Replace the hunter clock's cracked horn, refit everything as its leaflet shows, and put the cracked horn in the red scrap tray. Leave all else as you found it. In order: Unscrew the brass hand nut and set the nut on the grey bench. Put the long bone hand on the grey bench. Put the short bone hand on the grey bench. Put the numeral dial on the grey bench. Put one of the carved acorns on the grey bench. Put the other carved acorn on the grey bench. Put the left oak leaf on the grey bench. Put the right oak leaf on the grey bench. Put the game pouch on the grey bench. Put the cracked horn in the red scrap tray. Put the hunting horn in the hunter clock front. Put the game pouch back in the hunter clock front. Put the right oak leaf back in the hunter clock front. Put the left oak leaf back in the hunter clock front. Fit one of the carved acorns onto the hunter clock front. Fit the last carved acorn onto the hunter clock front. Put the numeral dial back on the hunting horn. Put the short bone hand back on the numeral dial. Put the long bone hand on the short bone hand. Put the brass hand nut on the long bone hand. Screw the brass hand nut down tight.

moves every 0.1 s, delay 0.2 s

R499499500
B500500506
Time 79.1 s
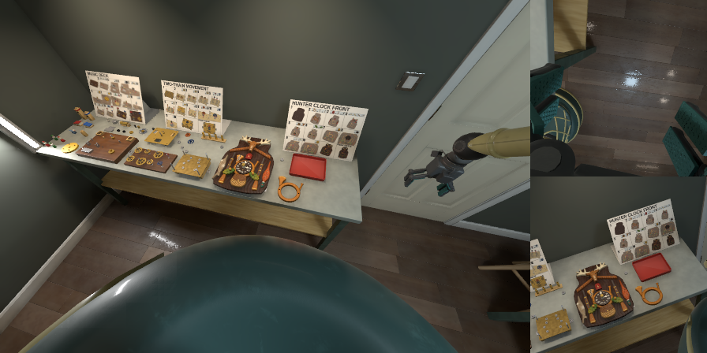C553 R660658354500600500592500462112e650513272

B500500521
R499500502 B500500537
R497500503 B500500544
R497500502 B500500539
B500500525
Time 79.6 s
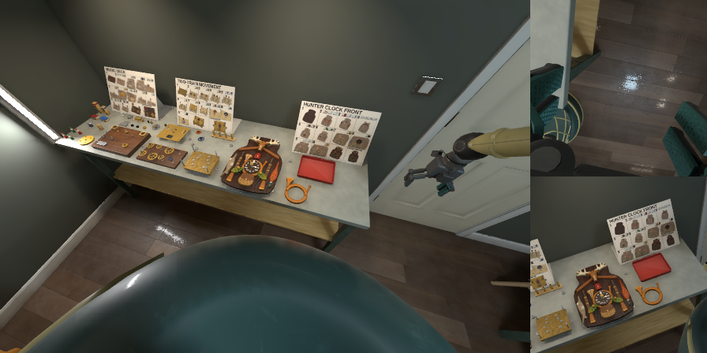C553 R659658355499600500592501462112e650513269

R501499497
R503499496
hold
R499500501
hold
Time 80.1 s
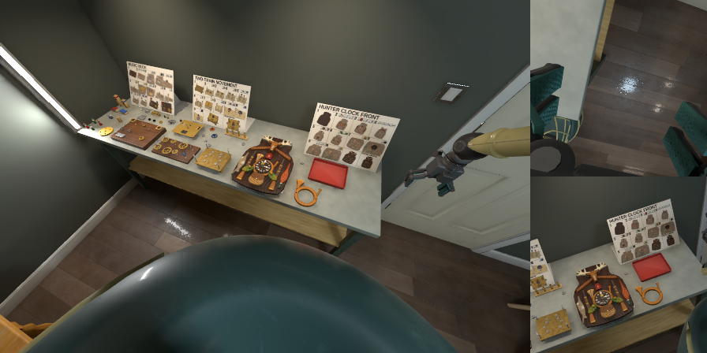C553 R660658354500600500592500462112e649513273

hold
hold
hold
hold
hold
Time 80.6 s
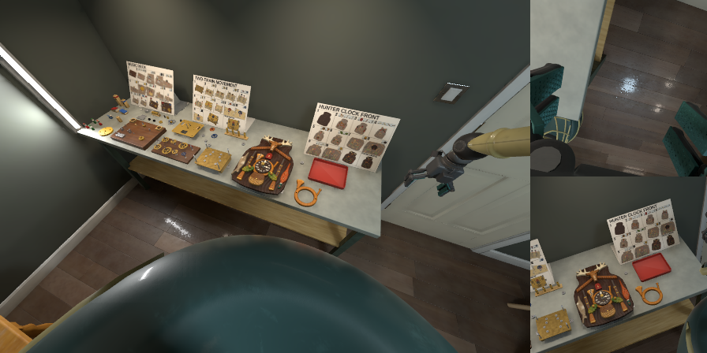C553 R660658354500600500592500462112e649513272

hold
R498499502500501500500
R495499506500502500500
R491498510500503499500e496500507
R488497513500504499500e495501509
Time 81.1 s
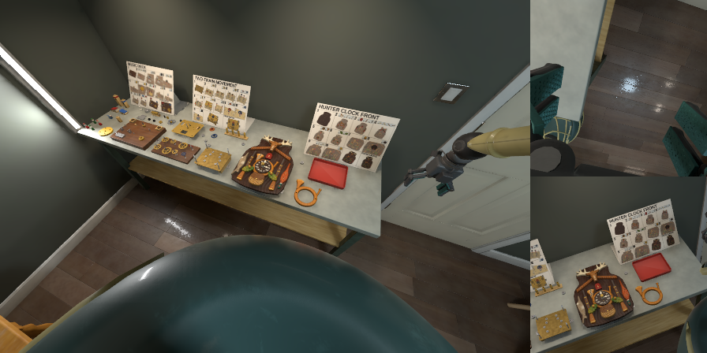C553 R659657355500600500592500461112e649513273

R484497517500505499500e493501513
R481497520499506498500e490501517
R477496524499507498500e488502519
R472496527500508498500e487503520
R468497528500509498500e485503522
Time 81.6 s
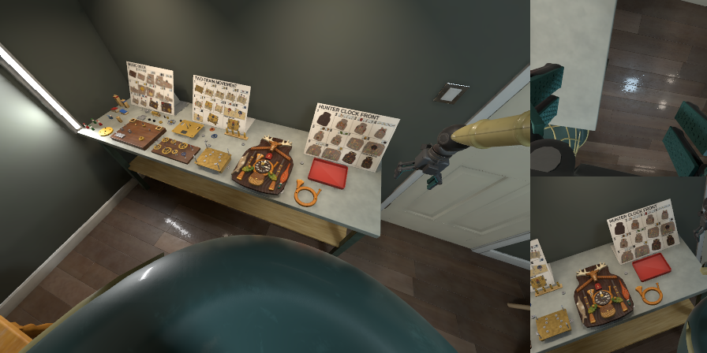C553 R651656364502600499588498452112e645513279

R464497530501510498500e483503525
R459497532501511498500e482505526
R453499533501512498500e480507528
R449499533501512498500e477508529
R445500532501513499500e476509529
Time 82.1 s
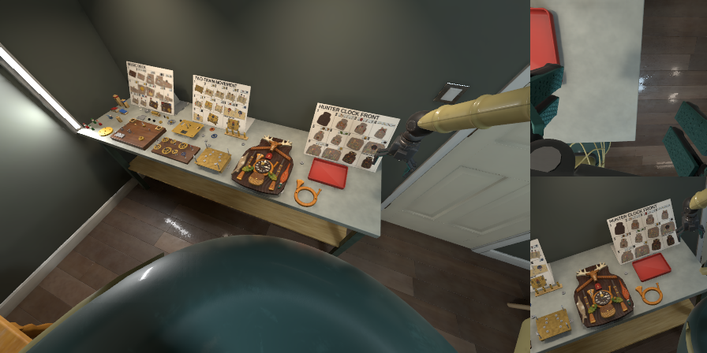C553 R632655380506600499577495436112e637515292

R441500531502514499500e475510529
R438501530502514499500e474511529
R434502528502514500500e473512528
R431503524502514500500e472513527
R430503522502514500500e471514526
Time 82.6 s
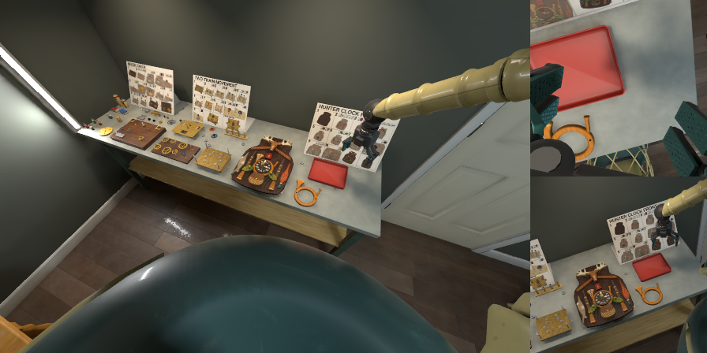C553 R600655398508600499557494418112e623520309

R429503519502514501500e471515525
R429503516502514501500e472516523
R429503512502515501500e472516521
R429503508502514502500e472515519
R431501506502513502500e472515518
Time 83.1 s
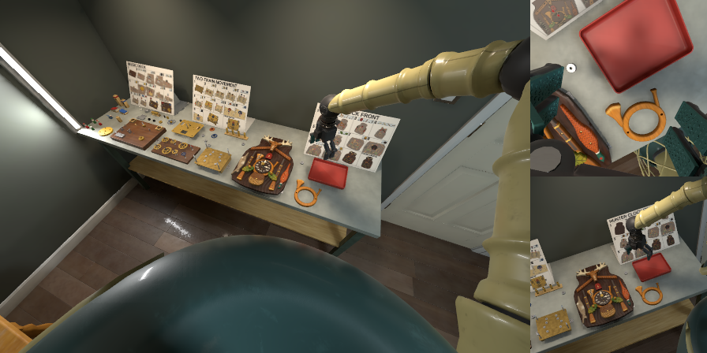C553 R561657409508600499533497406112e606528323

R434501503502513502500e473515516
R437501502502513502500e475515514
R441501500501512502500e476515513
R447500498501511503500e478513511
R451500496500510503500e480512509
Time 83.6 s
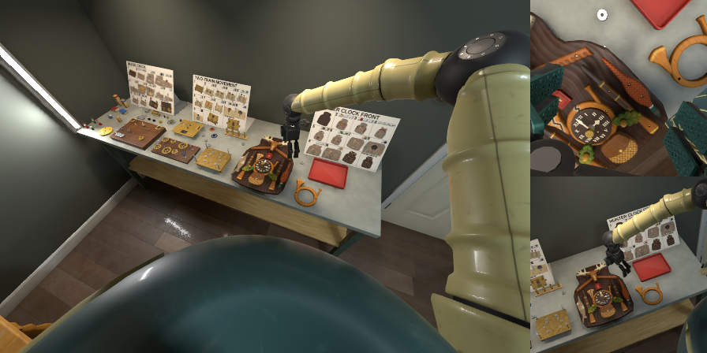C553 R525658411505600500507500400112e591536333

R457499496500509502500e482511508
R463498496501508502500e484509507
R469499496500506502500e487508505
R476499496500505501500e490507504
R481499497500504501500e492505503
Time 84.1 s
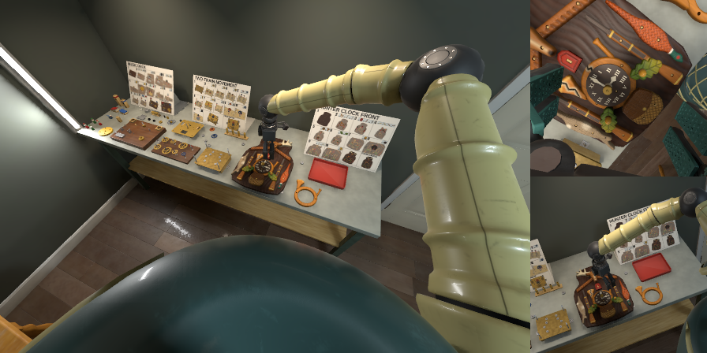C553 R501657410501600500489500401112e580542338

R489500498e496502501
R495500499500501501500e499501500
Re500500500
hold
hold
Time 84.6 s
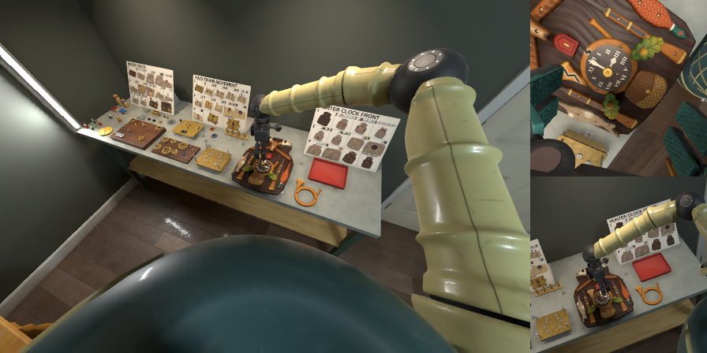C553 R494657409500600500484500401112e576544340

hold
R500505502500500500486
R501510503500501500460
R502518505500502500460e498513503
R503524507500503500460e497518504
R503525507501504500460e496517504
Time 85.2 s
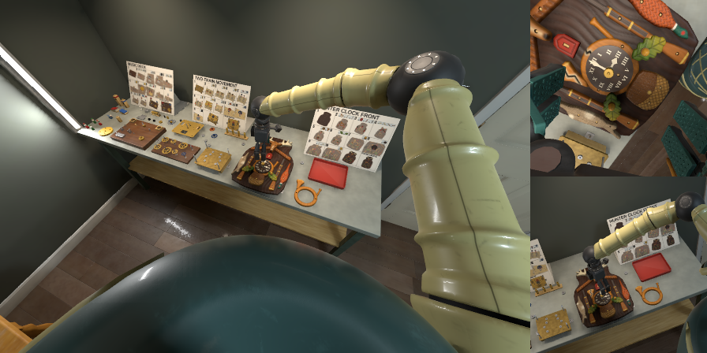C553 R494659410500600500483500401103e575546340

R503523507501503500460e495516504
R502518505501502499500e495513503
R501513503
R500506501500500500500
R500501500
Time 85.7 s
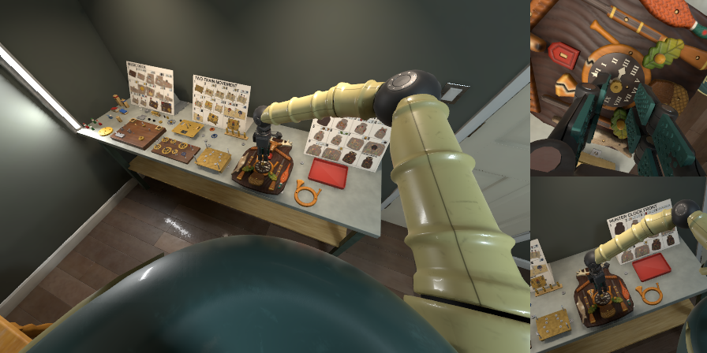C553 R495672413500600500478500402031e573555342

hold
hold
R499509500
R497518501
R497522501
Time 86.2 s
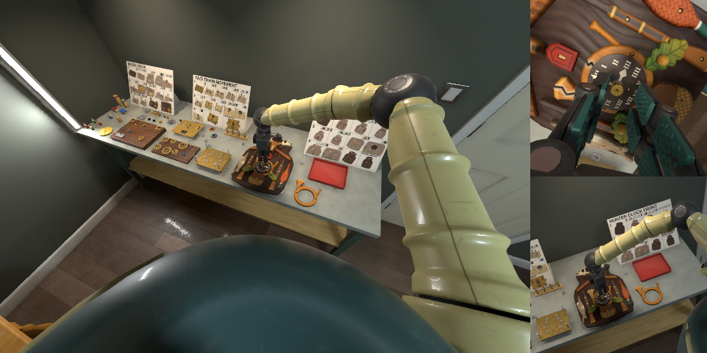C553 R495673413500600500478500402031e572556343

R499520500e497515502
R501516499e500512501
R501512499e499509501
R500507500
hold
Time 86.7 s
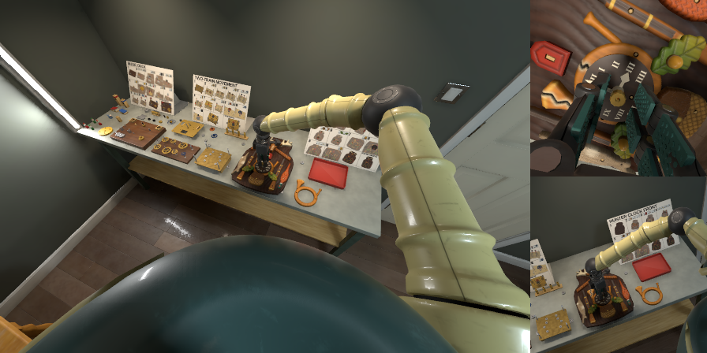C553 R495683414500600500478500402031e570563344

hold
hold
R500499500500489500470
R500500500500476500500e505504499
R500500500500463500500e511514499
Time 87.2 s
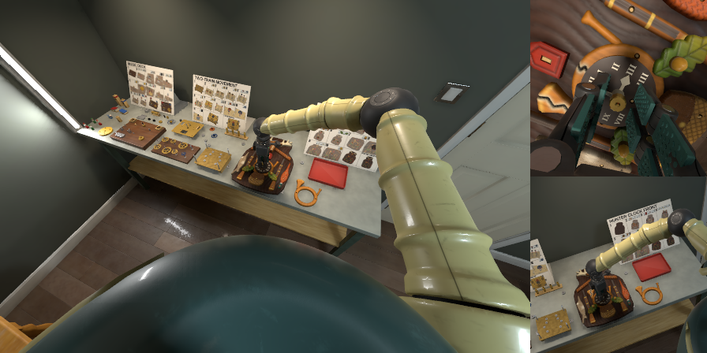C553 R495685414500600500478500402031e570564344

R500501499500453500500e512518499
R501500499500448500500
R501500499499447500500e506510499
R501500499499448499500e506511499
R501500498500448500500
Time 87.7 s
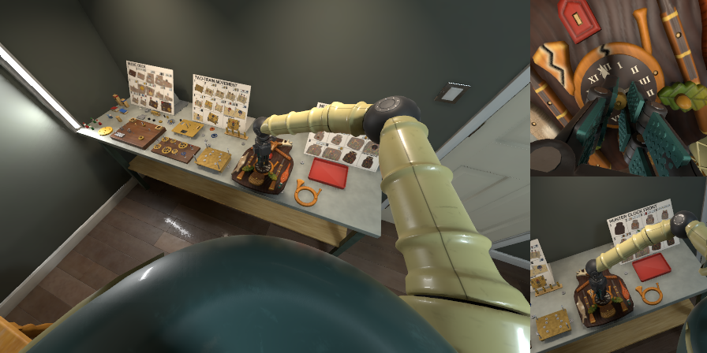C553 R494684414500600501548501413013e573569343

R501500498500448500500
R501500498499448499500e505510500
R501500498499449499500
R502500498499450499500
R502500499499454500500e503505499
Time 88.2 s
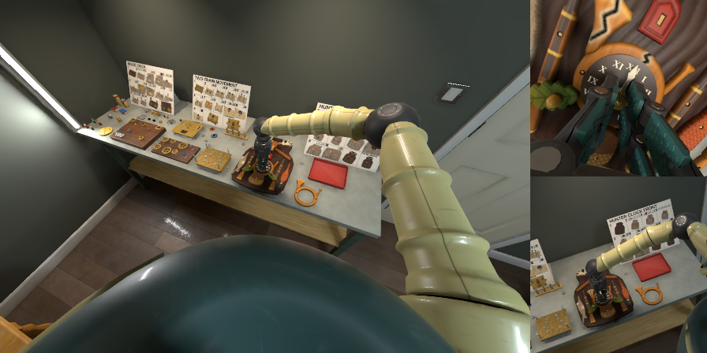C553 R495685414500600501600500493013e577574343

R502501499500463499500e504509499
R502501499500475499500
hold
hold
hold
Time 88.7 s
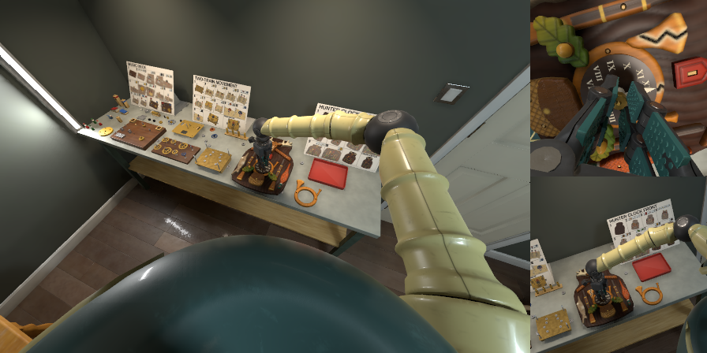C553 R494686414500600501578500563013e577578343

R501501499499500500500
R501501500499498500500
R501501500500489500500
R501501500500478500500
R501501500500465499500e501506500
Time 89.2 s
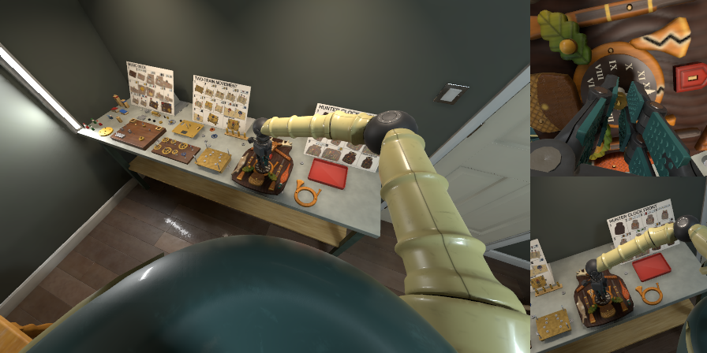C553 R494685414500600500574500567013e577578343

R501501500500455499500
R501500500500451500500e502506500
R500500500500450500500
R500500500500450500500e501505500
R500500500500450500500
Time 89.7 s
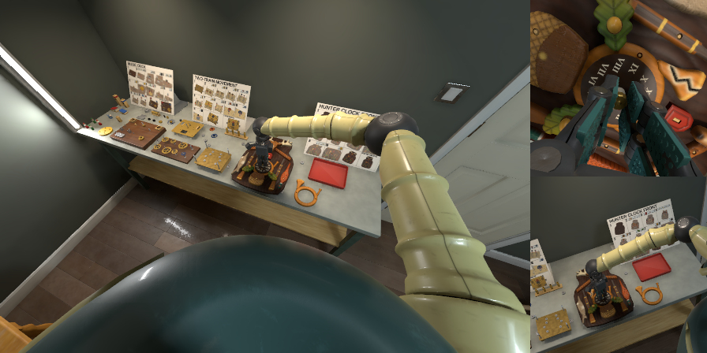C553 R494685414500600500508500600013e578579342

R500500500500451500500e501505500
R500500500500451500500
R500500500500450500500e501506500
R500500500500450500500
R500500500500451500500e499504501
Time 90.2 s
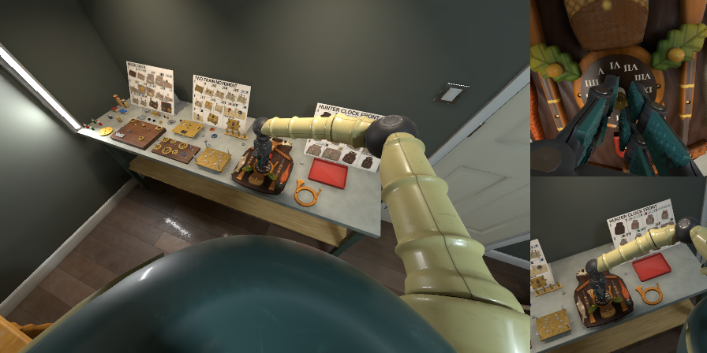C553 R494685414500600500424500564013e579581342

R500500500500451500500e499505501
R500500500500455500500
R500500500500464500500e499503501
R500500500500481500515
R500500500500505500510
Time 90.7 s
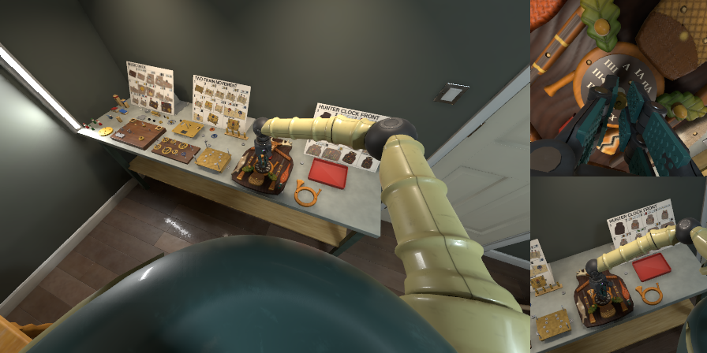C553 R494685414500600500402500481013e580583342

R500500500500525500500e498499501
R499500500500540500500e499499500
R499500499500548500500e498499501
R500500499500550500500
R500500500500550500500e498498501
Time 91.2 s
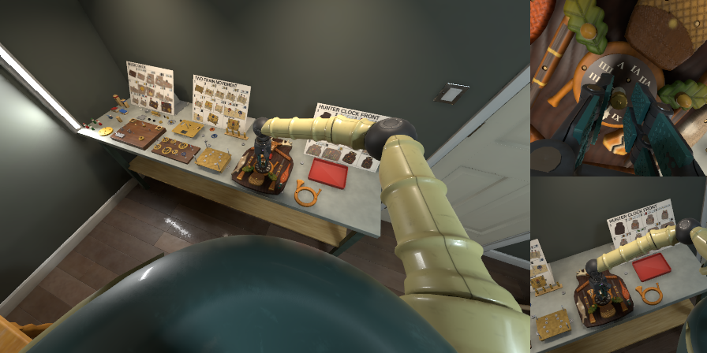C553 R494685414500600500401500516023e580583342

R500499500500550500500
R500500499500550500500e500498500
R500499500500550500500
R500500500500550500500e498499501
R499500500500550500500
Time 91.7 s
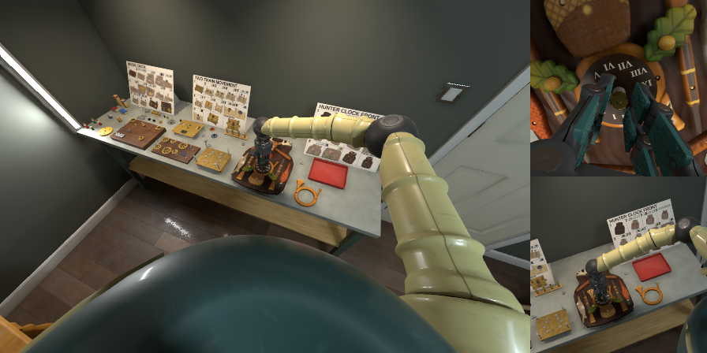C553 R495685414500600500456500590023e579581342

R500501499500550500500e498498501
R500499500500550500500
R500499500500550500500e497494501
R500499501500550500500e497495501
R500500500500550500500e498498501
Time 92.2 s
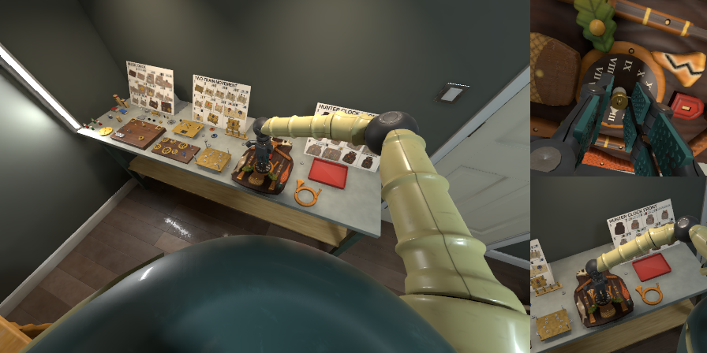C553 R494685414500600500548500588023e578579342

R500500500500550500500
R500500499500550500500e497495501
R500499500500550500500
R500500500500550500500e496494501
R500500500500550500500e497496501
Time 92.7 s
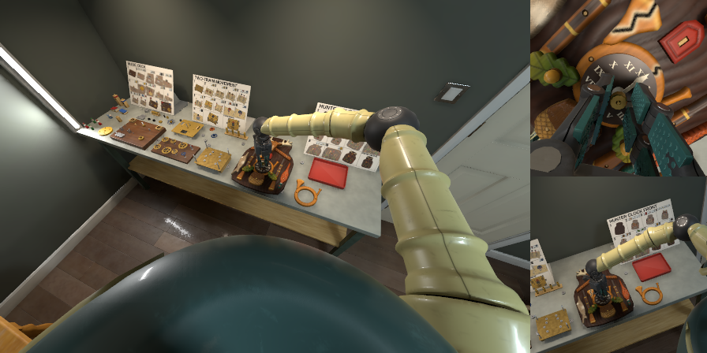C553 R494685414500600500599500512023e577576343

R500500500500550500500
R500499500500550500500e496493501
R500498500500550500500
R500500499500550500500e495492501
R500500500500550500500e497494500
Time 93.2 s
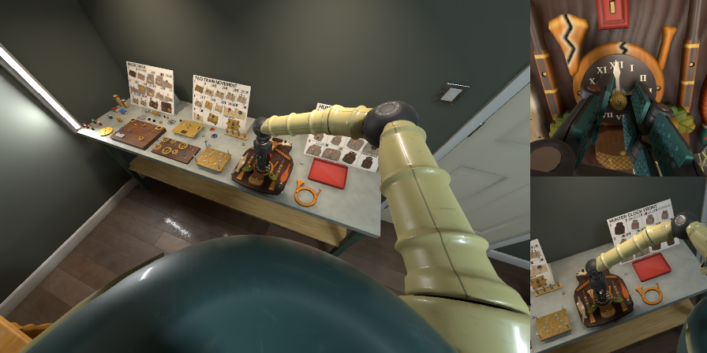C553 R494686414500600500567500425023e574573343

R500500500500547500500
R500500500500538500500e494493501
R499499500500526500500
R500499500500513500500
Re501500500
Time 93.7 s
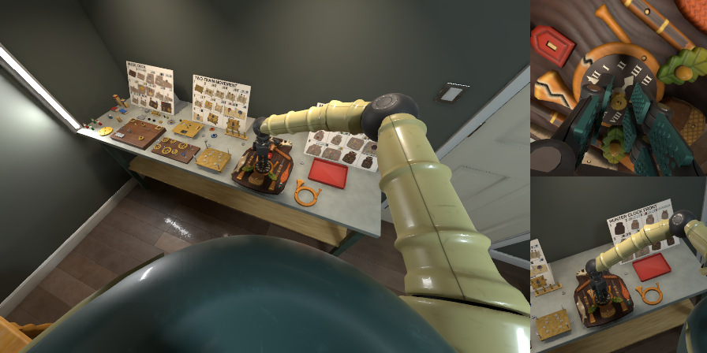C553 R494685414500600500490500400023e572567344

hold
hold
R500500500500488500477
R500500500500476500500e502504500
R500500499500464500500e505509500
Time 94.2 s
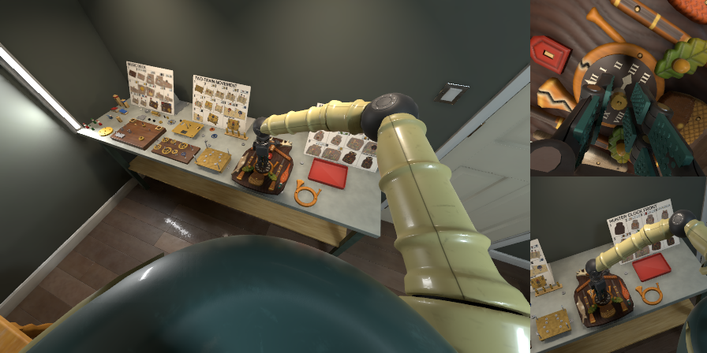C553 R494685414500600500486500401023e571567344

R500500500500454500500e506509499
R500500500500450500500e506509499
R500500500500449500500e505508499
R500500500500449500500e505507499
R500500500500449500500
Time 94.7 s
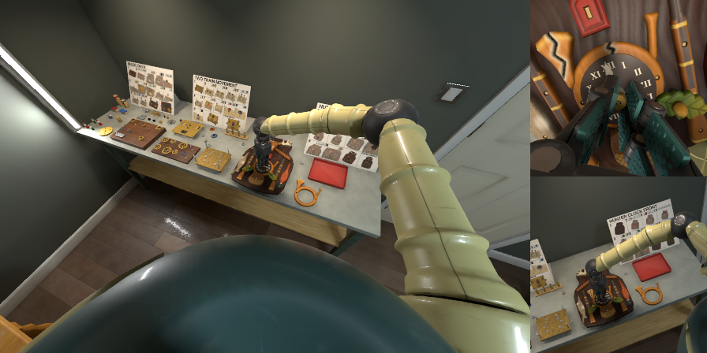C553 R494686414500600500560500420012e574572343

R500500500500450500500
R500500500500450500500
R500500500500449500500
R500500500500449500500
R500500500500449500500
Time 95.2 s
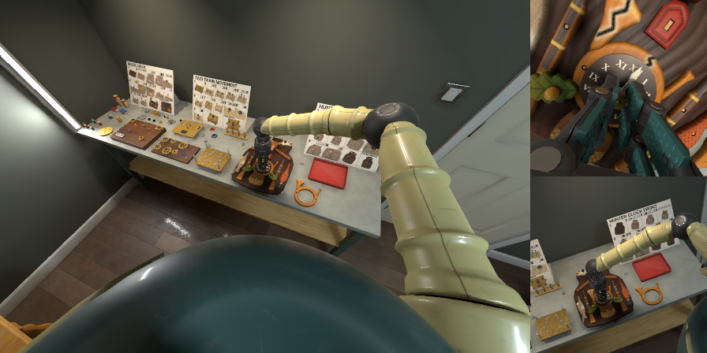C553 R494685414500600500600500504012e575573343

R500500500500450500500
R500500500500450500500
R500500500500449500500
R500500500500449500500
R500500500500450500500
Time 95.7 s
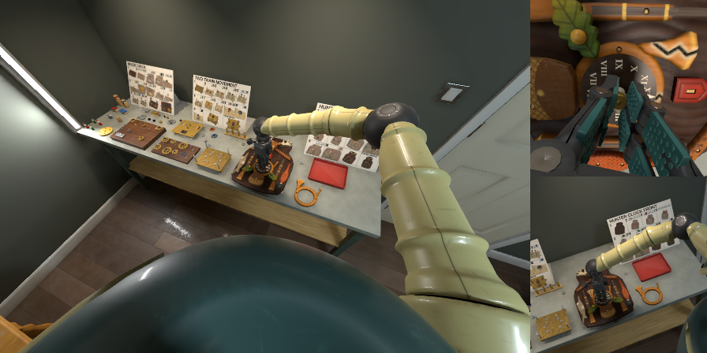C553 R494685414500600500553500585012e575573343

R500500500500449500500
R500500500500449499500
R500500500500449499500
R500501500500449500500
R500501500500449500500
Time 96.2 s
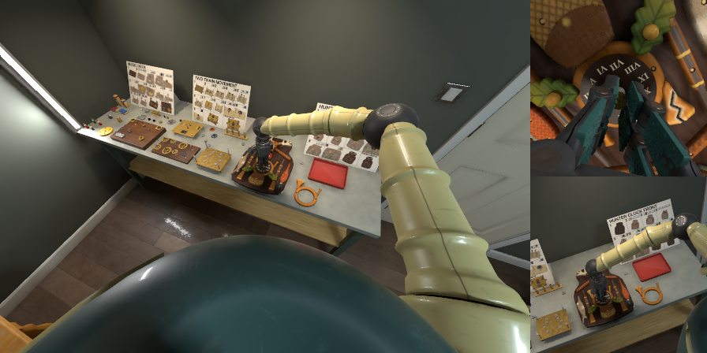C553 R494685414500600500461500592012e575574343

R500501500500449500500
R500501500500450500500
R500501500500450500500
R500501500499450500500
R500501500499457500500e516539495
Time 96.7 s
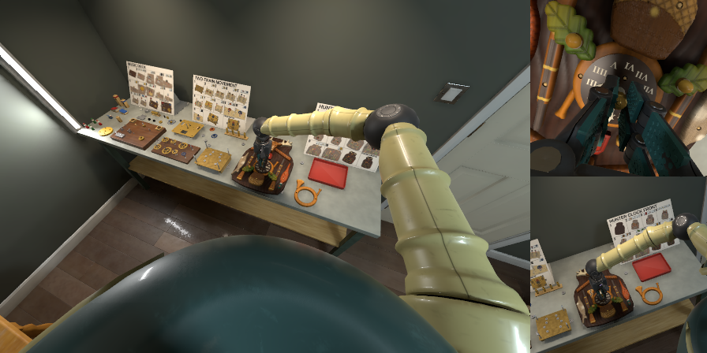C553 R494685414500600501402500520012e576574343

R500501500500469500514
R500501500500491501511
R500501499500513501500e501503500
R498500499500532500500
R500500500500544500500e500499500
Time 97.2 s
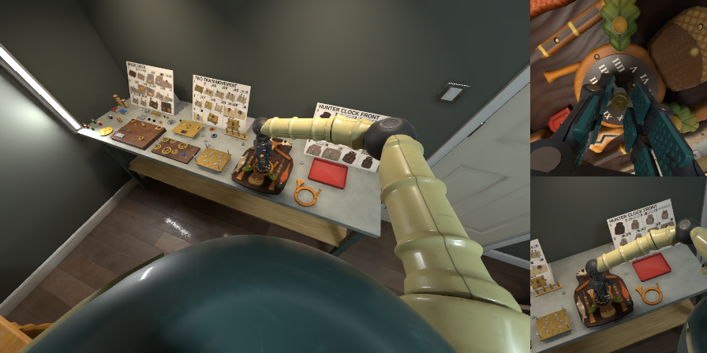C553 R494685414500600500404501471024e579583342

R501499500500549500500
R501499500500551500500e500498500
R499499500501550500500
R499501499500550500500e499497500
R500500500500551500500e498499501
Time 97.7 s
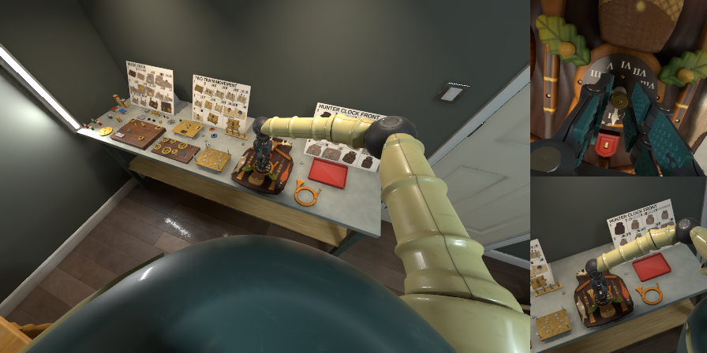C553 R495685414500600500415500553024e579582342

R500500500500551500500e501499499
R499499500501550500500
R500499500501550500500e498494501
R500500500500550500500e498498501
R501500500500550500500e500499500
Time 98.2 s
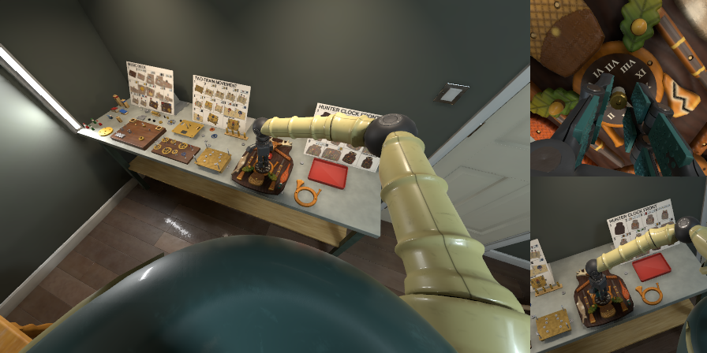C553 R494685414500600501495499600024e578580342

R500500500500550500500
R500499500500550500500e497495501
R499499500500550500500
R500500500500550500500e497496501
R500500500500550500500
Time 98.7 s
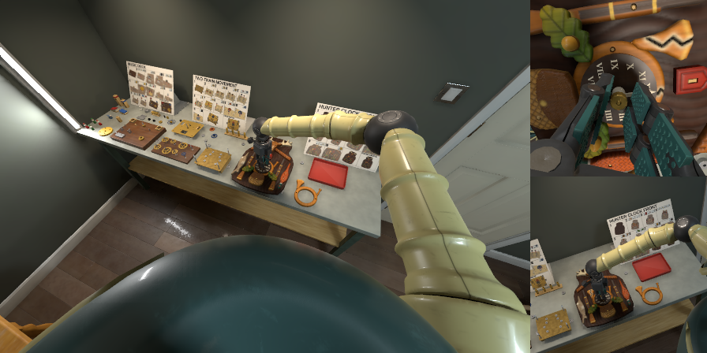C553 R494685414500600500579500561024e578578343

R500500499500550500500e497495501
R500499500501550500500e500496500
R500500500501551500500
R500499500500551500500e496492501
R500499500500550500500
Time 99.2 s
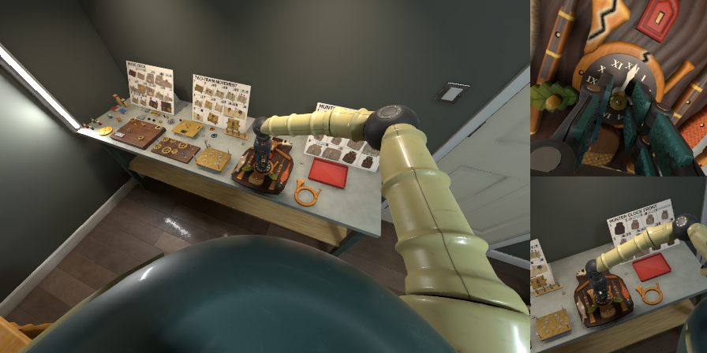C553 R494684414500600501596500471024e576574343

R500500500500550500500e495493501
R500500500500550500500e496496501
R500499500500550500500
R500499500500544500500e496492500
R500500500501534500500
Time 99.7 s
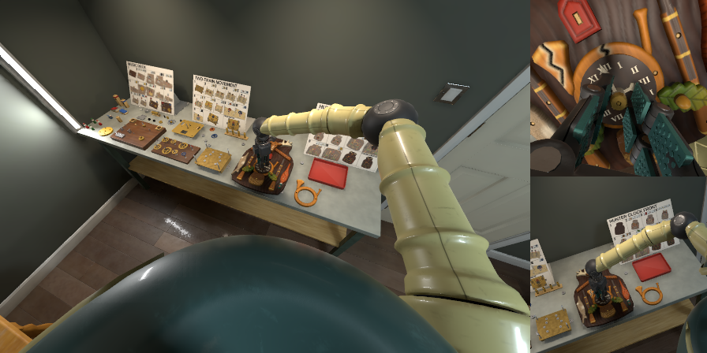C553 R494685414500600500531500405024e573571343

R499500499500521500500
R500499500500509500500
hold
hold
R500500500500497500477
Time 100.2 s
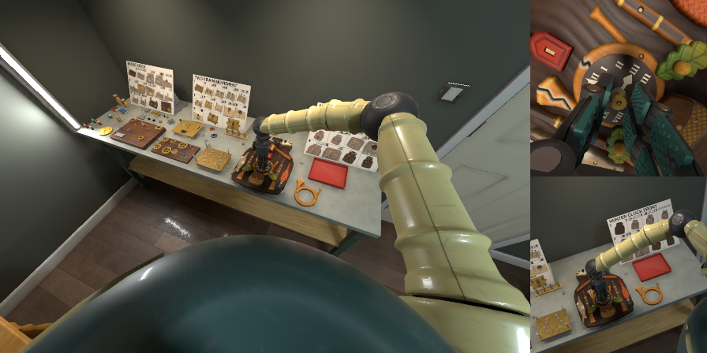C553 R494684414500600500487500401024e571567344

R500500500500488500500e503505500
R500500499500477500500
R500499500500464500500e506507499
R500499500500454500500
R500499500500450500500e506508499
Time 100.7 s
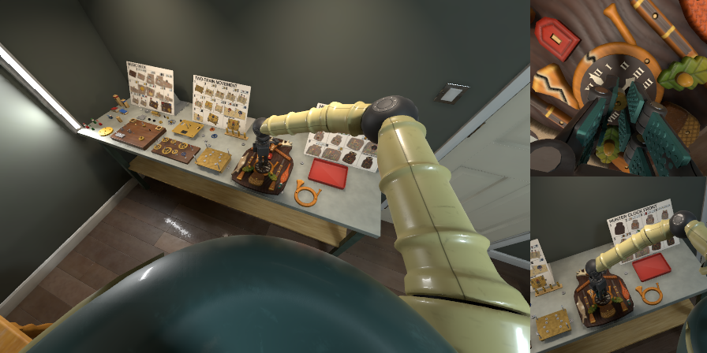C553 R494685414500600500512500401013e572569344

R500499500500450500500
R500499500499450500500e505508499
R500499500499449500500
R500499500500449500500
R500499499500450500500
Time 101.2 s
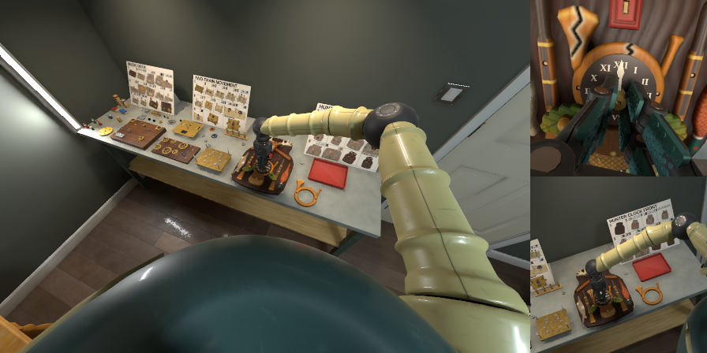C553 R494685414500600500588500452013e575573343

R500499499500450500500
R500499499500449500500
R500499499500449500500
R500499499500449500500
R500499500500449500500
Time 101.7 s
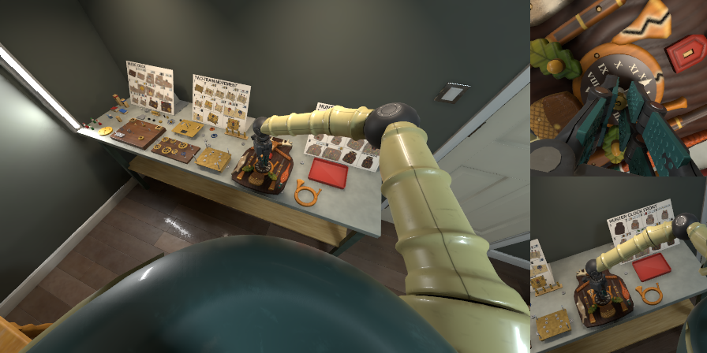C553 R494685414500600500589500545013e576573343

R500499500500449499500
R500499500500450499500
R500499500500450500500
R500499500500449500500
R500499500500449500500
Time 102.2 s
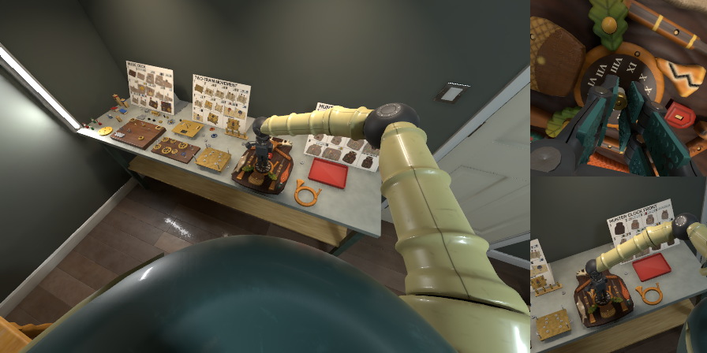C553 R494684414500600500514500599013e575573343

R500499500500450500500
R500499500500450500500
R500499500500449499500
R500499500500449499500
R500499500500449500500
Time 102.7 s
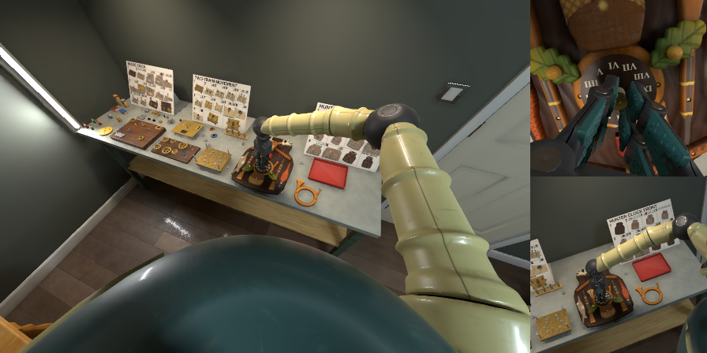C553 R494684414500600500426500568013e576574343

R500499500499450500500
R500499500499450500500
R500499500500458500500
R500499500500469500514
R500499500500490500510e516535495
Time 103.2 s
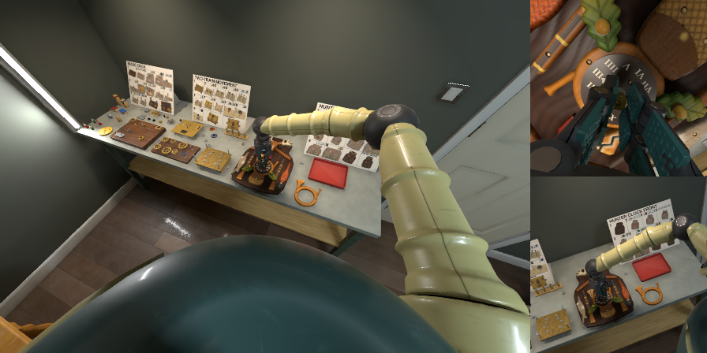C553 R494684414500600500402500479013e576574343

R500499500500513500500
R500500500501533501500e506513498
R500500500501545500500
R499500499500550500500e500498500
R500499500500550500500
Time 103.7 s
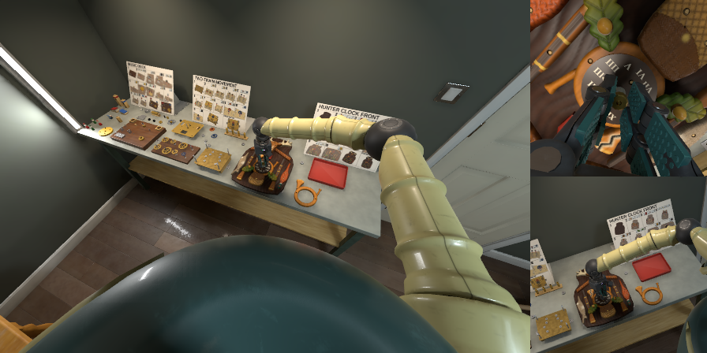C553 R494685414500600500400500494022e579583342

R501500500500550500500e500500500
R500499500500550500500
R499500499500550500500e499496500
R499499500501551500500e500496500
R500501500501550500500
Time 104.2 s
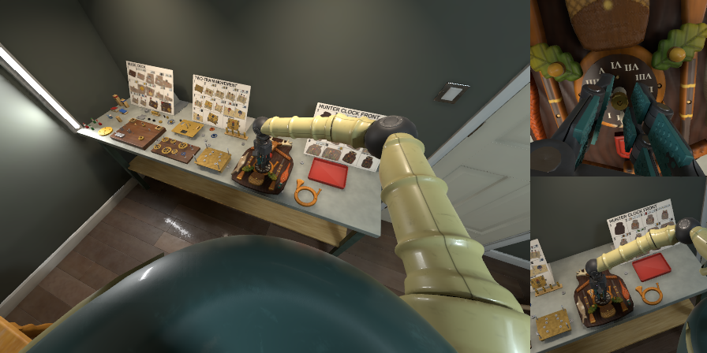C553 R494684414500600500438500578023e579581342

R500500500500550500500e497496501
R500499500500550500500e499497500
R500500499500550500500
R500500500500550500500e499496500
R500499500500550500500
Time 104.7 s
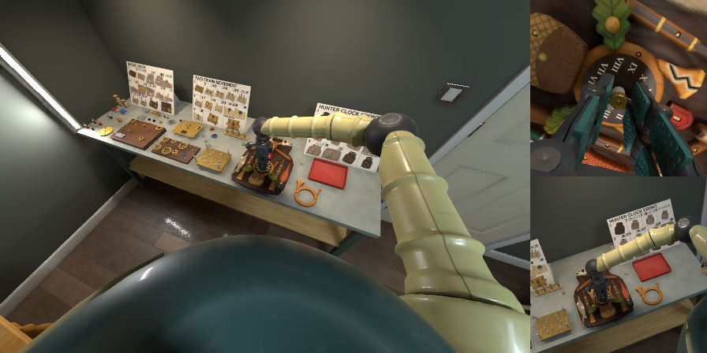C553 R494685414500600500528500596023e578580342

R500499500500550500500e499495500
R500499500500550500500e499496500
R500501499500550500500e499497500
R500500500500550500500
R500500500500550500500e497496501
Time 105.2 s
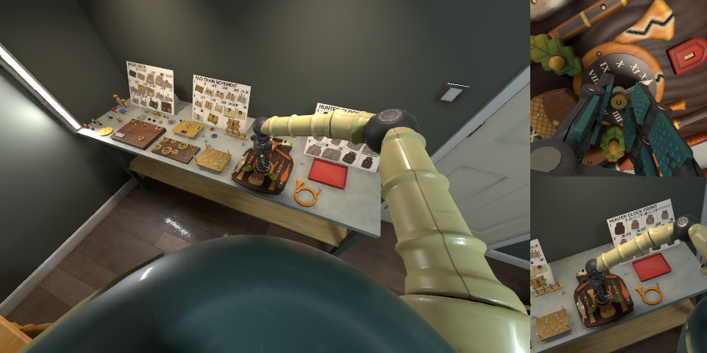C553 R494685414500600500595500532023e577577343

R500498501501550500500
R500500500500550500500e496494501
R500499500500550500500e497496501
R499500499500550500500
R500500500500550500500e495492501
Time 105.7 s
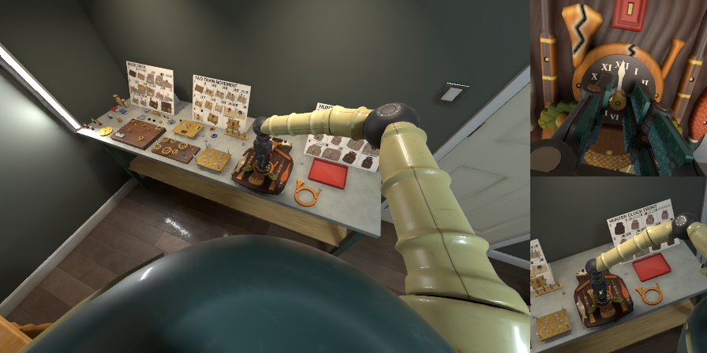C553 R495685414500600500581500441023e575573343

R500500500500550500500
R500499500501544500500e496493501
R500499500500534500500
R500500500500521500500
R500500500500508500500
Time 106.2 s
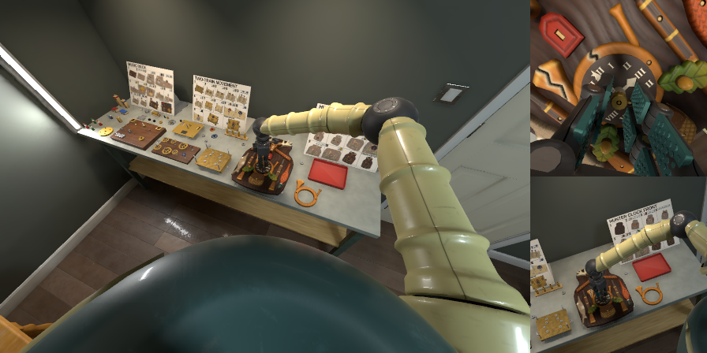C553 R494685414500600500505500400023e573570344

hold
R500499499500500500500
hold
R500500500500500500477
R499500500500493500500
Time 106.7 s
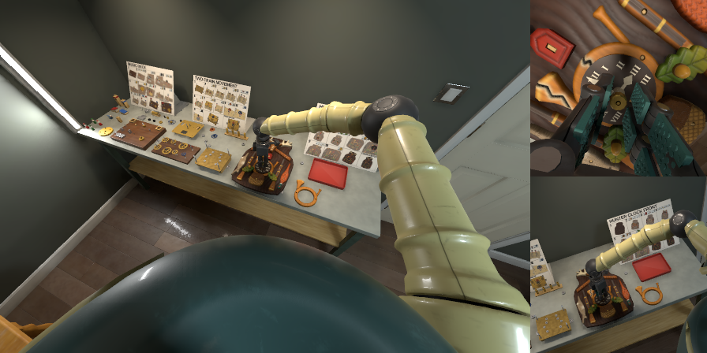C553 R494685414500600500492500400023e572569344

R499500500500482500500e504505501
R500500500500469500500
R500500500500457500500e505508499
R500500500500451500500
R500500500500450500500e507509499
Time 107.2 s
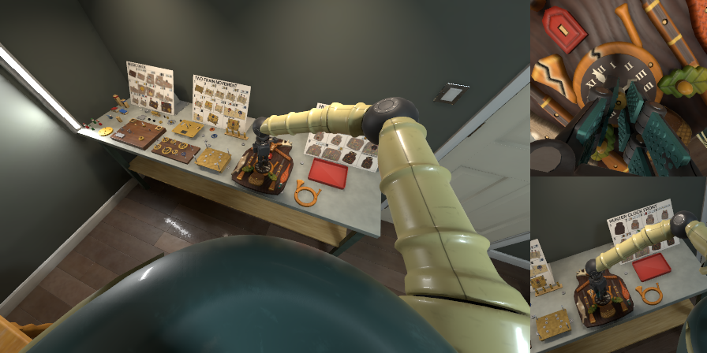C553 R494685414500600500527500404012e573570344

R500500500500450500500
R500500500499450500500e505509500
R500500500499449500500
R500500500500449500500e504506499
R500500500500449500500e504507499
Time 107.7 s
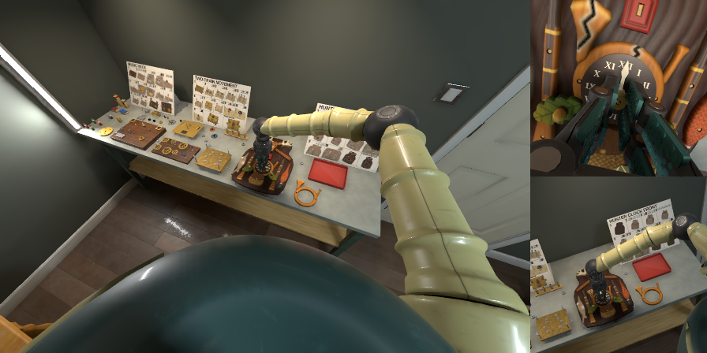C553 R494685414500600500594500467012e576575343

R500500500500450500500e504508499
R500500500500450500500
R500500500500449500500e503504499
R500500500500449500500e502507500
R500499500500449500500e502507500
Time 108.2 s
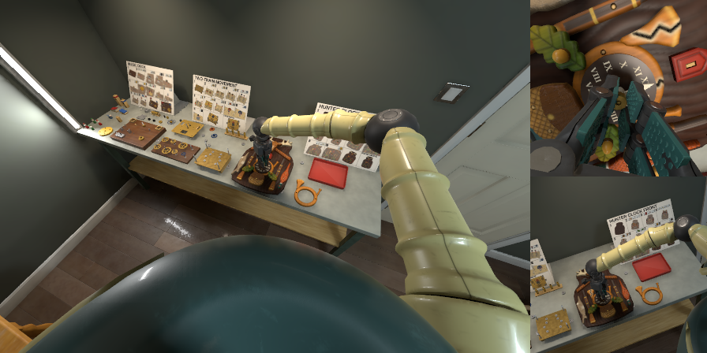C553 R494684414500600500581500559012e577577343

R500499500500450500500
R500499500500450500500e501504500
R500499500500449500500e503506499
R500499500500449500500
R500499500500450499500e500504500
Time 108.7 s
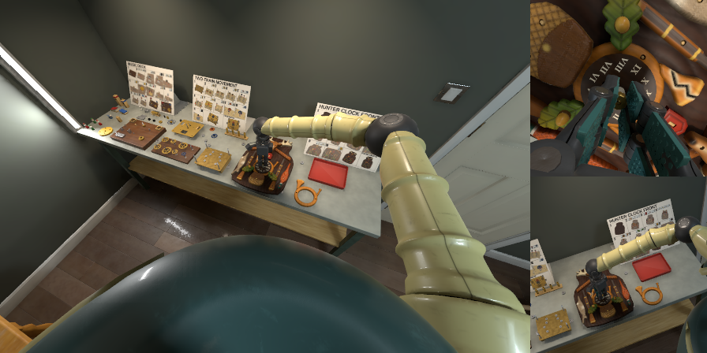C553 R495685414500600500497500600012e579580342

R500500499500450499500
R500501499499449500500e502505499
R500500500499449500500
R500500500500450500500e502503499
R500499500500449500500
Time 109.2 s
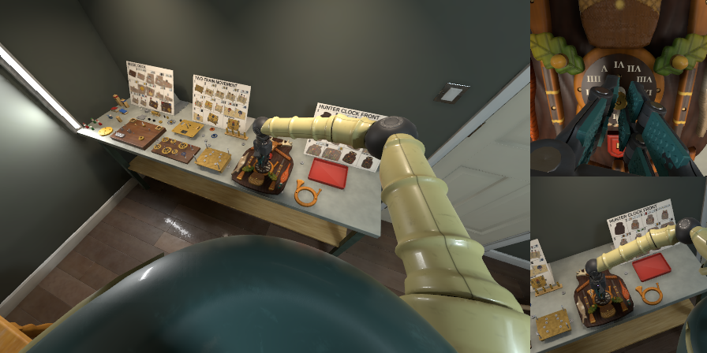C553 R495684414500600500416500554012e580582342

R500500499500449500500e501503500
R500499500500454500500
R500500500500464500500e502504499
R500499500500476500500
R500499499500489500500
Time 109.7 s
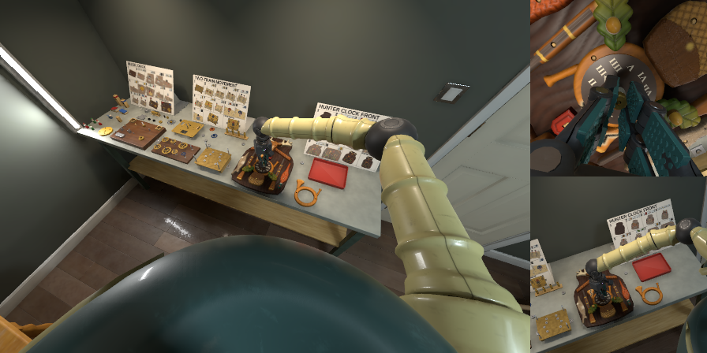C553 R494684414500600500406500467012e580583342

hold
R500499500
hold
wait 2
R500492499
R504484497
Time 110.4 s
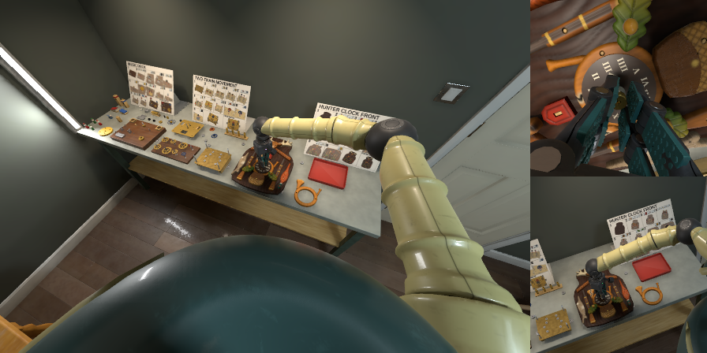C553 R494684414500600500412500453012e580583342

R517485488500504500500e524488494
R530491478499508500500e536489490
R538499472499511501500e542491487
R542504471499512500500e544494484
R543508469499512500500e544496482
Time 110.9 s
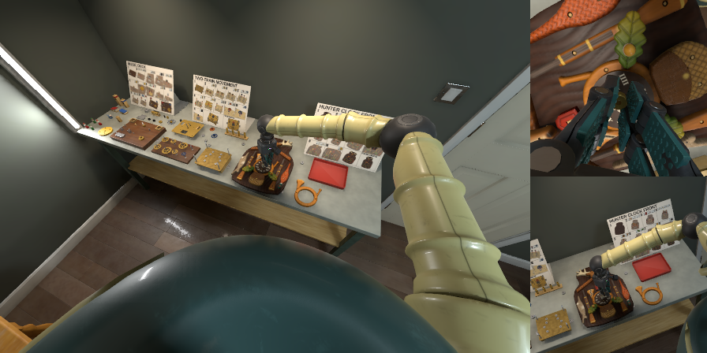C553 R501679409500600501409501459012e590578339

R543508468499512500500e543494480
R543508468499512500500
R543507470500512500500e542496476
R543509469499512500500e542500474
R543508469499512500500e539498474
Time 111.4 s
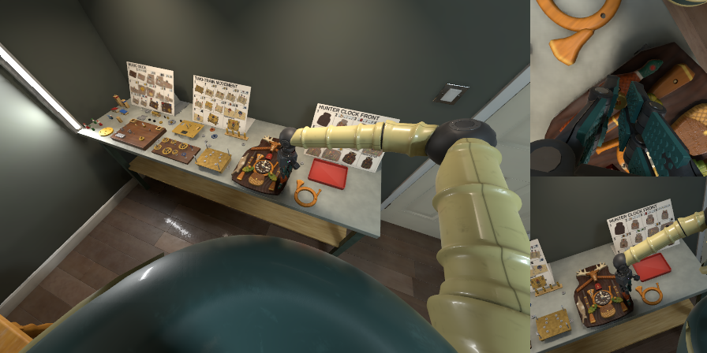C553 R524683392500600501402500480012e613575329

R543507469499512500500e538497472
R543508468499512500500e537499470
R543508469499512499500e535500470
R543508469500512499500e534500468
R542508469500512500500e533500467
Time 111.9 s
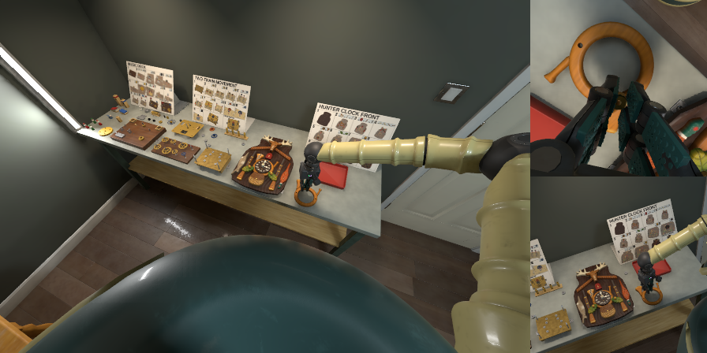C553 R548687375500600501400500503012e636573313

R542508469499512500500e532500464
R542508469499512500500e530501463
R541509471500512500500e528501463
R535512475500510500500e522503468
R526515480499508500500e516506476
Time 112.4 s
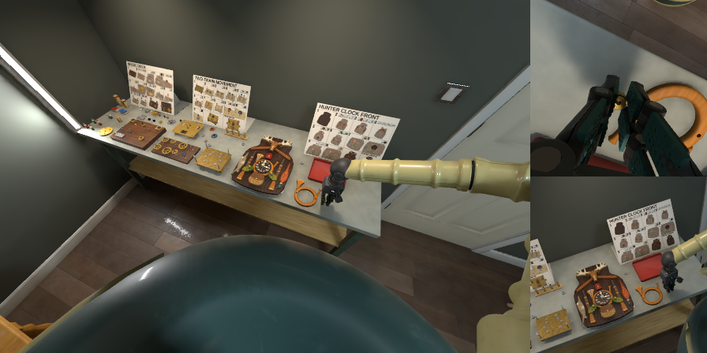C553 R572691357500600500404500526012e654573293

R515515489
R506514496
R501511499500500499500
R499510499e500508500
R500505500e500507499
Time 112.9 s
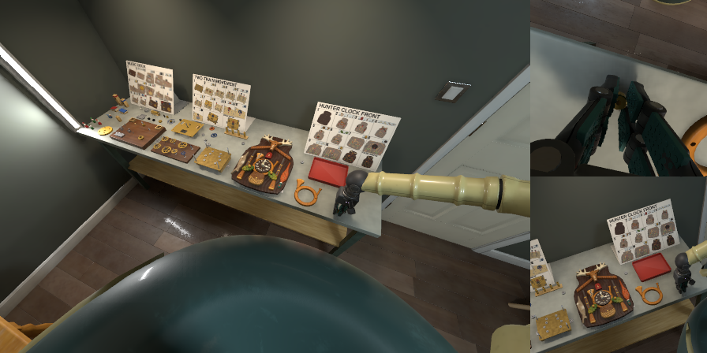C553 R584697349499600500407500537012e661575283

Re499501501
R499501500
hold
R500500500
hold
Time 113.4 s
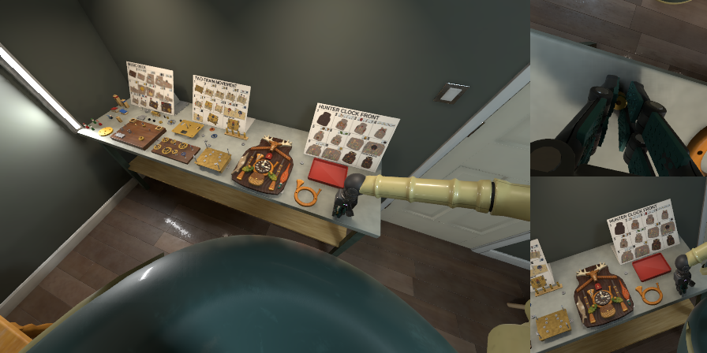C553 R584701349500600500407500538012e661578283

hold
hold
R499500500500500500518
hold
hold
R499500500
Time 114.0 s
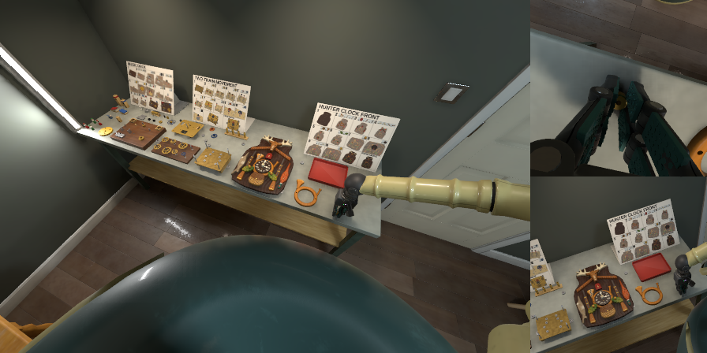C553 R584701348500600500407500538014e661577283

hold
hold
R500499500
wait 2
R499491500
R497482502
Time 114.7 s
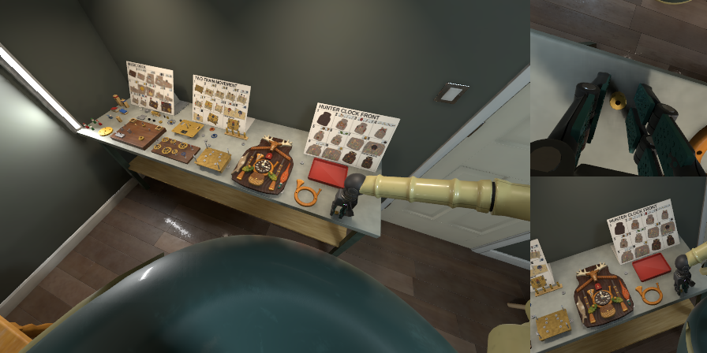C553 R584701348500600500407500538030e660577283

R487477510e495490508
R475478518e489493518
R466483524e481496529
R460489529e474499537
R458492530e471500538
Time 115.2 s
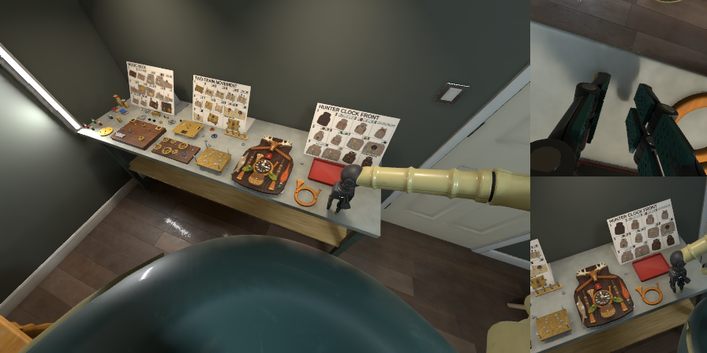C553 R577691354500600500407500538030e658573287

R458493530e470500536
R458493529e469501535
R459493529e468503532
R459493530
R459493530e467504530
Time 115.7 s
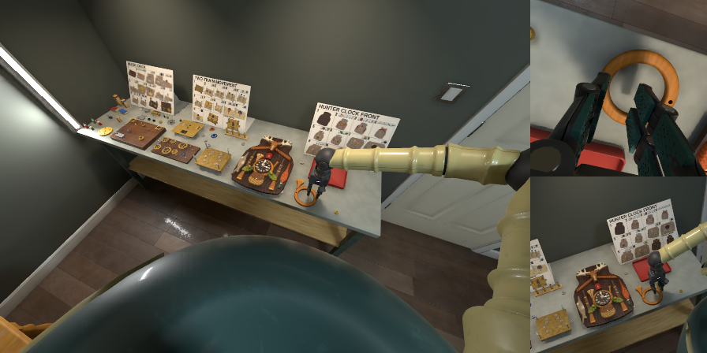C553 R554687370500600500407500538030e642573307

R458492530e466504527
R458494529e464505526
R458493530e464505524
R459492530e461502524
R458494528e461505522
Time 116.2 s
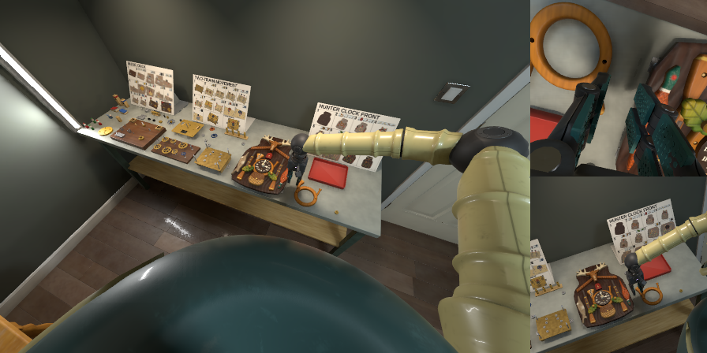C553 R531684387500600499407500538030e623576323

R459492530e459504521
R459493530e457504520
R459494529e458505517
R460497527e460508514
R464501526e459508513
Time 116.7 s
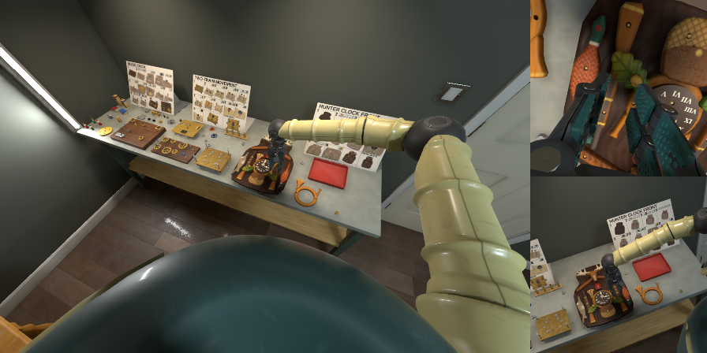C553 R509679403500600499407500538030e600577335

R474512519e469513508
R484517512e478514505
R493518505e490514501
R499513501
R501508499501500500500
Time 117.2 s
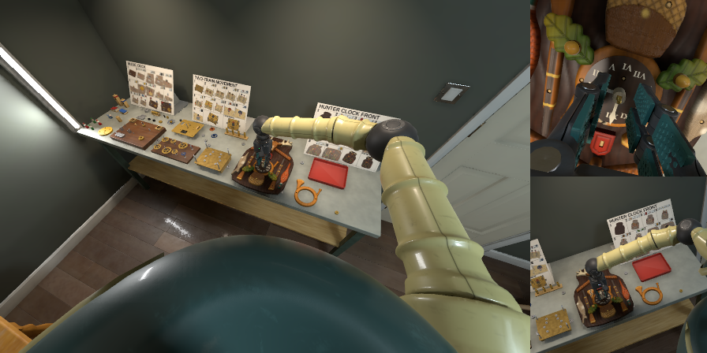C553 R494684414500600499407500538030e581584341

R501503500
hold
hold
R500500500500500500470
hold
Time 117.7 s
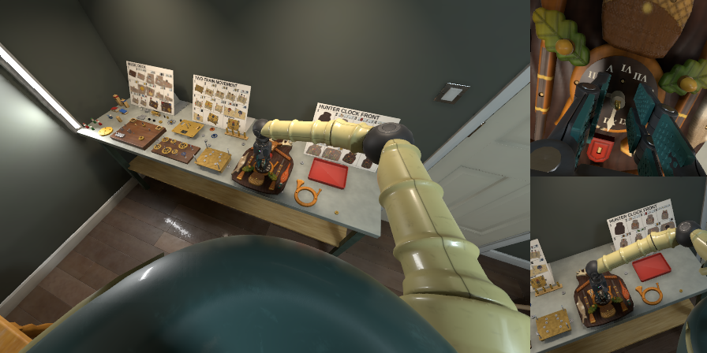C553 R494687414500600500407500538030e580586341

hold
hold
hold
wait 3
R499493499
R500486499
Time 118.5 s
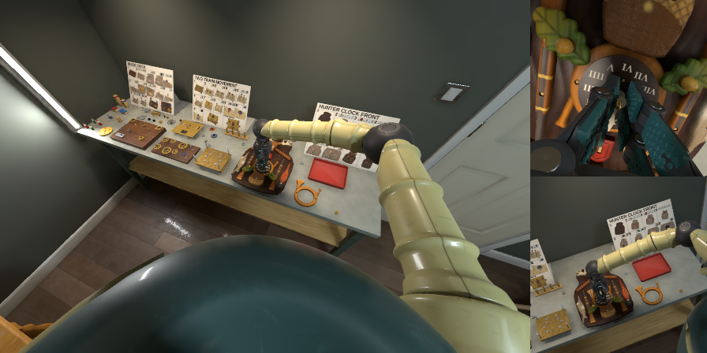C553 R494687414500600500407500538011e580586341

R501480499
R506480499e510489498
R521487499e520492495
R536495499e529495492
R545503498e536499488
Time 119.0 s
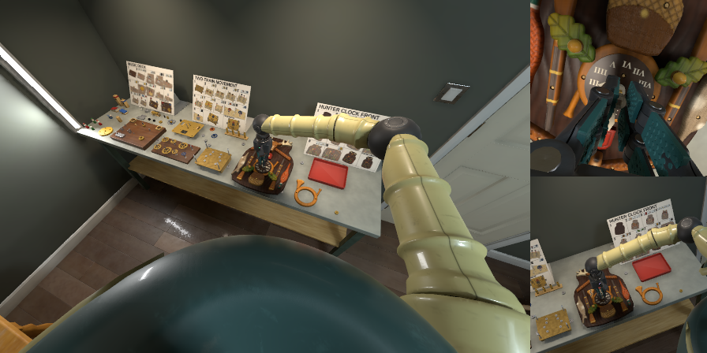C553 R495680414500600500407500537011e582581341

R548508497e535503488
R548511497e532502488
R548512498e531502487
R547512498e530503486
R547514497e528506486
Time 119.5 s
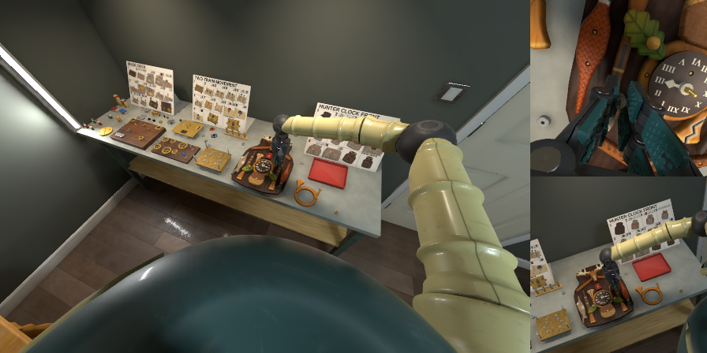C553 R519682412500600500407500538011e600581335

R542515498e524505487
R535519498e519510489
R525523498e512513492
R515524499e504513496
R507520500e499511499
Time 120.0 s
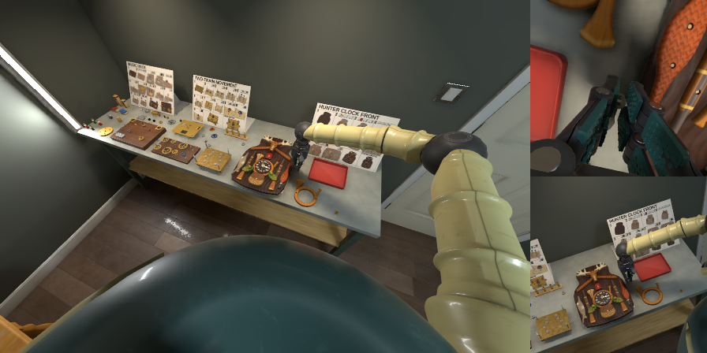C553 R542690411500600500407500538011e614584328

R502514500e498508500
R500510500e498506500
R500508500
R500504500
hold
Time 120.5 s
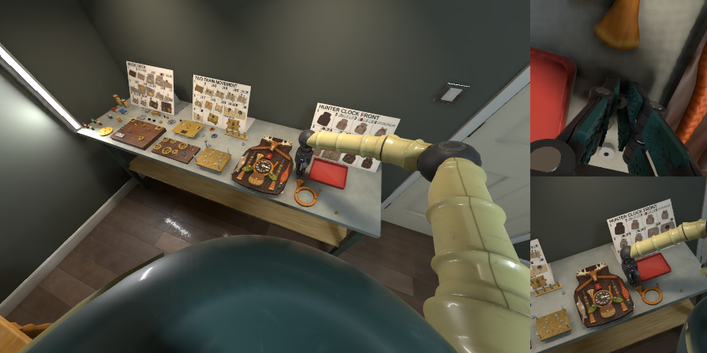C553 R547700411500600500407500538011e615590327

hold
R500500500500500500519
hold
hold
R499499500
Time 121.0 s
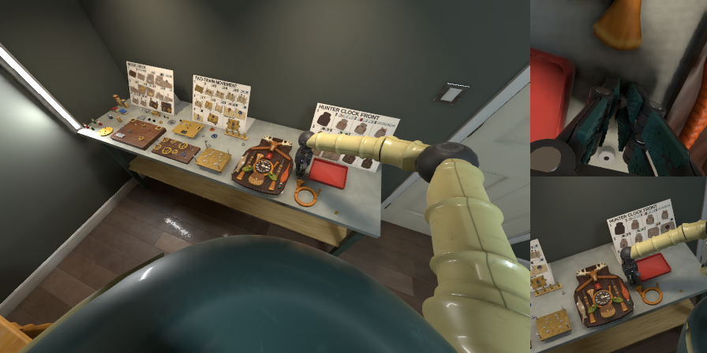C553 R547701411500600500407500538015e614591327

hold
hold
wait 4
R500491500
R500482500
R497472500e505483499
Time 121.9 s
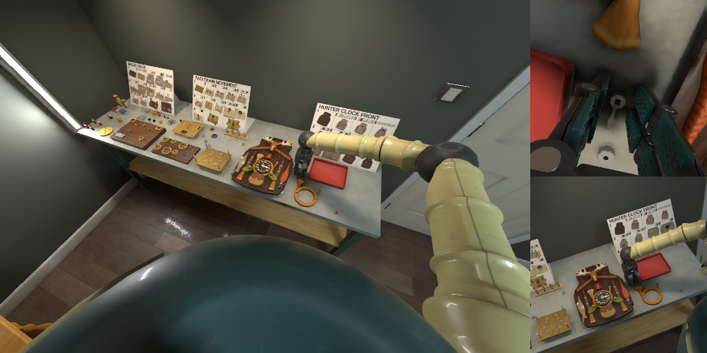C553 R547701411500600500407500538030e614591327

R492467500500502500500e503482500
R483468501500511500500e497483503
R474476501500522500500e488488508
R465483501500531500500e482493511
R459487503500538500500e475495514
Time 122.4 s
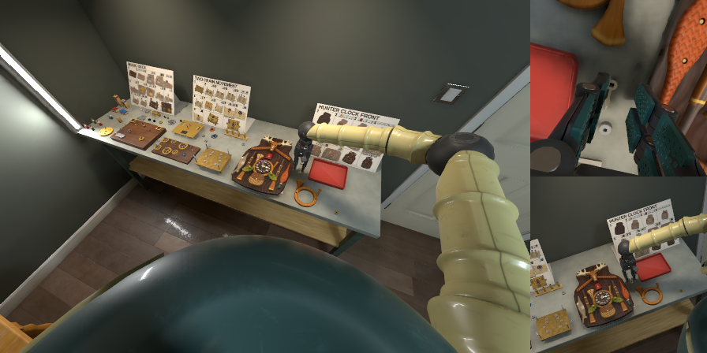C553 R543687411500600501410500544030e615582327

R454491502499541500500e470496515
R453491503500541500500e468496515
R452493502500541500500e467498514
R452492502500542500500e466497513
R456495502500541500500e466497512
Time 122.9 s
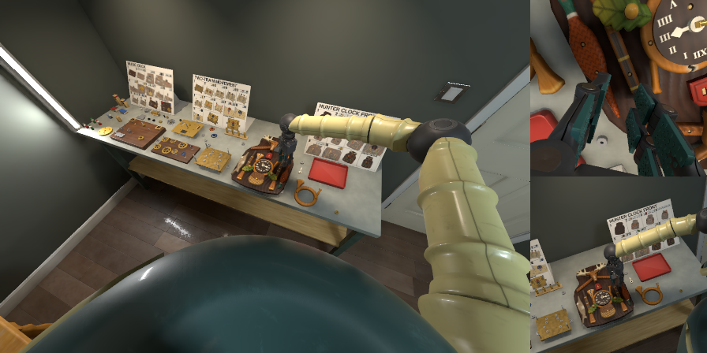C553 R521679412500600500460500592030e602578335

R461499502500539500500e469501510
R469504502501530500500e474504508
R476511501501519500500e480509505
R486518501500509500500
R493523499
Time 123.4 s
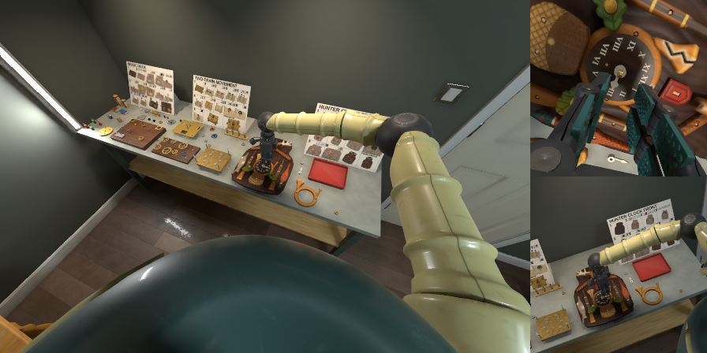C553 R498679414500600500530500595030e584579341

R498520500
R499513500
R500507500
R500503499
hold
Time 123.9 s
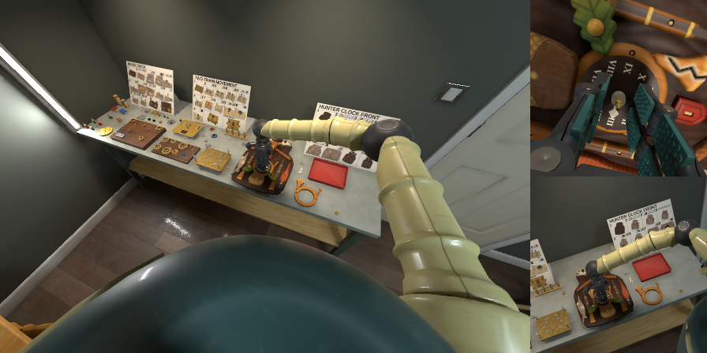C553 R494688414500600500538500593030e578584342

R500500500500500500470
hold
hold
hold
hold
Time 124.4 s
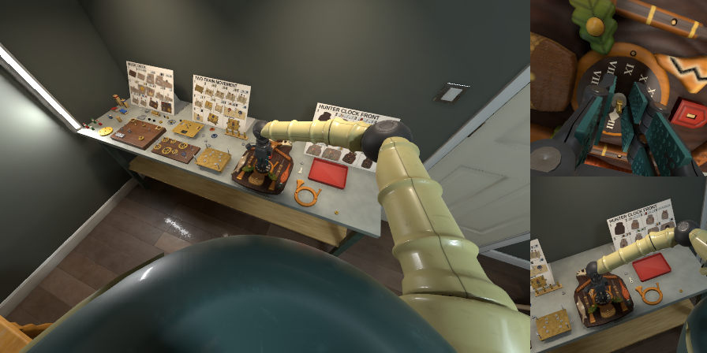C553 R494689414500600500538500593012e578585342

hold
hold
hold
R499493499e505498498
R499485499e504494500
R499479499e504487500
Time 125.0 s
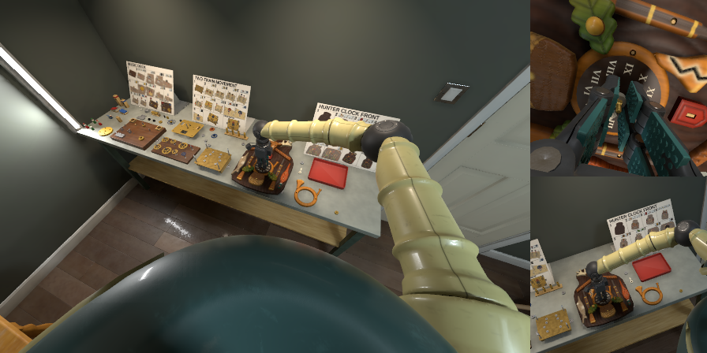C553 R494689414500600500538500593011e578585342

R501476498501501500500e509485498
R512477492501505500500
R527486486499511500500
R539496480499517501500e541489488
R545503476499522500500e546493484
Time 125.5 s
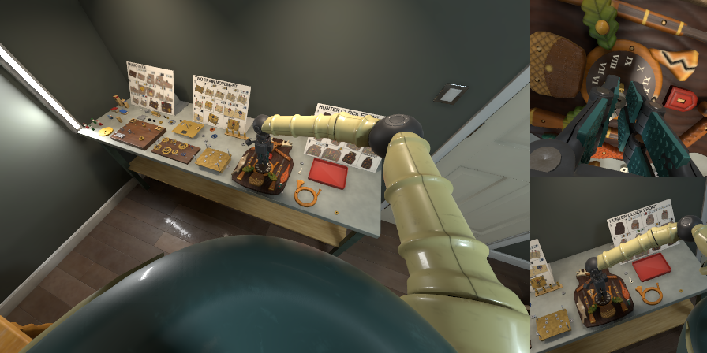C553 R496680413501600501540499592011e583579341

R547507474499523500500e546495482
R546507474499523500500e543493482
R547508474499523500500e542496480
R547509475499522500500e542497478
R547510474499522500500
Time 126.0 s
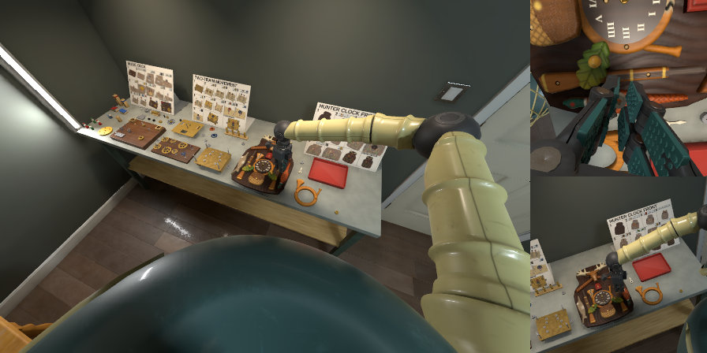C553 R519680399500600501572500569011e606573333

R547508474500522500500e539497475
R547508473500522499500
R546508474499521500500e535498473
R545508475499521500500e535500471
R546508474499522500500e536500468
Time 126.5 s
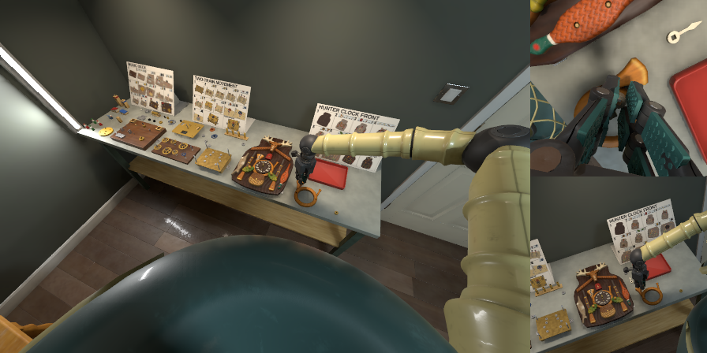C553 R545686385500600501594500533011e628572319

R546507474499522500500e533499468
R546510474499522499500e532503467
R545509475500522499500e531503465
R544509476500522500500e529502466
R538513478500519500500e524505470
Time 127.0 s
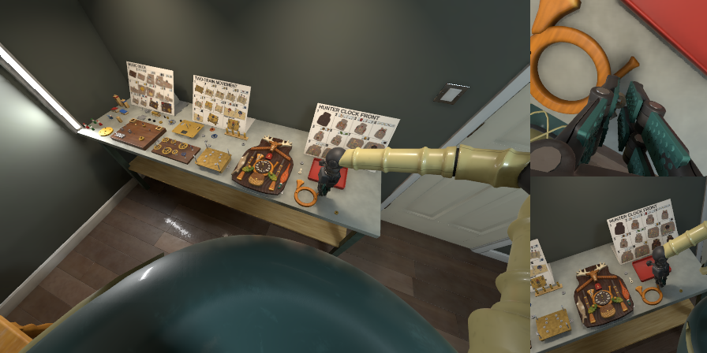C553 R571691371500600500600500492011e647573301

R530514483500514500500
R517515490499508499500
R507514496
R500512500
R499509500
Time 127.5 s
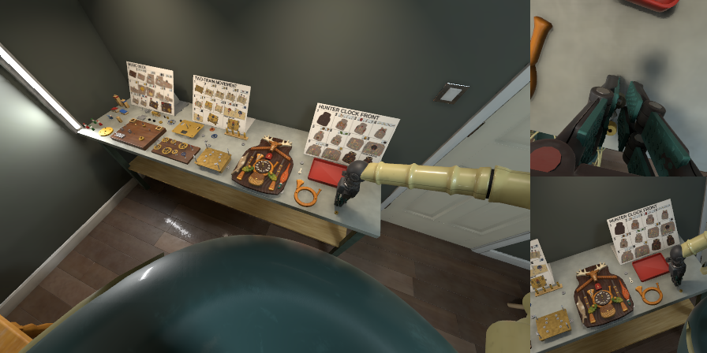C553 R589697361500600500593500462011e657574287

R500505500
hold
R500500500501500500500
hold
hold
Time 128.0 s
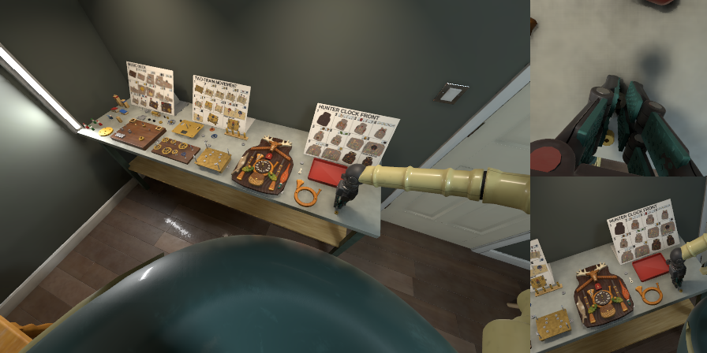C553 R589701361500600500593500462011e657576289

R500500500500500500519
hold
hold
hold
hold
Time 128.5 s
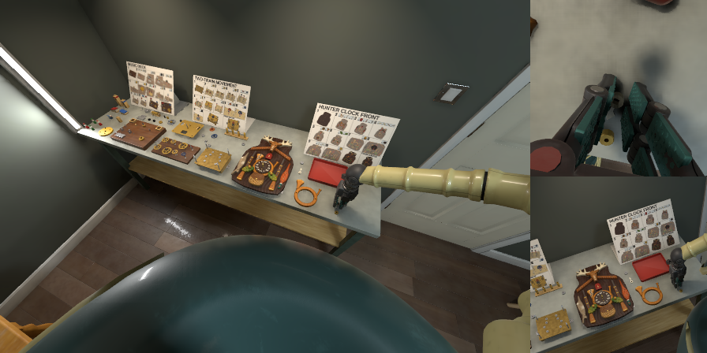C553 R589701360500600500593500462028e657576288

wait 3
R499490501e502499497
R496481502500500500505
R486475508
R474475515500500500512
R463481522e481494526
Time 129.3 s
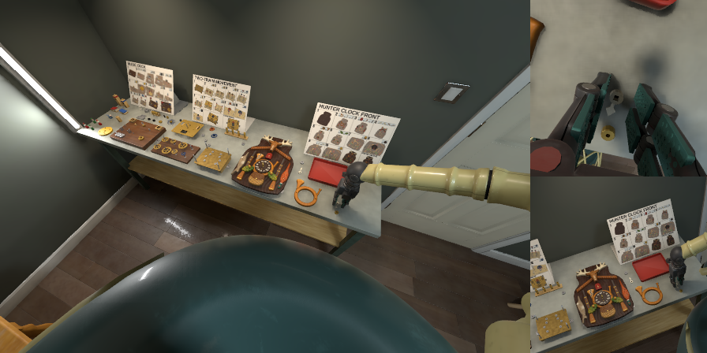C553 R589697361500600500593500462031e658574287

R457489524499500500508e475502532
R455493526e472502534
R455494526500500500509e470503534
R454494527e468503533
R454495526501499500508e467503531
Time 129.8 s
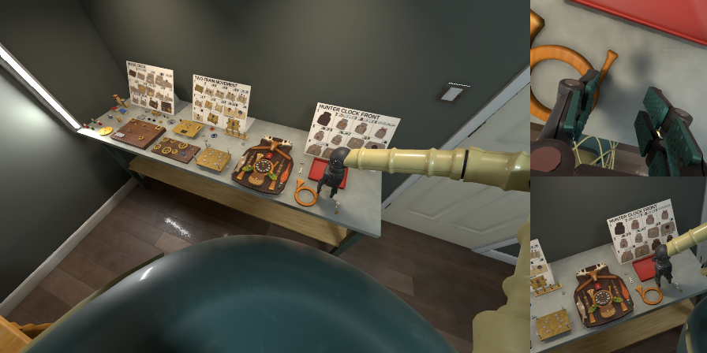C553 R569688372500600500593500462051e647572302

R455494526e466503530
R455494526500500500508e464503529
R454494527e462502529
R454494526501500500509
R455494526
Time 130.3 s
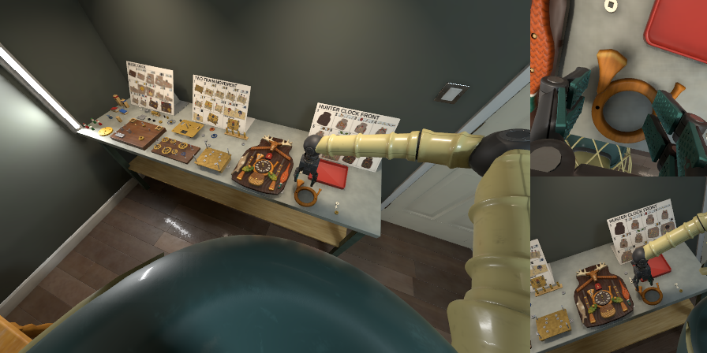C553 R544685387500600500593500463075e627573320

R456494526501500500508
R455494526
R454494527500500501509
R455495526
R456498525501500500507
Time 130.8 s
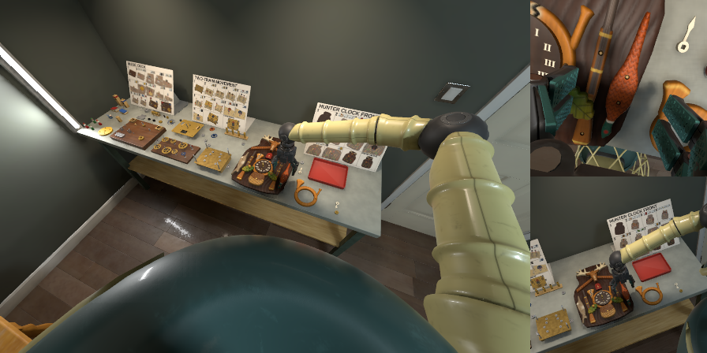C553 R520681402501600500593499463091e604572334

R462505522
R469513518e473534506
R480522512e483538502
R491528506e488526500
R497522503
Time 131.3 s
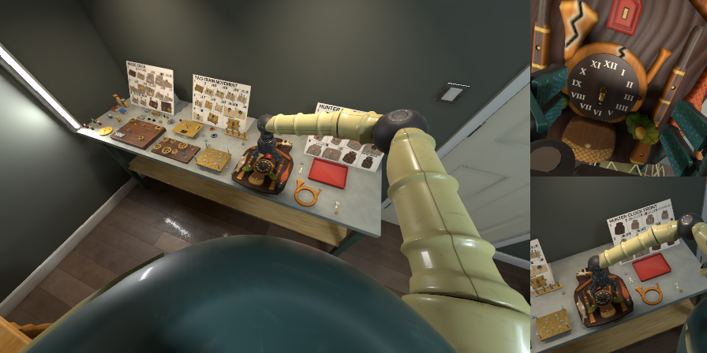C553 R498683415500600499593499463106e582580342

R499516500
R501508499
hold
hold
hold
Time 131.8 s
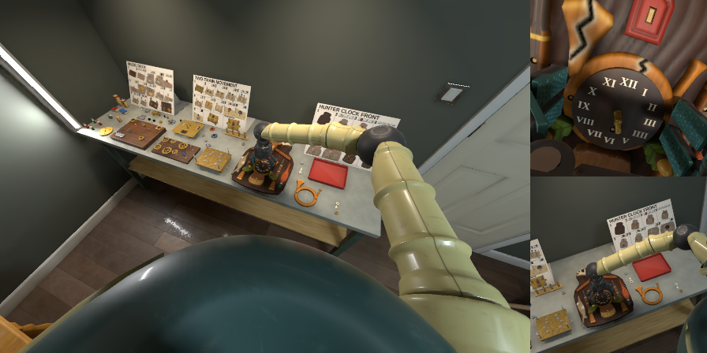C553 R495694416500600500593500463106e577589342

R499500500500500500476
hold
hold
hold
hold
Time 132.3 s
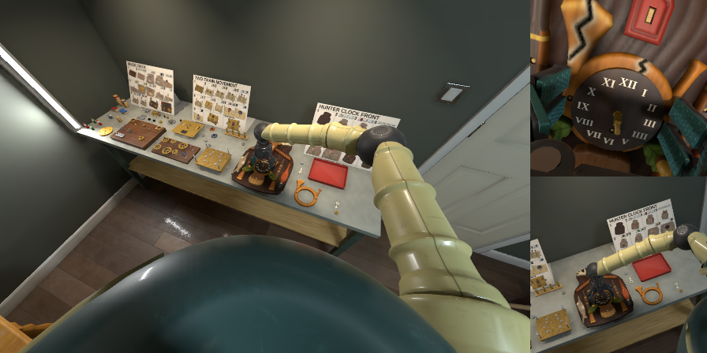C553 R495694416500600500593500463096e577589342

R500501500
hold
hold
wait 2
R499494500
R499486500
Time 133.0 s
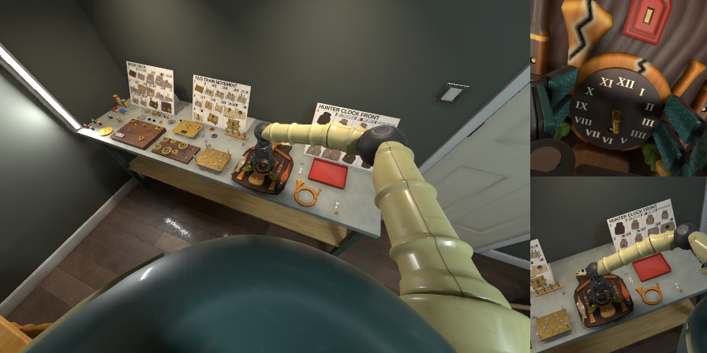C553 R495693416500600500593501463093e577589342

R499480500e504488500
R501478500e506490500
R506478499e510489499
R513480498
R529486496
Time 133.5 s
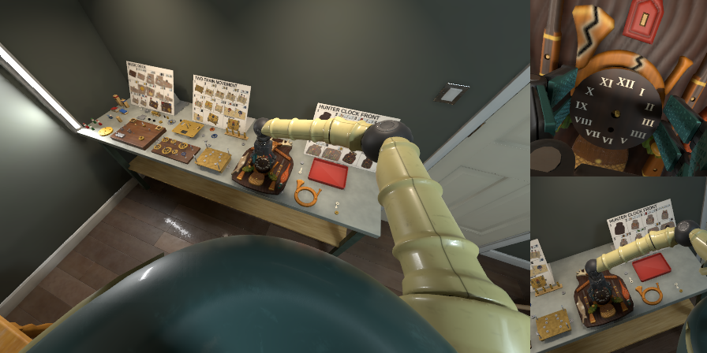C553 R495686416500600500593500462093e579584342

R544495492e537491490
R552502490e543496486
R554505491e544498483
R553505492e539499484
R552506491e537497483
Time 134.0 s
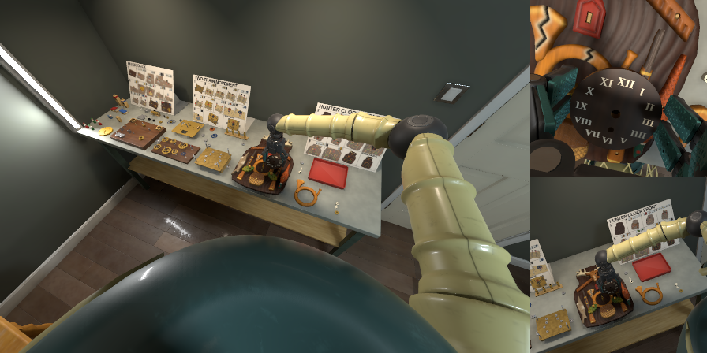C553 R513681413500600501593500463093e595578337

R553506491e536498482
R553507491e535500481
R553506491e535499479
R552505491e534501478
R553505491e532501478
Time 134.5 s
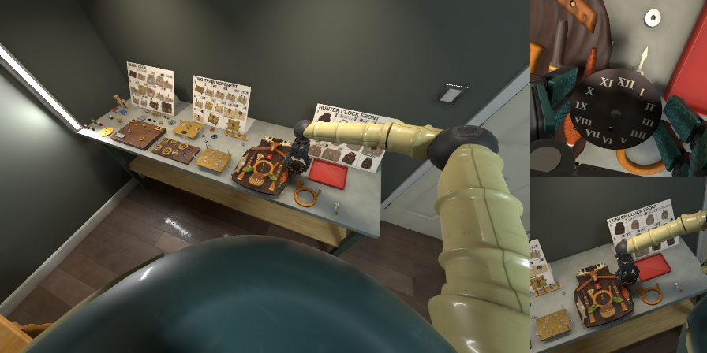C553 R542685408500600500593500463093e616578327

R553507490e530499477
R553506491e529500477
R552506491e527501477
R551507490e526502476
R553503492e524499477
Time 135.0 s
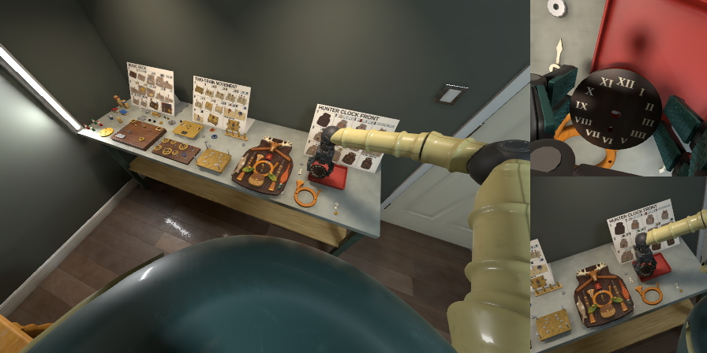C553 R572688403500600501593500463093e634578314

R552507490e522503478
R552506491e522503476
R554505492e520502477
R553506491e518502478
R551507491e516502479
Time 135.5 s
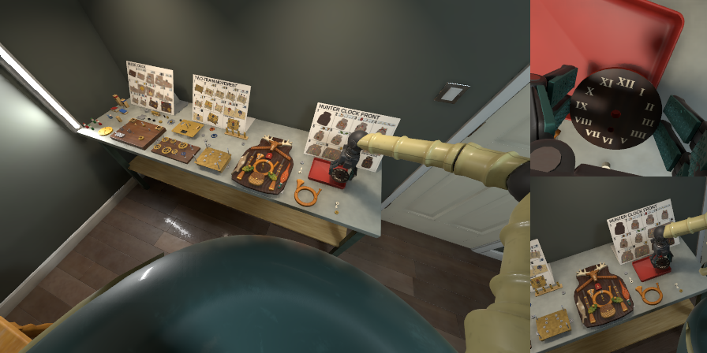C553 R600690398500600500593500463093e647578301

R549508491e514506482
R542512493e510508486
R533516494e506510491
R518515497e502509496
R506515499
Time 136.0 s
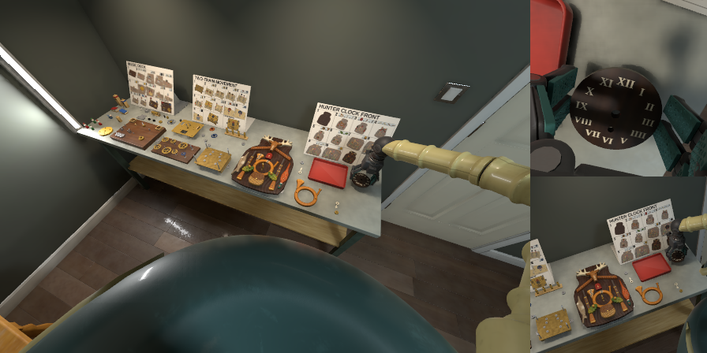C553 R628695393500600500593500463093e655581290

R500512500
R499509500
R499504500
hold
hold
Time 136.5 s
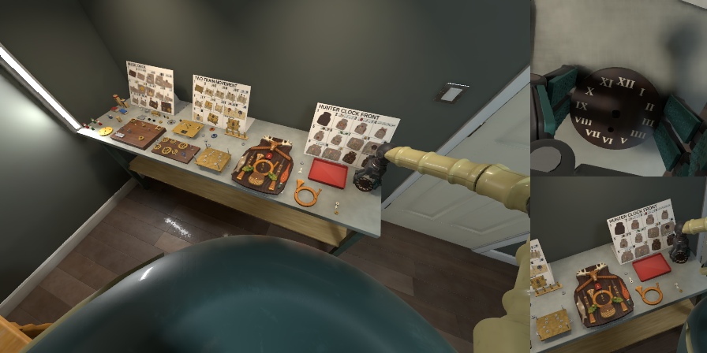C553 R633703392500600500593500462093e655585290

R500501500500500500514
hold
hold
R499498500
hold
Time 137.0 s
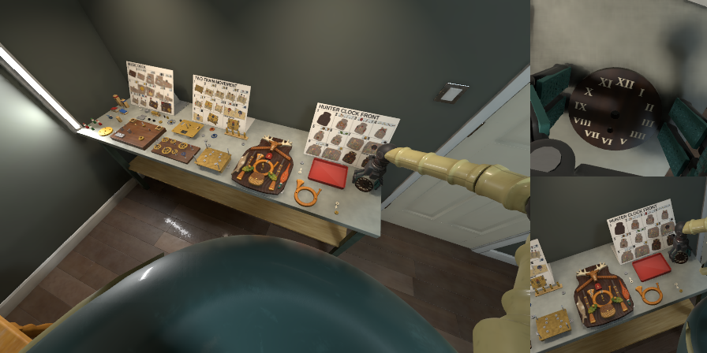C553 R633704392499600500593501462107e655586290

hold
hold
hold
R498491500
R493482501500500499495
R480478503e499488503
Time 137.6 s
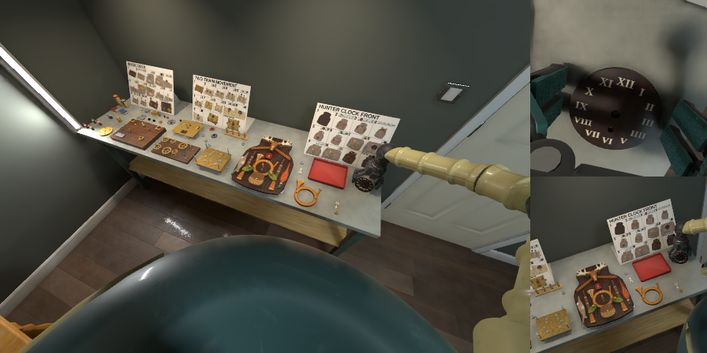C553 R633703392500600500593501462107e655586290

R465480504499500500490e495492508
R454485505e491491512
R449490506500500500494e487494518
R448493506e485494519
R448494505500500500494e483497521
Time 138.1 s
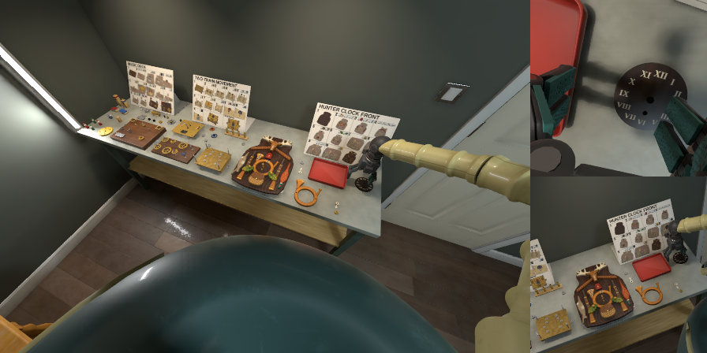C553 R619694394500600500593500462096e653580293

R447493506e482496521
R448494506500499501495e482499520
R448493506e480498521
R448493506500500500494e477497523
R448495505e475499524
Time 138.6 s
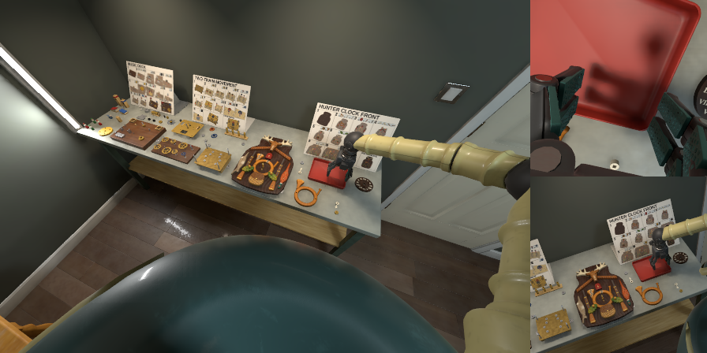C553 R591690397500600501593500463080e644578304

R448494506500500500495e475500522
R448493506e474500522
R448493506500500501494e472498522
R448495505e471501522
R448492507500500500494e469499521
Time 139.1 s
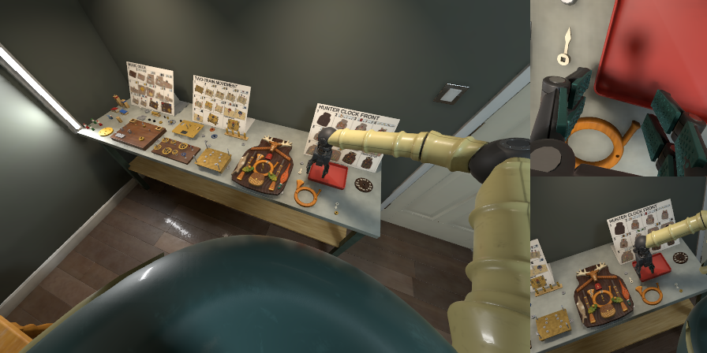C553 R562686401501600501593500463069e631576317

R448496504e467503521
R449492507500500500495e467499520
R447496505e465502519
R448493506501500500494e466501517
R448492506e465500516
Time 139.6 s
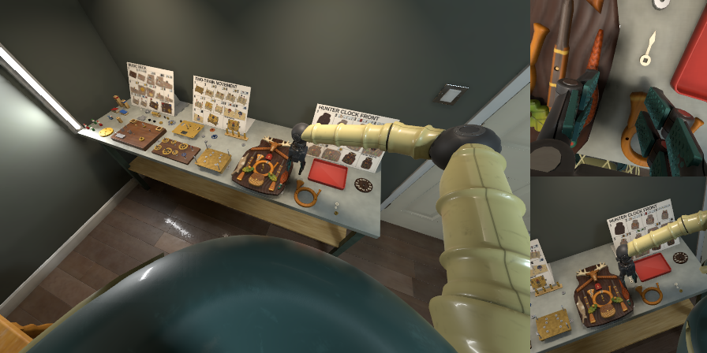C553 R533684404500600500593499463052e613577329

R448495505500500500495e463502515
R448493506e460500515
R448494506500500501494e461504513
R448494505e460505512
R450494506501500500496e458503511
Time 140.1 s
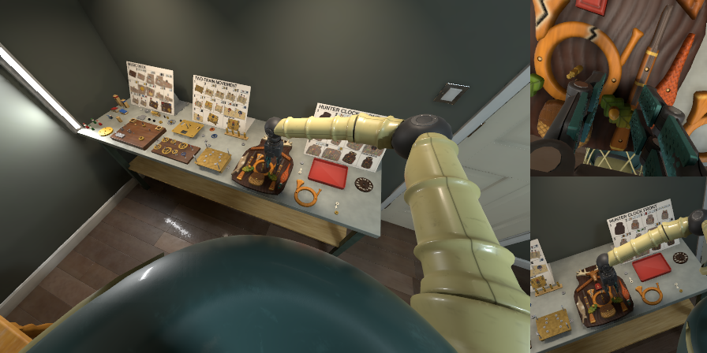C553 R505680407501600500593499463041e592578338

R454499505e459504509
R461505504e465507506
R475515502e476512503
R489524500e487519501
R498521501e494515500
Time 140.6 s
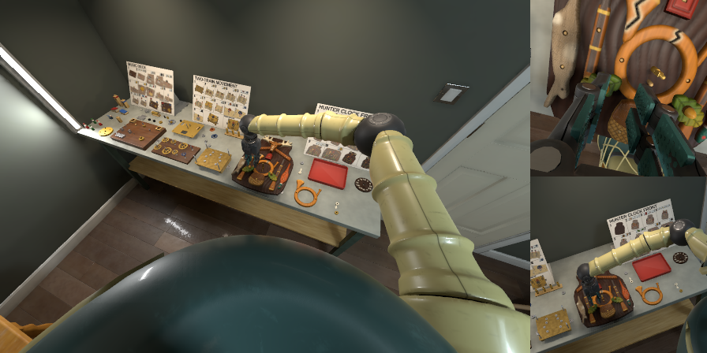C553 R479679411500600500593500463030e570581344

R500515500
R500507500
R499503499
R500501500
R501500500500500500470
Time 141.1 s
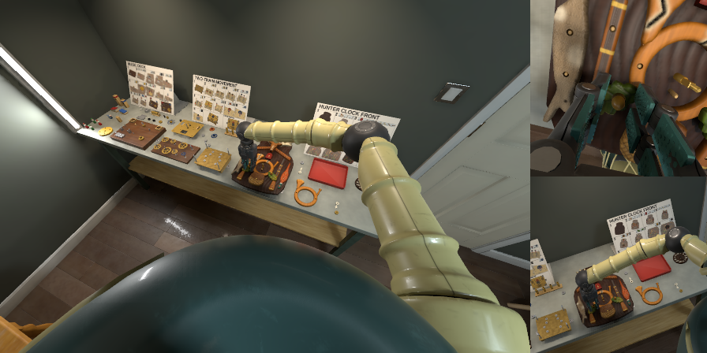C553 R476688411500600500593500463030e566587344

hold
hold
hold
hold
hold
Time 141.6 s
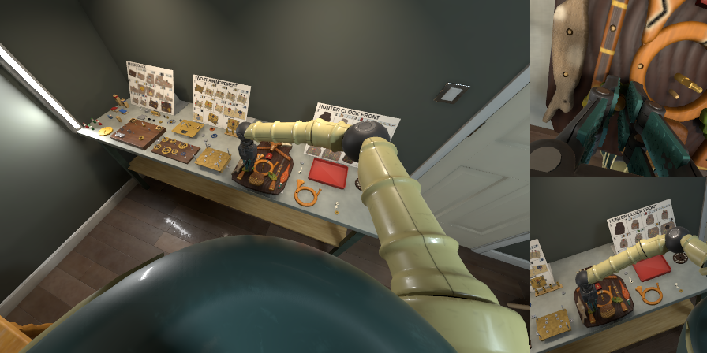C553 R476688411500600500593500463011e566587344

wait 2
R500492500
R501484499
R508475496e513485500
R517474492e523484498
R531482487e535484495
R542493482e544486491
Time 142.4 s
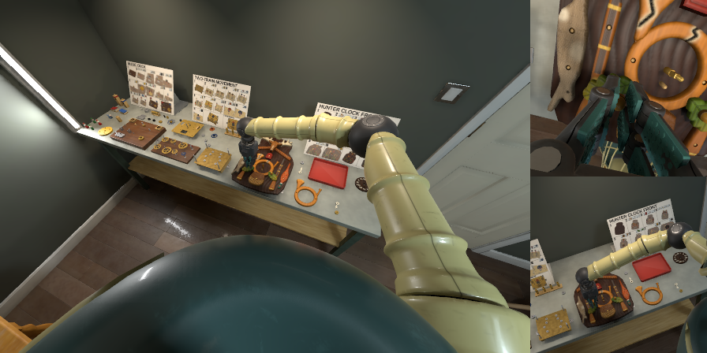C553 R478680410500600501593500463011e569582344

R547502479e546492489
R548505478e547494486
R548509477
R548507479e542495484
R547508478e542498482
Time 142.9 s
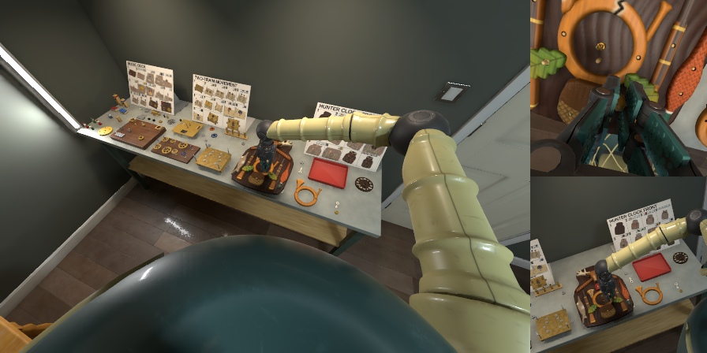C553 R501679399500600501593500463011e592576339

R547506479499500500500e542497480
R548506479e542496478
R548508478e539499478
R547508479e538499477
R547507479e538499474
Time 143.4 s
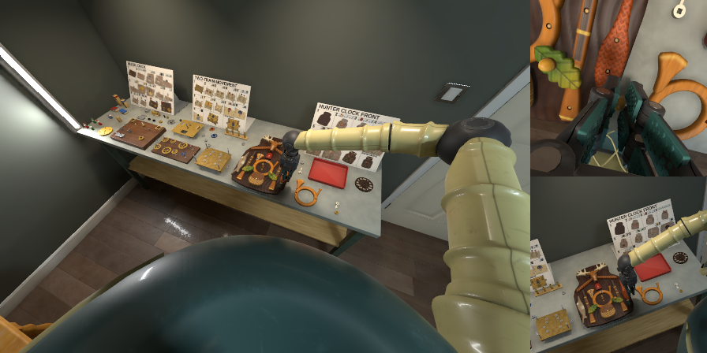C553 R527683387500600501593500463011e615573328

R547507479e536497473
R547507478e535497473
R546507478e534497470
R546507479e532499470
R545508481
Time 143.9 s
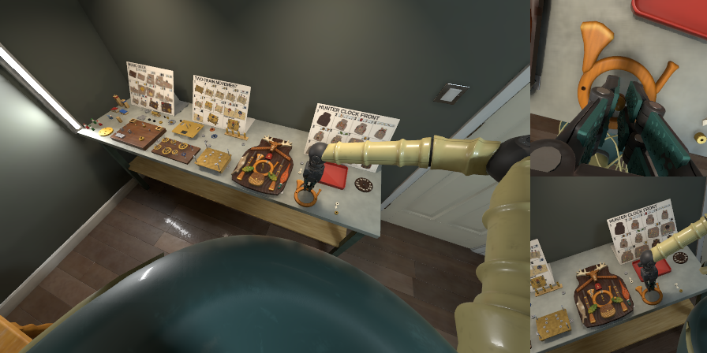C553 R553687375500600500593500463011e636572313

R542513481e526503473
R533517485
R522520490
R511518495
R503515498
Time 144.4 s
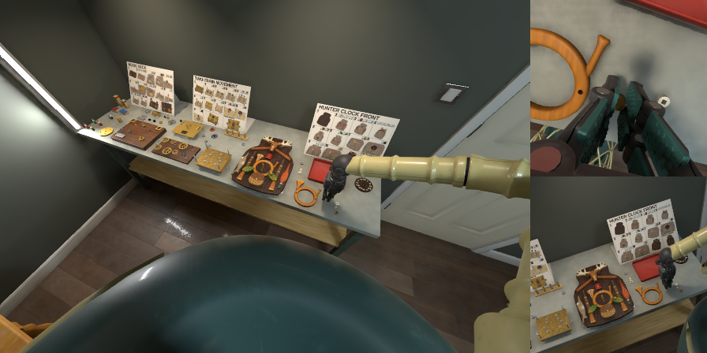C553 R575695366500600500593500463011e650574298

R500511500e500509500
R500509500
R500505500
hold
hold
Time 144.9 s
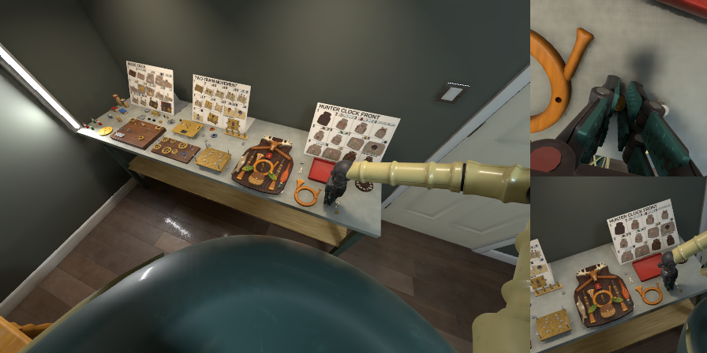C553 R577701365500600500593500463011e651577297

hold
hold
R500500499500500500519
hold
hold
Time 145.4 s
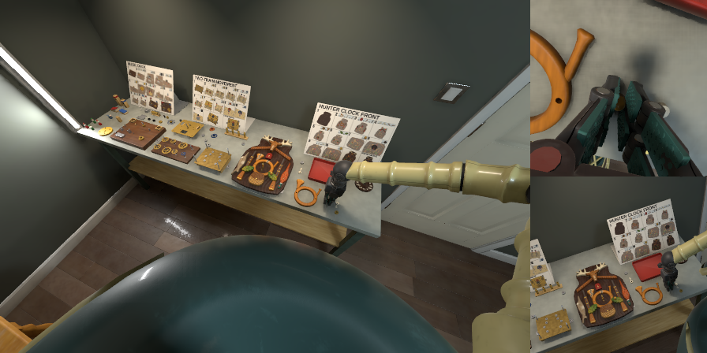C553 R577701365500600500593500463011e651577297

hold
hold
R500499500
hold
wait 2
R499491500
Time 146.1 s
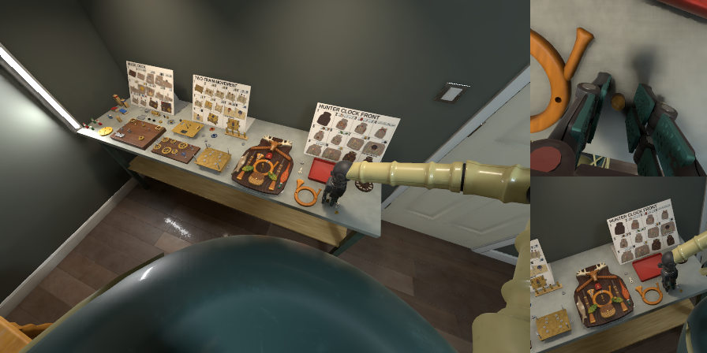C553 R577701365500600500593500463030e651577297

R498482501
R491475505
R481473509500499500500e493489509
R469478515500496500500e484493518
R460485519500495500500e476496527
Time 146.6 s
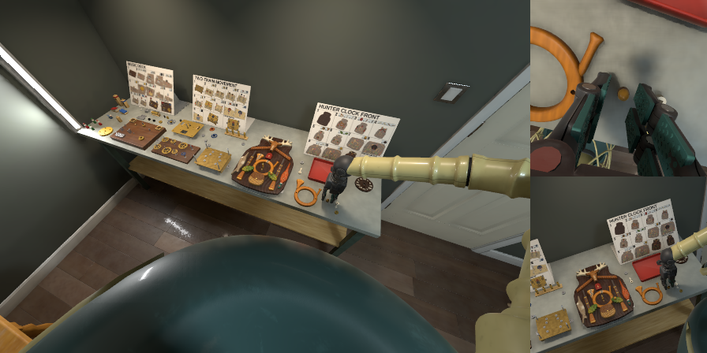C553 R574693366500600501593500463030e651573297

R455490521499495500500e472500530
R454489522500495500500e468498531
R455493520500495500500e467501530
R455492521500495500500e468500527
R455490522501495500500e467500526
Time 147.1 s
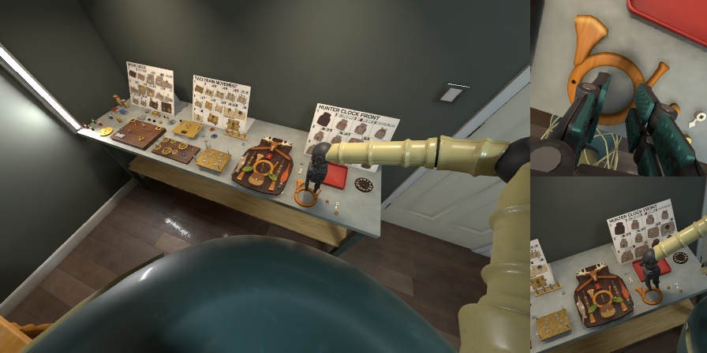C553 R552685376500600500596500472030e638570311

R455493520500495500500e467503524
R455490522500495500500e464501524
R455492521501495500500e463503523
R455492521501495500500e463503521
R456493521501494500500e463504520
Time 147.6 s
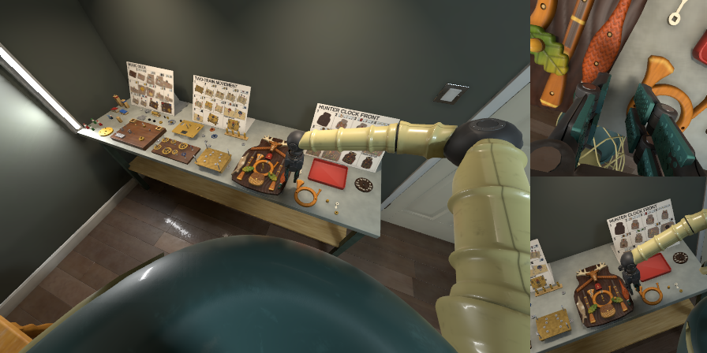C553 R527681389500600499598499481030e618572326

R460499518500495500500
R467504515500496501500
R480514509
R492522504e489516504
R499521501501500500500e496516501
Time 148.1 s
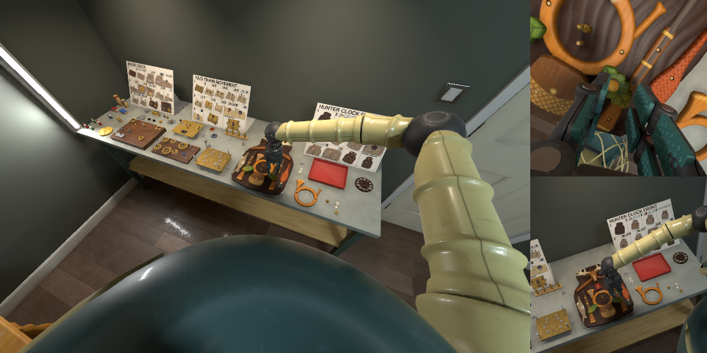C553 R506680398500600499599500490030e599574336

R501514500
R500507499
R499503499
hold
hold
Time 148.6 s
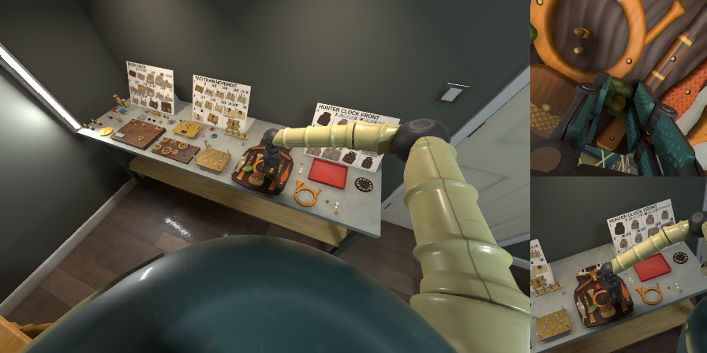C553 R505688399500600500599500490030e595580337

R500500500500500500470
hold
hold
hold
hold
hold
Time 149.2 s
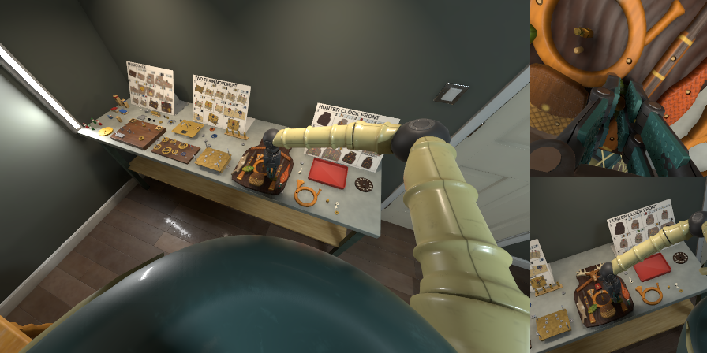C553 R505688399500600500599500490010e595580337

hold
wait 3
R500493500
R502486498
R512483491500501500500e515488495
R524487484500503500500e529489490
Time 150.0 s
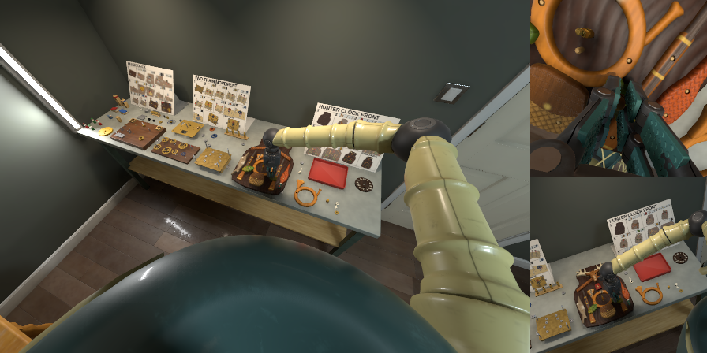C553 R505687399500600500599500490009e595580337

R535495477500504500500
R541502474499505500500e538492482
R542508471499506500500e540499479
R543507472499505500500e540498478
R542507472499505500500e538498476
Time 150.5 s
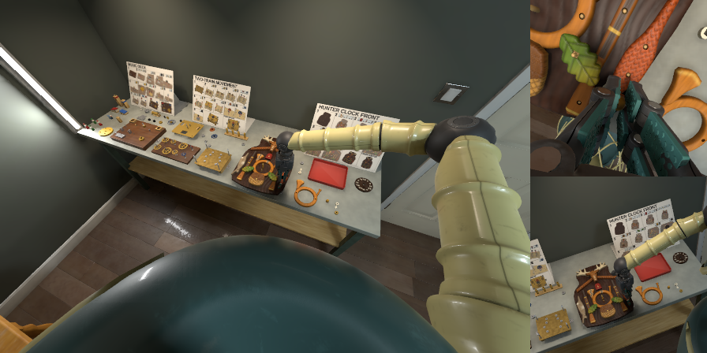C553 R522683388500600501599500483009e610573331

R542509471499505500500e537497476
R542508472500505500500e536497473
R542507473500505500500e535500472
R542507472499505500500
R542508472499505499500e533498469
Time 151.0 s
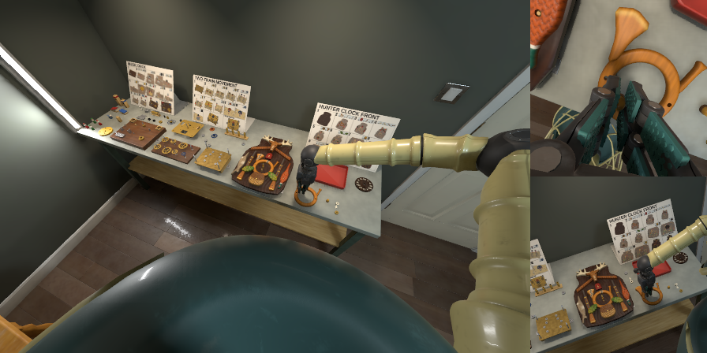C553 R545688372500600501596501474009e631572316

R541510472499505499500e532502468
R539510474500505500500
R533512478500504500500
R524515483499503499500e515506482
R513514491
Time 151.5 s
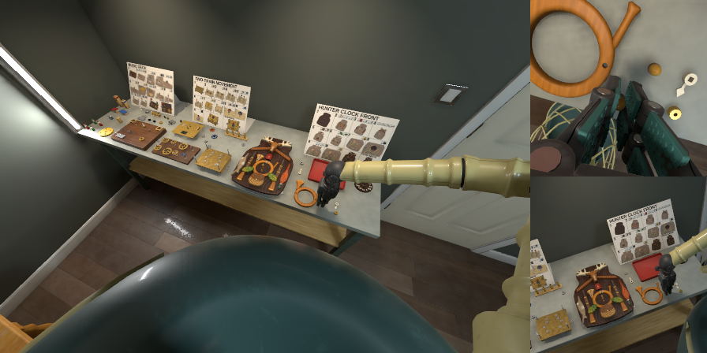C553 R567694357500600501594501465009e649573299

R505513496
R501511500500500500500
R500509500
R500505500
hold
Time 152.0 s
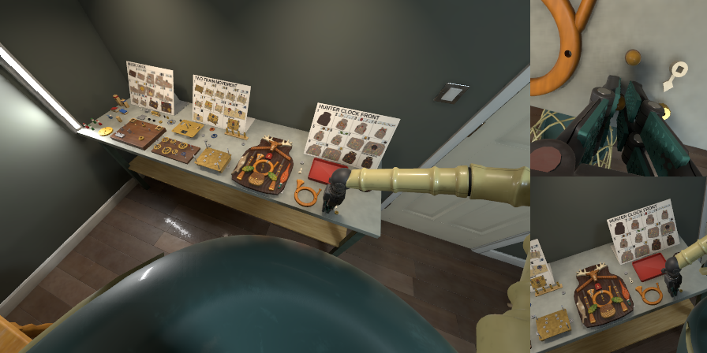C553 R572700354500600500593500463009e653575295

hold
R499500500500500500521
hold
hold
R500499500
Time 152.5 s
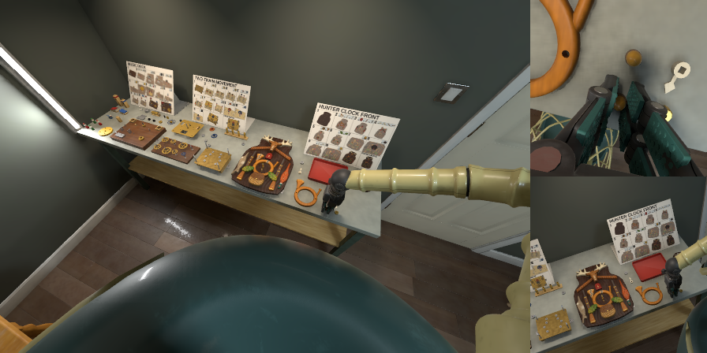C553 R572701354500600500593500463023e652576295

hold
hold
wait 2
R500490500
R498480501500500500505e503490497
R488474506500499500500
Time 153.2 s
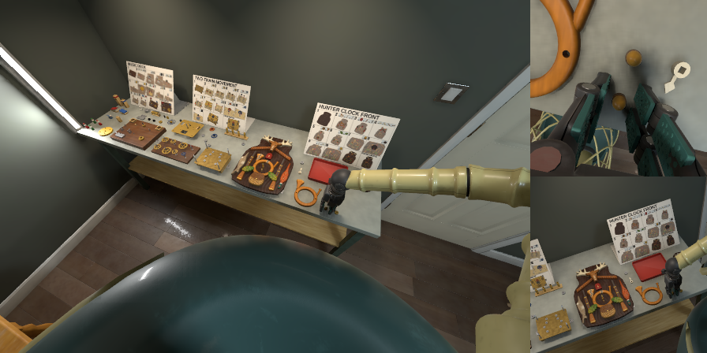C553 R572701354500600500593500463030e652576295

R476475513500497500503
R464480521500494500500e478493526
R456488525500492500505e470501533
R453493526500492500500e466502536
R453494527500493500505e464501535
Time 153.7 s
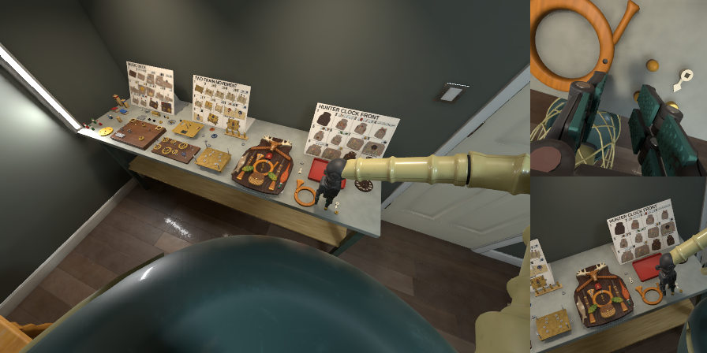C553 R563689359500600500595500467038e648570301

R452495526500493500500e463502533
R452496526501492500505e463506530
R453494528501492500500e461504529
R453494527500492500505e460505527
R453494526500492500500e460505525
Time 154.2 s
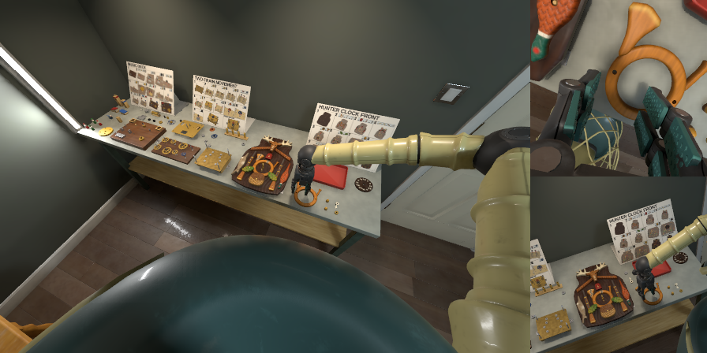C553 R537686374500600500598500482053e628571319

R453495526501493500505e459504524
R453494527501493500500e458503521
R452495526501492501505e457505520
R453495526501492501500
R453494527501493500505
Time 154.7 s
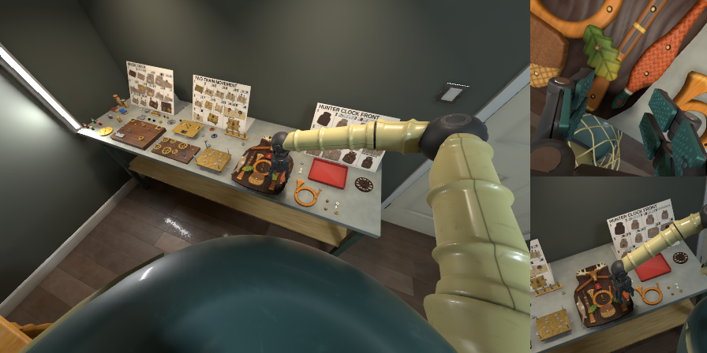C553 R511683389501600500600499496063e604574333

R453493527501493500500
R453497525501492500505
R458502523501492500500e460523508
R464508520501493500500e465528505
R477519514
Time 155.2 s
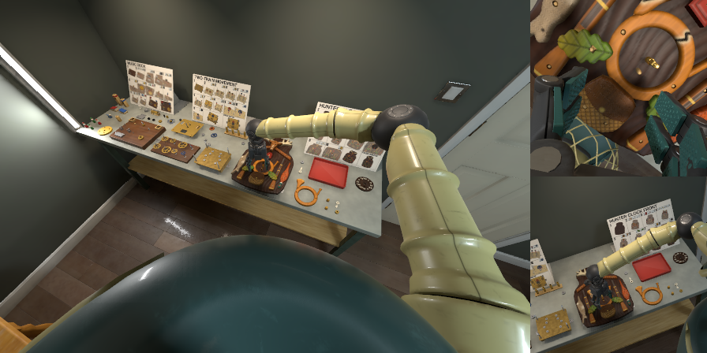C553 R486679403500600500599500511078e578574343

R486525508501499500500
R494522503
R500515501
R502508500
R501504500
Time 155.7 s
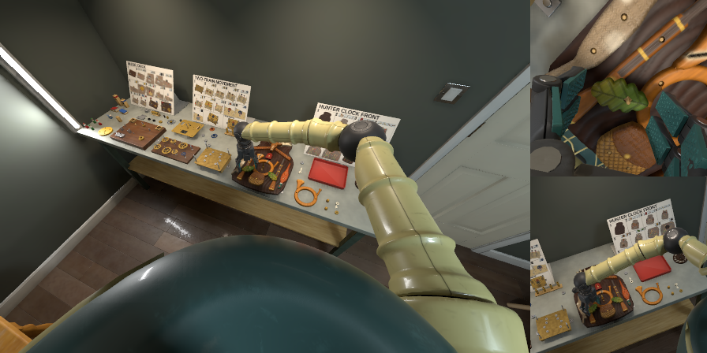C553 R473689410500600499598500518078e563587344

hold
hold
R500500499500500500474
hold
R500500500
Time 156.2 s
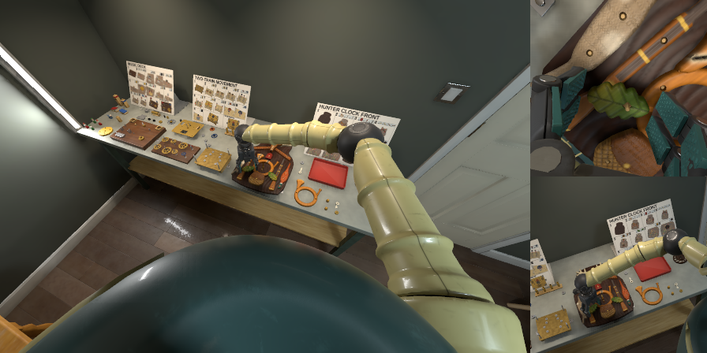C553 R474691410500600500598500517078e563588344

hold
hold
hold
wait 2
R500493500e502498500
R500485500e505495500
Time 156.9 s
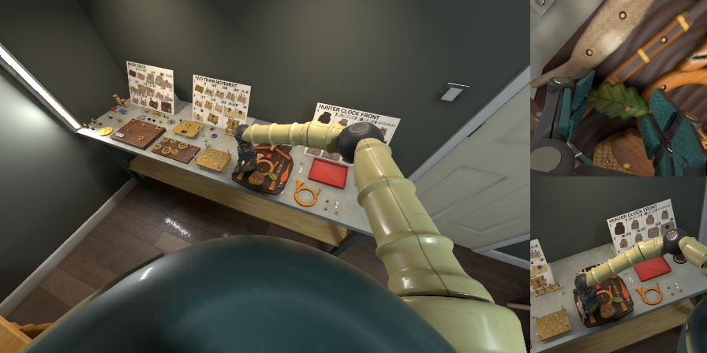C553 R474691410500600500598500517063e563588344

R503478498
R508476496500499500500
R522480491500495500500
R536488483499491500500e541488494
R546496479499489501500e551492490
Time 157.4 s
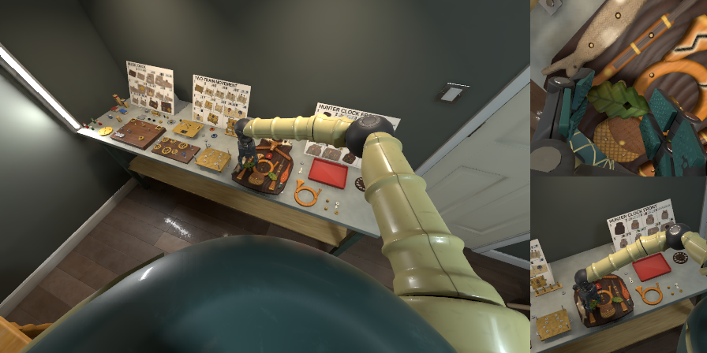C553 R476682409500600501598500519063e567582344

R549503477499488500500e549494488
R549505477499489500500e547493486
R549506477499489500500e547496484
R549507477499488500500e546495482
R550507476499488500500
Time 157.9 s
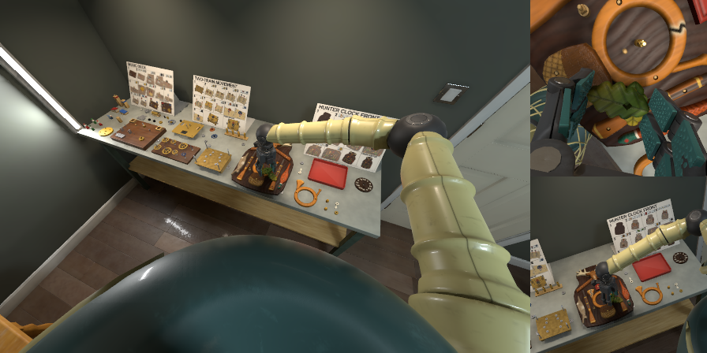C553 R501682397500600501592500539063e592578338

R549504478499489500500e543495479
R548506477499489499500e542499478
R549505477500489499500e540496477
R549505477500489500500e541496474
R549506477499489500500e538496473
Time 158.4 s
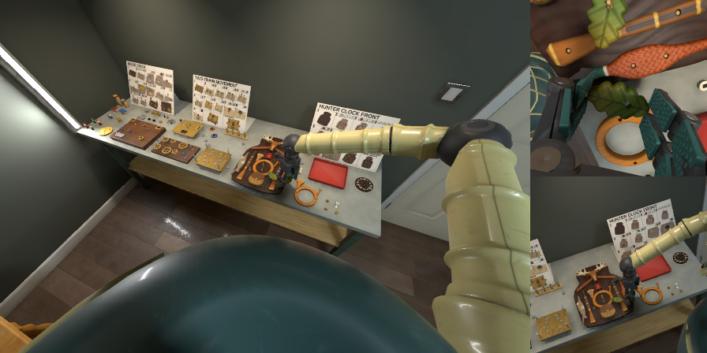C553 R528684385500600501581500558063e616573327

R548507477499489500500
R548506478499489500500e535495470
R548506477499489499500e534498469
R549504477500489499500e532497468
R549504478500488500500e532493466
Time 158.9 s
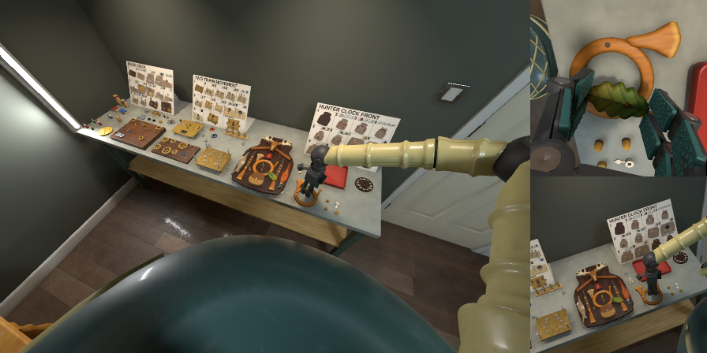C553 R555687372500600500567500574063e637570312

R547507477499488500500e530498465
R548506478500489500500e528498464
R548507476500489500500e526498464
R547504479500489500500e524497464
R539511481499491499500e517502473
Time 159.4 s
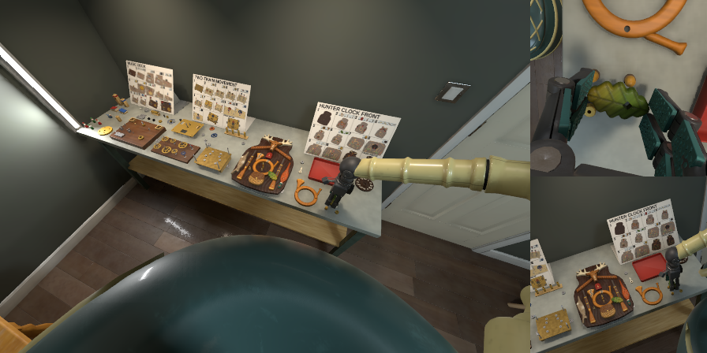C553 R582691359500600501549500587063e655569292

R530515485500493499500e513507478
R518514493500496499500e506504490
R507515496
R501511500500500500500
R499509500
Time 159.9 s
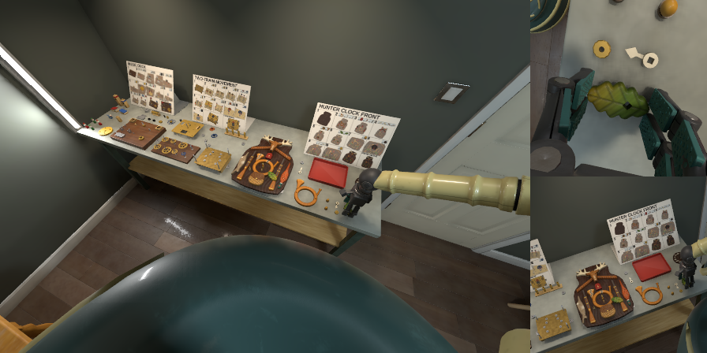C553 R598698351500600500537500593063e663570278

R500505500
hold
hold
R499500500
hold
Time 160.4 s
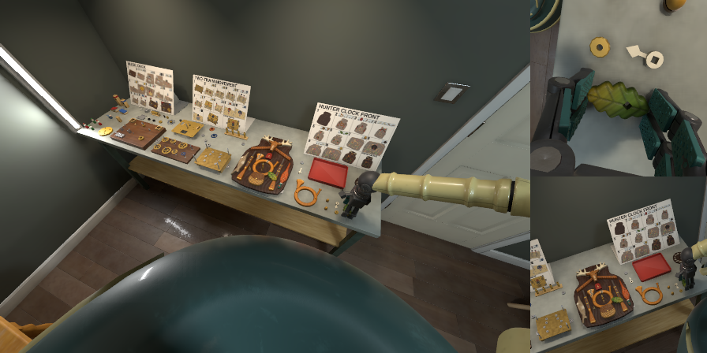C553 R598701351500600500537500593063e663572279

hold
R499500500500500500515
hold
hold
R500499500
hold
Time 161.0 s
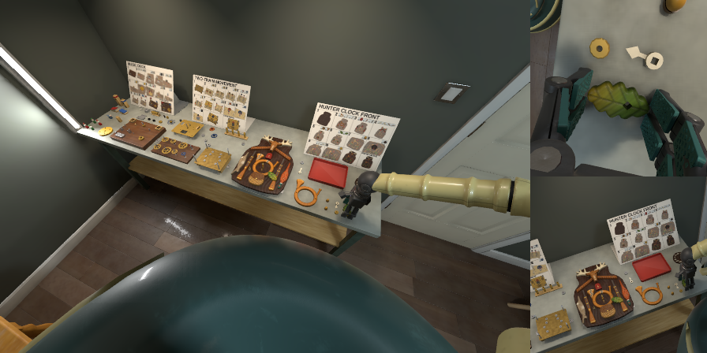C553 R598701351500600500537500593075e663572279

hold
hold
hold
R498491501
R494483503500502500500e499493501
R482481509500511500500e495496508
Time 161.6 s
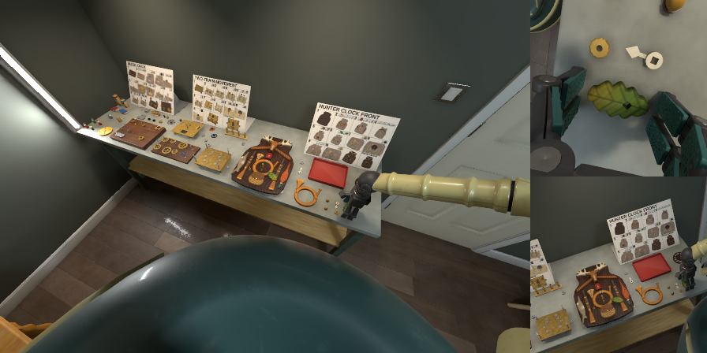C553 R598701351500600500537500593078e663572279

R469483515500520500500e487498521
R459488520500527499500e482501529
R455491523500531499500e477504535
R454495521499531500500e475505535
R454493523500530500500e474504534
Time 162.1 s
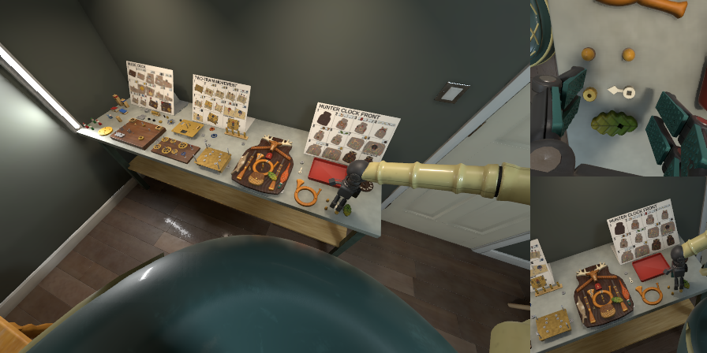C553 R584692359501600500566499575078e658569286

R453496522500530500500e474508532
R454493523501531500500e472505532
R453494522501531500500
R453494522501530500500
R453494523500530500500
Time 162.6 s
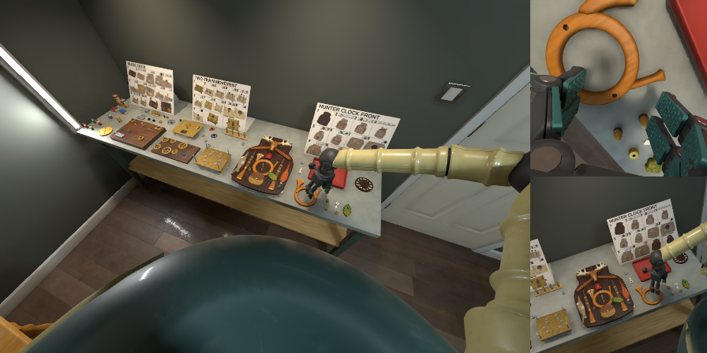C553 R558689371500600500597500526078e643573305

R454495523500530500500
R455494522501530500500
R455494521501530500500
R454494522501530501500
R454494522501531501500
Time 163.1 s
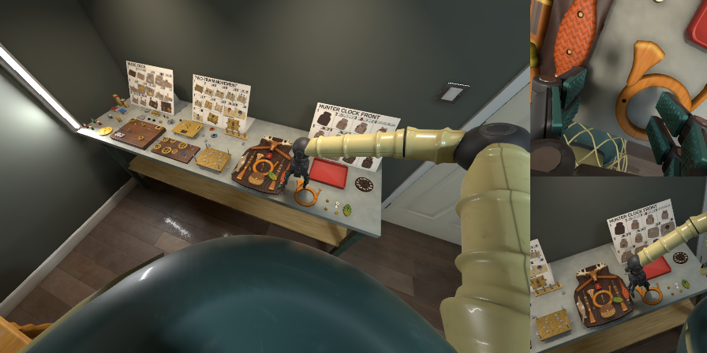C553 R533686384501600500595499468078e623573323

R457496521500533500500
R461500519500532500500
R470508514501520500500
R480515509501508500500e491544502
R491516504e502544497
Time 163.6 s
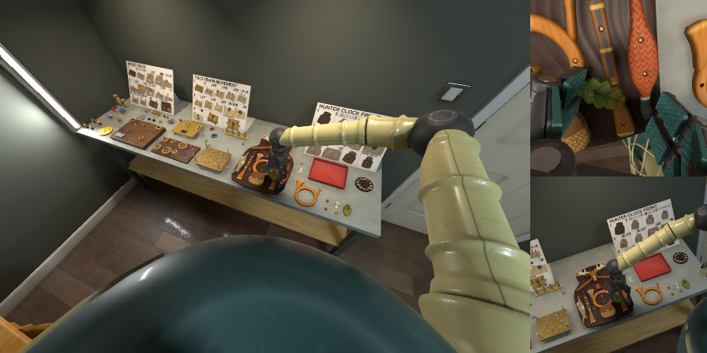C553 R510685395500600499562499421078e601573335

R501514501e501520498
R500506501
R498504499
hold
R501500500500500500474
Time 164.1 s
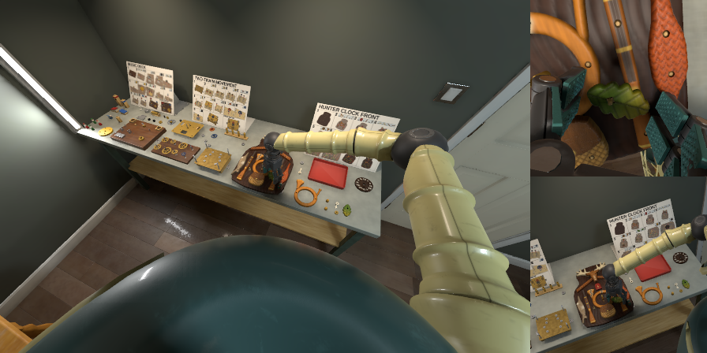C553 R506691397500600500559500419078e598586336

hold
hold
R499500500
hold
hold
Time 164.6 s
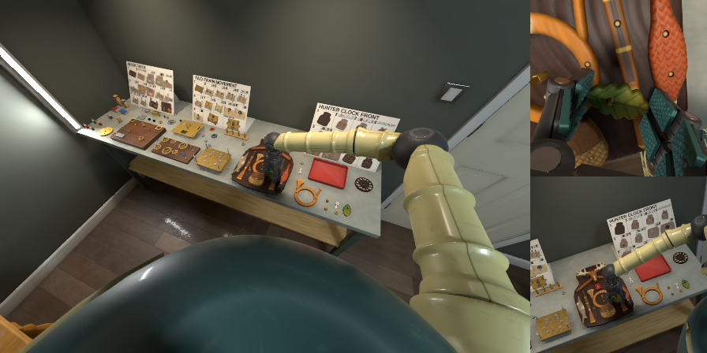C553 R507691397501600500559499419063e598586336

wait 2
R499493500
R500486500
R502480499
R508480497e512489496
R524486494500496500500e524493490
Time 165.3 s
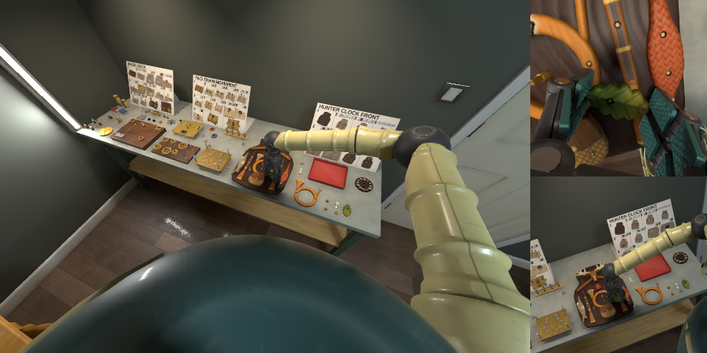C553 R507689397501600500559500419063e598584336

R540495490500492500500e535493484
R547502487500490501500e540496480
R548506486499490500500e538497479
R549506486499490500500e538497477
R549507486499491500500e535498477
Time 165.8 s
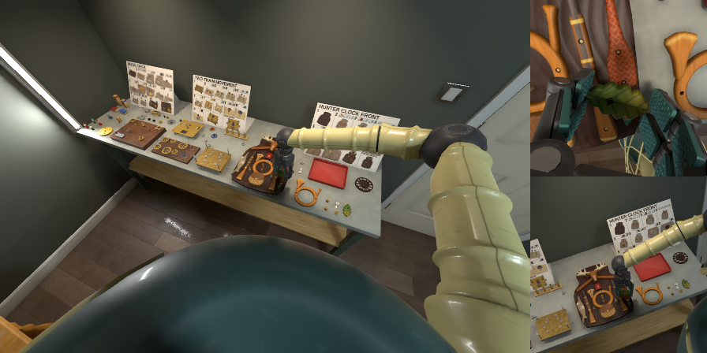C553 R522683393500600501567501426063e613579329

R549508486500491500500e535498475
R549507487500490500500e531498476
R549508486499491499500e531499475
R549507486500491499500e531497473
R548507486500491500500e529499472
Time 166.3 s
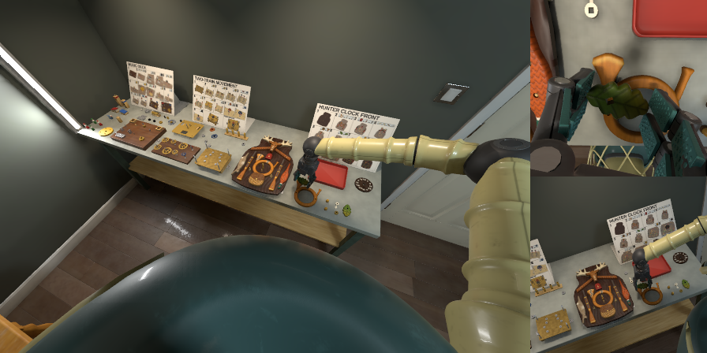C553 R549688385499600500580501439063e632579316

R549505487499490500500e527499472
R548509487499490499500e525500473
R545512487500491499500e523502473
R538511490500493500500e518502478
R529514492500495500500e512504484
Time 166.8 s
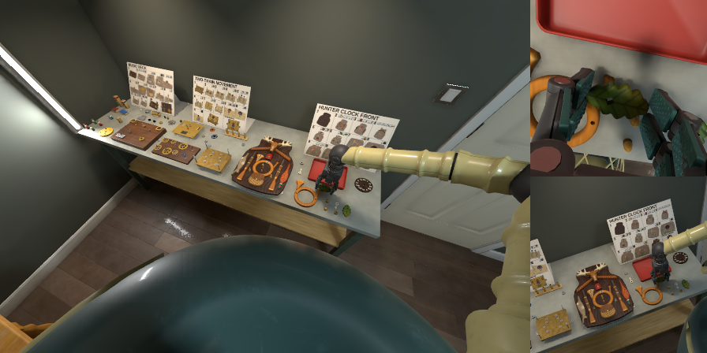C553 R576692378500600500589500455063e648577300

R516516494
R506511499
R501512499
R500509500
hold
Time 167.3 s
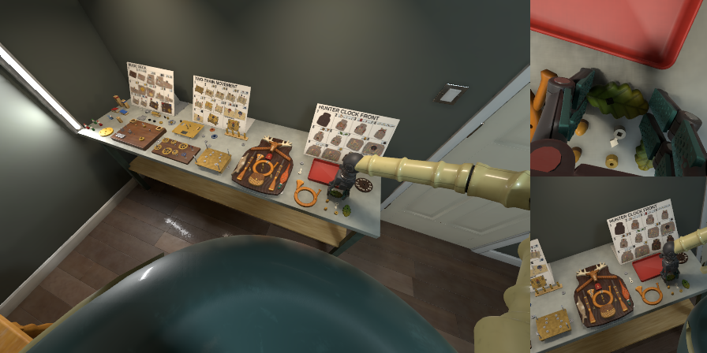C553 R589700374500600500593500462063e654581293

R499501500500499500500
R499500500
R499500500500500500500
R500500500500500500515
hold
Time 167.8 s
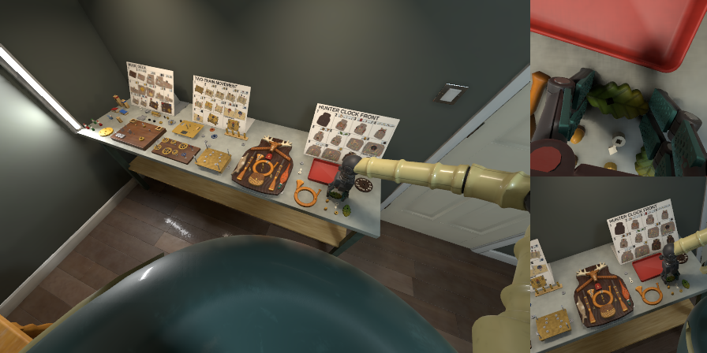C553 R589702374500600500593500463063e653582293

hold
R499499500
hold
hold
hold
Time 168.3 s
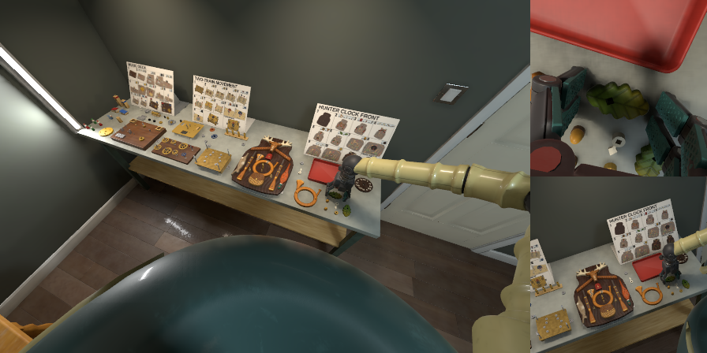C553 R589702374500600500593500463078e653582293

hold
R498490500
R494481501500500500505e501492500
R480478503e496492506
R464481505e487493517
R453485508e479494525
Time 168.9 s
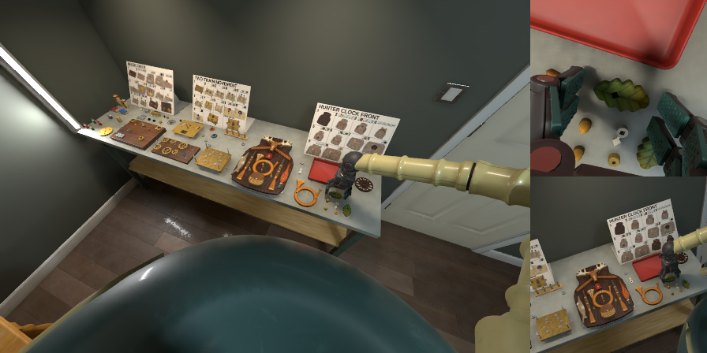C553 R587696374500600500593500463083e653578293

R448493507e476500528
R447494508e473502529
R447496507500500500503e471504529
R448492509e469499529
R447495507500500500503e468502528
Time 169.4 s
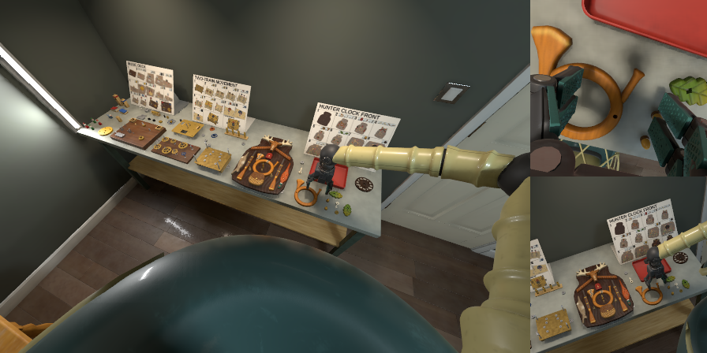C553 R561690378500600500593499463084e643578306

R447494508e468502526
R448494507e468503524
R448494507e465504524
R447494507500500501504e464504523
R447494508e461502523
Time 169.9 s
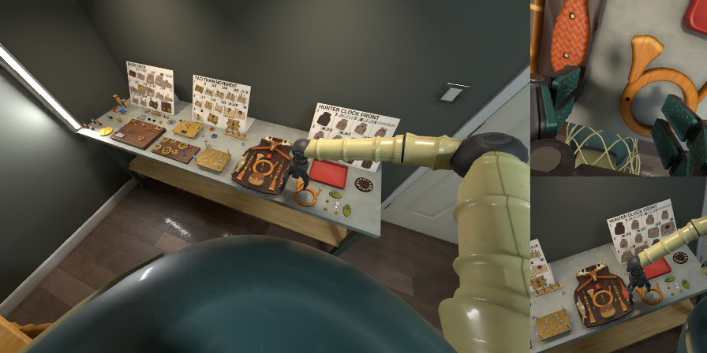C553 R532687382501600500593499463089e625578321

R447494508e461502521
R448494508501500500500e459504520
R449496507501500500505e459504518
R450498507e459507516
R454502506e460508514
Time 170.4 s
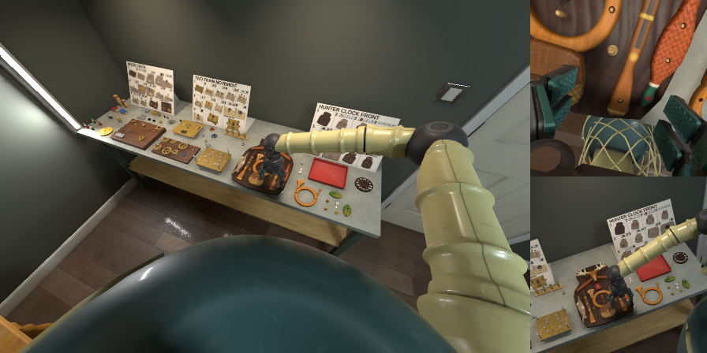C553 R503684387500600500593500463096e603580334

R466512504e470511509
R479519503e479514505
R491519501e489512502
R499513500e497509500
R500507500
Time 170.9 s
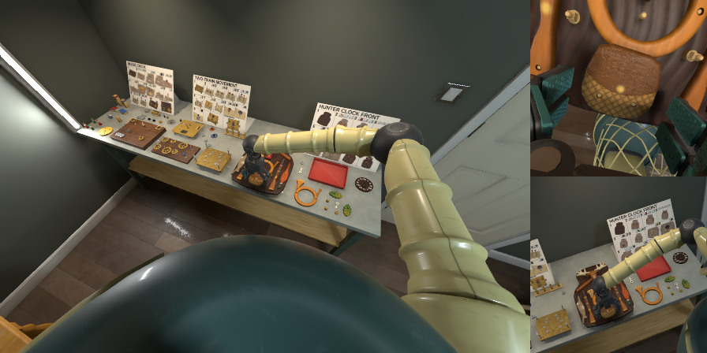C553 R484690389500600500593500463098e585585340

R500503500
hold
hold
R500500500500500500473
hold
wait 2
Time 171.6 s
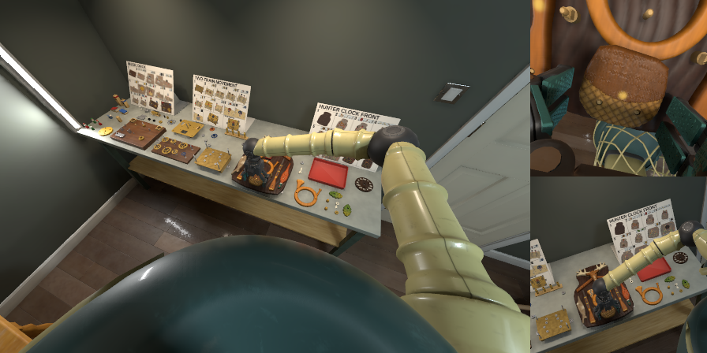C553 R484692390500600500593500463098e583588340

hold
hold
R500500500
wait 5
R500493500
R502485500
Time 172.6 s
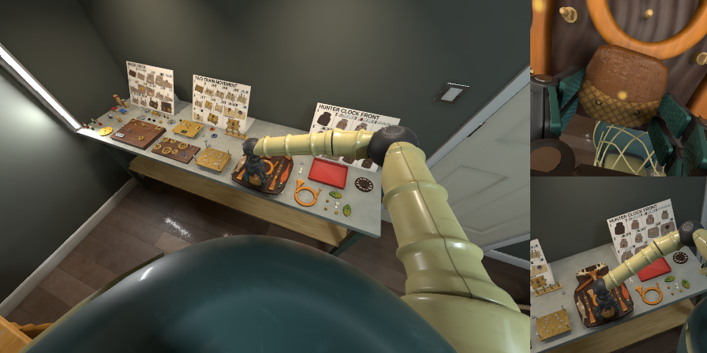C553 R484692390500600500593500463082e583588340

R513479498e515488497
R526480495e527487493
R540489492e536489489
R549498490e542492485
R553502490e544495482
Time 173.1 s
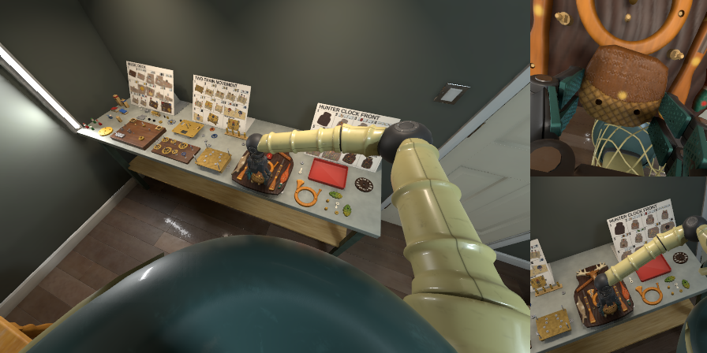C553 R490685388500600501593500463082e591583339

R552504490e543496480
R552505490e541495479
R553505489e541495477
R553504490e539497476
R553504491e537497475
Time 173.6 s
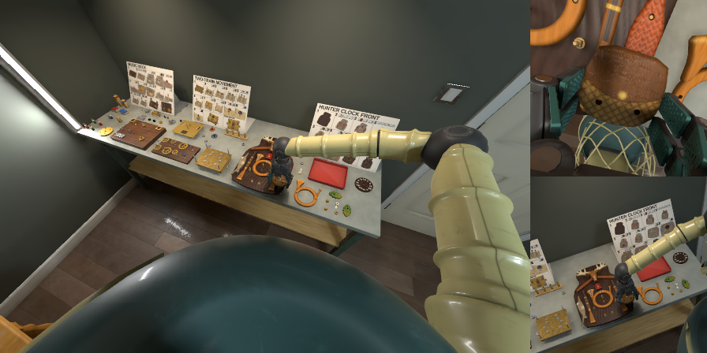C553 R518686383500600501593500463082e614579329

R552504490e537496473
R553504489e534496473
R552504489e532497472
R552504490e531498471
R552506490e530499470
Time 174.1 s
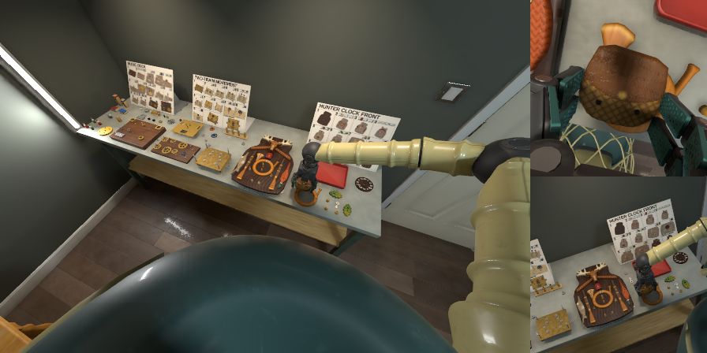C553 R547688377500600501593500463082e635577314

R552505490e528497470
R552503491e526494470
R553505490e525497469
R552504490e524498468
R552504490e523500467
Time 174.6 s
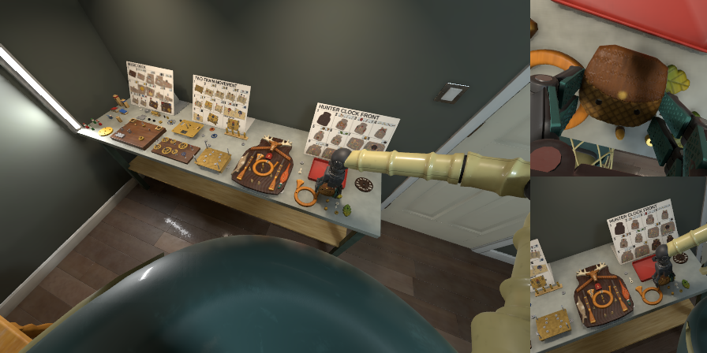C553 R576691371500600500593500463082e651576297

R552505490e520501469
R550507490e517501472
R543509492e513502477
R533513493e509506483
R519514496
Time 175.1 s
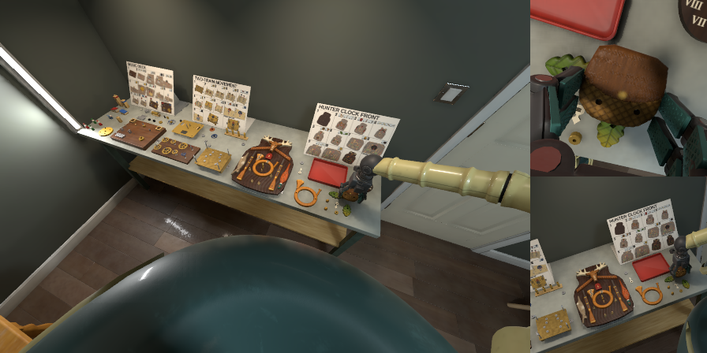C553 R605694366500600500593500463082e662576279

R508514499
R501512500
R500509500
R500505500
hold
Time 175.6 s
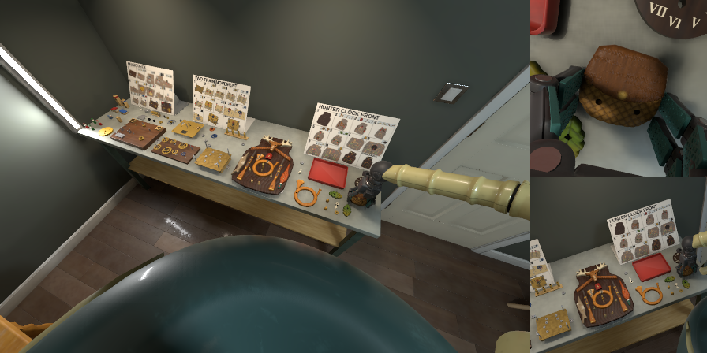C553 R615701364500600500593500463082e664579275

hold
R499500500500500500516
hold
hold
hold
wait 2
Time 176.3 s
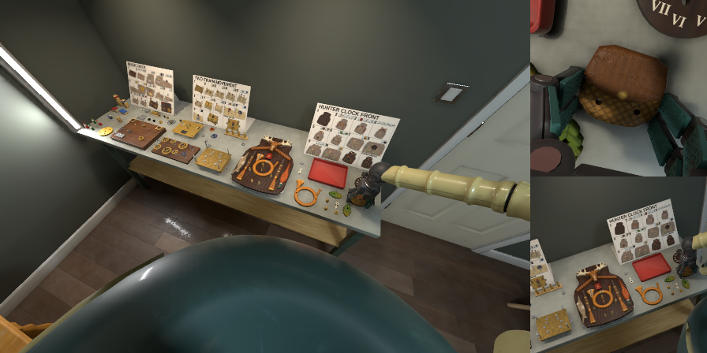C553 R615703364501600500593500463082e664579276

hold
hold
hold
R500499500
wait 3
R498492501
R494483502500500500496
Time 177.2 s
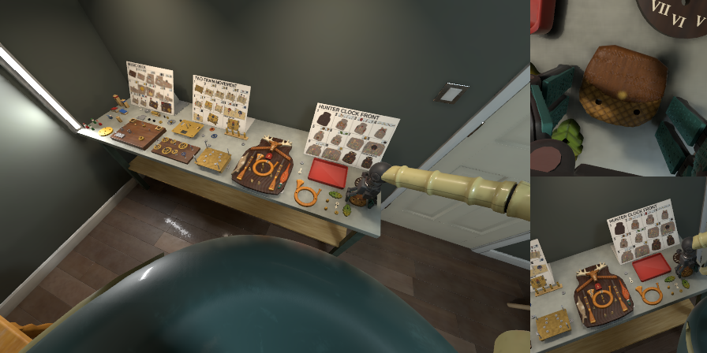C553 R615703364500600500593500463098e664579276

R481480507e497493506
R467482513499500500493e490497518
R458486517e485496526
R454489519500500500494e481497531
R453491519e479497532
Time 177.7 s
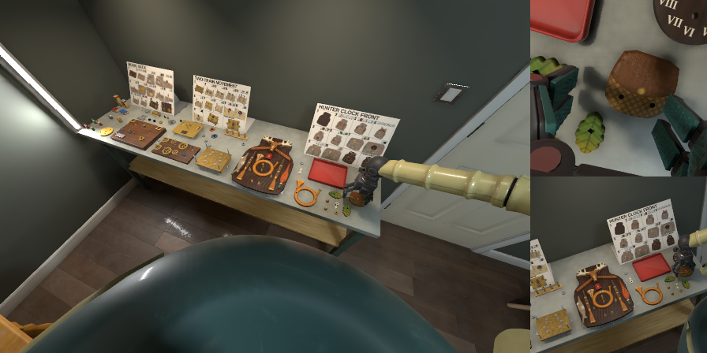C553 R607695367500600500593500463088e662577280

R454491519500500500495e478498531
R454490519e477499530
R452492519500500500494e475501531
R453492519e473500530
R453492518500500501495e473499529
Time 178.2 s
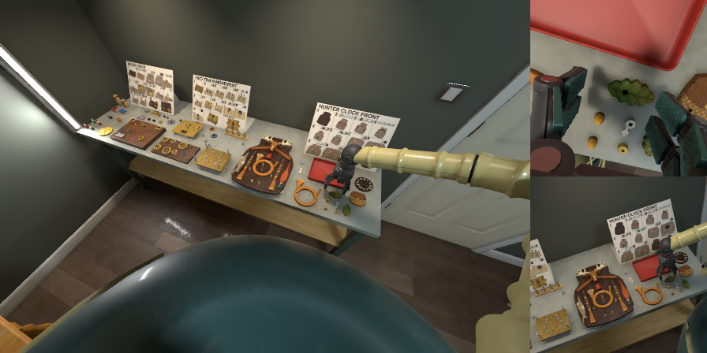C553 R582690377500600500593500463077e651575297

R454490519
R453493518500500500494
R453490520
R453492519500500500494
R453491519
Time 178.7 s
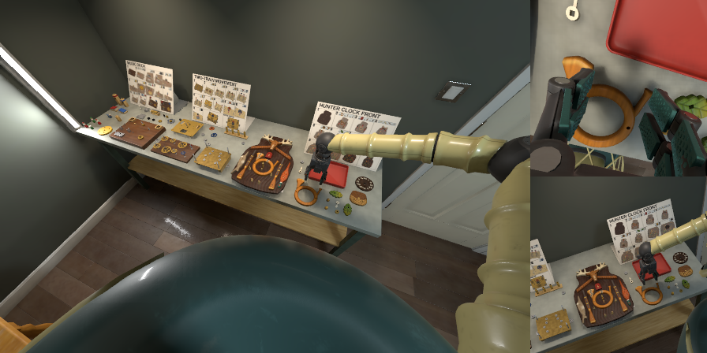C553 R557683388500600500593500463060e634572314

R454491519501500500495
R454491519
R454492518500500500494
R453492518
R453493518501500500495
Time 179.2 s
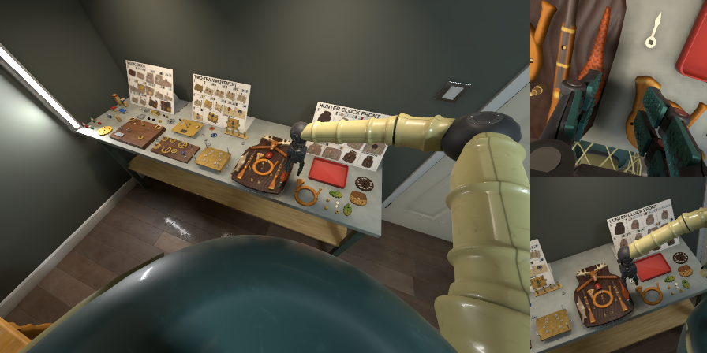C553 R531679399500600500593500462049e613569329

R458496517
R464502514
R477514509
R489524504
R497529502
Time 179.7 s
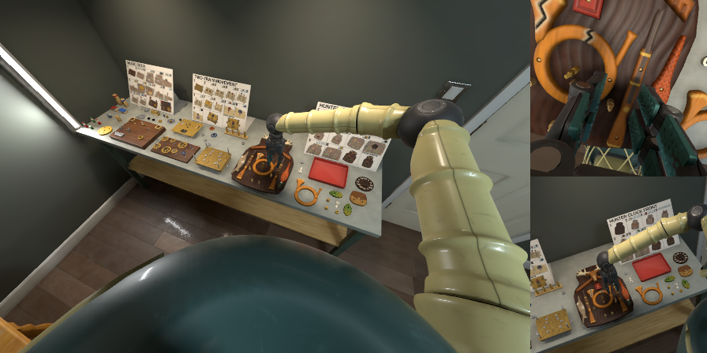C553 R508676408501600500593499462038e591568339

R499527501e510551494
R500522499
R503517500
R500508500
R499502499
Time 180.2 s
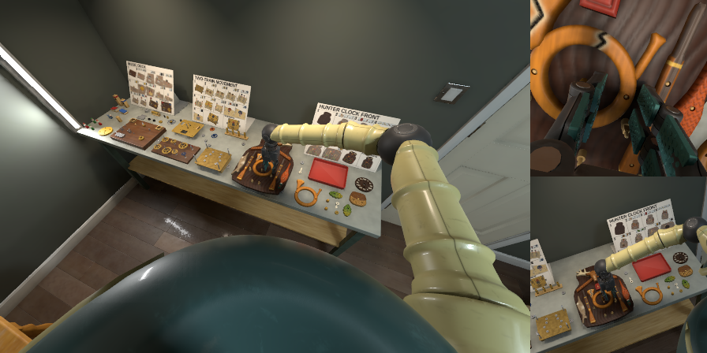C553 R505692409500600500593500462038e589587339

R500501499
hold
hold
R500499500500500500476
hold
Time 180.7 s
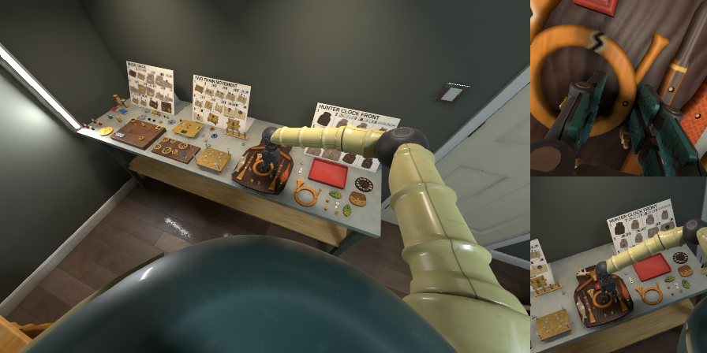C553 R505694410500600500593500462038e589588339

hold
hold
hold
hold
hold
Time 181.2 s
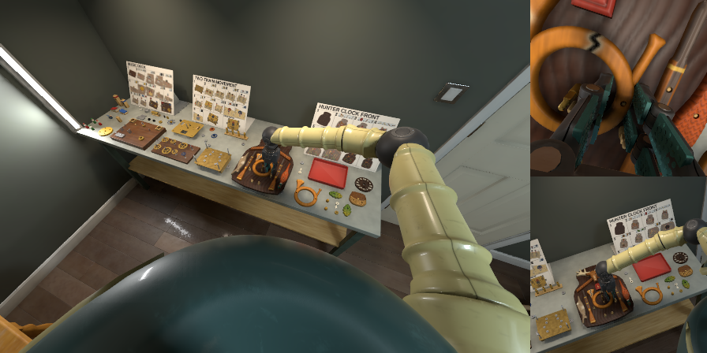C553 R505694410500600500593500462025e589588339

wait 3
R499493499
R499485500
R500476500e505488500
R503470499500499501500e512485497
R516471499e520483494
R529476498499499500500e525484492
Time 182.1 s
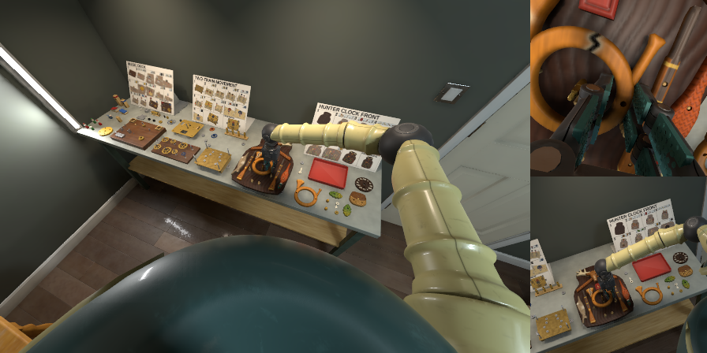C553 R505688410501600500593500462025e590584339

R541488497499498500500e532491488
R547498497500497500500e535494485
R550503497500497500500e537497482
R550504496500498500500e535499482
R550505496499498500500e531500483
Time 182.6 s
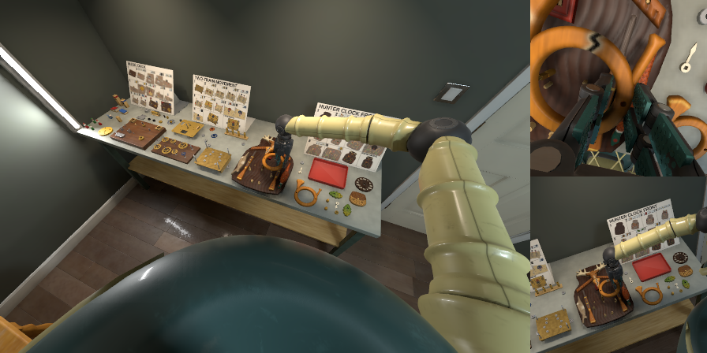C553 R522678408500600500594500466025e605577333

R550504497499497500500e530498482
R550504497500497500500e529500482
R549505496e530503480
R550504496500498500500e527500480
R550505495500497500500e526499480
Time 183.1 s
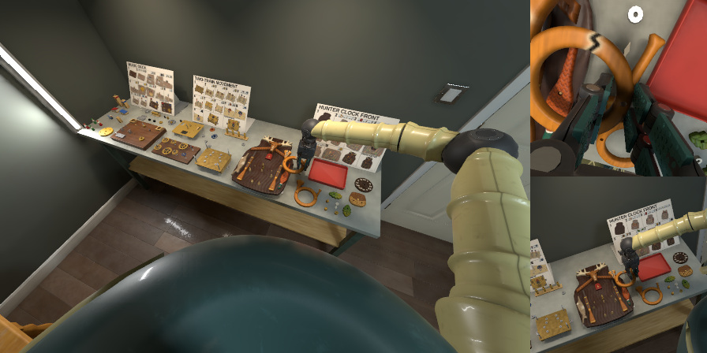C553 R549681406500600500596500471025e623577323

R549504497500497499500e524500480
R549506495500498499500e524504479
R550504497500498500500e522500480
R549506496500497500500e520502481
R544508497500497500500e517506483
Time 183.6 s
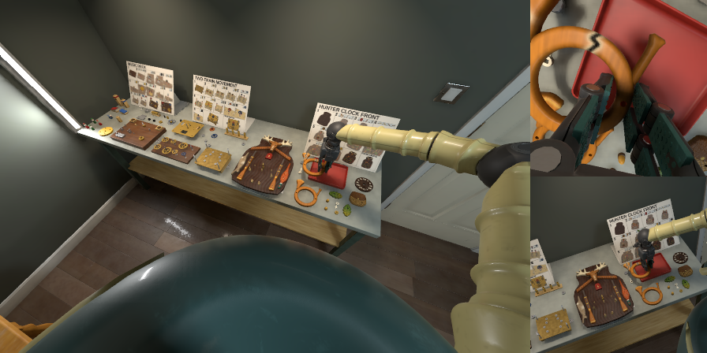C553 R577684404500600500597500475025e637578312

R539511498e513505486
R526513498500499499500e507507492
R513512499
R503509499
hold
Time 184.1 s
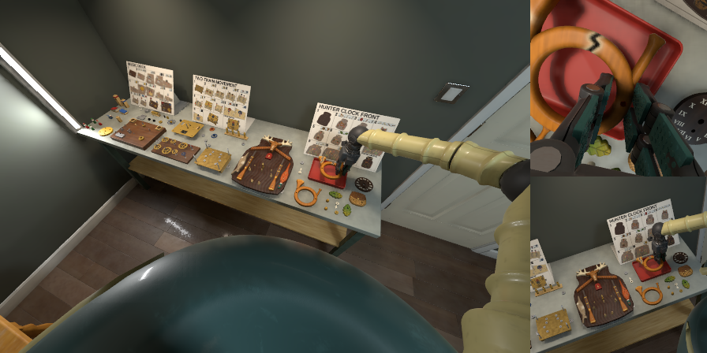C553 R599689402500600500598500479025e645580303

hold
hold
R500499500500500501500
R499503500
R498509499
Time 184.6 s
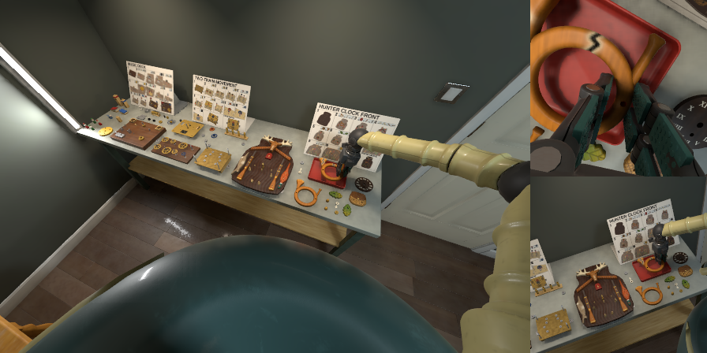C553 R600691402500600500598500479025e645581304

R497513499
R499515500
R500515500
R500512500e498509501
R499507500e499507500
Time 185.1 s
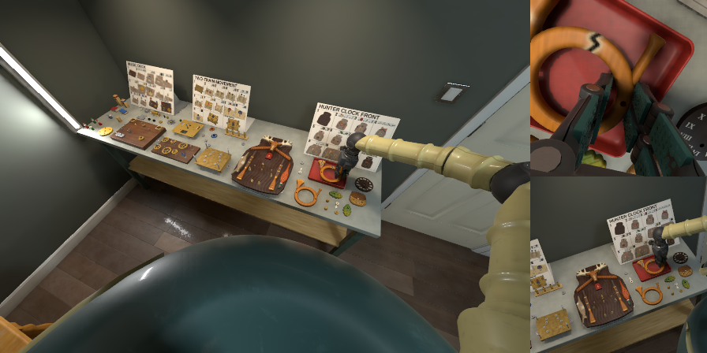C553 R600697402500600500598500479025e644584304

hold
hold
hold
R500500500
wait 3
R500500500500500500514
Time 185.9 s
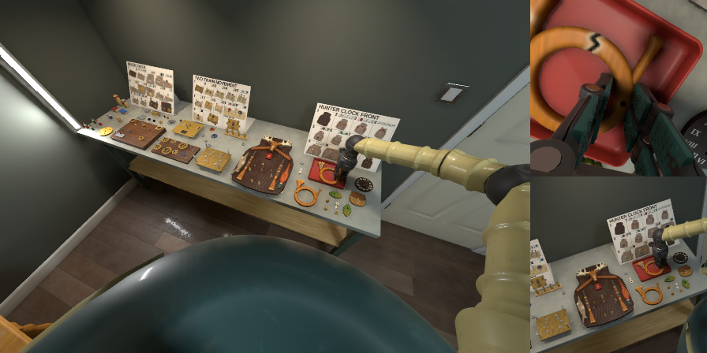C553 R600700402500600500598500479025e643586305

hold
hold
hold
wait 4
R499490500
R498481498
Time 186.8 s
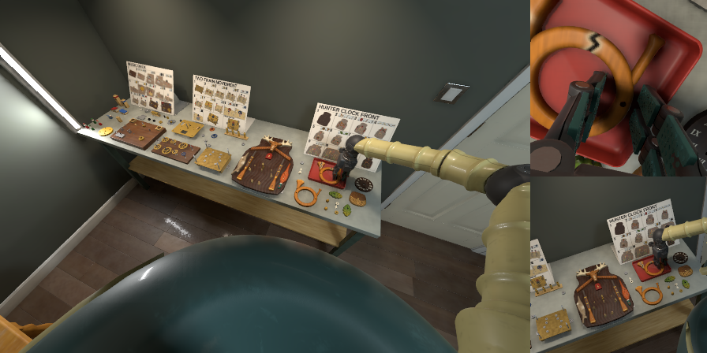C553 R600700402500600500598500479039e643587305

R490476491
R480478482500501500500e508487493
R470484475500504500500e508489492
R463492469499505500500e504491496
R461496467499505500500e502493498
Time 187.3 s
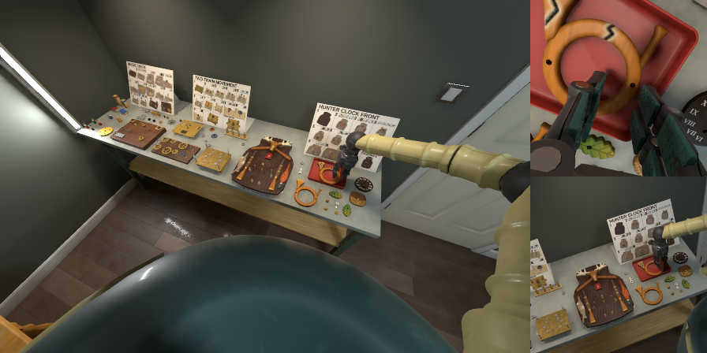C553 R595691398500600500598500478039e646580302

R461497467500505500500e502494498
R460498465500505500500e500497500
R461498466499505501500e498499502
R463502468499505501500e496500505
R467507471499504500500e494504506
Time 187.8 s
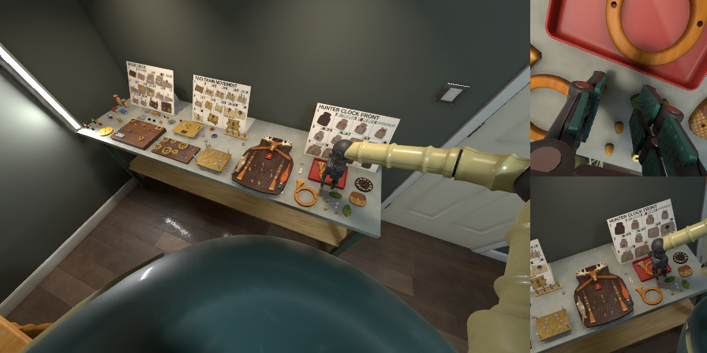C553 R575688380501600501595500469039e647577301

R477510481499503500500
R488510491
R495509495
hold
hold
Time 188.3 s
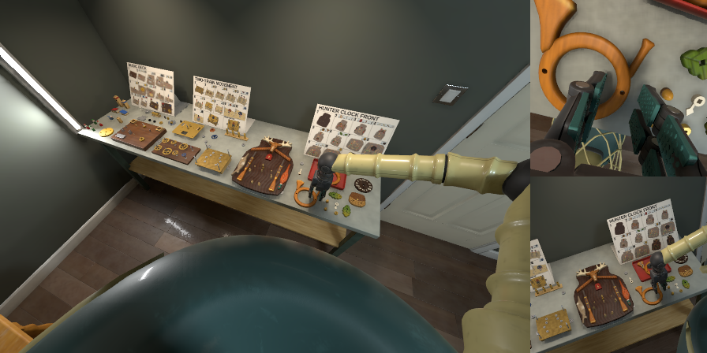C553 R560693368500600500593500462039e645580304

R500500500
R500501500
R501507499
R501512499e501509499
R501514499e500513499
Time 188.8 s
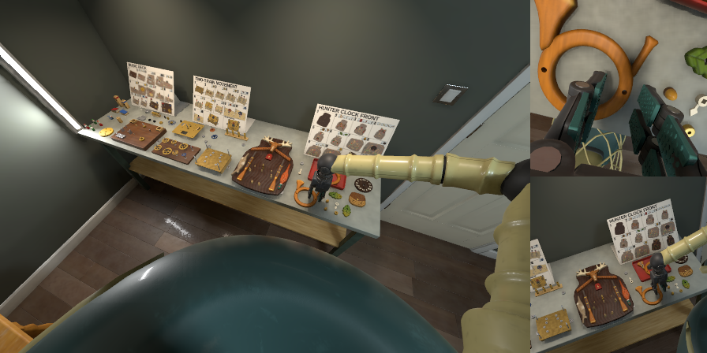C553 R560694368500600500593500463039e645580304

R501513499e499510500
R500511500
R499510500
R499505500
R500503500
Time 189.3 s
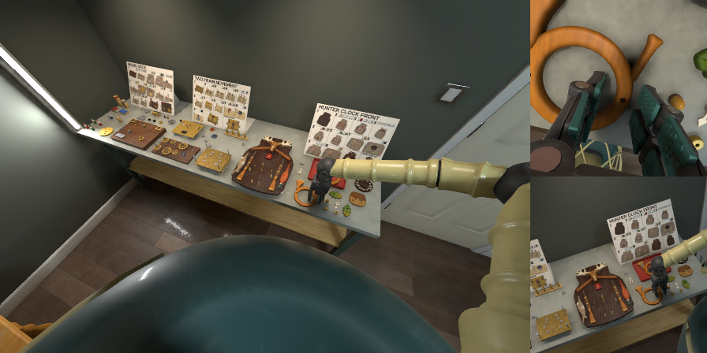C553 R560700367500600500593500463039e644584304

hold
hold
R499499500500500500475
hold
hold
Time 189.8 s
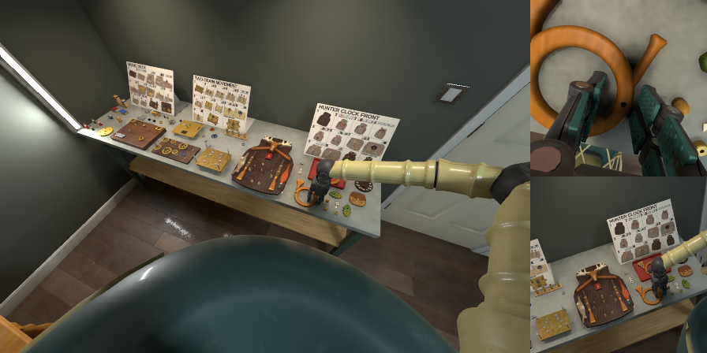C553 R560701367500600500593500463039e644585304

hold
hold
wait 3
R500491500
R498481501
R492472506e501486501
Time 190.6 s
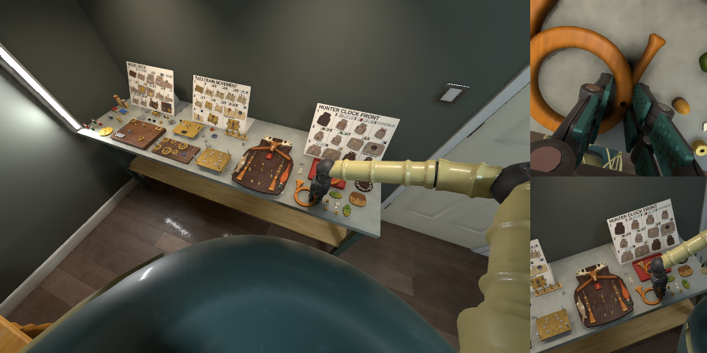C553 R560701367500600500593500463025e644584304

R484470512e492487509
R473474520e482490519
R464480528e473494526
R460488529500500500500e467500529
R459488531e466498528
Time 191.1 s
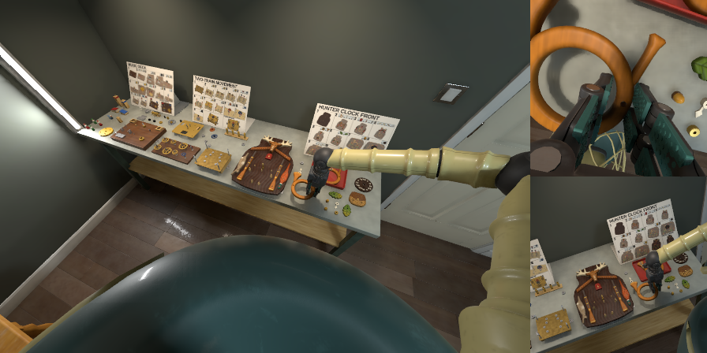C553 R553687373500600500593500463025e640577309

R459492529e465503527
R459490531e463501526
R459489531e461501525
R459490530e461502523
R459493529e461506521
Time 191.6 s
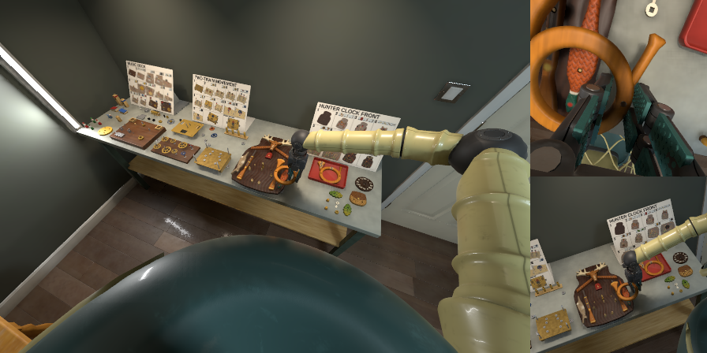C553 R531681389500600499593500463025e621577324

R460494530e459505520
R465499527e463506516
R471508522e467510513
R481519513e475515509
R491526507e485518504
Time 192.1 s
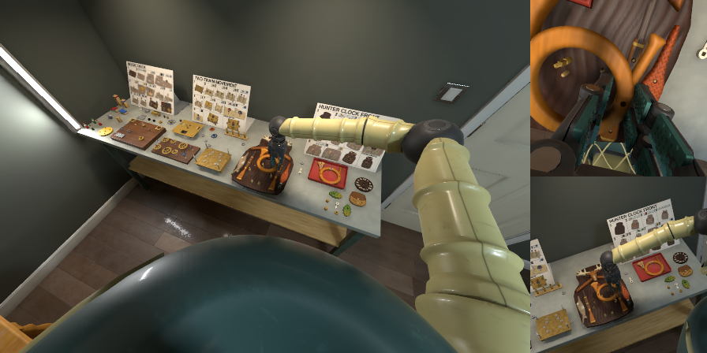C553 R510678406500600499593500463025e599580336

R498525503e493516501
R500520500e498512499
R500510499
hold
hold
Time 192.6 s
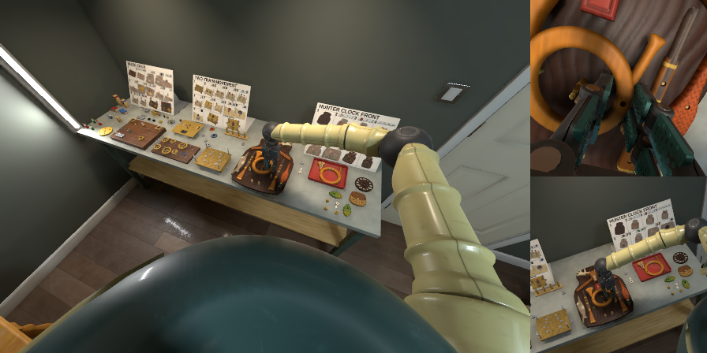C553 R505689410500600500593500463025e591588338

hold
hold
R500500500
R501501500
R501503500
R500504500
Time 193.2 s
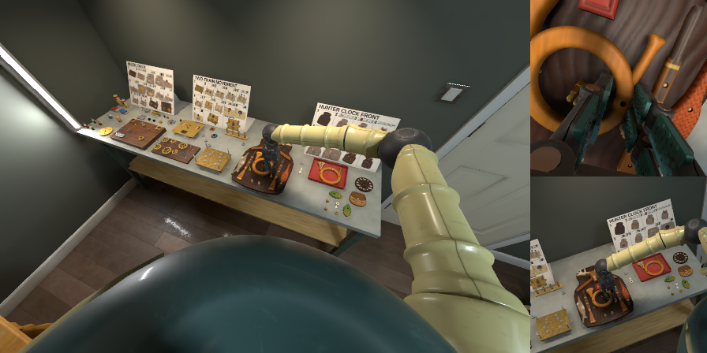C553 R505690410500600500593500463025e591588338

R499504499
R500504499
R500504500
R500505500
R499504500
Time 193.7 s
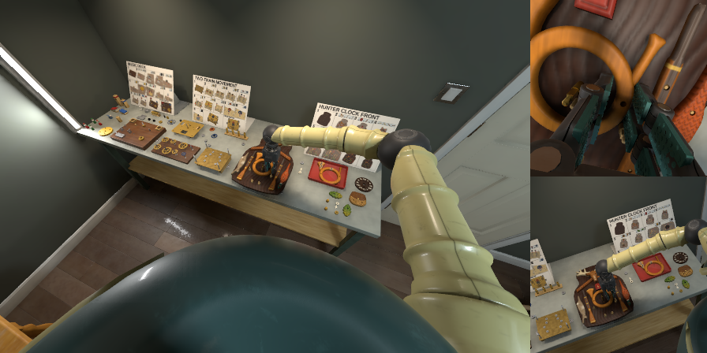C553 R505692410500600500593500462025e591589338

R499504499
hold
hold
R500500500
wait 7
R500500500500500500514
hold
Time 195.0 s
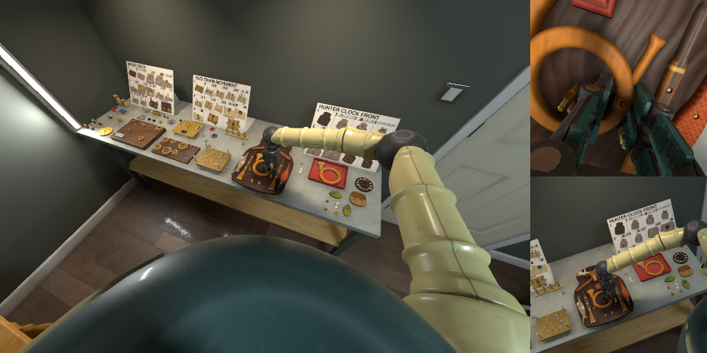C553 R505694410500600500593500462025e590590338

hold
R500500499
hold
hold
hold
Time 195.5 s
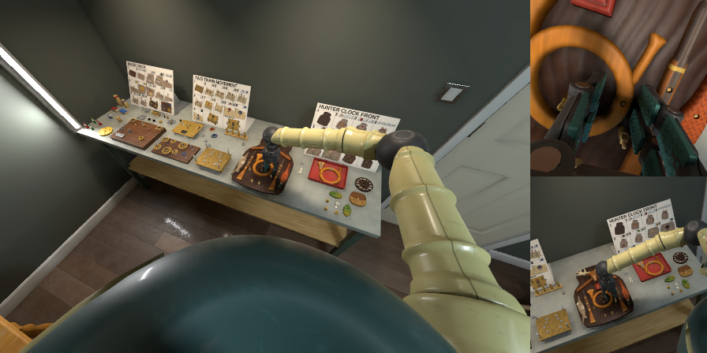C553 R505694410500600500593500462039e590590338

hold
R500490500
R500479500
R502467499e509481499
R507463497500500500505e514478497
R523473491e526481492
R539488485500500500510e539488485
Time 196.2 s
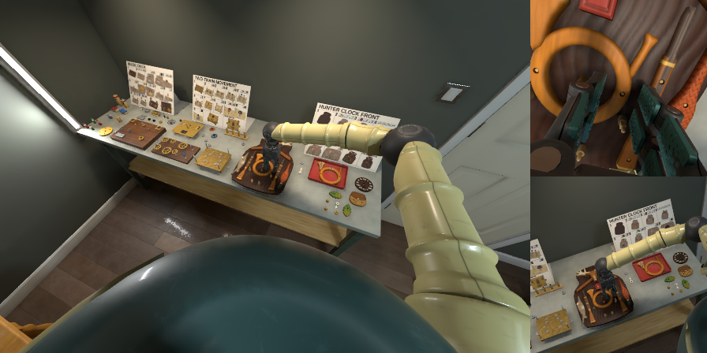C553 R505685409500600500593500462039e592584338

R548500481e545494480
R551504480499500500506e543494479
R550506479e541497478
R549506479499500500506e542498475
R550506479e541498473
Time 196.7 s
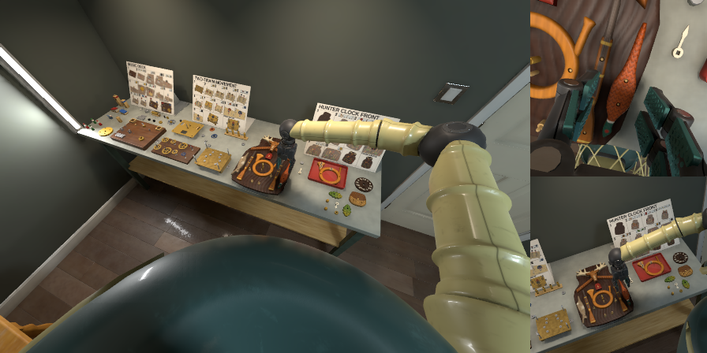C553 R525679401500600501593500462056e611578330

R550505480499500500506e539498472
R550505480e537496471
R549508478499500499506e534499471
R550505481e533495470
R550507479500500500506e532499468
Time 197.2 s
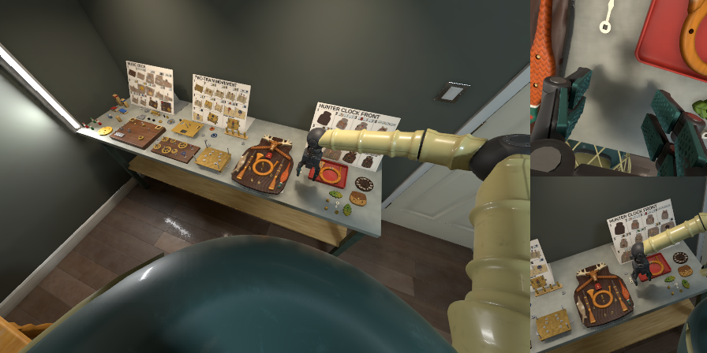C553 R553682390500600500593500462068e633576315

R550506479e532500466
R550504481500500500506e528496468
R549507479e527502466
R549503481499500500506e526499465
R549506480e524498465
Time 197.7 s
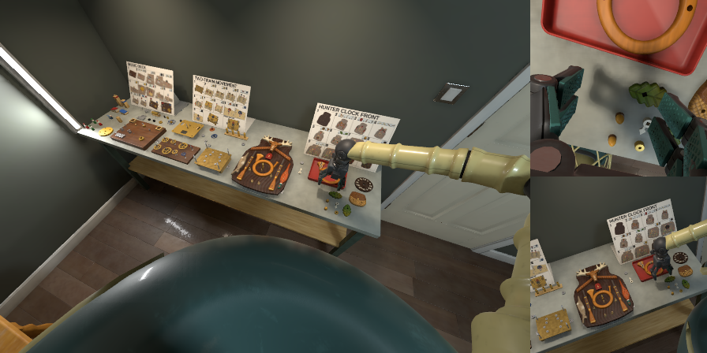C553 R580685378500600501593501463086e651574297

R548508479500500499507e521500467
R546507482e519499468
R541511483e514504474
R528514488e509505483
R514514494e503505494
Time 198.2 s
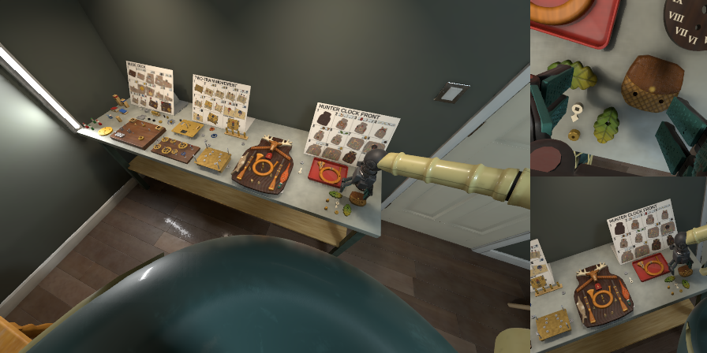C553 R607688367500600501593500463099e663574278

R504509498e501505498
R501501501
hold
hold
R499505500
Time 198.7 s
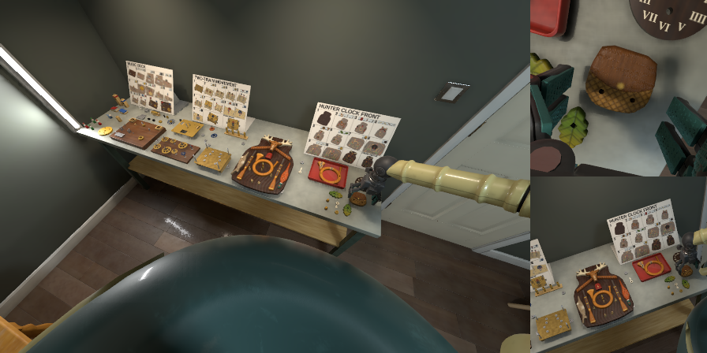C553 R615694364500600500593500463099e666576273

R499511500500501500500
R499514499
R499513499
R500510500
R500507500
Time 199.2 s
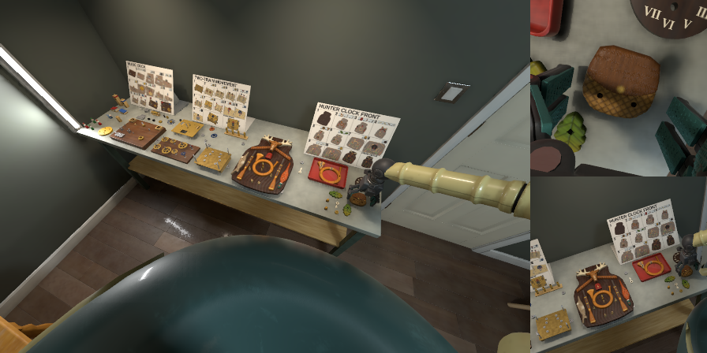C553 R615698364500600500592500462098e665578274

R500504500
R499502500e500505499
hold
hold
R500500500
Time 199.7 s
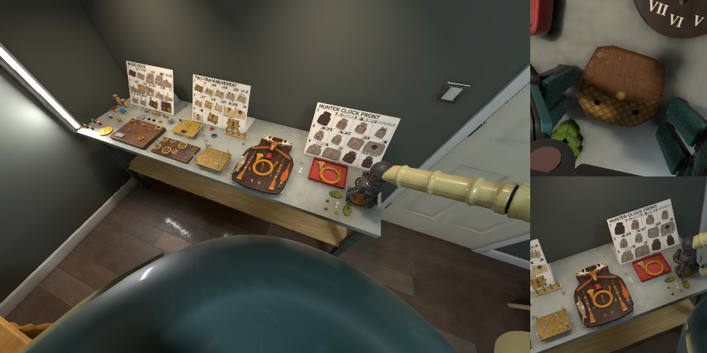C553 R615702364500600500592500462099e665581275

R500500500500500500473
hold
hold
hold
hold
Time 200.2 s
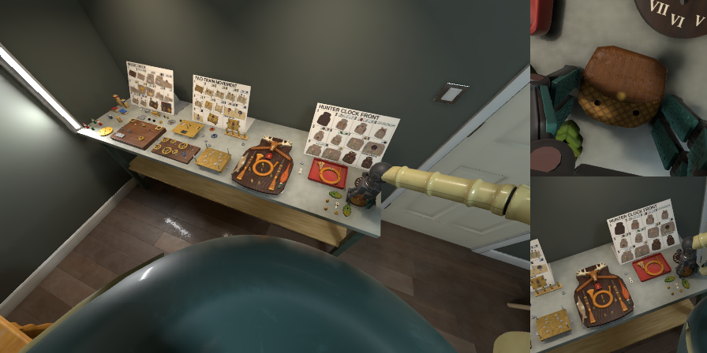C553 R615703364500600500592500462082e665582275

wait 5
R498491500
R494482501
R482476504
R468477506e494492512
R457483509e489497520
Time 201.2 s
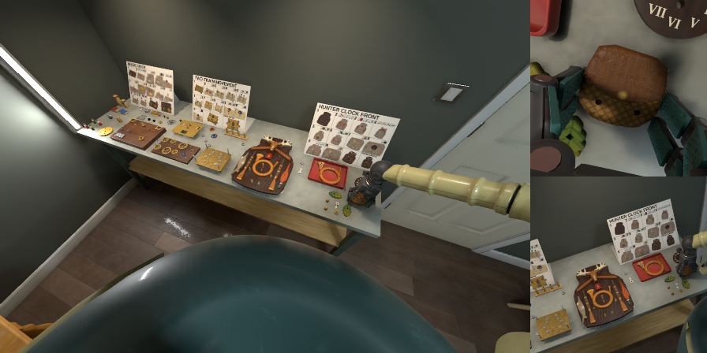C553 R614699364500600501592500462083e665579274

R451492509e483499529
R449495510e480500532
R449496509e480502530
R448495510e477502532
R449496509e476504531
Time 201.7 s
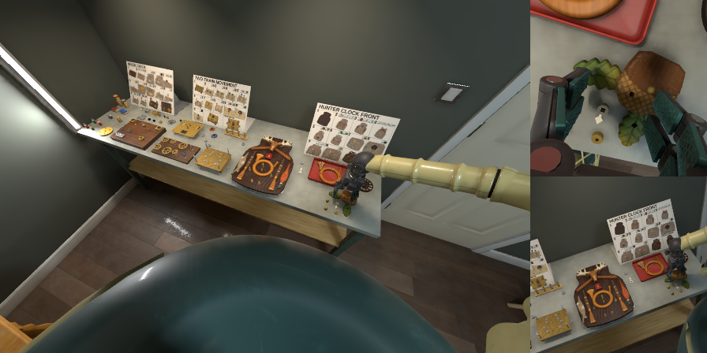C553 R592691369500600500592500462072e658577286

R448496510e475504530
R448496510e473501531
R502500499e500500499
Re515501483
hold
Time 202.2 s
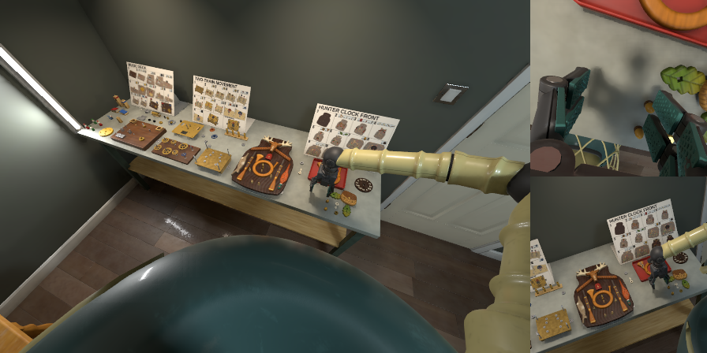C553 R563689374500600500592500462072e645578304

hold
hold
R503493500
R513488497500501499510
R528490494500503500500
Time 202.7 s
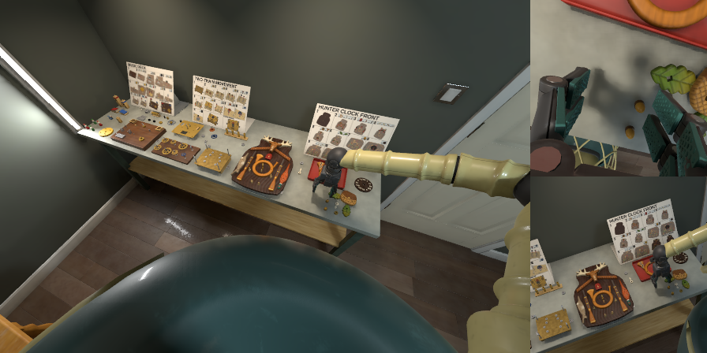C553 R569691373500600500592500462072e648579299

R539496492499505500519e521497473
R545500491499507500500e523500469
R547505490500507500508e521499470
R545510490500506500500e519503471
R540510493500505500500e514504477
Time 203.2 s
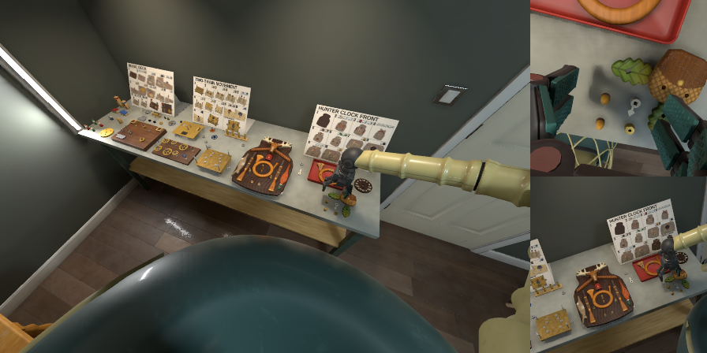C553 R586688370500600500589499455091e657577289

R526513495500503499500e507504488
R512513497e502506496
R503507499
hold
R500500500
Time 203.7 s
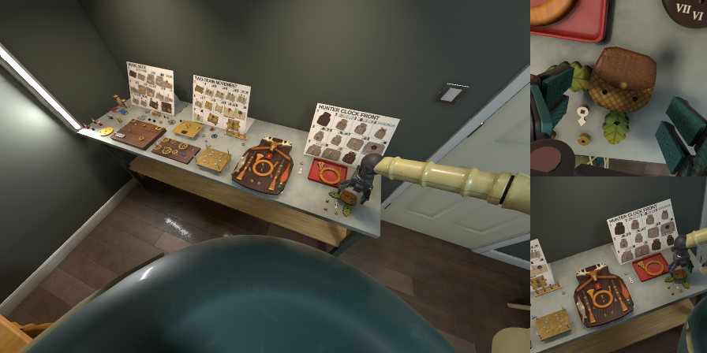C553 R603693366500600500586499449098e662578279

hold
R499500500500500501500
R499501500500500503500
R501502499499499506500
R501504499499498508500
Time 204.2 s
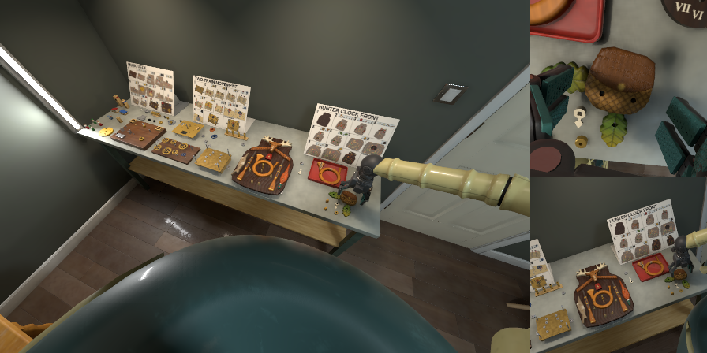C553 R603694366500600500586500449098e663578279

R501506499499498509500
R499510499
R498513500500500502500
R497512500
R498510500e499507501
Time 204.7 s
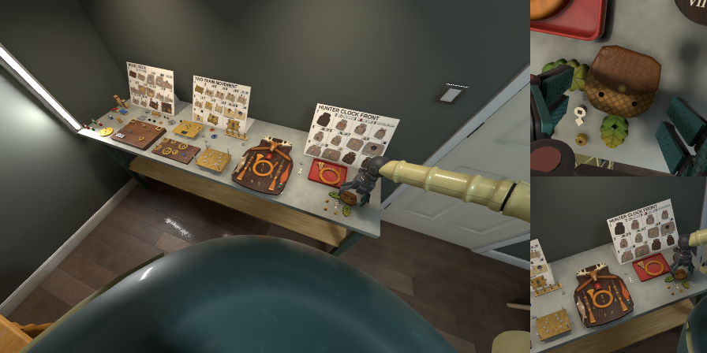C553 R604697365488599498587510451098e664582276

R499506499e500506499
R500503499
hold
hold
R499499501500500500473
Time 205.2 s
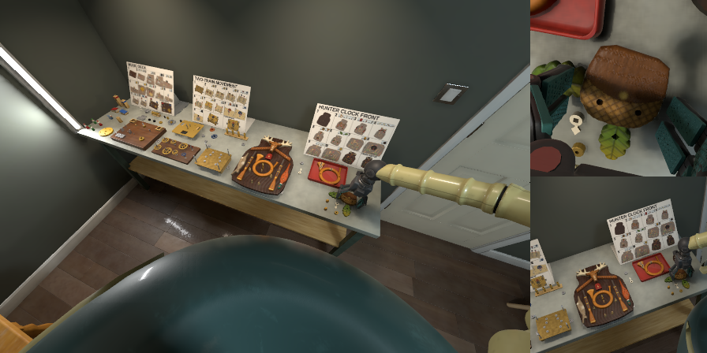C553 R603702365487599498587510451098e663585276

hold
hold
hold
hold
hold
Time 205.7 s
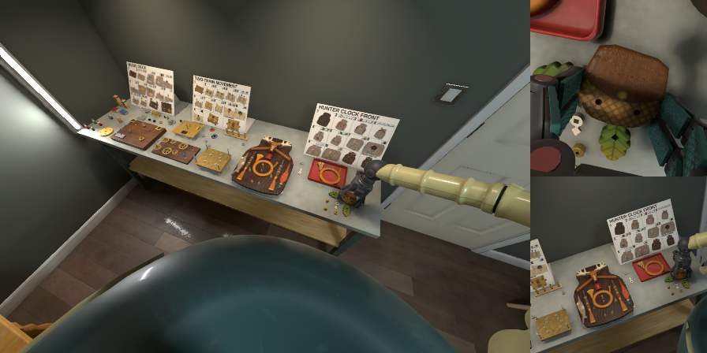C553 R603702366487599498587510451082e663585277

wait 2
R500496499
R501491499
R501486500500500498500
R500484500500500496500
R499482500501500494500e499488503
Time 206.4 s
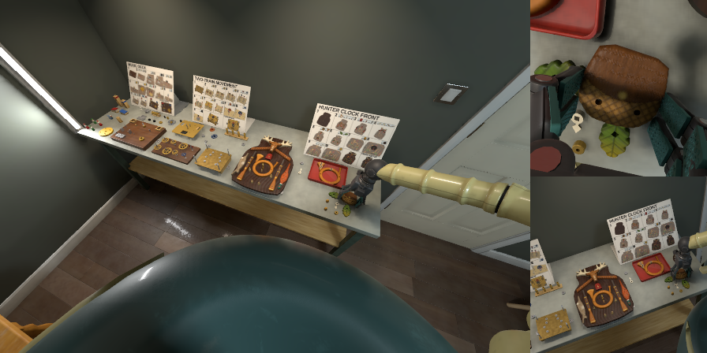C553 R603700365487599498587510451082e664584276

R500481501501500492500e499488503
R500484500501499493500
R500488500501499495500
R500493500500500498500
hold
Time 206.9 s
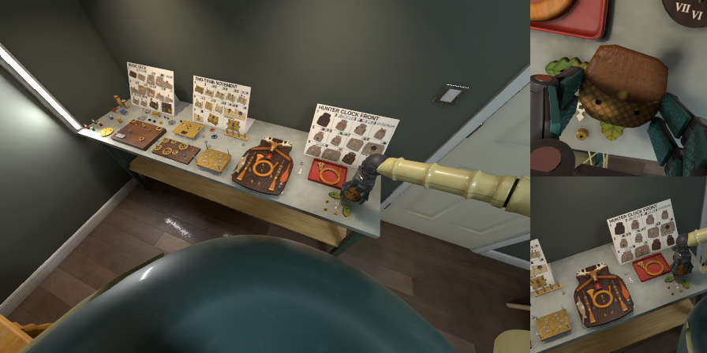C553 R604691365498600500587501451082e664577277

hold
R496492501
R490485502
R476485505e493494513
R462491508500499500500e487498523
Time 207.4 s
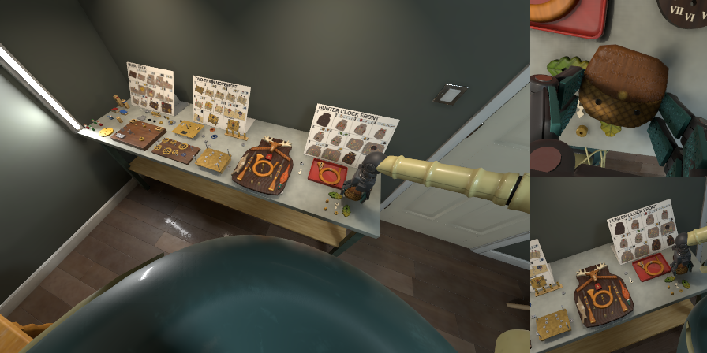C553 R603688365500600500587500451082e663575277

R453495510500498500500e483501530
R450498510500498500500e479502532
R450501509
R450500510500499500500
R450500510500498500500
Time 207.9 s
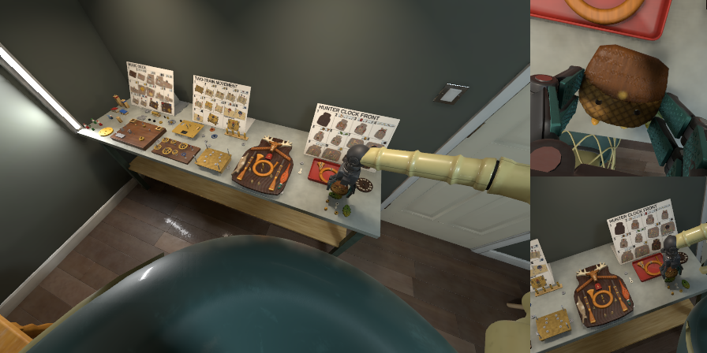C553 R583683369500600500588500453082e656573290

R450500510
R449500510500498501500
R450500510
R450500510501499500500
R450500510501498500500
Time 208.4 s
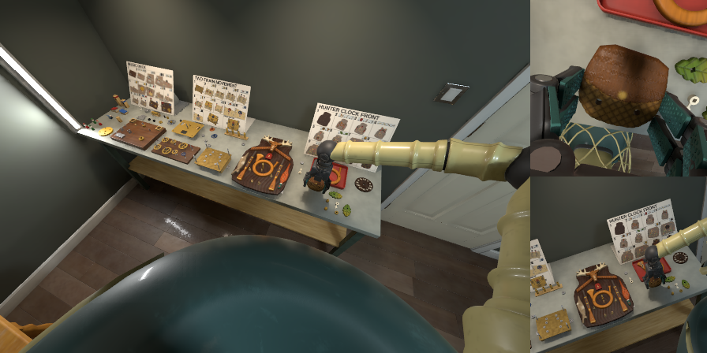C553 R556683375500600499590499456082e640572309

R449500510
R450500510500499500500
R450500510500498500500
R450500510
R450500510501498501500
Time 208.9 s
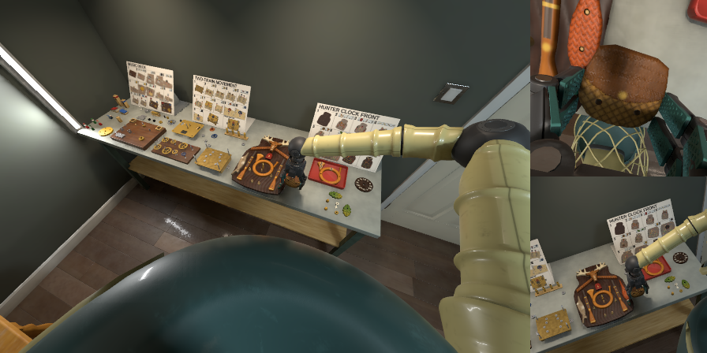C553 R528684381501600499591499458082e619571325

R450500509
R450501509500499500500
R451502510500498500500
R457505509
R465509507501499500500
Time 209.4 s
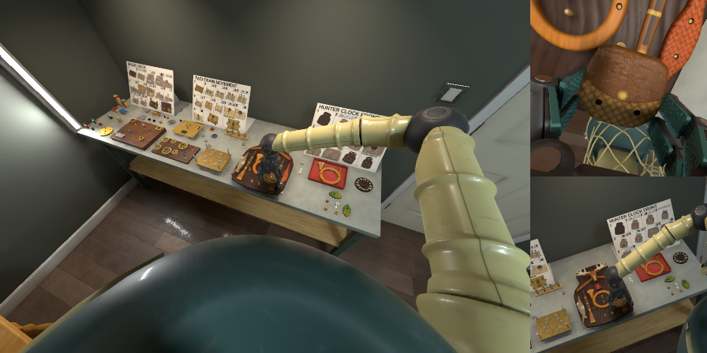C553 R500684386500600499592499461082e595572337

R478512503e498559497
R490513501
R500512501
R500504501
hold
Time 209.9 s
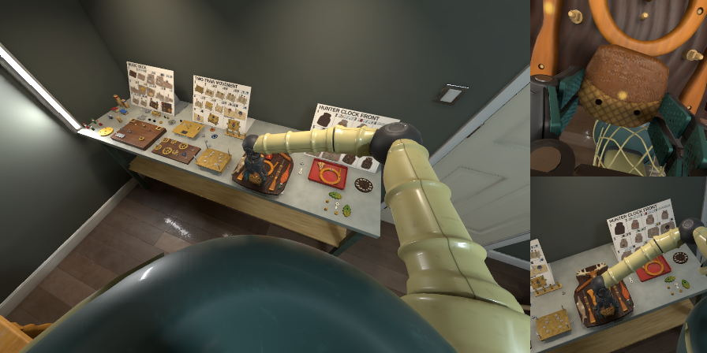C553 R485690390501600499593499463082e584588340

hold
hold
hold
R501500500
hold
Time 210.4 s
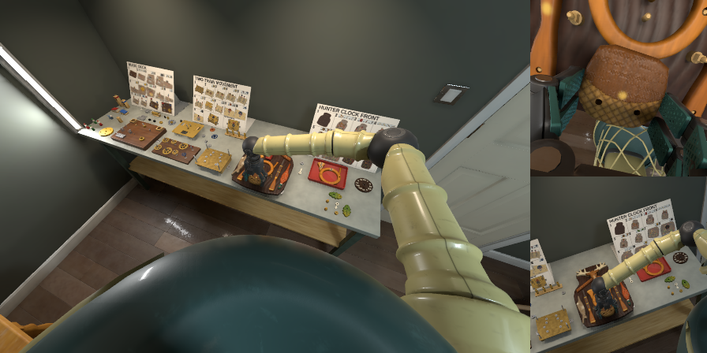C553 R484691390501600500593499462082e584589340

R501499500
hold
hold
hold
R500500500
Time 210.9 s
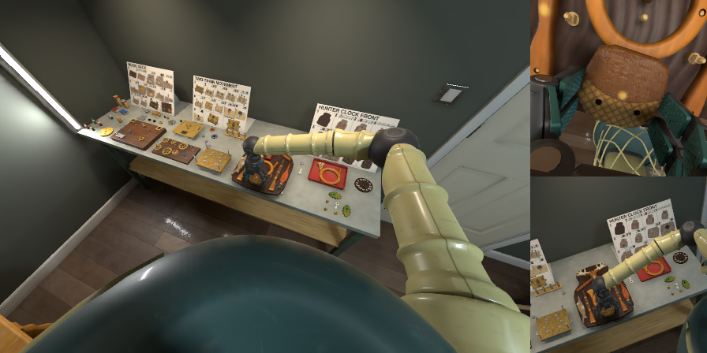C553 R485691390500600500593499462082e584589340

R501501500500499500500
R502502500500498500500
R501503500
R500505499
R500507499500500500500
R500509499
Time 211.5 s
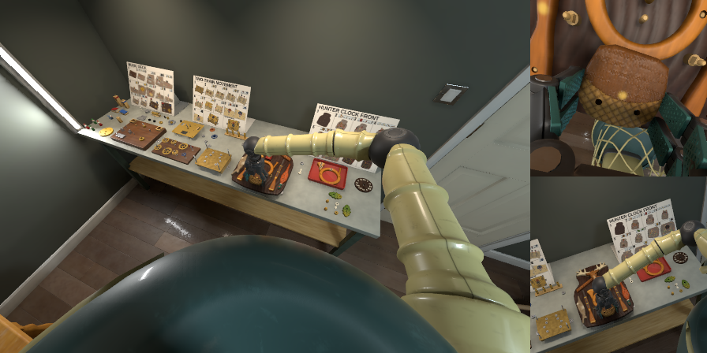C553 R485691390500600500593500464082e585589340

R500510499
R500509499
R500509499
hold
hold
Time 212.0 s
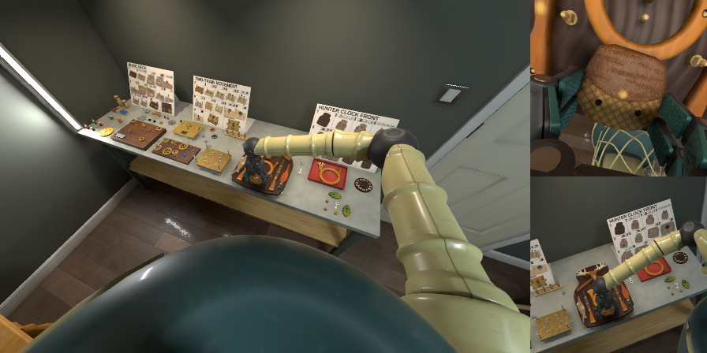C553 R485692390500600500593500464082e584590340

hold
R500505499
R500504499
R500503499
hold
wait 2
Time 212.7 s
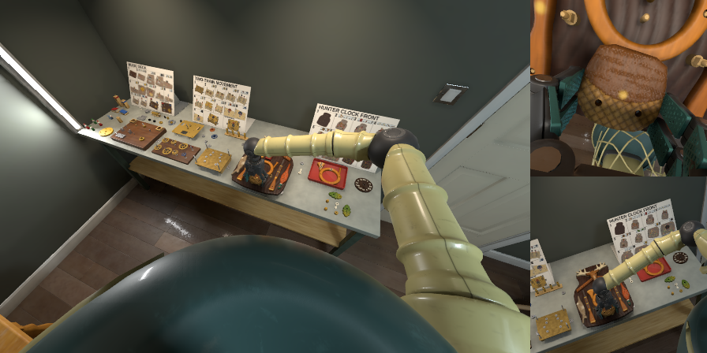C553 R485692390500600500593500464082e584589340

R498504497
R498505497
R498508497500501500500e500508499
R500509499
R500507499
R500504499
hold
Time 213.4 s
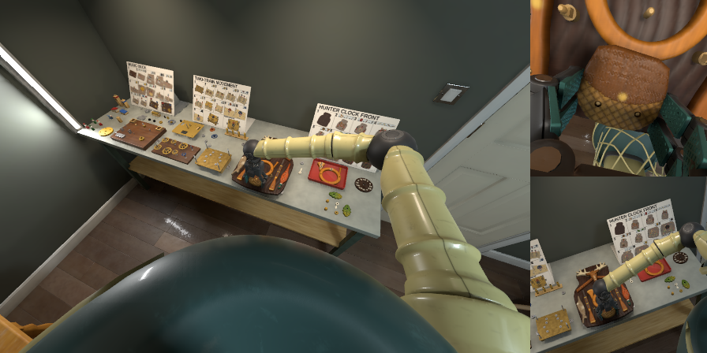C553 R485694389500600501593500463082e584591340

R500504499499500500500
hold
hold
R500500500500500500500
hold
hold
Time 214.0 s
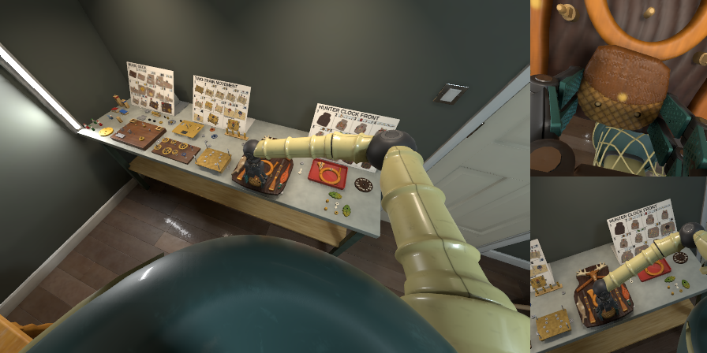C553 R485695390500600501593500463082e584591340

hold
R500500500500500500516
R500501500
R500503499
R500503499499500500500
hold
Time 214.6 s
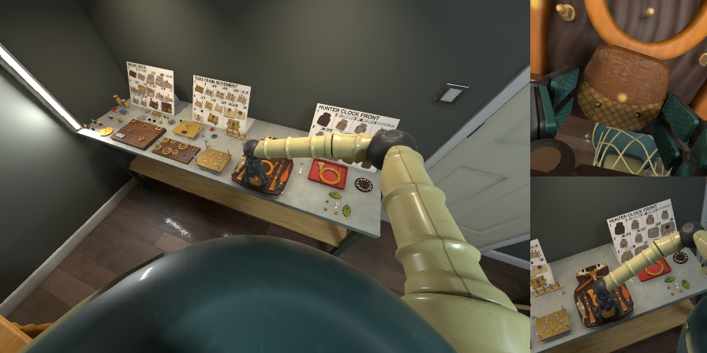C553 R485695389500600500593500463097e584591340

hold
R499499500
hold
hold
hold
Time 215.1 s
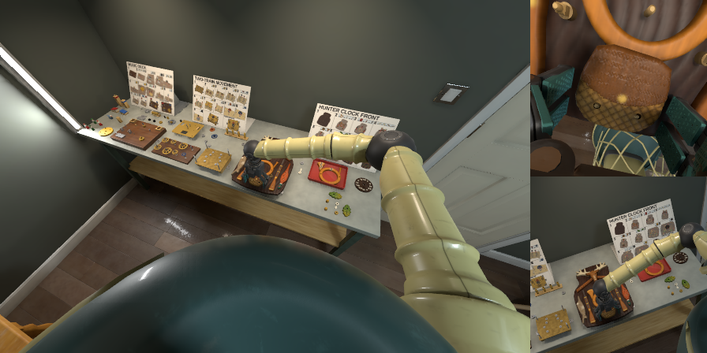C553 R485695389500600500593500463098e584591340

hold
hold
R499500499
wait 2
R500490500
R504481499500500500503e508490499
R520481497e522488495
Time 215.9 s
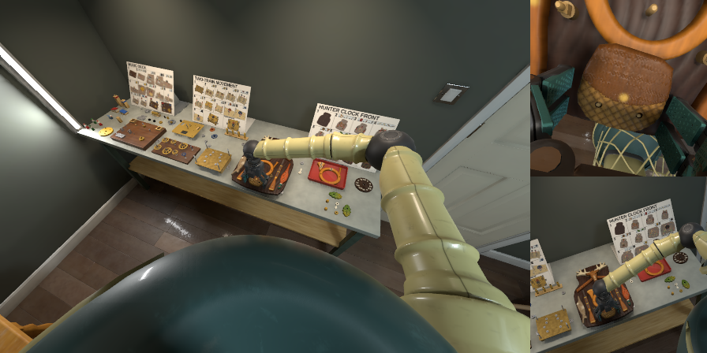C553 R484695389500600499593500463098e584591340

R538487494500500500495e536487490
R549493493e543489486
R553499493500500500494e544494483
R553502493e543496481
R552502492499500500497e541495480
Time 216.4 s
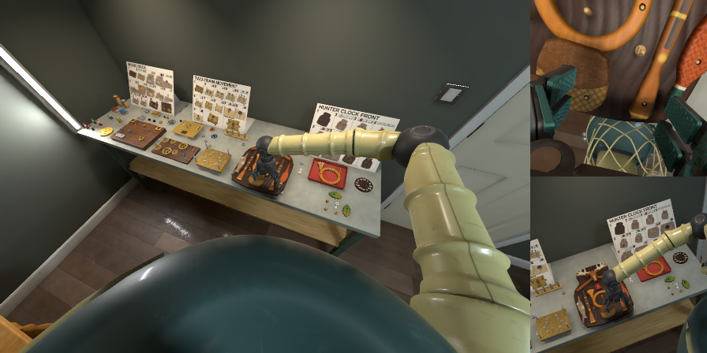C553 R501687387500600501593500463093e597585336

R553502492e540493479
R553502492e538494478
R554501493e539495475
R553501492500500500496e537495474
R553502492e535496473
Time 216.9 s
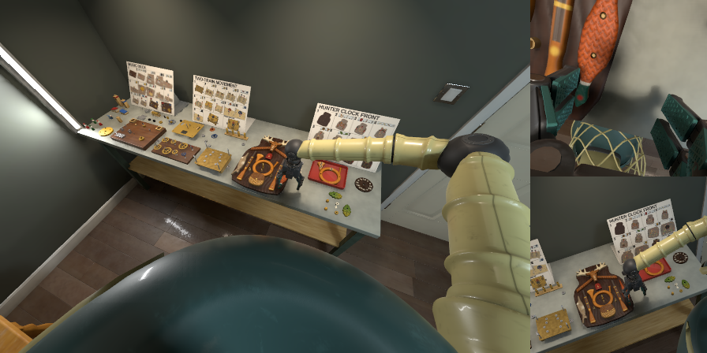C553 R531688382500600500593500463089e620581324

R553502492e531495474
R554502493e531496472
R553502493499500499495e529498472
R552502492e528498471
R552502492e527496471
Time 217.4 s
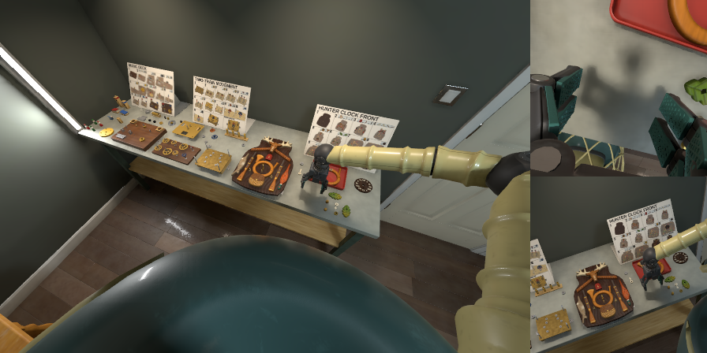C553 R560691378500600500593500464083e640580308

R550505493500501500500e524497472
R544508493e519501476
R530510496e512502484
R515514497500500499503
R506508500
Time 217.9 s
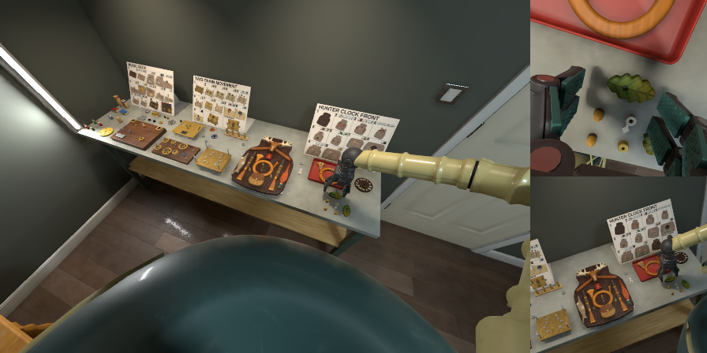C553 R586693374499600500593500463080e653578293

R501502501500500500495
hold
hold
hold
hold
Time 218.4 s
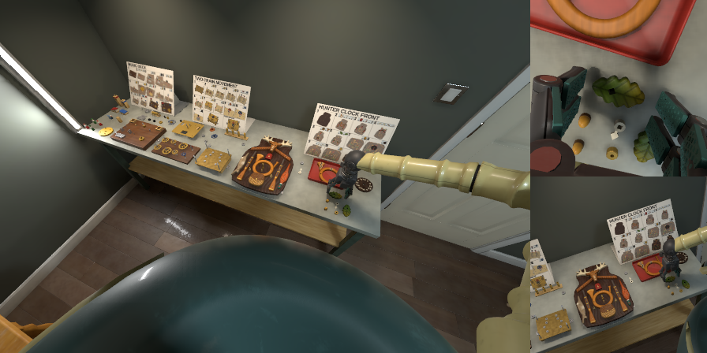C553 R589695374500600500593500463078e655580291

hold
R500505499
R500510500
R499512500
R499511500500500499500
R500510500e499508500
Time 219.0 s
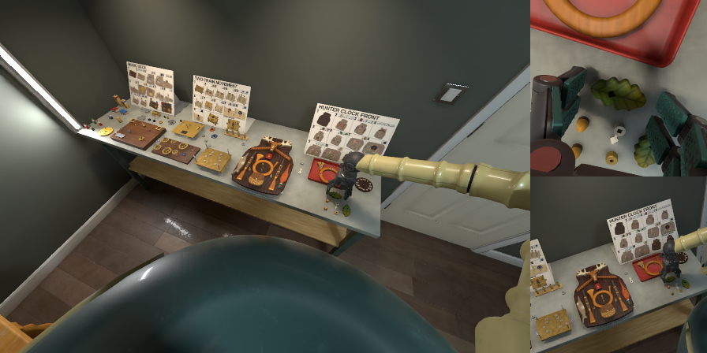C553 R589698374500600500593500463078e654581292

R500507500
R500504500
R499503500
hold
hold
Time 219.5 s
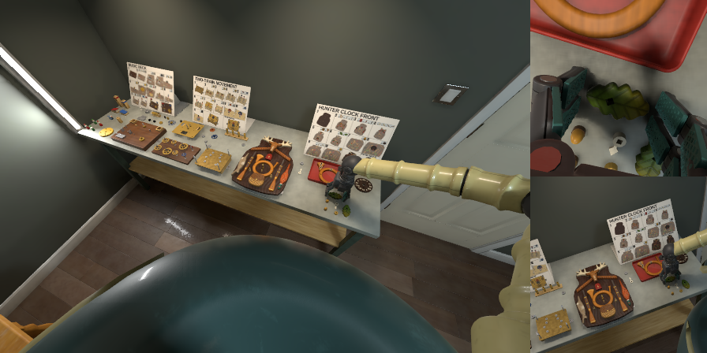C553 R589703374500600500593500463078e653584293

R500499499500500500475
hold
hold
R499500500
hold
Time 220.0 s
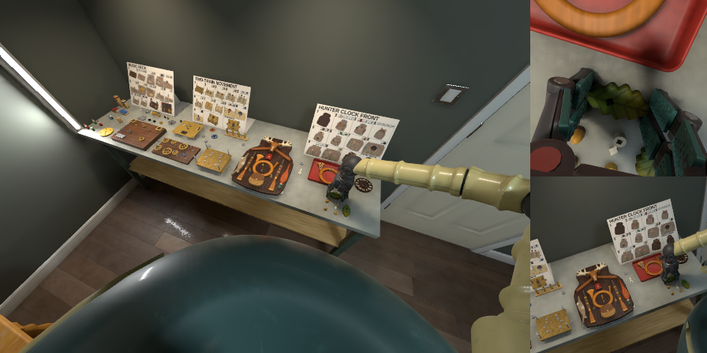C553 R589703373500600500593500463063e653584293

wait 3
R497492501
R492485503
R479482506500503500500
R465483510500507500500e487497517
R456485512500509500500e481501523
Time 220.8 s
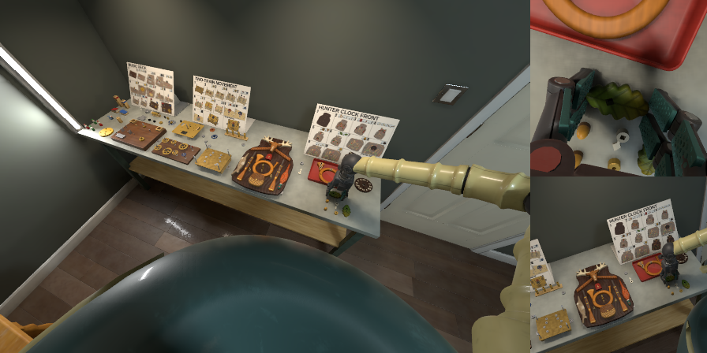C553 R587700374500600500593500463063e653582293

R453489513500510500500e476501527
R452490514500510500500e474499528
R452492513500509500500e472502528
R452491513500509500500e471502527
R453491513501509500500e470501526
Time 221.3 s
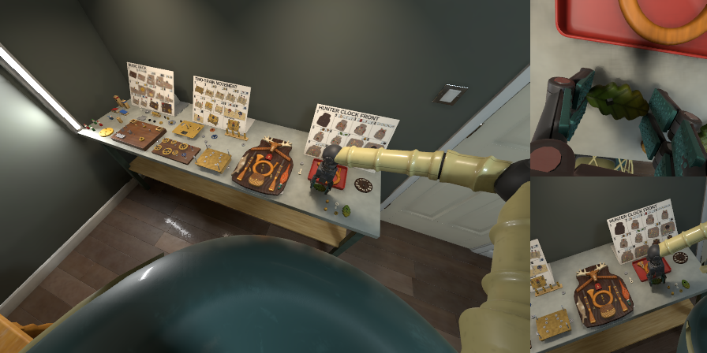C553 R565693380500600500585500448063e642581306

R452492513501509501500e468501526
R451491513500509501500e466501526
R452490514500509500500e466502524
R453491513501509500500e465502523
R452491513501509500500e465502521
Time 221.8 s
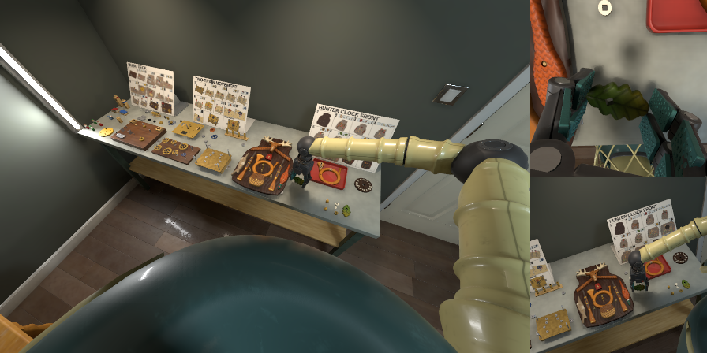C553 R538688388500600500575500434063e625582321

R453492513501509500500e464502520
R457497511500509500500e466504517
R465502510500508500500e471507513
R477508506
R489511503501501501500
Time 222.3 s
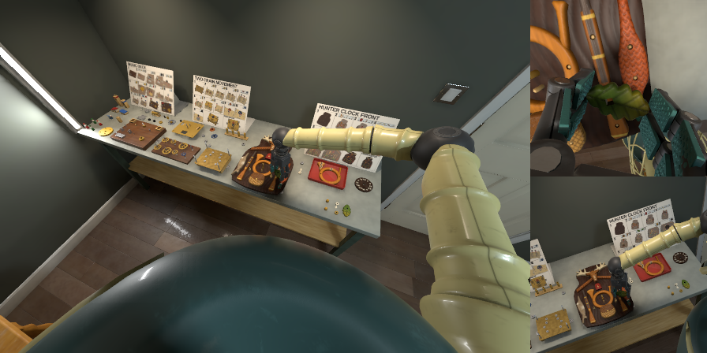C553 R513684395501600500562499422063e606583333

R497508501
hold
hold
hold
hold
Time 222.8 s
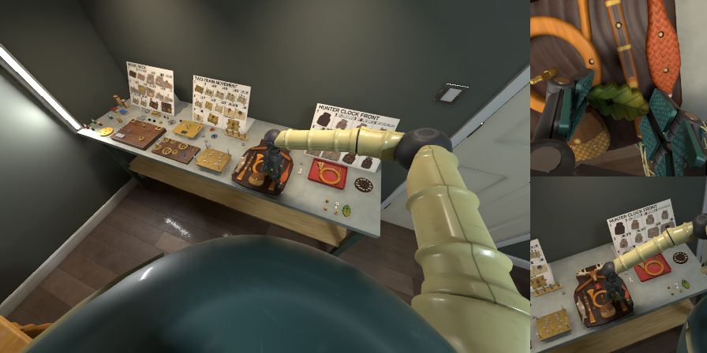C553 R506687397500600500559500419063e600586335

R500500500500498500500
R500501499500496500500
R500503499
R500504500
R500505500
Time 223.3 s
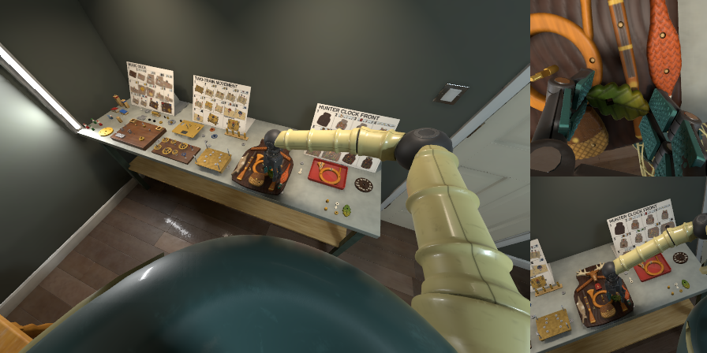C553 R506688397500600500562500421063e600586335

R500505500
R500506500
R500505500
R500505500e499506500
R499506500e500507499
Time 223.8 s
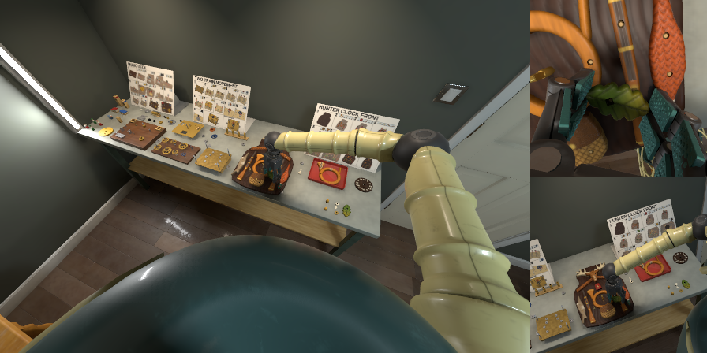C553 R507690397500600500562500421063e599587335

R499507500
R499505500
R499503499
R499502499500500500500
hold
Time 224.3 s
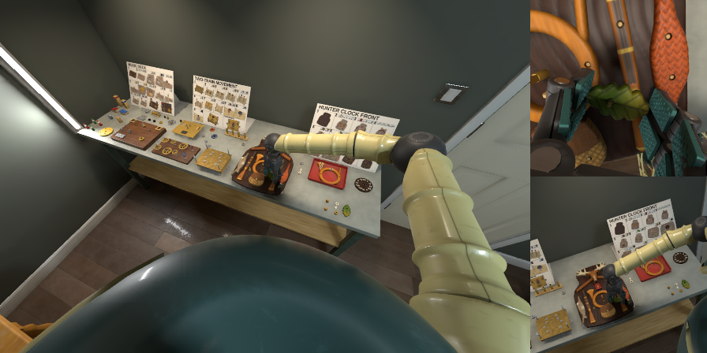C553 R507693397500600500562500421063e599589335

hold
R500500500
hold
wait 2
R499500500500500500515
R499501500
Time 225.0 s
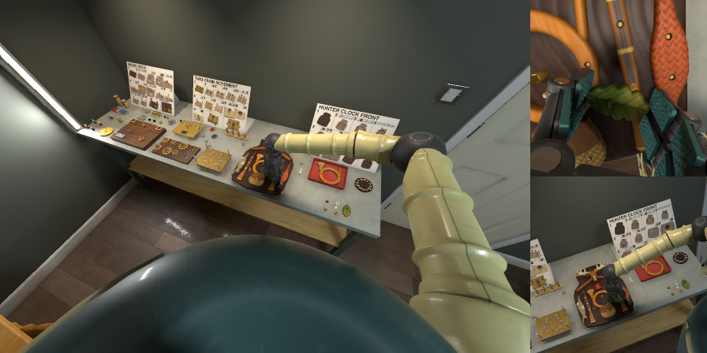C553 R507693397500600500562500421063e599589335

R499501499
hold
hold
hold
hold
hold
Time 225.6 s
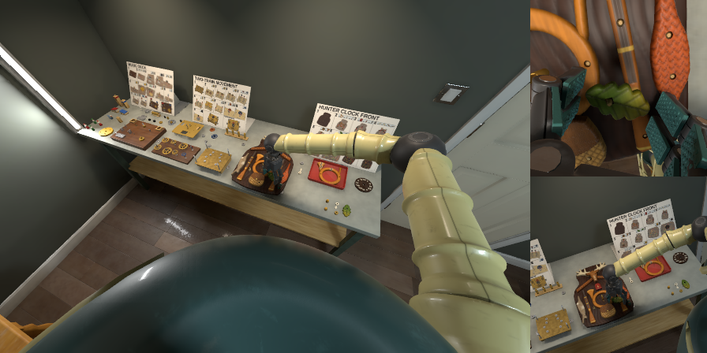C553 R507693397500600500562500421078e599589335

R501491500
R504482498500498500500
R517482491500489500500e521488492
R532488484500480500500e533489486
R543494480500473500500e540490481
R547499478500469500500e542491478
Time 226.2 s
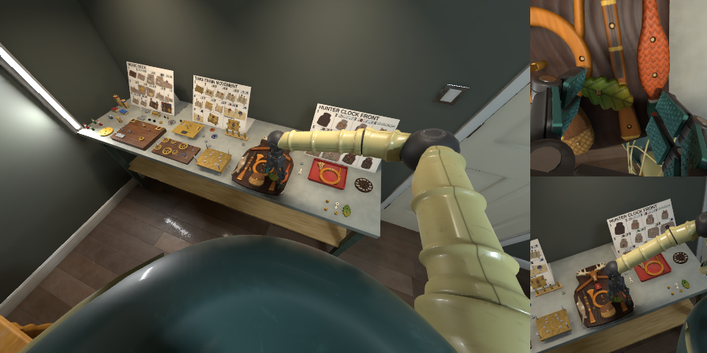C553 R512687394500600500570500429078e603585334

R547502477499469500500e541491476
R547502477499469500500e539491475
R547502477499469500500e537492474
R547503477499469500500e535493473
R547502478499469500500e535491471
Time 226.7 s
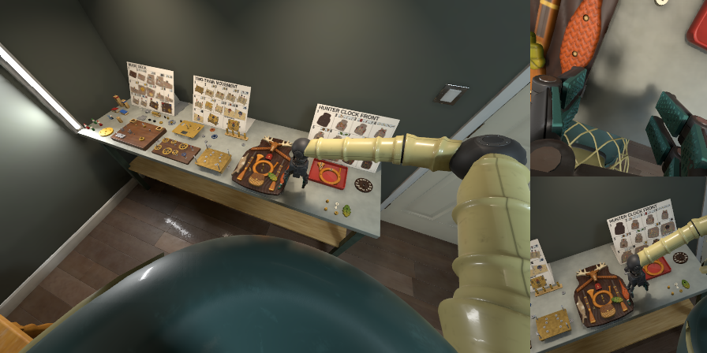C553 R537687382500600501598500479078e625580321

R547502477500470500500e532491471
R547503477500470500500e533491468
R547502477500469500500e531491467
R547502477499469499500e530494467
R547502477499469499500
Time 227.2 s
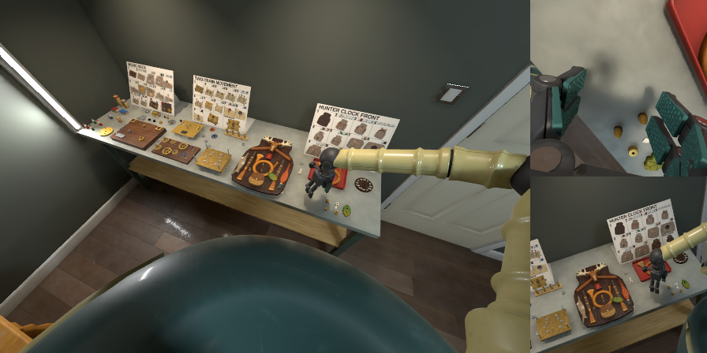C553 R563688369500600501593500537078e645574304

R547504477499469500500e526494465
R546503478500469500500e524493463
R543506479500470500500e520495468
R537509481499472500500e517500471
R526510488500483499500
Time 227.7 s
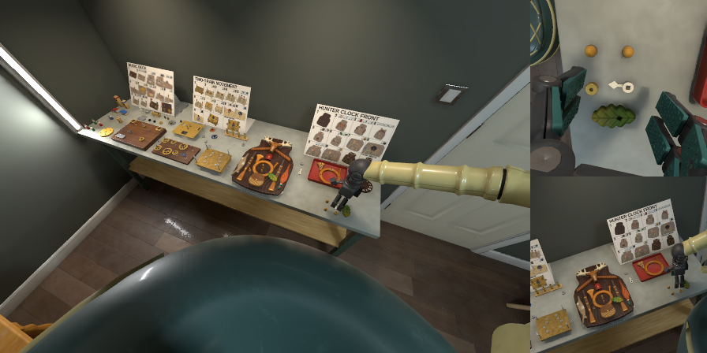C553 R589690357500600501556500583078e660570285

R512513493500495499500
R504506499
R500503500
R499500500500500500500
hold
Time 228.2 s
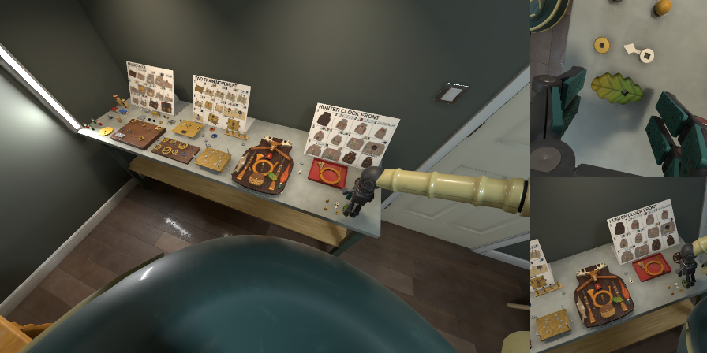C553 R599694352500600500537500593078e664571276

hold
hold
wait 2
R499499501
hold
hold
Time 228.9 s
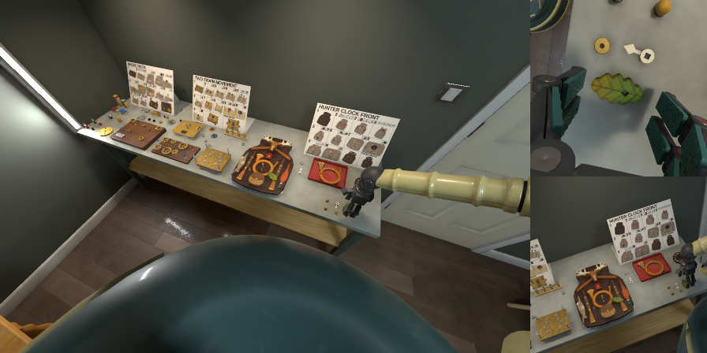C553 R599694352500600500537500593078e664571276

hold
R499505499500498500500
R498511499500497500500
R498513500
R499512500500499500500
R500510500
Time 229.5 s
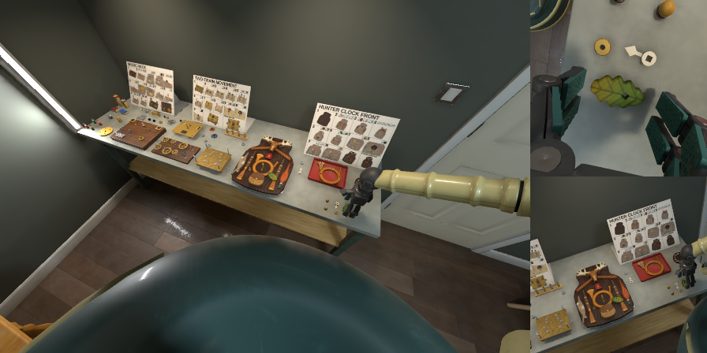C553 R598697352500600500535500594078e664572277

R500508500e499508501
R500505500
hold
hold
R499500499500500500474
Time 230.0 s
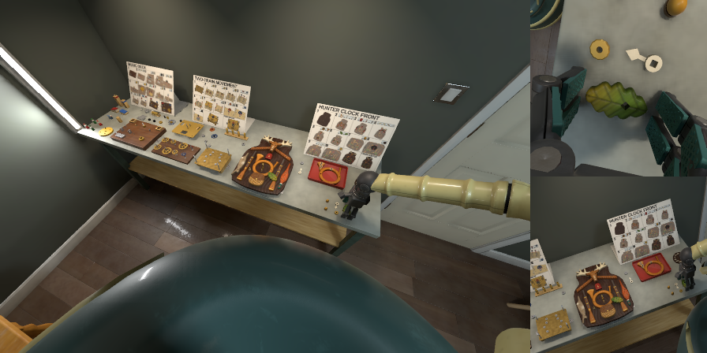C553 R598702352500600500534500594078e663575278

hold
hold
hold
hold
hold
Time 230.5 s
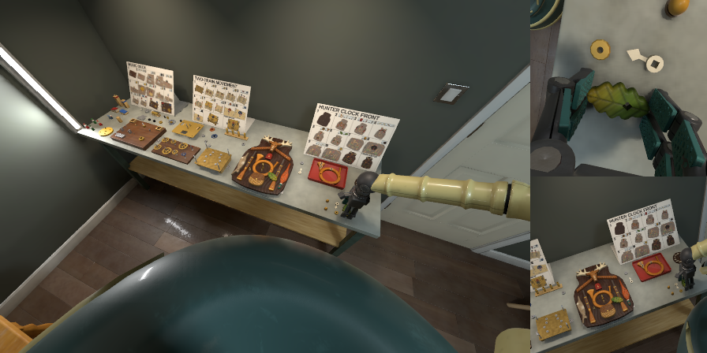C553 R598702352500600500534500594063e663575278

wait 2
R497491502
R491483504
R477481510500504500500e492494514
R464484517500509500500e485499525
R456488522499512499500e479500534
R452492523500512500500e475502537
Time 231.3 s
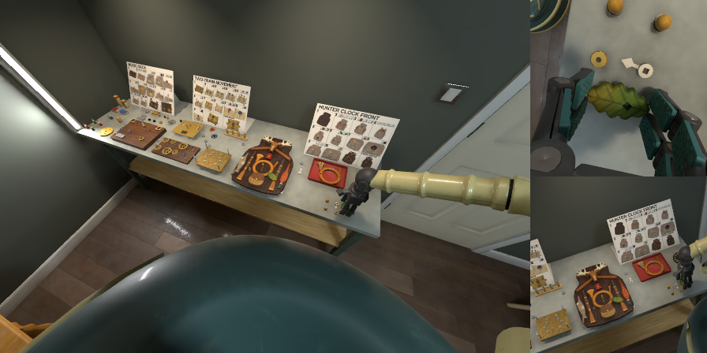C553 R593697354500600500537500593063e662573281

R451493522500511500500e473503537
R451493522500511500500
R452493522501512500500
R451493523501512500500
R451493522500511500500
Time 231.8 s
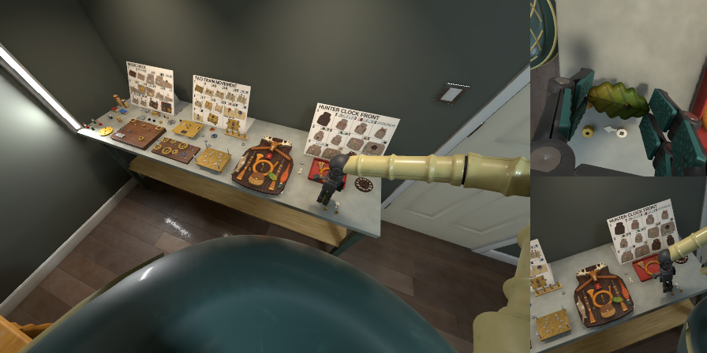C553 R568691366500600499556500583063e648573301

R452493522500511500500
R452493522501511500500
R452493522501511501500
R452493523501512501500
R452494523500512500500
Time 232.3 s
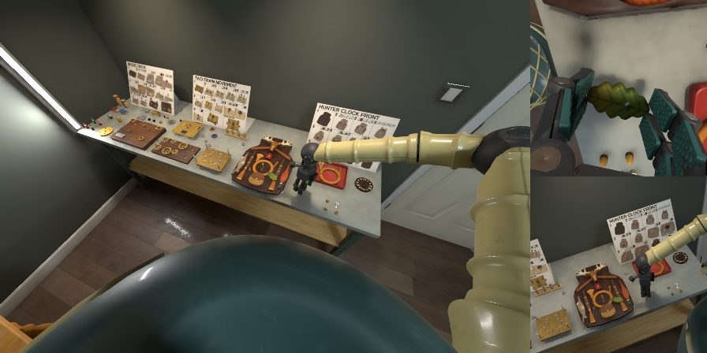C553 R541688378501600500573500568063e627571320

R452493522500511500500
R451493522501511500500
R451493522501512500500
R452494522501512500500
R452493522501511500500
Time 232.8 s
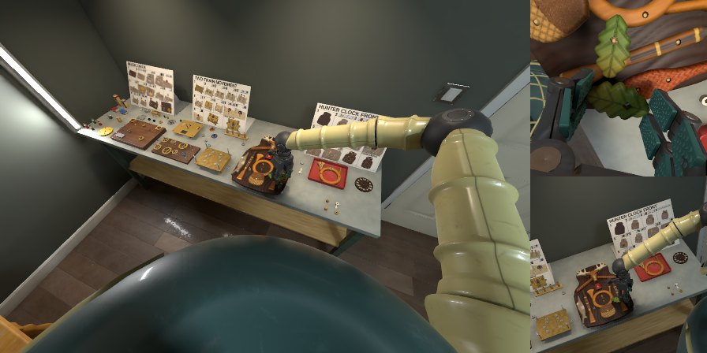C553 R515684391500600499586500550063e604570334

R451493522501511500500
R452494522501512500500
R453496521501512500500
R458501519501510501500
R467508515501508501500
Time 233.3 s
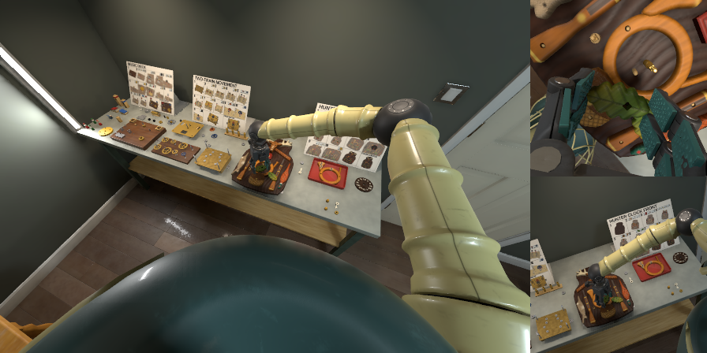C553 R488681403501600499596499529063e577570343

R481514509
R492516504e508558496
R499510501e517554495
hold
hold
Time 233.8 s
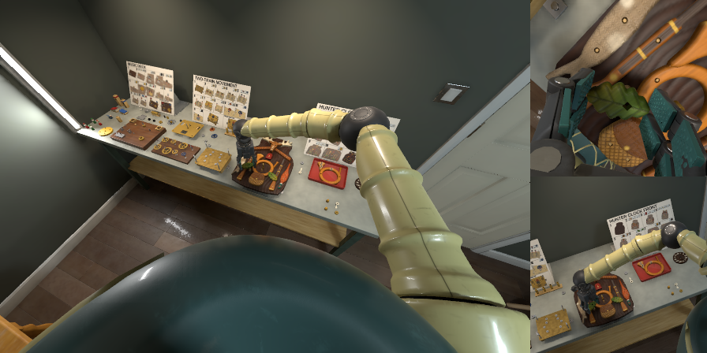C553 R473685410500600500598500519063e563582345

hold
hold
hold
R503501500
hold
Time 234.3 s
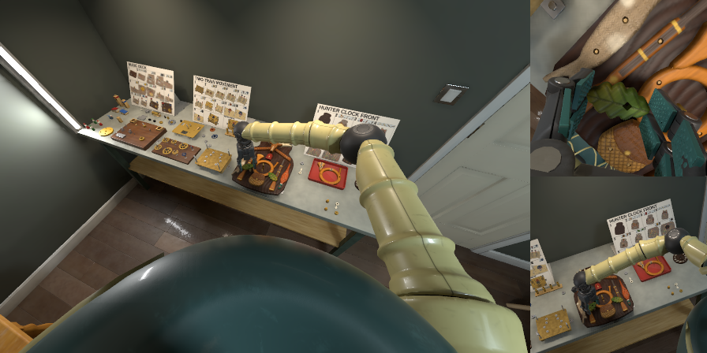C553 R473687410500600500598500518063e565589344

R501500499
hold
hold
hold
R500500500500501499500
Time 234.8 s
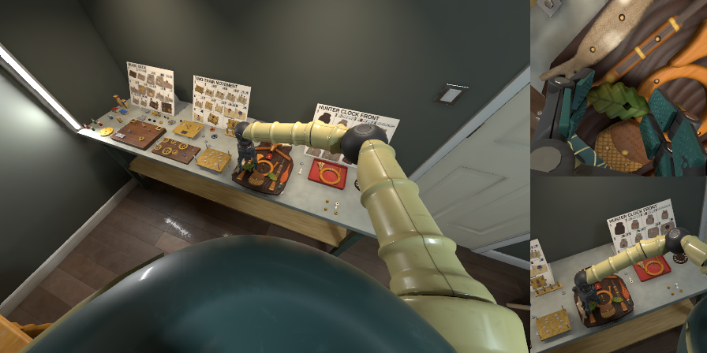C553 R474688410500600500598500518063e566589344

hold
R500501500500501500500
R500503500
R500505500
R500505500
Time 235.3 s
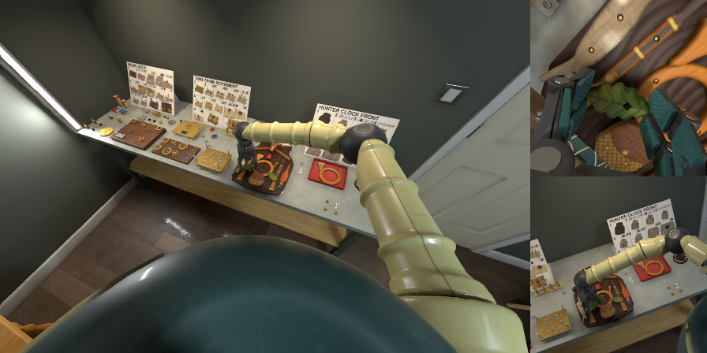C553 R474688410500600500599500517063e565589344

R500505500
R501505500
R501505500
R501505500
R501507499
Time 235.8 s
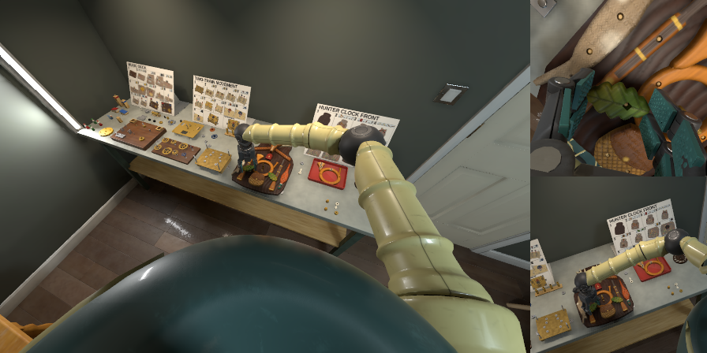C553 R474690410500600500599500517063e565590344

R501509500
R502508500
hold
hold
R500500500500500500500
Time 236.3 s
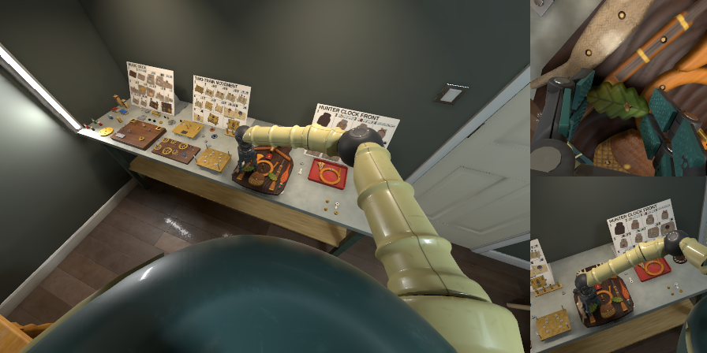C553 R474693410500600500599500517063e564591344

hold
hold
hold
R501500500500500500515
hold
R502501500
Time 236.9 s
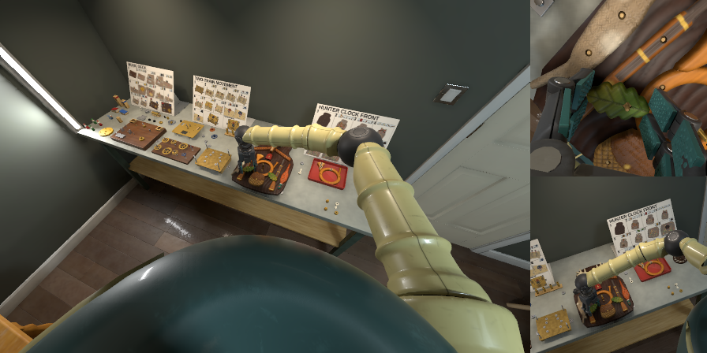C553 R474693410500600500599500517063e564591344

hold
hold
hold
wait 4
R498499499
hold
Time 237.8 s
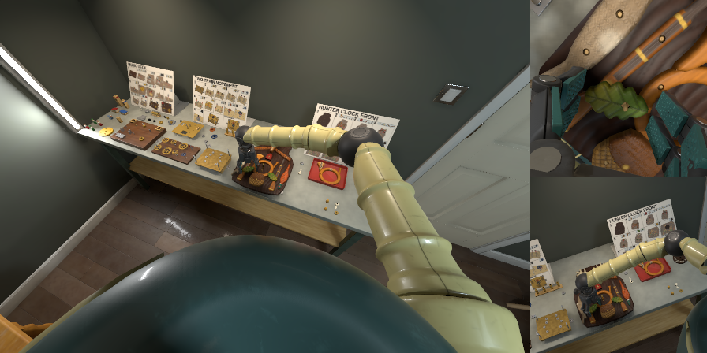C553 R474693410500600500599500517078e564591344

R499500500
hold
hold
R500490499
R503481498500500500497
R514475493500502500500e520484500
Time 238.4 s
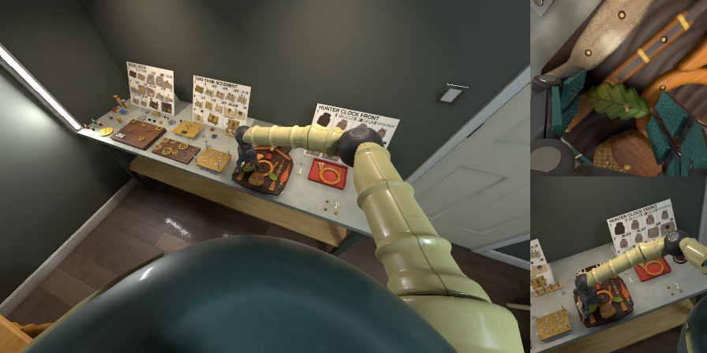C553 R474693410500600500599500517078e564591344

R526476486499504500494e535482496
R537484480499506500500e542483494
R544494475500507500495e549486490
R546501473500507500500e550489487
R547502473499508500495e547492486
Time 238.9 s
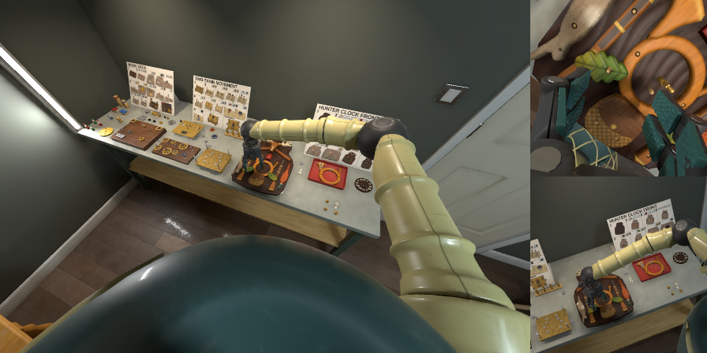C553 R484682405500600500599500511070e577582342

R547503473498508500500e547494483
R547503473499507500495e545494482
R547502474499507500500e542492481
R546504472499507500495e543495478
R547501474499508500500e541492477
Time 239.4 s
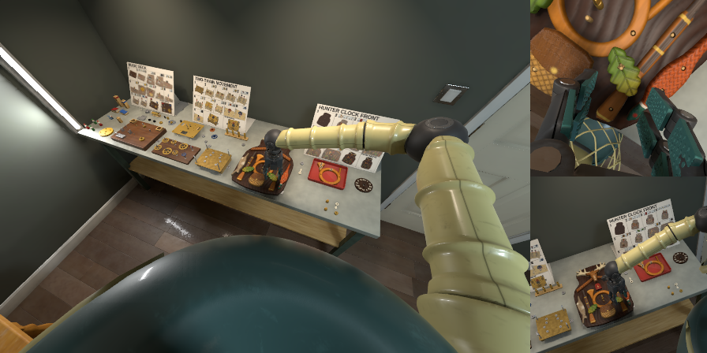C553 R509682390500600501600500497055e604576334

R547504473499508499495e542495474
R547502474499507499500e540494473
R547502474499507500495e539496472
R546503473499507500500e539496470
R546503473500507500495e537495467
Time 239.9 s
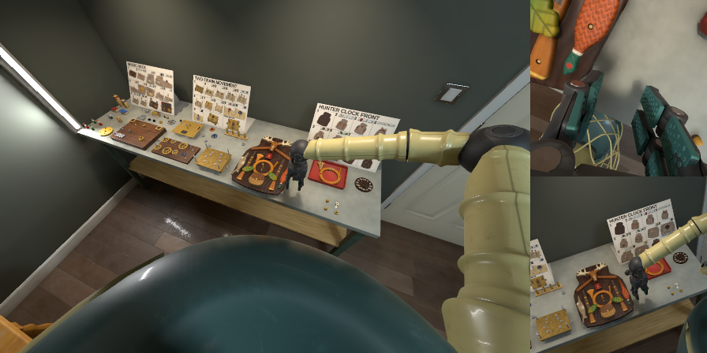C553 R535684375500600500599500483045e627573320

R546502474500508500500e536495465
R546503474499508500495e534497464
R543505476499507499500e530498466
R538510478499507499500e526503469
R525513485
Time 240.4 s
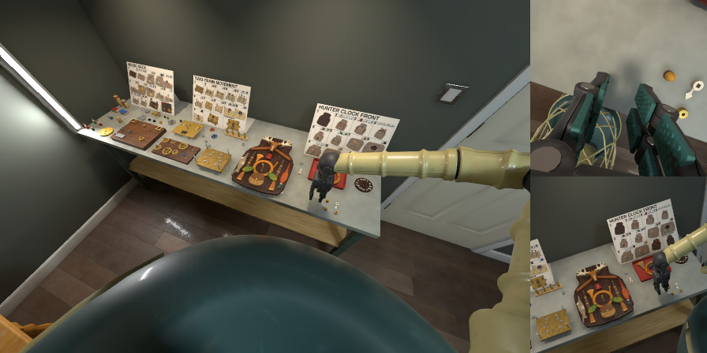C553 R560686361500600500595501469030e648571301

R512513493500501500500
R504509497
hold
hold
R500508500e499509501
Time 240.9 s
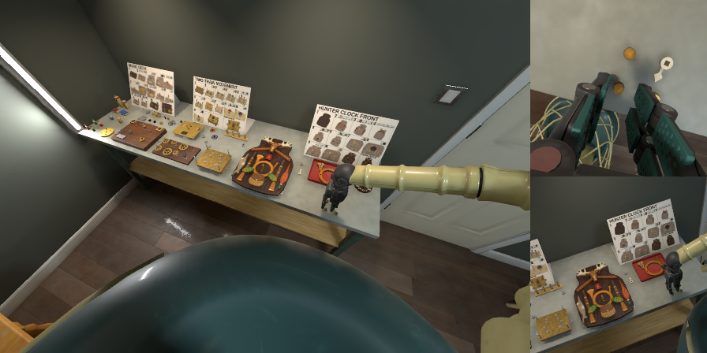C553 R573693354500600500593500463030e655574291

R500516500
R500517500
R499514501
R499514499
R500511499
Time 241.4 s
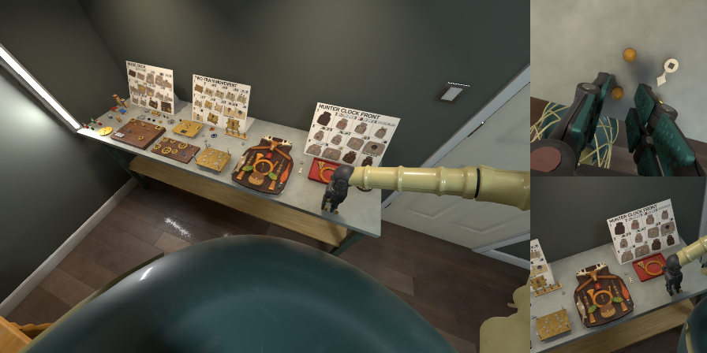C553 R573695354500600500593500463030e654576292

R500507500
R499504500
R499501500
hold
R500499500500500500470
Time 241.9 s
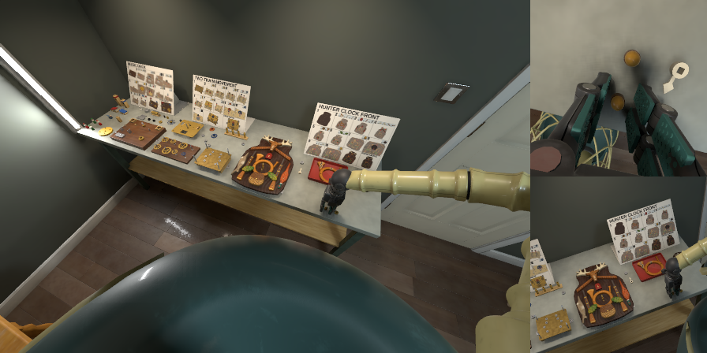C553 R572701354500600500593500463030e653578293

R500500500
Re500504499
hold
hold
hold
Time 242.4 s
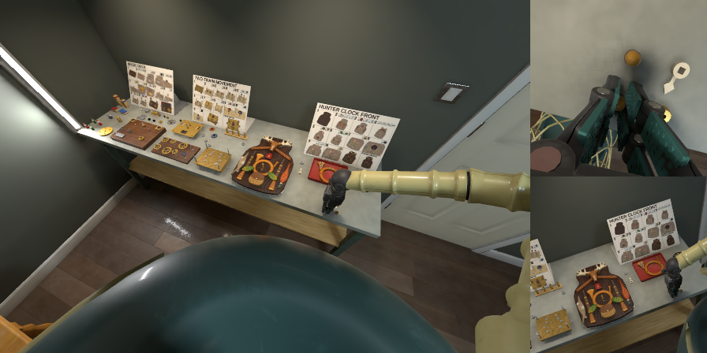C553 R572702354500600500593500463010e654579293

hold
hold
R497491502
R492483505
R479480514500498500500e489492515
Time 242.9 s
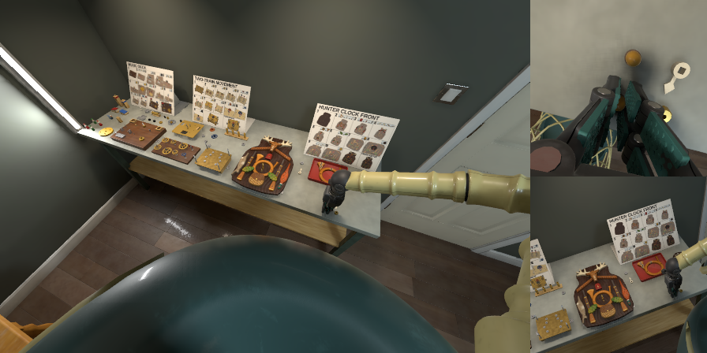C553 R572702354500600500593500463009e654580293

R466483522500496500500e478496527
R459486527499495499500e472497533
R457488530500495500500e466497536
R455490529501495500500e467500533
R456489529501495500500e466500531
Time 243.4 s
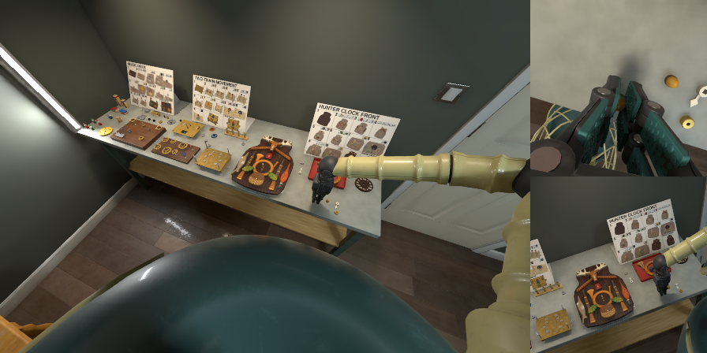C553 R557692364500600499595499469009e646575303

R456490529500494500500e464502530
R456490530500494500500e464500528
R455491528501495500500e462501527
R456490528501495500500e463502524
R456489529501495501500e461503523
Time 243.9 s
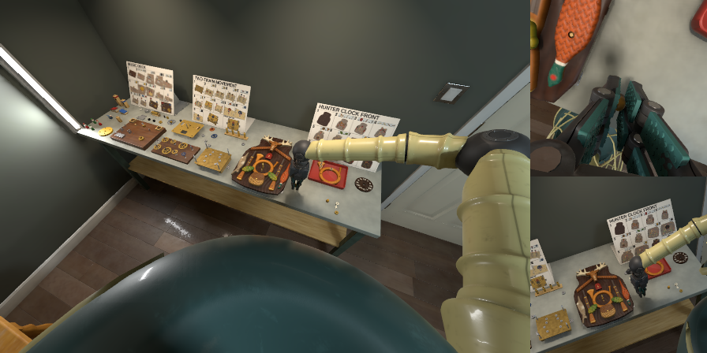C553 R533686380501600499598499479009e626575321

R457492528501495500500e461504521
R460495527501495500500e460504520
R465501523500495500500e466507515
R477506515
R489511507
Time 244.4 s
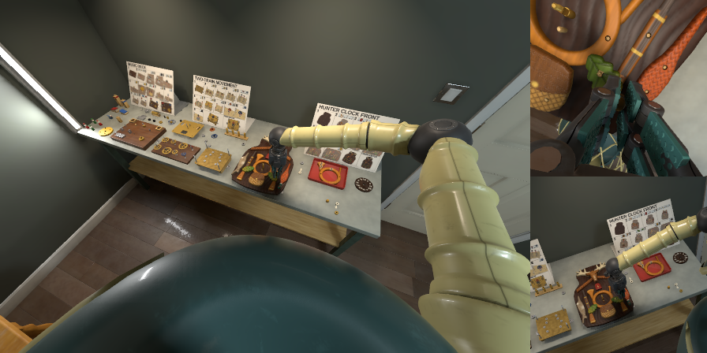C553 R510683396501600499599499488009e604578334

R497508502
R500503500
hold
hold
R500500500
R500501500
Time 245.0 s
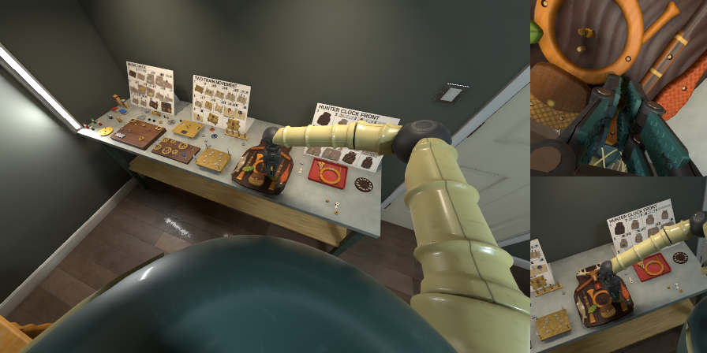C553 R505686399500600500599500490009e596581337

R500502500
R500504500
R500505500
R500505500
R500505500
R500505500
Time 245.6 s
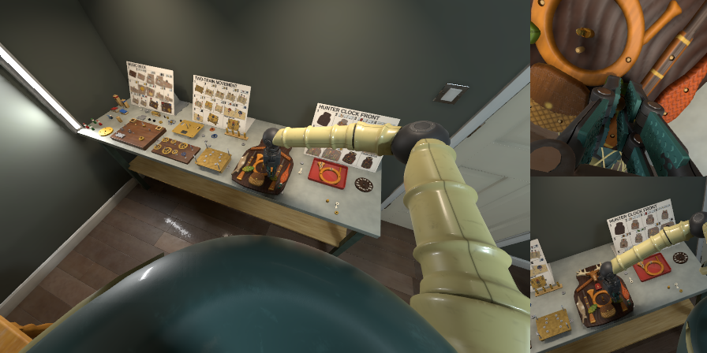C553 R505688399500600500599500490009e596582337

R500504500
hold
R500503500500500500500
hold
hold
R500501500e500504500
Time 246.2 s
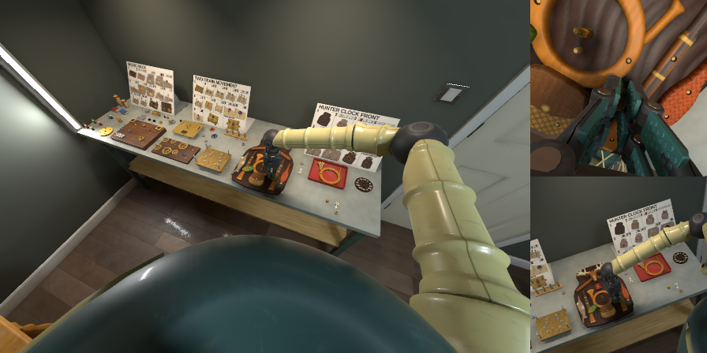C553 R505689399500600500599500490009e596582337

R500500500e502503499
R500499500
hold
hold
R500499500500500500521
hold
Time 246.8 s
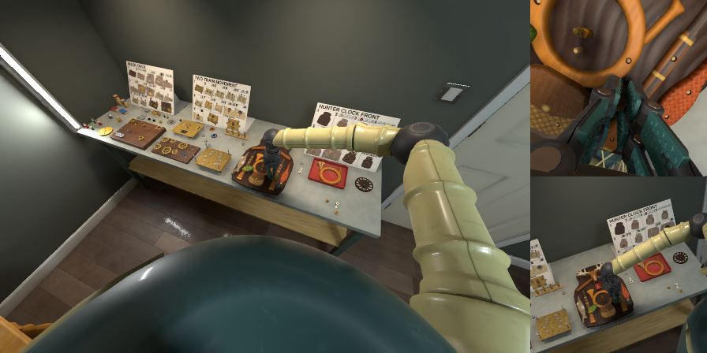C553 R505688399500600500599500490009e596583337

hold
hold
hold
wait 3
R499490500
R502481499
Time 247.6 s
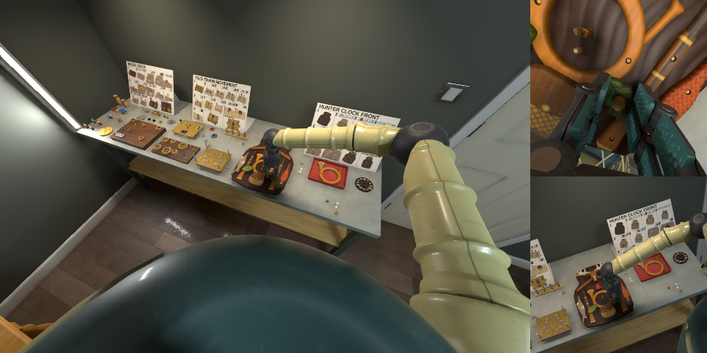C553 R505688399500600500599500490030e596583337

R513477493500501500500e517485494
R527481487500503500500e531487487
R539489482500504500500e538489483
R546499479500505500500e542493479
R548505477499506500500e542495477
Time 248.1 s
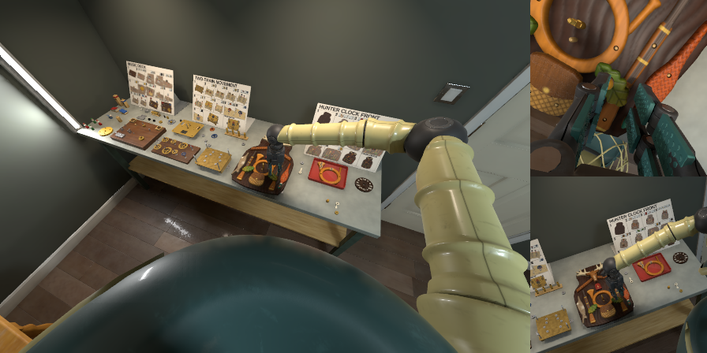C553 R512681396500600500599500488030e604577334

R549504478499506500500e541493475
R549506476499505500500e540497474
R549505477499505500500e539498472
R548506477500506500500e538499470
R548506477500506500500e536497469
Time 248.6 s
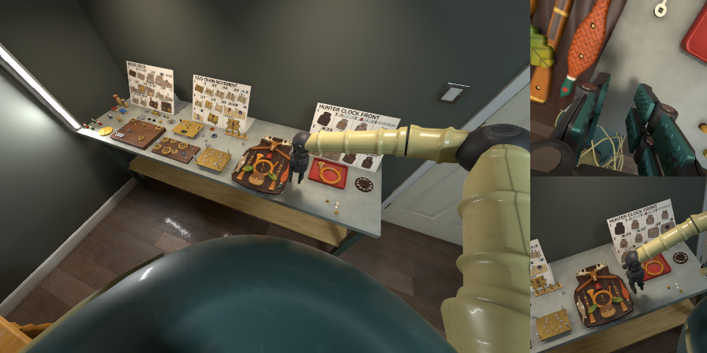C553 R537681384500600500597500478030e627573320

R548505477499505500500
R547505478499505499500e533499467
R545508479499506499500e530504468
R541512481500505500500e526504471
R527514487500503500500
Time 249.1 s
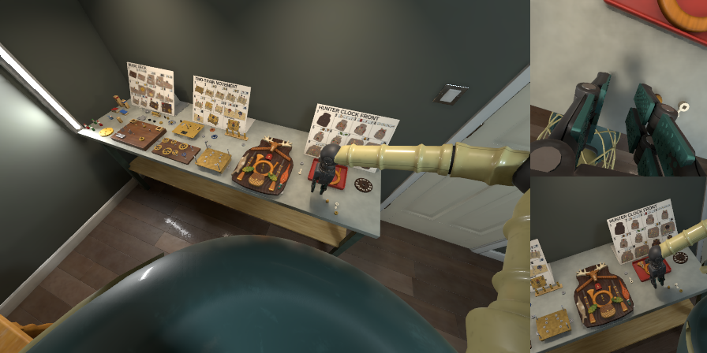C553 R564685371500600500595500468030e646573303

R513513493
R504508498
hold
hold
hold
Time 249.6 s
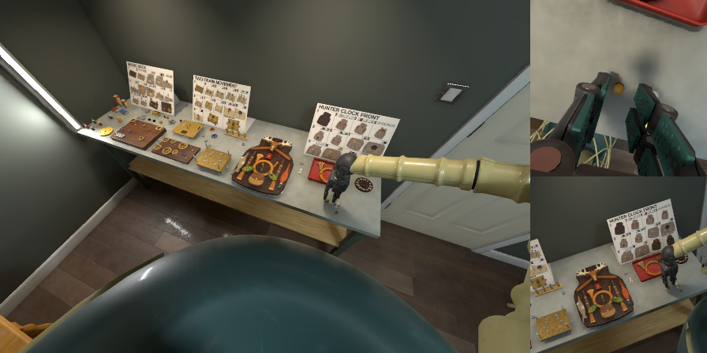C553 R577691365500600500593500463030e653574293

R500508500
R499515500
R499517500e498513502
R500515500
R500514500
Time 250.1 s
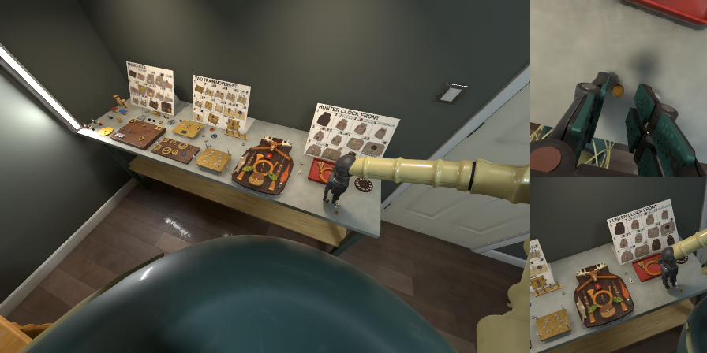C553 R577694365500600500593500463030e653576294

R500511500
R500507500
R500503500
hold
R499500500500500500470
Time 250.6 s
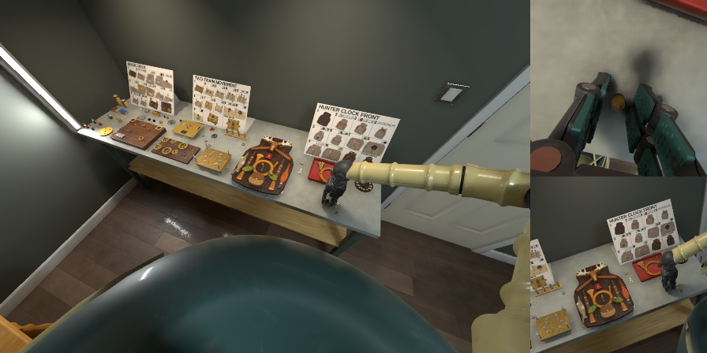C553 R577701365500600500593500463030e652580295

R499500500
hold
hold
hold
hold
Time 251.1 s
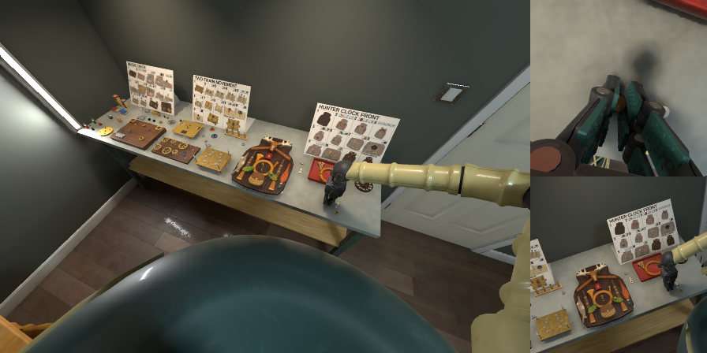C553 R577701365500600500593500463011e652580296

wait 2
R498490500
R494481502
R481476509e493491509
R467478515e484494520
R457483520e474495529
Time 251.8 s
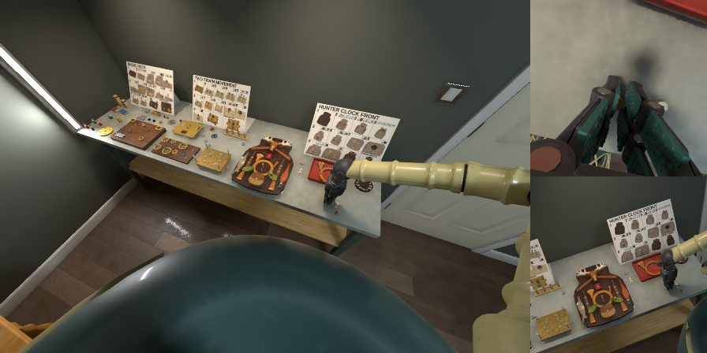C553 R576697365500600500593500463009e651577296

R452488521e470500532
R451489523e466501533
R451493521e466503531
R450490522e463500531
R450493521e464503528
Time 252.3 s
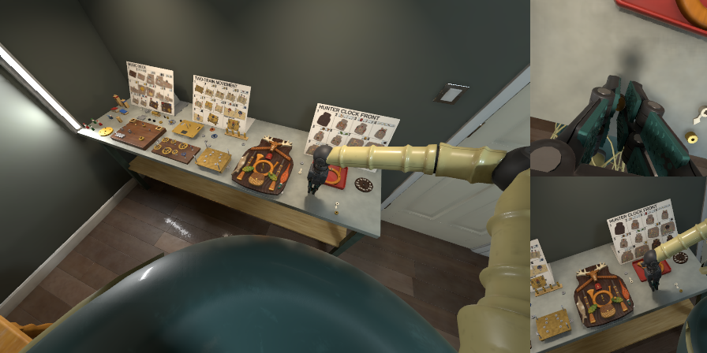C553 R553690375500600499593499463009e638577311

R451490523e462500527
R451492521e460503526
R451490522e461502523
R451492521e459504522
R450491522e457503521
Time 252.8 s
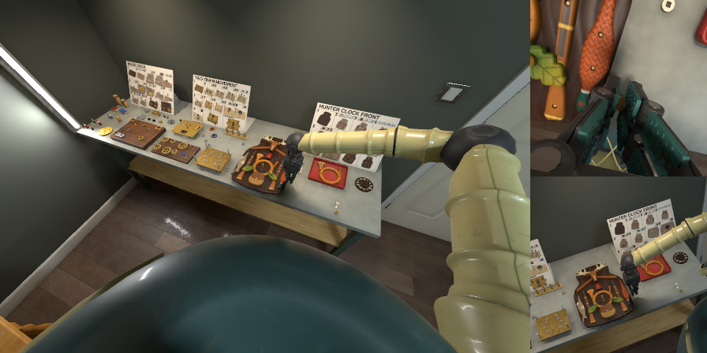C553 R526683388500600499593500463009e617576327

R451492521e455503520
R451491522e454502518
R451491522e453504516
R451493521e454506513
R453497521e453506511
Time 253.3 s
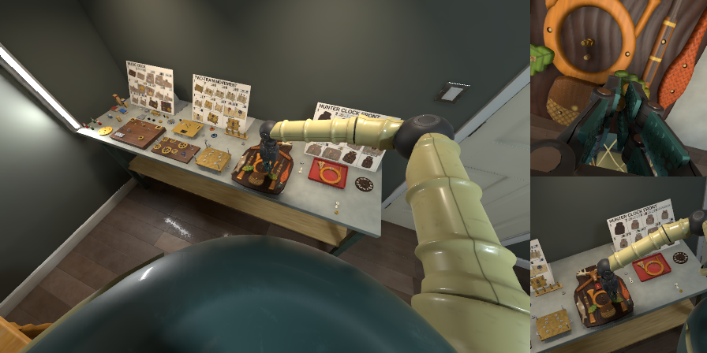C553 R499678400500600499593499463009e593578338

R462508516e461511507
R473516512e468515505
R486520506e483515501
R495518502e492512500
R500511500e498507500
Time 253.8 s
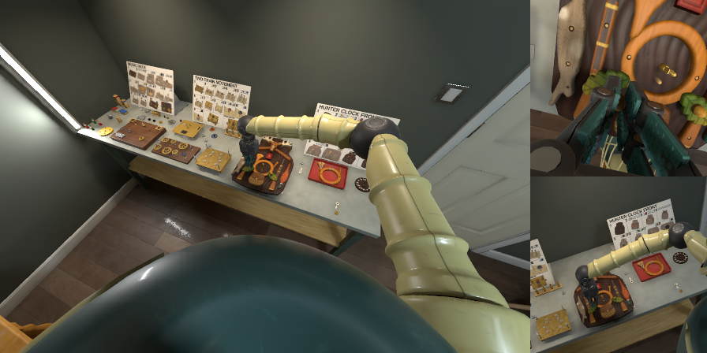C553 R477681410500600499593499463009e569584344

R501504500
hold
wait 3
R500501500
R500503500
R500505500
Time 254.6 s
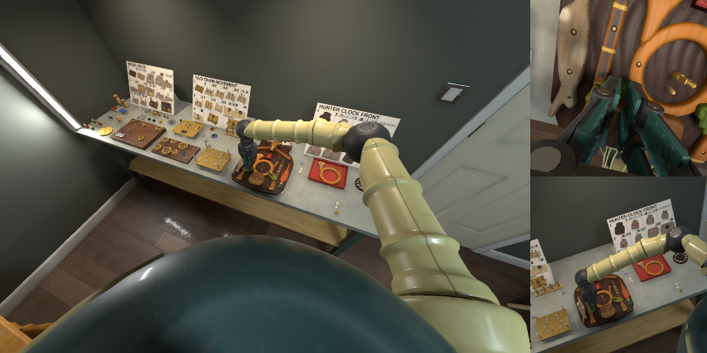C553 R476685411500600500593500463009e567587344

R500505500
R500505500
R500505499
R500505499
hold
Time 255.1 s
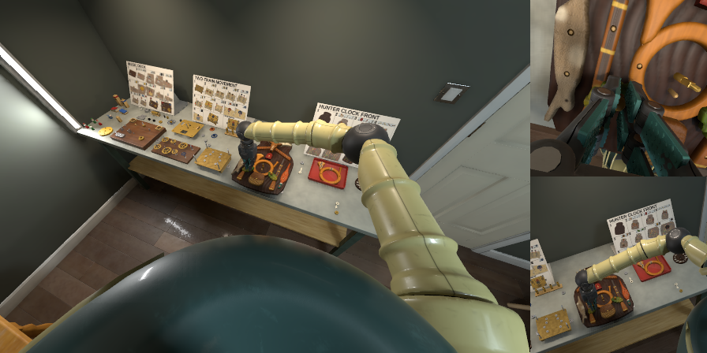C553 R476688411500600500593500463009e566588344

R500503500
R500503500500500500500
hold
hold
R500501500
R500499500
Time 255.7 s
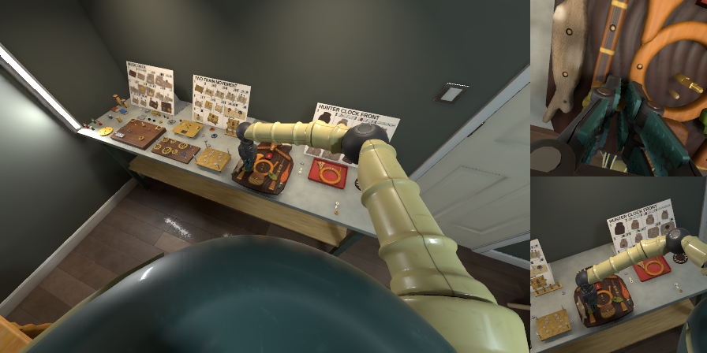C553 R476689411500600500593500463009e566588344

hold
hold
hold
R500499500500500500521
hold
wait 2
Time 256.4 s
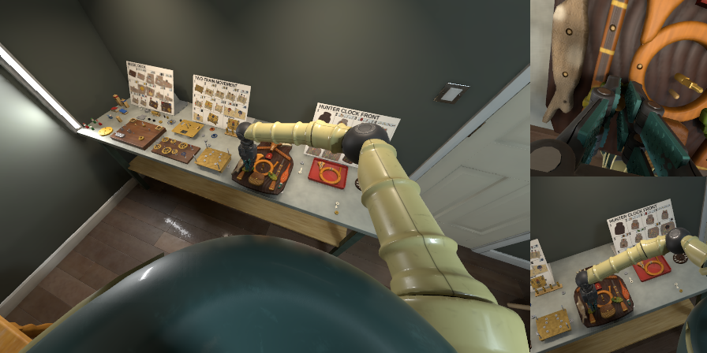C553 R476688411500600500593500463011e566588344

hold
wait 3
R499491500e502498500
R502481499500500500503e505491501
R514477498e517485499
R528479497500500500507e530484496
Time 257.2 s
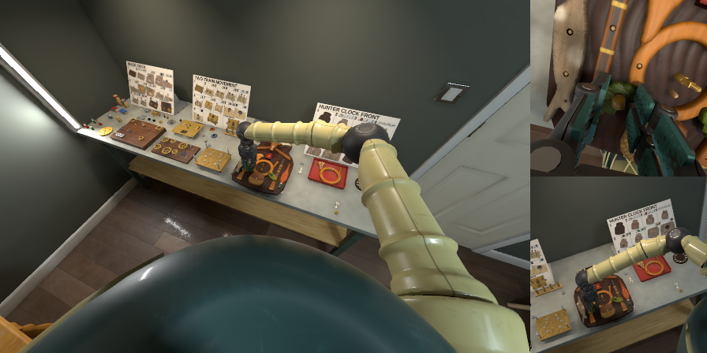C553 R476687411500600500593500463030e567588344

R541489496e539489493
R549499495499500500505e543493490
R553504494e543497489
R553504494500500500506e542497488
R552504494e541497486
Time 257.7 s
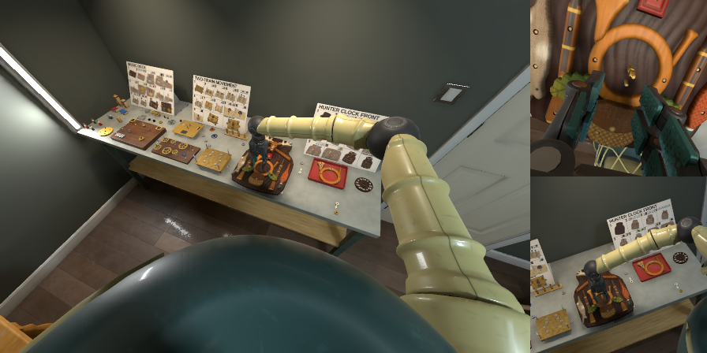C553 R492680409500600500593500463045e583582341

R552504494499500500505e540498484
R552505494e538497483
R552505494499500500506e536498483
R552504494e535498482
R552505494500500500505e534499481
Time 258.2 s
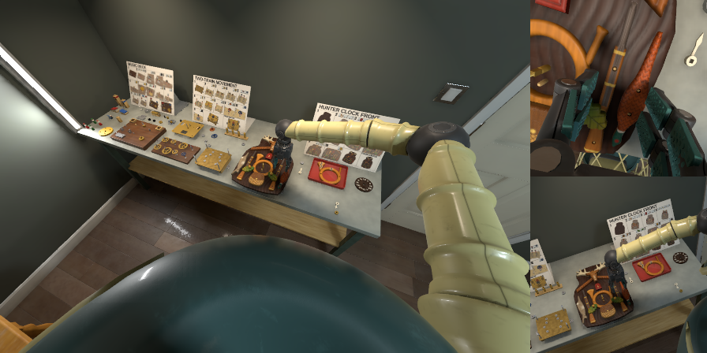C553 R522682405500600500593500463056e606580332

R552504494e533499480
R552504494500500499506e532500479
R552505494e530500478
R552504494500501500506e529499478
R552503495e528498477
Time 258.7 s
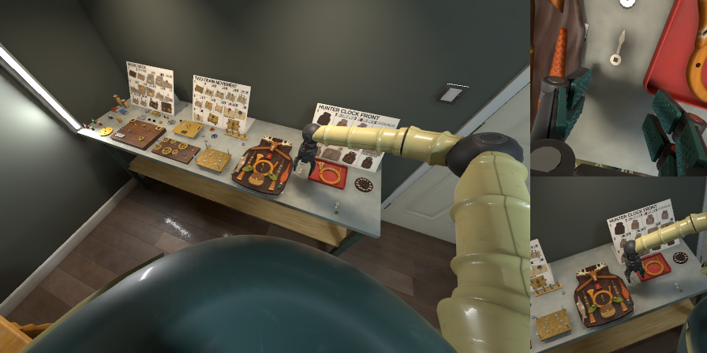C553 R550684402500600500593500463073e625578321

R552506493499500500505e527502476
R552503495e524500478
R551505494500500499506e522502479
R551505494e522500477
R552503494500500500505e521500477
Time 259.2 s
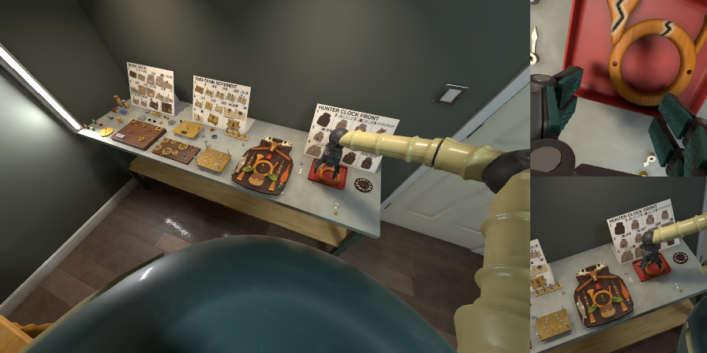C553 R579688399500600500593500462084e640580308

R552504493e519500478
R552505494500500500506e518502478
R552505495e516503480
R551506494500500499506e514503481
R548507495e511505485
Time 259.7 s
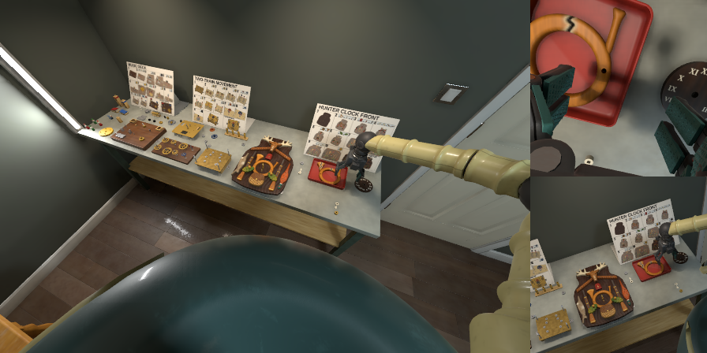C553 R608690395500600500593501463100e651580296

R542511495e508506488
R528514496e504508494
R515511499e501506498
R505508499e500507500
Re500502500
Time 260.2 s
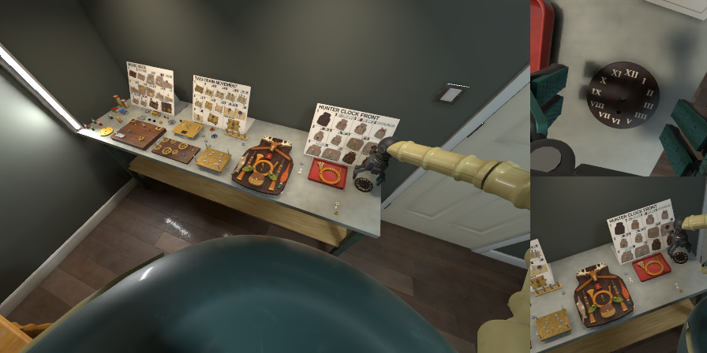C553 R631695393500600500593500463106e657583288

hold
hold
hold
R499500500
hold
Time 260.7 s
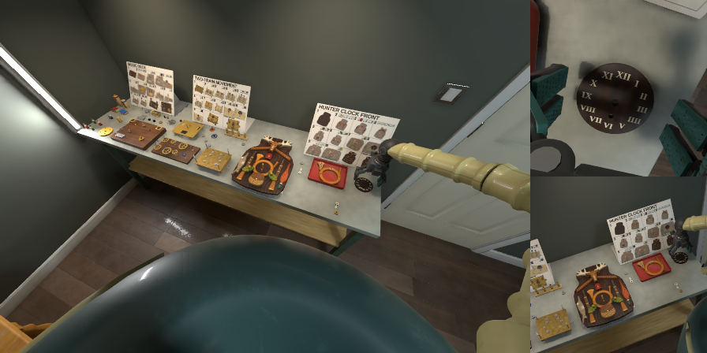C553 R633697392500600500593500462106e657584288

R499500500
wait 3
R499507500500499500500
R499514500
R499515500
R500511500500500500500
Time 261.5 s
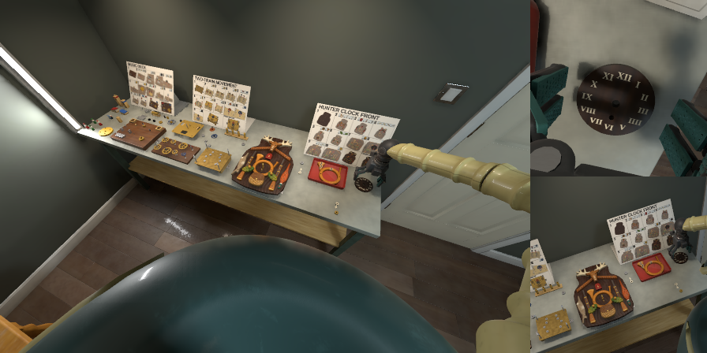C553 R633698392500600500593500463106e656585288

R499507499
R499503500
R499501500
hold
R499500500500500500476
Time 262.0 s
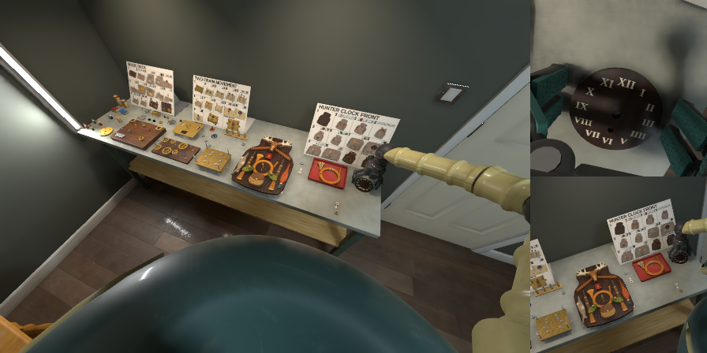C553 R633704392500600500593500463106e655587290

hold
hold
hold
hold
hold
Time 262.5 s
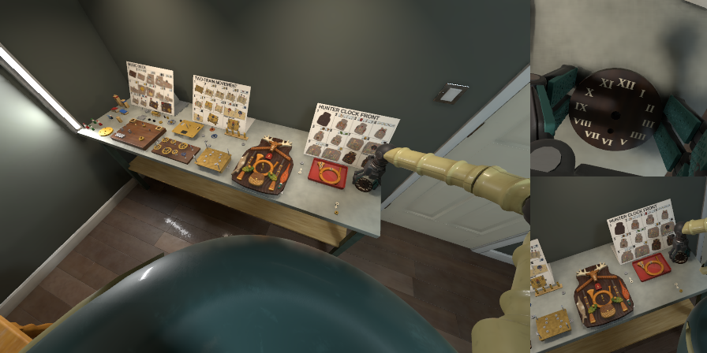C553 R633704392500600500593500463093e655587290

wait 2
R498490500
R494480501e503492498
R481475503e501490500
R467476506e495488509
R455482508e489489517
R448490509e485495521
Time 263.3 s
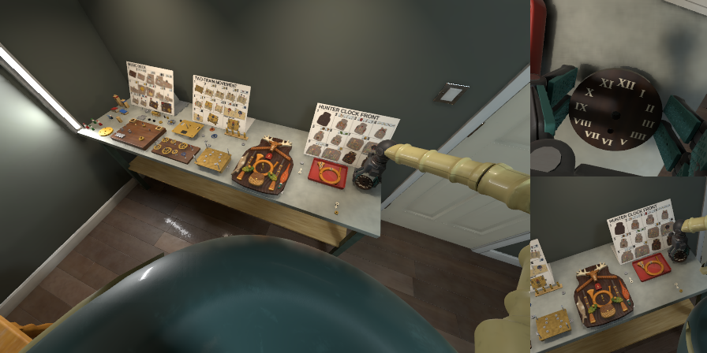C553 R629697393500600500593500463093e656584289

R447493509e483497522
R446493509e482499522
R446493509e480498523
R446494509e478498524
R447493510e476498525
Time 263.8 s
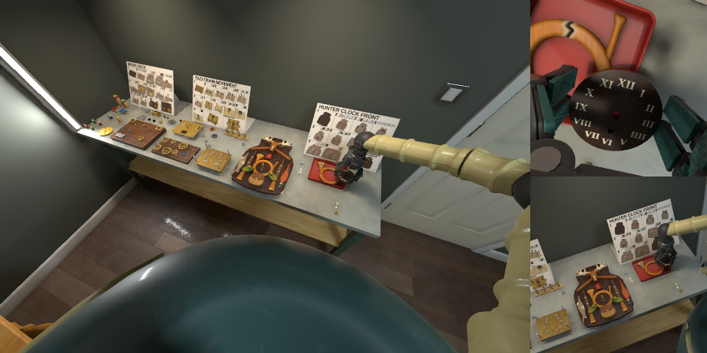C553 R602690398500600500593500463093e648580300

R446494508e477500522
R446493509e474500524
R446493509e473499523
R446494509e472500522
R446493509e469498523
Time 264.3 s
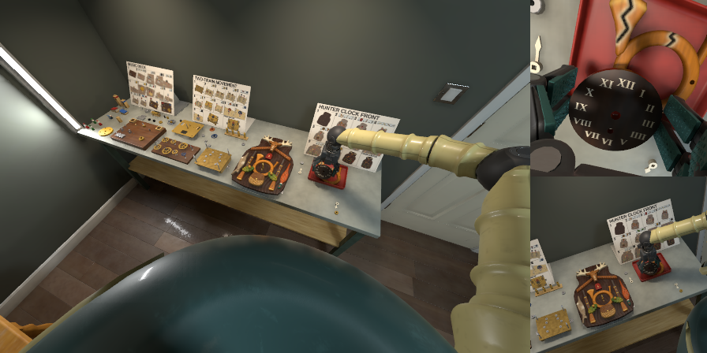C553 R572687403500600500593500463093e635580313

R447494509e467500523
R448494509e468501521
R446494508e467502520
R446493509e465502519
R447492510e462500519
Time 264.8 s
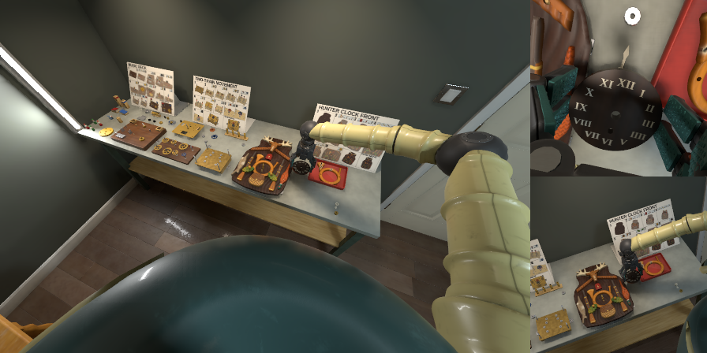C553 R543684408500600500593500463093e617580326

R446494509e459501519
R447495509501501500500e458503518
R448495509e458503516
R452498507e461504513
R459502506e466509510
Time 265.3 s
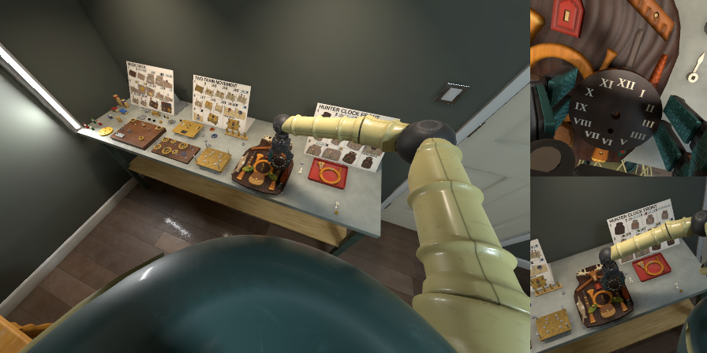C553 R514681413500600500593499463093e596581337

R473508504e476510506
R487513502
R496509501
hold
hold
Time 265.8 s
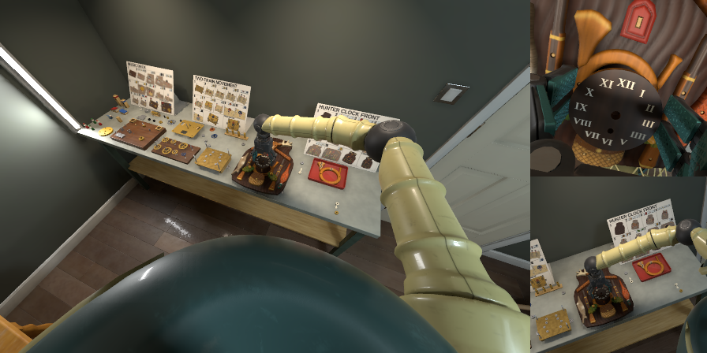C553 R495684416500600500593500463093e580585341

hold
hold
hold
R501500499
R502500499
hold
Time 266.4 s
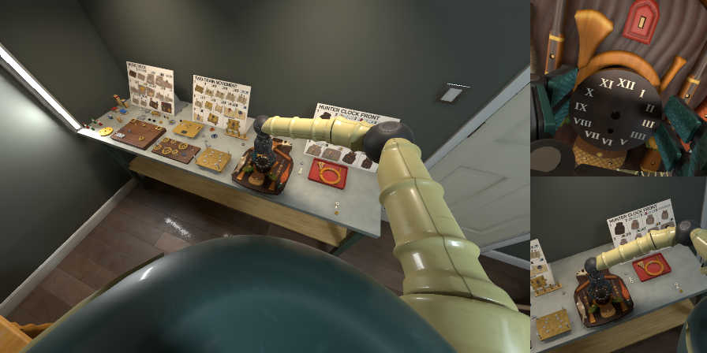C553 R495684416500600500593500463093e580585342

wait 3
R500500500
R500502501
R500504500
R500505500
R500505500
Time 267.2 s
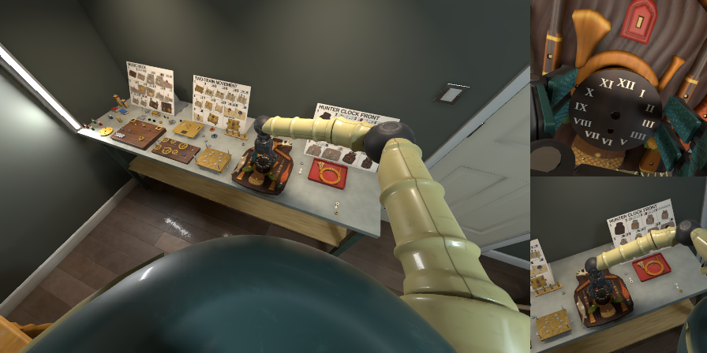C553 R496685417500600500593500463093e580586342

R500505500
R500505500
R500506500
R500506499
R500505499
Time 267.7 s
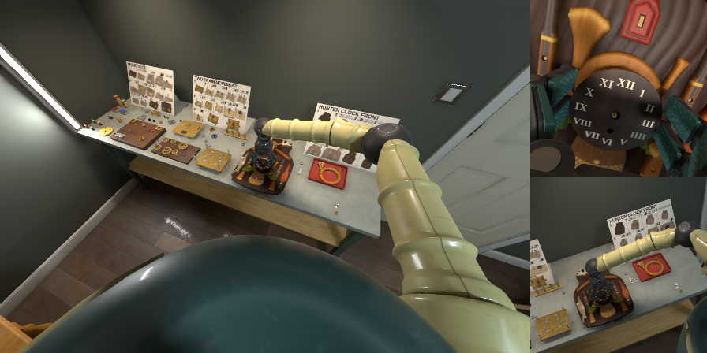C553 R496688417500600500593500463093e579587342

R500505500
R500505500e499507500
R499506500
R500506500
R500505500
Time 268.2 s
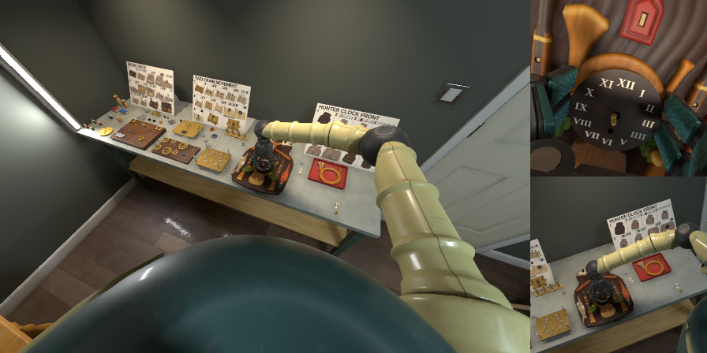C553 R496691417500600500593500463093e579589341

R500505499
R500508499
R500509499
hold
hold
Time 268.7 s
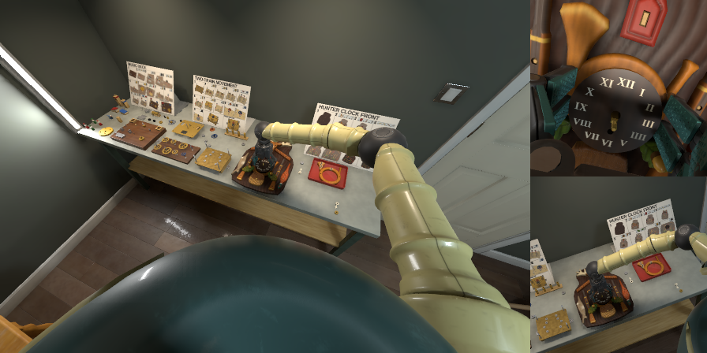C553 R496692417500600500593500462093e578590342

hold
hold
R501502500499501499514
R501502500499501499513
R501501500
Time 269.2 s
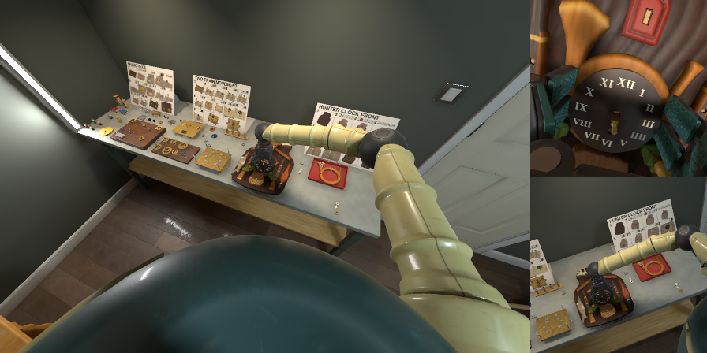C553 R496694417499600501593501463093e579591341

R499499500499500499500
R499498500
hold
hold
hold
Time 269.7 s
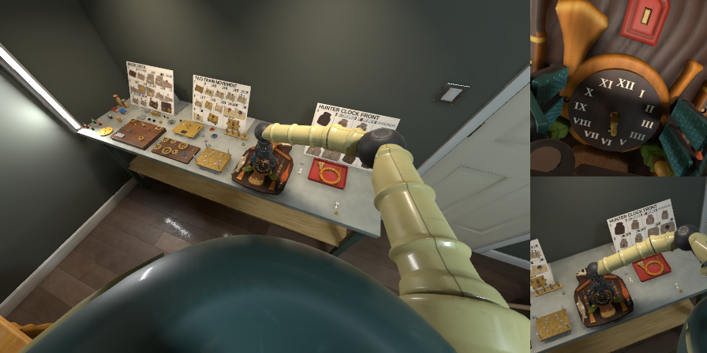C553 R496694416500600500593500462106e578591341

R501491500
R503481498500500500496e509490499
R512474493e520484497
R523475486500500500487e531480494
R535482480e542482489
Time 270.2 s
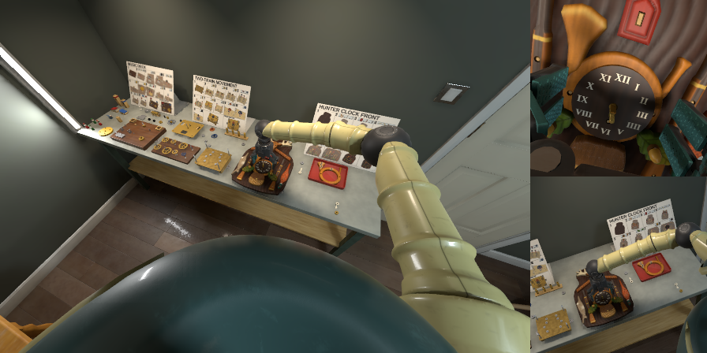C553 R497689416500600500593500462103e580589341

R542492475499500500491e548487484
R545499473e546491483
R546503473499500500492e546493480
R546503473e544492479
R545503473499500500491e543495477
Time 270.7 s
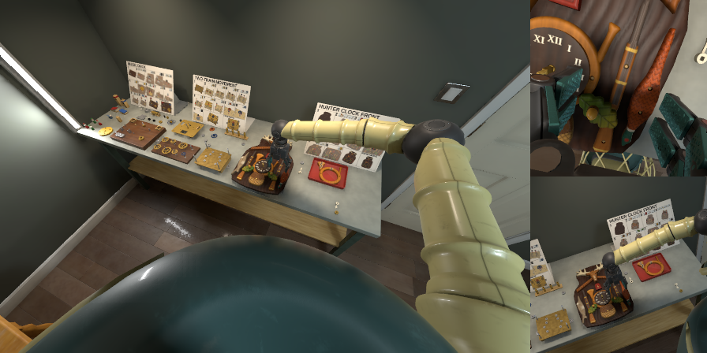C553 R517682404500600501593500462082e601579335

R546504473e541494476
R546503473499500500492e539493475
R545502473e540493472
R545503472499500500492e537496471
R546502473e537496469
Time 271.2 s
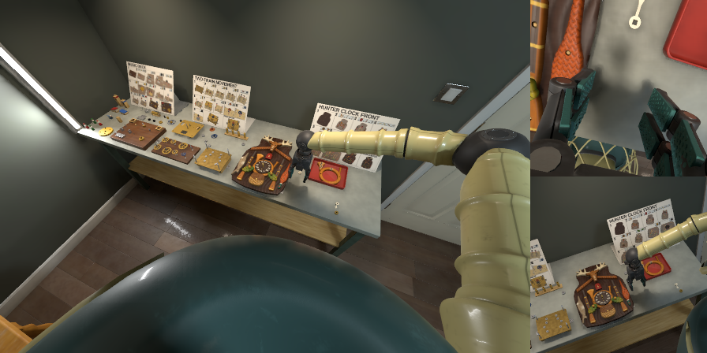C553 R542684389500600501593500462061e625576322

R545502474499500500491e535494469
R544504473e533497468
R545502474500500500492e533497466
R545503473e532497464
R544505473499500500493
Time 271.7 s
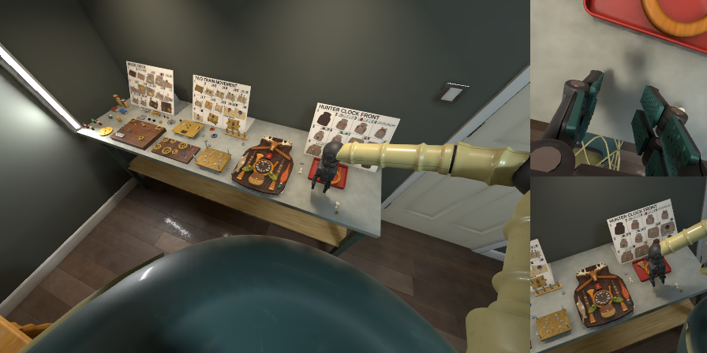C553 R567685374500600500593500462041e645573304

R540510477e523501469
R533516481e518506474
R521518487500500499500e509508486
R510515494e503507495
R502509498
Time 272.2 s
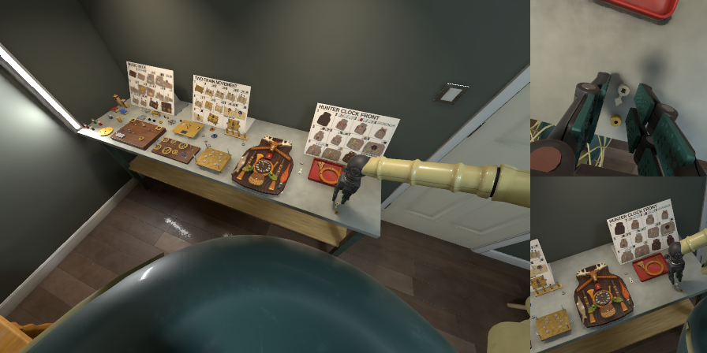C553 R588691362500600500593500462030e659573286

hold
R499500500
hold
hold
R499501501500503500500
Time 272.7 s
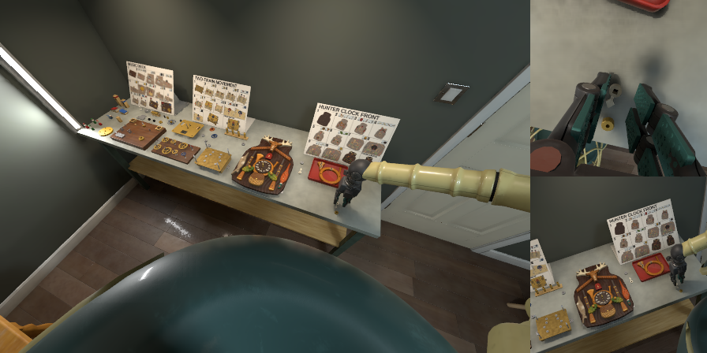C553 R589694361500600500593500462030e660575285

R498503501500506500500
R497509500500506500500
R498513500500505500500
R499513500
R499511500e499508501
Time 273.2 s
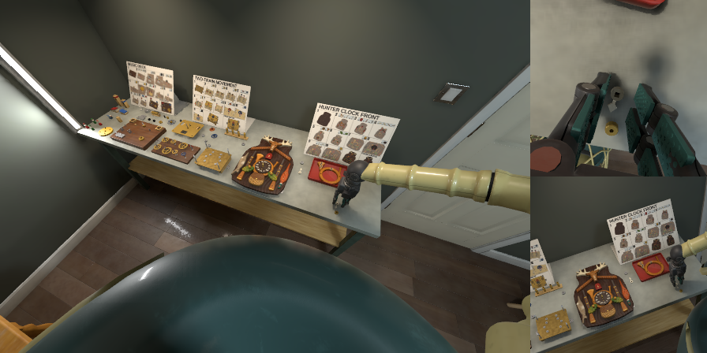C553 R589697361500600500590500455030e659576286

R499507499e500508499
R500503500e499503501
Re500501500
R499500500
hold
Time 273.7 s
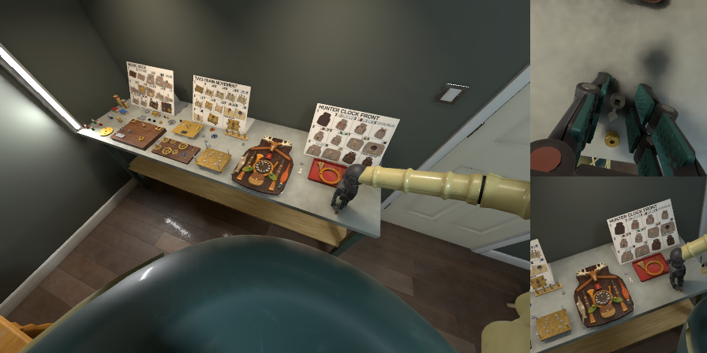C553 R589702361500600500589500454030e658580287

hold
R500500500500500500470
hold
hold
hold
hold
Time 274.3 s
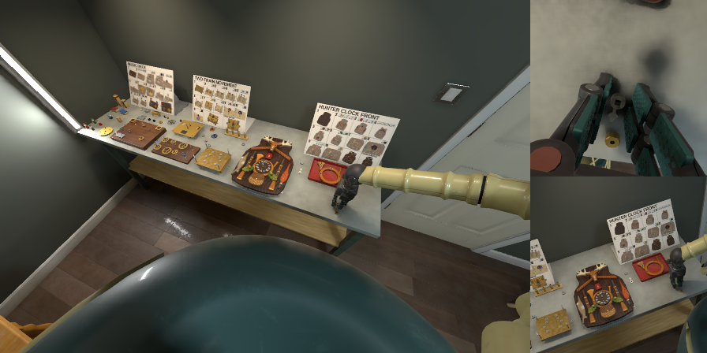C553 R589701361500600500589500454016e658580286

hold
hold
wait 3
R497492501
R492484504500499500500
R480481511500491500500
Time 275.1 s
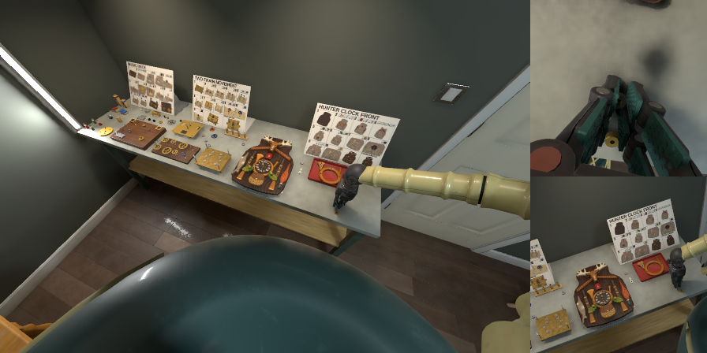C553 R588701361500600500589500454011e658580286

R468483517500483500500e483493524
R460486522499479500500e477495531
R457489525500478500500e473496534
R457491524500478500500e470499534
R457489525501478500500e470497532
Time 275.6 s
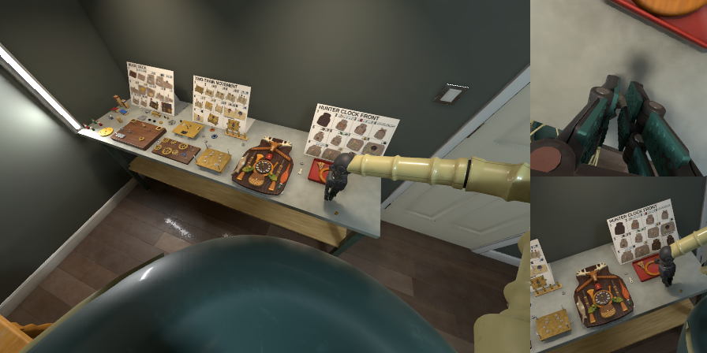C553 R574692369500600500598500479011e652575296

R456491525501478500500e469498531
R455492523500478500500
R456489525500478500500
R457491524500478500500
R456491524501478500500
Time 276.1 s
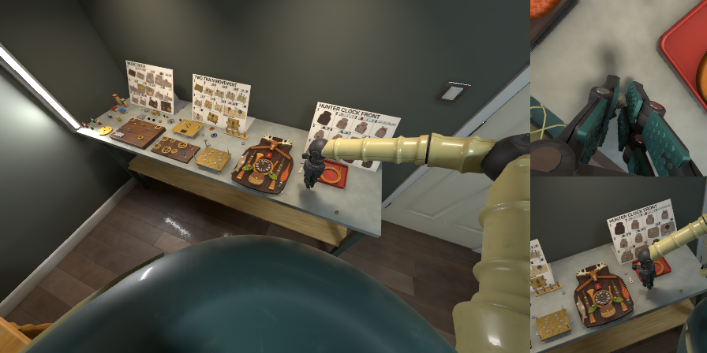C553 R550686383500600500598500521011e634573314

R456490525501478501500
R457491524500479501500
R457491524500478500500
R456490524501478500500
R455490524501478500500
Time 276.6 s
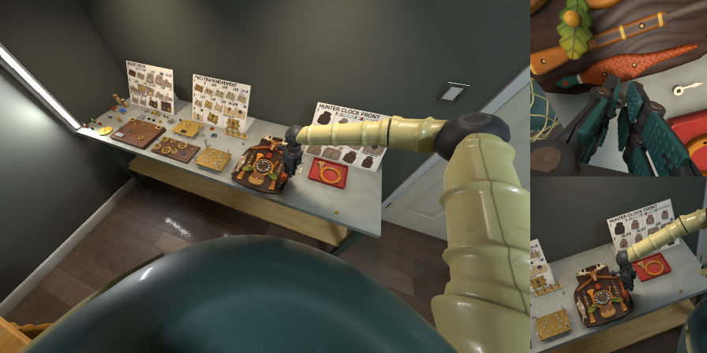C553 R526681396500600499581501559011e613571329

R456491524501478500500
R457493524501478500500
R461497521501479501500
R468501518501482500500
R480507511501490500500
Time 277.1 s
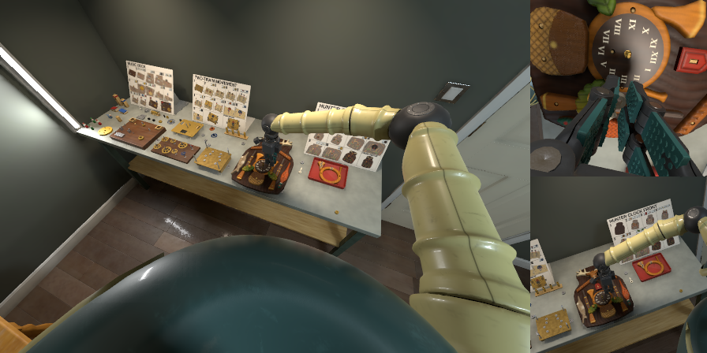C553 R502677410500600500549500587011e589571339

R490512505
R497509501e507532497
R500503500500500500500
hold
hold
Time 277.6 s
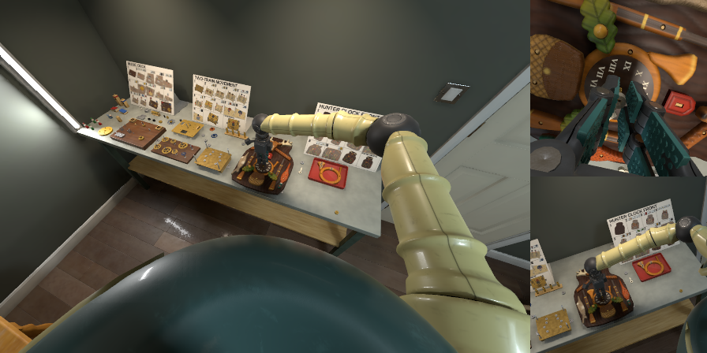C553 R494681414500600500537500593011e580580342

hold
hold
R501500500500496500500
R500500500500490500500
R500501500500489500500
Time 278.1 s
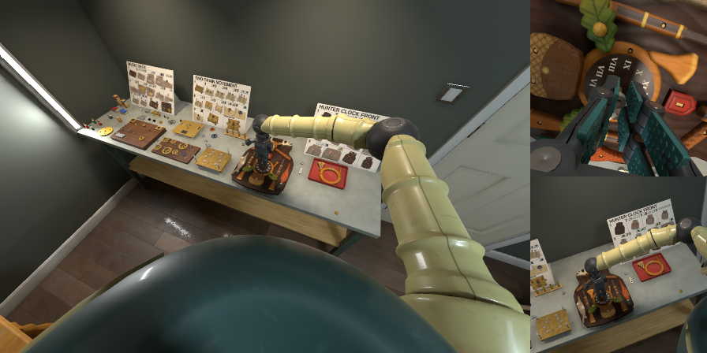C553 R494682414500600500537500593011e580582342

R500503500
R500505500
R500505500
R500505500
R499505499e501507499
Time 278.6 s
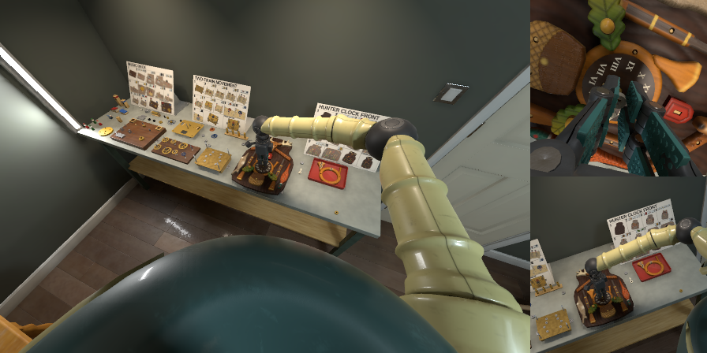C553 R494683414500600500526500597011e580583342

R499505499
R500505500
R500505500
R500506500
R500506500
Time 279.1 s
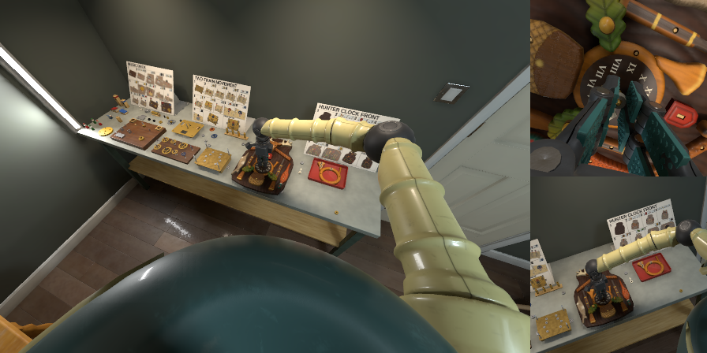C553 R494686414500600500526500597011e580585342

R500505500
R500504500
R500504500
R500503500
R500502500
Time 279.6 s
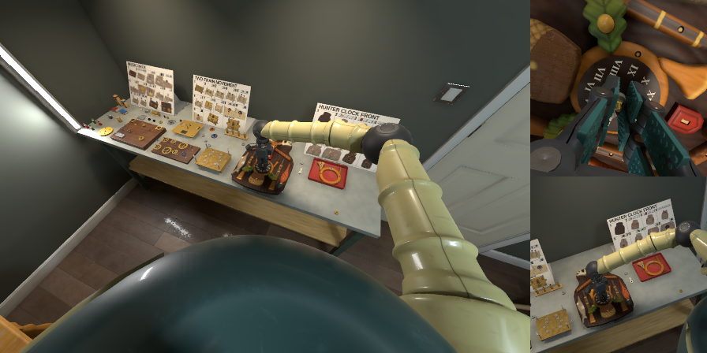C553 R494689414500600500526500597011e579587342

hold
hold
R500501500500500500519
hold
hold
hold
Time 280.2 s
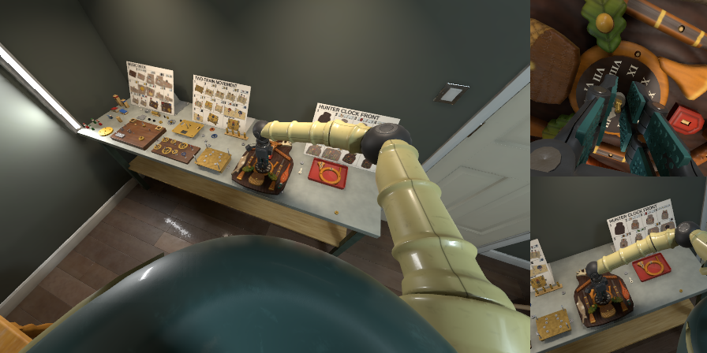C553 R495689414501600500526500597025e579587342

hold
R499499500
hold
hold
hold
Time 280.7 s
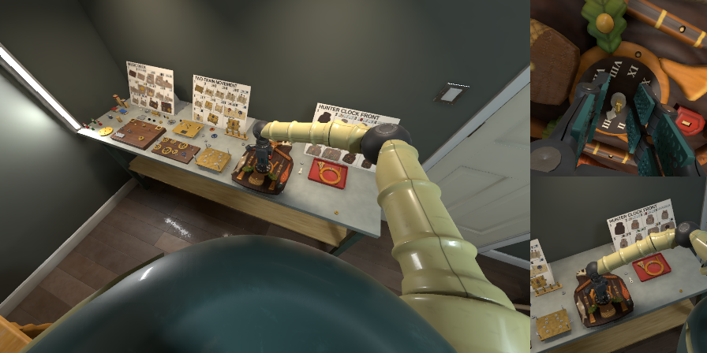C553 R494689414500600500526500597030e579587342

R500491500
R501481500e508490498
R508473499500499500500
R516473498500496500500
R527482499500481501500e526490494
R535495499499466501500e530497491
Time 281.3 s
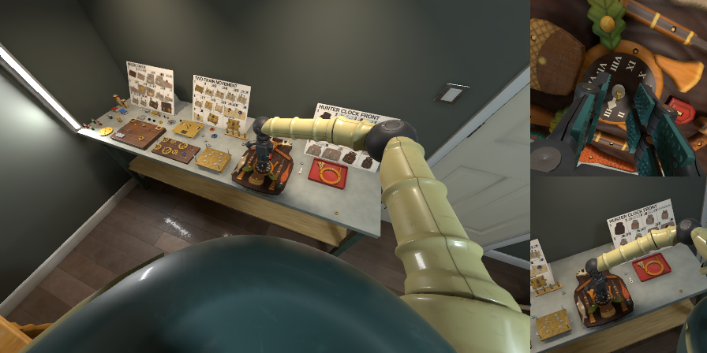C553 R496682414501600500525500597030e582583341

R543507498499461500500e532503489
R547512497499460500500e534506487
R549514497499461500500e535506485
R549513498500461500500e533506485
R549513498500460500500e532505484
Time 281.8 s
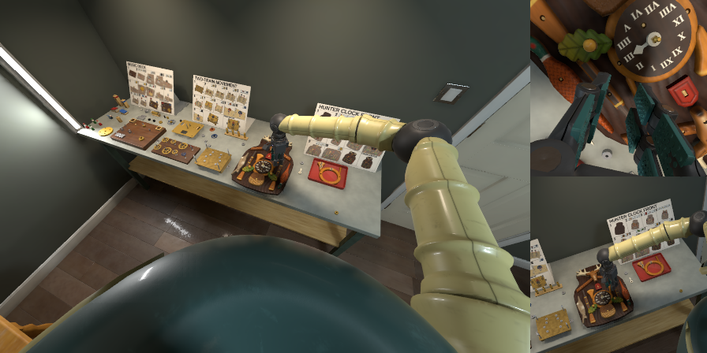C553 R516680413500600500468500595030e598581336

R547515497500461500500e527505486
R541516497500465500500e523507487
R532517498500472500500e517509490
R520517499500484499500e509510494
R511514500
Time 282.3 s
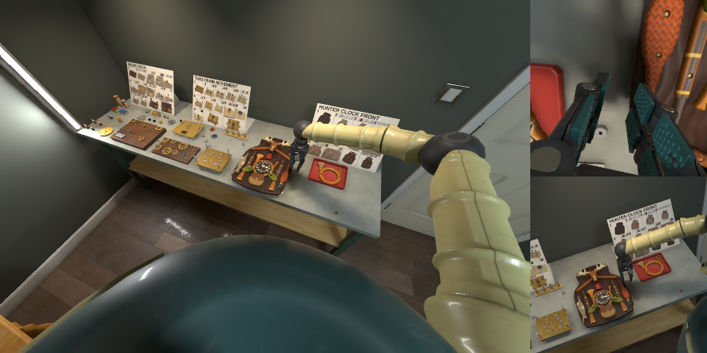C553 R541689411500600500413500550030e614584328

R503507500
hold
hold
R500500500
R500501500
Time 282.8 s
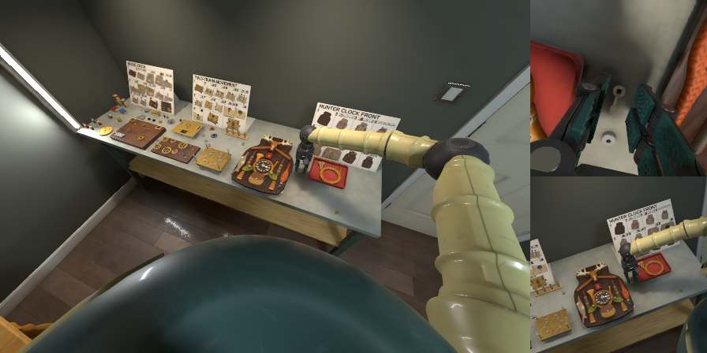C553 R547694411500600500407500537030e616587326

R499508500
R499514499500501500500
R500515499
R500512500
R500507500
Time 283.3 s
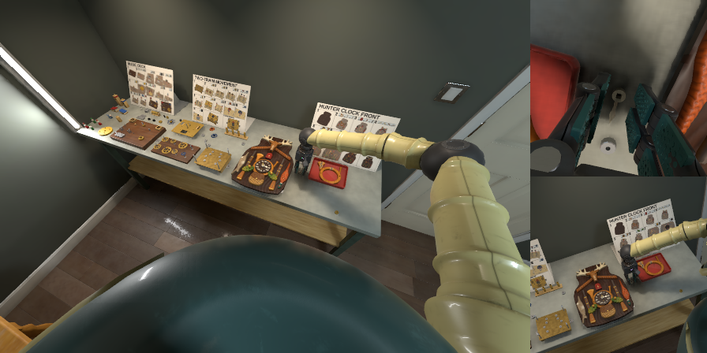C553 R547698411500600500408501538030e615588327

R500503500
hold
R500500499500500500470
hold
R500500500
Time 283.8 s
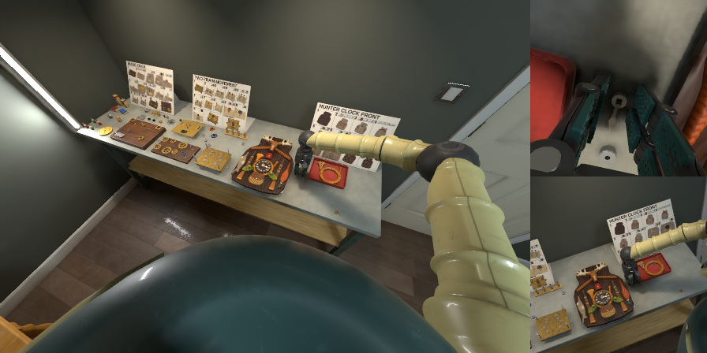C553 R547701411500600500408500538030e614590327

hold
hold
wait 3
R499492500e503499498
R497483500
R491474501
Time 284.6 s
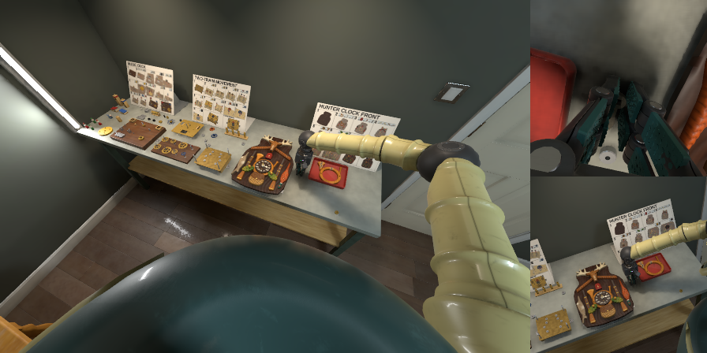C553 R547701411500600500408500538011e614590327

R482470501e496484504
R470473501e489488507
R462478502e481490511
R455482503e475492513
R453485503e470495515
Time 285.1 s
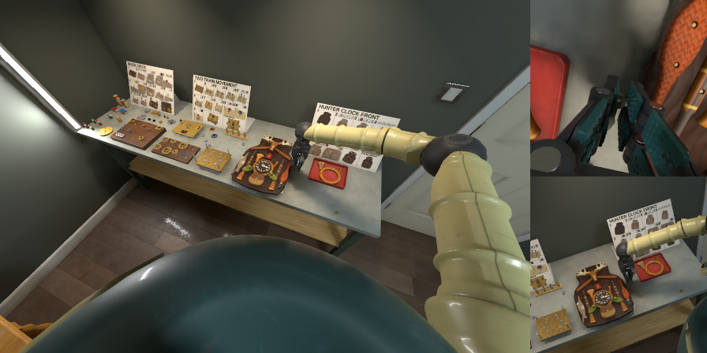C553 R540688411500600500408500538012e613584329

R453487502500499500500e468495515
R453488502e469495513
R453488503e470498511
R454490502e467500512
R460495502e469500510
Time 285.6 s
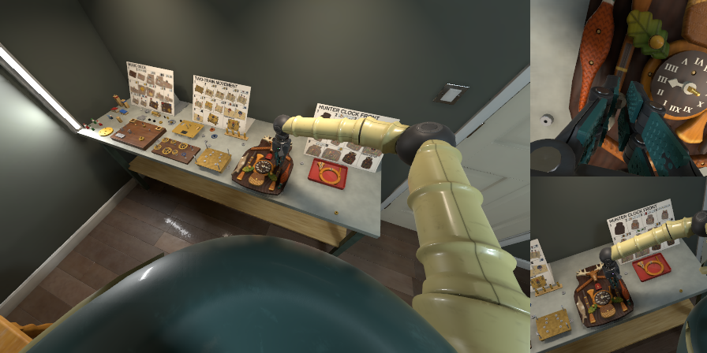C553 R515681413500600500407501537011e597581336

R466502502e475504506
R479508501501500501500
R491512500
R498508500
hold
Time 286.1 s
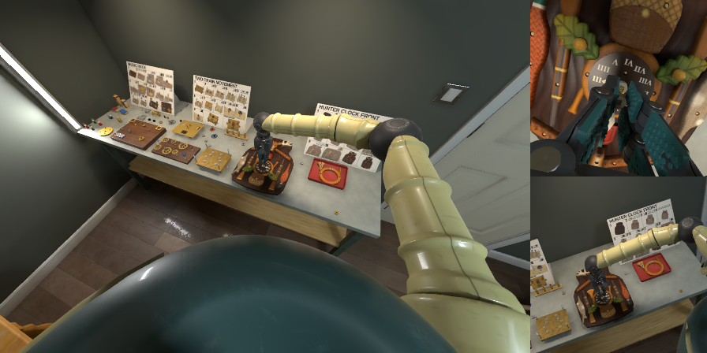C553 R495680414500600500407500537011e582583341

hold
hold
R501500500
R501501500
R500503500
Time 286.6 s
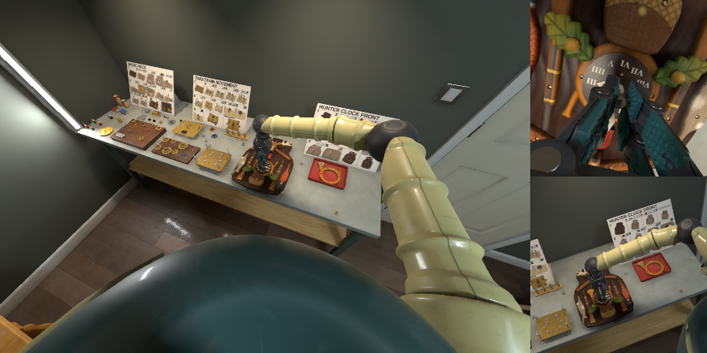C553 R494682414500600500407500537011e581584341

R500505500
R500505500
R500505500
R500505499
R500505499
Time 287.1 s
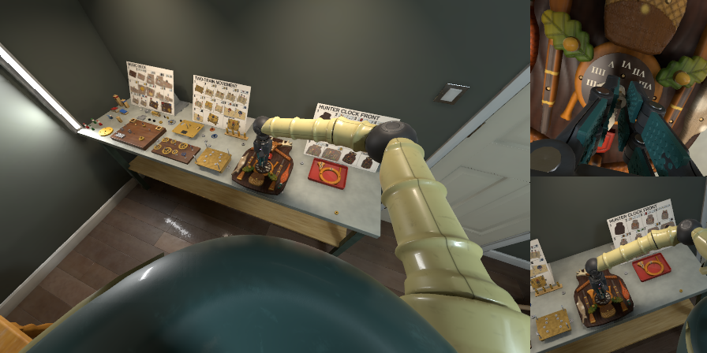C553 R494684414500600500407500537011e581585341

R500505500
R499505500
R500505500
R500504500e498506501
R500503500e501506499
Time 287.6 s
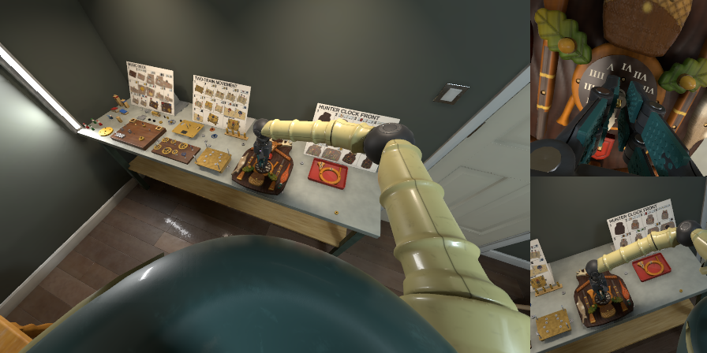C553 R494687414500600500407500537011e580586341

hold
hold
hold
R500501500500500500519
hold
hold
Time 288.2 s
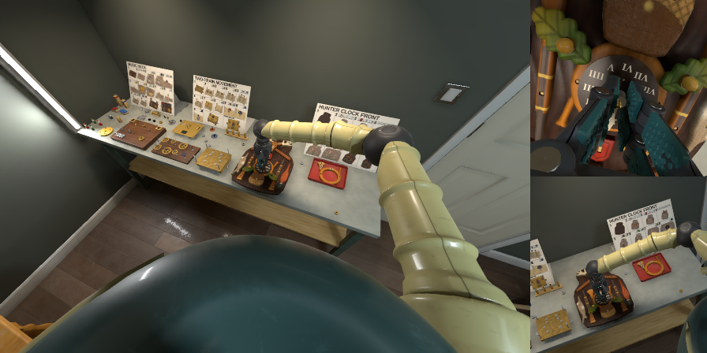C553 R494688414500600500407500537011e581588341

hold
hold
R500499500
R500499500
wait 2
R500491499
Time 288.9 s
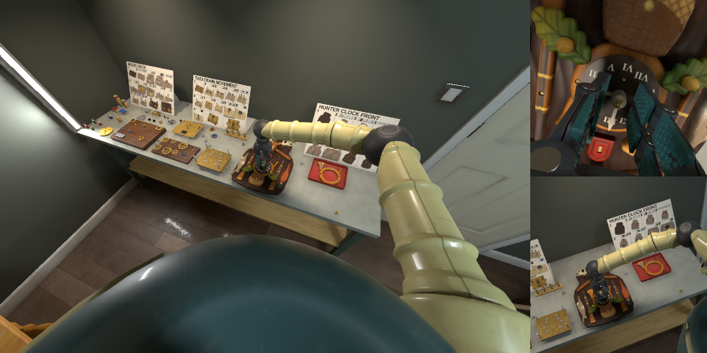C553 R494688414500600500407500537030e581588341

R503482498
R514479490e519484497
R526482481e532485493
R536491474499500500500e541488488
R541499471e545492484
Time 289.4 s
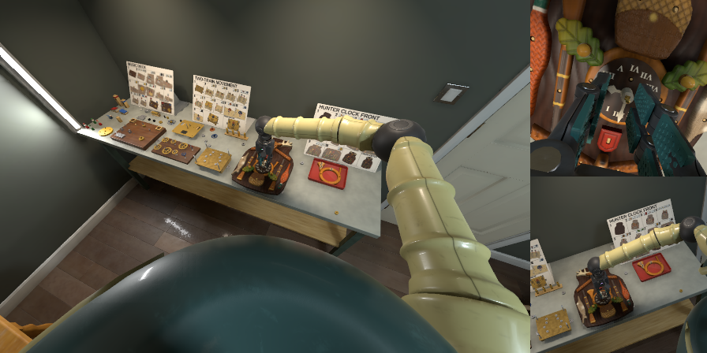C553 R499681411500600501407500537030e585583340

R542503470e546493481
R542505469e544495480
R543505469e543495478
R543505469e541495477
R542505470e539496476
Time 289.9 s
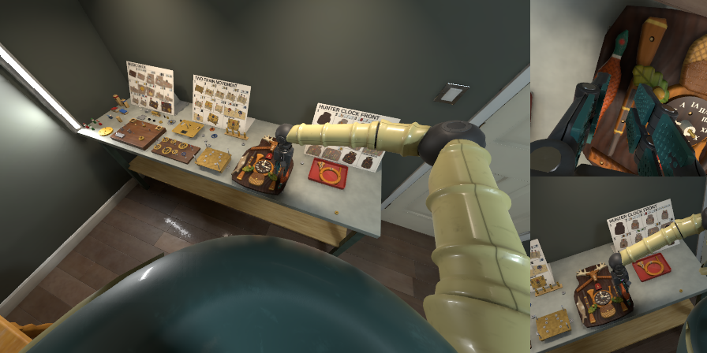C553 R521680395500600501407500537030e609577331

R542506469
R542504470e538496472
R542505469
R543506469e537497468
R541505470e534497469
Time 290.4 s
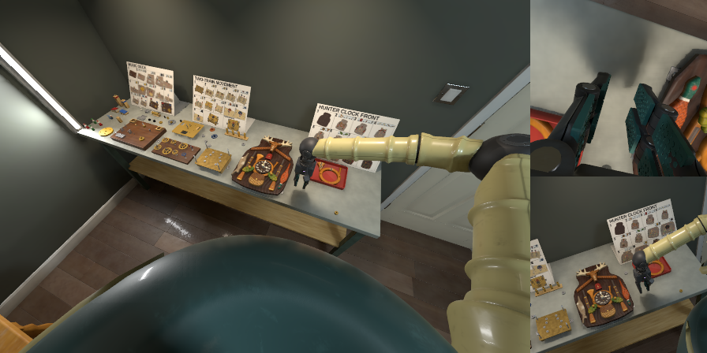C553 R544684378500600501407500537030e631576317

R541504470e533496467
R542504470e532497465
R542505470e532499463
R541506470e529499462
R538508472e526500465
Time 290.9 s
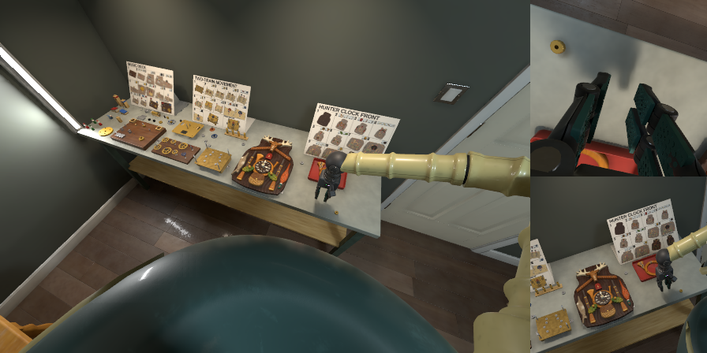C553 R567686361500600501407500537030e650573298

R534512475e520501469
R522513484e512503481
R511512493
R504508497
hold
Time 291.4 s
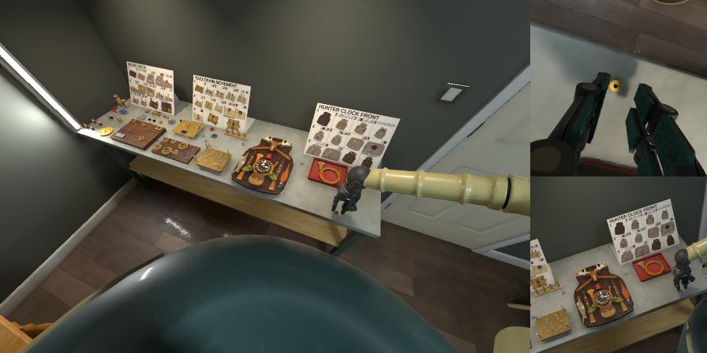C553 R584691349500600500407500537030e662573281

R499500500
hold
hold
hold
hold
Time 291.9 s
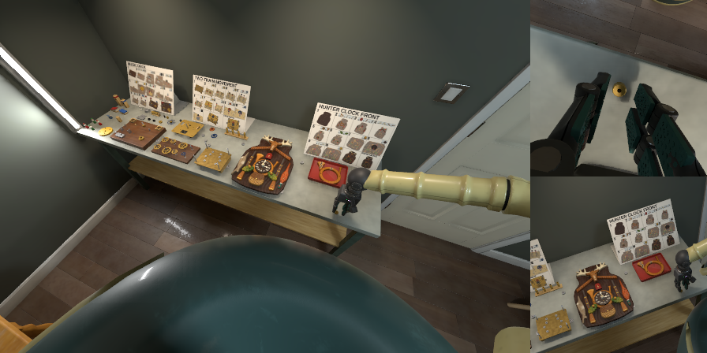C553 R585693349500600500407500537030e662574280

R499500500
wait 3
R499505500
R499511500
R499514500e499509502
R500513500e499510501
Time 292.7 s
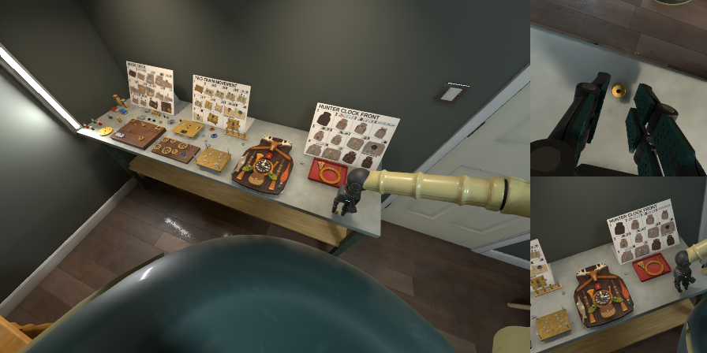C553 R584694349500600500407500537030e662574281

R500511499e499508501
R500508500
R500506499
R500502500
hold
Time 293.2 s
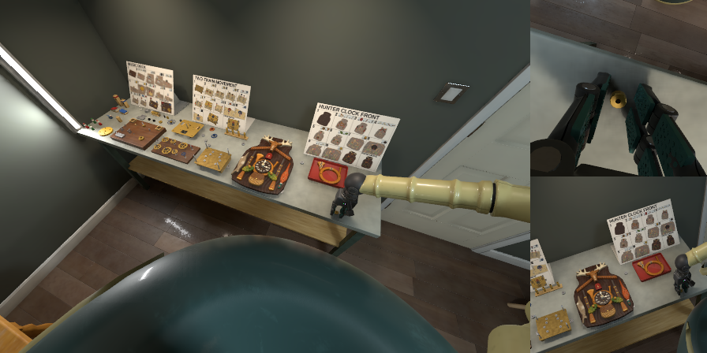C553 R584701349500600500407500537030e661579282

hold
R499499500500500500470
hold
hold
R500500500
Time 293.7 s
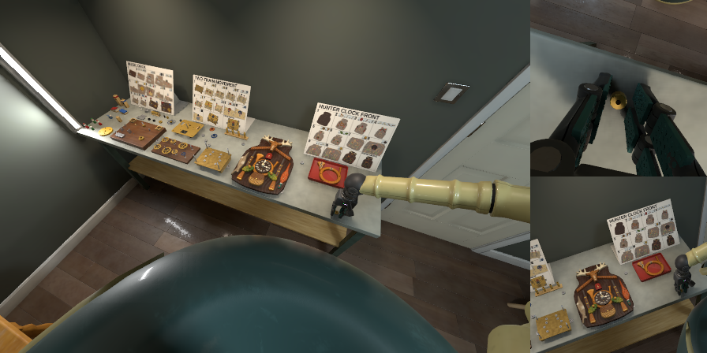C553 R584701348500600500407500537018e661579282

hold
hold
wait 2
R497492502
R493484506500499500500
R481481514500495500500e491491515
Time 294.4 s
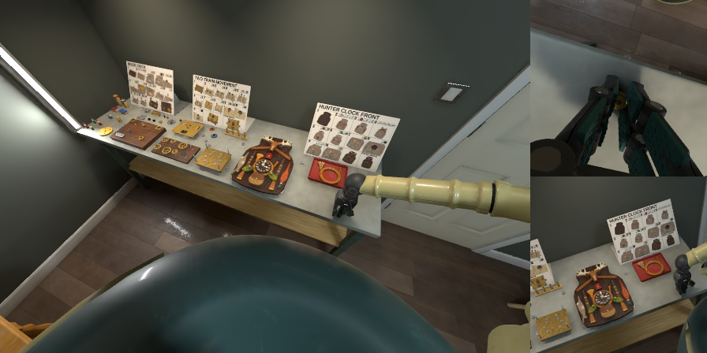C553 R584701349500600500407500537012e661579282

R469483521500491500500e482495527
R462486527500489500500e476497534
R459489530500488500500e471498538
R458491530500488500500e470498537
R458490530501488500500e470499534
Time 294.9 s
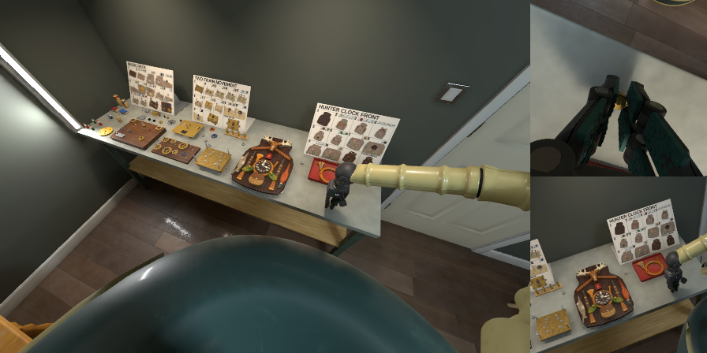C553 R572693357500600500404500526012e654575293

R458490530500488500500e467500534
R458491530500488500500e467499532
R458491530501488500500
R458491529501488500500e466501529
R458489530500488501500e465502526
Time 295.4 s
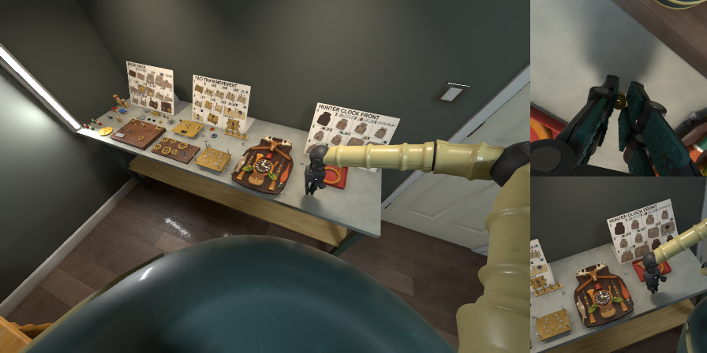C553 R550687374500600499400500503012e636574312

R458492529500489501500e465504524
R458491530501489500500e462503524
R458492529501488500500e462503522
R459490530501488500500e460501521
R458491530501488500500e458503520
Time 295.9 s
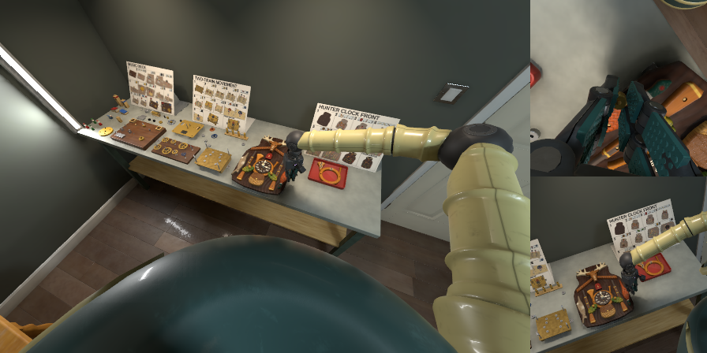C553 R526683391500600499402500481012e616576327

R458491530501488500500e458506518
R458493529501488500500e456507517
R463496526501489500500e459506514
R469501522501490500500e465508510
R480508514
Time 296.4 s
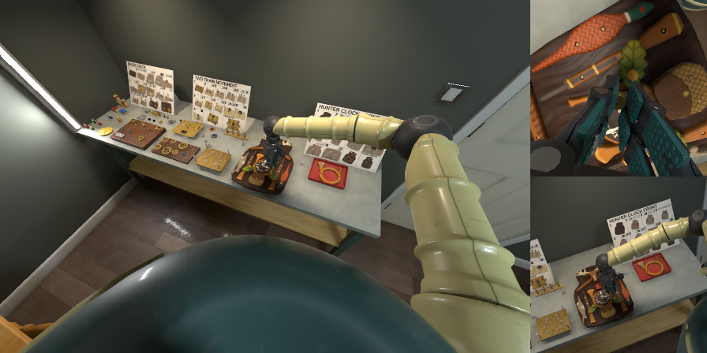C553 R504678407500600499409500459012e592578338

R491512506
R498508502
hold
R500500500500499500500
R500500500
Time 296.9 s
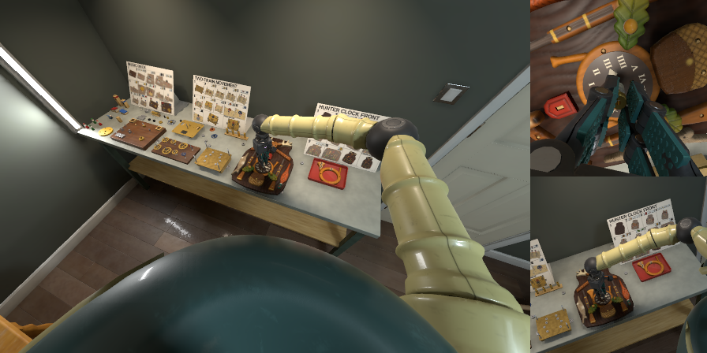C553 R494682414500600500413500451012e580583341

hold
hold
hold
R501499499
hold
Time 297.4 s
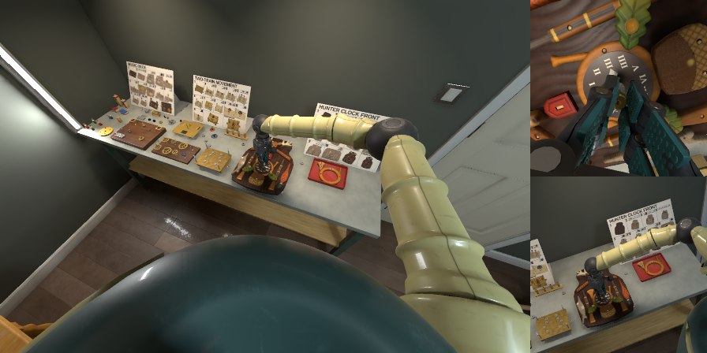C553 R494682414500600500413500450012e580583342

hold
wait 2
R500501499
R500502499
R500504500
R500505500
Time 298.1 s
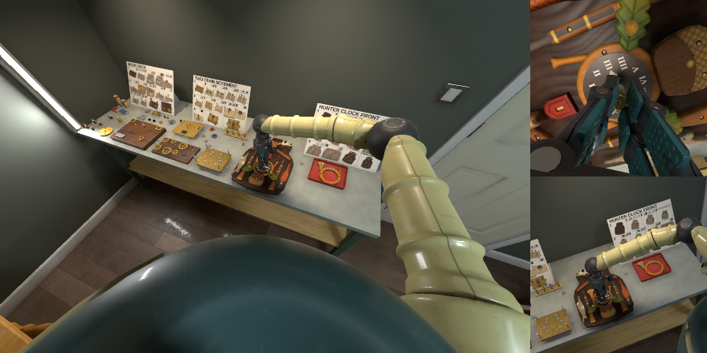C553 R495682414500600500413500450012e581583342

R500505500
R500505500
R500505500
R500504499
hold
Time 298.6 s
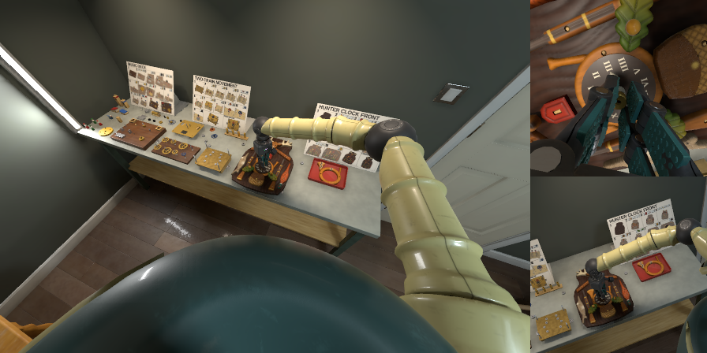C553 R494685414500600500413500450012e580584342

hold
R500502500500512500500e500504500
R500502500500525500500
R500502500500536500500e501501499
R500502500500545500500
R500501500500549500500e500500500
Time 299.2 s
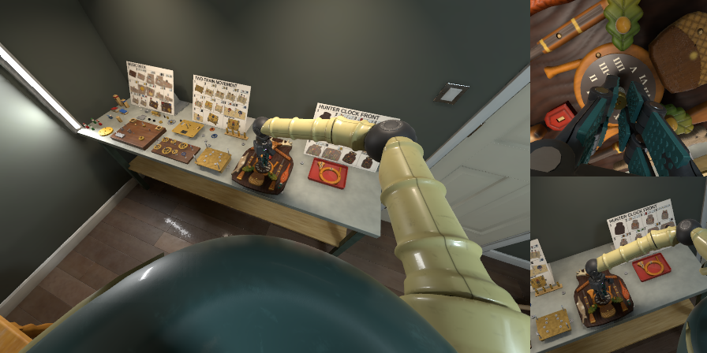C553 R494684414500600500406500467012e580584342

R500501500500551500500
R500501500500550500500e500500500
R500501500500550500500
R500501500500550500500e498498501
R500501500500550499500e499500500
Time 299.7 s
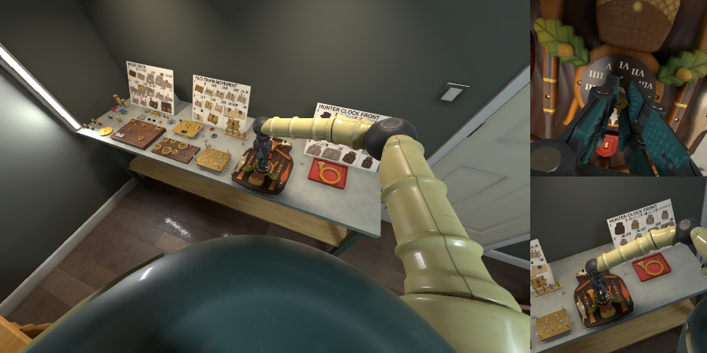C553 R494684414500600500416500554012e580583342

R500501500500549499500
R500501500500549500500e498498501
R500501500500550500500
R500501500500549500500e498497501
R500501500500549499500e500498499
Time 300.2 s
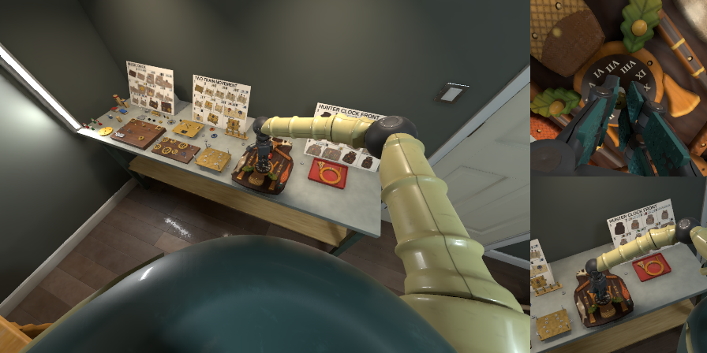C553 R494685414500600500495500600012e579582342

R500501500500549499500
R500501500500550500500e499496500
R500501500500550500500
R500501500500549499500e488478503
R500501500500550499500
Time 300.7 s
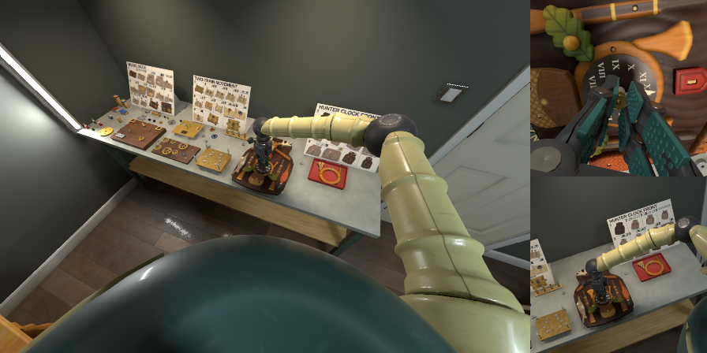C553 R494685414500600500578500563012e579580342

R500501500500551499500
R501501500500551499500
R501501500500551500500e492490502
R501501500500552499500
R501501500500552499500e492491501
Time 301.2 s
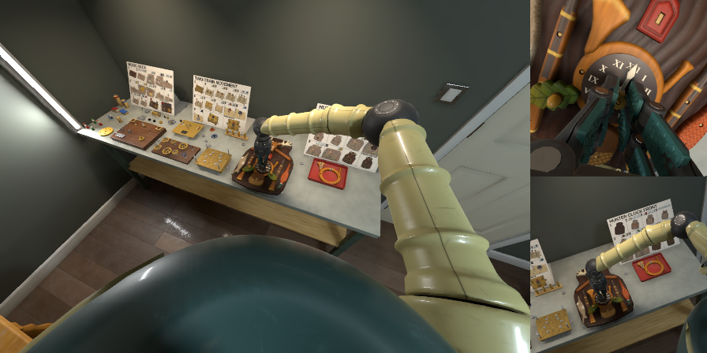C553 R494685414500600500596500472012e573570344

R500500500500552499500
R501500500500552500500e492490501
R501500500500550500500e492490501
R501500500500542499500e493491500
R501500500500529499514
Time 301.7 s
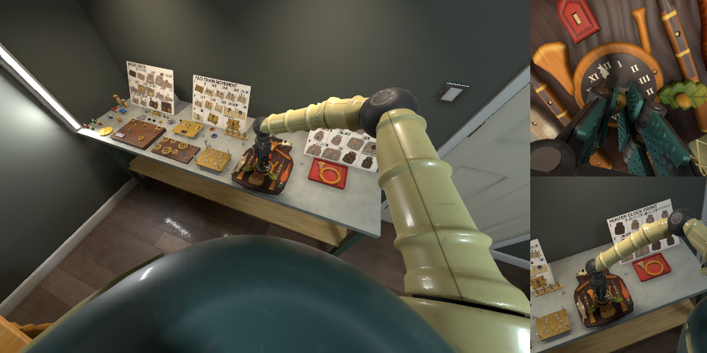C553 R494685414500600500529500404012e569564344

R501500500500505500511
R500500500500482500500e503504500
R499500500500464500500e511514499
R499500500500452500500e514519499
R500500500500448500500
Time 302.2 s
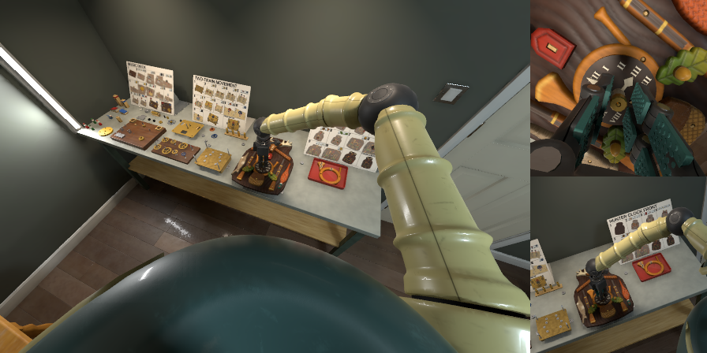C553 R495685414500600500499500400023e568563344

R500500500500448500500e507510499
R499500499500449500500e507511499
R500500500500448500500e506509499
R501500500500448500500e506508499
R500500500500448500500e506508499
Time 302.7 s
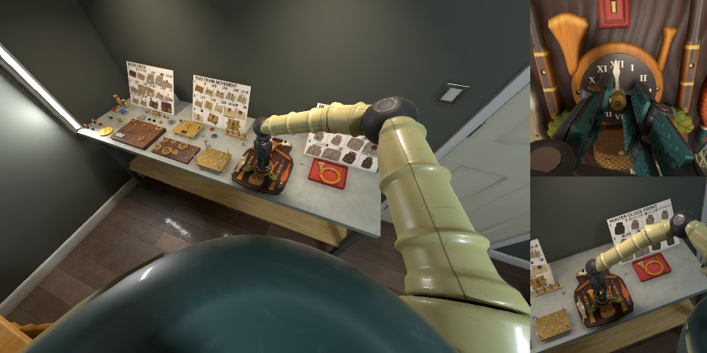C553 R494685414500600500581500441023e573570344

R499500500500448500500
R499500499500448500500e505507500
R500499500500449500500
R500500500500450500500e504508499
R500500500500450500500
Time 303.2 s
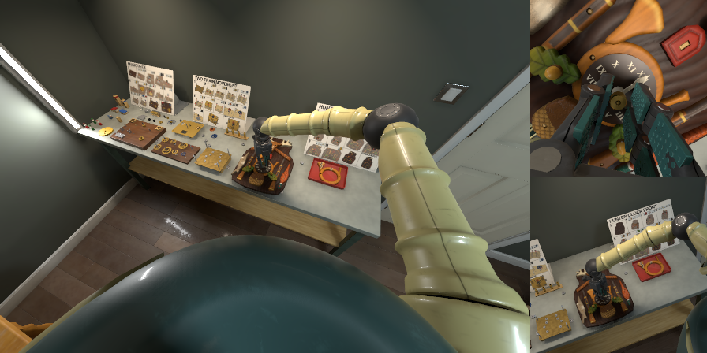C553 R494685414500600500593500536023e576574343

R500500500500450500500e504507499
R500499500500451500500
R500500499500451500500e503505499
R500500500500451500500
R500501500500451500500e503507499
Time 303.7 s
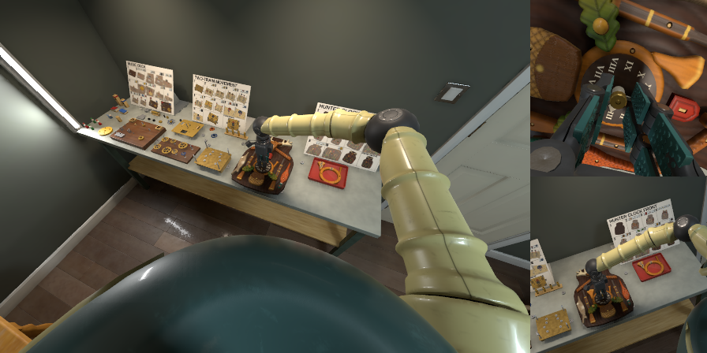C553 R495684414500600500525500597023e577577343

R499500500500450500500
R500499500500451500500e503505499
R500499500500451500500
R500500499500451500500e501504500
R499500500500450500500
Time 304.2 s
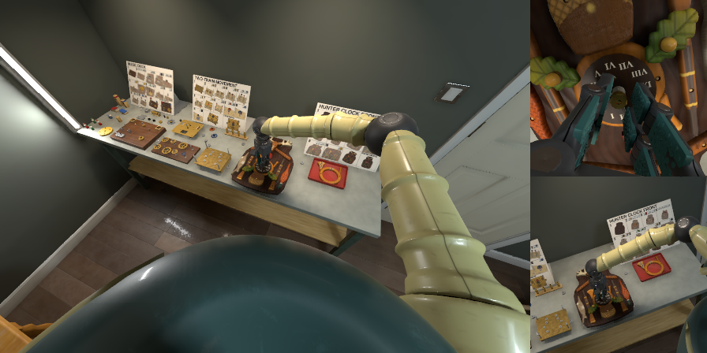C553 R494684414500600500436500577023e579580342

R500500500500450500500e501505500
R500500500500451500500
R500500499499453500500e502505499
R499499500500461500500
R500500500500472500500
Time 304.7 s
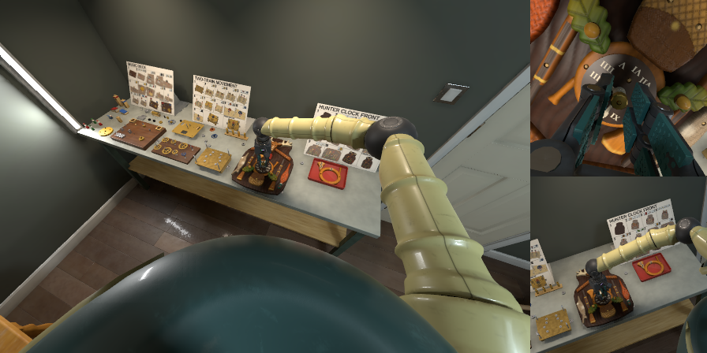C553 R495685414500600500400500493023e579582342

R500499500500485500500
hold
hold
R500500500500502500477
R500500500500512500500e502503499
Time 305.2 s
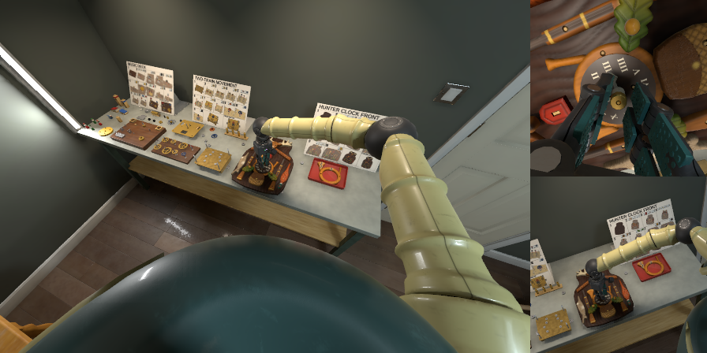C553 R494685414500600500413500451023e580582342

R500500500500524500500
R500500500500536500500e498499501
R500500500500545500500
R500500500500549500500e498497501
R500500500500549500500e500499500
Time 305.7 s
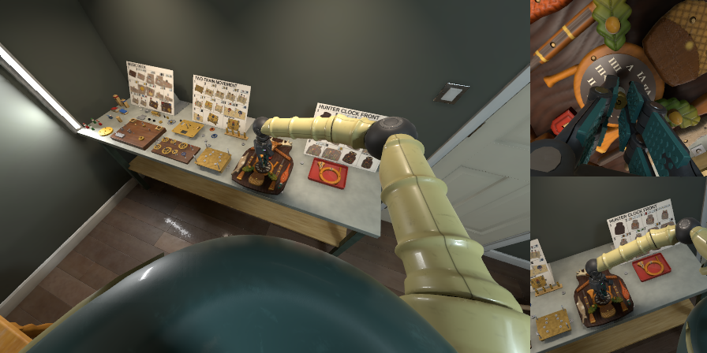C553 R494685414500600500402500482013e579582342

R500500500500550500500
R500500500500550500500e498497501
R500500500500549499500
R500500500500549499500e498495500
R500500500500549500500
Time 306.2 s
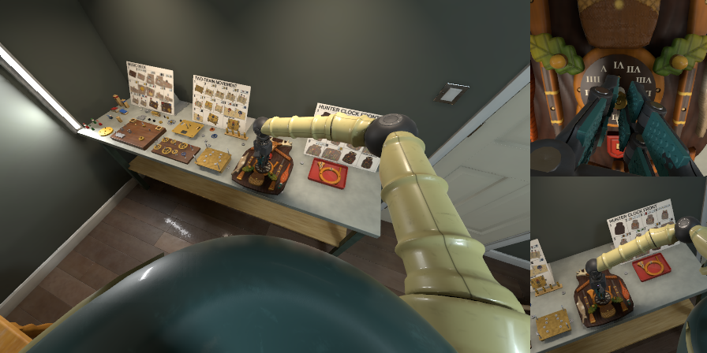C553 R494685414500600500428500569013e579580342

R500500500500550500500
R500500500500550499500
R500500500500550499500e495491501
R500500500500550500500
R501500500500550500500e497492501
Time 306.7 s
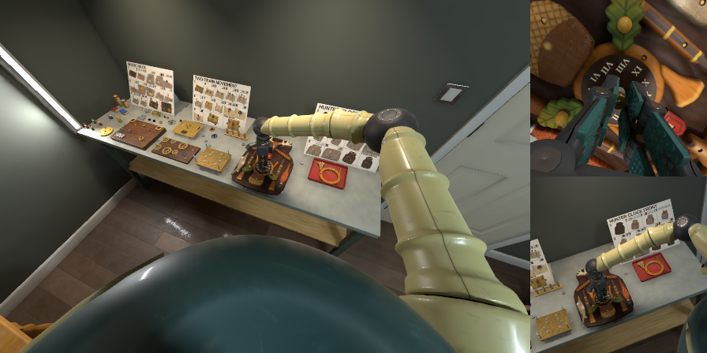C553 R494685414500600500514500599012e576576343

R501500500500551499500e495494501
R500500500500552499500
R500500500500552500500e495492501
R500500500500552500500e497493500
R501500500500552500500
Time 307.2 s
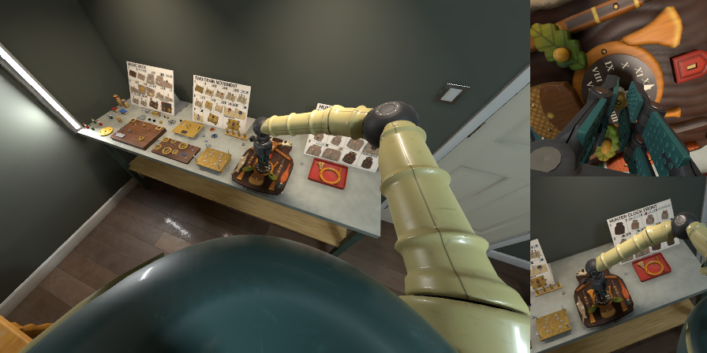C553 R494685414500600500590500544012e574572343

R501500500500551499500e493491501
R501500500500552499500
R501500500500552499500e492491501
R501500500500552499500
R501500500500552500500e493489500
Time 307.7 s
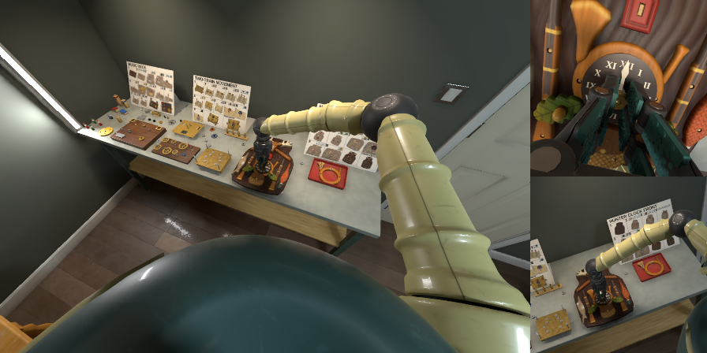C553 R494685414500600500586500450012e571567344

R501500500500552500500e492488500
R501500500500549499500e490488500
R501500500500540499500
R501500500500525499514
R501500500500500499511e500501500
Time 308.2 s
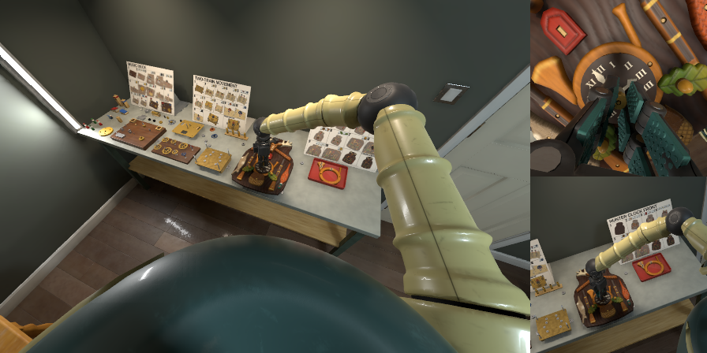C553 R494685414499600500507500400012e566561344

R501500500500477499500e506508500
R500500500500461500500
R499499500500451500500e512516500
R499500499500448500500e515518499
R500501499500449500500e511514499
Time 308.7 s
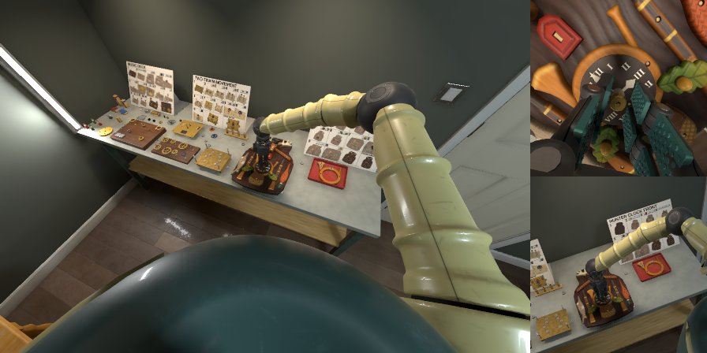C553 R494685414500600500519500402024e567562344

R501500500500448500500
R499500500500448500500e508512499
R499500500500448500500
R499500500500448500500
R500500500500448500500e506509499
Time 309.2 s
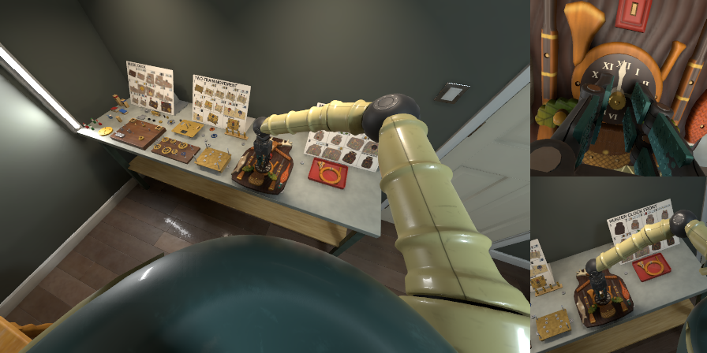C553 R495685414500600500593500462024e573569344

R500500499499449500500
R501500500500449500500
R499500500500450500500e505508500
R499500500500450500500
R500501500500450500500e504509499
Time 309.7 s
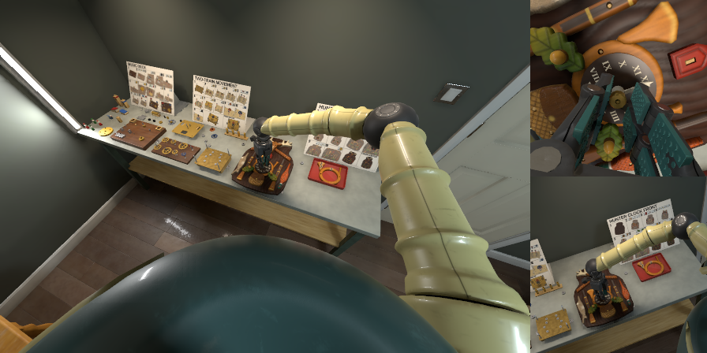C553 R495685414500600500583500556024e575573343

R500500500500450500500
R500500499500451500500e504507499
R500499500500451500500
R500501499500451500500e503506499
R500500500500450500500
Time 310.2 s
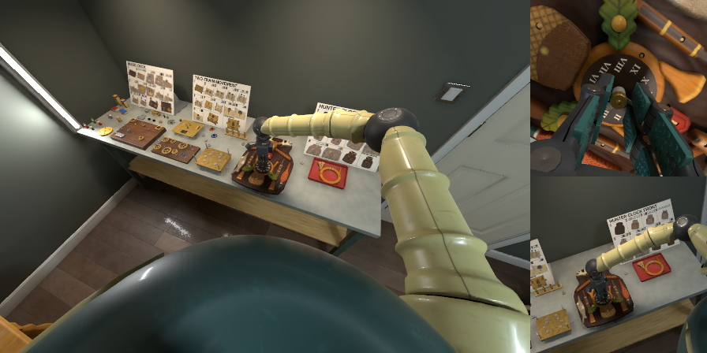C553 R494685414500600500502500600024e577577343

R500500500500450500500e503506499
R499499500500450500500
R500500500500451500500e501504500
R500500500500451500500
R500500499500450500500e503505499
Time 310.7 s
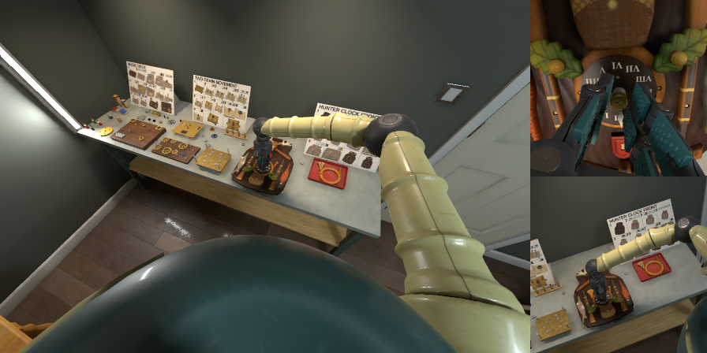C553 R494685414500600500420500560024e578580342

R500499500500451500500
R500500500499454500500e501504499
R499500500500462500500
R499500500500475500500e502503499
R500500500500488500500
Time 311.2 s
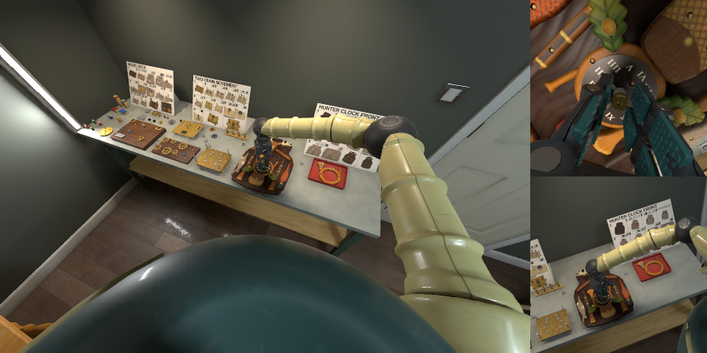C553 R495685414500600500404500473024e579582342

hold
hold
R500499500500500500500
hold
R500500500
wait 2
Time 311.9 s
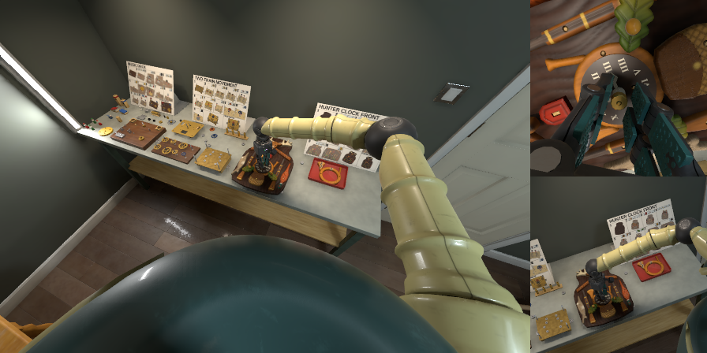C553 R495685414500600500413500451024e580582342

R499500500
hold
hold
R500500500500512500477
R500500500500525500500
R499500500500536500500e499498500
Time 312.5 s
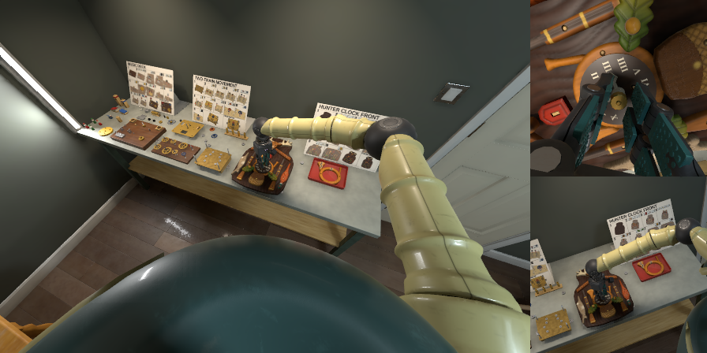C553 R494685414500600500412500453024e579582342

R500500500500545500500e500500500
R500500500500549500500e500499500
R500499500500549500500
R500499500500549500500e498496501
R500499500500550499500e499498500
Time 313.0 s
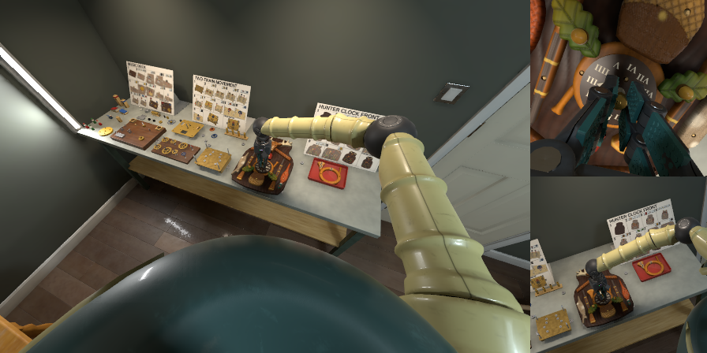C553 R494685414500600500404500529013e579581342

R500499500500550499500e494491502
R500499500500550500500
R500499500501550500500
R500499500500549499500e495491501
R500499500500549499500e496495501
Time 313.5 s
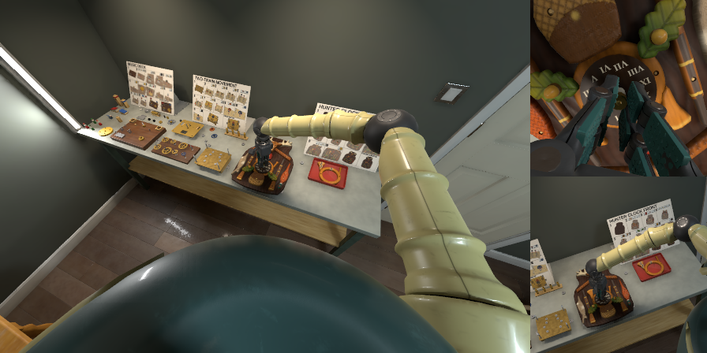C553 R494685414500600500468500595013e577577343

R500499500500551500500
R500499500500552500500e497493501
R500499500500552499500
R500499500500552499500e496492500
R500499500500552500500
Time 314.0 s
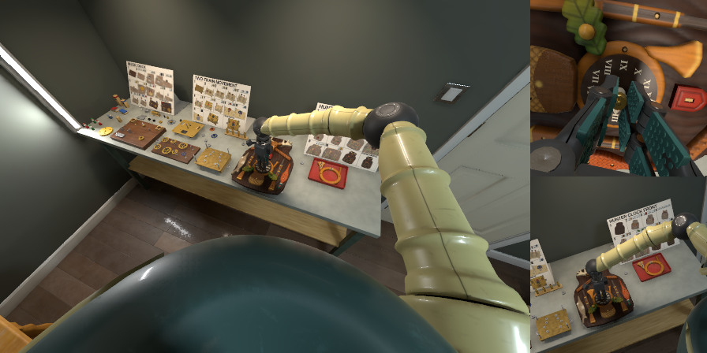C553 R494685414500600500559500581013e575573343

R500499500500552500500e495492501
R500499500500552499500
R500499500500551499500e492490501
R500499500500551499500
R500499500501552500500e492488501
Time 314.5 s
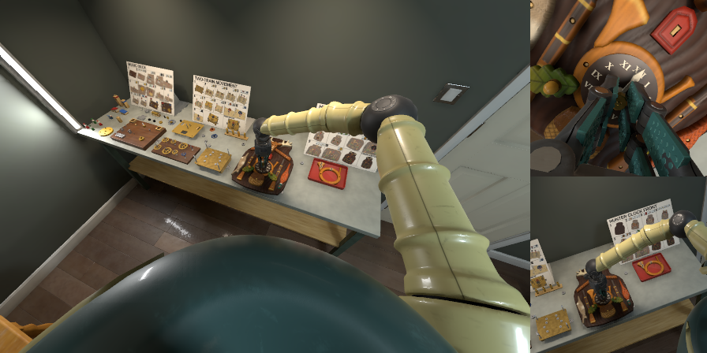C553 R494686414500600500600500495013e572569344

R500499500501552500500e492489501
R500498500500552500500e491489501
R500498500500552500500
R500498500500551499500e489488500
R500498500500548499500
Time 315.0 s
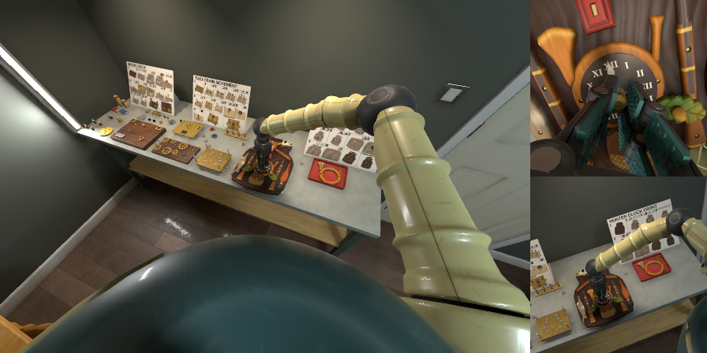C553 R494686414499600500550500414013e567563344

R500498500500539500500
R500498500500522500514
R500498500500498500510e502501500
R500499500500476500500e508507500
R501501500500459500500e511511500
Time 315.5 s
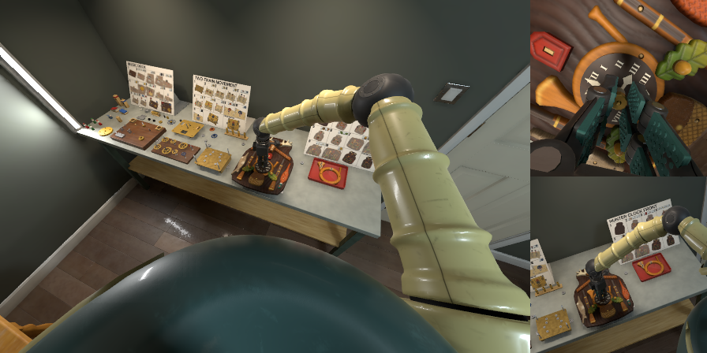C553 R494685414500600500488500401023e562557344

R500500500500450500500e511512500
R500501499500449500500e513516500
R499500500500449500500e514517499
R500500500500448500500e513517499
R500500500500448500500
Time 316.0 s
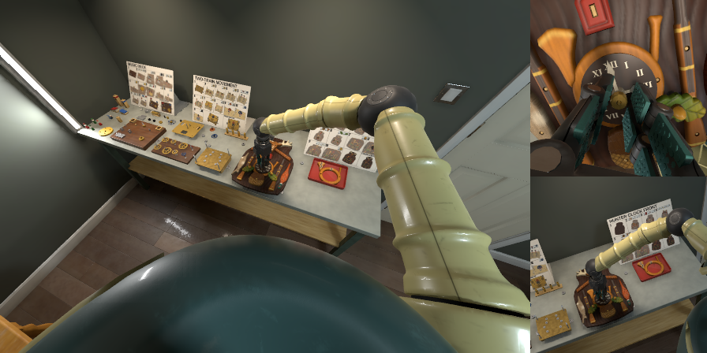C553 R495685414500600500565500424023e568563344

R500501500500449500500e507510499
R499500500500448500500
R500500499500448500500e507510499
R500500500500448500500
R500500500500448500500e506509499
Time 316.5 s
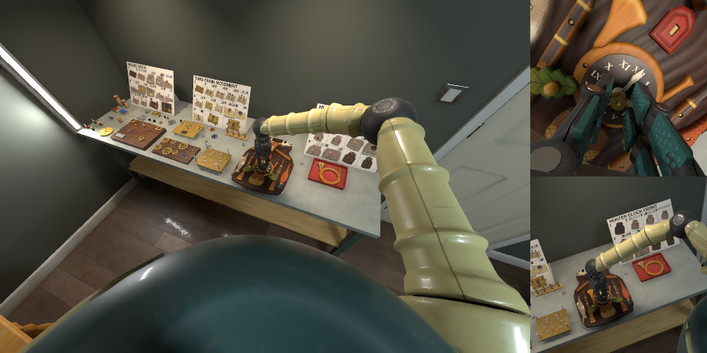C553 R494686414500600500599500512023e572570344

R499498500500448500500
R500501499500448500500
R500501499500450500500
R500500500500451500500
R500499500500450500500
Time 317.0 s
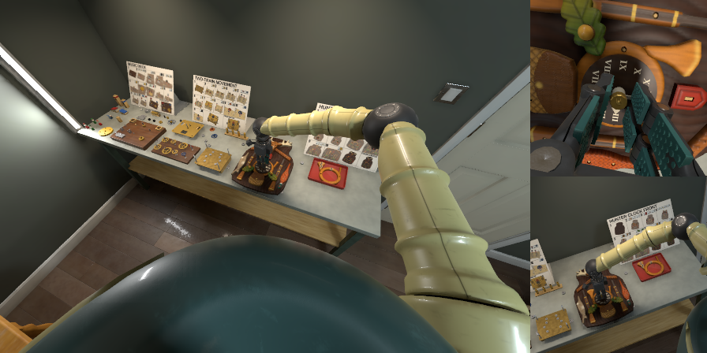C553 R494685414500600500544500590023e575573343

R499500500500451500500
R499500500500451500500
R500500500500450500500
R500500500500450500500
R500500499499451500500
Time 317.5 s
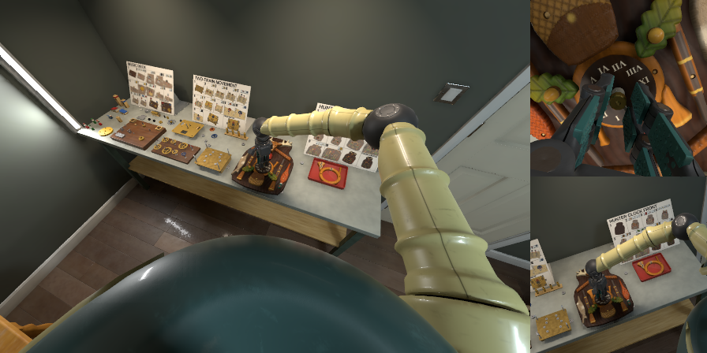C553 R494685414500600500453500588023e575574343

R500499499499451500500
R500499500500450500500
R500500500500450500500
R500500500500451500500
R500500500500456500500
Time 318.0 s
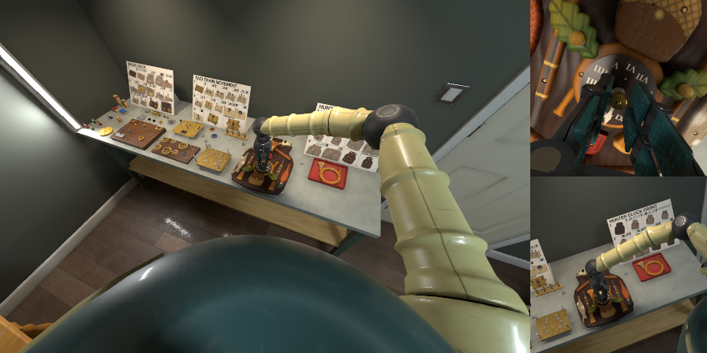C553 R494685414500600500401500514023e575574343

R500500500500464500500e514529496
R500500500500477500500
R502501500500491501500
R499499500
R498500499500500500500
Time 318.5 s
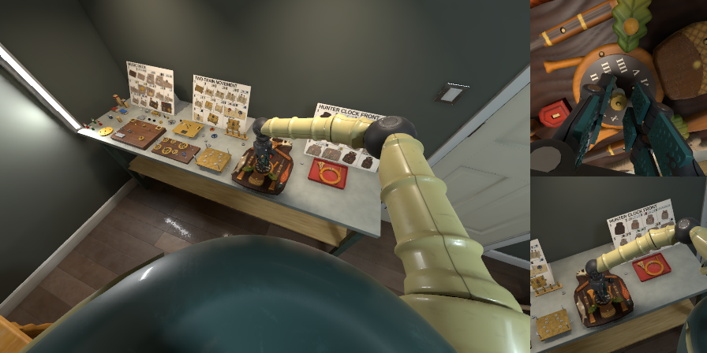C553 R494685414500600500413500451023e578582342

hold
R501500500500512500477
R500500500500532500500e498500501
R499500500500546500500
R500500500500551500500e498497501
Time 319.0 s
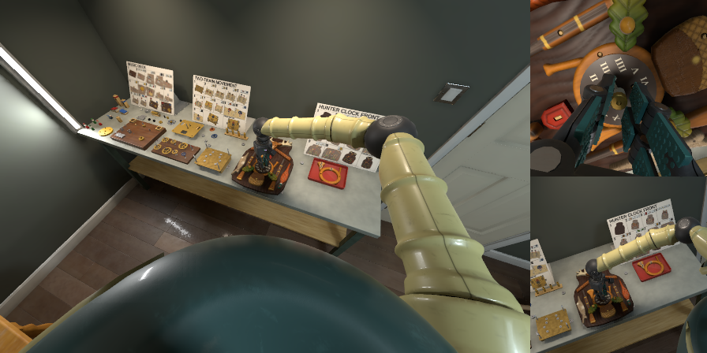C553 R494685414500600500407500463014e579581342

R500500500500550500500e500499500
R500500500500551500500
R500500500500551500500e499495500
R500500500500551499500e497498501
R500500500500551499500
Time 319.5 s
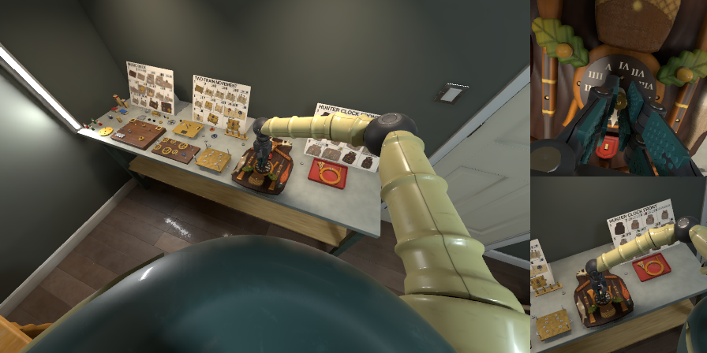C553 R494686414500600500416500555012e578580342

R500500500500551500500e497493501
R500500500500550500500e498497501
R500500500500550500500
R500500500500550500500e497495501
R500500500500550499500
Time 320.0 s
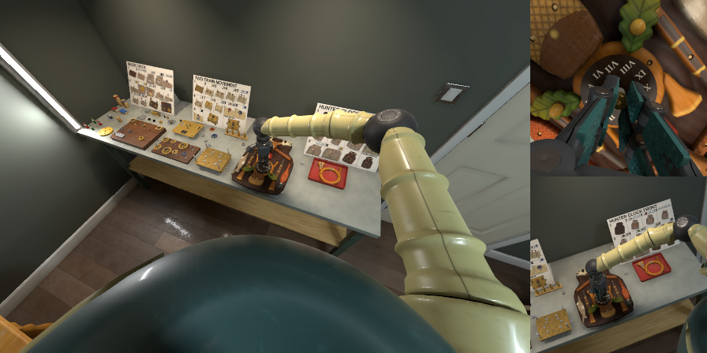C553 R494685414500600500497500600012e577577343

R500500500500544499500e495493501
R500500500500532499500
R500500500500524500500e499497501
R500500500500521500500
R500500500500520500500e499499501
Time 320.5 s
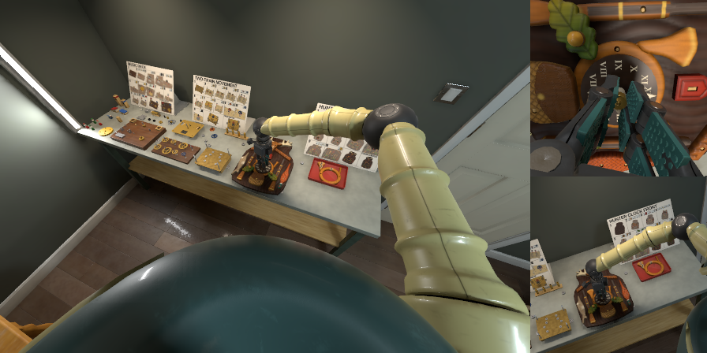C553 R494685414500600500568500573012e575574343

R500500500500520500500
R500500500500520500500e500498501
R500500500500520500500
R500500500500520499500
R500500500500520499500e498496501
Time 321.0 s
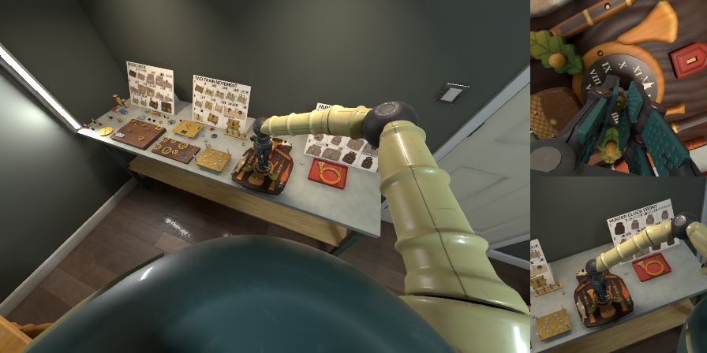C553 R494685414500600500591500542012e574572343

R500499500500517500500
R500499500500512500500
R500499500500509500500
R500499500500507500500
R500499500500507500500e502501501
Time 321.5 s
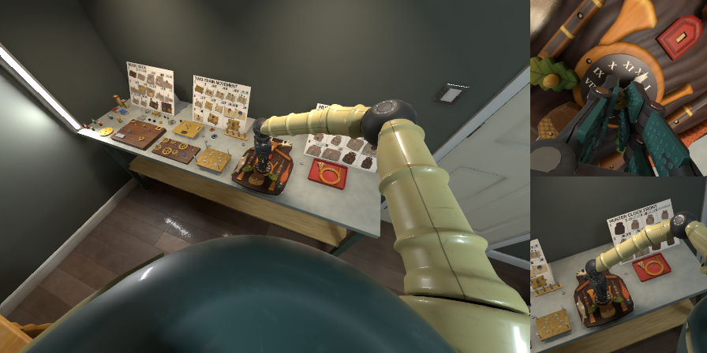C553 R494686414500600500599500513012e573571344

R500499500500507500500
R500499500500507500500
R500499500501508500500
R500499500501508500500
R500499500500507500500
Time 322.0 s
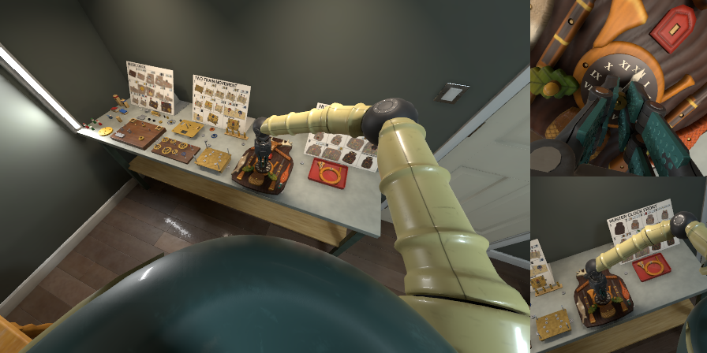C553 R494685414500600500600500501012e573570344

R500499500500507500500
R500500500500498500500
hold
hold
hold
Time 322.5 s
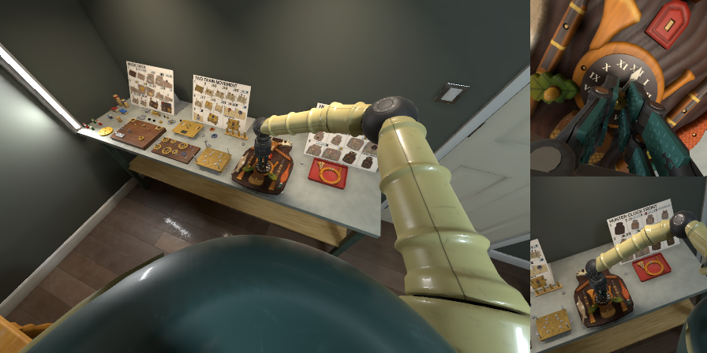C553 R494685414500600500600500496012e573569344

hold
R500500500500499500518
hold
hold
hold
hold
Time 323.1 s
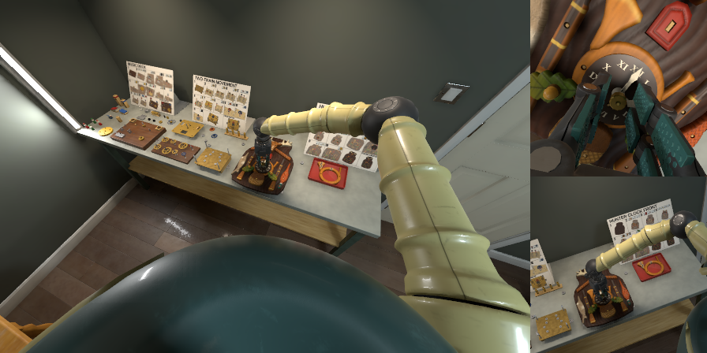C553 R494685414500600500600500497031e573569344

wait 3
R500491500
R500481499500500500506e504488499
R499470496e506480498
R497463493500500500537e507475497
R495462488e507472496
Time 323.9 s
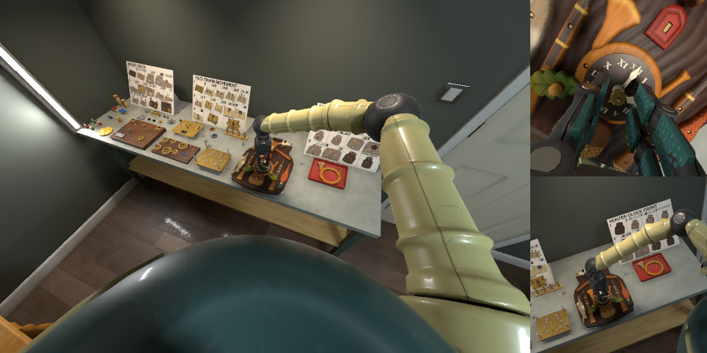C553 R494681414500600500600500497035e573567343

R493465484500500500540e507472495
R493469481500501500531e507475495
R493473482499500500527e506479495
R495481486499500500500e503486497
R496488491
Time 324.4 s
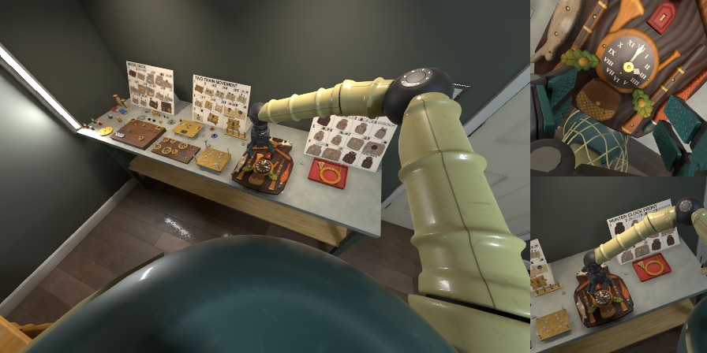C553 R491662407500600501600500496100e578552341

R498494496
R499498499
hold
hold
hold
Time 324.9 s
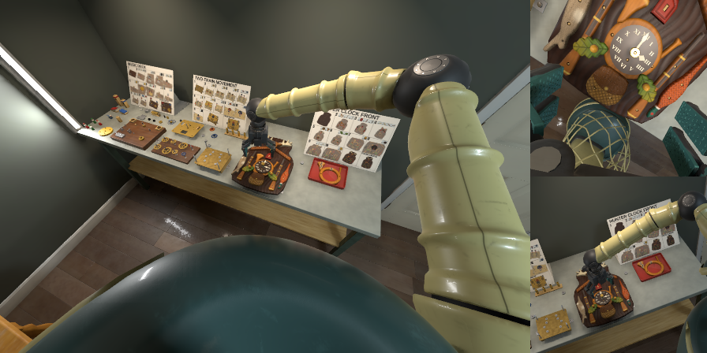C553 R490656402500600500600500496112e579547340

hold
hold
hold
hold
hold
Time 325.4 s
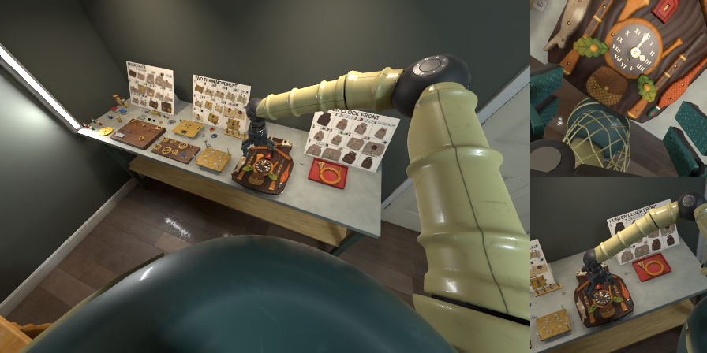C553 R490656402500600500600500496112e578547340

hold
hold
hold
hold
hold
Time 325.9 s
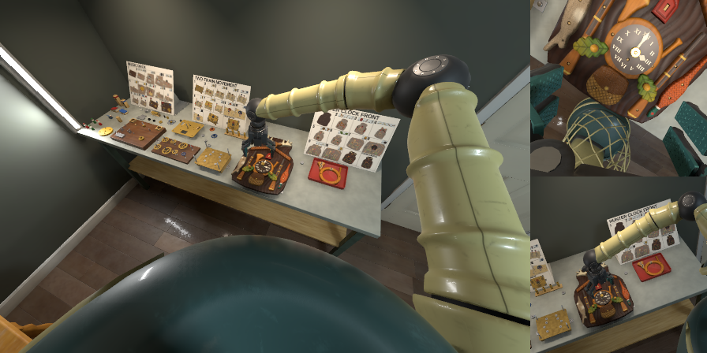C553 R490656402500600500600500496112e578547340

done
